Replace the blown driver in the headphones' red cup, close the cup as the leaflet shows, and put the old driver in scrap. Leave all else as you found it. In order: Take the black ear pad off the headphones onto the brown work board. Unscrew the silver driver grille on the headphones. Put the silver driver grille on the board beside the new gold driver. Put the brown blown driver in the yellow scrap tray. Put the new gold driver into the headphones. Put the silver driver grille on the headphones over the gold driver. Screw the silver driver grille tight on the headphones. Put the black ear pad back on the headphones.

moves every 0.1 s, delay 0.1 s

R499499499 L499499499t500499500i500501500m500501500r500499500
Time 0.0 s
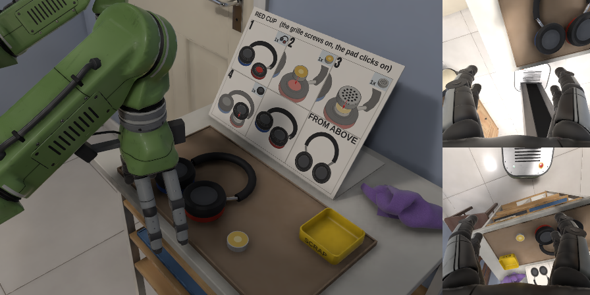C537 R477611364500600500459500591126t518426647i518574647m482574647r482426647e423576317 L452612441500600500541500409126t518574647i518426647m482426647r482574647e387574408

R499499500t500506500i500494500m500494500r500506500 Lt500495500i500505500m500505500r500495500
R499500500500499500500t500512500i500489500m500489500r500511500 L499500499i500505500m500505500r500495500
R500500501500497500500t500511500i500489500m500489500r500511500 L500501499t500495500i500505500m500505500r500495500
R501500502500496500500t500505501i500496501m500496501r500504501 L501501498499499499500t500497500i500504500m500504500r500496500
R501501504500495500500t500513503i500478503m500478503r500522503 L502501498t500497500i500505500m500505500r500495500
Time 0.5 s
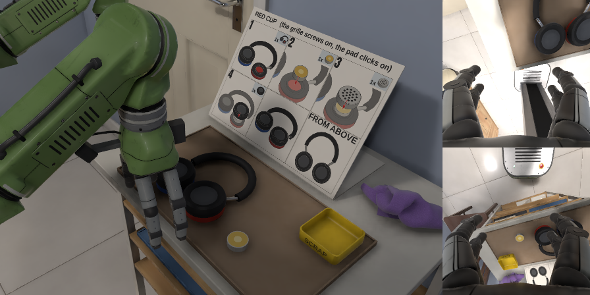C537 R477611365500600500457500590111t518437647i518564647m482564647r482436647e423576317 L452613440500600500541500409121t518569647i518431647m482431647r482569647e387574408

R501501505500494500500t500499499i500497499m500497499r500503499 L503501498499499499500t500497500i500504500m500504500r500496500
R502501505500493500500t500498498i500500498m500500498r500500498 L504501497499499499500t500497500i500504500m500504500r500496500
R503501505501491499500t500496499i500503499m500503499r500497499 L505501496498499499500t500497500i500504500m500504500r500496500
R503502506501490499500t500500499i500505499m500505499r500495499 L505501496498499499500t500497500i500504500m500504500r500496500
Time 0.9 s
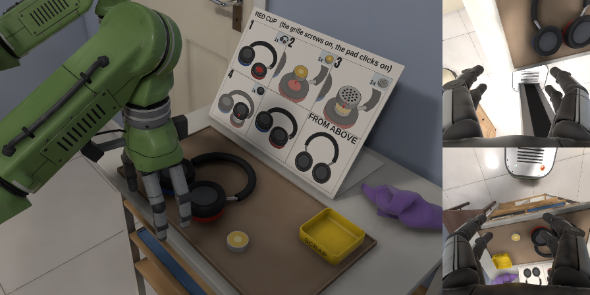C537 R478612367499600499449500586100t518440647i518555648m482555648r482445648e425576319 L454613440501600498543498410112t518565647i518437647m482437647r482563647e388576408

R503501508500489500500 L506502497498499498500t500497500i500504500m500504500r500496500
R504502508500488500500i500503499m500503499r500497499 L507503497498498498500t500497500i500504500m500504500r500496500
R504502509500487500500 L507502496498498498500t500497500i500504500m500504500r500496500
R504503510500486500500 L507503495498498498500t500497500i500504500m500504500r500496500
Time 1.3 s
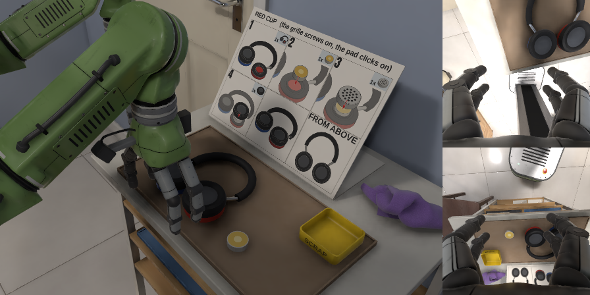C537 R480613370500600500435500576104t518440646i518560647m482560647r482440647e427576321 L457614438503600495545494411103t518561647i518442647m482442647r482558647e390577409

R505502510501486499500 L507503495497498498500t500497500i500504500m500504500r500496500
R505503510501485499500 L508503496497498498500t500496500i500504500m500504500r500496500
R505503510500484500500 L508503496497498498500t500496500i500504500m500504500r500496500
R506503510500483500500 L509504495497498498500t500496500i500504500m500504500r500496500
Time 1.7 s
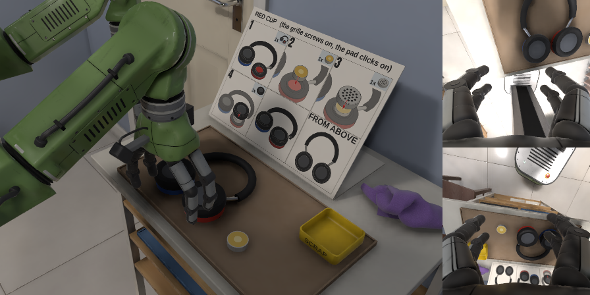C537 R483614375500600500420500560104t518440646i518560647m482560647r482440647e430576324 L461616436506599491547490412095t518557647i518446647m482446647r482554647e392579410

R506502511500483500500 L509504494497498498500t500497500i500505500m500505500r500495500
R505503512501483500500 L509505494497498498500t500497500i500505500m500505500r500495500
R506503512501483499500 L509505494497498498500t500496500i500505500m500505500r500495500
R506503512500482499500 L510504494497498497500t500496500i500505500m500505500r500495500
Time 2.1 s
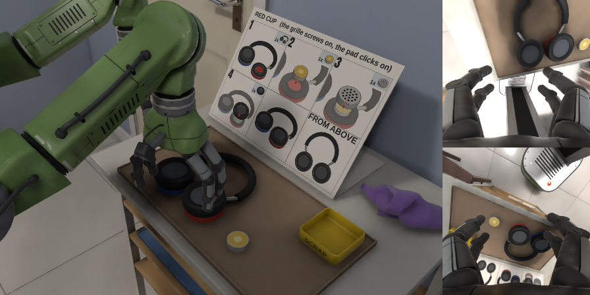C537 R485616380499600500407500538104t518440646i518560647m482560647r482440647e434576328 L466618434508599487549485414085t518552647i518451647m482451647r482549647e394582411

R507503513500481500500 L510504494497498497500t500496500i500505500m500505500r500495500
R506503513501482500500 L509506495497497498500t500496500i500505500m500505500r500495500
R507503512501482499500 L508506495497497498500t500496500i500505500m500505500r500495500
R506503512501482499500 L508506494497498497500t500496500i500505500m500505500r500495500
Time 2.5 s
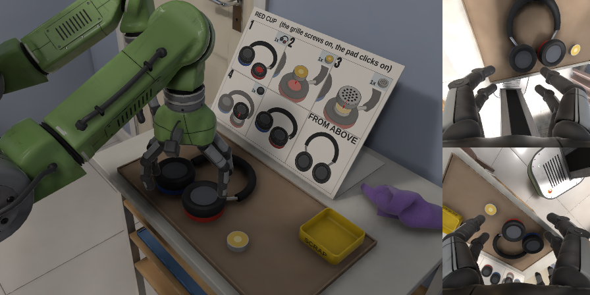C537 R488618386499600499401500511104t518440646i518560647m482560647r482440647e437575332 L470621432512598483552479417075t518547647i518457647m482457647r482543647e397585412

R505504512500482500500 L507506494497498497500t500496500i500505500m500505500r500495500
R505504513500481500500 L507507493496498497500t500495500i500505500m500505500r500495500
R506504512501482500500 L507507493496498497500t500495500i500505500m500505500r500495500
R505505512501482500500 L506508494497497498500t500495500i500505500m500505500r500495500
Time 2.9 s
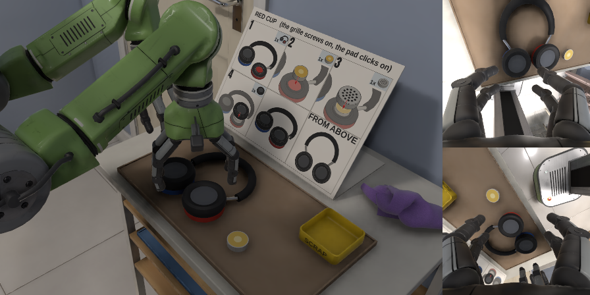C537 R491620392500600499402499482104t518440646i518560647m482560647r482440647e441574337 L474624429516596478554473420064t518542647i518463647m482463647r482537647e397589412

R504506511501483499500 L505508494497497498500t500495500i500505500m500505500r500495500
R503506510501483499500 L505508493497498498500t500495500i500505500m500505500r500495500
R502507509501484500500 L504508493497498498500t500495500i500505500m500505500r500495500
R501507508500484500500 L503508493498498497500t500495500i500505500m500505500r500495500
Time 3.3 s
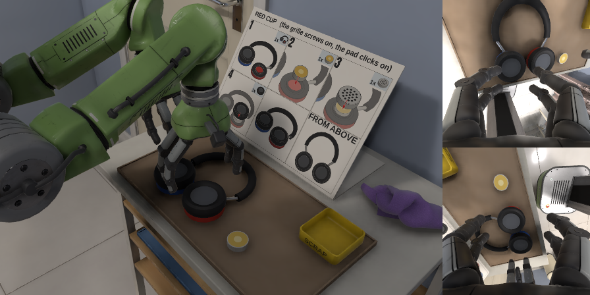C537 R493623397500600500410500457104t518440646i518560647m482560647r482440647e443573340 L477628427520595474556468424052t518536647i518468647m482468647r482532647e398592412

R500508508500485499500 L503508494498498497500t500495500i500505500m500505500r500495500
R499508507501488499500 L503509494497498498500t500495500i500505500m500505500r500495500
R499509505501492500500 L502508495497498498500t500494500i500505500m500505500r500495500
R499508504501495500500 L502507495498498498500t500494500i500505500m500505500r500495500
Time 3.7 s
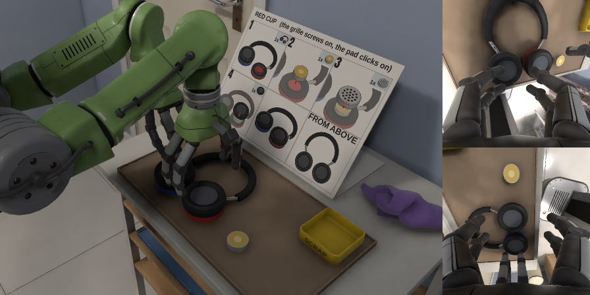C537 R494626401500600500422500438104t518440646i518560647m482560647r482440647e444574343 L479632424523593471557463427040t518530647i518474647m482474647r482526647e396594412

R498508504 L502506495498498499500t500494500i500505500m500505500r500495500
R498507504 L502506495498499499500t500494500i500505500m500505500r500495500
R499507504 L501506496498499499500t500494500i500505500m500505500r500495500
R500506503 L501504496499499498500t500494500i500505500m500505500r500495500
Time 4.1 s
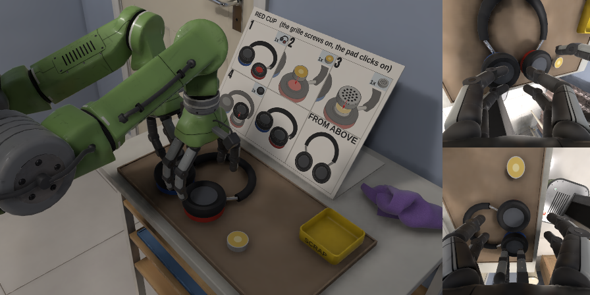C537 R493630403500600500424500434104t518440646i518560647m482560647r482440647e444575344 L480635422526592469558460429027t518522647i518480647m482480647r482520647e395596411

R499506502 L501504497499499498500t500494500i500505500m500505500r500495500
R499504502 L500504497499499499500t500494500i500506500m500506500r500494500
R499503501 L500502497t500494500i500506500m500506500r500494500
R499503501 L501501498t500494500i500506500m500506500r500494500
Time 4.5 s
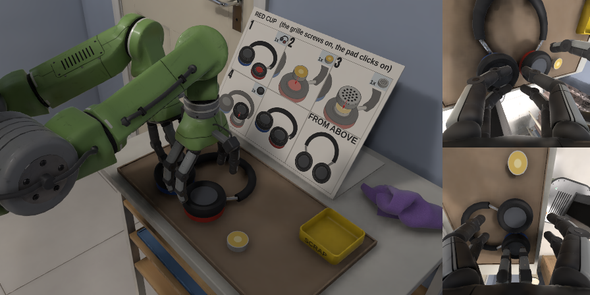C537 R493633404500600500424500435104t518440646i518560647m482560647r482440647e445576345 L481637421528590468558457431014t518515647i518485647m482485647r482515647e394597411

L501500499499499500500t500494500i500506500m500506500r500494500
R499500500 L500500499t500494500i500506500m500506500r500494500
L499500499i500503499m500503499r500497499
Lt500491496i500514494m500514494r500486494
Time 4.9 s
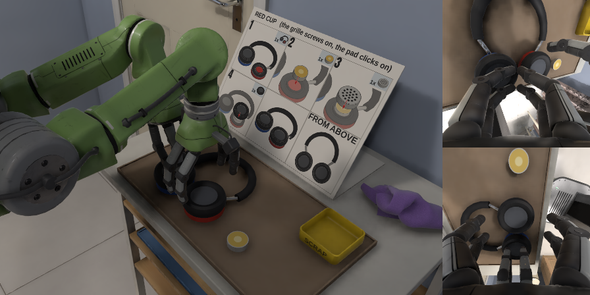C537 R493634405500600500424500435104t518440646i518560647m482560647r482440647e445577345 L482637420528590467559456432000t518507647i518492647m482492647r482508647e395597411

Lt500479488i500530482m500529482r500471482
Lt500478487i500532480m500531480r500469480
Lt500486492i500521488m500521488r500479488
Lt500493497i500511495m500511495r500489495
R498499498 L499499499t500499499i500503499m500503499r500497499
Lm500503498r500497498
R499499499 Lt500499498i500503498m500503498r500497498
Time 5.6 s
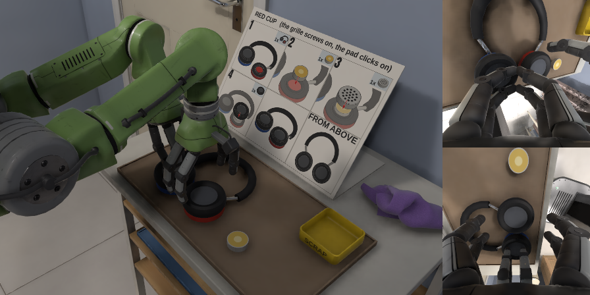C537 R493634405500600500424500435104t518440646i518560647m482560647r482440647e445577345 L482637420528590467559456432000t518506647i518494646m482494646r482506646e394597411

L499499499m500503498r500497498
Li500503498
hold
L499501499
L499503499
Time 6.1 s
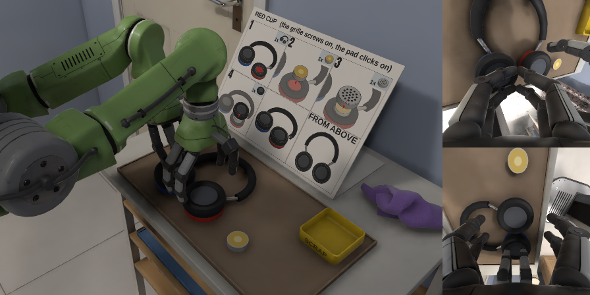C537 R493634405500600500424500435104t518440646i518560647m482560647r482440647e445577345 L481637420528590467559456432000t518507646i518494646m482494646r482506646e394597411

L499504499
L500503499
L500502499
L499502499
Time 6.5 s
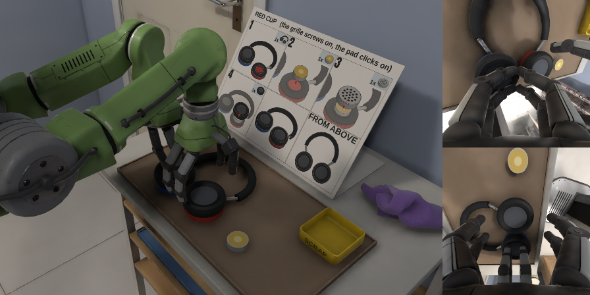C537 R493634405500600500424500435104t518440646i518560647m482560647r482440647e445577345 L482639420528590467559456432000t518507646i518494646m482494646r482506646e394597410

L499502499
L499502499
L499502499
hold
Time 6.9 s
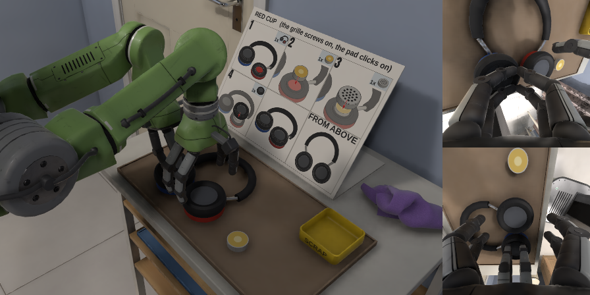C537 R493634405500600500424500435104t518440646i518560647m482560647r482440647e445577345 L481640420528590467559456432000t518507646i518494646m482494646r482506646e394598410

L499501500
L499502500
L499502500
L499502499
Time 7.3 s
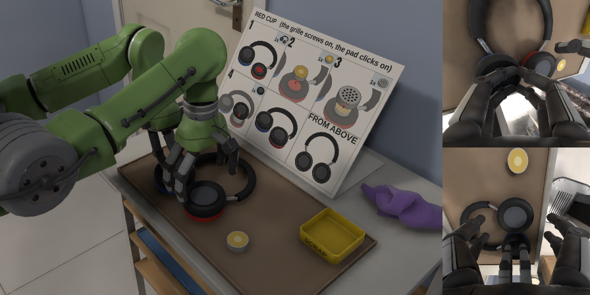C537 R493634405500600500424500435104t518440646i518560647m482560647r482440647e445577345 L481641420528590467559456432000t518507646i518494646m482494646r482507646e394598410

L499502499
L499499499
L500499499
hold
hold
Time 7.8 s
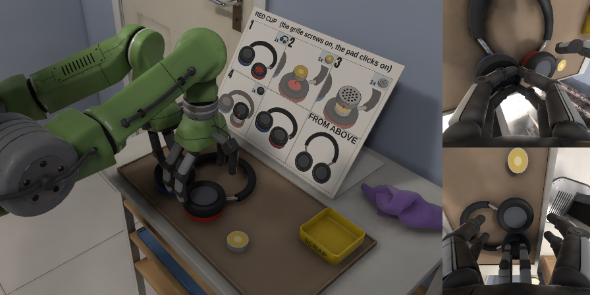C537 R493634405500600500424500435104t518440646i518560647m482560647r482440647e445577345 L481641420528590467559456432000t518507646i518494646m482494646r482507646e394598410

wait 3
L499501499
L499504499
L499507499
L499508499
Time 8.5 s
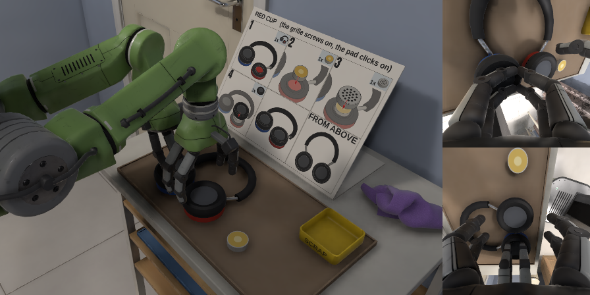C537 R493634405500600500424500435104t518440646i518560647m482560647r482440647e445577345 L481642420529590467559456432000t518508646i518495645m482495645r482507646e394598410

L500508499500500500500i500501500m500501500r500496498
L500508498t500497499r500496498
L500509498i500499501m500499501
Lt500497499
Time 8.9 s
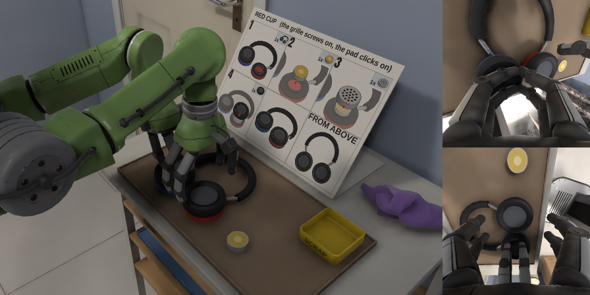C537 R493634405500600500424500435104t518440646i518560647m482560647r482440647e445577345 L481642421529590467559456432000t518509646i518497644m482497643r482509646e393598410

L499509498
L500510498r500495498
Lt500497498i500498501
Li500497502r500495498
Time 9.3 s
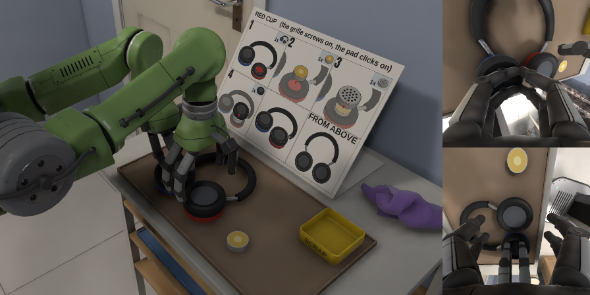C537 R493634405500600500424500435104t518440646i518560647m482560647r482440647e445577345 L481642421530590467558456432000t518509646i518498643m482498643r482510646e393599410

Lm500497502
Lt500497499
Li500496502r500495498
Lt500498499
Lm500496502r500496498
hold
R501502499
R502504499
R503507500
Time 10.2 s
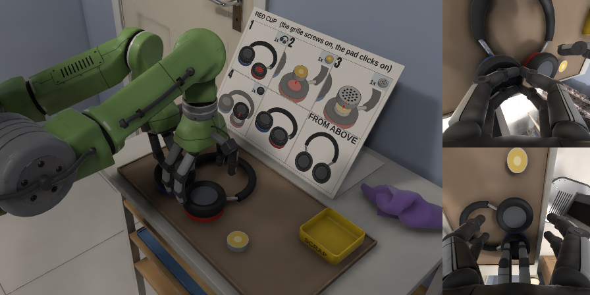C537 R493634405500600500424500435104t518440646i518560647m482560647r482440647e445577345 L481643421530590467559456432000t518510646i518498642m482498642r482510646e394599410

R503509500 L500510498
R502510500
R502511500
R502512500 Li500495503
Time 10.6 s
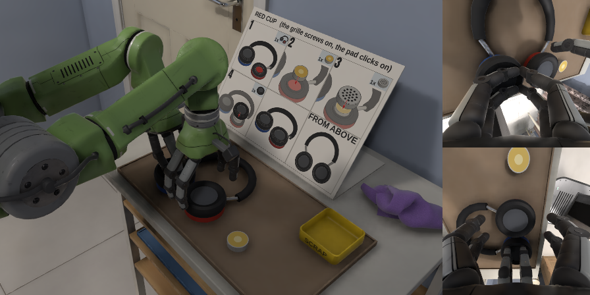C537 R494638405500600500424500435104t518440646i518560647m482560647r482440647e445578345 L481643421530590467559456432000t518510646i518498642m482498642r482510646e394599410

R501513499 Lt500498499
R501512499
R501511499 Lr500496499
R501509500
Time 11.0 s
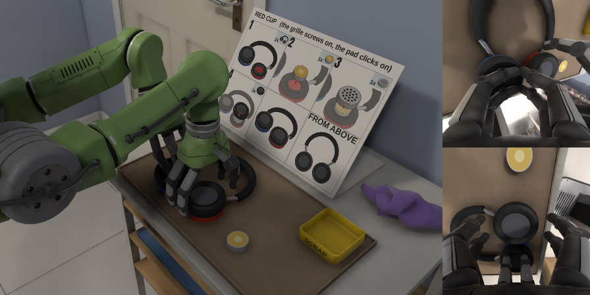C537 R494643405500600500424500435104t518440646i518560647m482560647r482440647e445580345 L481643421530590467559456432000t518510645i518498642m482498642r482510646e394599410

R501507500 Lm500495502
R501505500
hold
hold
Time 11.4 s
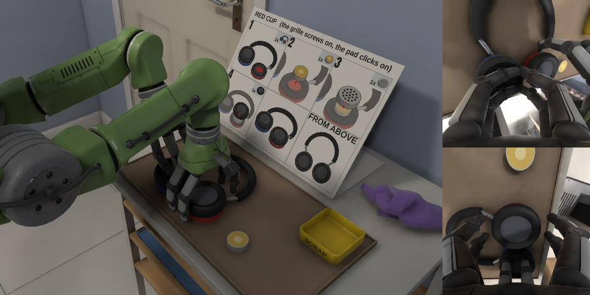C537 R494646405500600500424500435104t518440646i518560647m482560647r482440647e446581345 L481643421530590467559456432000t518510645i518498642m482498642r482510646e394599410

hold
R501500500499500500500
hold
R500501500
hold
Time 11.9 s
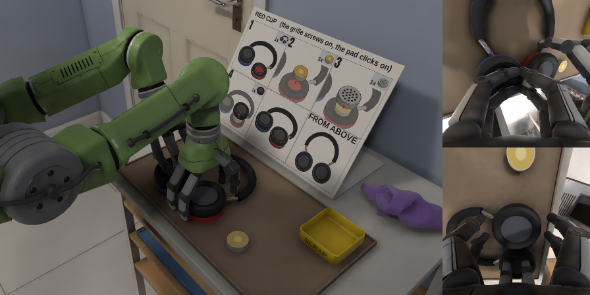C537 R494646405500600500424500435104t518440646i518560647m482560647r482440647e446581346 L481643421530590467559456432000t518510645i518498642m482498642r482510646e393599410

hold
R500500500t500507500i500495500m500495500r500505500
R500500501t500513500i500489500m500489500r500511500
R500500501t500513500i500488500m500488500r500512500
R500501501i500488500m500488500r500512500 Lt500498499
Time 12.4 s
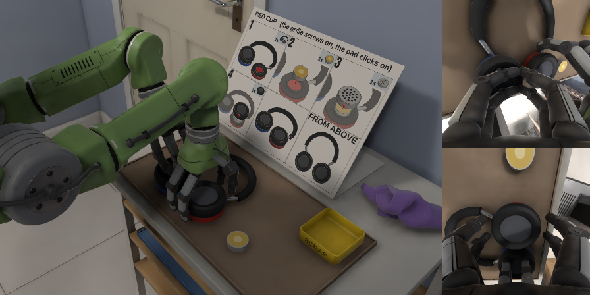C537 R494646405500600500424500435093t518446646i518556646m482556646r482444646e446581346 L481643421530590467559456432000t518510645i518498642m482498642r482510646e393599410

Ri500488500m500488500r500512500
Rt500503500i500490500m500490500r500510500 Lm500496503
R500500500t500502501i500485499m500486499r500514499
Rt500515500i500469495m500470495r500530495
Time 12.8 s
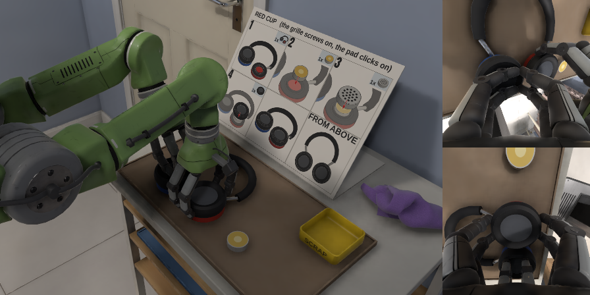C537 R493646405500600499424500435076t518453646i518546647m482545647r482455647e446581346 L481643421530590467559456432000t518510645i518498642m482498642r482510646e393599410

Rt500526497i500457489m500458489r500544489
Rr500544488
hold
hold
hold
hold
hold
Li500494503
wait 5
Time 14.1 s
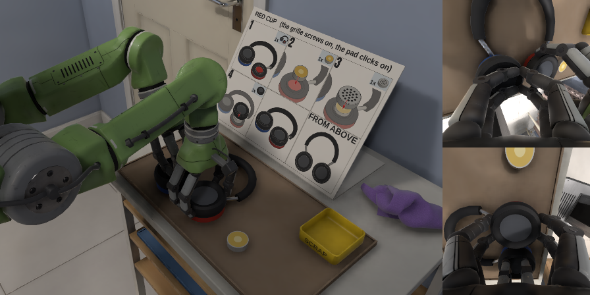C537 R493646405500600499424500435073t519455647i518543647m482542647r482455646e445581346 L481643421529590467558456432000t518510645i518498642m482498642r482510646e394599410

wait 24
R501499500
hold
R501498501
R501497501
R501496501
R500498500
hold
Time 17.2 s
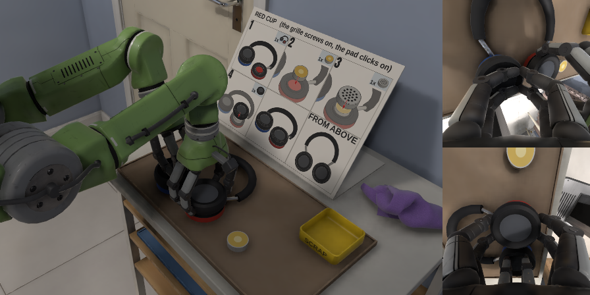C537 R493645406500600500424500435073t519455647i518543647m482542646r482455646e445581346 L481643421530590467558456432000t518510645i518498642m482498642r482510646e394599410

R501499499
hold
R501499500 Lt500499500
R500499500
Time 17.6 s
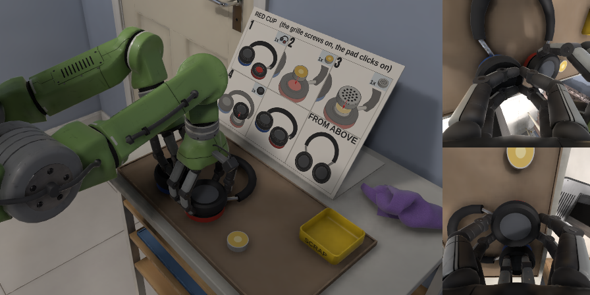C537 R493645405500600500424500435073t519454647i518543647m482542646r482456646e446580346 L481643421530590467558456432000t518510645i518498642m482498642r482510646e394599410

R500498500
Lt500498499
R501498500
R501498499 Li500495503
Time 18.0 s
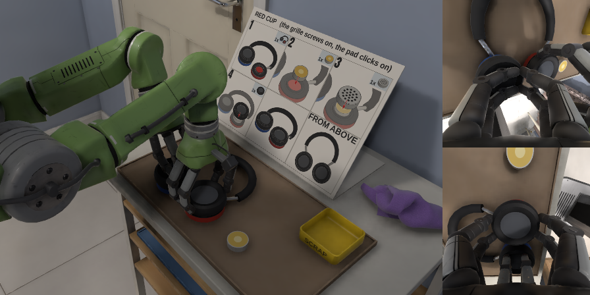C537 R493644406500600500424500435073t519454647i518544647m482542646r482456646e445580346 L481643421529590467558456432000t518511645i518498642m482498642r482510646e394599410

hold
R500500499
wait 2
Rt499525496i501458489m501461490r501543489
Ri501458489m501461490r501543489
Ri501459489m501461490r501543489
R502501500i501459489m501461490r501543489
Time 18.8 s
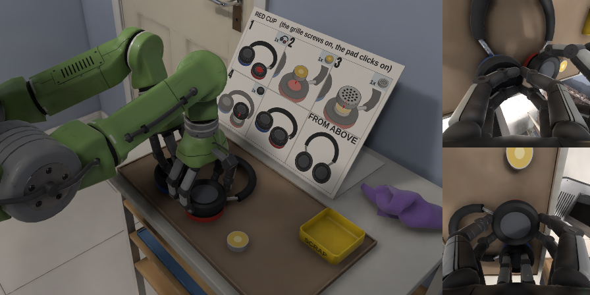C537 R493643405500600500424500435073t519454647i518543647m482542647r482456646e445580346 L481643421529590467559456432000t518511645i518498642m482498642r482510646e394599410

Ri501459489m501461490r501543489
Ri501458489m501461490r501543489
Ri501458489m501461490r501543489
Ri501458489m501461490r501543489
Ri501459489m501461490r501543489
Ri501459489m501461490r501543489
Ri502458489m502461490r502543489
Ri502458489m502461490r502543489 Lt500498499
Ri502458489m502461490r502543489
Ri502459489m502461490r502543489
Ri502459489m502461490r502543489
Ri502458489m502461490r502543489
Ri502458489m502461490r502543489
Ri502458489m502461490r502543489
R501500500i502459489m502461490r502543489
R501499500i502459489m502461490r502543489
R501497500i502458489m502461490r502543489 Lt500497500
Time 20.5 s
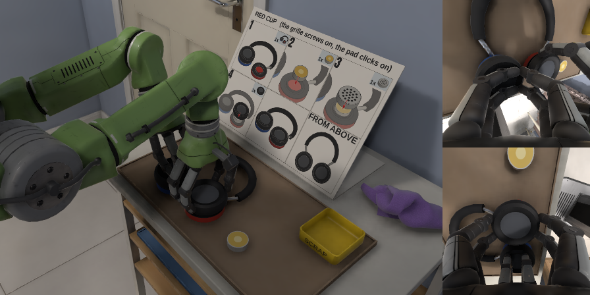C537 R494644406500600500424500435073t519454647i518544647m482542647r482456646e446580346 L481643421529590467559456432000t518511645i518498642m482498642r482510646e394599410

R501495500i502458489m502461490r502543489
R501494500i502458489m502461490r502543489
R501492500i502458489m502461490r502543489
R501489499i502458489m502461490r502543489 Lt500498499
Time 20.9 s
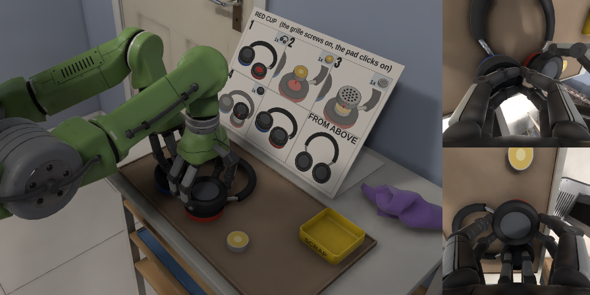C537 R494641406500600499424500435073t519454647i518544647m482542647r482456646e446579346 L481643421530590467558456432000t518510646i518498642m482498642r482510646e394599410

R502487499i502458489m502461490r502543489
R506488499i502458489m502461490r502543489
R511491499i502458489m502461490r502543489
R515495499i502458489m502461490r502543489
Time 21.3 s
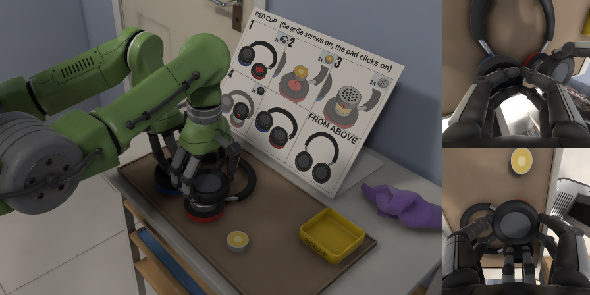C537 R495636405500600500424500435073t519454647i518543647m482542647r482456646e446577346 L481643421530590467558456432000t518510646i518498642m482498642r482510646e394599410

R517498498i502458489m502461490r502543489
R520499498i502458489m502461490r502543489
R521501498i502458489m502461490r502543489
R522501498i502458489m502461490r502543489
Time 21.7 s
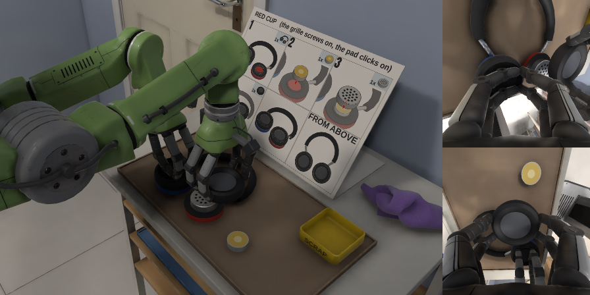C537 R503635405500600499424499435073t519454647i518543647m482542647r482456646e451575348 L481643421529590467558456432000t518510646i518498642m482498642r482510646e394599410

R522501498i502458489m502461490r502543489
R523501498i502458489m502461490r502543489
R523501498i502458489m502461490r502543489
R523502497i502458489m502461490r502543489
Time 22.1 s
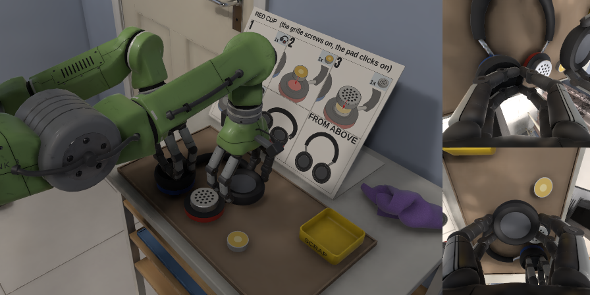C537 R513636404500600499424499435073t519454647i518543647m482542647r482456646e457572351 L481643421529590467559456432000t518510646i518498642m482498642r482510646e394599410

R522502498i502458489m502461490r502543489
R521501498i503458489m503461490r503543489
R520500498i503458489m503461490r503543489
R519501498i503458489m503461490r503543489
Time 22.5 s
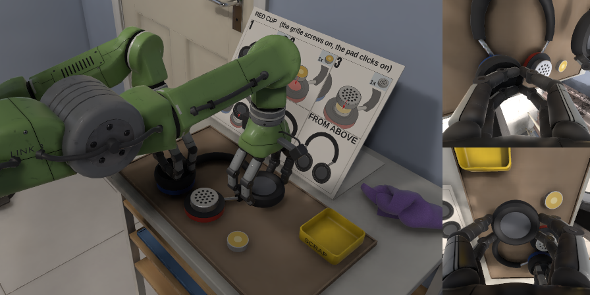C537 R522636404500600499424499435073t519454647i518543647m482542647r482456646e464569353 L481643421529590467559456432000t518510646i518498642m482498642r482510646e394599410

R519503498i503458489m503461490r503543489
R516506499i503458489m503461490r503543489
R512510499i503458489m503461490r503543489
R509514499i503458489m503461490r503543489
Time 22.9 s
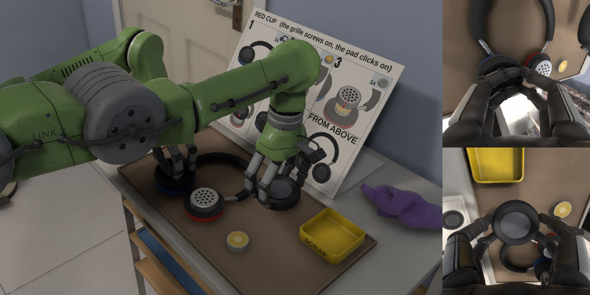C537 R529638403500600499424499435073t519454647i518543647m482542647r482456646e470566355 L481643421529590467559456432000t518510646i518498642m482498642r482510646e394599410

R505515499i503458489m503461490r503543489
R501514499501500500500i503458489m503461490r503543489
R499512500i503458489m503461490r503543489
R499510500i503458489m503461490r503543489
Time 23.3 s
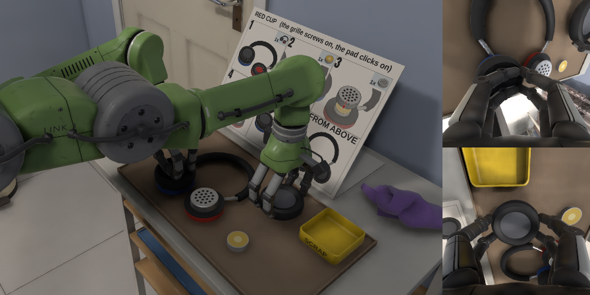C537 R531645403499600500424499435073t519454647i518543647m482542647r482456646e473566356 L481643421529590467559456432000t518510646i518498642m482498642r482510646e394599410

R500508500i503458489m503461490r503543489
R500507500i503458489m503461490r503543489
R500505500i503458489m503461490r503543489
Ri503458489m503461490r503543489
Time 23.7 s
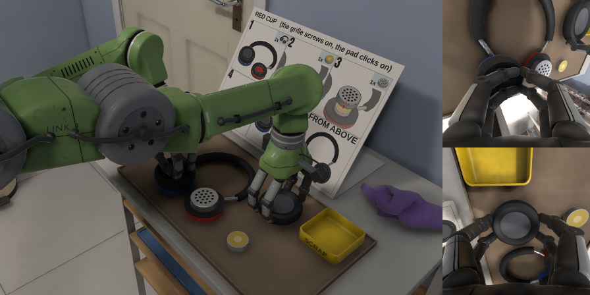C537 R531648403500600500424500435073t519454647i518543647m482542647r482456646e473567357 L481643421529590467559456432000t518510646i518498642m482498642r482510646e394599410

Ri503458489m503461490r503543489
R501500500i503458489m503461490r503543489
Rt498525496i503458489m503461490r503543489
Ri503458489m503461490r503543489
Ri503459489m503461490r503543489
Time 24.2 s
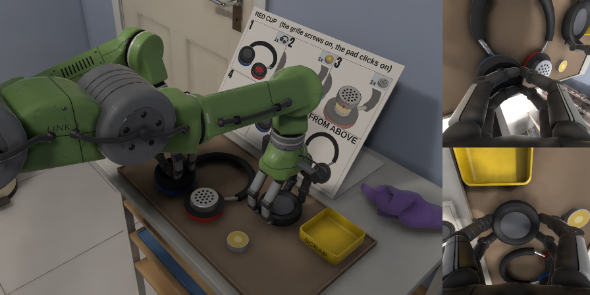C537 R531648403500600500424500435073t519454647i518543647m482542647r482456646e473567357 L481643421529590467559456432000t518510646i518498642m482498642r482510646e394599410

R501501499i503459489m503461490r503543489
R501503499i503459489m503461490r503543489
R501503500i503459489m503461490r503543489
R500503500i503459489m503461490r503543489
R500503500i503459489m503461490r503543489
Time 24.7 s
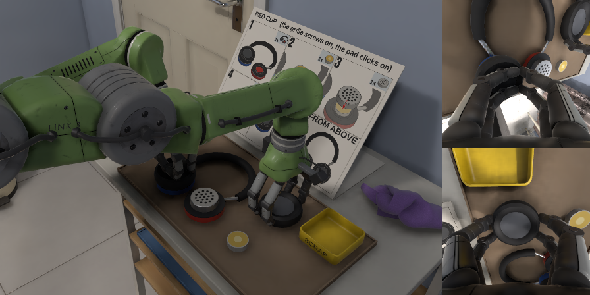C537 R531649403500600500424500435073t518454647i518543647m482542647r482456646e473567357 L481643421529590467559456432000t518510646i518498642m482498642r482510646e394599410

R500503499i503459489m503461490r503543489
R501503499i503458489m503460490r503543489
R500500500i503458489m503460490r503543489
R500500499500500500500i503458489m503460490r503543489
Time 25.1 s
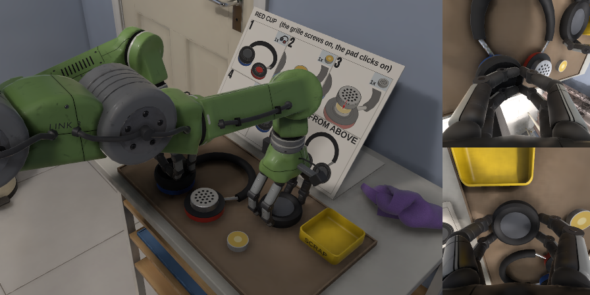C537 R531650403500600500424500435073t518454647i518544646m482542647r482456646e474567357 L481643421530590467558456432000t518510646i518498642m482498642r482510646e394599410

Ri503459489m503460490r503543489
Ri503459489m503460490r503543489
Ri503459489m503460490r503543489
Ri503459489m503460490r503543489
Ri503459489m503460490r503543489
Ri503459489m503460490r503543489
Ri503459489m503460490r503543489
Ri503459489m503460490r503543489
Ri503459489m503460489r503543489
Ri503459489m503460489r503543489
Ri503459489m503461490r503543489
Ri503459489m503461490r503543489
Ri503458489m503460489r503543489
Ri503458489m503460489r503543489
Ri503459489m503460489r503543489
Ri503459489m503461490r503543489
Ri503459489m503461490r503543489
Ri503459489m503460489r503543489
Ri503458489m503460489r503543489
Ri503458489m503460489r503543489
Ri503459489m503461489r503543489
Ri503459489m503461489r503543489
Ri503459489m503461489r503543489
Ri503458489m503460489r503543489
Ri503458489m503460489r503543489
Ri503459489m503461489r503543489
Ri503459489m503461489r503543489
Ri503459489m503461489r503543489
Ri503458489m503460489r503543489
Ri503458489m503460489r503543489
Ri503459489m503461489r503543489
Ri503459489m503461489r503543489
Ri503459489m503461489r503543489
Ri503458489m503460489r503543489
Ri503458489m503460489r503543489
Rt499515498i502474496m502475496r502527496
Rt500503500i500495500m500496500r500505500
Rt500499500i500501500m500501500r500499500
Rt500499500i500501500m500501500r500499500
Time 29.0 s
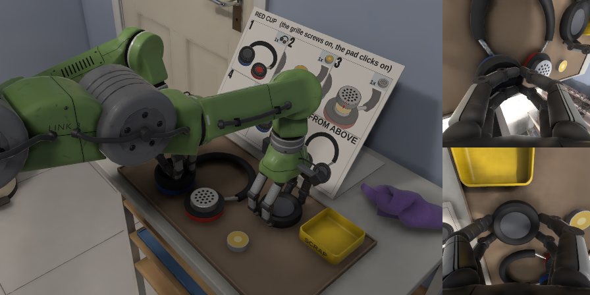C537 R531650403500600500424500435076t519453647i518545647m482544647r482454646e473567357 L481643421529590467559456432000t518510646i518498642m482498642r482510646e394599410

Rt500498500i500502500m500502500r500499500
Rt500498500i500502500m500502500r500498500
Rt500493500i500508500m500510500r500493500
Ri500508500r500491500
Rt500497500i500506500m500507500r500494500
Rr500498500
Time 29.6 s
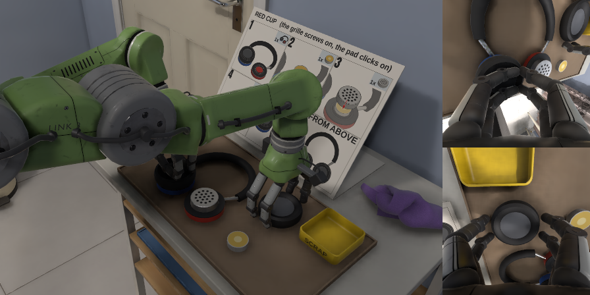C537 R531650403500600500424500435090t519446647i518552647m482552647r482448647e473567357 L481643421529590467559456432000t518510646i518498642m482498642r482510646e394599410

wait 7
L499509498
R501499499 L499508498
R500498499 L500507498
R500497500 L500505498
R499496500 L499503498
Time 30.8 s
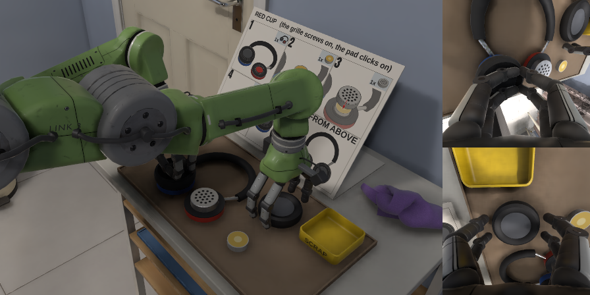C537 R531649403500600500424500435092t519446647i518554647m482554647r482445647e473567357 L481643421529590467559456432000t518510646i518498642m482498642r482510646e394599410

R500495500 L499502498m500496502
R499495499 L499499498
R499493499500501500500 L499497498
R498493498500504500500 L499496499t500493497i500504498m500505498r500490495
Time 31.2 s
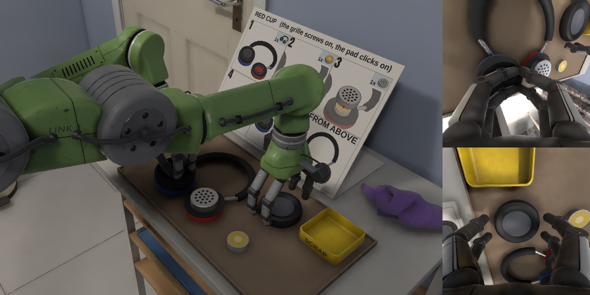C537 R531647404500600500424500435092t519446647i518554647m482554647r482445647e473567356 L482642420529590467559456432000t518510646i518496643m482496643r482509646e393599410

R499491498500508500500 L499495500t500482489i500522486m500522486r500474483
R498492498500511500500 L497495501t500473481i500535472m500535472r500463470
R499491500500512500500 L496496502t500479486i500528480m500529479r500470478
R498491500500512500500 L496497504t500508503i500490505m500490504r500508504
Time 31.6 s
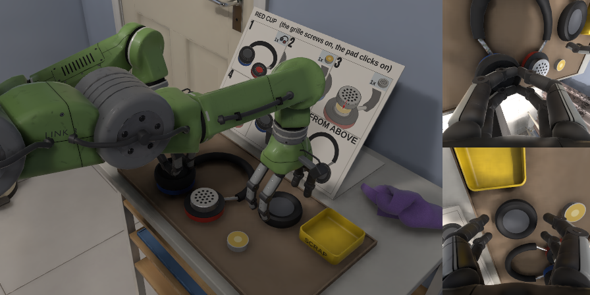C537 R531644403500600500418500443092t519446647i518554647m482554647r482445647e472568355 L481641421529590467559456432000t518506643i518496642m482496642r482505643e393599410

R499490500500513500500t500504500i500497500m500498500r500503500 L495499504t500510503m500489505r500509504
R498490499500514500500t500510500i500492500m500492500r500508500 L494500504i500490504m500489504
R496490499500514500500t500512500i500488500m500489500r500512500 L495500504i500496502m500494502r500504501
R494490499500515500500i500489500m500488500r500512500 L495499504r500500501
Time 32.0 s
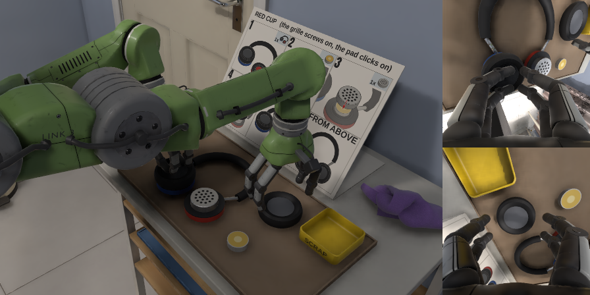C537 R531640404500600500408500461085t519450647i518551647m482552647r482448647e471568355 L479640423529590467559456432010t518514646i518488646m482487646r482512647e392599410

R492490500500516500500t500505500i500495500m500495500r500505500 L495499503i500501500r500498500
R490491500500516500500t500498500i500499500m500499500 L496500503t500504500i500503500m500496500
R490493499500516500500t500500499i500488499m500489499r500511499 L496501502t500503500i500504499m500497500r500496499
R488495500500517501500t500501500i500498500m500498500r500502500 L497502501t500503500i500504500r500496500
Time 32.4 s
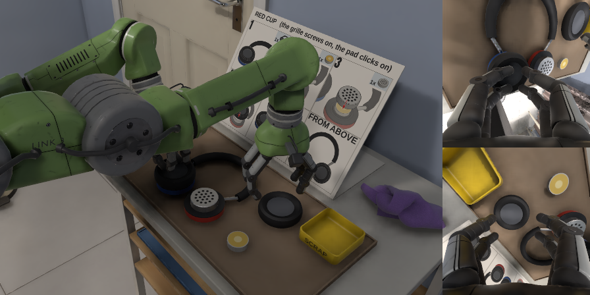C537 R528636404501600500401501484068t519459647i518542647m482542647r482458647e468569354 L477640424529590467559456432012t518516646i518488647m482485646r482512647e392599410

R487497500500517501500t500509499i500489499m500489499r500511499 L499502500t500502500i500504500m500498500r500496500
R486498500500517500500t500502500i500504500m500503500r500497500 L499503500i500504500r500496500
R486499500500517500500 Lt500495498i500507496m500505498r500492496
R486499500499518501500 Lt500482493i500523486m500522490r500476486
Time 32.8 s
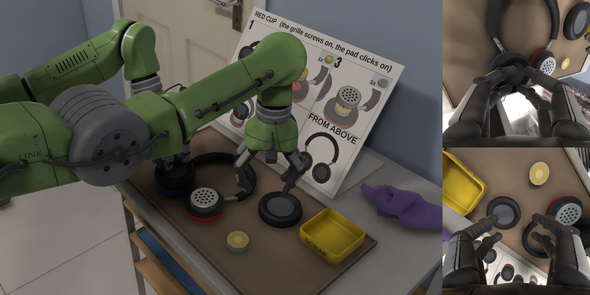C537 R523635404500600501400500510055t519463646i518534646m482534646r482466646e464573353 L477641425529590467559456432011t518520646i518493647m482485645r482508647e391599410

R486498500500518501500 Lt500472486i500535473m500536479r500465473
R486499500500518500500 Lt500474485i500533473m500536475r500466472
R486499499500518500500 Lt500481490i500525482m500529483r500473480
R485498499500518500500 Lt500487493i500516489m500520489r500481487
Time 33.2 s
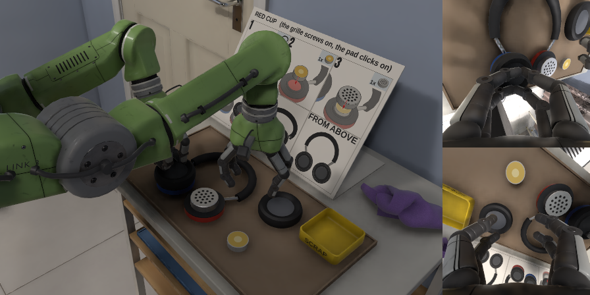C537 R517634404500600500407500537063t519461646i518540646m482539646r482461646e460576351 L477641425529590467559456432000t518512644i518503641m482491643r482500643e391599410

R485499499500518500500 Lt500494497i500507496m500510495r500490494
R486499500500518501500 Lt500502500i500498501m500501500r500499499
R487499501500517501500 Lt500506502i500492504m500494502r500505502
R486499501500517500500 L500500499i500493503
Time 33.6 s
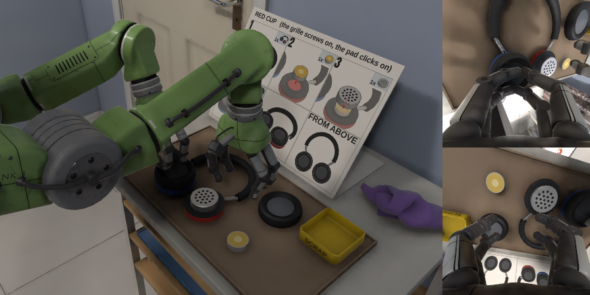C537 R511634404500600500420500561063t519461646i518540646m482539646r482461646e456579350 L477641425529590467559456432000t518513644i518501642m482490643r482502643e391599410

R486499500500517500500 Lt500498499i500502499m500503498r500497498
R486500500500517500500 Lt500483492i500522486m500522488r500478486
R487500499500517501500 Lt500472484i500535472m500536475r500465472
R487500499500516501500 Lr500467473
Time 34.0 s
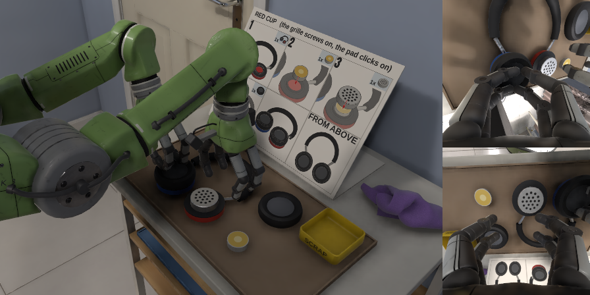C537 R505634405501600500439500579063t519461646i518540646m482539646r482461646e452582349 L477641425529590467559456432000t518513643i518501642m482490643r482502643e391599410

R488499500500516500500 Lt500482490i500523483m500526484r500475481
R488499500499515500500 Lt500489495i500514491m500517491r500483489
R489500500500514500500 Lt500496498i500505497m500508496r500492495
R489501499500514500500 Lt500503501i500496502m500498501r500502501
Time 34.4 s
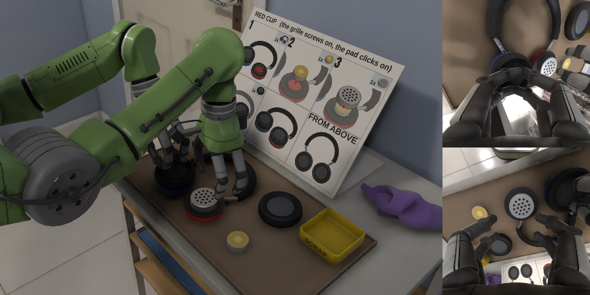C537 R500634405500600500460500591063t519461646i518540646m482539646r482461646e450584348 L477641425529590467559456432000t518512643i518502641m482491642r482501642e391599410

R489501499500513500500 Lt500508502i500491504m500492503r500507503
R490501500500513500500
R491503499500512501500 Lt500498499i500502499m500503499r500497498
R493505500500511501500 Lt500482492i500522486m500522488r500477486
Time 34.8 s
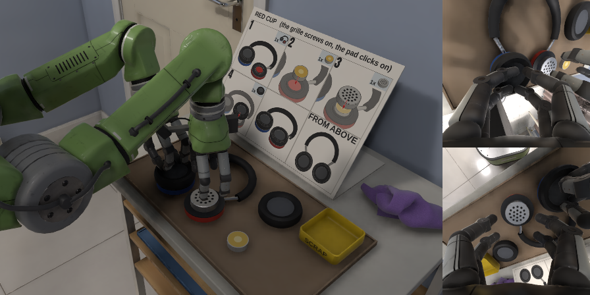C537 R496634405501600500479500598063t519461646i518540646m482539646r482461646e447586347 L477641425529590467559456432008t518519645i518495644m482487644r482506644e391599410

R494506500500510500500 Lt500471485i500536473m500536476r500464473
R497505499500509500500 Lm500533477r500468475
R498506498500508500500 Lt500483491i500522484m500525484r500476483
R499504499500507500500 Lt500490495i500513491m500517491r500485490
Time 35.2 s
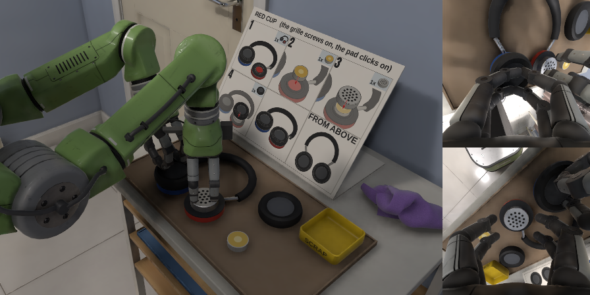C537 R494637405500600500495500600063t519461646i518540646m482539646r482461646e446588346 L477641425529590467559456432000t518512642i518503640m482491642r482500641e391599410

R499504499500506500500 Lt500497498i500505497m500508496r500493496
R499503500500505500500 Lt500504501i500496502m500498501r500503501
R500502499501504500500 Lt500508503i500490505m500492503r500508504
R500501499501503500500 Lt500507502r500508503
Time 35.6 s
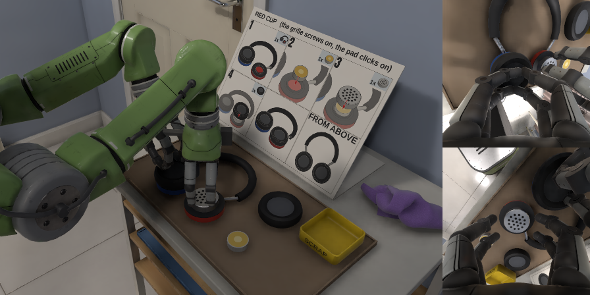C537 R494639405500600499505501600063t519461646i518540646m482539646r482461646e446588346 L477641425529590467559456432000t518514643i518501641m482489642r482502641e391599410

Lt500498500i500501500m500503499r500497499
R499500499500501499500 Lt500482492i500522486m500522489r500477486
Lt500471484i500536471m500536476r500463472
Lt500476486i500531475
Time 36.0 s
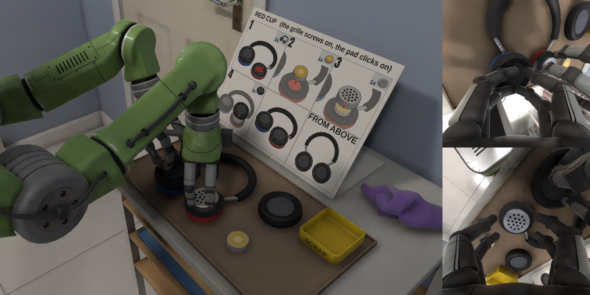C537 R494639405500600500508500600063t519461646i518540646m482539646r482461646e445589346 L477641425529590467559456432000t518513643i518500641m482490642r482502642e391599410

Lt500483491i500522485m500525485r500476483
Lt500490495i500513492m500516491r500485490
Lt500497499i500505498m500507497r500493497
R499499499 Lt500504501i500496502m500498501r500503501
R498498499 Lt500508503i500490505m500492503r500508504
Lt500507502r500508503
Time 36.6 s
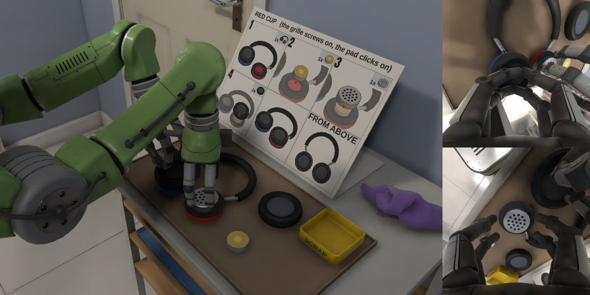C537 R494640405500600500508500600063t519461646i518540646m482539646r482461646e445589346 L477641425529590467559456432000t518514643i518501641m482489642r482502641e391599410

Lt500498500i500501500m500503499r500497499
Lt500482492i500522486m500521489r500477486
Lt500471484i500536472m500536476r500463472
Lt500476486
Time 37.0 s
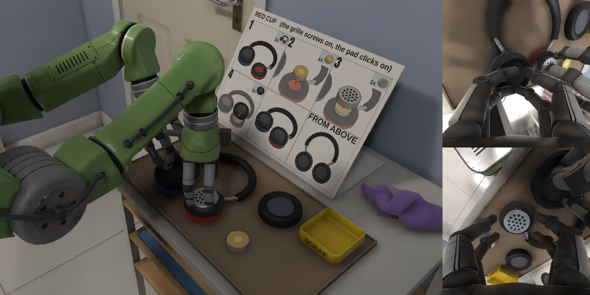C537 R493639405500600500508500600063t519461646i518540646m482539646r482461646e445589345 L477641425529590467559456432000t518513643i518500641m482490642r482502642e391599410

Lt500482490i500523483m500526483r500475481
Lt500489494i500515491m500518490r500483489
Lt500496498i500506497m500509496r500492495
Lt500503501i500497502m500500501r500501501
Lt500508503i500490505m500492504r500509504
Lm500492503
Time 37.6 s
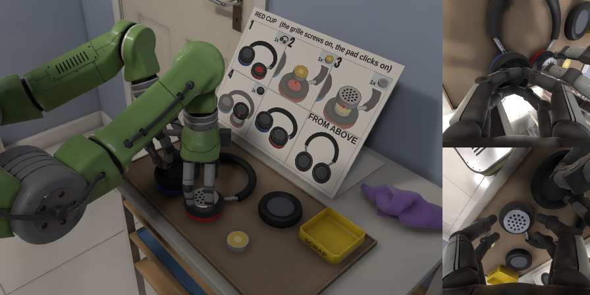C537 R493639405500600500508500600063t519461646i518540646m482539646r482461646e445589345 L477641425529590467559456432000t518515643i518501641m482489642r482502642e391599410

Lt500501501i500497502m500498501r500501501
Lt500485494i500519489m500518491r500480489
Lt500472486i500534475m500533479r500465475
Lt500474485i500533473m500534476r500467473
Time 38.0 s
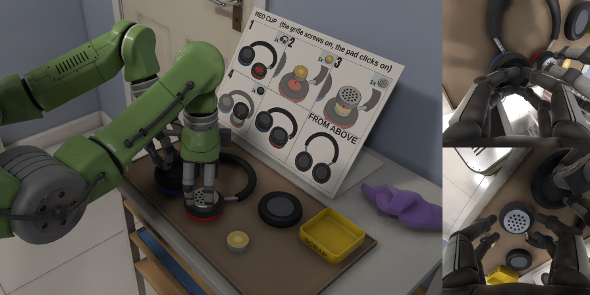C537 R493639405500600500508500600063t519461646i518540646m482539646r482461646e445589345 L477641425529590467559456432000t518513643i518501641m482490642r482501641e391599410

Lt500481490i500524482m500527483r500474481
Lt500488494i500515490m500518490r500483489
Lt500495497i500507496m500509495r500492495
Lt500502500i500498501m500500501r500501500
Lt500508502i500490505m500492503r500509504
hold
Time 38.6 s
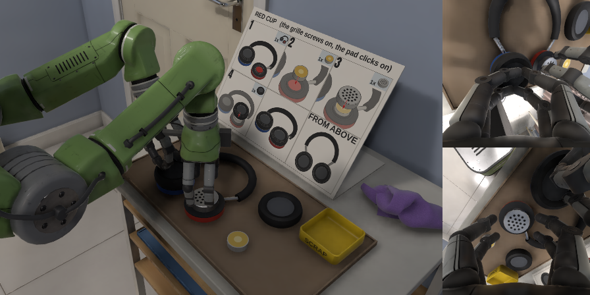C537 R493639405500600500508500600063t519461646i518540646m482539646r482461646e445589345 L477641425529590467559456432000t518514643i518501641m482489642r482502641e391599410

Lt500501501i500497502m500497501r500502501
Lt500485494i500519489m500517491r500481489
Lt500473487i500534475m500533479r500465475
Lt500474485i500533473m500534476r500467474
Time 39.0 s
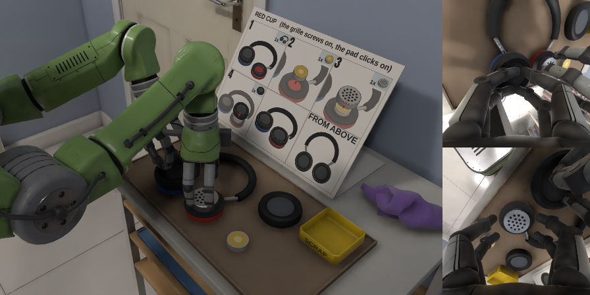C537 R493639405500600500508500600063t519461646i518540646m482539646r482461646e445589345 L477641425529590467559456432000t518512642i518501641m482490642r482501641e391599410

Lt500482491i500523483m500526485r500476483
Lt500489494i500515490m500517491r500485490
Lt500496498i500506496m500508496r500493496
Lt500503501i500497502m500499501r500503501
Lt500508503i500491505m500491504r500509505
Lr500508504
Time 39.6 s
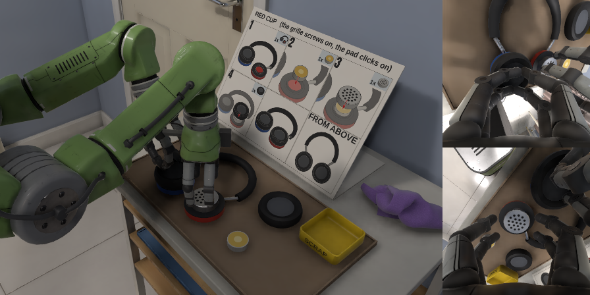C537 R493639405500600500508500600063t519461646i518540646m482539646r482461646e445589345 L477641425529590467559456432000t518514643i518500641m482489642r482502641e391599410

Lt500502501i500497502m500497502r500502502
L499501499t500490497i500511494m500510496r500487494
Lt500487495i500515492m500514494r500484492
L499502499t500493498i500509496m500509497r500490496
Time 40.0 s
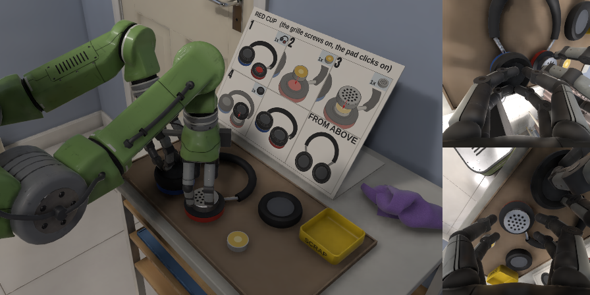C537 R493639405500600500508500600063t519461646i518540646m482539646r482461646e445589345 L477642425529590467559456432000t518514644i518500642m482489643r482502642e391599410

Lt500499500i500501500m500503500r500497500
L499501499t500505502i500494504m500495503r500504503
L499502499i500495503r500504502
L499499499t500503501m500495502
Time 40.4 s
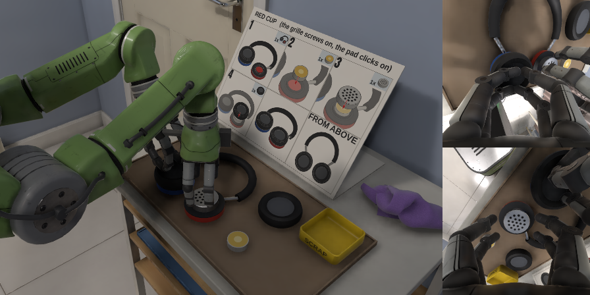C537 R493639405500600500508500600063t519461646i518540646m482539646r482461646e445589345 L477642425529590467559456432001t518515645i518498644m482490643r482504644e391599410

Lt500499500i500501499m500498501r500498499
Lt500497500i500503499r500497499
Lm500500501r500496499
hold
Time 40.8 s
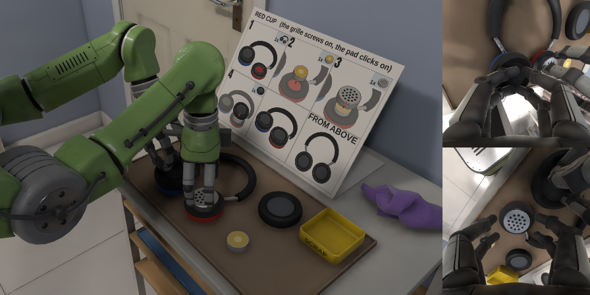C537 R493639405500600500508500600063t519461646i518540646m482539646r482461646e445589345 L477642425529590467559456432001t518515645i518498644m482490644r482504644e391599410

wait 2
L500503499r500498500
L500505499
L499506499
L499506499
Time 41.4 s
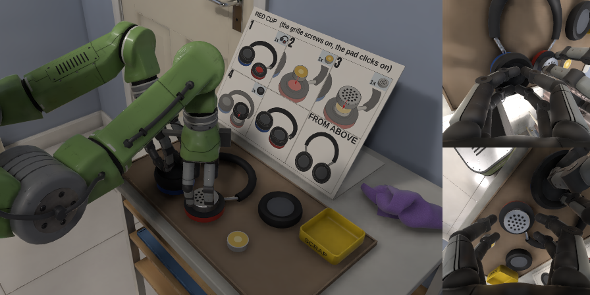C537 R493639405500600500508500600063t519461646i518540646m482539646r482461646e445589345 L477642425529590467559456432000t518514645i518499644m482492643r482505645e391599410

L499507499i500500501m500496502r500497499
L499507499
L499507499m500494503
L499507498
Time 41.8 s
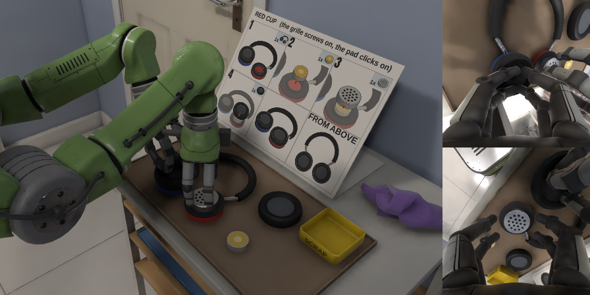C537 R493639405500600500508500600063t519461646i518540646m482539646r482461646e445589346 L477643425528590467559457432000t518514645i518499645m482495642r482507646e392599410

L499508498
hold
Lr500496498
hold
Lm500492503
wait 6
Lr500496498
hold
Lm500491504
hold
R501501500
R501503500
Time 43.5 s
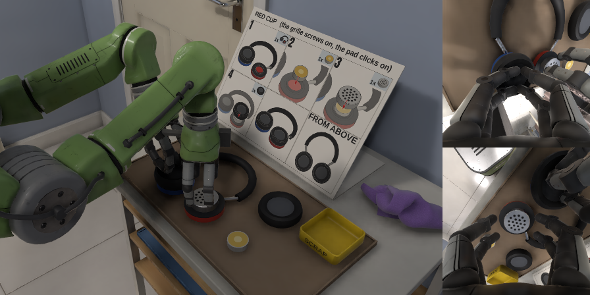C537 R493639405500600500508500600063t519461646i518540646m482539646r482461646e445589346 L477643425528590468559457432000t518514645i518499645m482496641r482507646e392599410

R501504499 L500508498
R502505499
R503506499
R502508500
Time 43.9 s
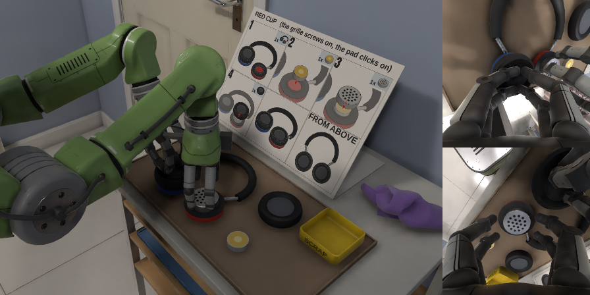C537 R494641405500600500508500600063t519461646i518540646m482539646r482461646e446589346 L477643425528590468559457432000t518514645i518499645m482496641r482507646e392599411

R501508500
R501507500
R500507499
R500506499
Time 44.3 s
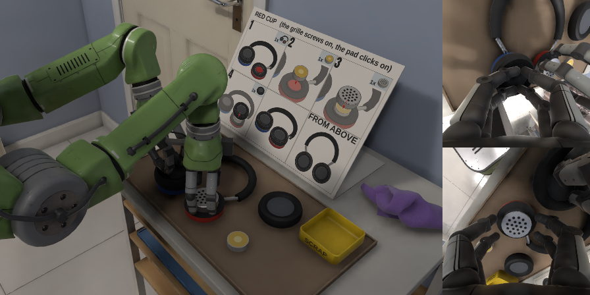C537 R494645405500600500508500600063t519461646i518540646m482539646r482461646e446590346 L477643425528590467559457432000t518514645i518499645m482496641r482507646e392599411

R500504500 Lr500497499
R500502500
hold
hold
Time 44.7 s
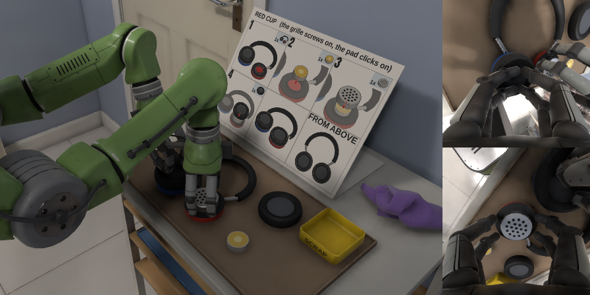C537 R494646405500600500508500600063t519461646i518540646m482539646r482461646e446591346 L477643425528590467559457432000t518514645i518499645m482496641r482508646e392599411

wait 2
Lr500496498
R501500500
hold
R501501500
hold
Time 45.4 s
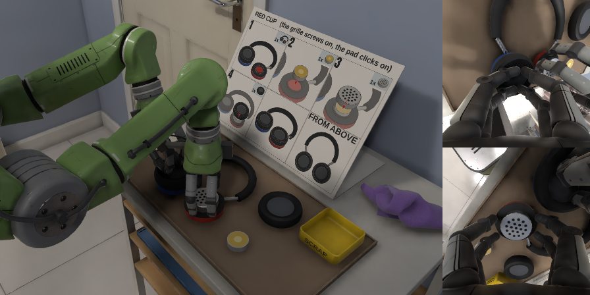C537 R494646405500600500508500600063t519461646i518540646m482539646r482461646e446591346 L477643425528590467559457432000t518514645i518499645m482496641r482507646e392599411

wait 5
Rt500504500i500496500m500496500r500504500
R500501500t500509500i500491500m500491500r500509500 Lr500497499
Rt500512500i500488500m500488500r500512500
R501501499t500512500i500488500m500488500r500512500
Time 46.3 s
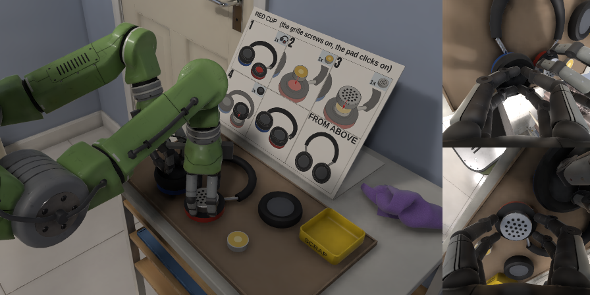C537 R494647405500600500508500600056t519464646i518537646m482536646r482464646e446591346 L477643425528590467559457432000t518514645i518499645m482496641r482508646e392599411

Rt500501500i500499500m500499500r500501500
Rt500508498i500488497m500488497r500511497
Rt500520493i500471489m500472489r500527490
Rt500531487i500457479m500458479r500541480
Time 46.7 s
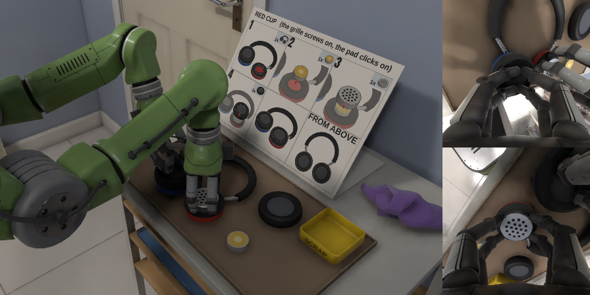C537 R495647405500600500508500600042t519471646i518529646m482528646r482472646e446591346 L477643425528590468559457432000t518514645i518499645m482496641r482508646e392599411

Rm500461480
hold
R500499500t499528488i500460481m500462481r500538481 L499508498
hold
hold
hold
Lr500496498
R500499500
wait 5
R499499500500496500500
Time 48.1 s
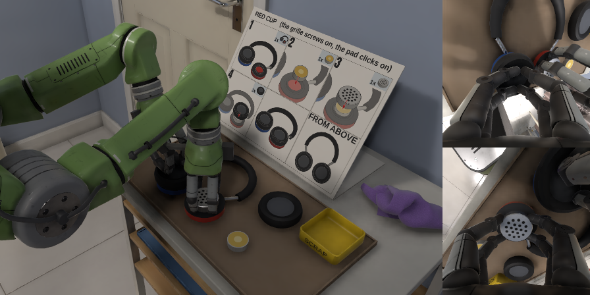C537 R495647405500600500508500600037t519474645i518527645m482525645r482475645e446591346 L477643425528590468559457432000t518514645i518499645m482496641r482508646e392599411

R499498500500491500500
R499499500500487500500
R499499500500482500500
R499499500500477501500
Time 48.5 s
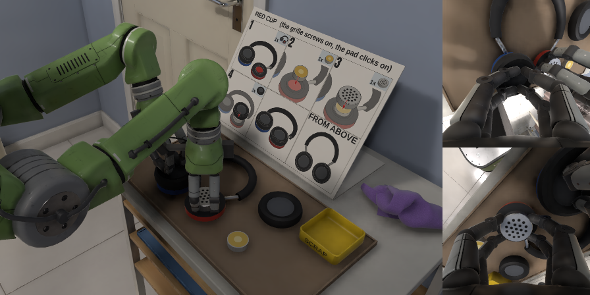C537 R495647405501600500497500600037t519474645i518527645m482525645r482475645e446591346 L477643425528590468559457432000t518514645i518499645m482496641r482508646e392599410

R499499500500473501500 Lt500499500r500497499
R499499500500470500500
R499499499500468500500
R499499499500467500500
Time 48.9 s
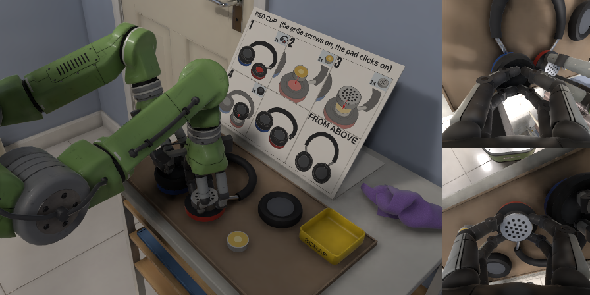C537 R495647406501600500459501591037t519474645i518527645m482525645r482475645e446590346 L477643425528590468559457432000t518514645i518499645m482496641r482508646e392599410

R500499500500468500500
R500499500500470501500
R500499499500472501500
R500499499500478500500
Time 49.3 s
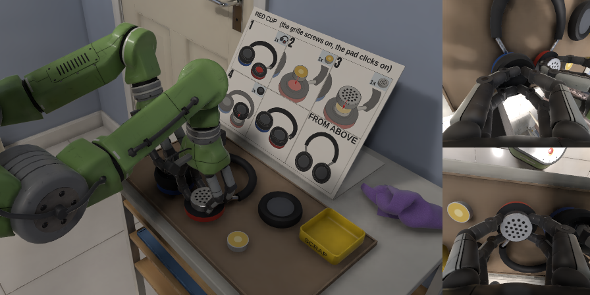C537 R494647405500600500422500562037t519474645i518527645m482525645r482475645e446589346 L477643425528590467559457432000t518514645i518499644m482496641r482508646e392599410

R500499499500484500500
R500499499500492500500
hold
hold
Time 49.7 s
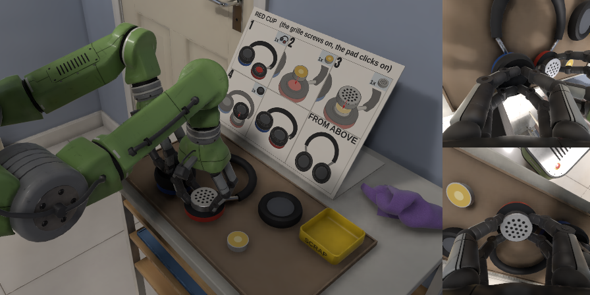C537 R494647405500600500409500541037t519474645i518527645m482525645r482475645e446588346 L477643425528590467559457432000t518514645i518500644m482496641r482508646e392599410

Ri501459480m501462481r501538481
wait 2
Lr500496498
hold
Ri501459480m501462481r501538481
Ri501459480m501462481r501538481
Ri501459480m501462481r501538481
Ri501459480m501462481r501538481
Ri501459480m501462481r501538481
Ri501459480m501462481r501538481
Ri501459480m501462481r501538481
Ri501459480m501462481r501538481
Ri501459480m501462481r501538481
Ri501459480m501462481r501538481
Ri501459480m501462481r501538481
Ri501459480m501462481r501538481 Lr500497499
Ri501459480m502462481r502538481
Ri502459480m502462481r502538481
Ri502459480m502462481r502538481
Ri502459480m502462481r502538481
Ri502459480m502462481r502538481
Ri502459480m502462481r502538481
R501499500500499500500i502459480m502462481r502538481
R501499500500493500500i502459480m502462481r502538481
R500499499500485500500i502459480m502462481r502538481
R500499498500475500500i502459480m502462481r502538481
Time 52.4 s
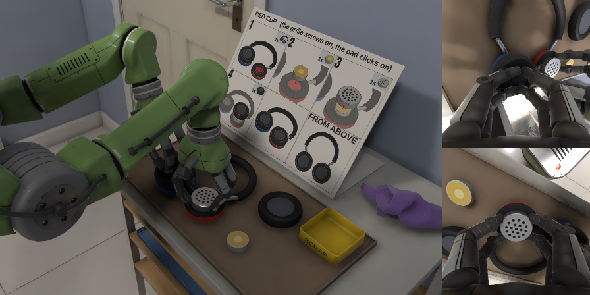C537 R494647406500600500407500537037t519474645i518527645m482525645r482475645e446588346 L477643425528590467559457432000t518514645i518499644m482496641r482508646e392599411

R500499498500467500500i502459480m502462481r502538481
R500499499500459500500i502459480m502462481r502538481
R501498499500454500500i502459480m502462481r502538481
R501499499500451500500i502459480m502462481r502538481
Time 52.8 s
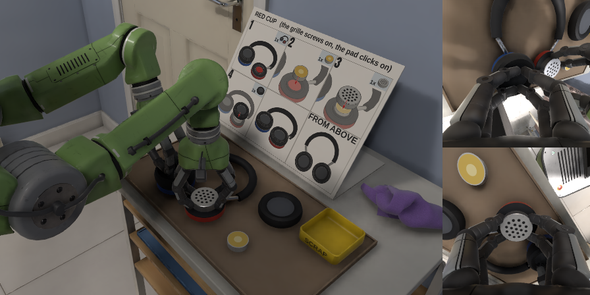C537 R494647405500600500400500491037t519474645i518527645m482525645r482475645e446587346 L477643425528590467559457432000t518514645i518500644m482496641r482508646e392599410

R501499498500451500500i502459480m502462481r502538481
R500499498500451500500i502459480m502462481r502538481
R501499499500451500500i502459480m502462481r502538481
R501498499500451500500i502459480m502462481r502538481
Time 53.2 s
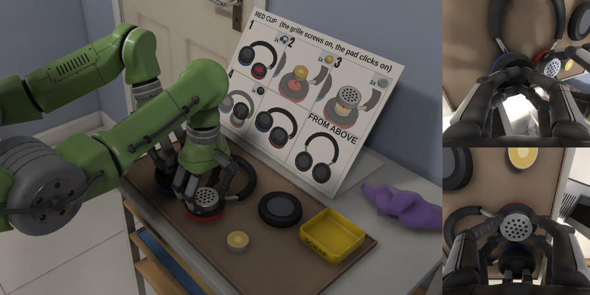C537 R494647405500600500432500427037t519474645i518527645m482525645r482475645e446585346 L477643425528590467559457432000t518514645i518500644m482496641r482508646e392599410

R501498499500452500500i502459480m502462481r502538481 Lm500490504
R501499499500451500500i502460480m502462481r502538481
R500499499501451500500i502460480m502462481r502538481e500491499 Le497503499
R500498499501451500500i502460480m502462481r502538481
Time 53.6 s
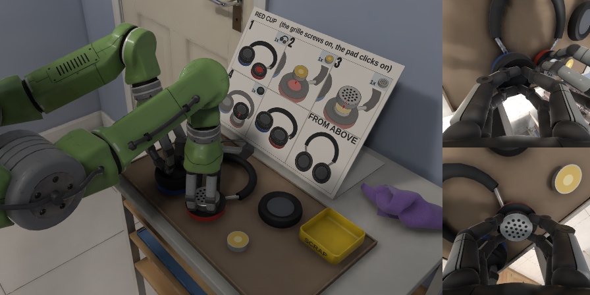C537 R494647405500600500498500400037t519474645i518527645m482525645r482475645e446583346 L477643425528590468559457432000t518514645i518500644m482496641r482508646e392599410

R501498499500451500500i502459480m502462481r502538481
R500499499500451500500i502460480m502462481r502538481
R500498499501452500500i502460480m502462481r502538481
R500499499501456500500i502460480m502462481r502538481 L499508498
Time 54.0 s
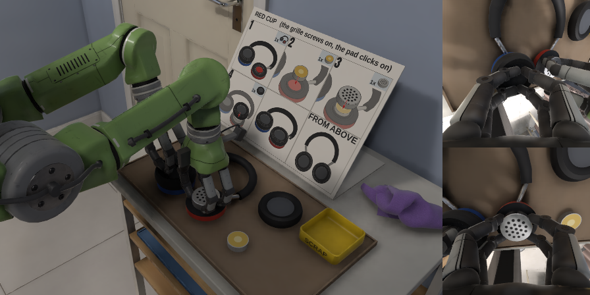C537 R494647405500600500566500425037t519474645i518527645m482525645r482475645e446580346 L477643425528590468559457432000t518514645i518499644m482496641r482508646e392599410

R500499500500461500500i502460480m502462482r502538481
R500498500500470500500i502460480m502462482r502538481 Lr500496498
R500499500500478500500i502460480m502462482r502538482
R500499500500488501500i502460480m502462482r502538482
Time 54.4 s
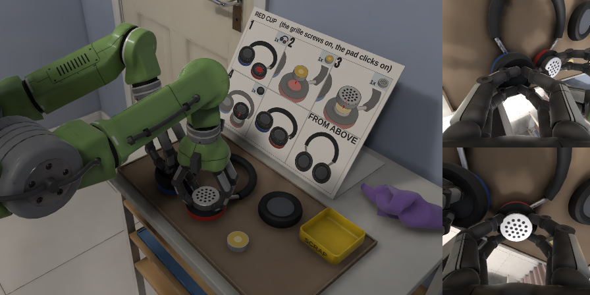C537 R495646405501600500596499474037t519474645i518527645m482525645r482475645e446578346 L477643425528590468559457432000t518514645i518499644m482496641r482508646e392599410

Ri502460480m502462481r502538481
Ri502460480m502462482r502538481
Ri502460480m503462482r503538481
Ri503460480m503462482r503538481
Ri503460480m503462482r503538481
Ri503460480m503462482r503538481
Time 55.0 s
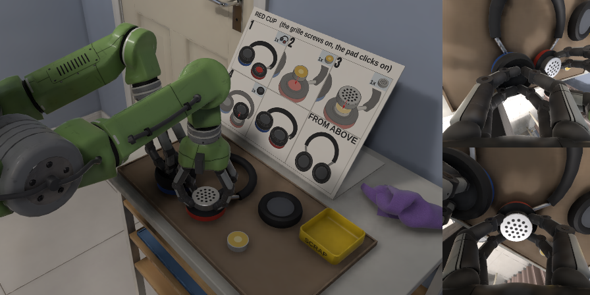C537 R495647405500600500599500484037t519474645i518527645m482525645r482475645e446578346 L477643425528590468559457432000t518514645i518499644m482496641r482508646e392599410

R500498500i503460480m503462482r503538481
R500497500501500500500i503460480m503462482r503538481
Ri503460480m503462482r503538481
R499497499t498528488i503460480m503462482r503538481
R500500499i503460480m503462482r503538481
Ri503460480m503462482r503538481
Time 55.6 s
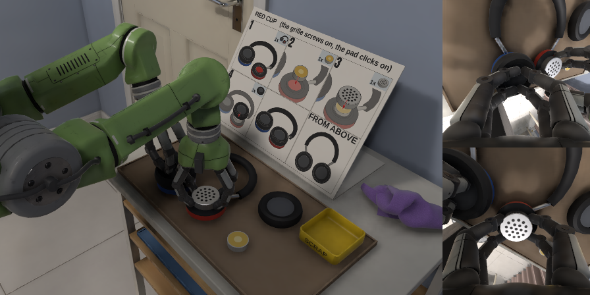C537 R495646405501600500599499484037t519474645i518527645m482525645r482475645e446578346 L477643425528590468559457432000t518514645i518499644m482496641r482508646e392599410

Rt499528488i503460480m503462482r503538481
Ri503460480m503462482r503538482
R500499500500500500500i503460480m503462482r503538481
Ri503460480m503462482r503538481
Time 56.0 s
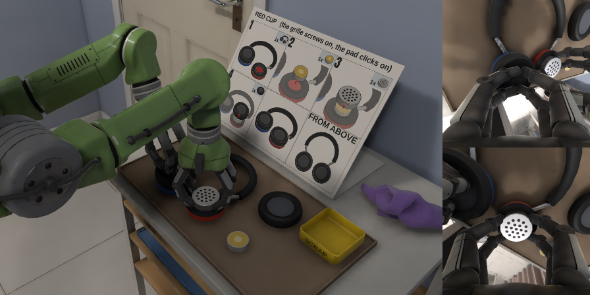C537 R495646405500600500599500484037t518474645i518527645m482525645r482475645e446578346 L477643425528590468559457432000t518514645i518499644m482496641r482508646e392599410

Ri503460480m503462482r503538481 Lr500497499
Ri503460480m503462482r503538482
Ri503460480m503462482r503538482
Ri503460480m503462482r503538481
R499499499i503460480m503462482r503538481
R499500499t499527489i503461482m503464483r503536483
R500501499t500513496i501480494m501481494r501519494
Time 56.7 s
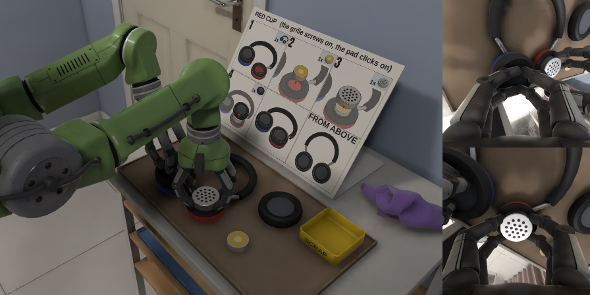C537 R495647405501600500599499484037t518474645i518527645m482525645r482475645e446578346 L477643425528590468559457432000t518514645i518500644m482496641r482508646e392599410

Rt500499500i500499500m500499500r500500501
Ri500501500m500501500r500499500
R499500500t500499500i500501500m500501500r500499500
Rt500499500i500501500m500501500r500499500
Rt500497500i500502500m500502500r500498500
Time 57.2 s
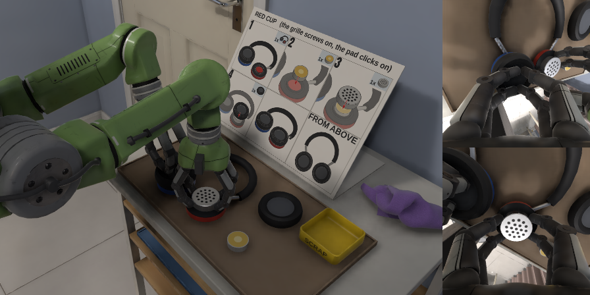C537 R495647405500600500599500484043t519471646i518530646m482528646r482472646e446578346 L477643425528590468559457432000t518514645i518500644m482496641r482508646e392599411

Rt500493500i500506500m500508500r500492500
Ri500507500m500509500r500491500
Rt500496501i500505501m500507501r500494501
Rm500502501
R500500500500506500500
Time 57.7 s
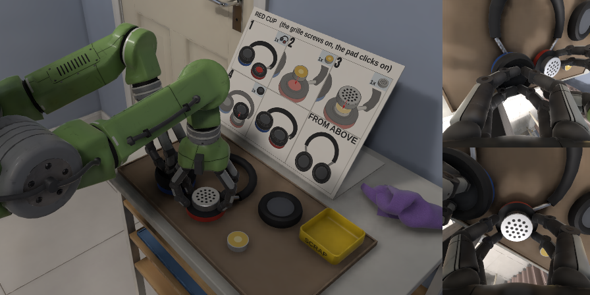C537 R495647405500600500599500484055t519465646i518536646m482536646r482465646e446578346 L477643425528590468559457432000t518514645i518500644m482496641r482508646e392599411

R500500500500516500500 Lr500496498
R500500500500528500500i500499500
R500500500500538500500r500499500
R500500500500545500500 Lr500496499
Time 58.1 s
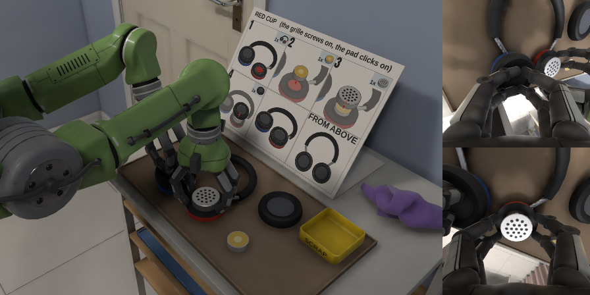C537 R495647405500600500592500461056t519464647i518536647m482536647r482465647e446579346 L477643425528590468559457432000t518514645i518500644m482496641r482508646e392599411

R500501500501551500500
R499500500501553500500
R499501499500553500500
R499501500500553500500
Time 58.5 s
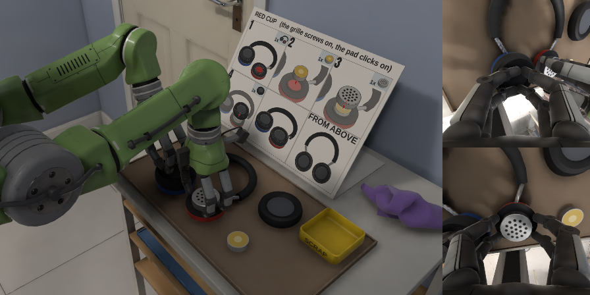C537 R495647405500600501542501409056t519464647i518536647m482536647r482467646e446582345 L477643425528590468559457432000t518514645i518499644m482496641r482508646e392599411

R499501501500553500500r500495500
R500500501500553500500
R500499500500553500500
R500499499500553500500
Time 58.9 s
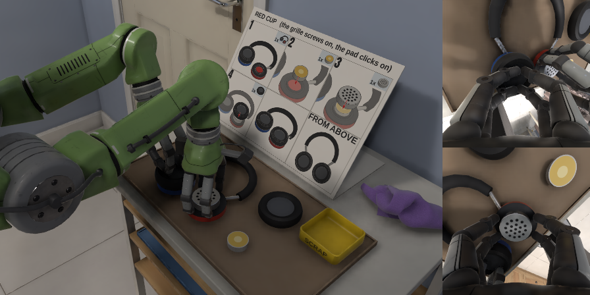C537 R494647405500600501465501406056t519464647i518537647m482536647r482464646e445584345 L477643425528590468559457432000t518514645i518499644m482496641r482508646e392599411

R500500500500553501500r500501501
R500501500500553501500r500501500
R500500500500554500500r500501500
R500500499500553500500
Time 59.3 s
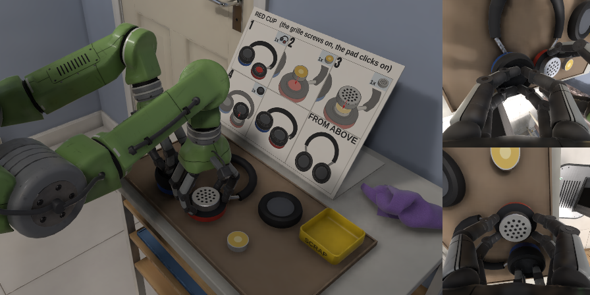C537 R494647405500600500408500461057t519464647i518537647m482536647r482463647e446586346 L477643425528590468559457432000t518514645i518499644m482496641r482508646e392599411

R500500499500553500500
R501499500500553500500
R500499501500553500500
R500500501500553500500
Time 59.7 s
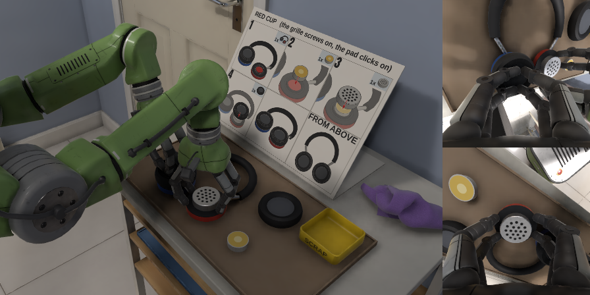C537 R494647405500600500408500539056t519464647i518536647m482536647r482464646e446589345 L477643425528590468559457432000t518514645i518499644m482496641r482508646e392599411

R500502501500553500500 L498509499m500491504
R500500500500551500500
R499500499500548501500
R499501500500541500500i500503500
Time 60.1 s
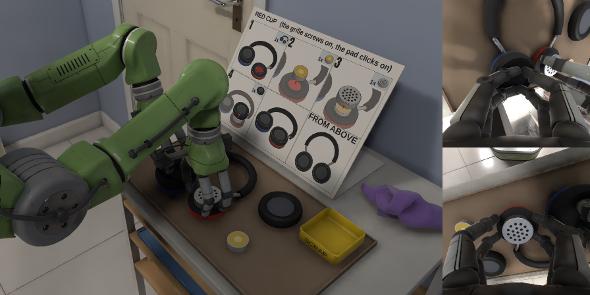C537 R495647405500600500463500593054t519464647i518534647m482536647r482464646e446590346 L477643425528590468559457432000t518514645i518500644m482496641r482508646e392599410

R500500500500531500500
R500500499500519500500
hold
R500500500500501500500
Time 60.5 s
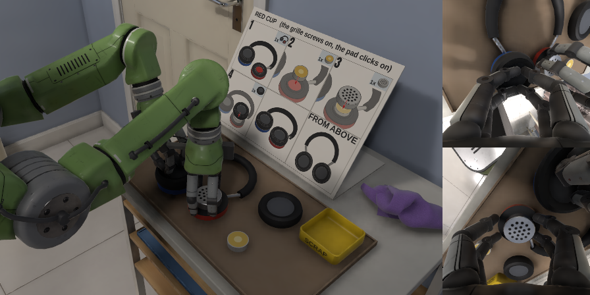C537 R495647405500600500510500600056t519464647i518536647m482537647r482464646e446591346 L477643425528590468559457432000t518514645i518500644m482496641r482508646e392599411

Rm500498499
hold
hold
Lm500490504
hold
Ri500499500
hold
Rm500499500 Lr500497498
hold
hold
hold
Rm500498501
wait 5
Rm500499499
hold
hold
hold
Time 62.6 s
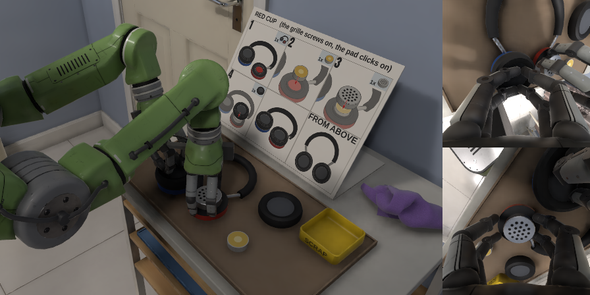C537 R495647405500600500511500599056t519464647i518536647m482536646r482464646e446591346 L477643425528590468559457432000t518514645i518500644m482496640r482508646e392599411

Ri500501500
hold
hold
hold
hold
Rm500499500
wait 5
R500500500
R501500501
R503499502
R503499502
R502500502m500501500
hold
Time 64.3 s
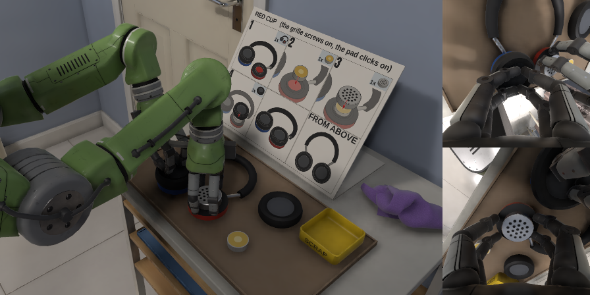C537 R496646406500600500511500599056t519464647i518536647m482535646r482464646e447591347 L477643425528590468559457432000t518514645i518500644m482496640r482508646e392599411

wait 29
Rt500501500i500499500m500499500
Rt500506500i500494500m500494500r500506500
R500501500t500512500i500488500m500488500r500512500
Rt500512500i500488500m500488500r500512500
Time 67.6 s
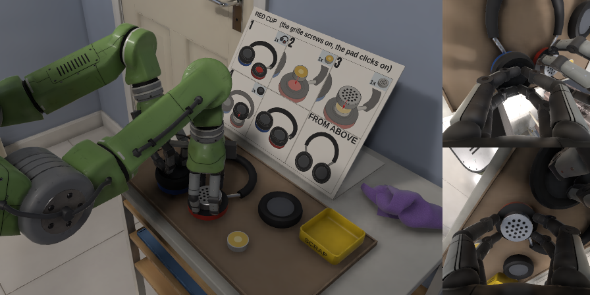C537 R496647406500600500511500599053t519466647i518535647m482535646r482465646e447591347 L477643425528590468559457432000t518514645i518500644m482497640r482508646e392599411

Rt500503499i500495499m500495499r500505499
Rt500510497i500485496m500487496r500512497
Rt500518493i500473490m500475491r500524491
Rt500520493i500472490m500474491r500525491
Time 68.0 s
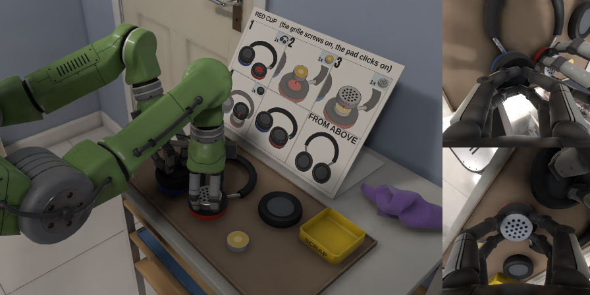C537 R496647406500600500511500599040t519472647i518528646m482527646r482473646e447591347 L477643425528590468559457432000t518514645i518500644m482497640r482508646e392599411

Rt499515495i500478493m500480494r500519494
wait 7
R500500500500495500500
R500500499500490500500
R500500499500484500500m500480493
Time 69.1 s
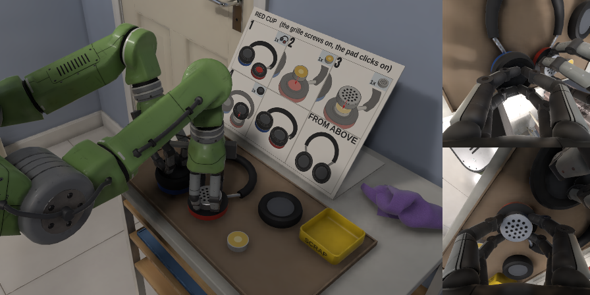C537 R496647406500600500508500600038t519474646i518527646m482526646r482474646e447591347 L477643425528590468559457432000t518514645i518500644m482497640r482508646e392599411

R500500500500478500500
R500500500500472500500t500517494i500475491m500477491r500522492 Li500499500
R500500500500467500500t500515495i500479493m500480493r500519494
R500500500500464500500
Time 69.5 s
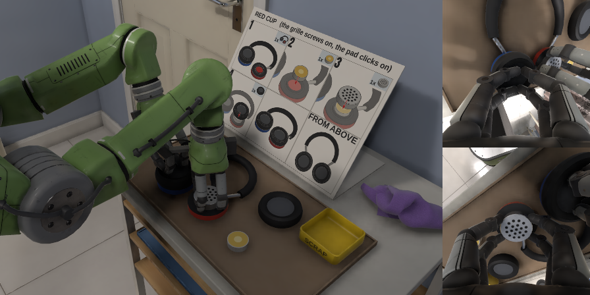C537 R496647407500600500476500597038t519474646i518527646m482526646r482474646e447590347 L477643425528590468559457432000t518514645i518500644m482497640r482508646e392599410

R499500500500464500500t499515495i500477492m500478493r500521493
R499500500500464499500t499518494i500474491m500475491r500524492e499494500 Le496503498
R500500500500464499500t499520493i500471489m500472490r500527490
R500500499500464500500t499521492i500469488m500471488r500528489
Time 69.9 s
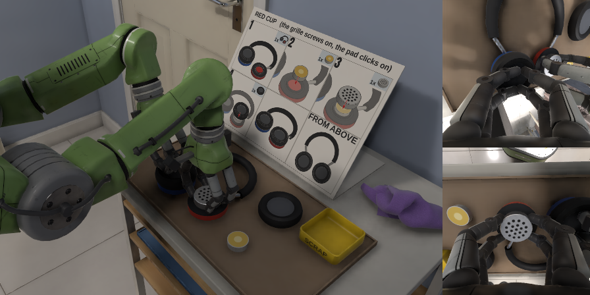C537 R496647407500600500429500571037t519474646i518527646m482526646r482474646e447588347 L477643425528590468559457432000t518514645i518500644m482497640r482508646e392599411

R500500499500463500500
R500500500500464500500
R500500500500464500500
R500500499500464499500
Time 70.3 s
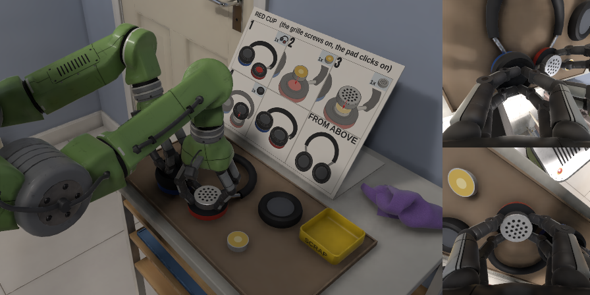C537 R496647407500600500403500523037t519474646i518527646m482526646r482474646e447587347 L477643425528590468559457432000t518514645i518500644m482497640r482508646e392599411

R500500499500464499500
R500500500500464500500
R501500500500464500500
R501500499500464500500
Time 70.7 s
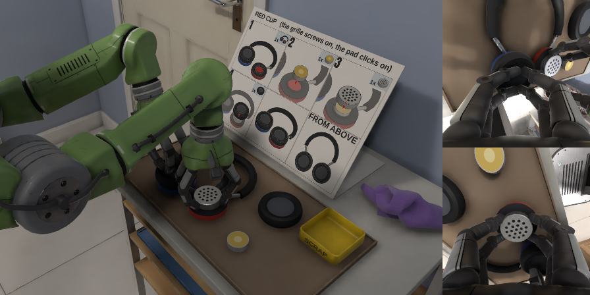C537 R495647407500600500405500469037t519474646i518527646m482526646r482474646e447586347 L477643425528590468559457432000t518514645i518500644m482497640r482508646e392599411

R501500499500464499500
R500500499500464499500
R500499499500464500500
R501500499500464500500
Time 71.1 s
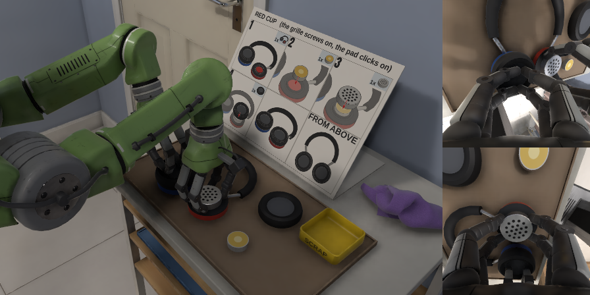C537 R495647406500600500435500424037t519474646i518527646m482526646r482474646e447585347 L477643425528590468559457432000t518514645i518500644m482497640r482508646e392599411

R501500500500464500500
R501500499500464500500
R501499499500464500500
R501499499500464499500
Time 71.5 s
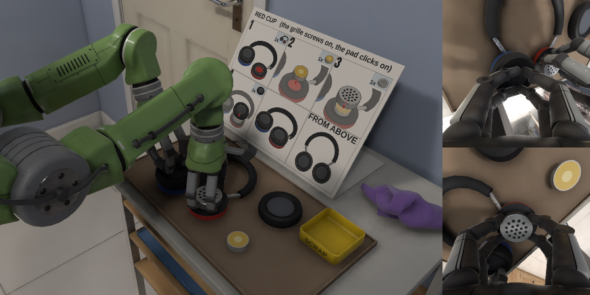C537 R495647406500600500484500401037t519474646i518527646m482526646r482474646e447583347 L477643425528590468559457432000t518514645i518500644m482497640r482508646e392599411

R501500500501464499500
R501500499500464500500
R501499499500464500500
R501500500500464500500
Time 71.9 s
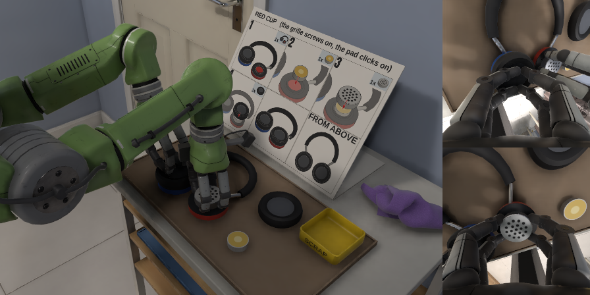C537 R496647406500600500538500407037t519474646i518527646m482526645r482474646e447582347 L477643425528590468559457432000t518514645i518500644m482497640r482508646e392600410

R501500500500464500500
R500499500500464500500e500492500 Le496503499
R500499500500465500500
R500500500500470500500
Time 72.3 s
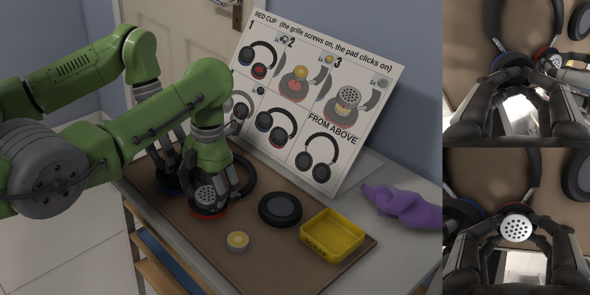C537 R496647406500600500581500441037t519474646i518527646m482526645r482474646e447579347 L477643425528590468559457432000t518514645i518500644m482497640r482508646e392600410

R500499500500475500500
R499499500500481500500
R499500500500487500500t500515496i500478493m500480494r500520494
R500500500500494500500t500514496i500479493m500481494r500519494
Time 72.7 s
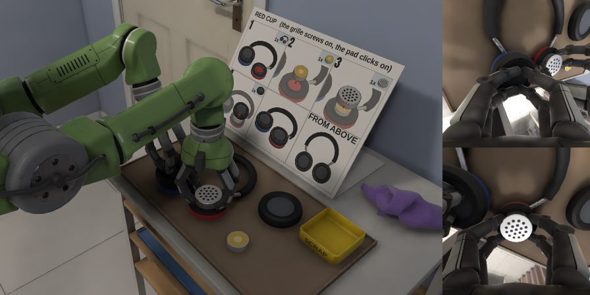C537 R496647406500600500597500476037t519474646i518527646m482526645r482474646e447578347 L477643425528590468559457432000t518514645i518500644m482497640r482509646e392600410

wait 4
Lm500489505
hold
hold
R499499500 Lm500489504
hold
R500498500
hold
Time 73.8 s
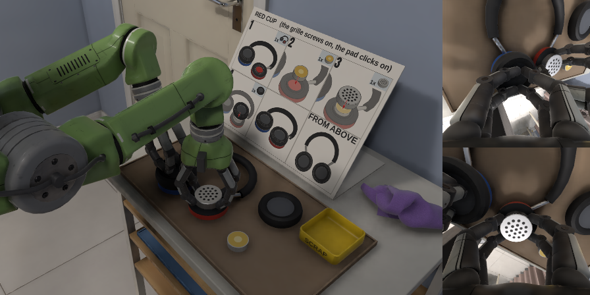C537 R496647406500600500598500481038t519474646i518527646m482526646r482474646e447578347 L477643425528590468559457432000t518514645i518500644m482497640r482509646e392600411

R500498500
Rt499517494i500476491m500477492r500523492
R500498500t499519493i500473490m500474491r500526491
Rt499522492i500470488m500471489r500529489
R500500500
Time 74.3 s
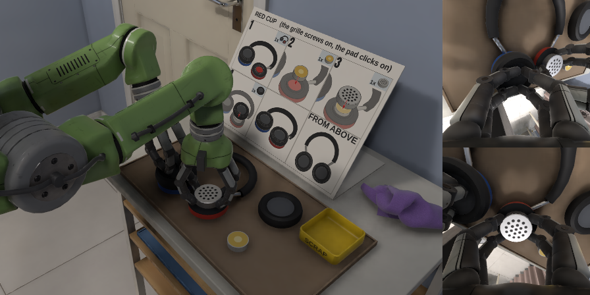C537 R496646406500600500598500481037t519474646i518527646m482526646r482474646e447577347 L477643425528590468559457432000t518514645i518500644m482497640r482508646e392600410

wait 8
R500500499
hold
R500501499t499519493i500474490m500475491r500525491
Rt499515496i500479494m500481494r500520494 Lr500497499
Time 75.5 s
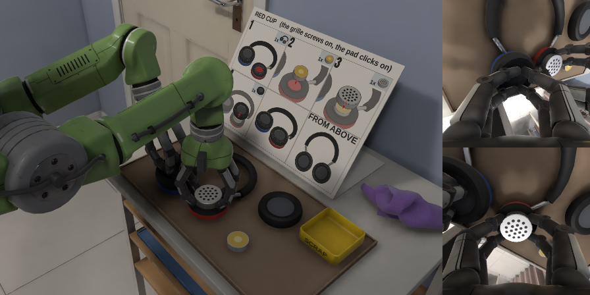C537 R496646406500600500598500481037t519474646i518527646m482526646r482474646e447578347 L477643425528590468559457432000t518514645i518500644m482497640r482508646e392600410

R500501500t500505499i500493499m500493499r500507499
Rt500499500i500501500m500501500r500499500
Rt500499500i500501500r500499500
Rt500499500i500501500m500501500r500499500
Rt500498500i500502500m500502500r500498500
Rt500495500i500505500m500506500r500495500
Rt500488500i500512500m500512500r500488500
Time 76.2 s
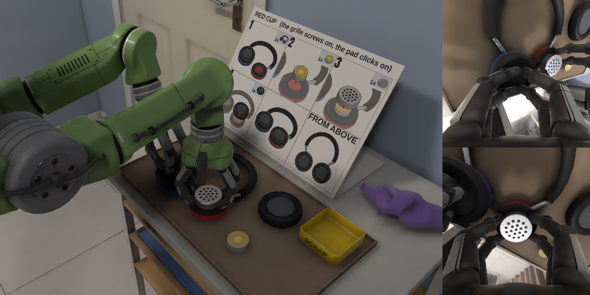C537 R496647406500600500598500481043t519471646i518529646m482528646r482471646e447578347 L477643425528590468559457432000t518514645i518500644m482497640r482509646e392600411

Rt499491500i500513500r500486500
Ri500512500m500506500r500487500
Ri500506500r500491500
Ri500499500r500500501
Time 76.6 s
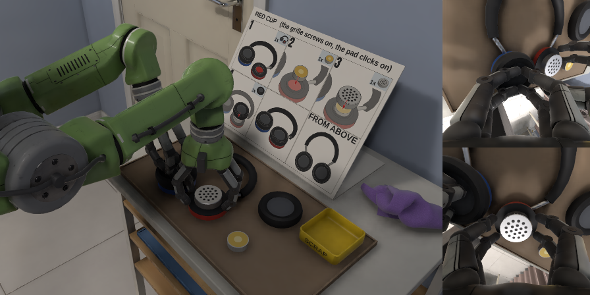C537 R496647406500600500598500481065t518461646i518541646m482539646r482459646e447578347 L477643425528590468559457432000t518514645i518500644m482497640r482509646e392600411

Rr500504500
Ri500496500
Rr500503500
R500499500500504500500 Lr500496499
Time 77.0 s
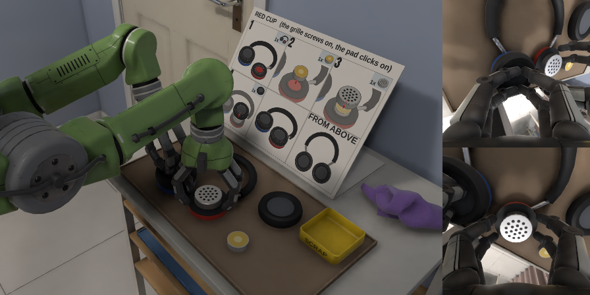C537 R496647406500600500598500481065t518461646i518541646m482539646r482459646e447578347 L477643425528590468559457432000t518514645i518500644m482497640r482509646e392600411

R500499500500510500500
R500500500500516500500
R499500499500522500500 Lr500496498
R499500499500528500500
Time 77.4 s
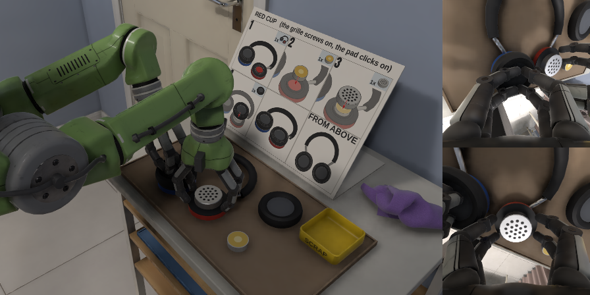C537 R496647406500600500595500468063t518461646i518540646m482539646r482460647e447578347 L477643425528590468559457432000t518514645i518500644m482497640r482508646e392600411

R499500500500533500500
R500499500501536500500
R500500500501536500500
R500500500500536500500
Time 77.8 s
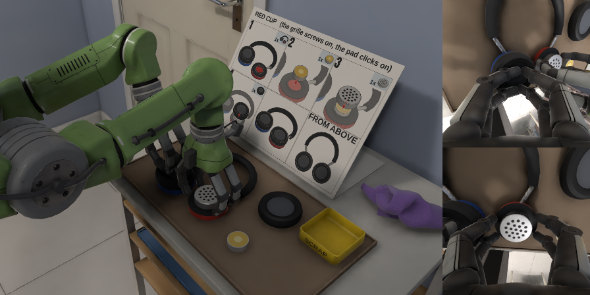C537 R496647406500600500569500427063t518461646i518540646m482539646r482460647e447580347 L477643425528590468559457432000t518514645i518500644m482497640r482508646e392600411

R500500500500536500500
R500501501500536500500r500495500
R499501502499536500500r500494500
R500500501499536500500r500496500
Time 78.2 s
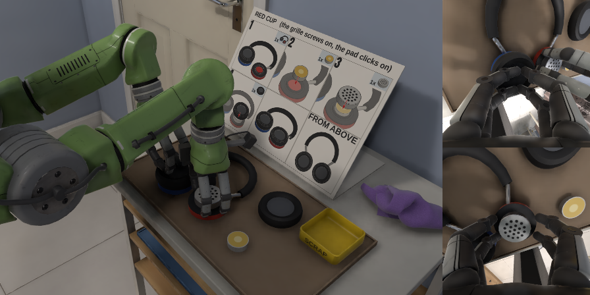C537 R496647406500600501521501402063t518461646i518540646m482539646r482463647e447582347 L477643425528590468559457432000t518514645i518500644m482497640r482508646e392600411

R500500500500536500500r500498500
R500500500500536500500r500501500
R499499500500536500500r500501500
R499499500500536500500 Lr500497499
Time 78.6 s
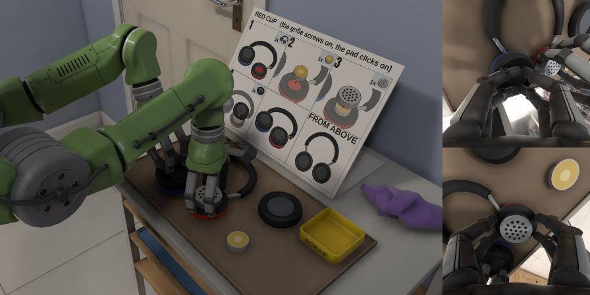C537 R496647406500600500467500406063t518461646i518540646m482539646r482459646e447583347 L477643425528590468559457432000t518514645i518500644m482497640r482508646e392600411

R499500500500536500500
R500500500500536500500
R500500499500536500500
R500500499500536500500
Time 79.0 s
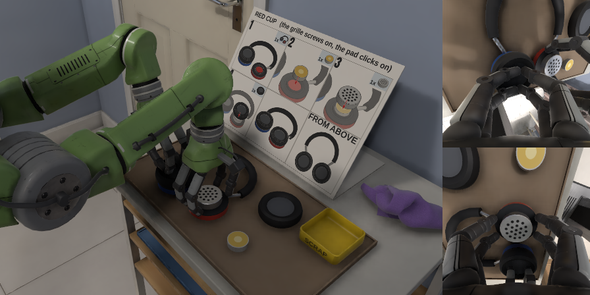C537 R496647406500600500423500437063t518461646i518540646m482539646r482460647e447585347 L477643425528590468559457432000t518514645i518500644m482497640r482509646e392600411

R500501500500536500500
R500500500500536500500
R499500500500536500500
R499500500500536500500
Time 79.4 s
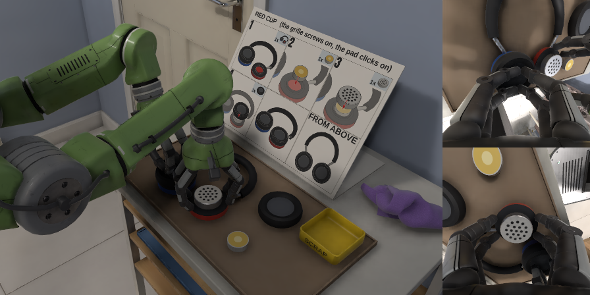C537 R496647406500600500401500487063t518461646i518540646m482539646r482460647e447586347 L477643425528590468559457432000t518514645i518500644m482497640r482509646e392600411

R500500501500535500500
R500500501500535500500
R500500501500536500500m500502501
R499501502500537500500m500505501
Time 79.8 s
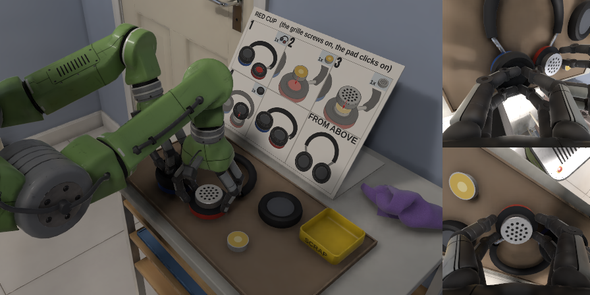C537 R496647406500600500408500539063t518461646i518540646m482535646r482460647e447588347 L477643425528590468559457432000t518514645i518500644m482497640r482508646e392600410

R499501502500537500500m500506501 Lr500496499
R500501500499536500500
R500500500500536500500m500501500 Lr500496498
R500500500500536500500i500503500m500499499 Lr500496498
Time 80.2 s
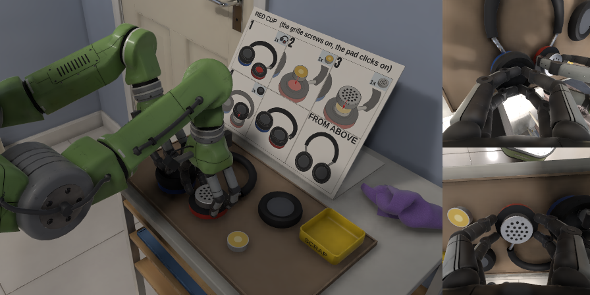C537 R496647406500600500442500582061t518461646i518537646m482541647r482460647e447589347 L477643425528590468559457432000t518514645i518500644m482497640r482508646e392600411

R501500500500535500500m500495499
R503500501499532499500i500506500m500491499
R503500501499527499500i500506500m500489500 Lr500497499
R500500500499520499500m500490500 L498509498m500489505
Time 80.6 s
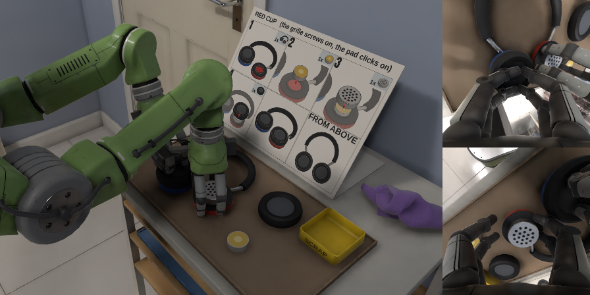C537 R496647407499600501489499599062t518461646i518538647m482545646r482460647e447590347 L477643425528590468559457432000t518514645i518500644m482497640r482508646e392600411

R500500498499513499500m500491500
R499500498500507500500m500491499
Ri500501500
Rm500492499
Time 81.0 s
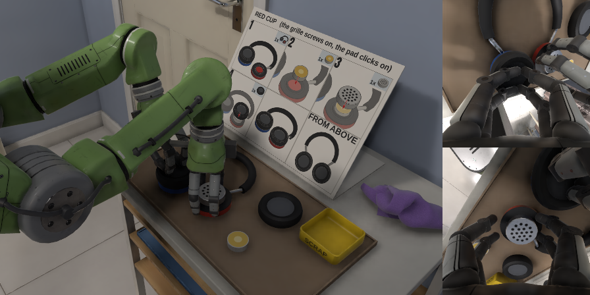C537 R496647407500600500510500600064t518461646i518541647m482541647r482460647e447590347 L477643425528590468559457432000t518514645i518500644m482497640r482508646e392600411

hold
Ri500501500m500494500
Ri500500501
Ri500499500m500496500
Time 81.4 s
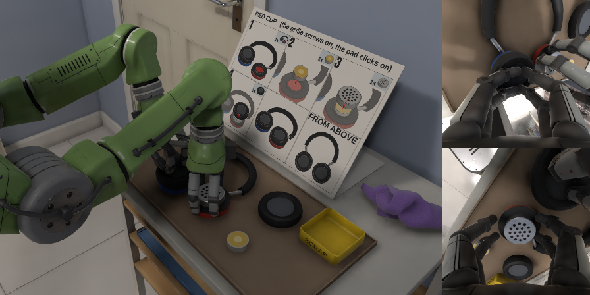C537 R496647407500600501511499599064t518461646i518540647m482537646r482460647e447590347 L477643425528590468559457432000t518514645i518500644m482497640r482508646e392600411

Ri500499500m500497500
R501499499m500498500
Ri500499500
R502499501m500499500
R503499503
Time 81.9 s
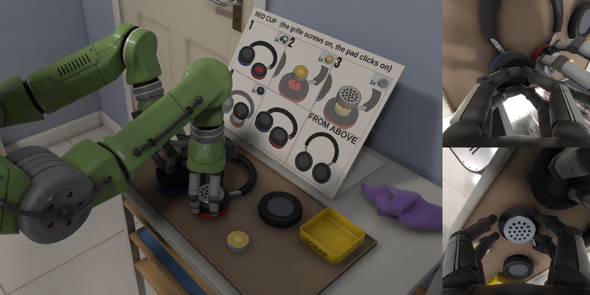C537 R496647406500600500511500599064t518461646i518540647m482537647r482460647e447590347 L477643425528590468559457431000t518514645i518500644m482497640r482508646e392600411

R503499503m500501500
R503499503m500503500
R503499502
R502499502
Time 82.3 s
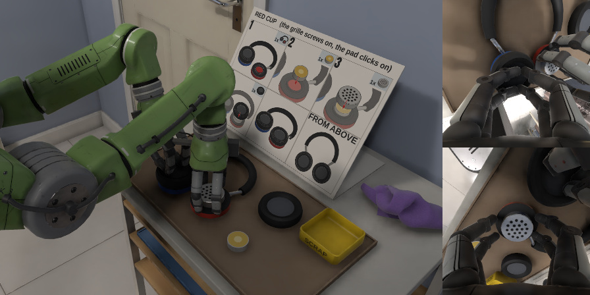C537 R497646408500600500511500599063t518461646i518540647m482537647r482460647e448589348 L477643425528590468559457432000t518514645i518500644m482497640r482508646e392600411

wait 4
Lr500497499
hold
hold
hold
Rm500499500
R499500499t500506500i500494500m500494500r500506500
R498500498t500512500i500488500m500488500r500512500
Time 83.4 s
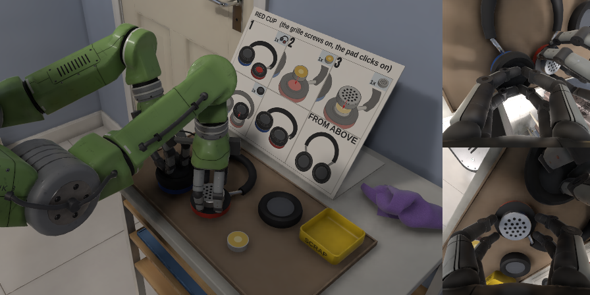C537 R498646408500600500511500599063t518461646i518540647m482539647r482460647e449589349 L477643425528590468559457432000t518514645i518500644m482497640r482509646e392600411

Rt500512500i500488500m500488500r500512500
Rt500512500i500488500m500488500r500512500
Rt500502499i500496499m500496499r500504499
Rt500510497i500484495m500485496r500514496
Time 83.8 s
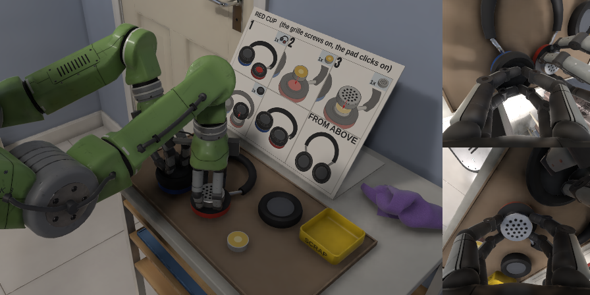C537 R497646408500600500511500599043t518471647i518530647m482528647r482471647e448589348 L477643425528590468559457432000t518514645i518500644m482497640r482509646e392600411

Rt500516494i500476491m500477491r500522492
Rt500517494i500475491m500477491r500523492
Rt500519494i500473490m500475491r500525491
Rt500520493i500471489m500473490r500528490
Rt499521493i500469488m500472489r500529489
Lr500496498
Rm500472489
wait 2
R500499499
R499500499
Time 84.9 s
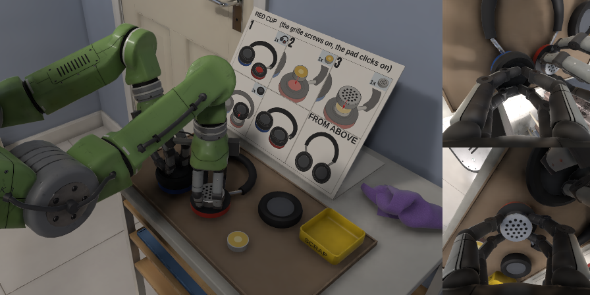C537 R497646408500600500511500599039t519473646i518528646m482525646r482474646e448589348 L477643425528590468559457432000t518514645i518500644m482497640r482508646e392600411

R498500498
R498500497
R497500497
R497499497
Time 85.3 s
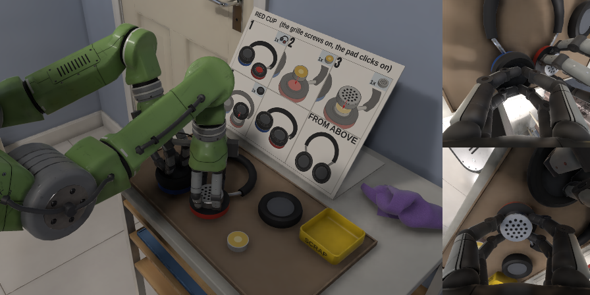C537 R497646407500600500511500599039t519473646i518528646m482526646r482474646e448590348 L477643425528590468559457432000t518514645i518501644m482497640r482508646e392600411

R496499497 L498508499
R496500498
R497500498 Lr500497499
R497500498
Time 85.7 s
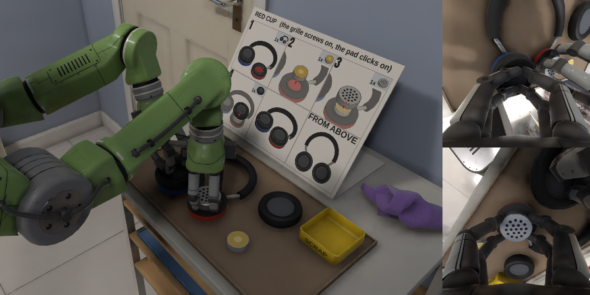C537 R496646406500600500511500599039t519473646i518528646m482525646r482474646e447590346 L477643425528590468559457432000t518514645i518501644m482497640r482508646e392600411

R497499499
R498499499
hold
hold
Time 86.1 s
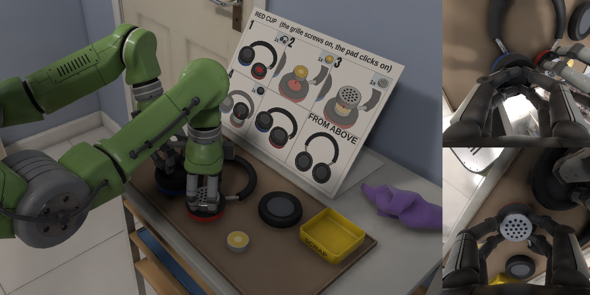C537 R495646405500600500511500599039t519473646i518528646m482525646r482474646e446591346 L477643425528590468559457432000t518514645i518501644m482497640r482508646e392600411

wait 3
R499499500500495500500
R499499500500490500500
R499500500500484500500 Lr500496499
R499499500500478500500
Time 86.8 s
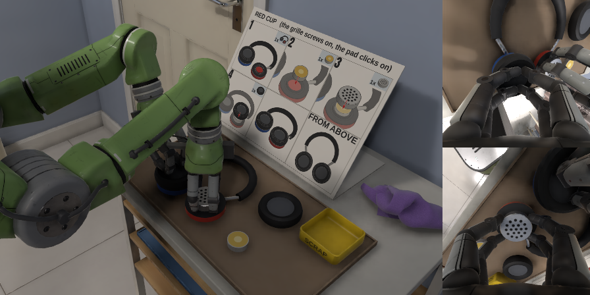C537 R495646405500600500504500600039t519473646i518528646m482525646r482474646e446591346 L477643425528590468559457432000t518514645i518501644m482497640r482508646e392600411

R499499500500472500500
R499499500500466500500 Lr500496498
R500500500500464500500
R500499500500464500500
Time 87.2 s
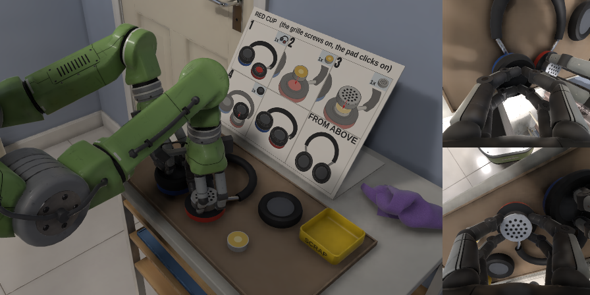C537 R494646405500600500463500593039t519473646i518528646m482525646r482474646e446590346 L477643425528590468559457432000t518514645i518501644m482496640r482508647e392600411

R500499500500464500500
R500499500501464500500
R500499500501464500500t499521492i501469488m501472489r501528489e499494499 Le497503499
R500499499500464499500
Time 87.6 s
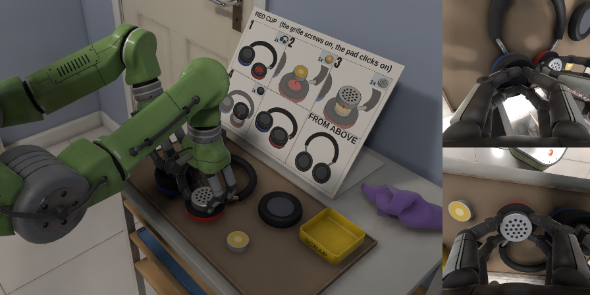C537 R494646405500600500420500560039t519473646i518528646m482525646r482474646e446589346 L477643425528590468559457432000t518514645i518501644m482496640r482508646e392600411

R500499499500464499500i501469488m501472489r501528490
R500499500500464500500i501469488m501472489r501528490
R500499500500464500500i501469488m501472489r501528490 L498508498
R500499500500464500500i501469488m501472489r501528490
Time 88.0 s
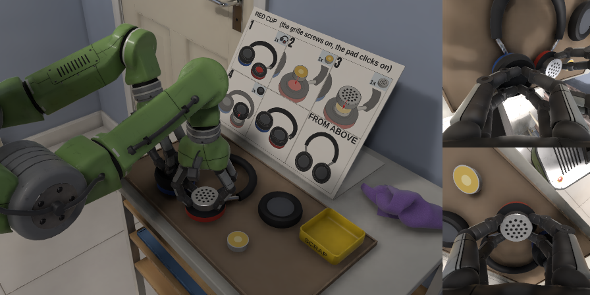C537 R494646405500600500400500510038t519473646i518528646m482526646r482474646e446587346 L477643425528590468559457432000t518514645i518501644m482496640r482508646e392600411

R500499499500464500500i501469488m501472489r501528490
R500499499500464500500i501469488m501472489r501528490
R500499500500464500500i501469488m501472489r501528489
R500499500500464500500i502469488m502472489r502528489
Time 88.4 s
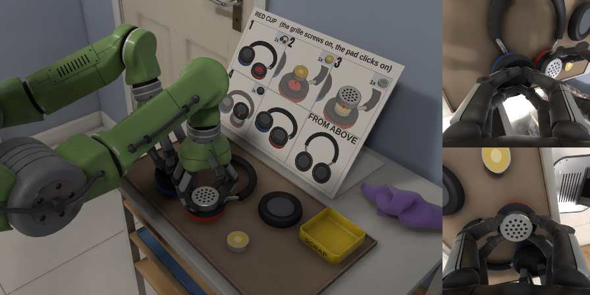C537 R494646405500600500410500456038t519473646i518528646m482526646r482474646e446586346 L477643425528590468559457432000t518514645i518501644m482496640r482508646e392600410

R500498499501464500500i502469488m502472489r502528489
R500499499500464500500i502469488m502472489r502528489
R501499500500464500500i502469488m502472489r502528489
R501499500500464500500i502469488m502472489r502528489
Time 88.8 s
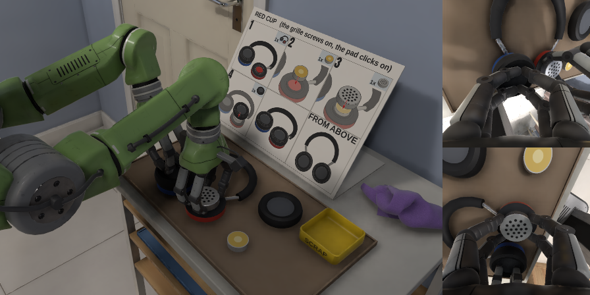C537 R494646405500600500446500416038t519473646i518528646m482526646r482474646e445584346 L477643425528590468559457432000t518514645i518500644m482496640r482508646e392600410

R500499499500464500500i502469488m502472489r502528489
R500499499501464500500i502469488m502472489r502528489
R500499499501464500500i502469488m502472489r502528489
R500499499500464500500i502469488m502472489r502528489
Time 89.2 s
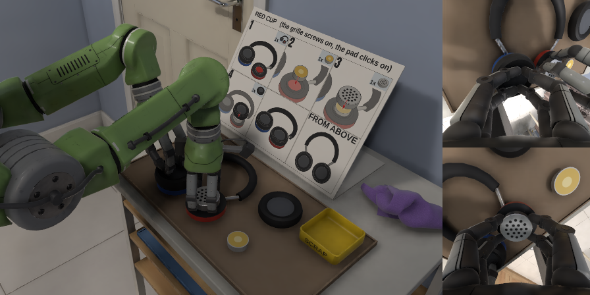C537 R494646405500600500498500400038t519473646i518528646m482526646r482474646e446583346 L477643425528590468559457432000t518514645i518500644m482496640r482508646e392600410

R500498499500464500500i502469488m502472489r502528489 Lr500497499
R500498500500464500500i502469488m502472489r502528489
R500499500500464500500i502469488m502472489r502528489
R500499500500464500500i502469488m502472489r502528489 Lr500497498
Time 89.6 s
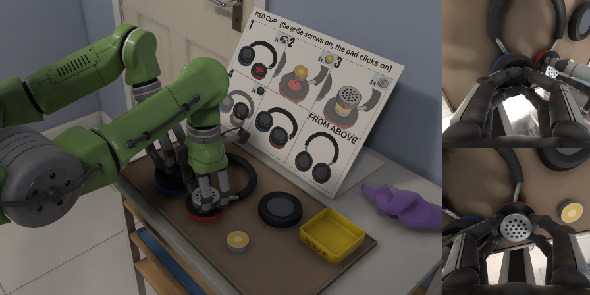C537 R494646405501600500550500413038t519473646i518528646m482525646r482474646e445581345 L477643425528590468559457432000t518514645i518500644m482496640r482508646e392600410

R500499499500464501500i502469488m502472489r502528489
R500500499500465501500i502469488m502472489r502528490
R499501500500470500500i502469488m502472489r502528490
R499500500500475500500i502469488m502472489r502528489e500494500 Le497503499
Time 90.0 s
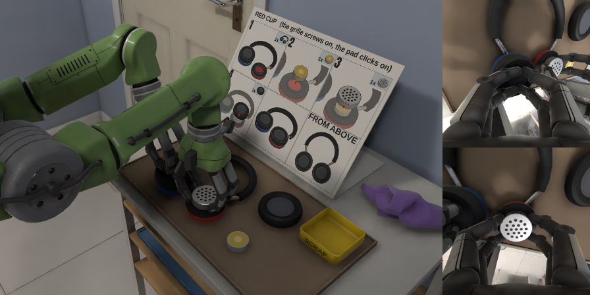C537 R495646405500600500588500452038t519473646i518528646m482526646r482474646e446580346 L477643425528590468559457432000t518514645i518500644m482496640r482508646e392600410

R499499500500481500500i502469488m502472489r502528489
R500499500500487500500i502469488m502472489r502528490
R500500500i502469488m502472489r502528490
Ri502469488m502472489r502528489
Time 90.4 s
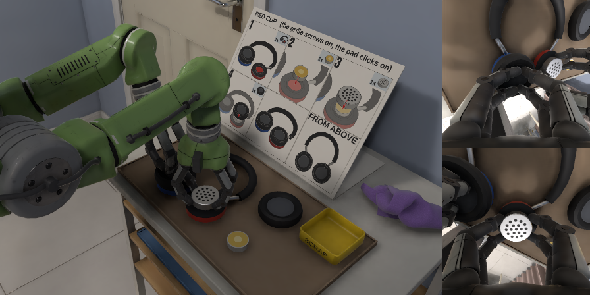C537 R495646405500600500598500480038t519473646i518528646m482526646r482474646e446578346 L477643425528590468559457432000t518514645i518500644m482497640r482508646e392600410

R500500500501500500500i502469488m502472489r502528489
Ri502469488m502472489r502528489 Lr500496499
R499499500i502469488m502472489r502528489
Ri502469488m502472489r502528490
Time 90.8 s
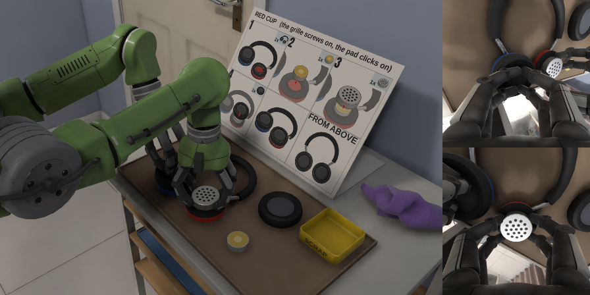C537 R495646405500600501598500481038t519473645i518528646m482526646r482474646e446578345 L477643425528590468559457432000t518514645i518500644m482496640r482508646e392600410

Ri502469488m502472489r502528489
Ri502469488m502472489r502528489
Ri502469488m502472489r502528489
Ri502469488m502472489r502528489
Ri502469488m503472489r503528489
R501500500i503469488m503472489r503528489
R501499500i503469488m503472489r503528489
R500498500i503469488m503472489r503528489
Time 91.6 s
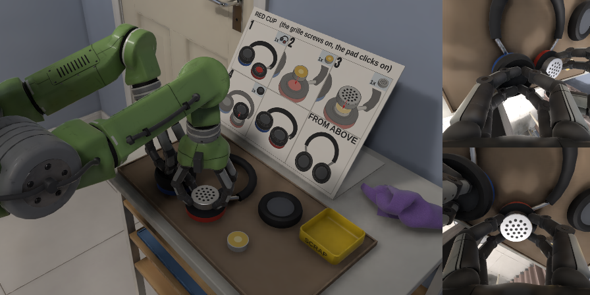C537 R495646405500600501598500481038t519473646i518528646m482526646r482474646e446578345 L477643425528590468559457432000t518514645i518500644m482496640r482508646e392600410

Ri503469488m503472489r503528489
R499498500i503469488m503472489r503528489
Ri503469488m503472489r503528489
R500499500i503469488m503472489r503528489
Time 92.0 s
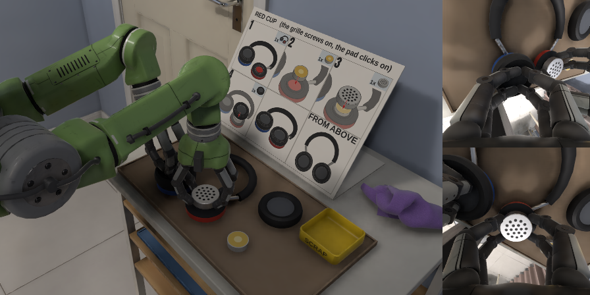C537 R495645405500600501598500481038t519473646i518528646m482526646r482474646e446578345 L477643425528590468559457432000t518514645i518500644m482496640r482508646e392600410

Ri503469488m503472489r503528489
Ri503469488m503472489r503528489
Ri503469488m503472489r503528489
Ri503469488m503472489r503528489
Ri503469488m503472489r503528489
Ri503469488m503472489r503528489
Ri503469488m503472489r503528489
Ri503469488m503472489r503528489
R500499500i503469488m503472489r503528489
R499498500i503469488m503472489r503528489
R499497500i503469488m503472489r503528489
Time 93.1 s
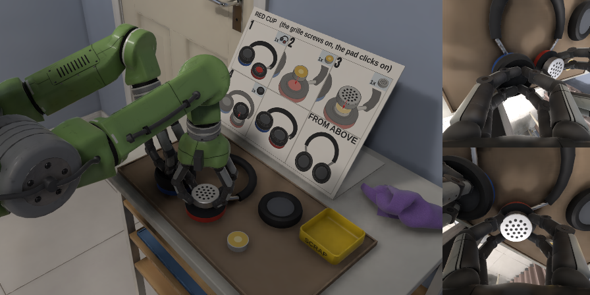C537 R495645405500600501598500481038t519473646i518528646m482526646r482474646e446578345 L477643425528590468559457432000t518514645i518500644m482496640r482508646e392600410

R500496499i503469488m503472489r503528489
R500495499i503469488m503472489r503528489
R499494500i503469488m503472489r503528489 Lr500496498
R499492500i503469488m503472489r503528489
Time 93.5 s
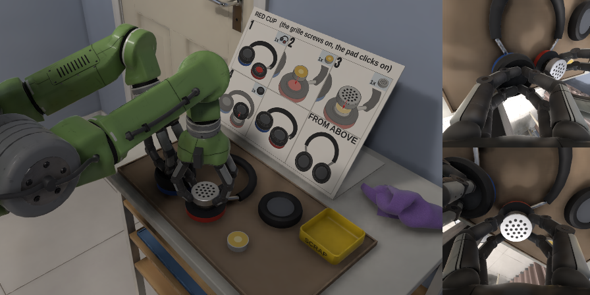C537 R495643405500600501598500481038t519473646i518528646m482526646r482474646e445577345 L477643425528590468559457432000t518514645i518500644m482496640r482508646e392600410

R500491500i503469488m503472489r503528489
R501490499499503500500i503469488m503472489r503528489
R501489498499507500500i503469488m503472489r503528489
R504490496500510500500i503469488m503472489r503528489
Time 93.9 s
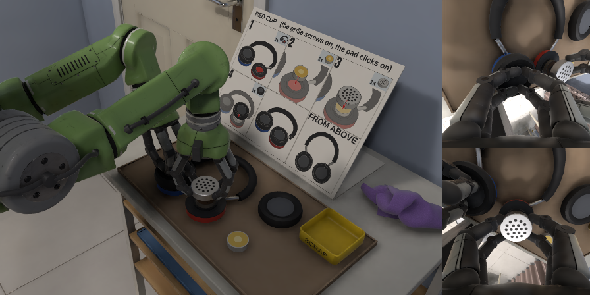C537 R495639405500600500598500478038t519473646i518528646m482526646r482474646e445576345 L477643425528590468559457432000t518514645i518500644m482496640r482508646e392600410

R507492494500511500500i503469488m503472489r503528489
R508494491500512501500i503469488m504472489r504528489
R509497489500513501500i504469488m504472489r504528489
R509499488500514500500i504469488m504472489r504528489
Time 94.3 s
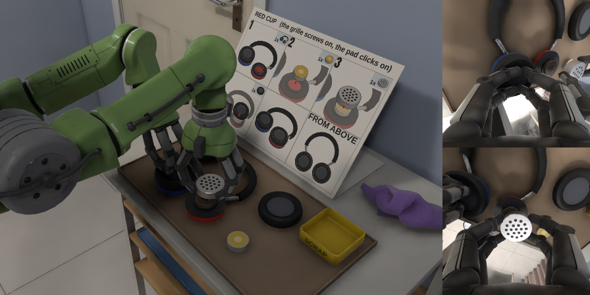C537 R498636402500600500592500461038t519473646i518528646m482526646r482474646e446575344 L477643425528590468559457432000t518514645i518501644m482496640r482508646e392600410

R510500488499514500500i504469488m504472489r504528489
R510500488499515500500i504469488m504472489r504528489
R511501488500515499500i504469488m504472489r504528489
R511501487500515499500i504469488m504472489r504528489
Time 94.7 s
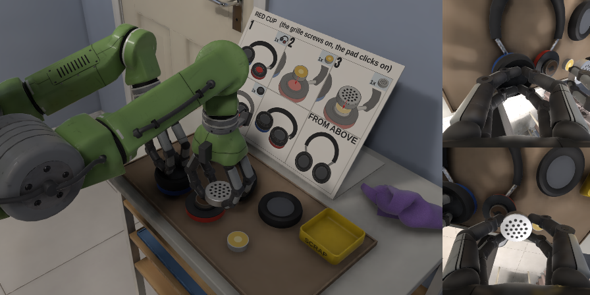C537 R502636396500600500581500442038t519473646i518528646m482526646r482474646e448576343 L477643425528590468559457432000t518514645i518501644m482496640r482508646e392600410

R512501486500516500500i504469488m504472489r504528489
R512501486500516500500i504469488m504472489r504528489
R512501487499516500500i504469488m504472489r504528489
R512500487499516500500i504469488m504472489r504528489
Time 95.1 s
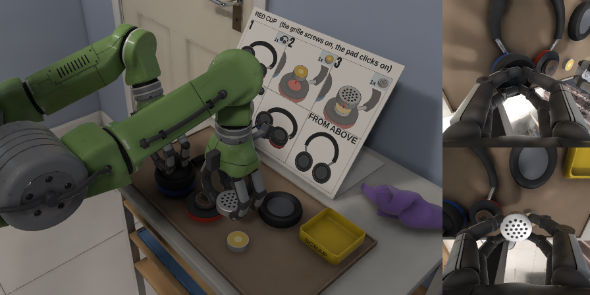C537 R508636391500600500565500424038t519473646i518528646m482526646r482474646e449577340 L477643425528590468559457432000t518514645i518500644m482496640r482508646e392600410

R512500486500516500500i504469488m504472489r504528489
R511501486500517500500i504469488m504472489r504528489
R511501485500517500500i504469488m504472489r504528489 Lr500497499
R512499486500516499500i504469488m504472489r504528489
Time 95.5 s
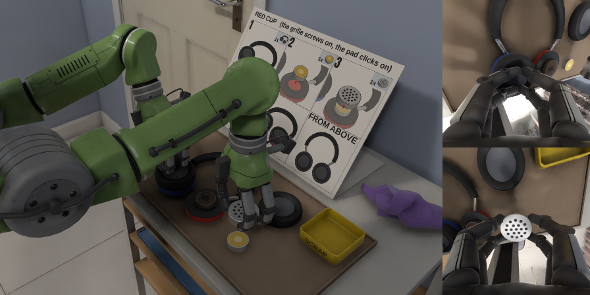C537 R513637385500600500544500410038t519473646i518528646m482526646r482474646e452577339 L477643425528590468559457432000t518514645i518500644m482496640r482508646e392600410

R512500486500516499500i504469488m504472489r504528489
R511501486499516500500i504469488m504472489r504528489
R510501486499516500500i504469488m504472489r504528489
R511500486500516500500i504469488m504472489r504528489
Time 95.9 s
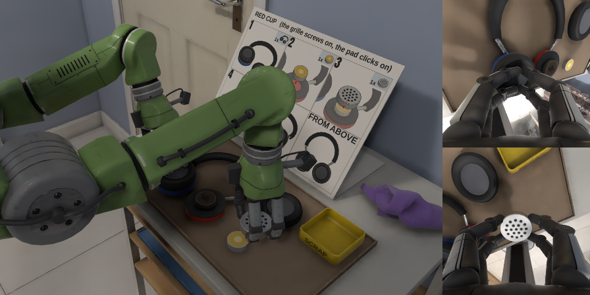C537 R518637378500600499521499402038t519473646i518528646m482526646r482474646e454578337 L477643425528590468559457432000t518514645i518500644m482496640r482508646e392600410

R511501487500515500500i504469488m504472489r504528489
R511501488500515500500i504469488m504472489r504528489
R510502488500515499500i504469488m504472489r504528489 Lr500496498
R508505490499514499500i504469488m504472489r504528489
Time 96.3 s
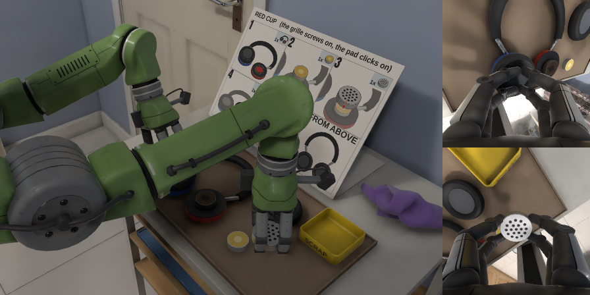C537 R523637373500600500497500400038t519473646i518528646m482526646r482474646e456578335 L477643425528590468559457432000t518514645i518500644m482496640r482508646e392600410

R506508492499513500500t498521493i504469488m504472489r504528489
R504510495500512500500i504469488m504472489r504528489
R502511497500512500500i504469488m504472489r504528489
R500512499500511500500i504469488m504472489r504528489
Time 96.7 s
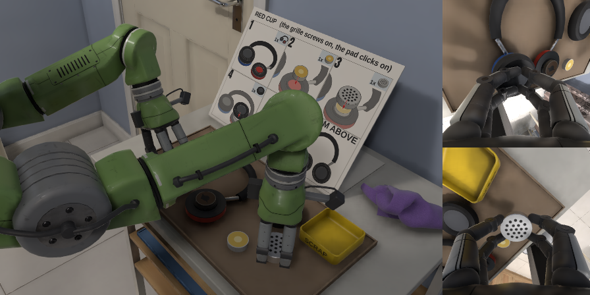C537 R525641370500600499478499403038t518473646i518528646m482526646r482474646e458580334 L477643425528590468559457432000t518514645i518500644m482496640r482508646e392600410

R500512500500509499500i504469488m504472489r504528490
R500510501500505499500i504469488m504472489r504528490
R500509501i504469488m504472489r504528489
R500508500i504469488m504472489r504528489
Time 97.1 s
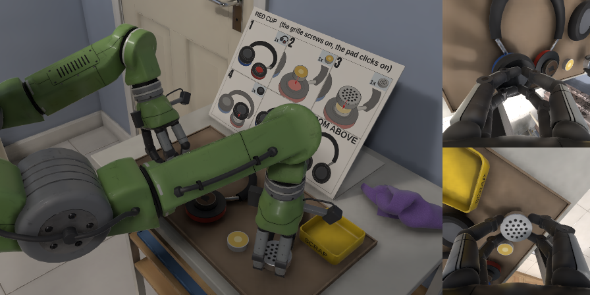C537 R526646370500600499467499406039t518473646i518528646m482526646r482474646e458582334 L477643425528590468559457432000t518514645i518500644m482496640r482508646e392600410

R500507500i504469488m504472489r504528489
R500505500i504469488m504472489r504528489
R499505500i504469488m504472489r504528489
R499504500i504469488m504472489r505528489
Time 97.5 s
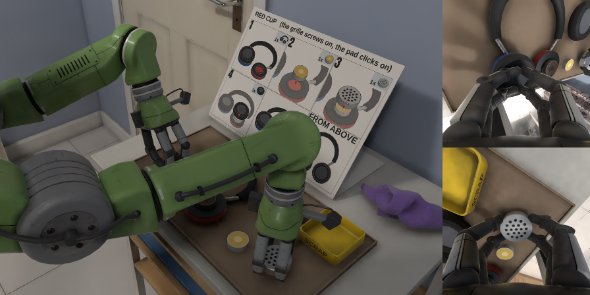C537 R526649370500600499467499406039t518473646i518528646m482526646r482474646e458583334 L477643425528590468559457432000t518514645i518500644m482496640r482508646e392600410

Ri504469488m504472489r505528489
R500500500i504469488m505472489r505528489 Lr500497499
Ri504469488m505472489r505528489
Ri504469488m505472489r505528489
Ri505469488m505472489r505528489
Ri505469488m505472489r505528489
Ri505469488m505472489r505528489
R500501500i505469488m505472489r505528489
R500502500i505469488m505472489r505528489
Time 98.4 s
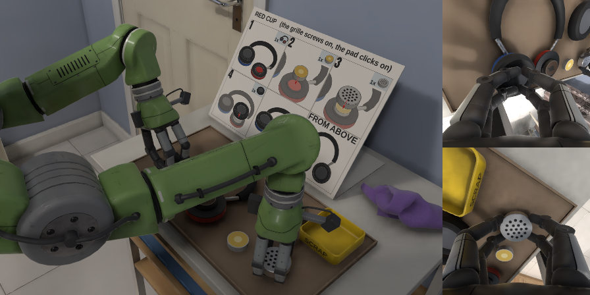C537 R526650370500600499467499406039t518473646i518528646m482526646r482474646e458583334 L477643425528590468559457432000t518514645i518501644m482496640r482508646e392600410

R499503500i505469488m505472489r505528489
Ri505469488m505472489r505528489 Lr500496498
R499502500i505469488m505472489r505528489
R500502500i505469488m505472489r505528489
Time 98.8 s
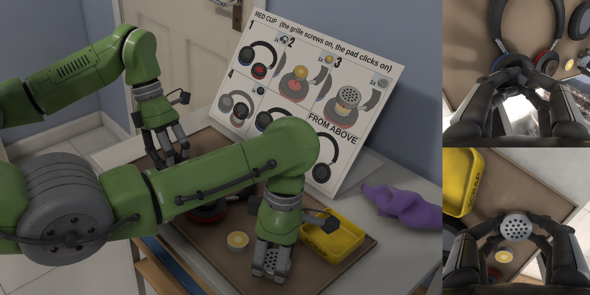C537 R526651369500600499467499406039t518473646i518528646m482526646r482474646e458583334 L477643425528590468559457432000t518514645i518501644m482496640r482508646e392600410

R500503500i505469488m505472489r505528489
Ri505469488m505472489r505528489
R499502500i505469488m505472489r505528489
Ri505469488m505472489r505528489
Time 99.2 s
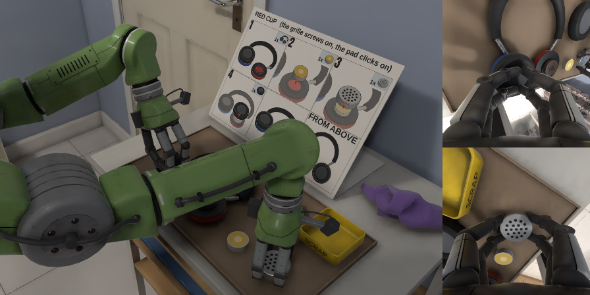C537 R526652369500600499467499406039t518473646i518528646m482526646r482474646e458584334 L477643425528590468559457432000t518514645i518501644m482496640r482508646e392600410

R500500500i505469488m505472489r505528489
Ri505469488m505472489r505528489
R499500500i505469488m505472489r505528489
Ri505469488m505472489r505528489
Ri505469488m505472489r505528489
Ri505469488m505472489r505528489
Ri505469488m505472489r505528489
Ri505469488m505472489r505528489
Ri505469488m505472489r505528489 Lr500497499
Ri505469488m505472489r505528489
Ri505469488m505472489r505528489
Ri505469488m505472489r505528489
Ri505469488m505472489r505528489
Ri505469488m505472489r505528489
Ri505469488m505472489r505528489
Rt499521492i505469488m505472489r505528489
Rt499511497i503484496m503485496r503515496
Rt500500501i500499500m500499500r500501500
Rt500499500i500501500m500501500r500499500 Lr500496498
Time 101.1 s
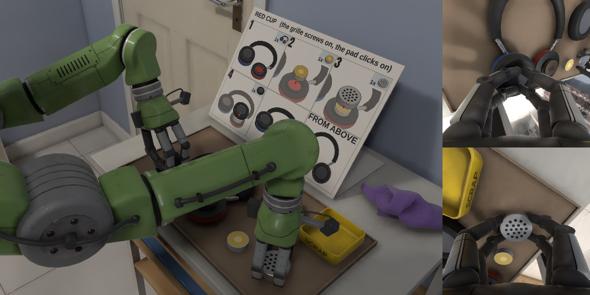C537 R526652369500600499467499406039t518473646i518528646m482526646r482473646e458584334 L477643425528590468559457432000t518514645i518501644m482496640r482508646e392600410

Rt500499500i500501500m500501500r500499500
Rt500498500i500501500m500501500r500498500
R500500501t500498500i500502500m500502500r500498500
Rt500493500i500506500m500508500r500492500
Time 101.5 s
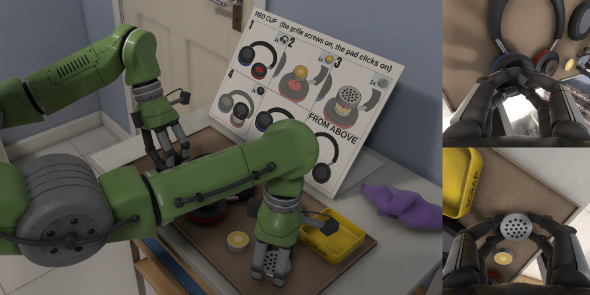C537 R525652369500600499467499406044t519470646i518530646m482528646r482471646e458584334 L477643425528590468559457432000t518514645i518501644m482496640r482508646e392600410

Rt500492500i500507500m500509500r500491501
Rt500494500i500507500m500506500r500491501
Rt500499500i500503500r500493501
Ri500500501r500493500
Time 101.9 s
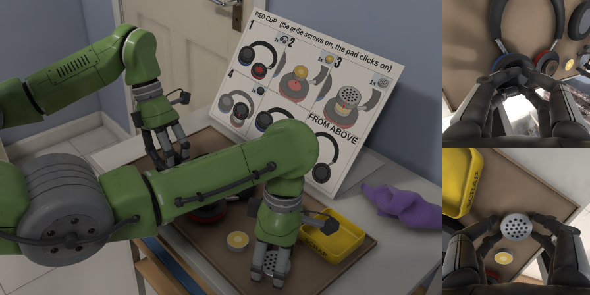C537 R526652370500600499467499406059t519463646i518537646m482536646r482465646e458584334 L477643425528590468559457432000t518514645i518501644m482496640r482508646e392600410

Ri500499500
Rr500495500
Ri500499500r500498501
Rr500499501
Rr500500501
Rr500500501
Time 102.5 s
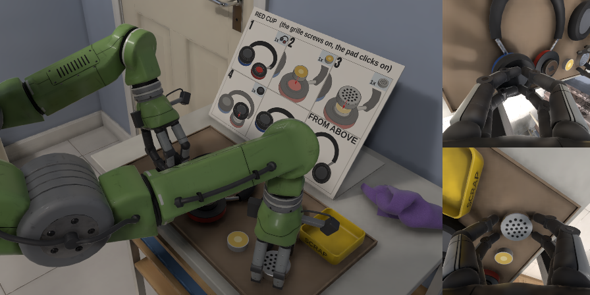C537 R526652370500600500467500406057t519464646i518536647m482536646r482461647e458584334 L477643425528590468559457432000t518514645i518501644m482496640r482508646e392600410

Rr500501500
R500500500 Lr500497499
R500498500r500502500
R500495500
R500491500r500502500
R500488500
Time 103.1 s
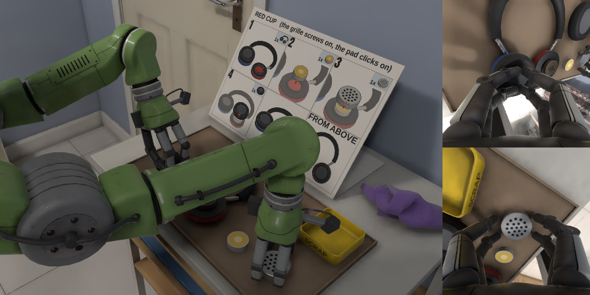C537 R526650370500600499467499406057t519464646i518536647m482536646r482463647e458583334 L477643425528590468559457432000t518514645i518501644m482496640r482508646e392600410

R500486500500501500500
R499485502500503501500
R497484505500504500500
R493486508500505500500
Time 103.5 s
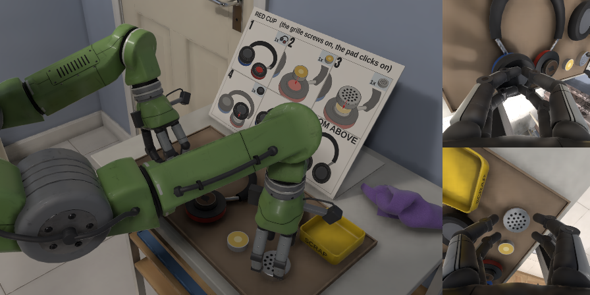C537 R525644370500600500465500407057t519464646i518536647m482536646r482463647e458582334 L477643425528590468559457432000t518514645i518501644m482496640r482508646e392600410

R488489512500507500500t500504500i500496500m500496500r500504500
R486494515500507501500t500505500i500495500m500495500r500505500 Lr500496498
R485497518500507501500t500505500i500495500r500505500
R484499518500508500500t500505500i500495500m500495500r500505500
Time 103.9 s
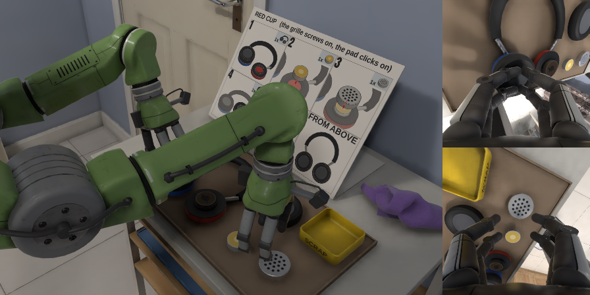C537 R520640375500600500456500410050t519467646i518533647m482533646r482467647e455581335 L477643425528590468559457432000t518514645i518501644m482496640r482508646e392600410

R484499519500508500500i500493499m500494500r500507499
R484498520500508500500t499500500i500499500m500500501r500501500
R484498520500508500500t499500500i500499500m500500501r500501500
R484498519500508500500i500501500m500501500
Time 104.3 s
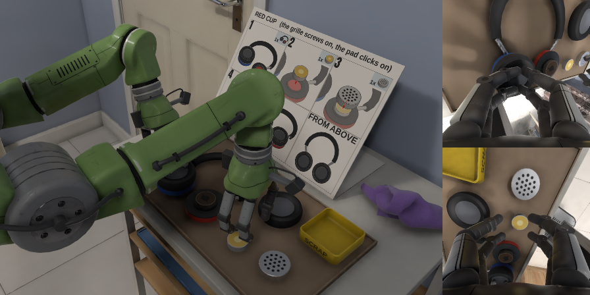C537 R513639384500600500445500417042t518470646i518528646m482529647r482471646e452582338 L477643425528590468559457432000t518514645i518501644m482496640r482508646e392600410

R484498519500508500500t500501500
R484498519500507501500
R484498519501507501500
R484498518501508500500
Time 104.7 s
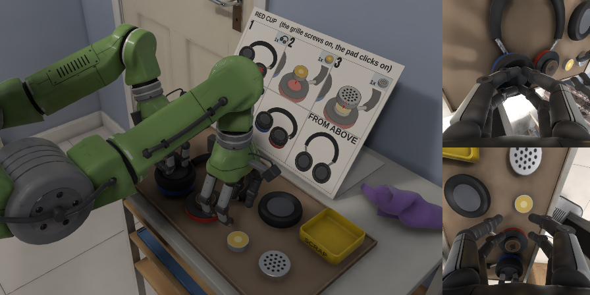C537 R506639392500600499436499424042t518471646i518529646m482529646r482471647e450583341 L477643425528590468559457432000t518514645i518501644m482496640r482508646e392600410

R485499517500507500500
R486499516500507500500
R487499515500507500500
R487500514500505500500
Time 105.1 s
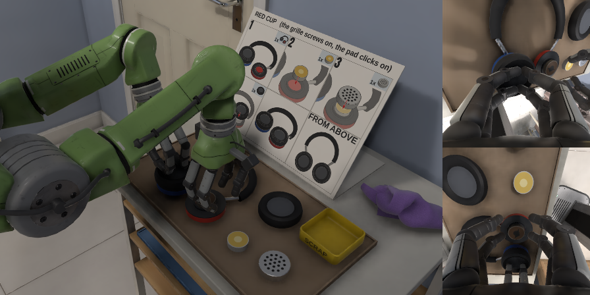C537 R500638399500600500427500431042t518471646i518529646m482529646r482471647e448583344 L477643425528590468559457432000t518514645i518501644m482496640r482508646e392600410

R488502512500504500500
R491504510
R494506508 Lr500497499
R497507505
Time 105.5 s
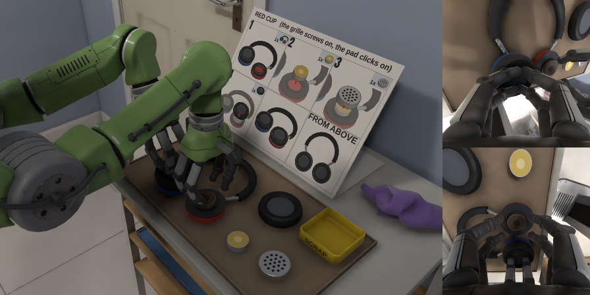C537 R495639405500600499424500435042t518471646i518529646m482529646r482471647e446584346 L477643425528590468559457432000t518514645i518501644m482496640r482508646e392600410

R499507501
R500505500
R500503500
hold
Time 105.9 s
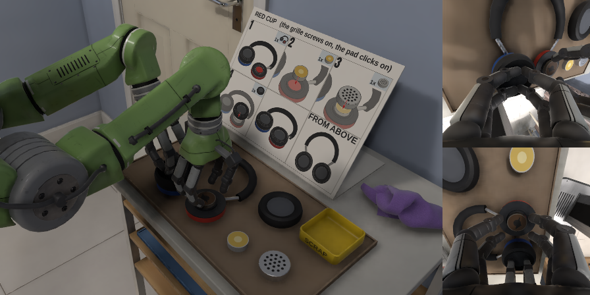C537 R495642405500600499424500435042t518471646i518529646m482529646r482471647e446584346 L477643425528590468559457432000t518514645i518501644m482496640r482508646e392600410

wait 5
Lr500496498
hold
hold
hold
R500501499
hold
R499502499
R499503499
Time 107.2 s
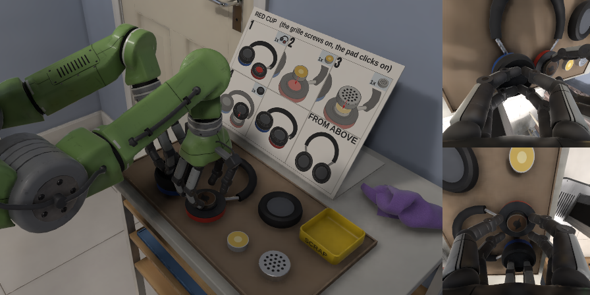C537 R495642405500600500424500435042t518471646i518529646m482529646r482471647e446585346 L477643425528590468559457432000t518514645i518501644m482496640r482508646e392600410

R499504499
R499505499
R499505499
R499505500
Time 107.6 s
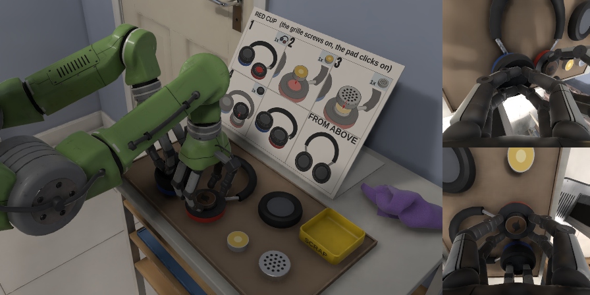C537 R494645405500600499424500435042t518471646i518529646m482529646r482471647e446585346 L477643425528590468559457432000t518514645i518501644m482496640r482508646e392600410

R500505500
R500504500
R500503500
hold
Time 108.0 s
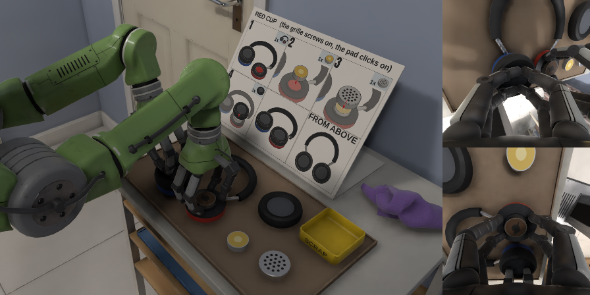C537 R494647405500600500424500435042t518471646i518529646m482529646r482471647e446586346 L477643425528590468559457432000t518514645i518501644m482496640r482508646e392600410

R500501500
Lr500497499
Rr500499500
hold
hold
hold
hold
hold
hold
Rm500499501r500498501
hold
hold
Lr500496498
hold
hold
hold
Rm500500499
hold
Rr500499500
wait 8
Rr500499501
hold
R500499499 Lr500497499
Rt500505500i500495500m500496500r500504500
Rt500510500i500490500m500490500r500511499
Rt500512500i500488500m500489500r500513499
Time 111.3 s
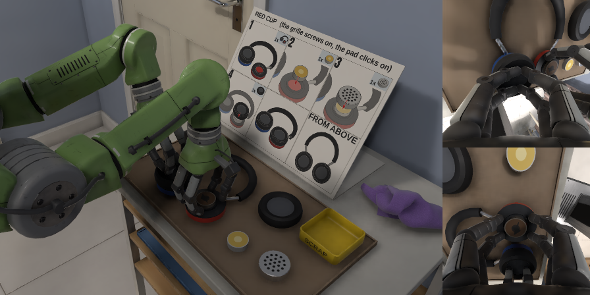C537 R494647405500600500424500435040t518472646i518528646m482528646r482471647e446586346 L477643425528590468559457432000t518514645i518501644m482496640r482508646e392600411

Rt500512500i500488500m500489500r500512500
Rt500502500i500496500m500495500r500505500
R499500500t500504498i500492497m500492497r500508497
Rt500509495i500484493m500483493r500517493
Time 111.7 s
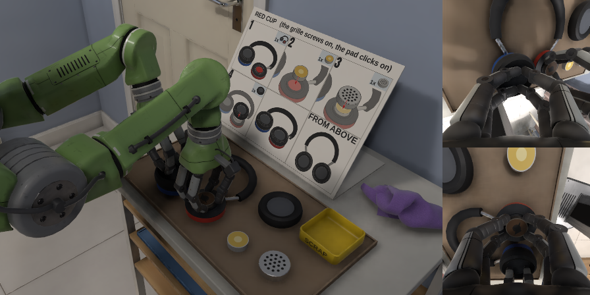C537 R495646405500600500424500435021t518483647i518519647m482521647r482479648e446586346 L477643425528590468559457432000t518514645i518501644m482496640r482508646e392600411

Rt500512494i500481491m500481491r500520491
Rt500509496i500485493m500484493r500517493
Rm500485494 Lr500496498
Ri500485494
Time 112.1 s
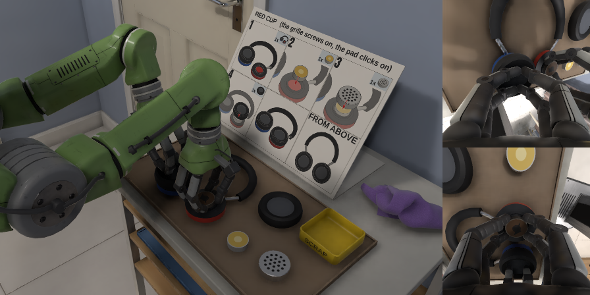C537 R494646405500600500424500435020t519483645i518519647m482520646r482479647e446586346 L477643425528590468559457432000t518514645i518501644m482496640r482508646e392600411

hold
Rt500510496i500482493m500482493r500519492
Rt500508497i500484494m500484494r500517494
Rt500510496i500482493m500482493r500519492
Rt499511496i500480492m500480492r500521492
Rt499512495i500478490m500478490r500524490
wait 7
R500499500
hold
R500498500
Lr500497499
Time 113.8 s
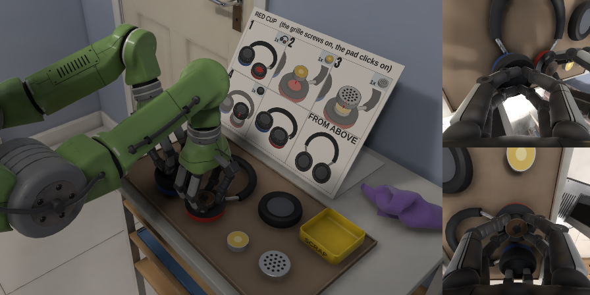C537 R494646405500600500424500435019t519484645i518519646m482520646r482479647e446586346 L477643425528590468559457432000t518514645i518501644m482496640r482508646e392600411

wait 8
Rm500478491
Rt499508497i500483493m500483493r500518493
Rt499499499i500495497m500494497r500507497
Rt499493501i500504500m500503500r500498500
Rt499491501i500506500m500505500r500497500
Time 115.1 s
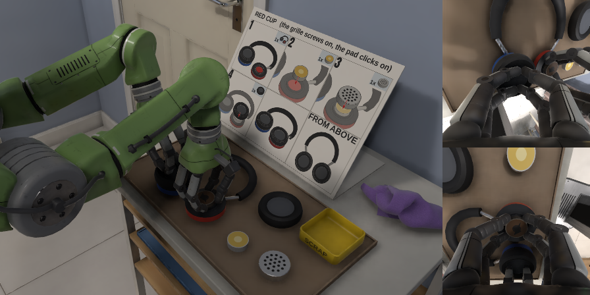C537 R494646405500600499424500435020t519484645i518519646m482520646r482479647e446586346 L477643425528590468559457432000t518514645i518501644m482496640r482508646e392600410

Rt500492502i500506501m500505501r500496500
Rt500497501r500497500 Lr500496498
Ri500501500m500501500
hold
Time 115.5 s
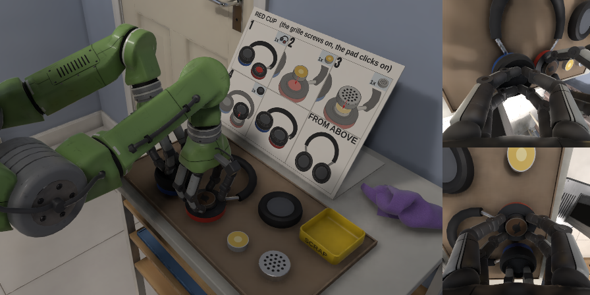C537 R494646405500600500424500435034t518475647i518525646m482525647r482475647e446586346 L477643425528590468559457432000t518514645i518501644m482497640r482508646e392600410

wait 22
Lr500497499
hold
hold
hold
hold
Rt500503500i500498500m500498500r500503500
Rt500509500i500492500m500492500r500508500
R499501500t500513500i500489500m500488500r500512500
Rt500506500i500492500m500491500r500508500
Rt500503498i500495498m500495498r500506498
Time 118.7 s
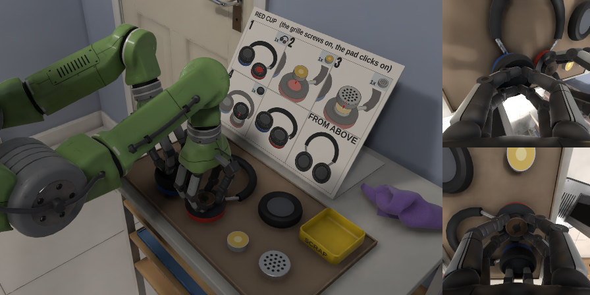C537 R494646405500600500424500435021t519483648i518520647m482520648r482480648e446586346 L477643425528590468559457432000t518514646i518501644m482497640r482508646e392600410

Rt500506496i500489495m500489495r500512495
Rt500510495i500484493m500484493r500517492
hold
hold
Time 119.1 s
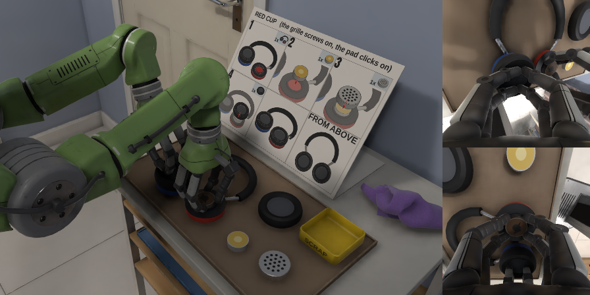C537 R494646405500600500424500435021t519483646i518520647m482520647r482480647e446586346 L477643425528590468559457432000t518514646i518501644m482497640r482508646e392600411

hold
hold
Lr500496499
hold
Lr500496498
hold
Lm500490504
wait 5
Rt499508497i500486495m500486495r500516494
Rt499503499i500493497m500493497r500509497
Rt499497500i500500499m500500499r500501499
Rt499494501i500503500m500503500r500498500
R500500500t500494500i500503500m500503500
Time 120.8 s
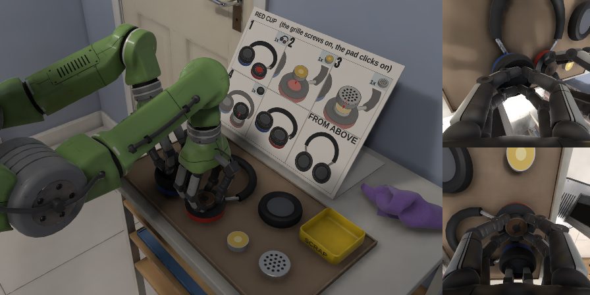C537 R494646405500600500424500435021t519482646i518520646m482520646r482479647e446586346 L477643425528590468559457432000t518514646i518501644m482497640r482508646e392600411

Rt500495500m500503500r500498499
R500499500t500499500r500499500
R500498500
R500498500
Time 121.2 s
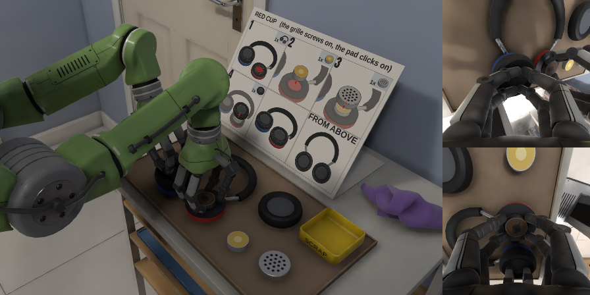C537 R494646405500600500424500435030t518476646i518522646m482523646r482478646e446586346 L477643425528590468559457432000t518514646i518501644m482497640r482508646e392600411

R500498500
hold
hold
Rt500503500i500498500m500498500r500503500
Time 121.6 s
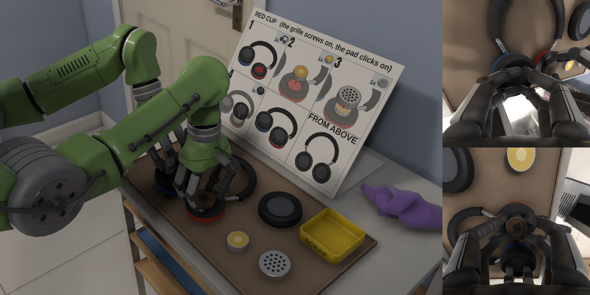C537 R494645405500600500424500435030t518477647i518523646m482523646r482477647e446586346 L477643425528590468559457432000t518514646i518501644m482497640r482508646e392600411

Rt500509500i500492500m500492500r500509500
Rt500511500i500489500m500489500r500511500
Rt500503499i500495499m500495499r500506498
Rt500505497i500491496m500491496r500510495
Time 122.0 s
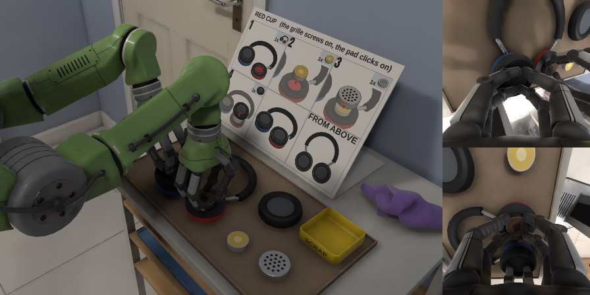C537 R494645405500600500424500435019t518484647i518518647m482519647r482483648e446586346 L477643425528590468559457432000t518514646i518501644m482497640r482508646e392600411

Rt500509495i500485493m500485493r500515493
Rt500507497i500490496m500490496r500510496
Rt500503499i500492497m500493498r500508497
Rt500502499i500491496m500492497r500510496
Rt500503499i500490496m500491497r500511496
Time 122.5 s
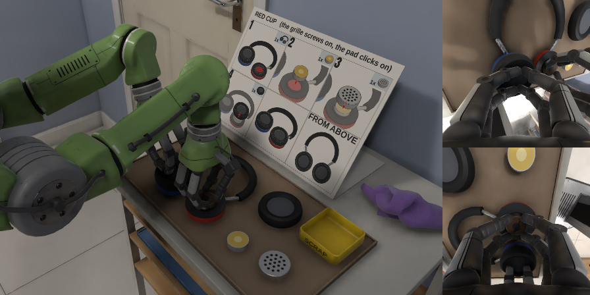C537 R494645405500600500424500435013t519487644i518516645m482515645r482485646e446586346 L477643425528590468559457432000t518514646i518501644m482497640r482508646e392600411

Rt500504498i500488495m500489496r500512495 Lr500497499
Rt500505498i500487495m500488495r500514494
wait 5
R500501499
R500500499
hold
R500499500
hold
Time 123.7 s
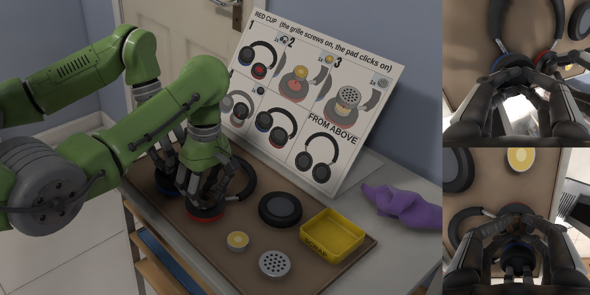C537 R494645405500600500424500435012t519487644i518516645m482515645r482485646e446586346 L477643425528590468559457432000t518514646i518501644m482497640r482508646e392600411

R500498500
hold
R499498499
R499497499
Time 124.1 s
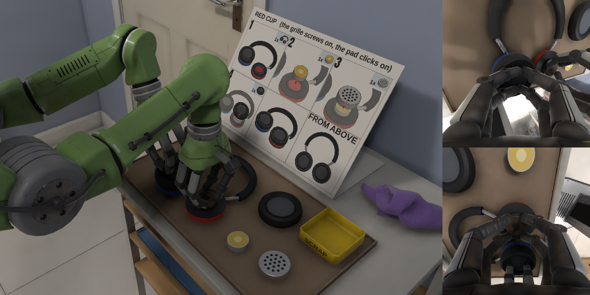C537 R494645405500600500424500435012t519487644i518515645m482515645r482485646e446585346 L477643425528590468559457432000t518514646i518501644m482497640r482508646e392600410

R500497500
R500497500
Lr500496499
R500499500
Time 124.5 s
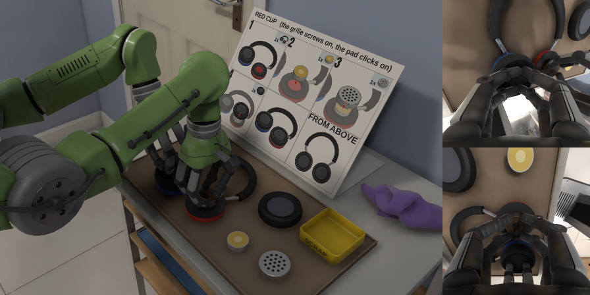C537 R494643405500600500424500435012t519487644i518515645m482514645r482485646e446585346 L477643425528590468559457432000t518514646i518501644m482497640r482508646e392600410

R500499500 Lr500496498
hold
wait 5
R500499500
R500498500
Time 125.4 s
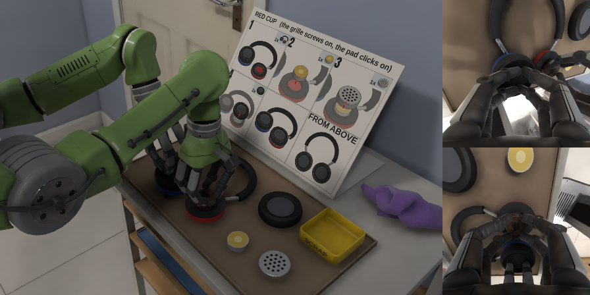C537 R494643405500600500424500435012t519487645i518515645m482514645r482485646e446585346 L477643425528590468559457432000t518514646i518501644m482497640r482508646e392600410

R500496500
R500494500
R500492500
R500491500
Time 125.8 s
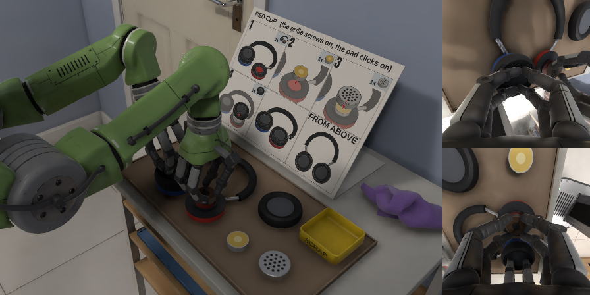C537 R494641405500600500424500435013t519487645i518515645m482514645r482484646e446585346 L477643425528590468559457432000t518514646i518501644m482497640r482508646e392600410

R502490499
R504490498
R509491497
R513494496
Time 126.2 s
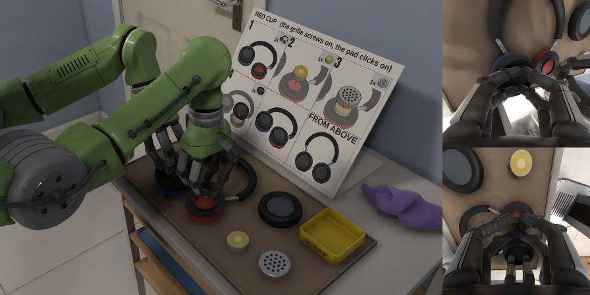C537 R496637404500600500424500435013t519487645i518515645m482514645r482484646e446583346 L477643425528590468559457432000t518514646i518501644m482497640r482508646e392600410

R515497494
R516499494
R517499494
R518500493
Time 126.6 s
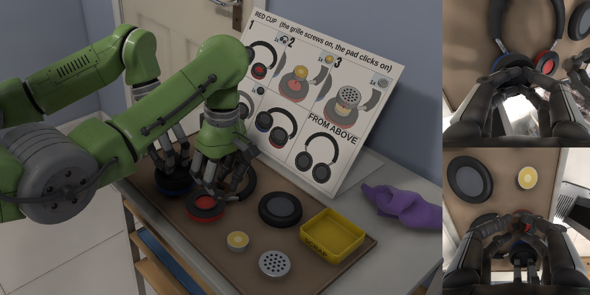C537 R503636402500600500424500435013t519487645i518515645m482514645r482484646e450581347 L477643425528590468559457432000t518514646i518501644m482497640r482508646e392600410

R519500493
R520500494
R521499493
R521499493
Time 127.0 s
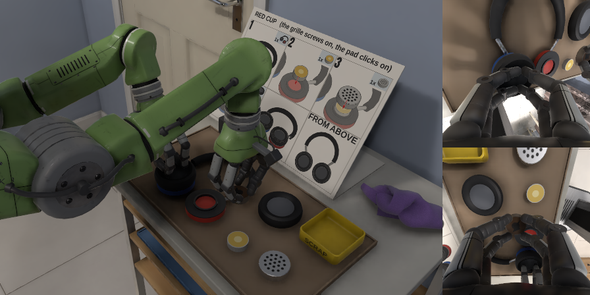C537 R511636399500600500424500435013t519487645i518515645m482514645r482484646e455579347 L477643425528590468559457432000t518514646i518501644m482497640r482508646e392600410

R522499492501500500500
R522499492
R522500492
R522500492
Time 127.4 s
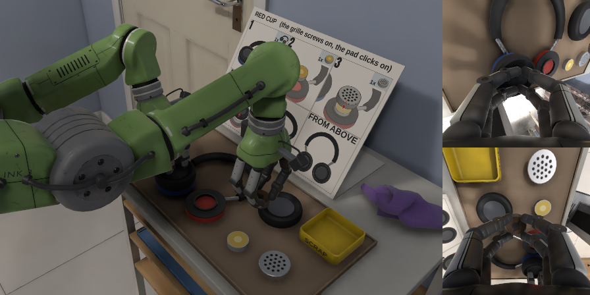C537 R521635396499600500424500435013t519487645i518515645m482514645r482484646e461577348 L477643425528590468559457432000t518514646i518501644m482497640r482508646e392600410

R522499493
R523499493
R522500493
R522500492 Lr500497499
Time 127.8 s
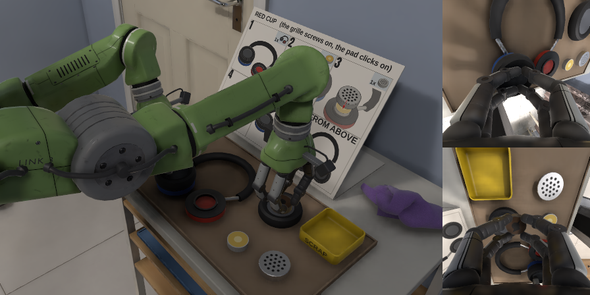C537 R531636393499600500424499435013t519487645i518515645m482514645r482484646e468573349 L477643425528590468559457432000t518514646i518501644m482497640r482508646e392600410

R521501491
R521500491
R521499492
R521498493
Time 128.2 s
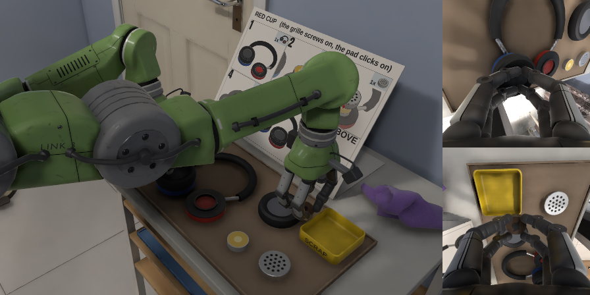C537 R541636390499600500424500435013t519487645i518515645m482514645r482484646e475568349 L477643425528590468559457432000t518514646i518501644m482497640r482508646e392600410

R520499494
R519501494
R518503494
R515506495
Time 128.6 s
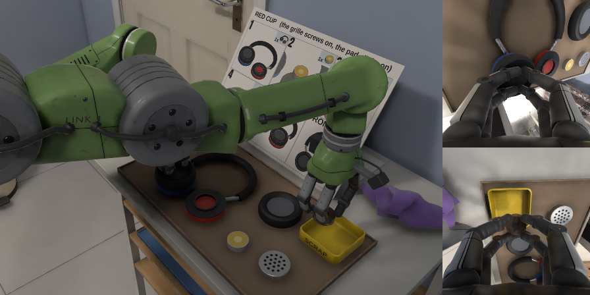C537 R550636387499600500424499435013t519487645i518515645m482514645r482484646e483561350 L477643425528590468559457432000t518514646i518501644m482497640r482508646e392600410

R510509497
R505510497
R501506499 Lr500496498
hold
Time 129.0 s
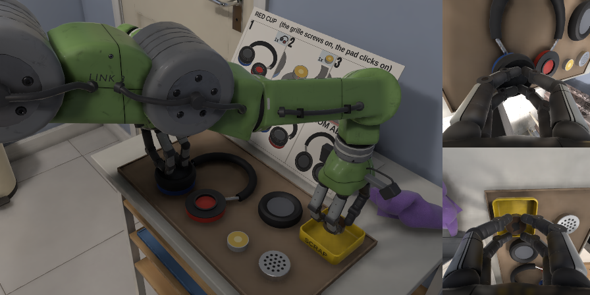C537 R553640385499600500424500435013t519487645i518515645m482514645r482484646e490552351 L477643425528590468559457432000t518514646i518501644m482497640r482508646e392600410

hold
R499499500
Re498503499
hold
hold
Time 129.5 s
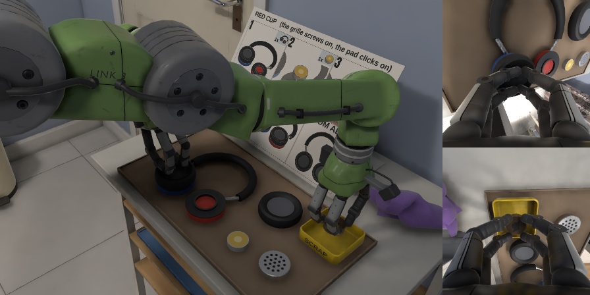C537 R554640385500600500424500435013t519487645i518515645m482514645r482484646e490552351 L477643425528590468559457432000t518514646i518501644m482497640r482508646e392600410

hold
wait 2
R498500500
R498501500
R498502499
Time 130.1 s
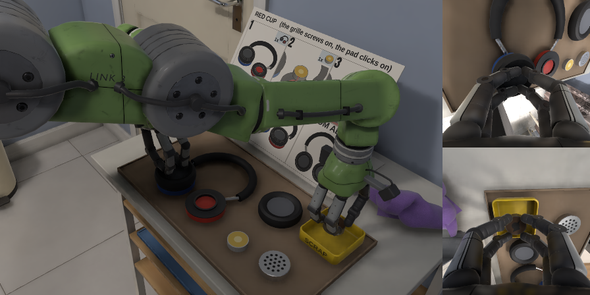C537 R553641385500600500424500435013t519487645i518515645m482514645r482484646e489552351 L477643425528590468559457432000t518514646i518501644m482497640r482508646e392601410

Re502496500
R498501500
R498501500501501500500 Lr500497499
R498502500
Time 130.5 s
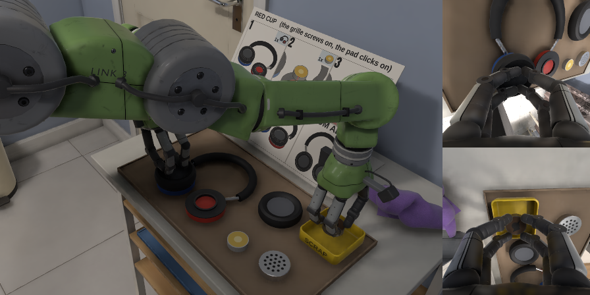C537 R553641385500600501424500435013t519487645i518515645m482514645r482484646e490551351 L477643425528590468559457432000t518514646i518501644m482497640r482508646e392601410

R498501499
R498501499
hold
hold
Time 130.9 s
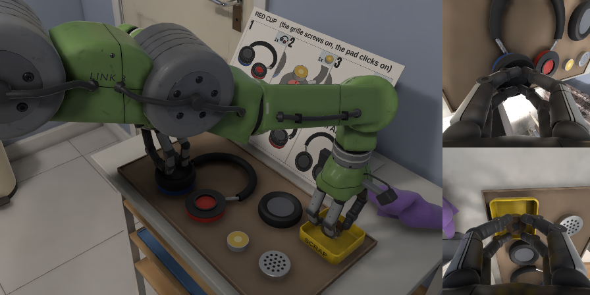C537 R553642385499600501424500436013t519487645i518515645m482514645r482484646e490552351 L477643425528590468559457432000t518514646i518501644m482497640r482508646e392601410

hold
hold
hold
hold
hold
hold
hold
hold
hold
hold
Lr500496499
hold
Lr500496498
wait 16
R499500500500500499500e494516497
R498501499500500498500e488529495
R496504499501500498500e485530494
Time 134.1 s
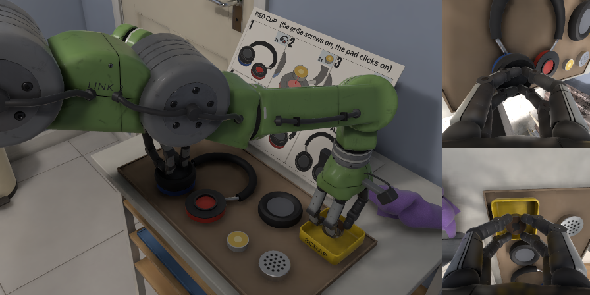C537 R553642385500600501424501435013t519487645i518515645m482514645r482484646e489555350 L477643425528590468559457432000t518514646i518501644m482497640r482508646e392601410

R496504499501499497500
R497506498501499496500
R498505499502500495500
R497506499502500496500
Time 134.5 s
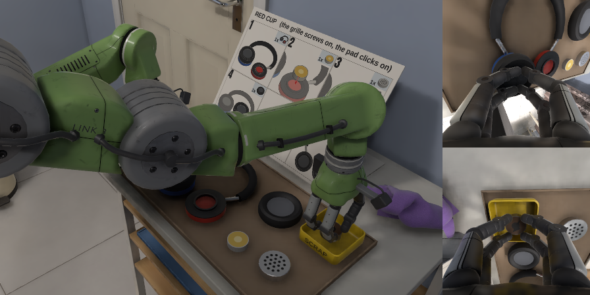C537 R552644385506600503424506435013t519487645i518515645m482514645r482484646e483567348 L477643425528590468559457432000t518514646i518501644m482497640r482508646e392601410

R497505499501500496500
R498503499
R498502499500500498500
R499501499
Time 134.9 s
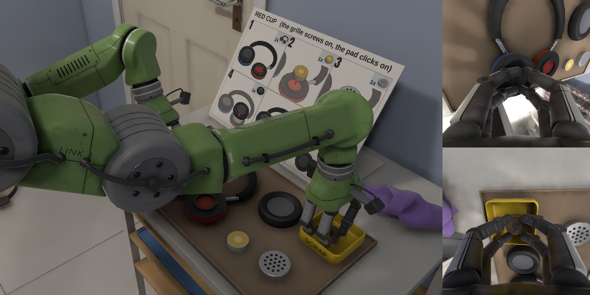C537 R552646384511599505425511435013t519487645i518515645m482514645r482484646e478574345 L477643425528590468559457432000t518514646i518501644m482497640r482508646e392601410

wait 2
Lr500497499
hold
R500500500
R500501500
R500502500
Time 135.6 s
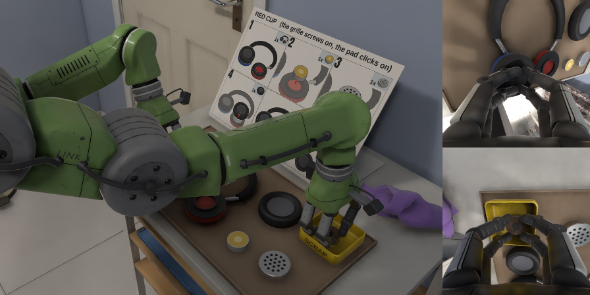C537 R552647384511599505425512435013t519487645i518515645m482514645r482484646e477575345 L477643425528590468559457432000t518514646i518501644m482497640r482508646e392601410

R499502500
R499502500
R499502500
R499502500
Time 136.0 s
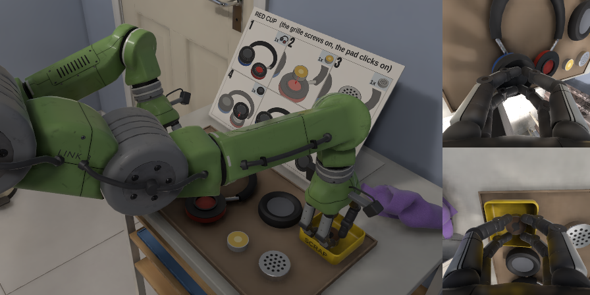C537 R552648384511599505425512435013t519487645i518515645m482514645r482484646e477575345 L477643425528590468559457432000t518514646i518501644m482497640r482508646e392601410

R499503500
R499499500
Lr500496498
hold
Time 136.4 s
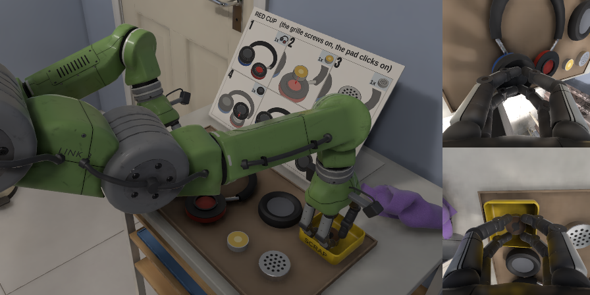C537 R552648384511599504425511435013t519487645i518515645m482514645r482484646e478575345 L477643425528590468559457432000t518514646i518501644m482497640r482508646e392601410

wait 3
Ri500488495
Rt499503498i500491496m500493497r500511495
R499500500t499498501i500498499m500499500r500503499
Rt499493502i500504501m500506502r500496501
Rt499492502i500506501m500507502r500495501
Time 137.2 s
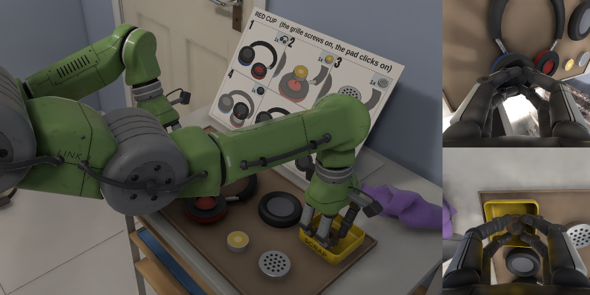C537 R551648384511599505425512435014t519486645i518515645m482514645r482484646e477575345 L477643425528590468559457432000t518514646i518501644m482497640r482508646e392601410

Ri500506501m500508502r500494501
Rm500507502
Rm500506501r500499500
Ri500502501
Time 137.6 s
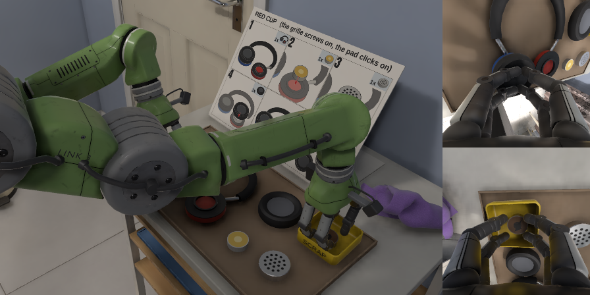C537 R552647384511599505425512435026t518479646i518520646m482520647r482479647e477575345 L477643425528590468559457432000t518514646i518501644m482497640r482508646e392601410

hold
Rt500501500
Ri500499500 Lr500497499
hold
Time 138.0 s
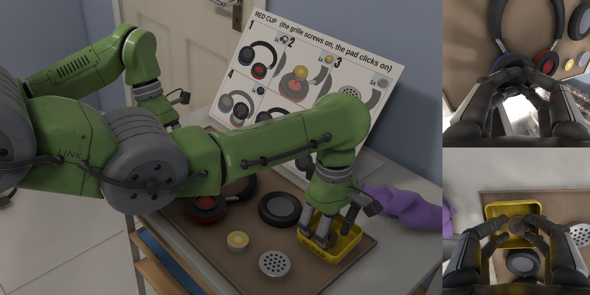C537 R551647384511599504425511435027t518479647i518522647m482522647r482479647e478575345 L477643425528590468559457432000t518514646i518501644m482497640r482508646e392601410

hold
R499499500
R499497500m500502501
R500494500
R500491500m500499500
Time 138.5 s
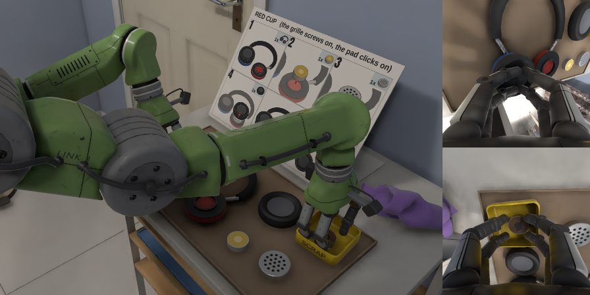C537 R551647384511599504425511435026t518479646i518521647m482524647r482479647e477575345 L477643425528590468559457432000t518514646i518501644m482497640r482508646e392601410

R500488501m500497499
R499487501
R495486500
R491486500t500497500i500503500m500502500r500497500
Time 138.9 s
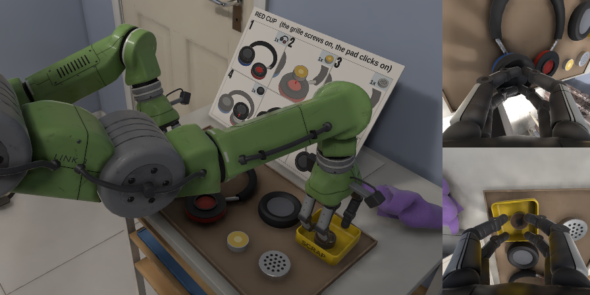C537 R551642384511599505425512435026t518479646i518521647m482522647r482479647e477576345 L477643425528590468559457432000t518514646i518501644m482497640r482508646e392601410

R486490500t500494500i500506500m500506500r500494500
R482494500500500501500t500494500
R479498500499500502500 Lr500496498
R478500500499500503500m500501500
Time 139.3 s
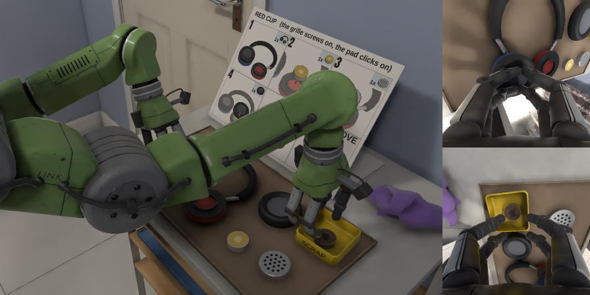C537 R545638384511599505425512435036t518474647i518526647m482526647r482474647e472580343 L477643425528590468559457432000t518514646i518501644m482497640r482508646e392601410

R476501500499500503500
R475501500499500503500
R475500500499500503500
R476500500499500503500
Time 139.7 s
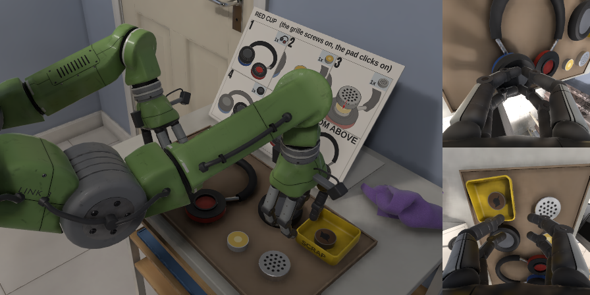C537 R534638384507600504424508435038t518473647i518527647m482527647r482473647e465585342 L477643425528590468559457432000t518514646i518501644m482497640r482508646e392601410

R476499499498500503500
R476499499498500503500
R476500500499500503500
R478500500499500503500
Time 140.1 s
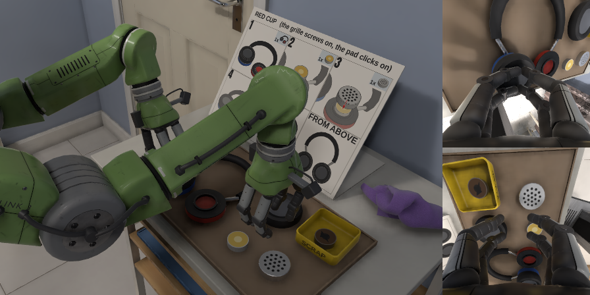C537 R523638383504600502424504435038t518473647i518527647m482527647r482473647e459589340 L477643425528590468559457432000t518514646i518501644m482497640r482508646e392601410

R479500500499500503500
R480502500
R482504500
R484507500499500501500
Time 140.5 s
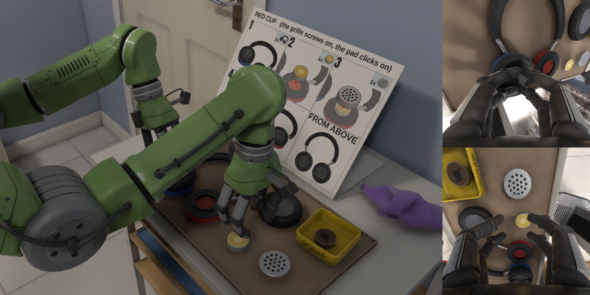C537 R514638383501600501424502435038t518473647i518527647m482527647r482473647e454592339 L477643425528590468559457432000t518514646i518501644m482497640r482508646e392601410

R490510501
R495513500
R498512500
R499509500
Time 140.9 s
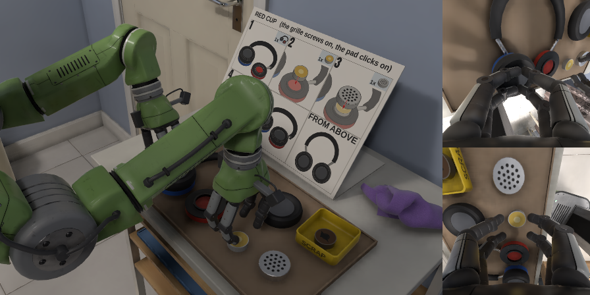C537 R510643383500600500424500435038t518473647i518527647m482527647r482473647e450594337 L477643425528590468559457432000t518514646i518501644m482497640r482508646e392601410

R500506500
R500504500 Lr500497499
hold
hold
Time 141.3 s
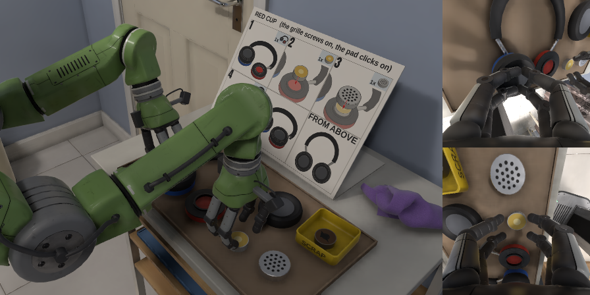C537 R510645383500600500424500435038t518473647i518527647m482527647r482473647e450595337 L477643425528590468559457432000t518514646i518501644m482497640r482508646e392601410

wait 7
R499501500
R499503499
R499504499
R499505499
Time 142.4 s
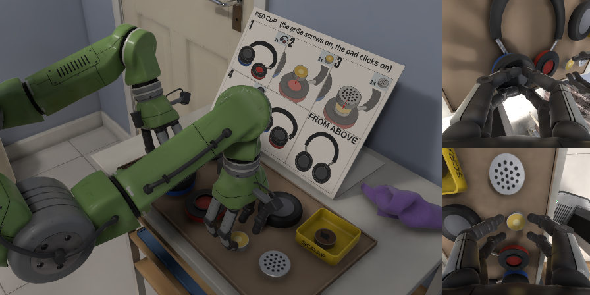C537 R510646383501600500424500435038t518473647i518527647m482527647r482473647e450595337 L477643425528590468559457432000t518514646i518501644m482497640r482508646e392601410

R499506500
R500506500
R500506500 Lr500496499
R500505499
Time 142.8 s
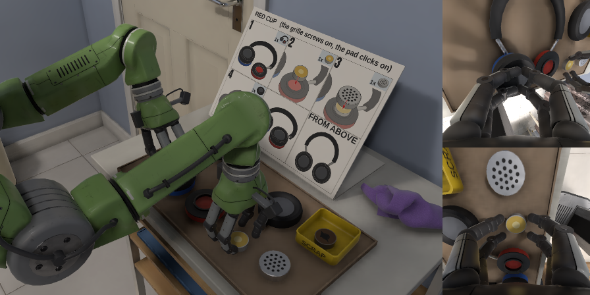C537 R510649383500600500424500435038t518473647i518527647m482527647r482473647e449595337 L477643425528590468559457432000t518514646i518501644m482497640r482508646e392601410

R500504500 Lr500496498
hold
R500501501
hold
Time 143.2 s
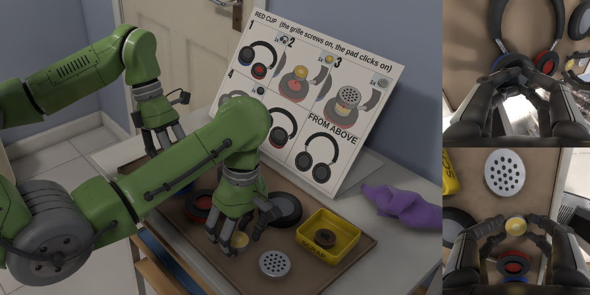C537 R510650383500600500424500435038t518473647i518527647m482527647r482473647e449596336 L477643425528590468559457432000t518514646i518501644m482497640r482508646e392601410

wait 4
Rt500504500i500495500m500496500r500504500
R499500500t500509500i500490500m500490500r500510500
Rt500512500i500487500m500488500r500512500
Rt500512500i500488500m500488500r500512500
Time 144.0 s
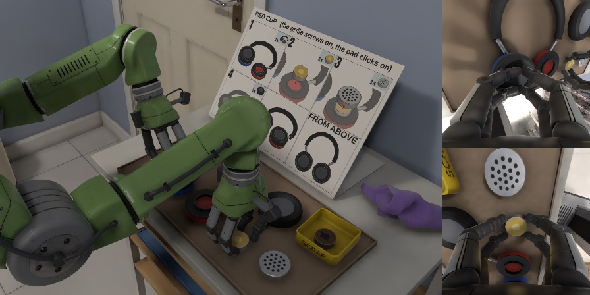C537 R510650383500600500424500435026t518479647i518521647m482521647r482479647e449596336 L477643425528590468559457432000t518514646i518501644m482497640r482508646e392601410

Rt500502499i500495498m500496498r500504498
Rt500505496i500489494m500490495r500509495
Rt500509494i500483491m500484492r500515492
Rt500509496i500486494m500486494r500515494
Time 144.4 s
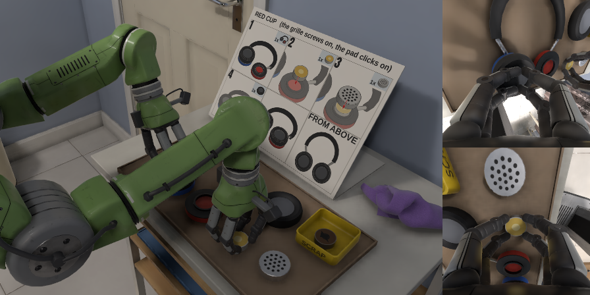C537 R510650383500600500424500435018t519482646i518516646m482517646r482482646e449596336 L477643425528590468559457432000t518514646i518501644m482497640r482508646e392601410

Rt500505498i500490496m500490496r500511496
Rt500504499i500489496m500490496r500512496
Rt500505498i500487495m500488495r500513495
Rr500514495
hold
hold
Rt499505499
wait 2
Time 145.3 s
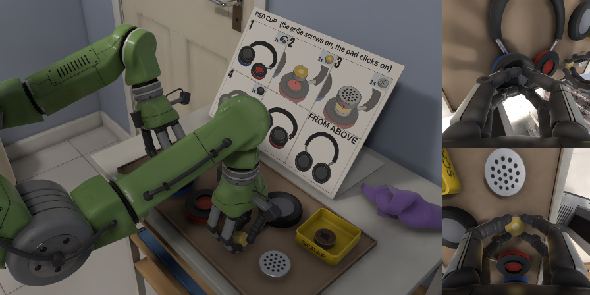C537 R510650383501600500424501435013t519487644i518515645m482515645r482483645e449596336 L477643425528590468559457432000t518514646i518501644m482497640r482508646e392601411

hold
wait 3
R499500500
R499499500
R500497500t499503499i500490496m500491497r500511496 Lr500497499
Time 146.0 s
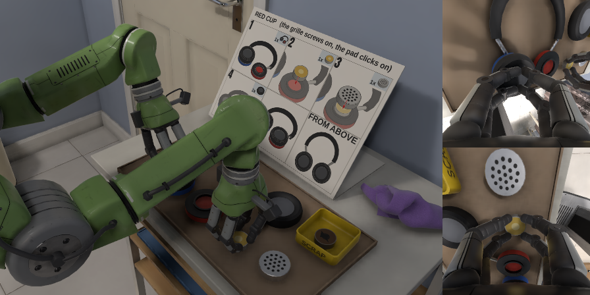C537 R510650383501600500424501435013t519486645i518515645m482515645r482483646e449596336 L477643425528590468559457432000t518514646i518501644m482497640r482508646e392601411

R500495500t499502499i500492497m500494498r500509497
R499493500
R499491500
R500490500
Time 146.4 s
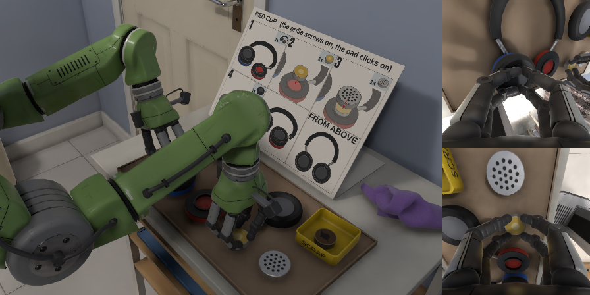C537 R510647383501600500424501435013t519485645i518514645m482514645r482483646e449595336 L477643425528590468559457432000t518514646i518501644m482497640r482508646e392601410

R500489500
R500488501
R499487502500500501500
R497488505
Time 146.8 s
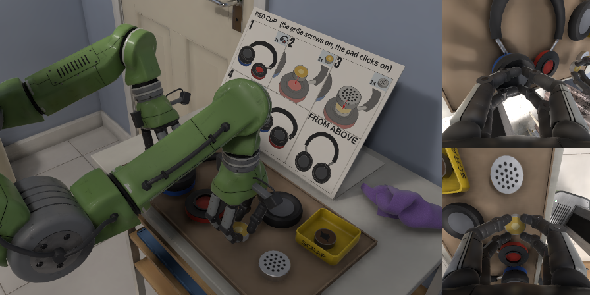C537 R510642383500600500424501435013t519485645i518514645m482514645r482483646e450594337 L477643425528590468559457432000t518514646i518501644m482497640r482508646e392601410

R494490508
R492494511
R491498513 Lr500496498
R491500513
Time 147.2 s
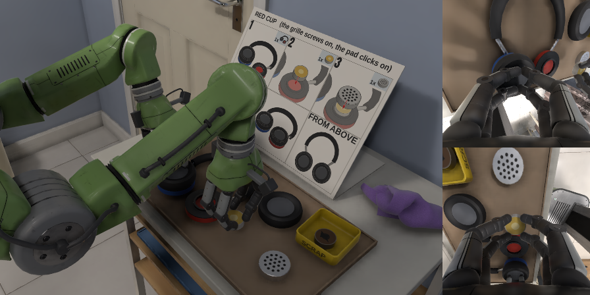C537 R507639387500600500424500435013t519485645i518514645m482514645r482483646e450593338 L477643425528590468559457432000t518514646i518501644m482497640r482508646e392601410

R490500513
R490500513
R490500514
R490499514
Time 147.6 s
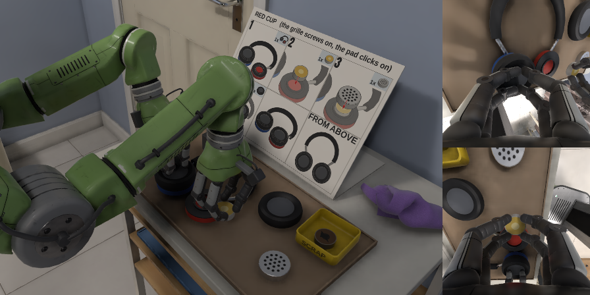C537 R503639392500600500424500435013t519485645i518514645m482514645r482483646e449593341 L477643425528590468559457432000t518514646i518501644m482497640r482508646e392601410

R490499513
R490499512
R491499512
R492500512
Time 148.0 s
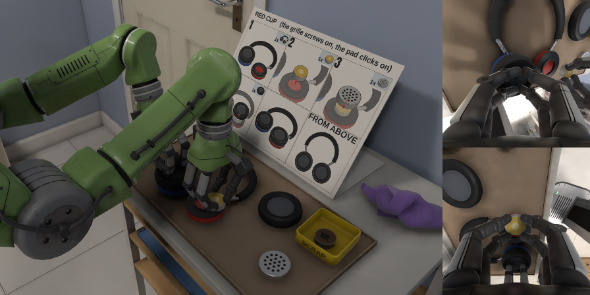C537 R498639398500600500424500435013t519485645i518514645m482514645r482483646e447593343 L477643425528590468559457432000t518514646i518501644m482497640r482508646e392601410

R492500512
R493500511
R494501509
R495504507
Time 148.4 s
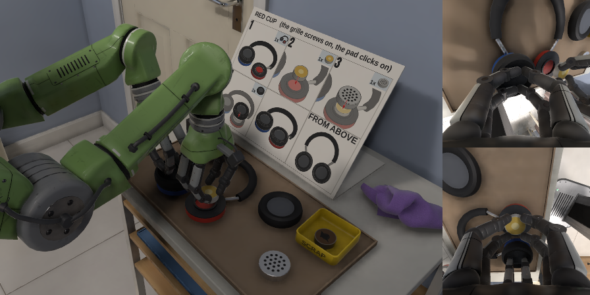C537 R495639403500600500424500435013t519485645i518514645m482514645r482483646e447592346 L477643425528590468559457432000t518514646i518501644m482497640r482508646e392601410

R497506504
R498507502
R499506501 Lr500497499
R500504500
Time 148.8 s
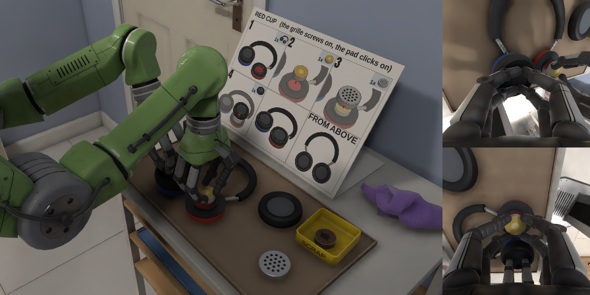C537 R494641405500600500424500435013t519485645i518514645m482514645r482483646e446592346 L477643425528590468559457432000t518514646i518501644m482497640r482508646e392601410

R500503499
hold
hold
hold
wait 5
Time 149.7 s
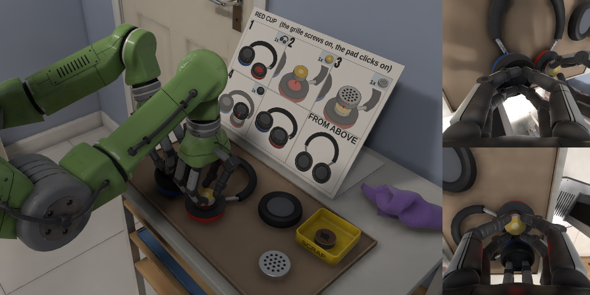C537 R494642405500600500424500435013t519485645i518514645m482514645r482483646e446593346 L477643425528590468559457432000t518514646i518501644m482497640r482508646e392601410

hold
hold
hold
hold
hold
Lr500496499
hold
Lr500496498
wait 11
R500501500
R500503500
R500503500
R500502500
R500501500
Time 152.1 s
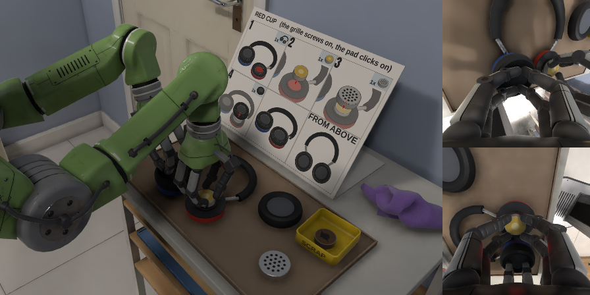C537 R494644405500600500424500435013t519485645i518514645m482514645r482483646e446593346 L477643425528590468559457432000t518514646i518501644m482497640r482508646e392601410

R500502500
hold
R500500500t500503499i500491497m500493498r500510497
Rt500504498i500490496m500492497r500511496
hold
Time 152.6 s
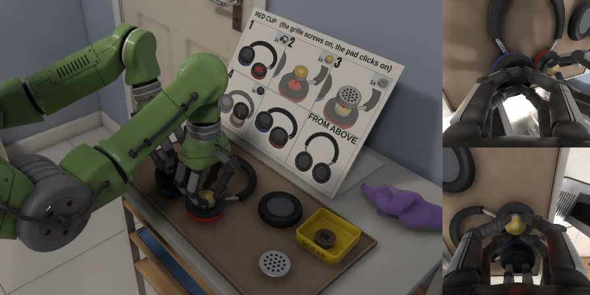C537 R494644405500600500424500435013t519486645i518515645m482514645r482483646e446593346 L477643425528590468559457432000t518514646i518501644m482497640r482508646e392601411

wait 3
Rt499502500i500492498m500494498r500509497
hold
Ri500492497
hold
Lr500497499
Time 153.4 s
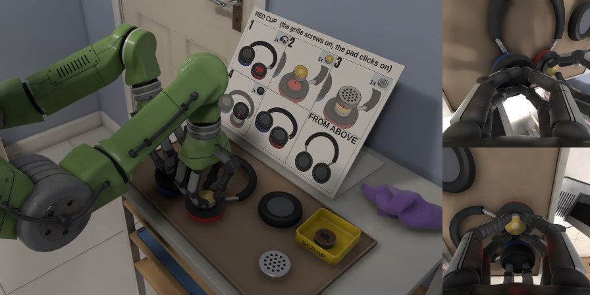C537 R494644405500600500424500435013t519486645i518515646m482514645r482483646e446593346 L477643425528590468559457432000t518514646i518501644m482497640r482508646e392601410

hold
hold
R499501500
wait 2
R500501500
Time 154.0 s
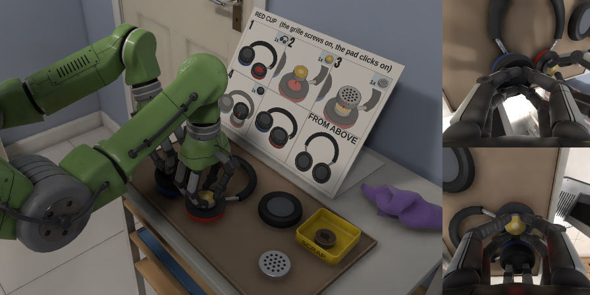C537 R494644405500600500424500435013t519486645i518514646m482514645r482483646e446593346 L477643425528590468559457432000t518514646i518501644m482497640r482508646e392601410

hold
Ri500493497
R500501500
hold
R499501500 Lr500496498
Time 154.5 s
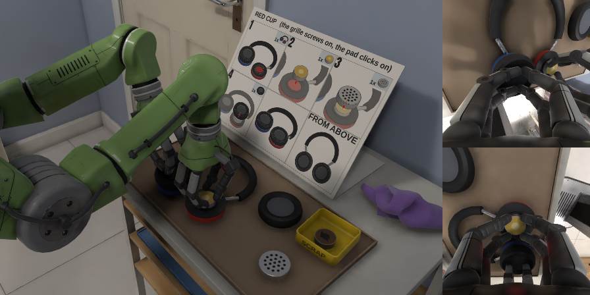C537 R494645405500600500424500435013t519486645i518514645m482514645r482483646e446593346 L477643425528590468559457432000t518514646i518501644m482497640r482508646e392601410

R499501500
R499502499
hold
R500501500t500504498i500491496m500493497r500511496
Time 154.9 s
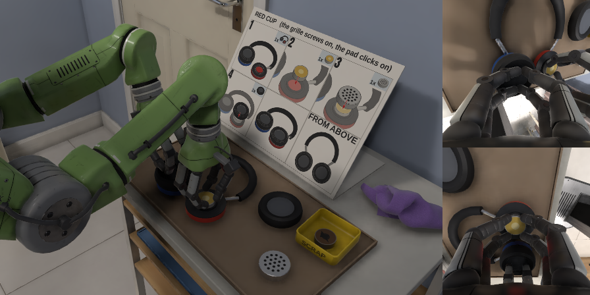C537 R494645405500600500424500435013t519486645i518514645m482514645r482483646e446593346 L477643425528590468559457432000t518514646i518501644m482497640r482508646e392601410

Ri500489495m500491496r500512495
Rt500506497i500488495m500489495r500514494
hold
Rt499504499i500490497m500492497r500511496
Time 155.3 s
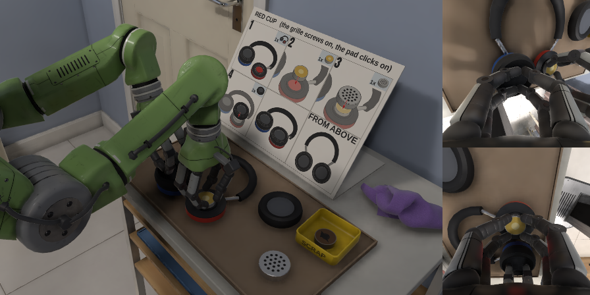C537 R494645405500600500424500435013t519486645i518515645m482514645r482483646e446593346 L477643425528590468559457432000t518514646i518501644m482497640r482508646e392601410

Rt499502499i500492497m500493497r500510496
Rt499503499i500490496m500492497r500511496
Rt499505498i500488495m500490496r500513495
Rt499504499i500490496m500491497r500512496
Rt499504498m500491496
Rt499505498i500488495m500490496r500513495
Rr500514495
Rt499504498i500489496m500491496r500512495 Lr500497499
Rt499499500i500497499m500498499r500505498
Rt499492502i500506501m500507501r500496500
Rt499489502i500510501m500511501r500492501
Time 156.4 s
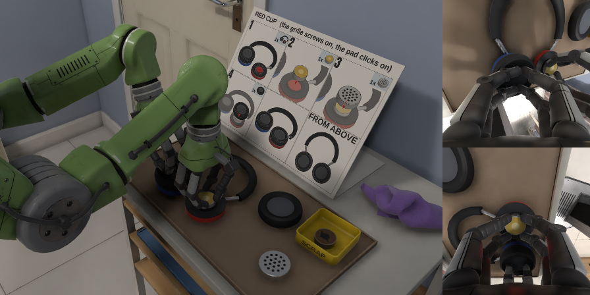C537 R494645405500600500424500435013t519486645i518514645m482514645r482483646e446593346 L477643425528590468559457432000t518514646i518501644m482497640r482508646e392601410

Rt500489502i500512501m500511501r500491501
Rt500493501i500508501m500507501r500493501
R500500500t500498500i500503500r500497500
hold
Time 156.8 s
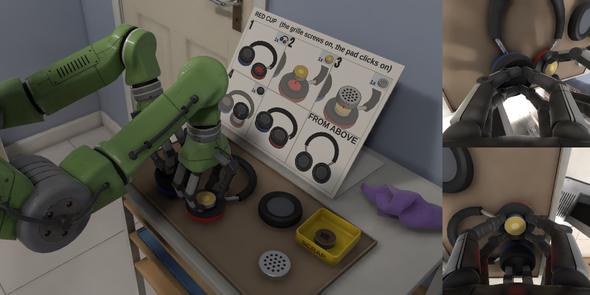C537 R494645405500600500424500435035t518474647i518525646m482524646r482475646e446593346 L477643425528590468559457432000t518514646i518501644m482497640r482508646e392601410

Rt500501500
Rt500501500r500501500
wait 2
R500499500t500499500i500501500m500501500r500499500
R499497499t500493500i500507500m500507500r500493500
R499494499t500488500i500512500m500512500r500487500
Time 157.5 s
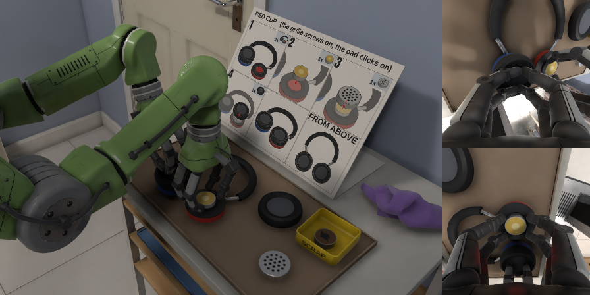C537 R494645405500600500424500435036t518474647i518526646m482526647r482475646e446593346 L477643425528590468559457432000t518514646i518501644m482497640r482508646e392601410

R500492500t500488500i500512500m500512500r500487500
R501489500 Lr500496499
R501487499500499501500r500496500
R504488496500495500500 Lr500496498
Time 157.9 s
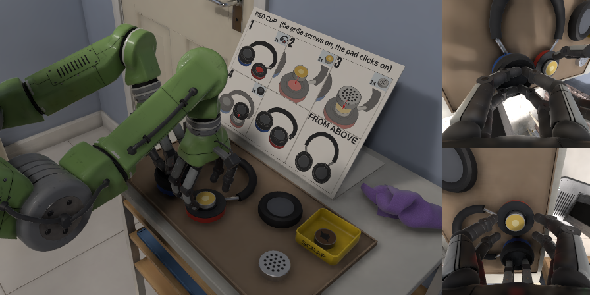C537 R494641404500600500424500435060t518462647i518538646m482538647r482462646e446593346 L477643425528590468559457432000t518514646i518501644m482497640r482508646e392601410

R507490492500492500500
R510493488500489500500
R512497486500487500500
R514500484500487500500
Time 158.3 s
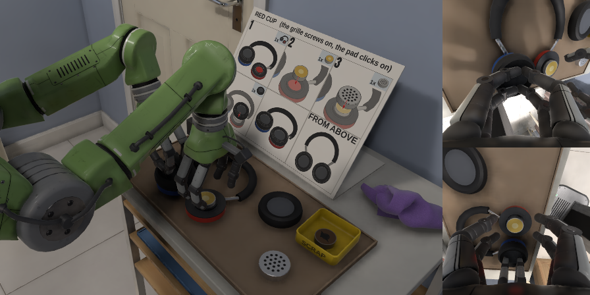C537 R498637401500600501434500425061t518461647i518538646m482538647r482461646e447592345 L477643425528590468559457432000t518514646i518501644m482497640r482508646e392601410

R514501483500486500500
R516501482500485500500
R516501482499485500500
R516501482499485500500
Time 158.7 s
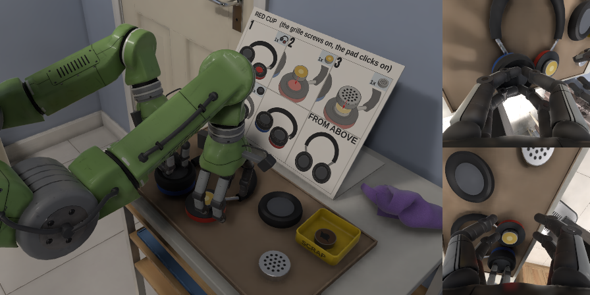C537 R504637393499600501452500412061t518461647i518538646m482538647r482461646e450591342 L477643425528590468559457432000t518514646i518501644m482497640r482508646e392601410

R516501481500484499500
R516501481500484499500
R516500482500484500500
R516500482500484500500
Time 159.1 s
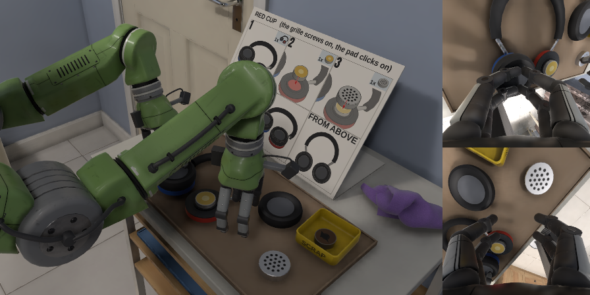C537 R512638385500600500474500403061t518461647i518538646m482538647r482461646e452591339 L477643425528590468559457432000t518514646i518501644m482497640r482508646e392601410

R515501482500485499500
R514501482500485499500
R515501484500486500500
R515501485500487500500
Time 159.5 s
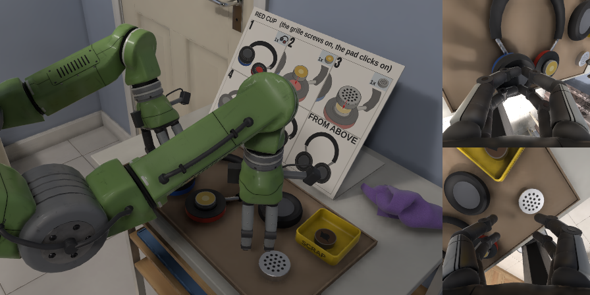C537 R519638377500600501497501400061t518461647i518538646m482538647r482461646e455590337 L477643425528590468559457432000t518514646i518501644m482497640r482508646e392601410

R513501485500487500500
R511503487500488499500
R510507488500490499500
R506511492
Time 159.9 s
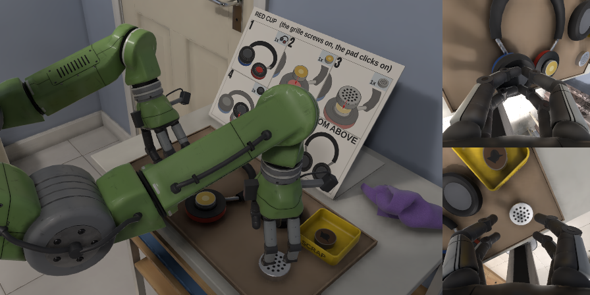C537 R524640371500600501516501401061t518461647i518538646m482538647r482461646e458588335 L477643425528590468559457432000t518514646i518501644m482496640r482508646e392601410

R502511497
R500510499
R500509500
R500506500
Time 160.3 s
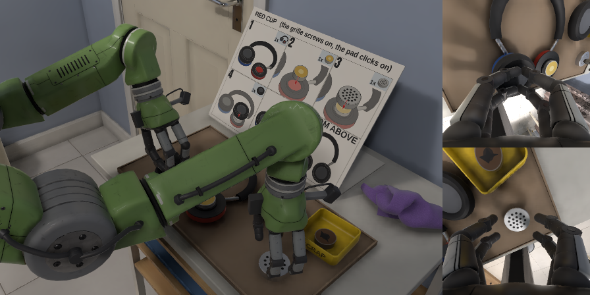C537 R526644370500600501519501402061t518461647i518538646m482538647r482461646e458589334 L477643425528590468559457432000t518514646i518501644m482496640r482508646e392601410

R499503500
R499501500
hold
hold
hold
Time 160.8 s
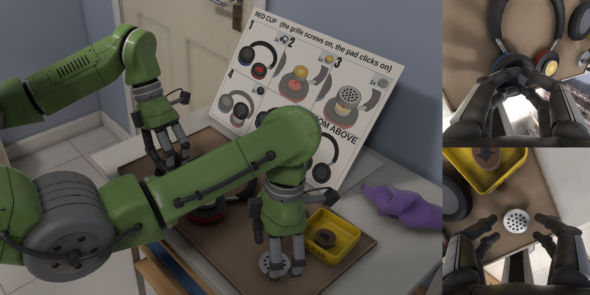C537 R526646369500600501519501402061t518461647i518538646m482538647r482461646e458590334 L477643425528590468559457432000t518514646i518501644m482497640r482508646e392601410

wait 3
Lr500497499
hold
hold
R500501500
R500503500
R500505500
R500506500
R500507500
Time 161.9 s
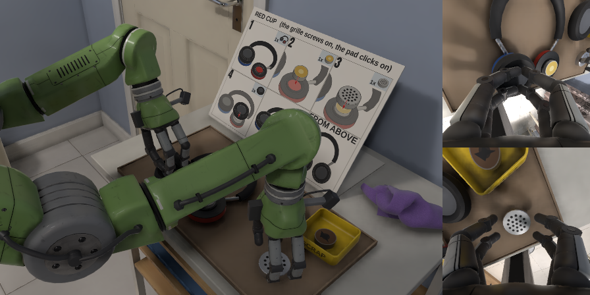C537 R526647369500600501519501402061t518461647i518538646m482538647r482461646e458590334 L477643425528590468559457432000t518514646i518501644m482497640r482508646e392601410

R500508500
R500507500
R499506500
R499505500 Lr500496498
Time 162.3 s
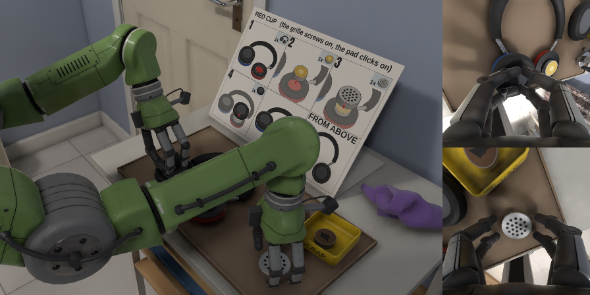C537 R526650369500600501519501402061t518461647i518538646m482538647r482461646e458591334 L477643425528590468559457432000t518514646i518501644m482497640r482508646e392601410

R499503500
R500501500
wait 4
Rt500504500i500496500m500496500r500504500
Rt500510500i500491500m500490500r500509500
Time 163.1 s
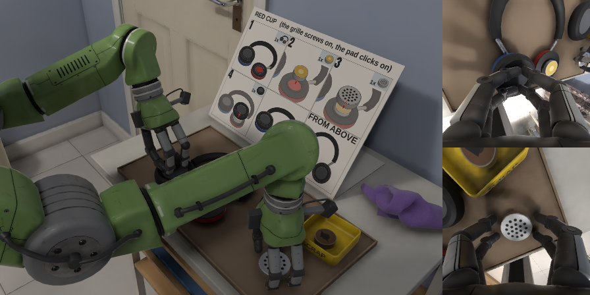C537 R526652369500600501519501402061t518461647i518538646m482538647r482461646e458591334 L477643425528590468559457432000t518514646i518501644m482497640r482508646e392601410

Rt500512500i500488500m500488500r500512500
Rt500512500i500488500m500488500r500512500
Rt500504499i500495499m500494499r500506499
Rt500511496i500484495m500483495r500516495
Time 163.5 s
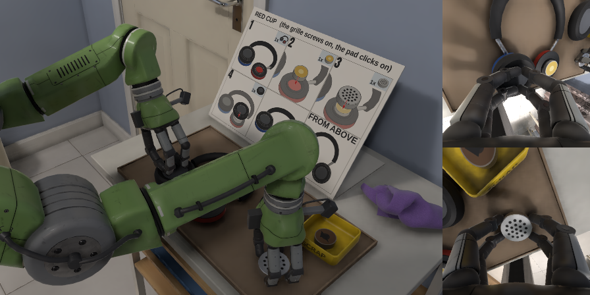C537 R526652369500600501519501402041t518472647i518529647m482529647r482471647e458591334 L477643425528590468559457432000t518514646i518501644m482497640r482508646e392601410

Rt500520492i500470489m500470488r500529489
Rt500524491i500465486m500465485r500534486
R500500500t500523491
Ri500467486m500468486 Lr500497499
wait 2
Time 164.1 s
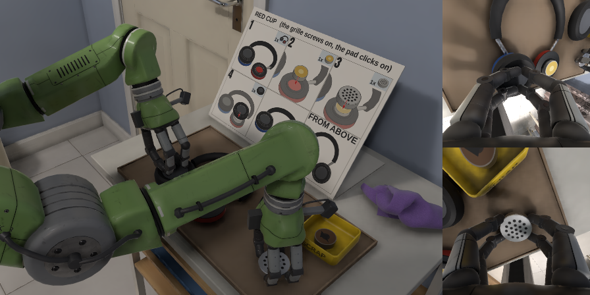C537 R526652369500600501519501402036t519474646i518527646m482526646r482473646e458591334 L477643425528590468559457432000t518514646i518501644m482497640r482508646e392601410

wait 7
R499499500
R499498500
R500495500
R500493500
R500492500
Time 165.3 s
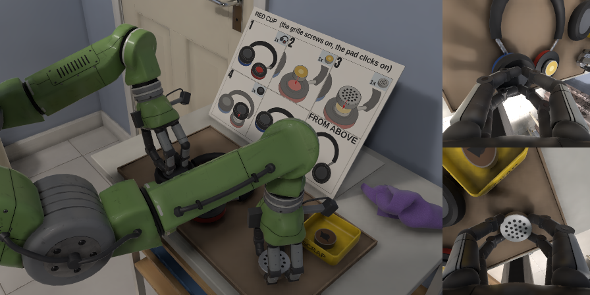C537 R526650369500600501519501402036t519474646i518527646m482526646r482473646e457591334 L477643425528590468559457432000t518514646i518501644m482497640r482508646e392601410

R500490500
R500487500499498500500 Lr500496499
R500487500499496500500
R500485501500494501500 Lr500496498
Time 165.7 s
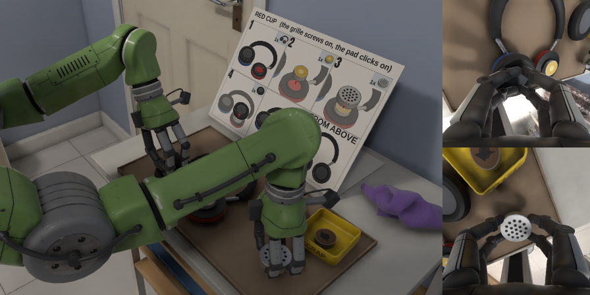C537 R526646369500600500521500402036t519474646i518527646m482526646r482473646e458590334 L477643425528590468559457432000t518514646i518501644m482497640r482508646e392601410

R498484501500491501500
R497484503500488500500
R494486506500487500500
R491490511500486500500
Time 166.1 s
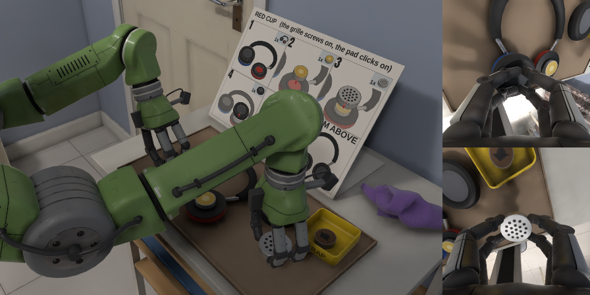C537 R525639370500600501535501406036t519474646i518527646m482526646r482473646e458588334 L477643425528590468559457432000t518514646i518501644m482497640r482508646e392601410

R488496514499486500500
R486499516499486501500
R485500518500485501500
R485499518500485500500
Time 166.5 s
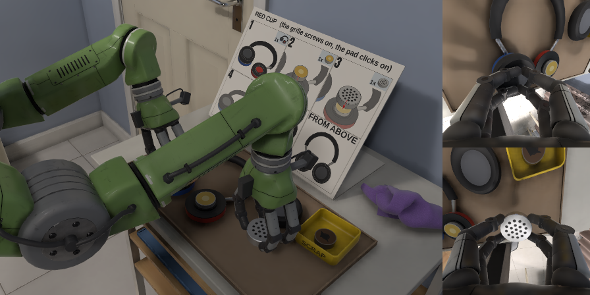C537 R520637376500600500554500416036t519474646i518527646m482526646r482473646e456587336 L477643425528590468559457432000t518514646i518501644m482497640r482508646e392601410

R485499517500485500500
R485500518501485500500
R485501518501484500500i501467486m501468487r501533486
R485501517500484500500
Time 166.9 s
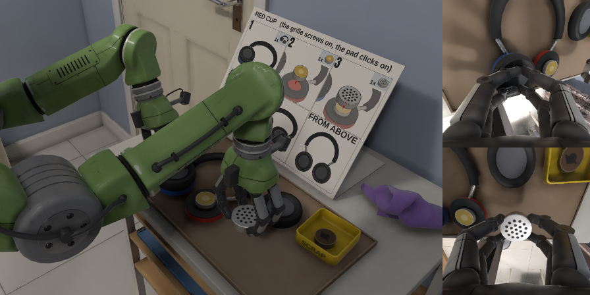C537 R513637384500600500572500431036t519474646i518527646m482526646r482473646e453587338 L477643425528590468559457432000t518514646i518501644m482497640r482508646e392601410

R485500517500484501500i501467486m501468486r501533486
R485500517500485501500i501467486m501468486r501533486
R486500517500485500500i501467486m501468486r501533486
R486500516500486500500i501467486m501468486r501533486
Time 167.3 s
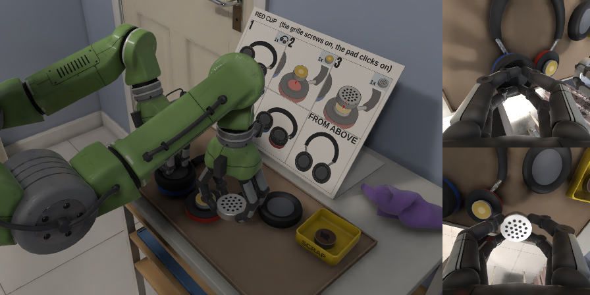C537 R506637391499600500587500450036t519474646i518527646m482526646r482473646e450587341 L477643425528590468559457432000t518514646i518501644m482497640r482508646e392601410

R486499516501486500500i501467486m501468486r501533486
R487499515501486500500t499522492i501467486m501468487r501533486
R488499514500487500500i501467486m502468487r501533486
R488499514500488500500i502467486m502468486r502533486
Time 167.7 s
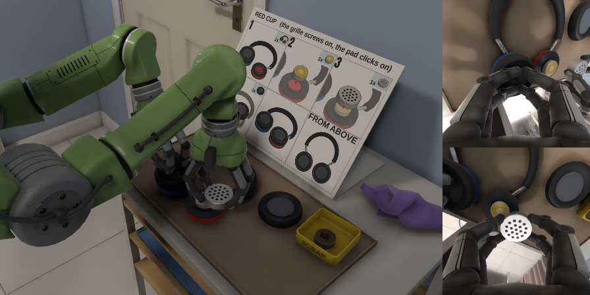C537 R501637398500600500595500470036t519474646i518527646m482526646r482473646e448587343 L477643425528590468559457432000t518514646i518501644m482497640r482508646e392601410

R489500513500489500500i502467486m502468486r502533486
R490502511500493500500i502467486m502468486r502533486
R491503509500496500500i502467486m502468486r502533486
R493506507i502467486m502468486r502533486
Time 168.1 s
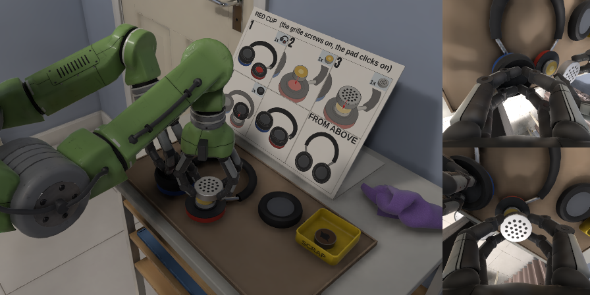C537 R496638403500600500599500483036t519474646i518527646m482526646r482473646e447586345 L477643425528590468559457432000t518514646i518501644m482497640r482508646e392601410

R496508504i502467486m502468487r502533486
R499508502i502467486m502468487r502533486
R500506501i502467486m502468487r502533486
R500505500i502467486m502468486r502533486
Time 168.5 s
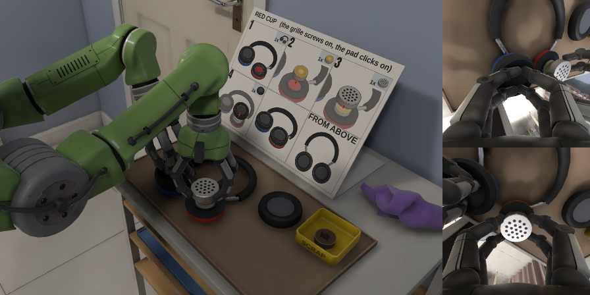C537 R495641405500600500599500484036t519474646i518527646m482526646r482473646e446587346 L477643425528590468559457432000t518514646i518501644m482497640r482508646e392601410

R499503499i502467486m502468486r502533486 Lr500497499
Ri502467486m502468487r502533486
Ri502467486m502468487r502533486
R500500500i502467486m502468487r502533486
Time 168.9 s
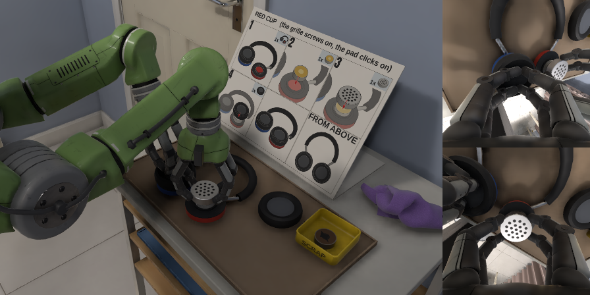C537 R494642405500600500599500484036t519474646i518527646m482526646r482473646e446587346 L477643425528590468559457432000t518514646i518501644m482497640r482508646e392601410

Ri502467486m502468487r502533486
Ri502467486m502468487r502533486
Ri502467486m502468487r502533486
Ri502467486m502468487r502533486
Ri502467486m502468487r502533486
Ri502467486m502468487r502533486
Ri502467486m502468487r502533486
Ri502467486m502468487r502533487 Lr500496498
Ri502467486m502468487r502533487
Ri502467486m502468487r502533486
Ri502467486m502468487r502533486
Ri502467486m502468487r502533486
Ri502467486m502468487r502533487
Ri502467486m502468487r502533487
Ri502467486m502468487r502533486
Ri502467486m502468487r502533486
Ri502467486m502468487r502533486
Ri502467486m502468487r502533487
Ri502467486m502468487r502533487
Ri502467486m502468487r502533486
Rt499522492i502467486m502468487r502533486
Ri502467486m503468487r502533486
Ri503467486m503468487r503533487
Ri503467486m503468487r503533487 Lr500497499
Ri503467486m503468487r503533487
R500501500i503467486m503468487r503533486
R500502500i503467486m503468487r503533486
R500503500i503467486m503468487r503533486
R500503500i503467486m503468487r503533487
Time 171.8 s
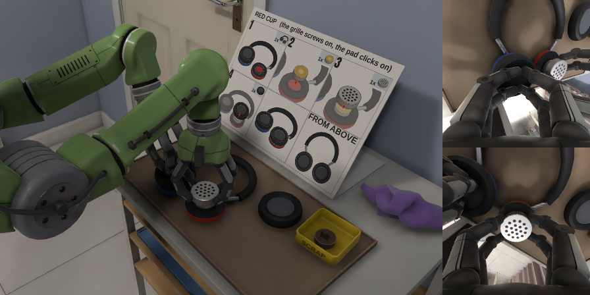C537 R495643405500600500599500484036t519474646i518527646m482526646r482473646e446587346 L477643425528590468559457432000t518514646i518501644m482497640r482508646e392601411

R500504499i503467486m503468487r503533487
R500504499i503467486m503468487r503533486
R500503499i503467486m503468487r503533486
R500502500i503467486m503468487r503533486
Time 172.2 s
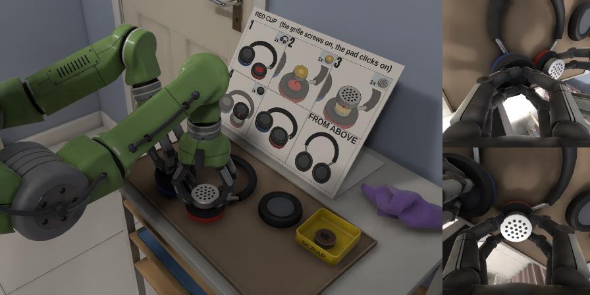C537 R495644405500600500599500484036t519474646i518527646m482526646r482473646e446588346 L477643425528590468559457432000t518514646i518501644m482497640r482508646e392601411

Ri503467486m503468487r503533486
Ri503467486m503468487r503533486
Ri503467486m503468487r503533487
Ri503467486m503468487r503533487
Ri503467486m503468487r503533486
Ri503467486m503468487r503533486
Ri503467486m503468487r503533486
Ri503467485m503468486r503533486 Lr500496499
Ri503467485m503468486r503533486
Ri503467486m503468487r503533486 Lr500496498
R499500500i503467486m503468487r503533486
R498501501i503467486m503468487r503533486
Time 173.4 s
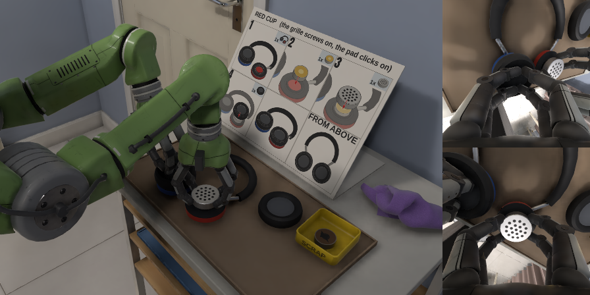C537 R495645405500600500599500484036t519474646i518526645m482526646r482473646e446588346 L477643425528590468559457432000t518514646i518501644m482497640r482508646e392601410

R498502501i503467486m503468487r503533486
Ri503467486m503468487r503533486
R500501500i503467486m503468487r503533486
Ri503467486m503468487r503533486
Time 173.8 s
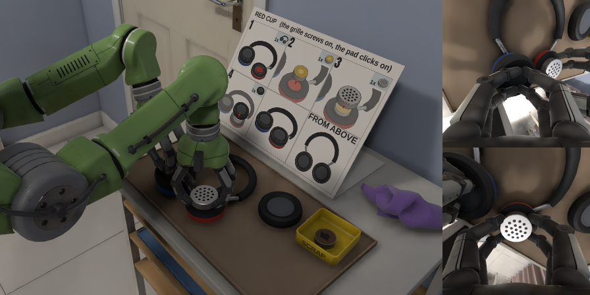C537 R494645405500600500599500484036t519474646i518526645m482526646r482473646e446588346 L477643425528590468559457432000t518514646i518501644m482497640r482508646e392601410

R500501500i503467486m503468487r503533486
R500501500i503467486m503468487r503533486
R500501500i503467486m503468487r503533486
R500501500i503467486m503468487r503533486
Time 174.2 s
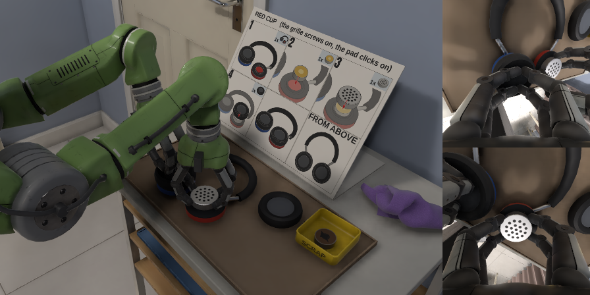C537 R494646405500600500599500484036t519474646i518526645m482526646r482473646e446588346 L477643425528590468559457432000t518514646i518501644m482497640r482508646e392601410

R500502500i503467486m503468487r503533486
Ri503467486m503468487r503533486
R500500500i503467486m503468487r503533486
Ri503467486m503468487r503533486
Ri503467486m503468487r503533486
Ri503467486m503468487r503533486
Ri503467486m503468487r503533486
Ri503467486m503468487r503533486
Ri503467486m503468487r503533486
Ri503467486m503468487r503533486
Ri503467486m503468487r503533486
Ri503467486m503468487r503533486
R499500499i503467486m503468487r503533486
R499499499i503467486m503468487r503533486
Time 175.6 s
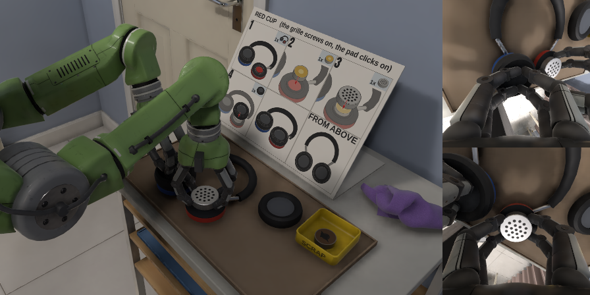C537 R494646405500600500599500484036t519474646i518526645m482526646r482473646e446588346 L477643425528590468559457432000t518514646i518501644m482497640r482508646e392601411

R500498499i503467486m503468487r503533486
Rt499522492i503467486m503468487r503533486
R500499499i503467486m503468487r503533486
R500499498i503467486m503468487r503533486
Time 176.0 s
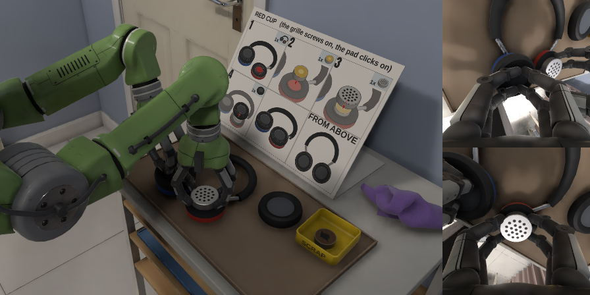C537 R494646405500600500599500484036t519474646i518526645m482526646r482473646e446588346 L477643425528590468559457432000t518514646i518501644m482497640r482508646e392601411

R500499498i503467486m503468487r503533486
Ri503467486m503468487r503533486
Ri503467486m503468487r503533486 Lr500497499
Ri503467486m503468487r503533486
Ri503467486m503468487r503533486
Ri503467486m503468487r503533486
Ri503467486m503468487r503533486
Ri503467486m504468487r503533486
Ri503467486m504468487r503533486
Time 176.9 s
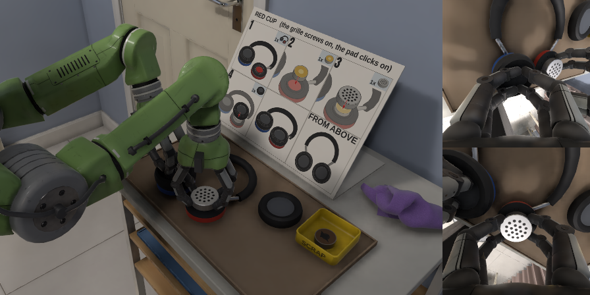C537 R494645405500600500599500484036t518474646i518526645m482526646r482473646e446588346 L477643425528590468559457432000t518514646i518501644m482497640r482508646e392601411

R500501500i503467486m504468487r503533486
Ri503467486m504468487r504533486
R500501500i503467486m504468487r504533486
R500501500i503467486m504468487r504533486
R500502500i504467486m504468487r504533486 Lr500496498
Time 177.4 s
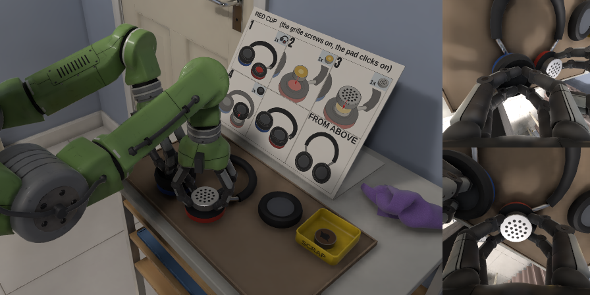C537 R495646405500600500599500484036t518474646i518526645m482526646r482473646e446588346 L477643425528590468559457432000t518514646i518501643m482497640r482508646e392601411

Ri504467486m504468487r504533486
R499501500i504467485m504468486r504533486
R500500500i504467485m504468486r504533486
Ri504467485m504468486r504533486
Ri504467486m504468487r504533486
Ri504467486m504468487r504533486
Ri504467486m504468487r504533486
Ri504467486m504468487r504533486
Ri504467486m504468487r504533486
Ri504467486m504468487r504533486
Ri504467486m504468487r504533486
Ri504467486m504468487r504533486
Ri504467486m504468487r504533486
R499501500i504467486m504468487r504533486
R499502500500503500500i504467486m504468487r504533486 Lr500497499
R500502500500508500500i504467485m504468486r504533486
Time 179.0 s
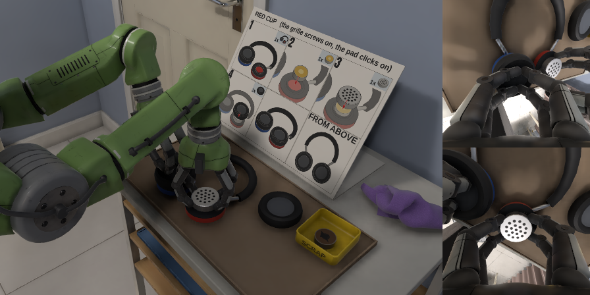C537 R495646405500600500599500484036t518474646i518526645m482526646r482473645e446588346 L477643425528590468559457432000t518514646i518501644m482497640r482508646e392601411

R500502500500513500500i504467485m504468486r504533486
R499502500500517500500i504467485m504468486r504533486
R499502500500523500500i504467486m504468487r504533486
R500501500500528500500i504467486m504468487r504533486
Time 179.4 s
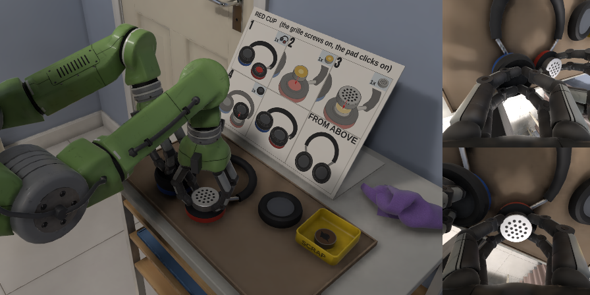C537 R495646405500600500594500467036t518474646i518526645m482526646r482473645e446589346 L477643425528590468559457432000t518514646i518501644m482497640r482508646e392601410

R500501500500531500500i504467485m504468486r504533486
R499502500499531500500i504467485m504468486r504533486
R499502500499532500500i504467485m504468486r504533486
R500501500500532500500i504467485m504468486r504533486
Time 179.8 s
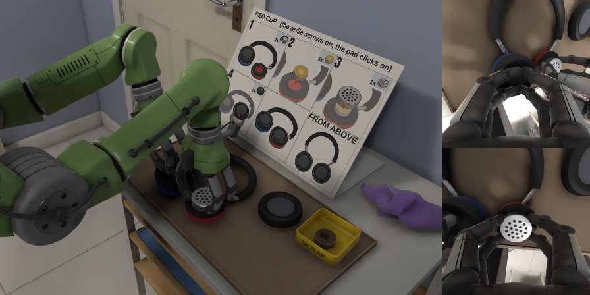C537 R495646405500600500571500430036t518474646i518526645m482526646r482473645e446590346 L477643425528590468559457432000t518514646i518501644m482497640r482508646e392601411

R500501500500531500500i504467485m504468486r504533486
R499502500500531500500i504467485m504468486r504533486
R499502500500532500500i504467485m504468486r504533486
R499501500500532500500i504467485m504468486r504533486
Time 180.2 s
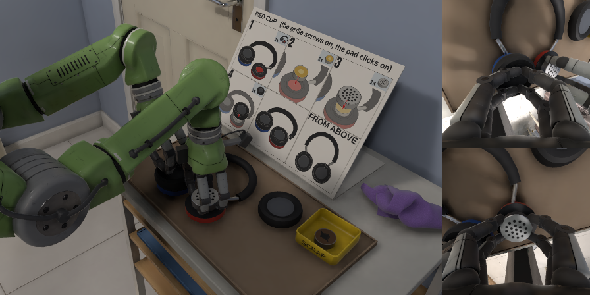C537 R495646405500600500532500405036t518474646i518526645m482526646r482473645e446590346 L477643425528590468559457432000t518514646i518501644m482497640r482508646e392601411

R499501500499531500500i504467485m504468486r504533486
R500501500499531500500i504467485m504468486r504533486
R500502500500531500500i504467485m504468486r504533486 Lr500496499
R499502500500531500500i504467485m504468486r504533486
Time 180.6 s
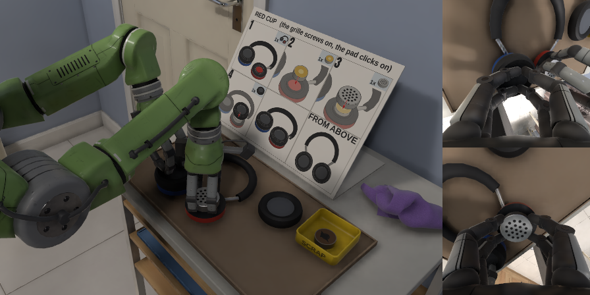C537 R494646405500600500485500401036t518474646i518526645m482526646r482473645e446591346 L477643425528590468559457432000t518514646i518501644m482497640r482508646e392601411

R499501500500532500500i504467485m504468486r504533486 Lr500496498
R500501500500532500500i504467485m504468486r504533486
R500502500499531500500i504467485m504468486r504533486
R499502500499531500500i504467485m504468486r504533486
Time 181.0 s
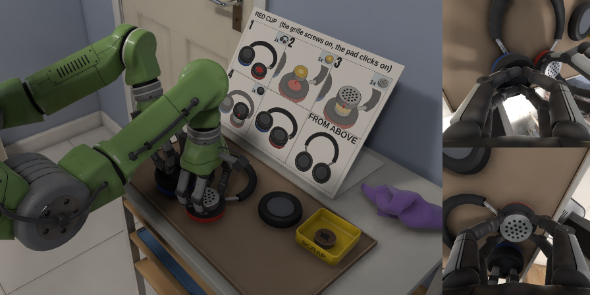C537 R494646405500600500441500419036t518474646i518526645m482526646r482473645e446592346 L477643425528590468559457432000t518514646i518501644m482497640r482508646e392601411

R499501500500531500500i504467486m504468487r504533487
R500501500500532501500i504467486m504468487r504533487
R500501500500532501500i504467485m504468486r504533486
R499502500500531500500i504467485m504468486r504533486
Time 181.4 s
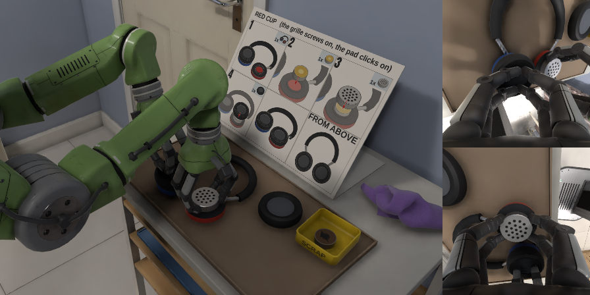C537 R494646405500600500411500454036t518474646i518526645m482526646r482473645e446592346 L477643425528590468559457432000t518514646i518501644m482497640r482508646e392601411

R499502500500531500500i504467485m504468486r504533486
R500501500499531500500i504467486m504468487r504533487
R500501500499531500500i504467486m504468487r504533487
R500501500500531500500i504467486m504468487r504533487
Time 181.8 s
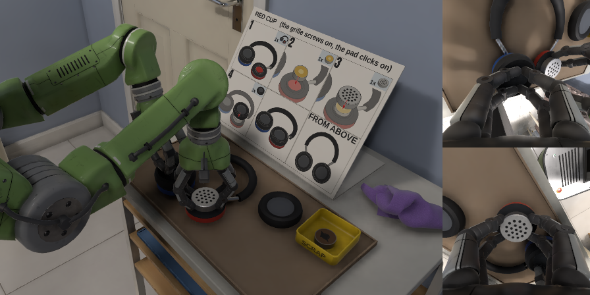C537 R494646405500600500400500500036t518474646i518526645m482526646r482473645e446593346 L477643425528590468559457432000t518514646i518501644m482497640r482508646e392601411

R500502500500531500500i504467485m504468486r504533486
R500502500500532500500i504467485m504468486r504533486
R500501500500532500500i504467486m504468486r504533486
R500501500500531501500i504467486m504468487r504533487
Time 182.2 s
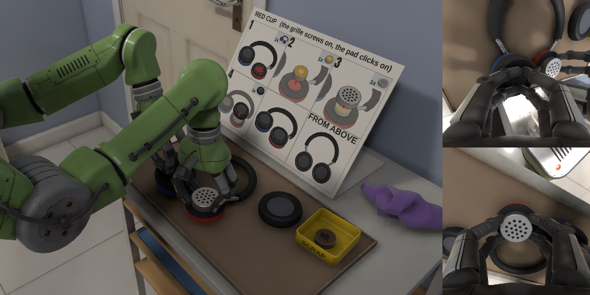C537 R494647405500600500411500545036t518474646i518526645m482526646r482473645e446593346 L477643425528590468559457432000t518514646i518501644m482497640r482508646e392601411

R500501500500531501500i504467486m504468487r504533487
R500501500500531500500i504467486m504468487r504533487
R500502500500531500500i504467485m504468486r504533486
R500501500500531500500i504467485m504468486r504533486
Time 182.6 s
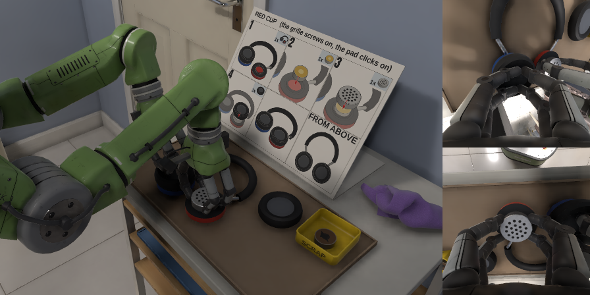C537 R494647405500600500441500581036t518474646i518526645m482526646r482473645e446594346 L477643425528590468559457432000t518514646i518501644m482497640r482508646e392601411

R500501500500531500500i504467486m504468487r504533487
R500501500500531500500i504467486m504468487r504533487
R500502500500526500500i504467486m504468487r504533487
R500501500500519500500i504467486m504468486r504533486
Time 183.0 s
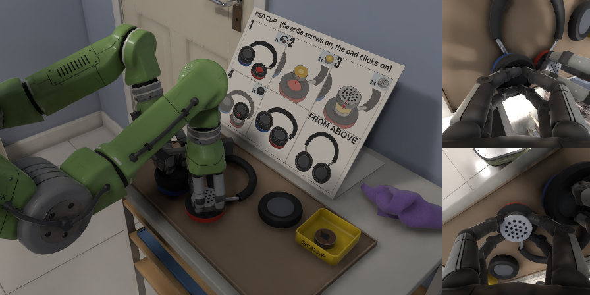C537 R495647405500600500484500599036t518474646i518526645m482526646r482473645e446594346 L477643425528590468559457432000t518514646i518501644m482497640r482508646e392601411

R500501500500513500500i504467486m504468486r504533486
R500501500500508500500i504467486m504468486r504533486
R500501500500504500500i504467486m504468487r504533487
Ri504467486m504468487r504533487
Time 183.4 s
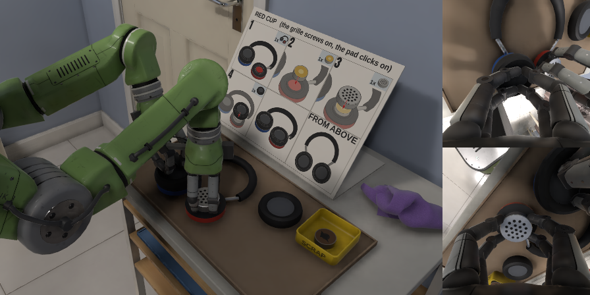C537 R495647405500600500506500600036t518474646i518526645m482526646r482473645e446594346 L477643425528590468559457432000t518514646i518501644m482497640r482508646e392601411

Ri504467486m504468487r504533487
Ri504467486m504468486r504533486
Ri504467486m504468486r504533486
Ri504467486m504468486r504533486 Lm500489505r500497499
Ri504467486m504468487r504533487
Ri504467486m504468487r504533487
R500500500500500500500t499512496i502481494m502481494r502519494
Rt500501500i500498500m500498500r500502500 Lm500489504
Rt500499500i500501500m500501500r500499500
Rt500499500i500501500m500501500r500499500
Rt500499500i500501500m500501500r500499500
Rt500498500i500502500m500502500r500498500
Rt500492500i500508500m500509500r500492500
Rt500488500i500512500m500512500r500489500 Lr500496498
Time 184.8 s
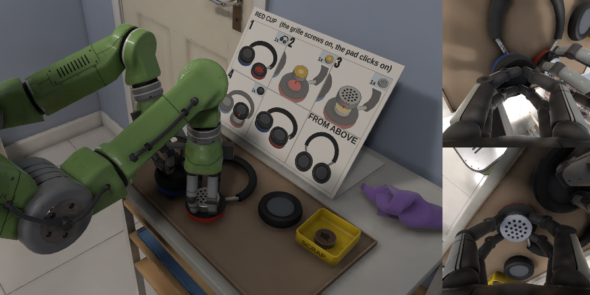C537 R495647405500600499508501600043t519471646i518529646m482529646r482470646e446594346 L477643425528590468559457432000t518514646i518501644m482497640r482508646e392601410

Rt500491500i500508500m500509500r500492500
Rt500496501i500504501r500497501 Lm500490505
hold
Rt500501500
hold
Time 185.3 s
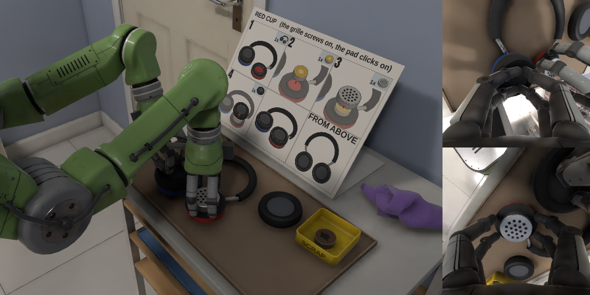C537 R495647405500600500507500600063t519461647i518539647m482539646r482461647e446594346 L477643425528590468559457432000t518514646i518501644m482497641r482508646e392601410

R500499499
R500498499 Lm500489504
R499498500
R499498500500498500500
R500499500500493501500
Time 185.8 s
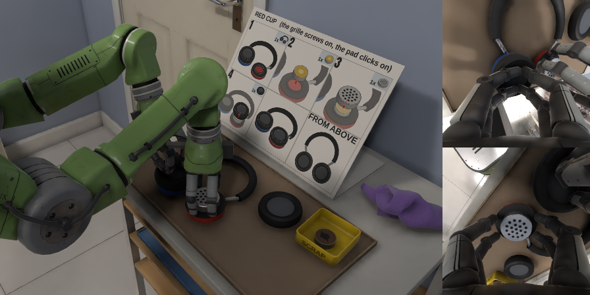C537 R494646405500600500507500600062t519461646i518539647m482539646r482461647e446594346 L477643425528590468559457432000t518514646i518501644m482497640r482508646e392601411

R500500500500487501500
R500500500500482500500
R500500500500476500500
R500500500500469500500
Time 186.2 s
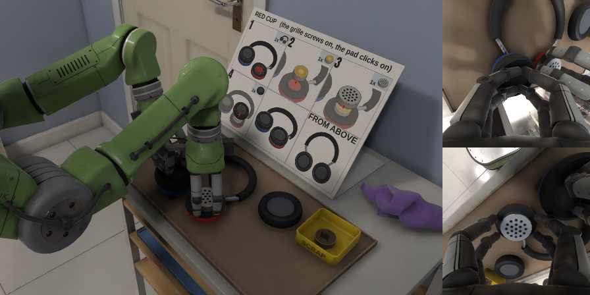C537 R495646405500600500485500599062t519461646i518539647m482539646r482461647e446594346 L477643425528590468559457432000t518514646i518501644m482497640r482508646e392601410

R499500499500465500500
R498501499500464500500 Lr500497499
R499500500500464500500
R500500500500464500500
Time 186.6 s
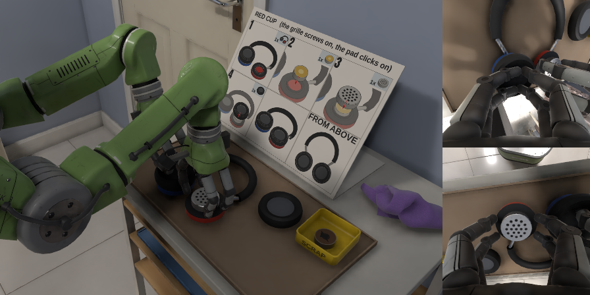C537 R494646405500600500437500578061t519461646i518538647m482539646r482461647e446594346 L477643425528590468559457432000t518514646i518501644m482497640r482508646e392601410

R500500500500464500500
R500500500500464500500m500500501
R499501500500464500500
R499501500500464500500
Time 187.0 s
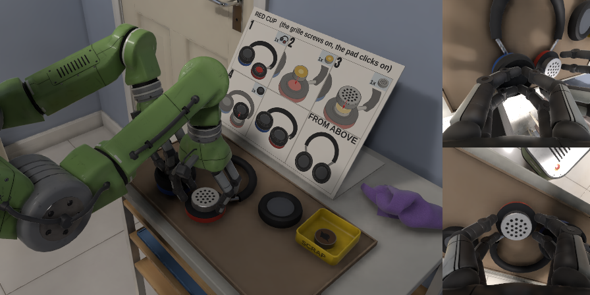C537 R494646405500600500406500534062t519461646i518539647m482538646r482461647e446593346 L477643425528590468559457432000t518514646i518501644m482497640r482508646e392601410

R500500500500464500500
R500499500500464500500 Lr500496498
R499500500500464500500
R500500500500464500500
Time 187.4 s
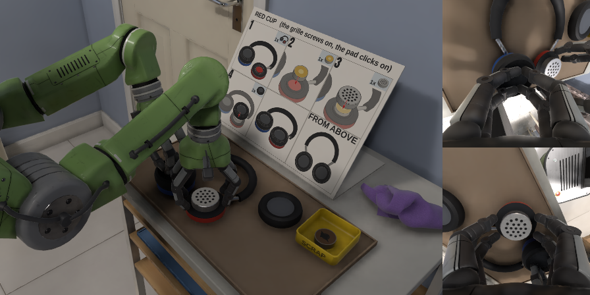C537 R494646405500600500402500480062t519461646i518539647m482539647r482461647e446592346 L477643425528590468559457432000t518514646i518501644m482497640r482508646e392601410

R500500499500464500500
R500500499500464500500
R500499500500464500500
R500499500500464500500
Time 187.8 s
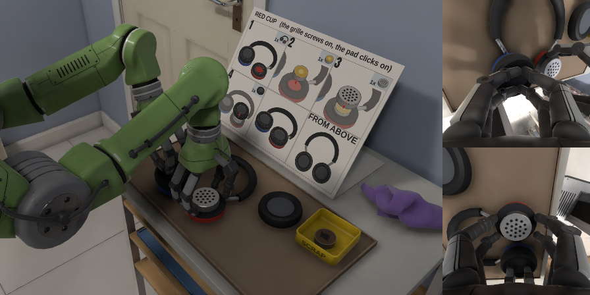C537 R494646405500600499427499432062t519461646i518539647m482539647r482461647e446591346 L477643425528590468559457432000t518514646i518501644m482497640r482508646e392601410

R500500500500465500500
R500500500500464500500
R500500500501464500500
R500500500501464500500
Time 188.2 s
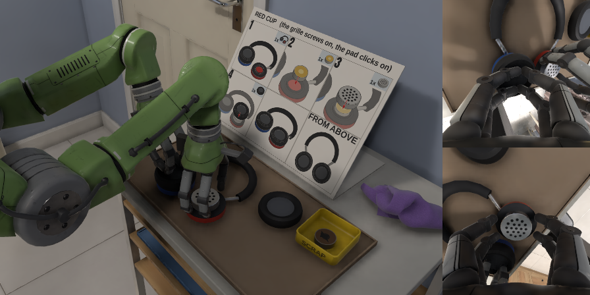C537 R494646405500600499473499404062t519461646i518539647m482539647r482461647e446590346 L477643425528590468559457432000t518514646i518501644m482497640r482508646e392601410

R500500500500464500500
R500500500500464500500
R500500500500464500500
R500500500500464500500r500499500
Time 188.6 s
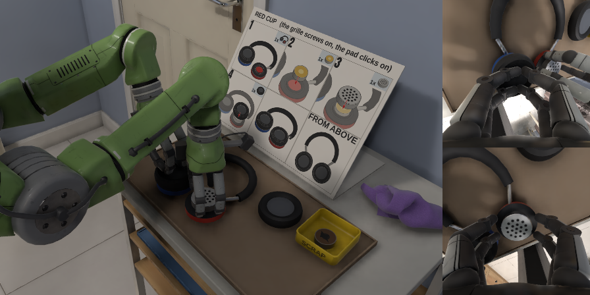C537 R495646405500600500527500404062t519461646i518539647m482539647r482462647e446589346 L477643425528590468559457432000t518514646i518501644m482496640r482508646e392601410

R499501500500464500500
R500500500500464500500
R500500500500464500500
R500500499500464500500 Lr500497499
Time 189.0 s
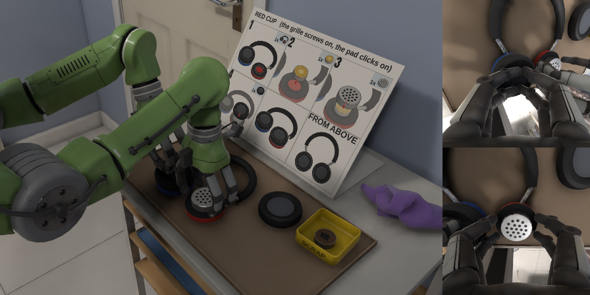C537 R495646405500600500573500432062t519461646i518539647m482539647r482461647e446588346 L477643425528590468559457432000t518514646i518501644m482497640r482508646e392601410

R500499499500467500500
R500499500500472500500
R500500500500478500500
R499501500500485500500
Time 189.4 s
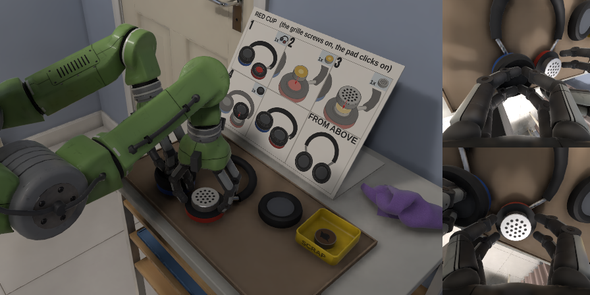C537 R495646405500600500596500472062t519461646i518539647m482539647r482461647e446587346 L477643425528590468559457432000t518514646i518501644m482497640r482508646e392601410

R500500500500491500500
hold
R500499500500499500500
hold
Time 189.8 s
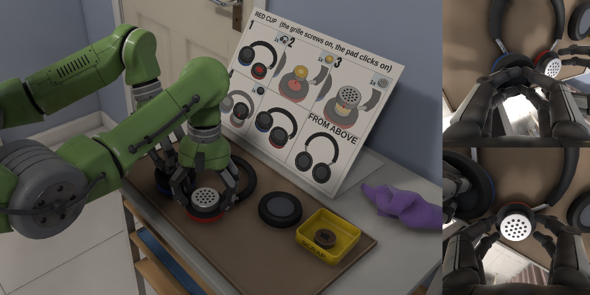C537 R495646405500600500599500484062t519461646i518539647m482539647r482461647e446587346 L477643425528590468559457432000t518514646i518501644m482497640r482508646e392601410

hold
hold
hold
Lm500490505
hold
hold
Lm500490504r500496498
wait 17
R499502499t500504501i500495500m500495500r500505500 Lm500489504
R499503499t500510501i500490500m500490500r500510500
Rt500512500i500488500m500488500r500512500
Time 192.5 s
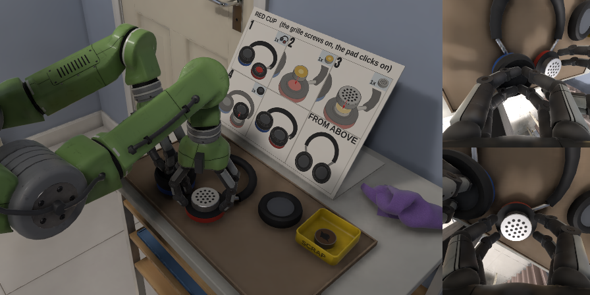C537 R495646404500600500599500484058t519463647i518537647m482537647r482463647e446587346 L477643425528590468559457432000t518514646i518501643m482497640r482508646e392601411

Rt500512500i500488500m500487500r500512500 Lr500497499
Rt500505499i500494499m500493499r500506499
Rt500513496i500481494m500482494r500518494
Rt500519493i500473490m500474490r500525490
hold
Rr500523492
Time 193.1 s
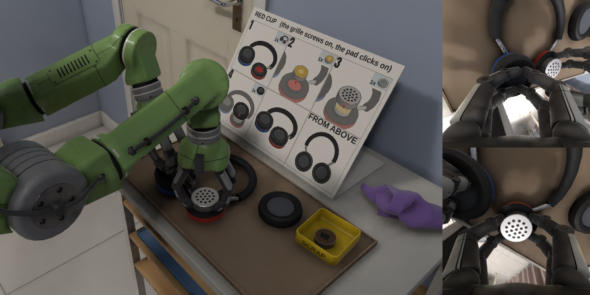C537 R495647405500600500599500484037t519474646i518527646m482526646r482474646e446587345 L477643425528590468559457432000t518514646i518501643m482497640r482508646e392601410

Rm500477492
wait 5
R500500500 Lm500490505r500496499
R500501500500503500500
R499501500500507500500 Lr500496498
R499501499500512500500 Lr500496498
R499502499500516501500 Lm500490504
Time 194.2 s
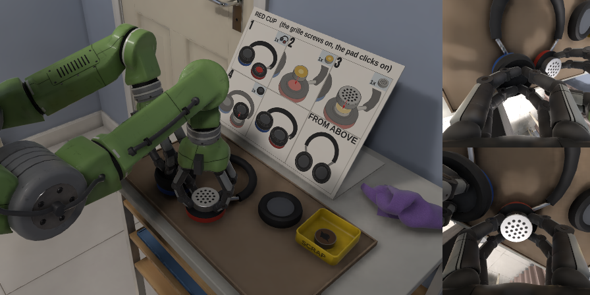C537 R495647405500600500598500479037t519474646i518527646m482526646r482474646e446587345 L477643425528590468559457432000t518514646i518501644m482497641r482508646e392601411

R499502500500521501500
R499502499500527500500t499519493i500472489m500474490r500526490
R499502499500531500500t499521492i500469488m500470488r500529489
R499502500499531500500t499524490i500465485m500467486r500533486
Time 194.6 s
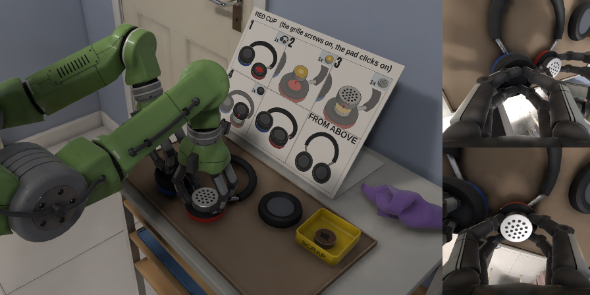C537 R495647405500600500587500450037t519474646i518527646m482526646r482474646e446588345 L477643425528590468559457432000t518514646i518501643m482497641r482508646e392601411

R499502499499531500500
R500502499500531500500
R500501499500532500500
R499501499500532500500
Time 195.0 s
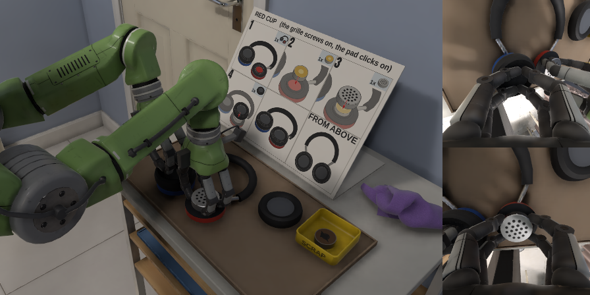C537 R494647405500600500555500416036t519474646i518527646m482526646r482474646e446589346 L477643425528590468559457432000t518514646i518501643m482497641r482508646e392601411

R500502499500531500500
R500502499500531500500
R499501499500531500500
R499501499500531500500 Lm500489504
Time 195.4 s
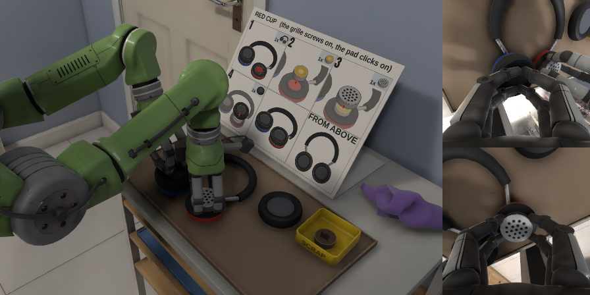C537 R494647405500600500510500401036t519474646i518527646m482526646r482474646e446590346 L477643425528590468559457432000t518514646i518501643m482497641r482508646e392601411

R500501499500531500500
R500502499500531500500
R500501499500531500500
R499501499500531500500
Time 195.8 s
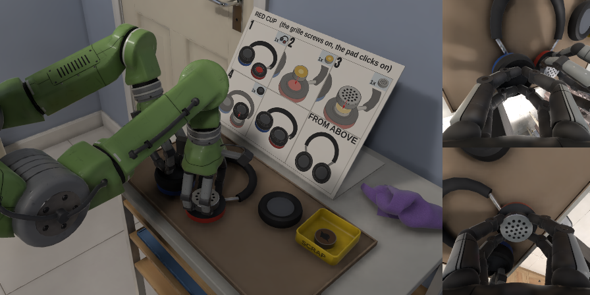C537 R494647405500600500464500407036t519474646i518527646m482526646r482474646e446590346 L477643425528590468559457432000t518514646i518501643m482497640r482508646e392601411

R500501499500532500500
R500501499500532500500
R499501499500531500500
R499501499500531500500
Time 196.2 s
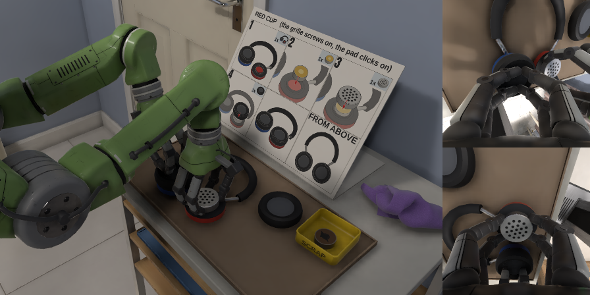C537 R494647405500600500425500434036t519474646i518527646m482526646r482474646e446591346 L477643425528590468559457432000t518514646i518501643m482497640r482508646e392601411

R500501500500531500500
R500501500499531500500
R499501499499531500500
R499501499500531499500
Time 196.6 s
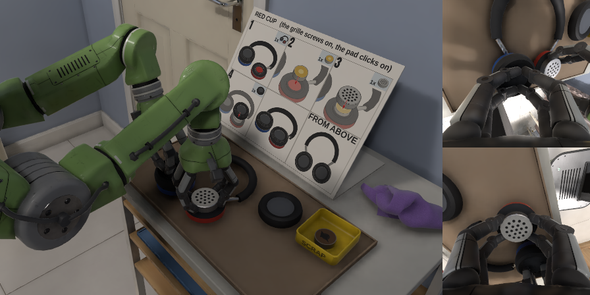C537 R494647405499600500403499474036t519474646i518527646m482526646r482474646e446592346 L477643425528590468559457432000t518514646i518501643m482496640r482508646e392601411

R500501500500532500500
R500501500500531500500
R499501500499531500500
R499501500499531500500
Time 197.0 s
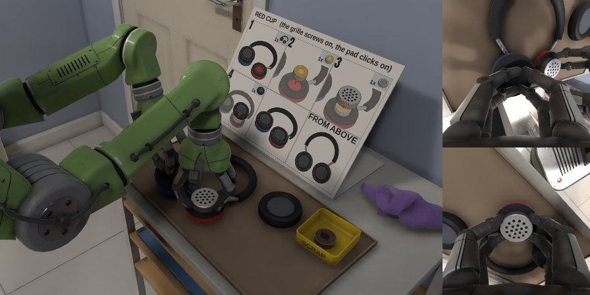C537 R494647405500600500402500521036t519474646i518527646m482526646r482474646e446593346 L477643425528590468559457432000t518514646i518501643m482496640r482508646e392601411

R500501500500532500500
R500501500500532500500
R499501500499532500500
R499501500499531500500
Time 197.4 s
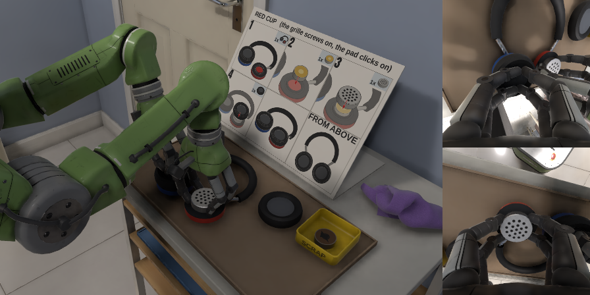C537 R494647405500600500422499563036t519474646i518527646m482526646r482474646e446593346 L477643425528590468559457432000t518514646i518501643m482496640r482508646e392601411

R500500500499531500500
R500501500499531500500
R500501500499526500500
R499501500499517500500
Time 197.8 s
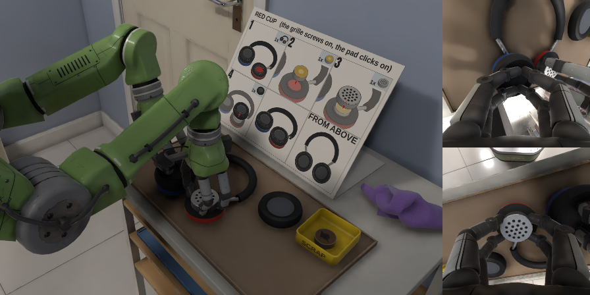C537 R494647405500600500459500591036t519474646i518527646m482526646r482474646e446594346 L477643425528590468559457432000t518514646i518501643m482496640r482508646e392601411

R500501500499512500500
R500501500499511500500
R500500500500498500500
hold
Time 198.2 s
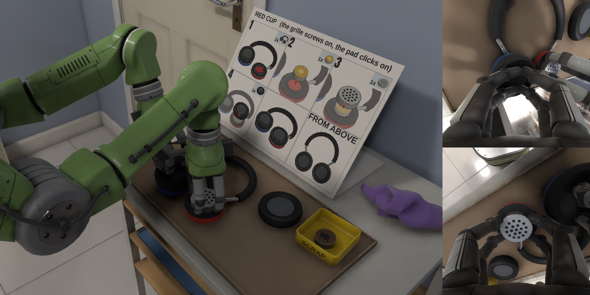C537 R494647405500600500479500598036t519474646i518527646m482526646r482474646e446594346 L477643425528590468559457432000t518514646i518501643m482496640r482508646e392601411

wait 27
Rt500512496i501481494m501482495r501517495
R499499500t500499500i500499500m500499500r500501500
Ri500501500m500501500r500499500
Rt500499500i500501500m500502500r500499500
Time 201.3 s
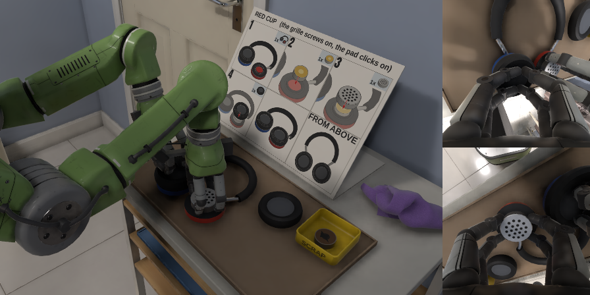C537 R494647405500600500474500596040t519472646i518528646m482527646r482472646e446594345 L477643425528590468559457432000t518514646i518501643m482496640r482508646e392601410

R500499500t500499500i500502500m500502500r500499500
R500498500t500498500i500502500m500502500r500498500
R500497500t500491500i500509500m500509500r500491500
R500497500500499500500t499489500i500510500m500511500r500488500
R500498500500495500500t499492500i500508500m500508500r500491500
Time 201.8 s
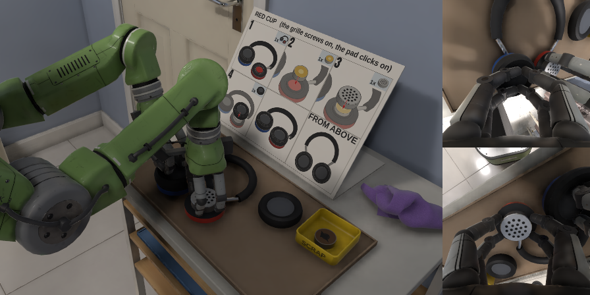C537 R494646405500600500473500596051t519466646i518533646m482533646r482467646e446594346 L477643425528590468559457432000t518514646i518501643m482496640r482508646e392601411

R500499500500490500500r500496500
R500500500500484500500
R499500499500478500500i500503500
R499500499500472500500
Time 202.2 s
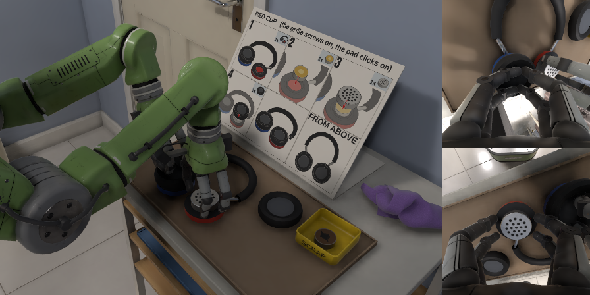C537 R494646405500600500456500590061t518461646i518538646m482538646r482461646e446593346 L477643425528590468559457432000t518514646i518501643m482496640r482508646e392601411

R500500500500467500500i500501500
R501500500500465499500
R500500500500465499500i500499500
R499500500500465500500
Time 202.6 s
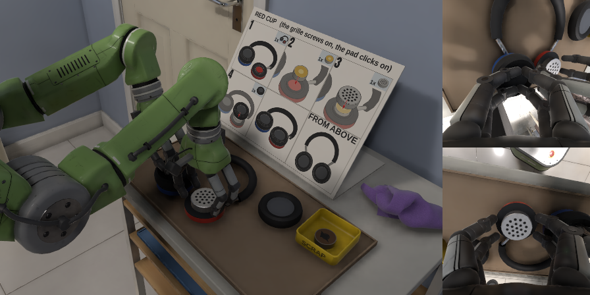C537 R494646405500600500418500557063t518461646i518540646m482538646r482461646e446593345 L477643425528590468559457432000t518514646i518501643m482496640r482508646e392601411

R499500500500465500500
R500500500500465500500m500502500
R500500500500465500500m500501500
R500500500500465500500
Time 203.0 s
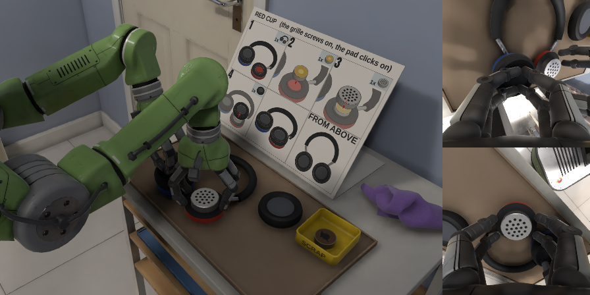C537 R494646405500600500400500508062t518461646i518539646m482539646r482461646e446592345 L477643425528590468559457432000t518514646i518501643m482496640r482508646e392601411

R500500500500465500500
R500500500500465500500
R500500500500464499500
R500500500500464499500
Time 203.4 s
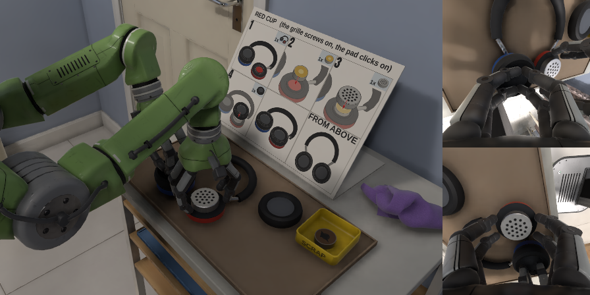C537 R494646405500600500410500456062t518461646i518539646m482539646r482461646e446591346 L477643425528590468559457432000t518514646i518501643m482496640r482508646e392601411

R499500500500465500500
R499500500500465500500
R500500499500465500500
R500499499500465500500
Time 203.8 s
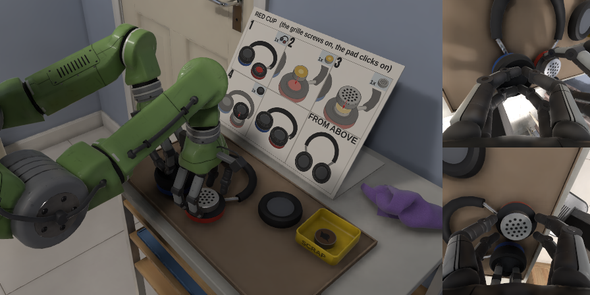C537 R494646405500600500446500416062t518461646i518539646m482539646r482461646e446591345 L477643425528590468559457432000t518514646i518501643m482496640r482508646e392601411

R500499500500465500500
R500500500500465500500
R499500500500464500500
R500500500500464500500
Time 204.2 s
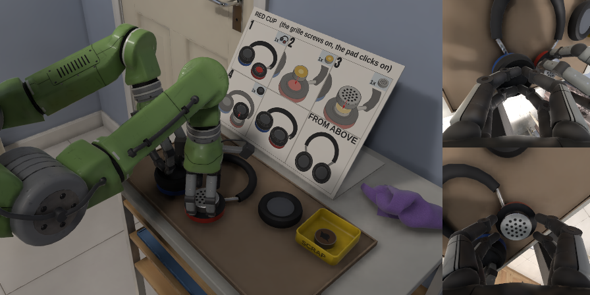C537 R494646404500600500496500400062t518461646i518539646m482539646r482461646e446589345 L477643425528590468559457432000t518514646i518501643m482496640r482508646e392601411

R500500500500465500500
R500499500500465500500
R499500499500465500500
R499500500500465500500
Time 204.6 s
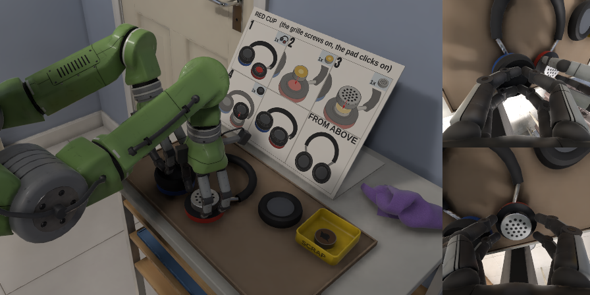C537 R494646404500600500548500412062t518461646i518539646m482539646r482462646e446588345 L477643425528590468559457432000t518514646i518501644m482496640r482508646e392601411

R500500500500465500500
R500500500500464500500
R500500500500465500500
R500500500501470500500
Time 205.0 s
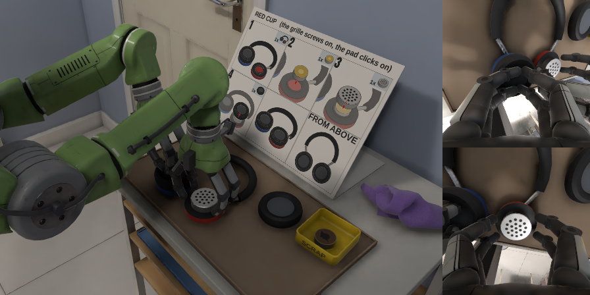C537 R494646404500600500586500450062t518461646i518539646m482539646r482461646e446587345 L477643425528590468559457432000t518514646i518501644m482496640r482508646e392601411

R500500500501476500500
R500500499500482500500
R500500499500488500500
R500500500500494500500
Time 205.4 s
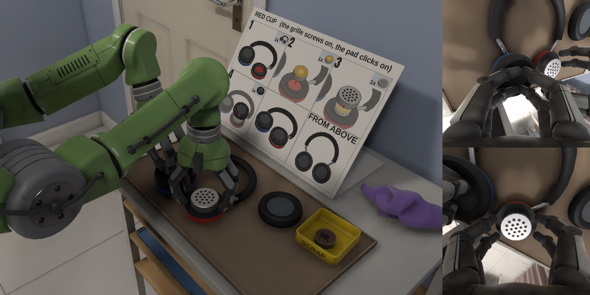C537 R494646404500600500598500481062t518461646i518539646m482539646r482461646e445586345 L477643425528590468559457432000t518514646i518501644m482496640r482508646e392601411

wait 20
Lm500490505
hold
hold
Lm500490504
hold
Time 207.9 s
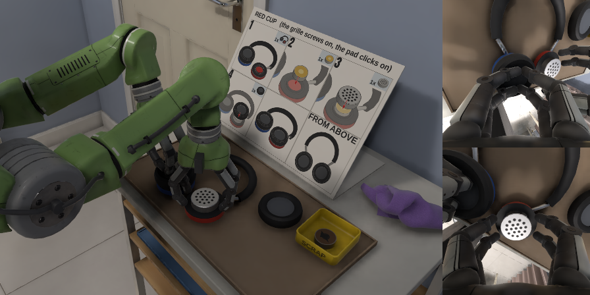C537 R495646404500600500599500484062t518461646i518539646m482539646r482461646e446586345 L477643425528590468559457432000t518514646i518501643m482496640r482508646e392601411

hold
Rt500503500i500497500m500497500r500503500
Rt500508500i500492500m500492500r500508500
Rt500512500i500488500m500488500r500512500
Rt500512500i500488500m500488500r500512500
Rt500501500i500498500m500499500r500501500
R500500499t500507498i500489497m500489497r500511497
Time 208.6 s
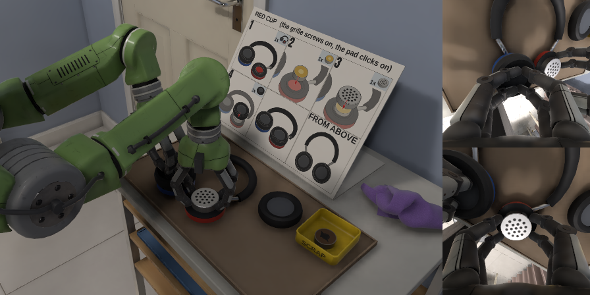C537 R494646404500600500599500484043t518471647i518529647m482529647r482471646e446586345 L477643425528590468559457432000t518514646i518501643m482497640r482508646e392601411

Rt500518494i500474491m500474491r500525491
Rt500528489i500462483m500462483r500538483
Ri500464485m500465485r500536485
Ri500465485
Rt500525490
hold
Lm500489504
hold
Lr500497499
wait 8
R499500500500504500500
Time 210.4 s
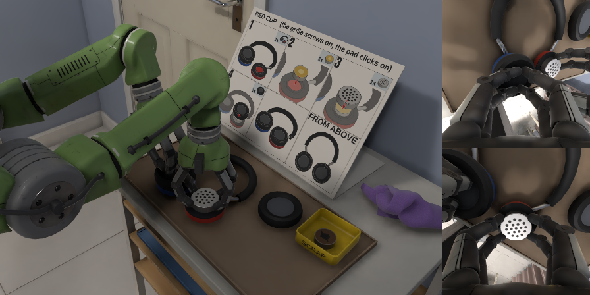C537 R495646404500600500599500484038t519473646i518527646m482526646r482473645e446586345 L477643425528590468559457432000t518514646i518501643m482497640r482508646e392601411

R499500500500509500500
R500500500500513500500 Lm500490505
R500500500500517500500 Lr500496498
R500499500500523499500
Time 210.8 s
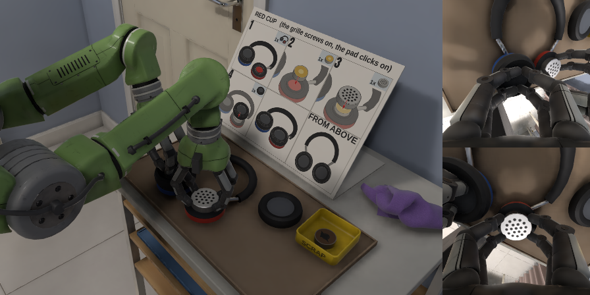C537 R494646404499600500596501472037t519473645i518527646m482526646r482473645e446586345 L477643425528590468559457432000t518514646i518501643m482496640r482508646e392601411

R500499500500527499500
R500500500500529500500t499524491i501465485m501465485r501535486
R500500500500530500500i501465485m501465485r501535486
R500500500500530500500i501465485m501465485r501535486
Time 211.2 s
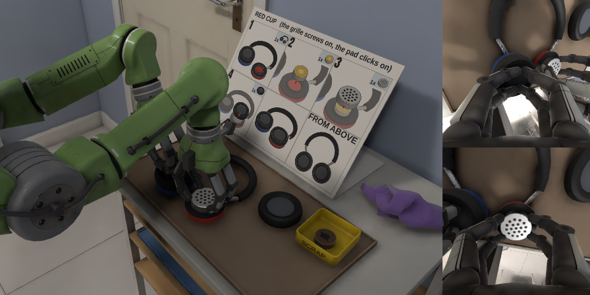C537 R494646404500600500578500438038t519473645i518527646m482526646r482473645e445587345 L477643425528590468559457432000t518514646i518501643m482497641r482508646e392601411

R500500500500530500500i501465485m501466485r501535486
R500500500500530500500i501465485m501465485r501535486
R500500501500530500500i502465485m502465485r502535486
R499500500500530500500i502465485m502465485r502535486 Lm500489504
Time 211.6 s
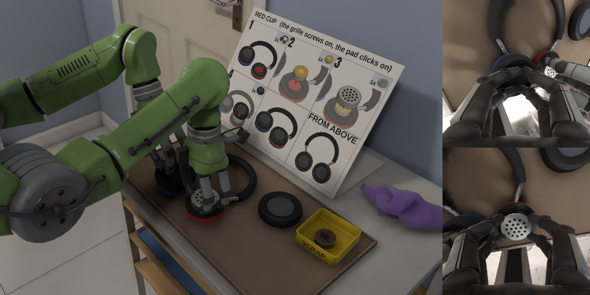C537 R494646404500600500543500410038t519473646i518527646m482526646r482473645e446588345 L477643425528590468559457432000t518514646i518501643m482497641r482508646e392601411

R499500500500530499500i502465485m502465485r502535486
R499500500500530500500i502465484m502465484r502534485
R499500500500529500500i502465484m502465484r502535485
R500500500500529500500i502465485m502465485r502535486 Lr500497499
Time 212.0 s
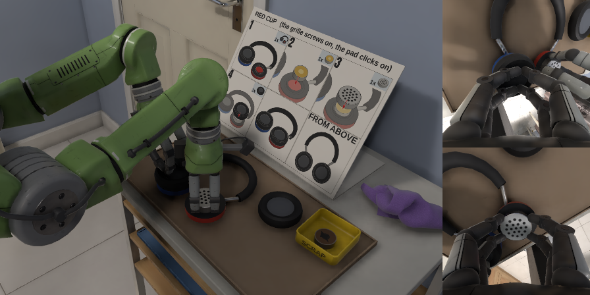C537 R494646404500600501499501400038t519473646i518527646m482526646r482473645e445589345 L477643425528590468559457432000t518514646i518501644m482497640r482508646e392601411

R500500500499530500500i502465485m502466485r502534486
R500500500499530500500i502465485m502465485r502535486
R500501500500530500500t498525490i502465484m502465484r502535485
R500501500500530500500i502465484m502465484r502535485
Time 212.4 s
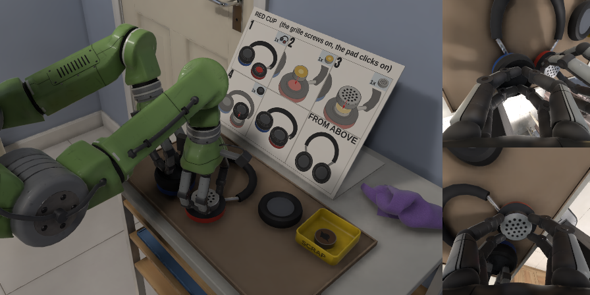C537 R494646404500600500455500411038t519473646i518527646m482526646r482473645e446590345 L477643425528590468559457432000t518514646i518501643m482497640r482508646e392601411

R500500500500529500500i502465485m502465485r502535486
R499500500500529500500i502465485m502465485r502534486
R499500499500530500500i502465485m502465485r502534486
R499500500499530500500i502465485m502465485r502534486
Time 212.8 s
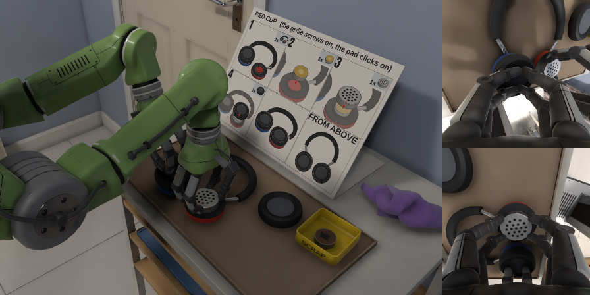C537 R494646405500600501421501439038t518473646i518527646m482527646r482473645e445591345 L477643425528590468559457432000t518514646i518501643m482497640r482508646e392601411

R500501500499530500500i502465485m502465485r502534486 Lr500496498
R500500500500530500500i502465485m502465485r502534486
R500500499500529501500i502465485m502465485r502534486
R500500500500527501500i502465485m502465485r502534486
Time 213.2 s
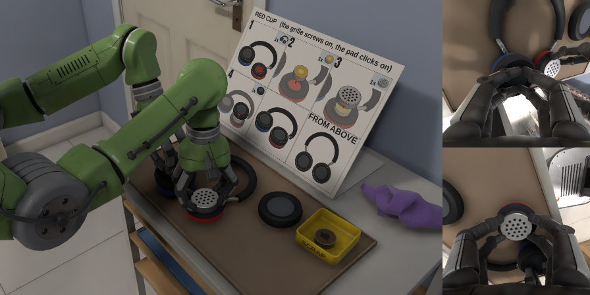C537 R494646405501600500402501480038t518473646i518527646m482527646r482473645e445592345 L477643425528590468559457432000t518514646i518501643m482497640r482508646e392601411

R500500500500524500500i502465484m502465484r502534485
R499500500500520500500i502465484m502465484r502534485
R499500500500517500500i502465485m502465485r502534486
R500500500500513500500i502465485m502465485r502534486
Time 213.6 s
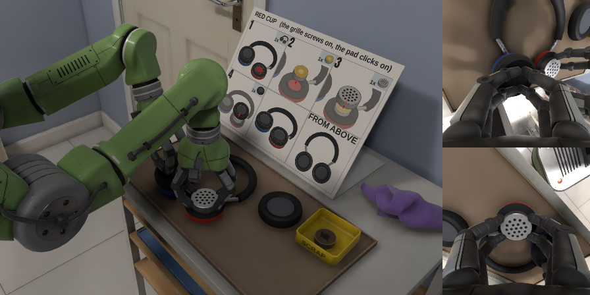C537 R494646405500600500401500517038t518473646i518527646m482527646r482473645e446592345 L477643425528590468559457432000t518514646i518501643m482496640r482508646e392601411

R500500499500509500500i502465485m502465485r502534486
R500500499500505500500i502465485m502465485r502534486
Ri502465484m502465484r502534485
Ri502465484m502465484r502534485
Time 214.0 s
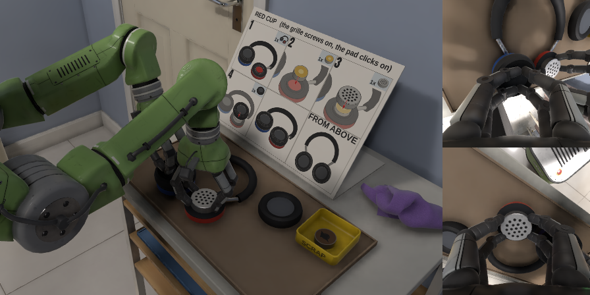C537 R494646405500600500405500531038t518473646i518527646m482527646r482473645e445592345 L477643425528590468559457432000t518514646i518501643m482497640r482508646e392601411

Ri502465485m502465485r502534486
Ri502465485m502465485r502534486
Ri502465485m502465485r502534486
Ri502465484m502465484r502534485
Ri502465484m502465484r502534485 Lr500497499
Ri502465485m502465485r502534486
Ri502465485m502465485r502534486
Ri502465485m502465485r502534486
Ri502465484m502465484r502534485
Ri502465484m502465484r502534485
Ri502465485m502465485r502534486
Ri502465485m502465485r502534486
Ri502465485m502465485r502534486
Ri502465484m502465484r502534485
Ri502465484m502465484r502534485
Ri502465485m502465485r502534486
Ri502465485m502465485r502534486
Ri502465485m502465485r502534486
Ri502465484m502465484r502534485 Lr500496498
Ri502465484m502465484r502534485 Lm500490505
Ri502465485m502465485r502534486
Ri502465485m502465485r503534486
Ri502465485m502465485r503534486
Ri502465484m502465484r503534485
R500500500500501500500i503465484m503465484r503534485
R500500500500504500500i503465485m503465485r503534486
R500500500500506501500i503465485m503465485r503534486
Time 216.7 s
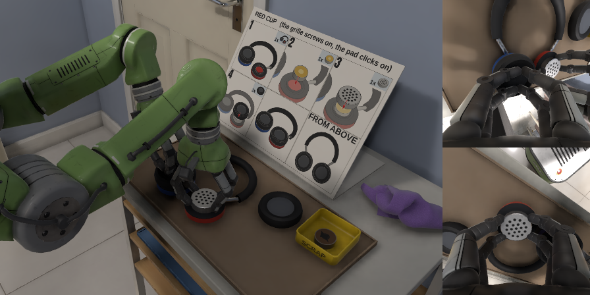C537 R494646405501600500405500532038t518473646i518527646m482527646r482474645e446592345 L477643425528590468559457432000t518514646i518501643m482497641r482508646e392601411

R500500500500507501500i503465485m503465485r503534486
R499500500500507500500i503465484m503465484r503534485
R499500500500507500500i503465484m503465484r503534485
R500500500500507500500t500524491i503465485m503465485r503534486 Lm500489504
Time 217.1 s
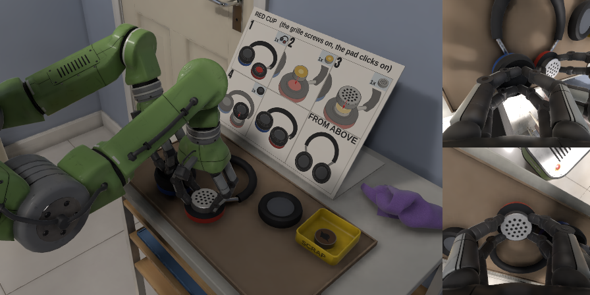C537 R494646405500600500409500541038t518473646i518527646m482527646r482473645e446592345 L477643425528590468559457432000t518514646i518501643m482497641r482508646e392601411

R500499500500508500500i503465485m503465484r503534486
R500499500500507500500i503465485m503465484r503534486
R500500500500505500500i503465484m503465484r503534485
R500500500500504500500i503465484m503465484r503534485 Lr500497499
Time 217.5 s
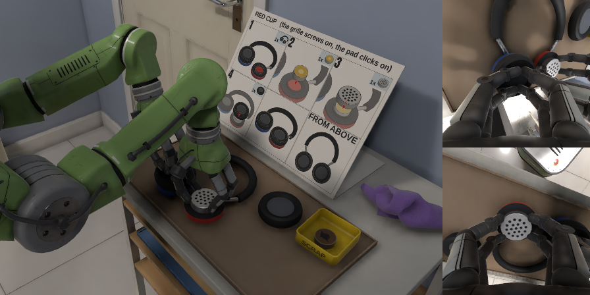C537 R494646405500600500413500550038t519473646i518527646m482527646r482473645e446593345 L477643425528590468559457432000t518514646i518501643m482497640r482508646e392601411

R500499500500503500500i503465485m503465485r503534486
R500499500500503500500i503465485m503465485r503534486
R500500500500503500500i503465485m503465484r503534486
R500500500500503500500i503465485m503465484r503534486
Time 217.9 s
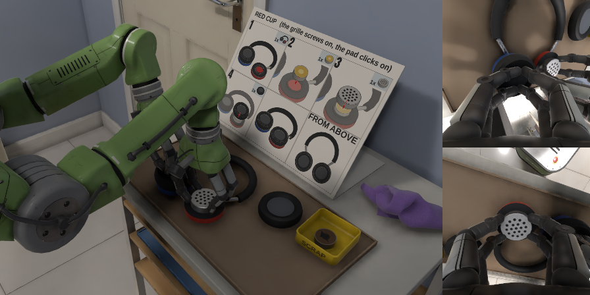C537 R494646405500600500415501553038t519473646i518527646m482527646r482473645e446593345 L477643425528590468559457432000t518514646i518501643m482497640r482508646e392601411

R500500500500503501500i503465484m503465484r503534485
R500500500500503501500i503465484m503465484r503534485
R500500500500503500500i503465484m503465484r503534486
R500500500500500500500i503465484m503465484r503534486 Lr500496498
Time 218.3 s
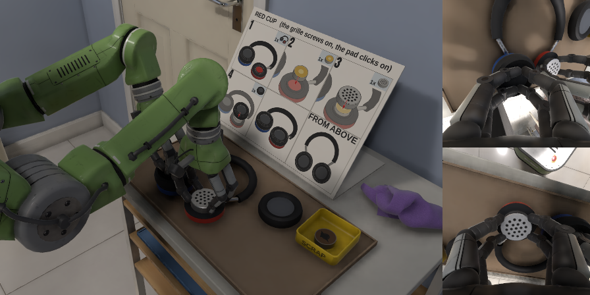C537 R494646405500600500417500556038t519473646i518527646m482527646r482473645e446593346 L477643425528590468559457432000t518514646i518501643m482497640r482508646e392601411

Ri503465485m503465484r503534486
Ri503465485m503465485r503534486
Ri503465484m503465484r503534486
Ri503465484m503465484r503534486
Ri503465484m503465484r503534486
Rt499525490i503465484m503465484r503534486
Ri503465484m503465484r503534486
Ri503465484m503465484r503534486
Ri503465485m503465484r503534486
Ri503465485m503465484r503534486
Ri503465484m503465484r503534486
Ri503465484m503465484r503534486
Ri503465484m503465484r504534486
Ri504465485m503465484r504534486
Ri504465485m504465484r504534486
Ri504465484m504465484r504534486
Ri504465484m504465484r504534486
Ri504465484m504465484r504534486 Lr500497499
Ri504465485m504465484r504534486
Ri504465485m504465484r504534486
Ri504465484m504465484r504534486
Ri504465484m504465484r504534486
Ri504465484m504465484r504534486
Ri504465485m504465484r504534486
Ri504465484m504465484r504534486
Ri504465484m504465484r504534486
Ri504465484m504465484r504534486
Ri504465485m504465484r504534486
Ri504465484m504465484r504534486
R500500500500502500500i504465484m504465484r504534486
R500500500500503500500i504465484m504465484r504534486
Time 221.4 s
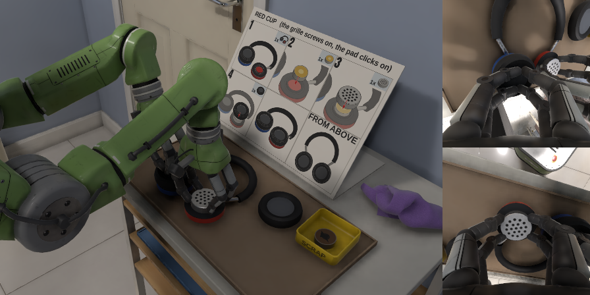C537 R494646405500600500417500556038t519473646i518527646m482526646r482474645e446593346 L477643425528590468559457432000t518514646i518501643m482497640r482508646e392601411

R500500500500503500500t498525491i504465485m504465484r504534486 Lm500490505
R500500500500503500500i504465485m504465484r504534486 Lr500496499
R500500500500504500500i504465485m504465484r504534486 Lr500496498
Ri504465484m504465484r504534486 Lm500490504
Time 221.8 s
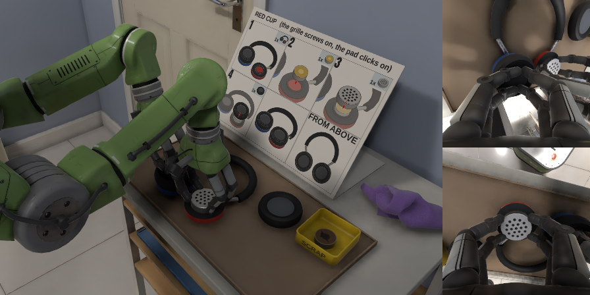C537 R494646405500600500419501559038t518473646i518527646m482527646r482474645e446593346 L477643425528590468559457432000t518514646i518501643m482497641r482508646e392601411

R500500500500502501500i504465484m504465484r504534486 Lr500496498
R500500500500502501500i504465485m504465484r504534486
R500500500500502500500i504465485m504465484r504534486
R500500500500502500500i504465485m504465484r504534486
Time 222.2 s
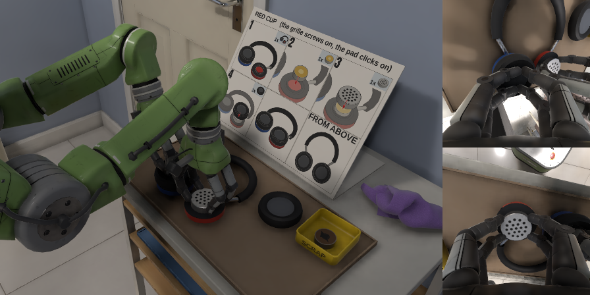C537 R494646405500600500421500561038t518473646i518527646m482527646r482474645e446593346 L477643425528590468559457432000t518514646i518501643m482497641r482508646e392601411

R500500500500502500500i504465485m504465484r504534486
Ri504465485m504465484r504534486
Ri504465485m504465484r504534486
Ri504465485m504465484r504534486
Ri504465485m504465484r504534486
Ri504465485m504465484r504534486
Ri504465485m504465484r504534486
Ri504465485m504465484r504534486
Ri504465485m504465484r504534486
Ri504465485m504465484r504534486 Lm500489504
Ri504465485m504465484r504534486
Ri504465485m504465484r504534486
Ri504465485m504465484r504534486
Ri504465485m504465484r504534486
Ri504465485m504465484r504534486
Ri504465485m504465484r504534486
Ri504465485m504465484r504534486
Ri504465485m504465484r504534486
Rt500525490i504465485m504465484r504534487
Ri504465485m504465484r504534487
Ri504465485m504465484r504534486
Rt499525490i504465485m504465484r504534486
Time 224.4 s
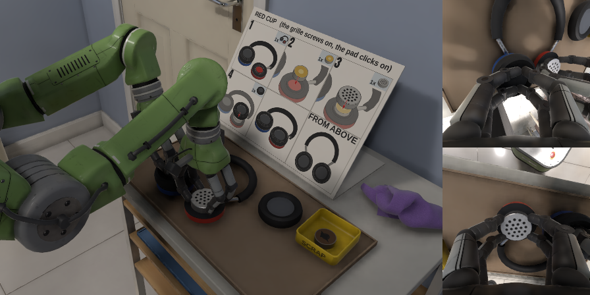C537 R494646405500600500421500562038t518473646i518527646m482527646r482473645e446593346 L477643425528590468559457432000t518514646i518501643m482497640r482508646e392601411

Ri504465485m504465484r504534486
Ri504465485m504465484r504534486
Ri504465485m504465484r504534486
Ri504465485m504465484r504534486 Lr500497499
Ri504465484m504465483r504534486
Ri504465484m504465483r504534486
Ri504465485m504465484r504534486
Ri504465485m504465484r504534486
R500500500500502500500i504465485m504465484r504534486
R500500500500504500500i504465485m504465484r504534486
R500500500500504501500i504465485m504465484r504534486
R500500500500504501500i504465485m504465484r504534486
R500500500500505500500i504465485m504465484r504534486
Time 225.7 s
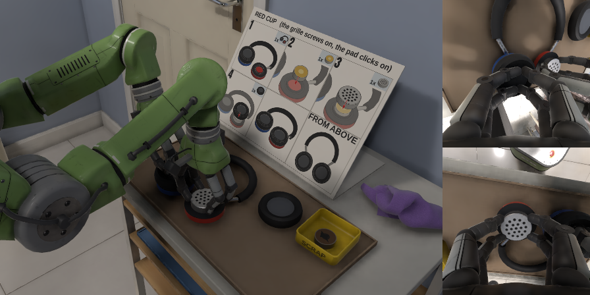C537 R494646405500600499423500564038t518473646i518527646m482527646r482473645e446593346 L477643425528590468559457432000t518514646i518501643m482497640r482508646e392601411

R500500501500505500500i504465485m504465484r504534486
R500500500500500500500i504465485m504465484r504533486 Lr500496498
Ri504465485m504465484r504533487
Ri504465485m504465484r504533487 Lm500490505
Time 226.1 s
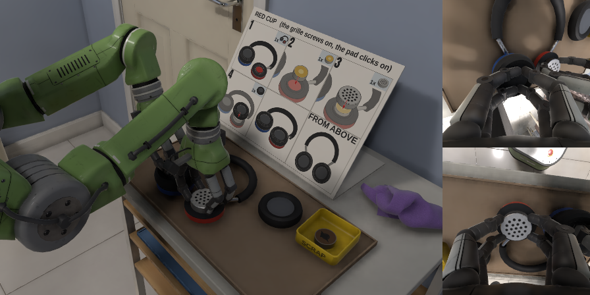C537 R494646405500600499425501566038t518473646i518527646m482527646r482474645e446593346 L477643425528590468559457432000t518514646i518501643m482496640r482508646e392601411

Ri504465485m504465484r504533486
Ri504465485m504465484r504534486
Ri504465485m504465484r504534486 Lm500490504
Ri504465485m504465484r504533487
Ri504465485m504465484r504533487
Ri504465485m504465484r504533486
Rt499519493i503473490m503472489r503526491
Rt500507498i501490498m501490498r501509498
Rt500499500i500501500m500501500r500500501
Rt500499500i500501500m500501500r500499500
Rt500499500i500501500m500501500r500499500
Rt500498500i500501500m500501500r500498500
Rt500495500i500505500m500506500r500494500
Rt500492500i500508500m500508500r500492500
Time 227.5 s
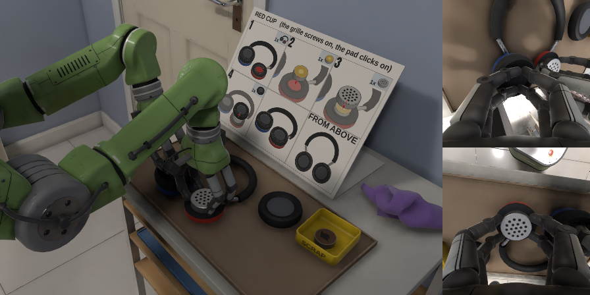C537 R494646405500600499425500566044t518470646i518530646m482529646r482471646e446593346 L477643425528590468559457432000t518514646i518501643m482497640r482508646e392601411

Rt500494500r500493500
Lm500489504
Rt500500501i500501501r500499501
hold
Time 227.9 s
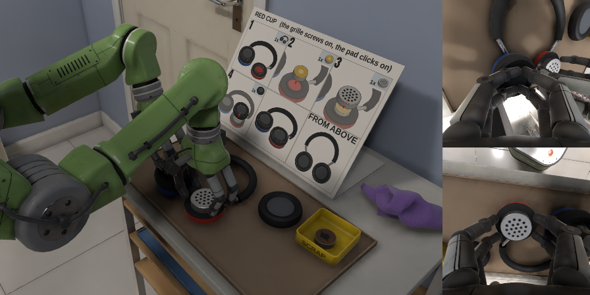C537 R494646405500600499425500566059t518463646i518537647m482537646r482463646e446593346 L477643425528590468559457432000t518514646i518501643m482497640r482508646e392601411

hold
hold
Lr500497499
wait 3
R500499500
R500496500
R499494500
R499493500
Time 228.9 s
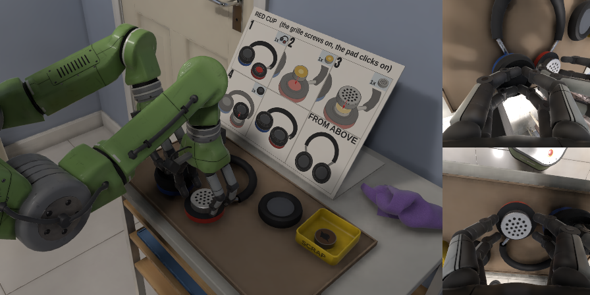C537 R494645405500600499425500566058t518463647i518537647m482537646r482463647e446593346 L477643425528590468559457432000t518514646i518501643m482497640r482508646e392601410

R500492500
R500490500500499500500
R500490500500497500500
R502489500500493500500
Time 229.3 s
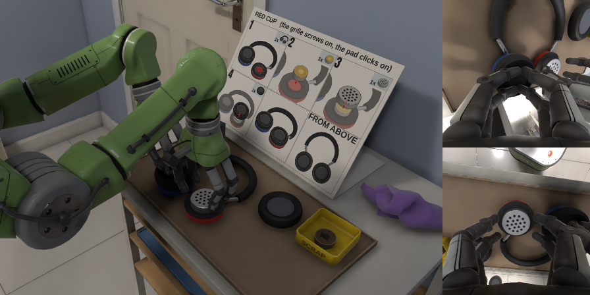C537 R494641405500600500424500565058t518463647i518537647m482537646r482463647e446592346 L477643425528590468559457432000t518514646i518501643m482497640r482508646e392601410

R504488500500489500500 Lm500490505
R507490500500486500500 Lr500496499
R511492500500486500500
R515495499500486500500 Lr500496498
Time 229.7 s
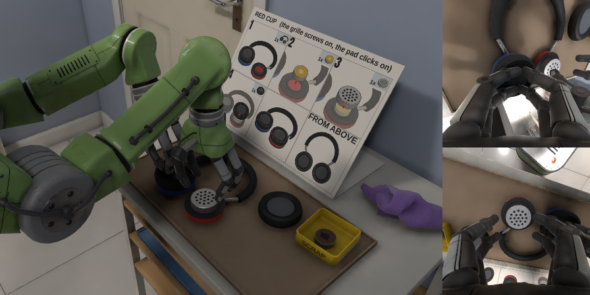C537 R496637405500600500414500551058t518463647i518537647m482537646r482463647e447590347 L477643425528590468559457432000t518514646i518501643m482497641r482508646e392601411

R516497499500485500500 Lr500496498
R516500499500484500500 Lm500490504
R518501499500483500500t500497500i500503500m500502501r500497500
R518501499500483500500t500492500i500508500m500508501r500492500
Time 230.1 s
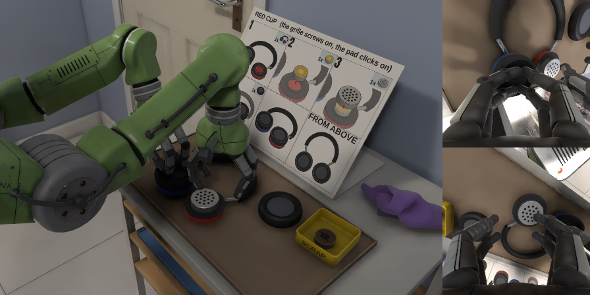C537 R503636405500600500405500530058t518463647i518537647m482537646r482463647e452587349 L477643425528590468559457432000t518514646i518501643m482497641r482508646e392601411

R518500499500483500500t500487500i500513500m500513501r500486500
R518499499500483499500t500483500i500517500m500517500r500483500
R518498499500483499500t500486499i500514499m500514499r500486499
R517499499500483500500i500509499m500509499
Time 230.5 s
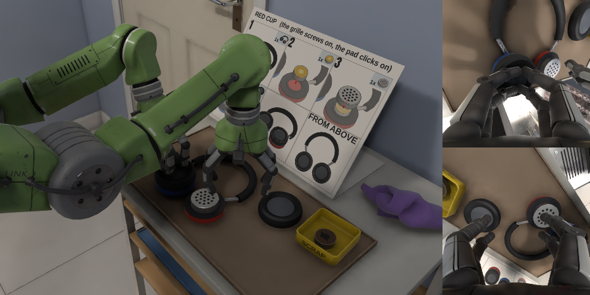C537 R511636404500600499400500507083t518450647i518549647m482549647r482451647e457584351 L477643425528590468559457432000t518514646i518501643m482497641r482508646e392601411

R517500500501483500500t500497500
R518500500501483500500r500498500
R518499499500484499500
R516499499500484499500
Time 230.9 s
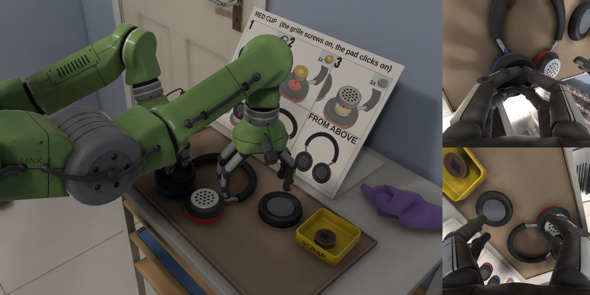C537 R519636404499600500403499478099t518442647i518557646m482558646r482442646e462579353 L477643425528590468559457432000t518514646i518501643m482497641r482508646e392601410

R515500499500484500500
R516500499501485500500
R515501499501486499500
R513502499500487499500 Lm500489504
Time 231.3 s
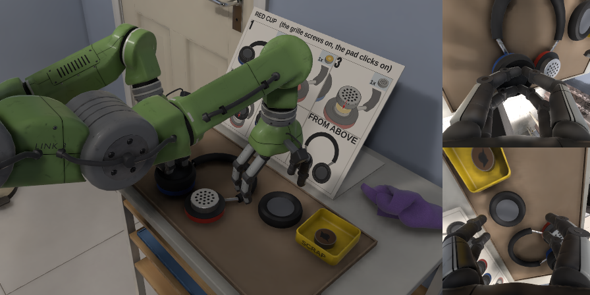C537 R526636404500600500411500455099t518442647i518557646m482558646r482442647e467575354 L477643425528590468559457432000t518514646i518501643m482497641r482508646e392601410

R512503499500488500500
R509506499500489500500
R505508500500490499500
R502509500500492499500
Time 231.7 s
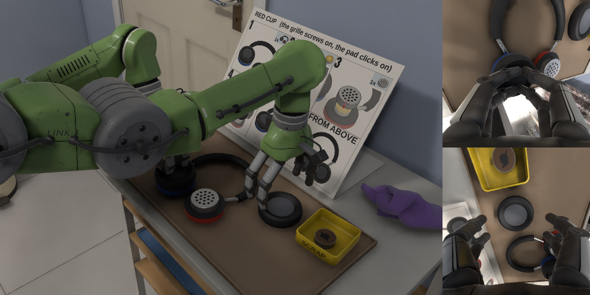C537 R531638404500600500420499440099t518442647i518557646m482558646r482442647e471571356 L477643425528590468559457432000t518514646i518501644m482496640r482508646e392601410

R500509499501495500500
R500507499
R500506499
hold
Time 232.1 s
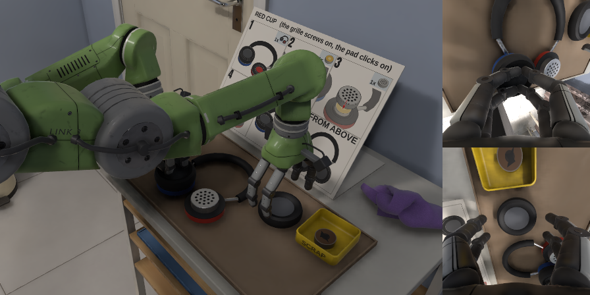C537 R532642404500600500424500435099t518442647i518557646m482558646r482442647e472571356 L477643425528590468559457432000t518514646i518501644m482496640r482508646e392601410

R500502500
hold
hold
hold
hold
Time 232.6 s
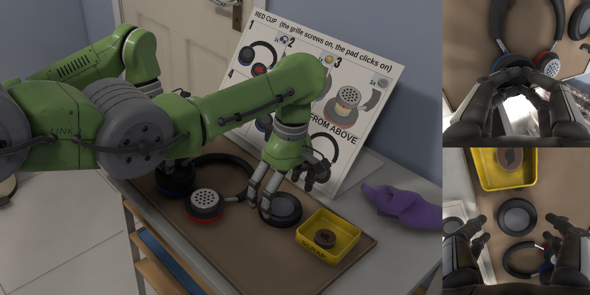C537 R532643404500600500424500435099t518442647i518557646m482558646r482442647e472571356 L477643425528590468559457432000t518514646i518501644m482496640r482508646e392601410

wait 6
R499501499
R499502499
R499504500
R499505500
R499507499
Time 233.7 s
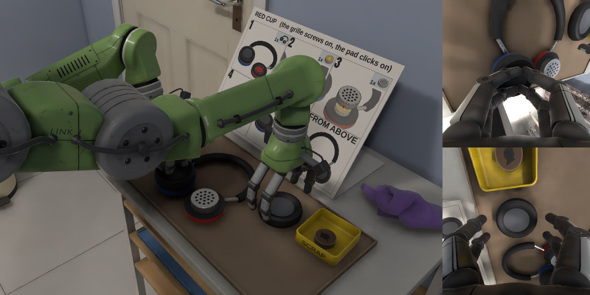C537 R531644404500600500424500435099t518442647i518557646m482558646r482442647e472572356 L477643425528590468559457432000t518514646i518501644m482496640r482508646e392601410

R500507499
R500508499
R500508499 Lr500497499
R499508499
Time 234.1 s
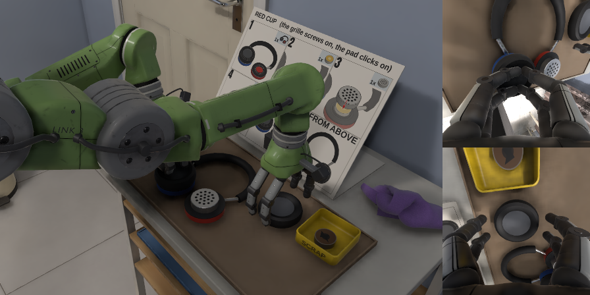C537 R531648403500600500424500435099t518442647i518557646m482558646r482442647e472572356 L477643425528590468559457432000t518514646i518501644m482496640r482508646e392601410

R500506500
R500504500
R500503500
hold
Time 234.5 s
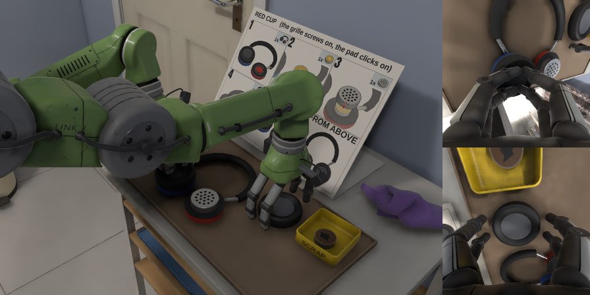C537 R532650403500600500424500435099t518442647i518557646m482558646r482442647e473571356 L477643425528590468559457432000t518514646i518501644m482496640r482508646e392601410

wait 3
Lr500496498
Rt500504500i500496500m500496500r500504500
R499501499t500510500i500490500m500491500r500509500
Rt500512500i500487500m500487500r500512500
Ri500487500m500487500r500512500
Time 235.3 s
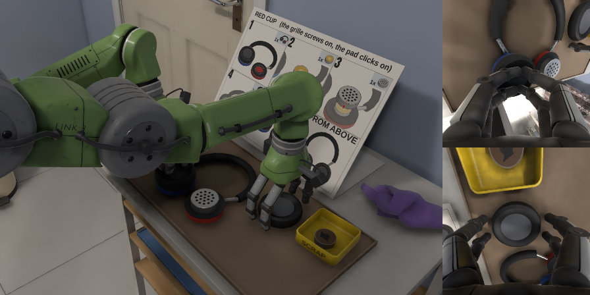C537 R531651403500600500424500435092t518446647i518554646m482554646r482445647e473571356 L477643425528590468559457432000t518514646i518501644m482496640r482508646e392601410

Rt500505500i500488500m500488500r500512500
Rt500492500i500500501m500499500r500505500
Rt500502500i500488499m500488499r500512499
Rt500517498i500468494m500468494r500533494
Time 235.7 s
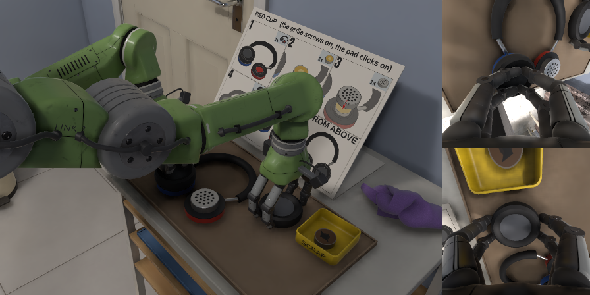C537 R531651403500600500424500435080t518450647i518545647m482545646r482454647e473572356 L477643425528590468559457432000t518514646i518501644m482496640r482508646e392601410

Rt500534494i500450484m500451484r500550485
Rt500533494i500450483m500450483r500554483
hold
Rr500553482
Rm500452483
hold
Lr500497499
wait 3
R500499500
R500497500
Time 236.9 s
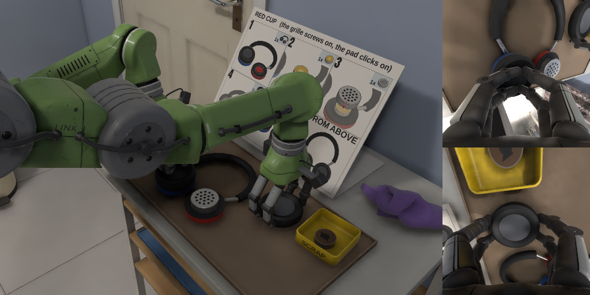C537 R531651403500600500424500435072t518453647i518542646m482541646r482454646e473572356 L477643425528590468559457432000t518514646i518501644m482496640r482508646e392601410

R499495501
R499493501
R499491500
R499489499
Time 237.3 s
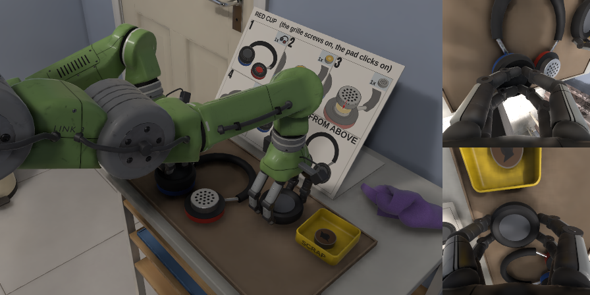C537 R531648403500600500424500435072t518453647i518542646m482541646r482454646e472572356 L477643425528590468559457432000t518514646i518501644m482496640r482508646e392601410

R500488499
R500486499
R500484500 Lr500496498
R499483500499499500500 Lm500490504
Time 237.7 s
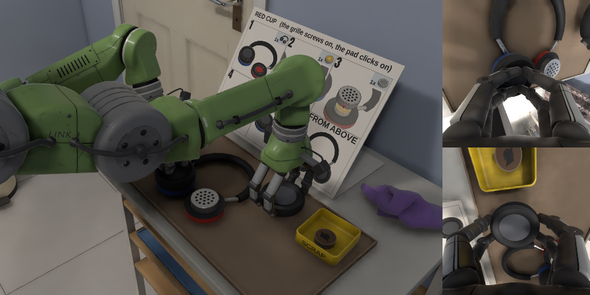C537 R531643403500600501424500435072t518453647i518542646m482541646r482454646e472572355 L477643425528590468559457432000t518514646i518501644m482496640r482508646e392601410

R496483501
R492485501
R486490501
R481496500
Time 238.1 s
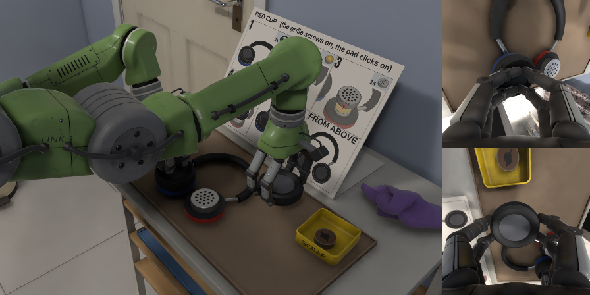C537 R529636404501600500425501434072t518453647i518542646m482541646r482454646e470572355 L477643425528590468559457432000t518514646i518501644m482497640r482508646e392601410

R479499500
R478500500
R478500501
R478500501
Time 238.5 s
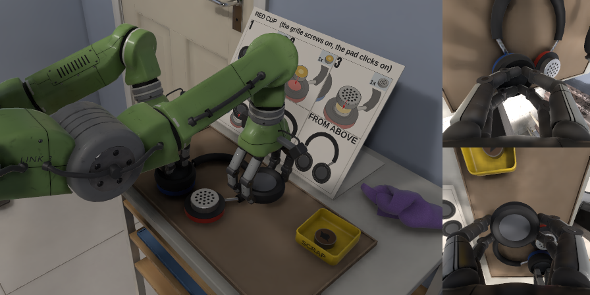C537 R520635403501600500425501434072t518453647i518542646m482541646r482454646e463578353 L477643425528590468559457432000t518514646i518501644m482497640r482508646e392601410

R478499501
R479500500
R479501501
R480501500
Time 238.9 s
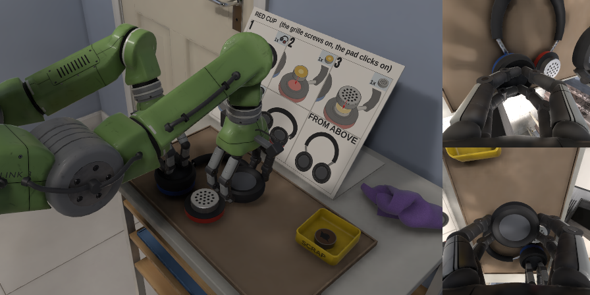C537 R510635404501600500425501434072t518453647i518542646m482541646r482454646e457582350 L477643425528590468559457432000t518514646i518501644m482497640r482508646e392601410

R481500500
R481499501 Lr500497499
R481500501
R482500501
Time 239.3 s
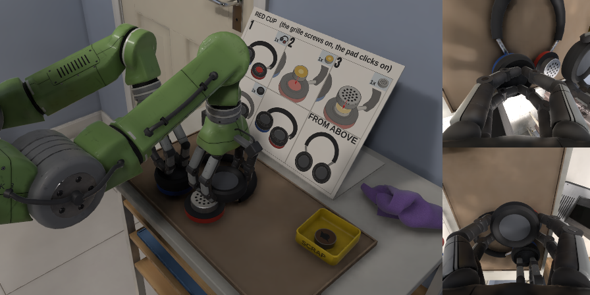C537 R502635404501600500424501434072t518453647i518542646m482541646r482454646e451585348 L477643425528590468559457432000t518514646i518501644m482497640r482508646e392601410

R483501501
R486502501
R489505500
R492507500
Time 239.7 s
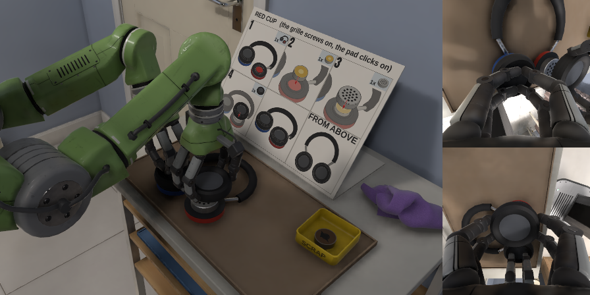C537 R495636404501600500425500434072t518453647i518542646m482541646r482454646e447587347 L477643425528590468559457432000t518514646i518501644m482497640r482508646e392601411

R496508500
R499506500
R500504499
R500503500
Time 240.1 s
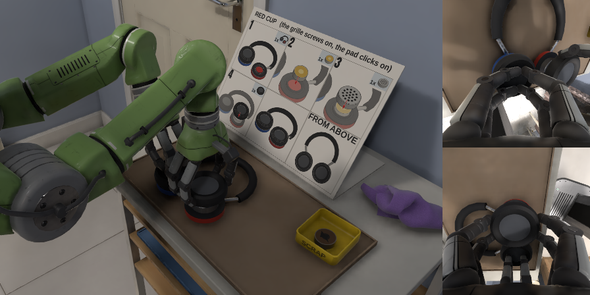C537 R494639404500600500425500434072t518453647i518542646m482541646r482454646e446588346 L477643425528590468559457432000t518514646i518501644m482497640r482508646e392601411

R500502500
hold
hold
hold
hold
hold
hold
Lr500496499
hold
Lr500496498
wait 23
R499502500
R499503500
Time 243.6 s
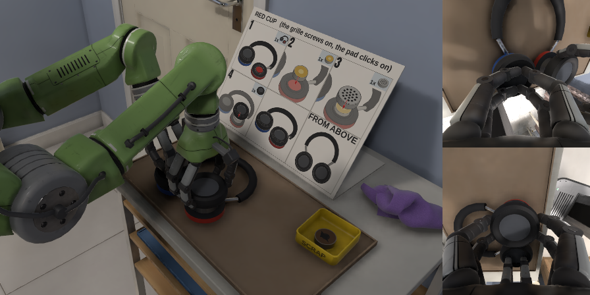C537 R494640404500600500425500434072t518453647i518542646m482541646r482454646e446589346 L477643425528590468559457432000t518514646i518501644m482497640r482508646e392601411

R500504499
R500504499i501451483m501452483r501553482
R500504500i501451483m501452483r501553482
R500504501i501451483m501452483r501553482
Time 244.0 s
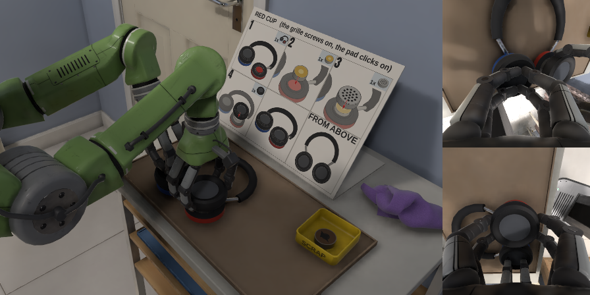C537 R493641404500600500424500434072t518453647i518542646m482541646r482454646e445589345 L477643425528590468559457432000t518514646i518501644m482497640r482508646e392601411

R500503500i501451483m501452483r501553482 Lr500497499
R499503499i501451483m501452483r501553482 Lm500489505
R499503499i501451483m501452483r501553482
Ri501451483m501452483r501553482
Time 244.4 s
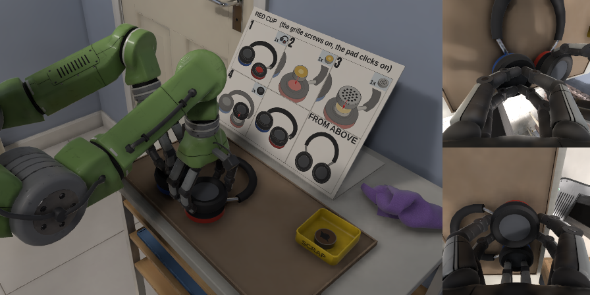C537 R494643404500600500425500434072t518453647i518542646m482541646r482454646e445590345 L477643425528590468559457432000t518514646i518501644m482497640r482508646e392601410

Ri501451483m501452483r501553482
Ri501451483m501452483r501553482
Ri501451483m501452483r501553482
Ri501451483m501452483r501553482
Ri501451483m501452483r501553482
R500500500i501451483m501452483r501553482
Ri501451483m501452483r501553482 Lm500490504
Ri501451483m501452483r501553482 Lr500496498
Ri502451483m501452483r501553482
R500501500i502451483m502452483r502553482
R500502500i502451483m502452483r502553482
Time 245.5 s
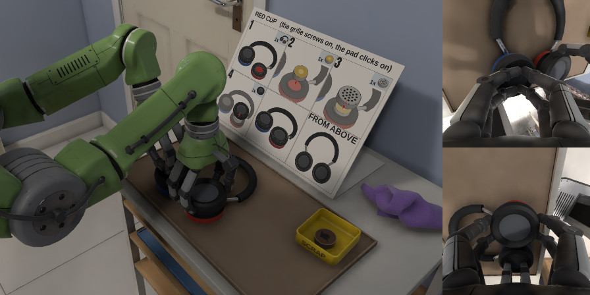C537 R493643404500600500425500434072t518453647i518542646m482541646r482454646e445590345 L477643425528590468559457432000t518514646i518501644m482497640r482508646e392601411

R500502500i502451483m502452483r502553482
R500502500i502451483m502452483r502553482
Ri502451483m502452483r502553482
R499501500i502451483m502452483r502553482
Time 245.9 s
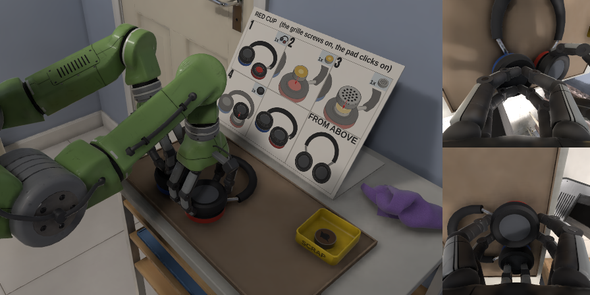C537 R494644404500600500425500434072t518453647i518542646m482541646r482454646e445590345 L477643425528590468559457432000t518514646i518501644m482497640r482508646e392601411

R499502500i502451483m502452483r502553482
Ri502451483m502452483r502553482
R500501500i502451483m502452483r502553482
R500502500i502451483m502452483r502553482
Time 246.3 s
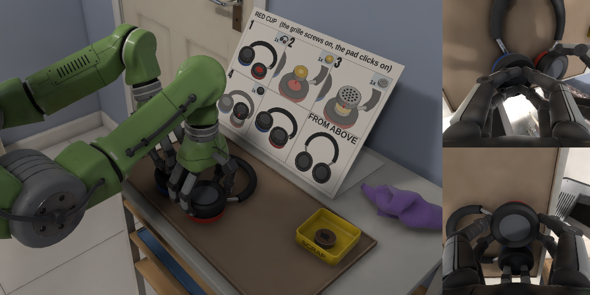C537 R493645404500600500425500434072t518453647i518542646m482541646r482454646e445590345 L477643425528590468559457432000t518514646i518501644m482497640r482508646e392601411

R500502499i502451483m502452483r502553482
R500502499i502451483m502452483r502553482
Ri502451483m502452483r502553482
R500502500i502451483m502452483r502553482
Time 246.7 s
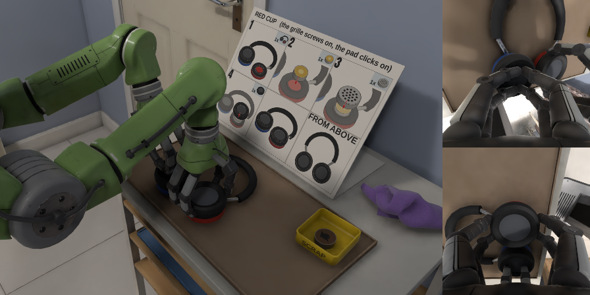C537 R493646404500600500425500434072t518453647i518542646m482541646r482454646e445590345 L477643425528590468559457432000t518514646i518501644m482497640r482508646e392601411

Ri502451483m502452483r502553482
R500500500i502451483m502451483r502553483 Lr500497499
Ri502451483m502452483r502553483
Ri502451482m502452482r502553482
Ri502451482m502452482r502553482 Lm500489504
Ri502451482m502452482r502553482
Ri502451483m502452483r502553482
Ri502451483m502452483r502553482
Ri502451483m502452483r502553483
Ri502451482m502452482r502553482
Ri502451482m502452482r502553482
Ri502451482m502452482r502553482
Ri502451483m502452483r502553483
R499501499i502451483m502452483r502553483 Lm500490505
Ri502451482m502452482r502553482
R499502499i502451483m502452483r502553482
Ri502451483m502452483r502553482 Lr500496498
Ri502451483m502452483r502553482
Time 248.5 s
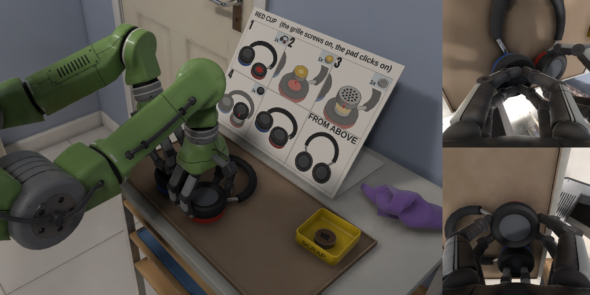C537 R493646404500600500424500434072t518453647i518542646m482541646r482454646e445591345 L477643425528590468559457432000t518514646i518501643m482497641r482508646e392601411

Ri502451483m502452483r502553482
Ri502451483m502452483r502553482
Ri502451483m502452483r502553482
Ri502451483m502452483r502553482
Ri502451483m502452483r502553482
Ri502451483m502452483r502553482
Ri502451483m502452483r502553482
Ri502451483m502452483r502553482
Ri502451483m502452483r502553482
Ri502451483m502452483r502553482
R499501499i502451483m502452483r502553482 Lm500489504
Ri502451483m502452483r502553482
R500500499i502451483m502452483r502553483
R500499499i502451483m502452483r502553482
Ri502451483m502452483r502553483
Ri502451482m502452482r502553482
Ri502451482m502452482r502553482
Ri502451483m502452483r502553483
Ri502451483m502452483r502553483
Ri502451483m502452483r502553482 Lr500497499
R500499500i502451482m502452482r502553482
Ri502451482m502452482r502553482
Ri502451482m502452482r502553482
R500498500i502451483m502452483r502553482
Ri502451483m502452483r502553482
Ri502451482m502452482r502553482
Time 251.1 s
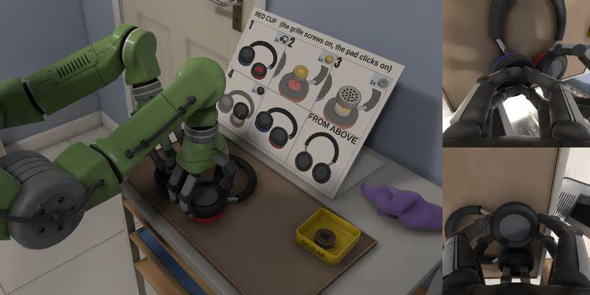C537 R493645404500600500424500435072t518454647i518542646m482541646r482454646e445590345 L477643425528590468559457432000t518514646i518501643m482497640r482508646e392601410

Ri502451482m502452482r502553482
R501499499i502451482m502452482r502553482
Ri502451483m502452483r502553482
R500500500i503451483m503452483r503552483 Lr500496498
Ri503451482m503452482r503553482
Ri503451482m503452482r503553482
Ri503451482m503452482r503553482
Ri503451482m503452482r503553482
R500499499i503451482m503452482r503553482
Ri503451482m503452482r503553482
Ri503451483m503452483r503552483
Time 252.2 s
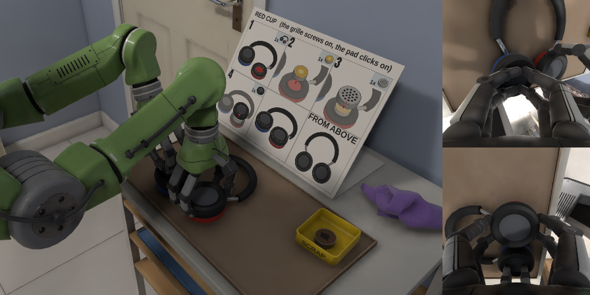C537 R493645404500600500424500434072t518454647i518542646m482541646r482454646e445590345 L477643425528590468559457432000t518514646i518501643m482497640r482508646e392601410

Ri503451483m503452483r503553483
Ri503451482m503452482r503553482
Ri503451482m503452482r503553482
R501500499i503451482m503452482r503553482
Rt499518498i502471494m502471494r502531494
Rt500502500i500497500m500497500r500503500
Rt500499500i500501500m500501500r500499500
Rt500499500i500501500m500501500r500499500 Lr500497499
Rt500498500i500501500m500501500r500499500
R500500500t500498500i500502500m500501500r500498500
Rt500492500i500510500m500511500r500493500
Ri500512500m500515500r500490500
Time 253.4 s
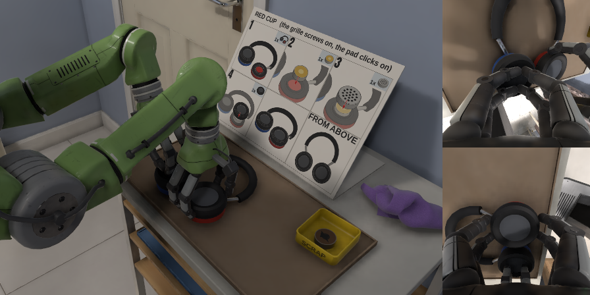C537 R494646404500600500424500434079t518450647i518545647m482545646r482451646e445590345 L477643425528590468559457432000t518514646i518501643m482497640r482508646e392601410

Rt500495500i500509500m500512500r500494500
Rt500499500m500504500
Rm500499500
hold
hold
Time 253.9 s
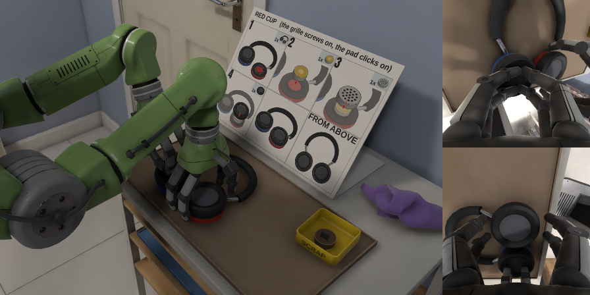C537 R494646404500600500424500434096t518444647i518556647m482557647r482444646e445590345 L477643425528590468559457432000t518514646i518501643m482497640r482508646e392601410

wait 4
Lm500490505r500496499
R499499500
R499497500 L498506499r500496498
R499496500 L498505499m500490504r500496498
R500495500 L498503499
R499494500 L499501499
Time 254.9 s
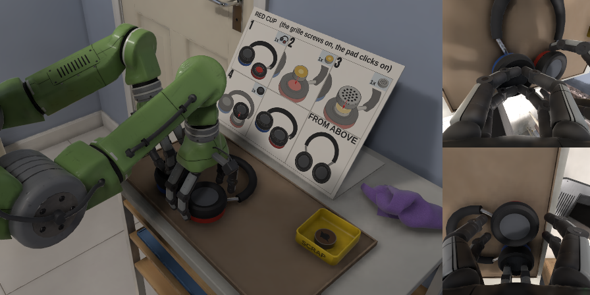C537 R493645404500600500425500434096t518444647i518556647m482556647r482444646e445590345 L477643425528590468559457432000t518514646i518500644m482496641r482508646e392601411

R499492500 L499498499
R499491499 L498495500
R499491499 L498493500
R500490499t500497500i500503500m500503500r500498500 L499492500t500500501i500499501m500496502
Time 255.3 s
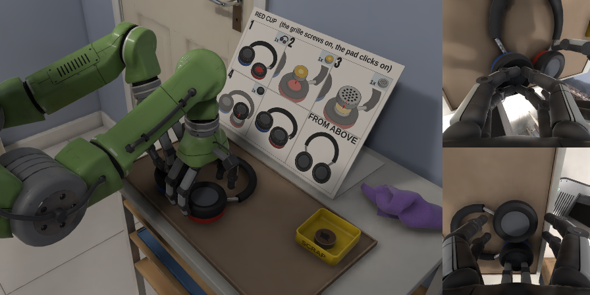C537 R493642404500600500425500434096t518444647i518556647m482556647r482444646e445589345 L477642425528590467559457432000t518514645i518499644m482491643r482506645e392600410

R500490500t500492500i500509500m500508500r500492500 L500490499501500500500t500513505i500483507m500485506r500515506
R500489500t500488500i500514500m500513500r500487500 L500489499502500501500t500540506i500451508m500458507r500547508
R499488499t500486500i500515500m500515500r500485500 L499489499502500502500t500553501i500433501m500442501r500563502
R499487498t500490500 L499489499503500502500t500545496i500444496m500450497r500555496
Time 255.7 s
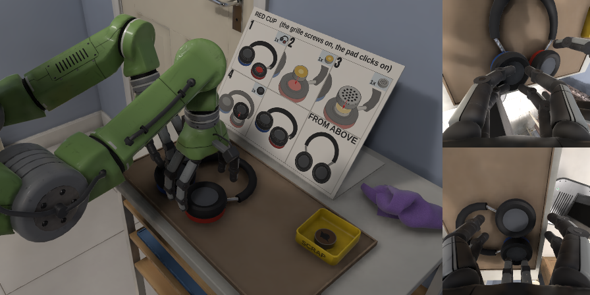C537 R494637405500600500424500434112t518436647i518564647m482564647r482437647e446588346 L477638425528591468559458431031t518529651i518483651m482474650r482520651e392600411

R499486498 L497492500503500503500i500458491m500455490
R499487497i500501500 L498490501503501503500i500483495m500484495r500513496
R499487495 L496489502503501503500i500495498m500498498
R499487493 L495489503504500503500i500501500m500505501
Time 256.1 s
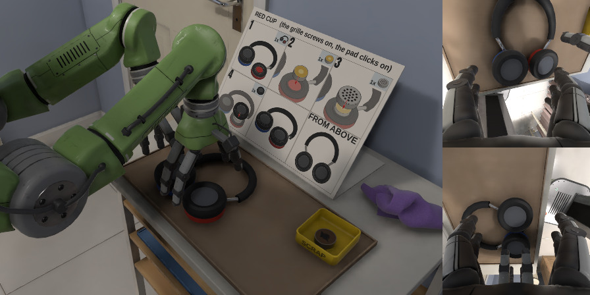C537 R493632404500600500425500434126t518426647i518574647m482574647r482426646e446586346 L476633425524593472561463430126t518573647i518425646m482421645r482574647e394598411

R498488490 L494489504504500503500m500504501
R497489488 L493489504503500503500
R497492487 L493491505503500503500
R497493487 L493492506504500503500
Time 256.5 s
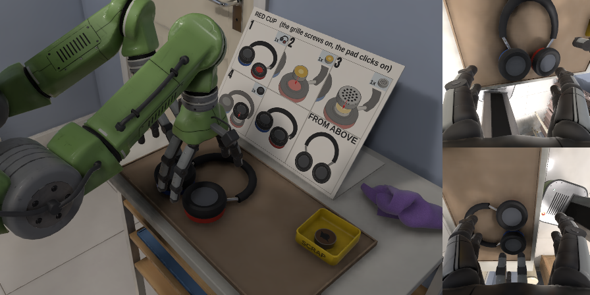C537 R493626400500600500425500434126t518426647i518574647m482574647r482426646e445585343 L474629427520595477562469428126t518574647i518426646m482426646r482574647e395596411

R497494486 L493493506504500503500
R497495485 L492493505503500503500
R496495485e495494491 L491494506504500503500e501497500
R496494486 L490495506504500504500
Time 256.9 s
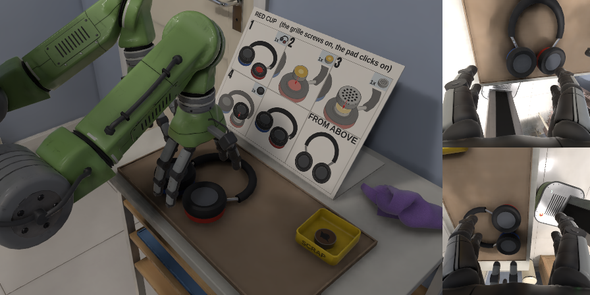C537 R492624394500600500425500434126t518426647i518574647m482574647r482426646e443584339 L471626430516597482563476427126t518574647i518426646m482426646r482574647e395594411

R496495486 L491494506503500503500
R496495487 L491495507503500503500
R497494487 L492495507504500503500
R497494487 L492495506504500503500
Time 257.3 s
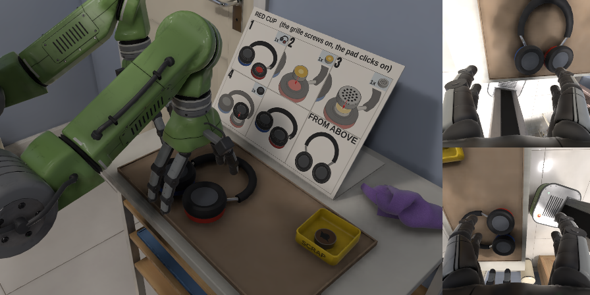C537 R491622388500600500425500434126t518426647i518574647m482574647r482426646e440583335 L466624434512598487564482426126t518574647i518426646m482426646r482574647e395592411

R497495488 L492496505503500503500
R497496488 L492496506503501503500
R497496489 L493495506503500503500
R497496489 L493495506503500502500
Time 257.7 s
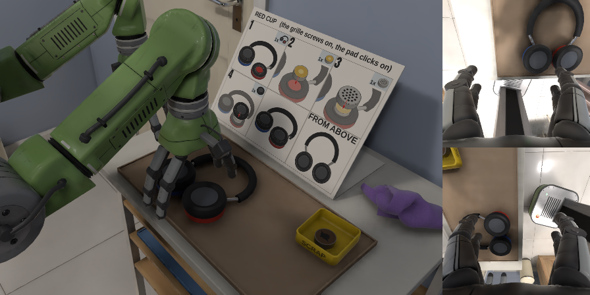C537 R490619383500600500424500434126t518426647i518574647m482574647r482426646e438582332 L463622437507599492565489424126t518574647i518426646m482426646r482574647e394589411

R497496489 L493496505503500502500
R497496490 L493496504503500502500
R497496491 L494496503502500502500
R497496492 L495497503502500502500
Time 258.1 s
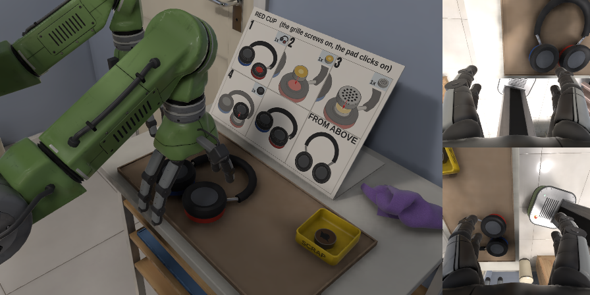C537 R489618379500600500424500434126t518426647i518574647m482574647r482426646e436581329 L460620439504600496565494424126t518574647i518426646m482426646r482574647e393586411

R498497493 L496497503502500502500
R498498494 L496497502
R499498495 L496498502501500501500
R499499496 L497498502502500501500
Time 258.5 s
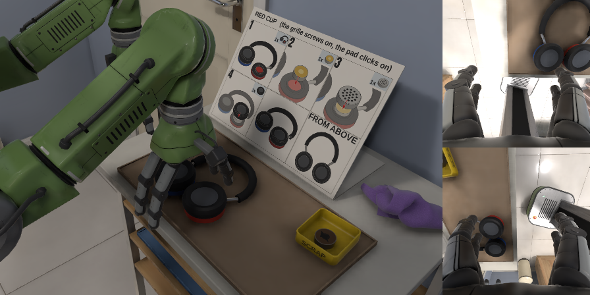C537 R488617376500600500424500434126t518426647i518574647m482574647r482426646e434580327 L458619441501600498565497424126t518574647i518426646m482426646r482574647e393584410

R499499497
R499499498
hold
R499499499
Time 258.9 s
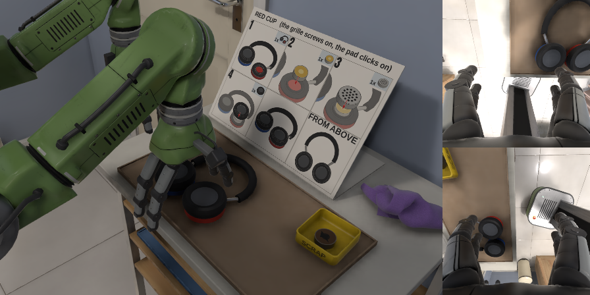C537 R488616375500600500425500434126t518426647i518574647m482574647r482426646e434580327 L458619441501600500565499424126t518574647i518426646m482426646r482574647e392584410

hold
hold
hold
hold
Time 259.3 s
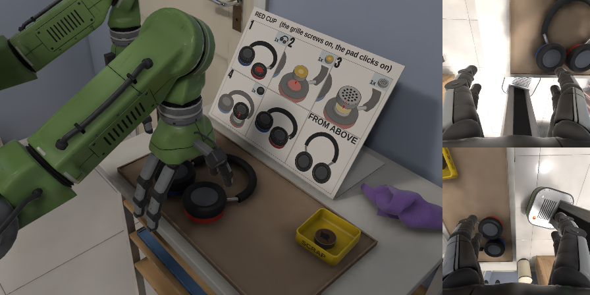C537 R488616375500600500425500434126t518426647i518574647m482574647r482426646e434579327 L458619441500600500565499424126t518574647i518426646m482426646r482574647e392584410

hold
R499499499
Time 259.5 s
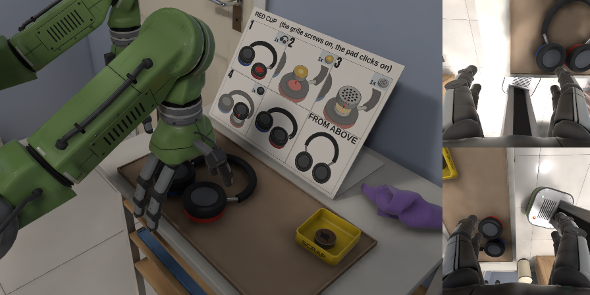C537 R488616375500600500425500434126t518426647i518574647m482574647r482426646e434579327 L458619441501600500565499424126t518574647i518426646m482426646r482574647e392584410

hold
hold
hold
hold
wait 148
done
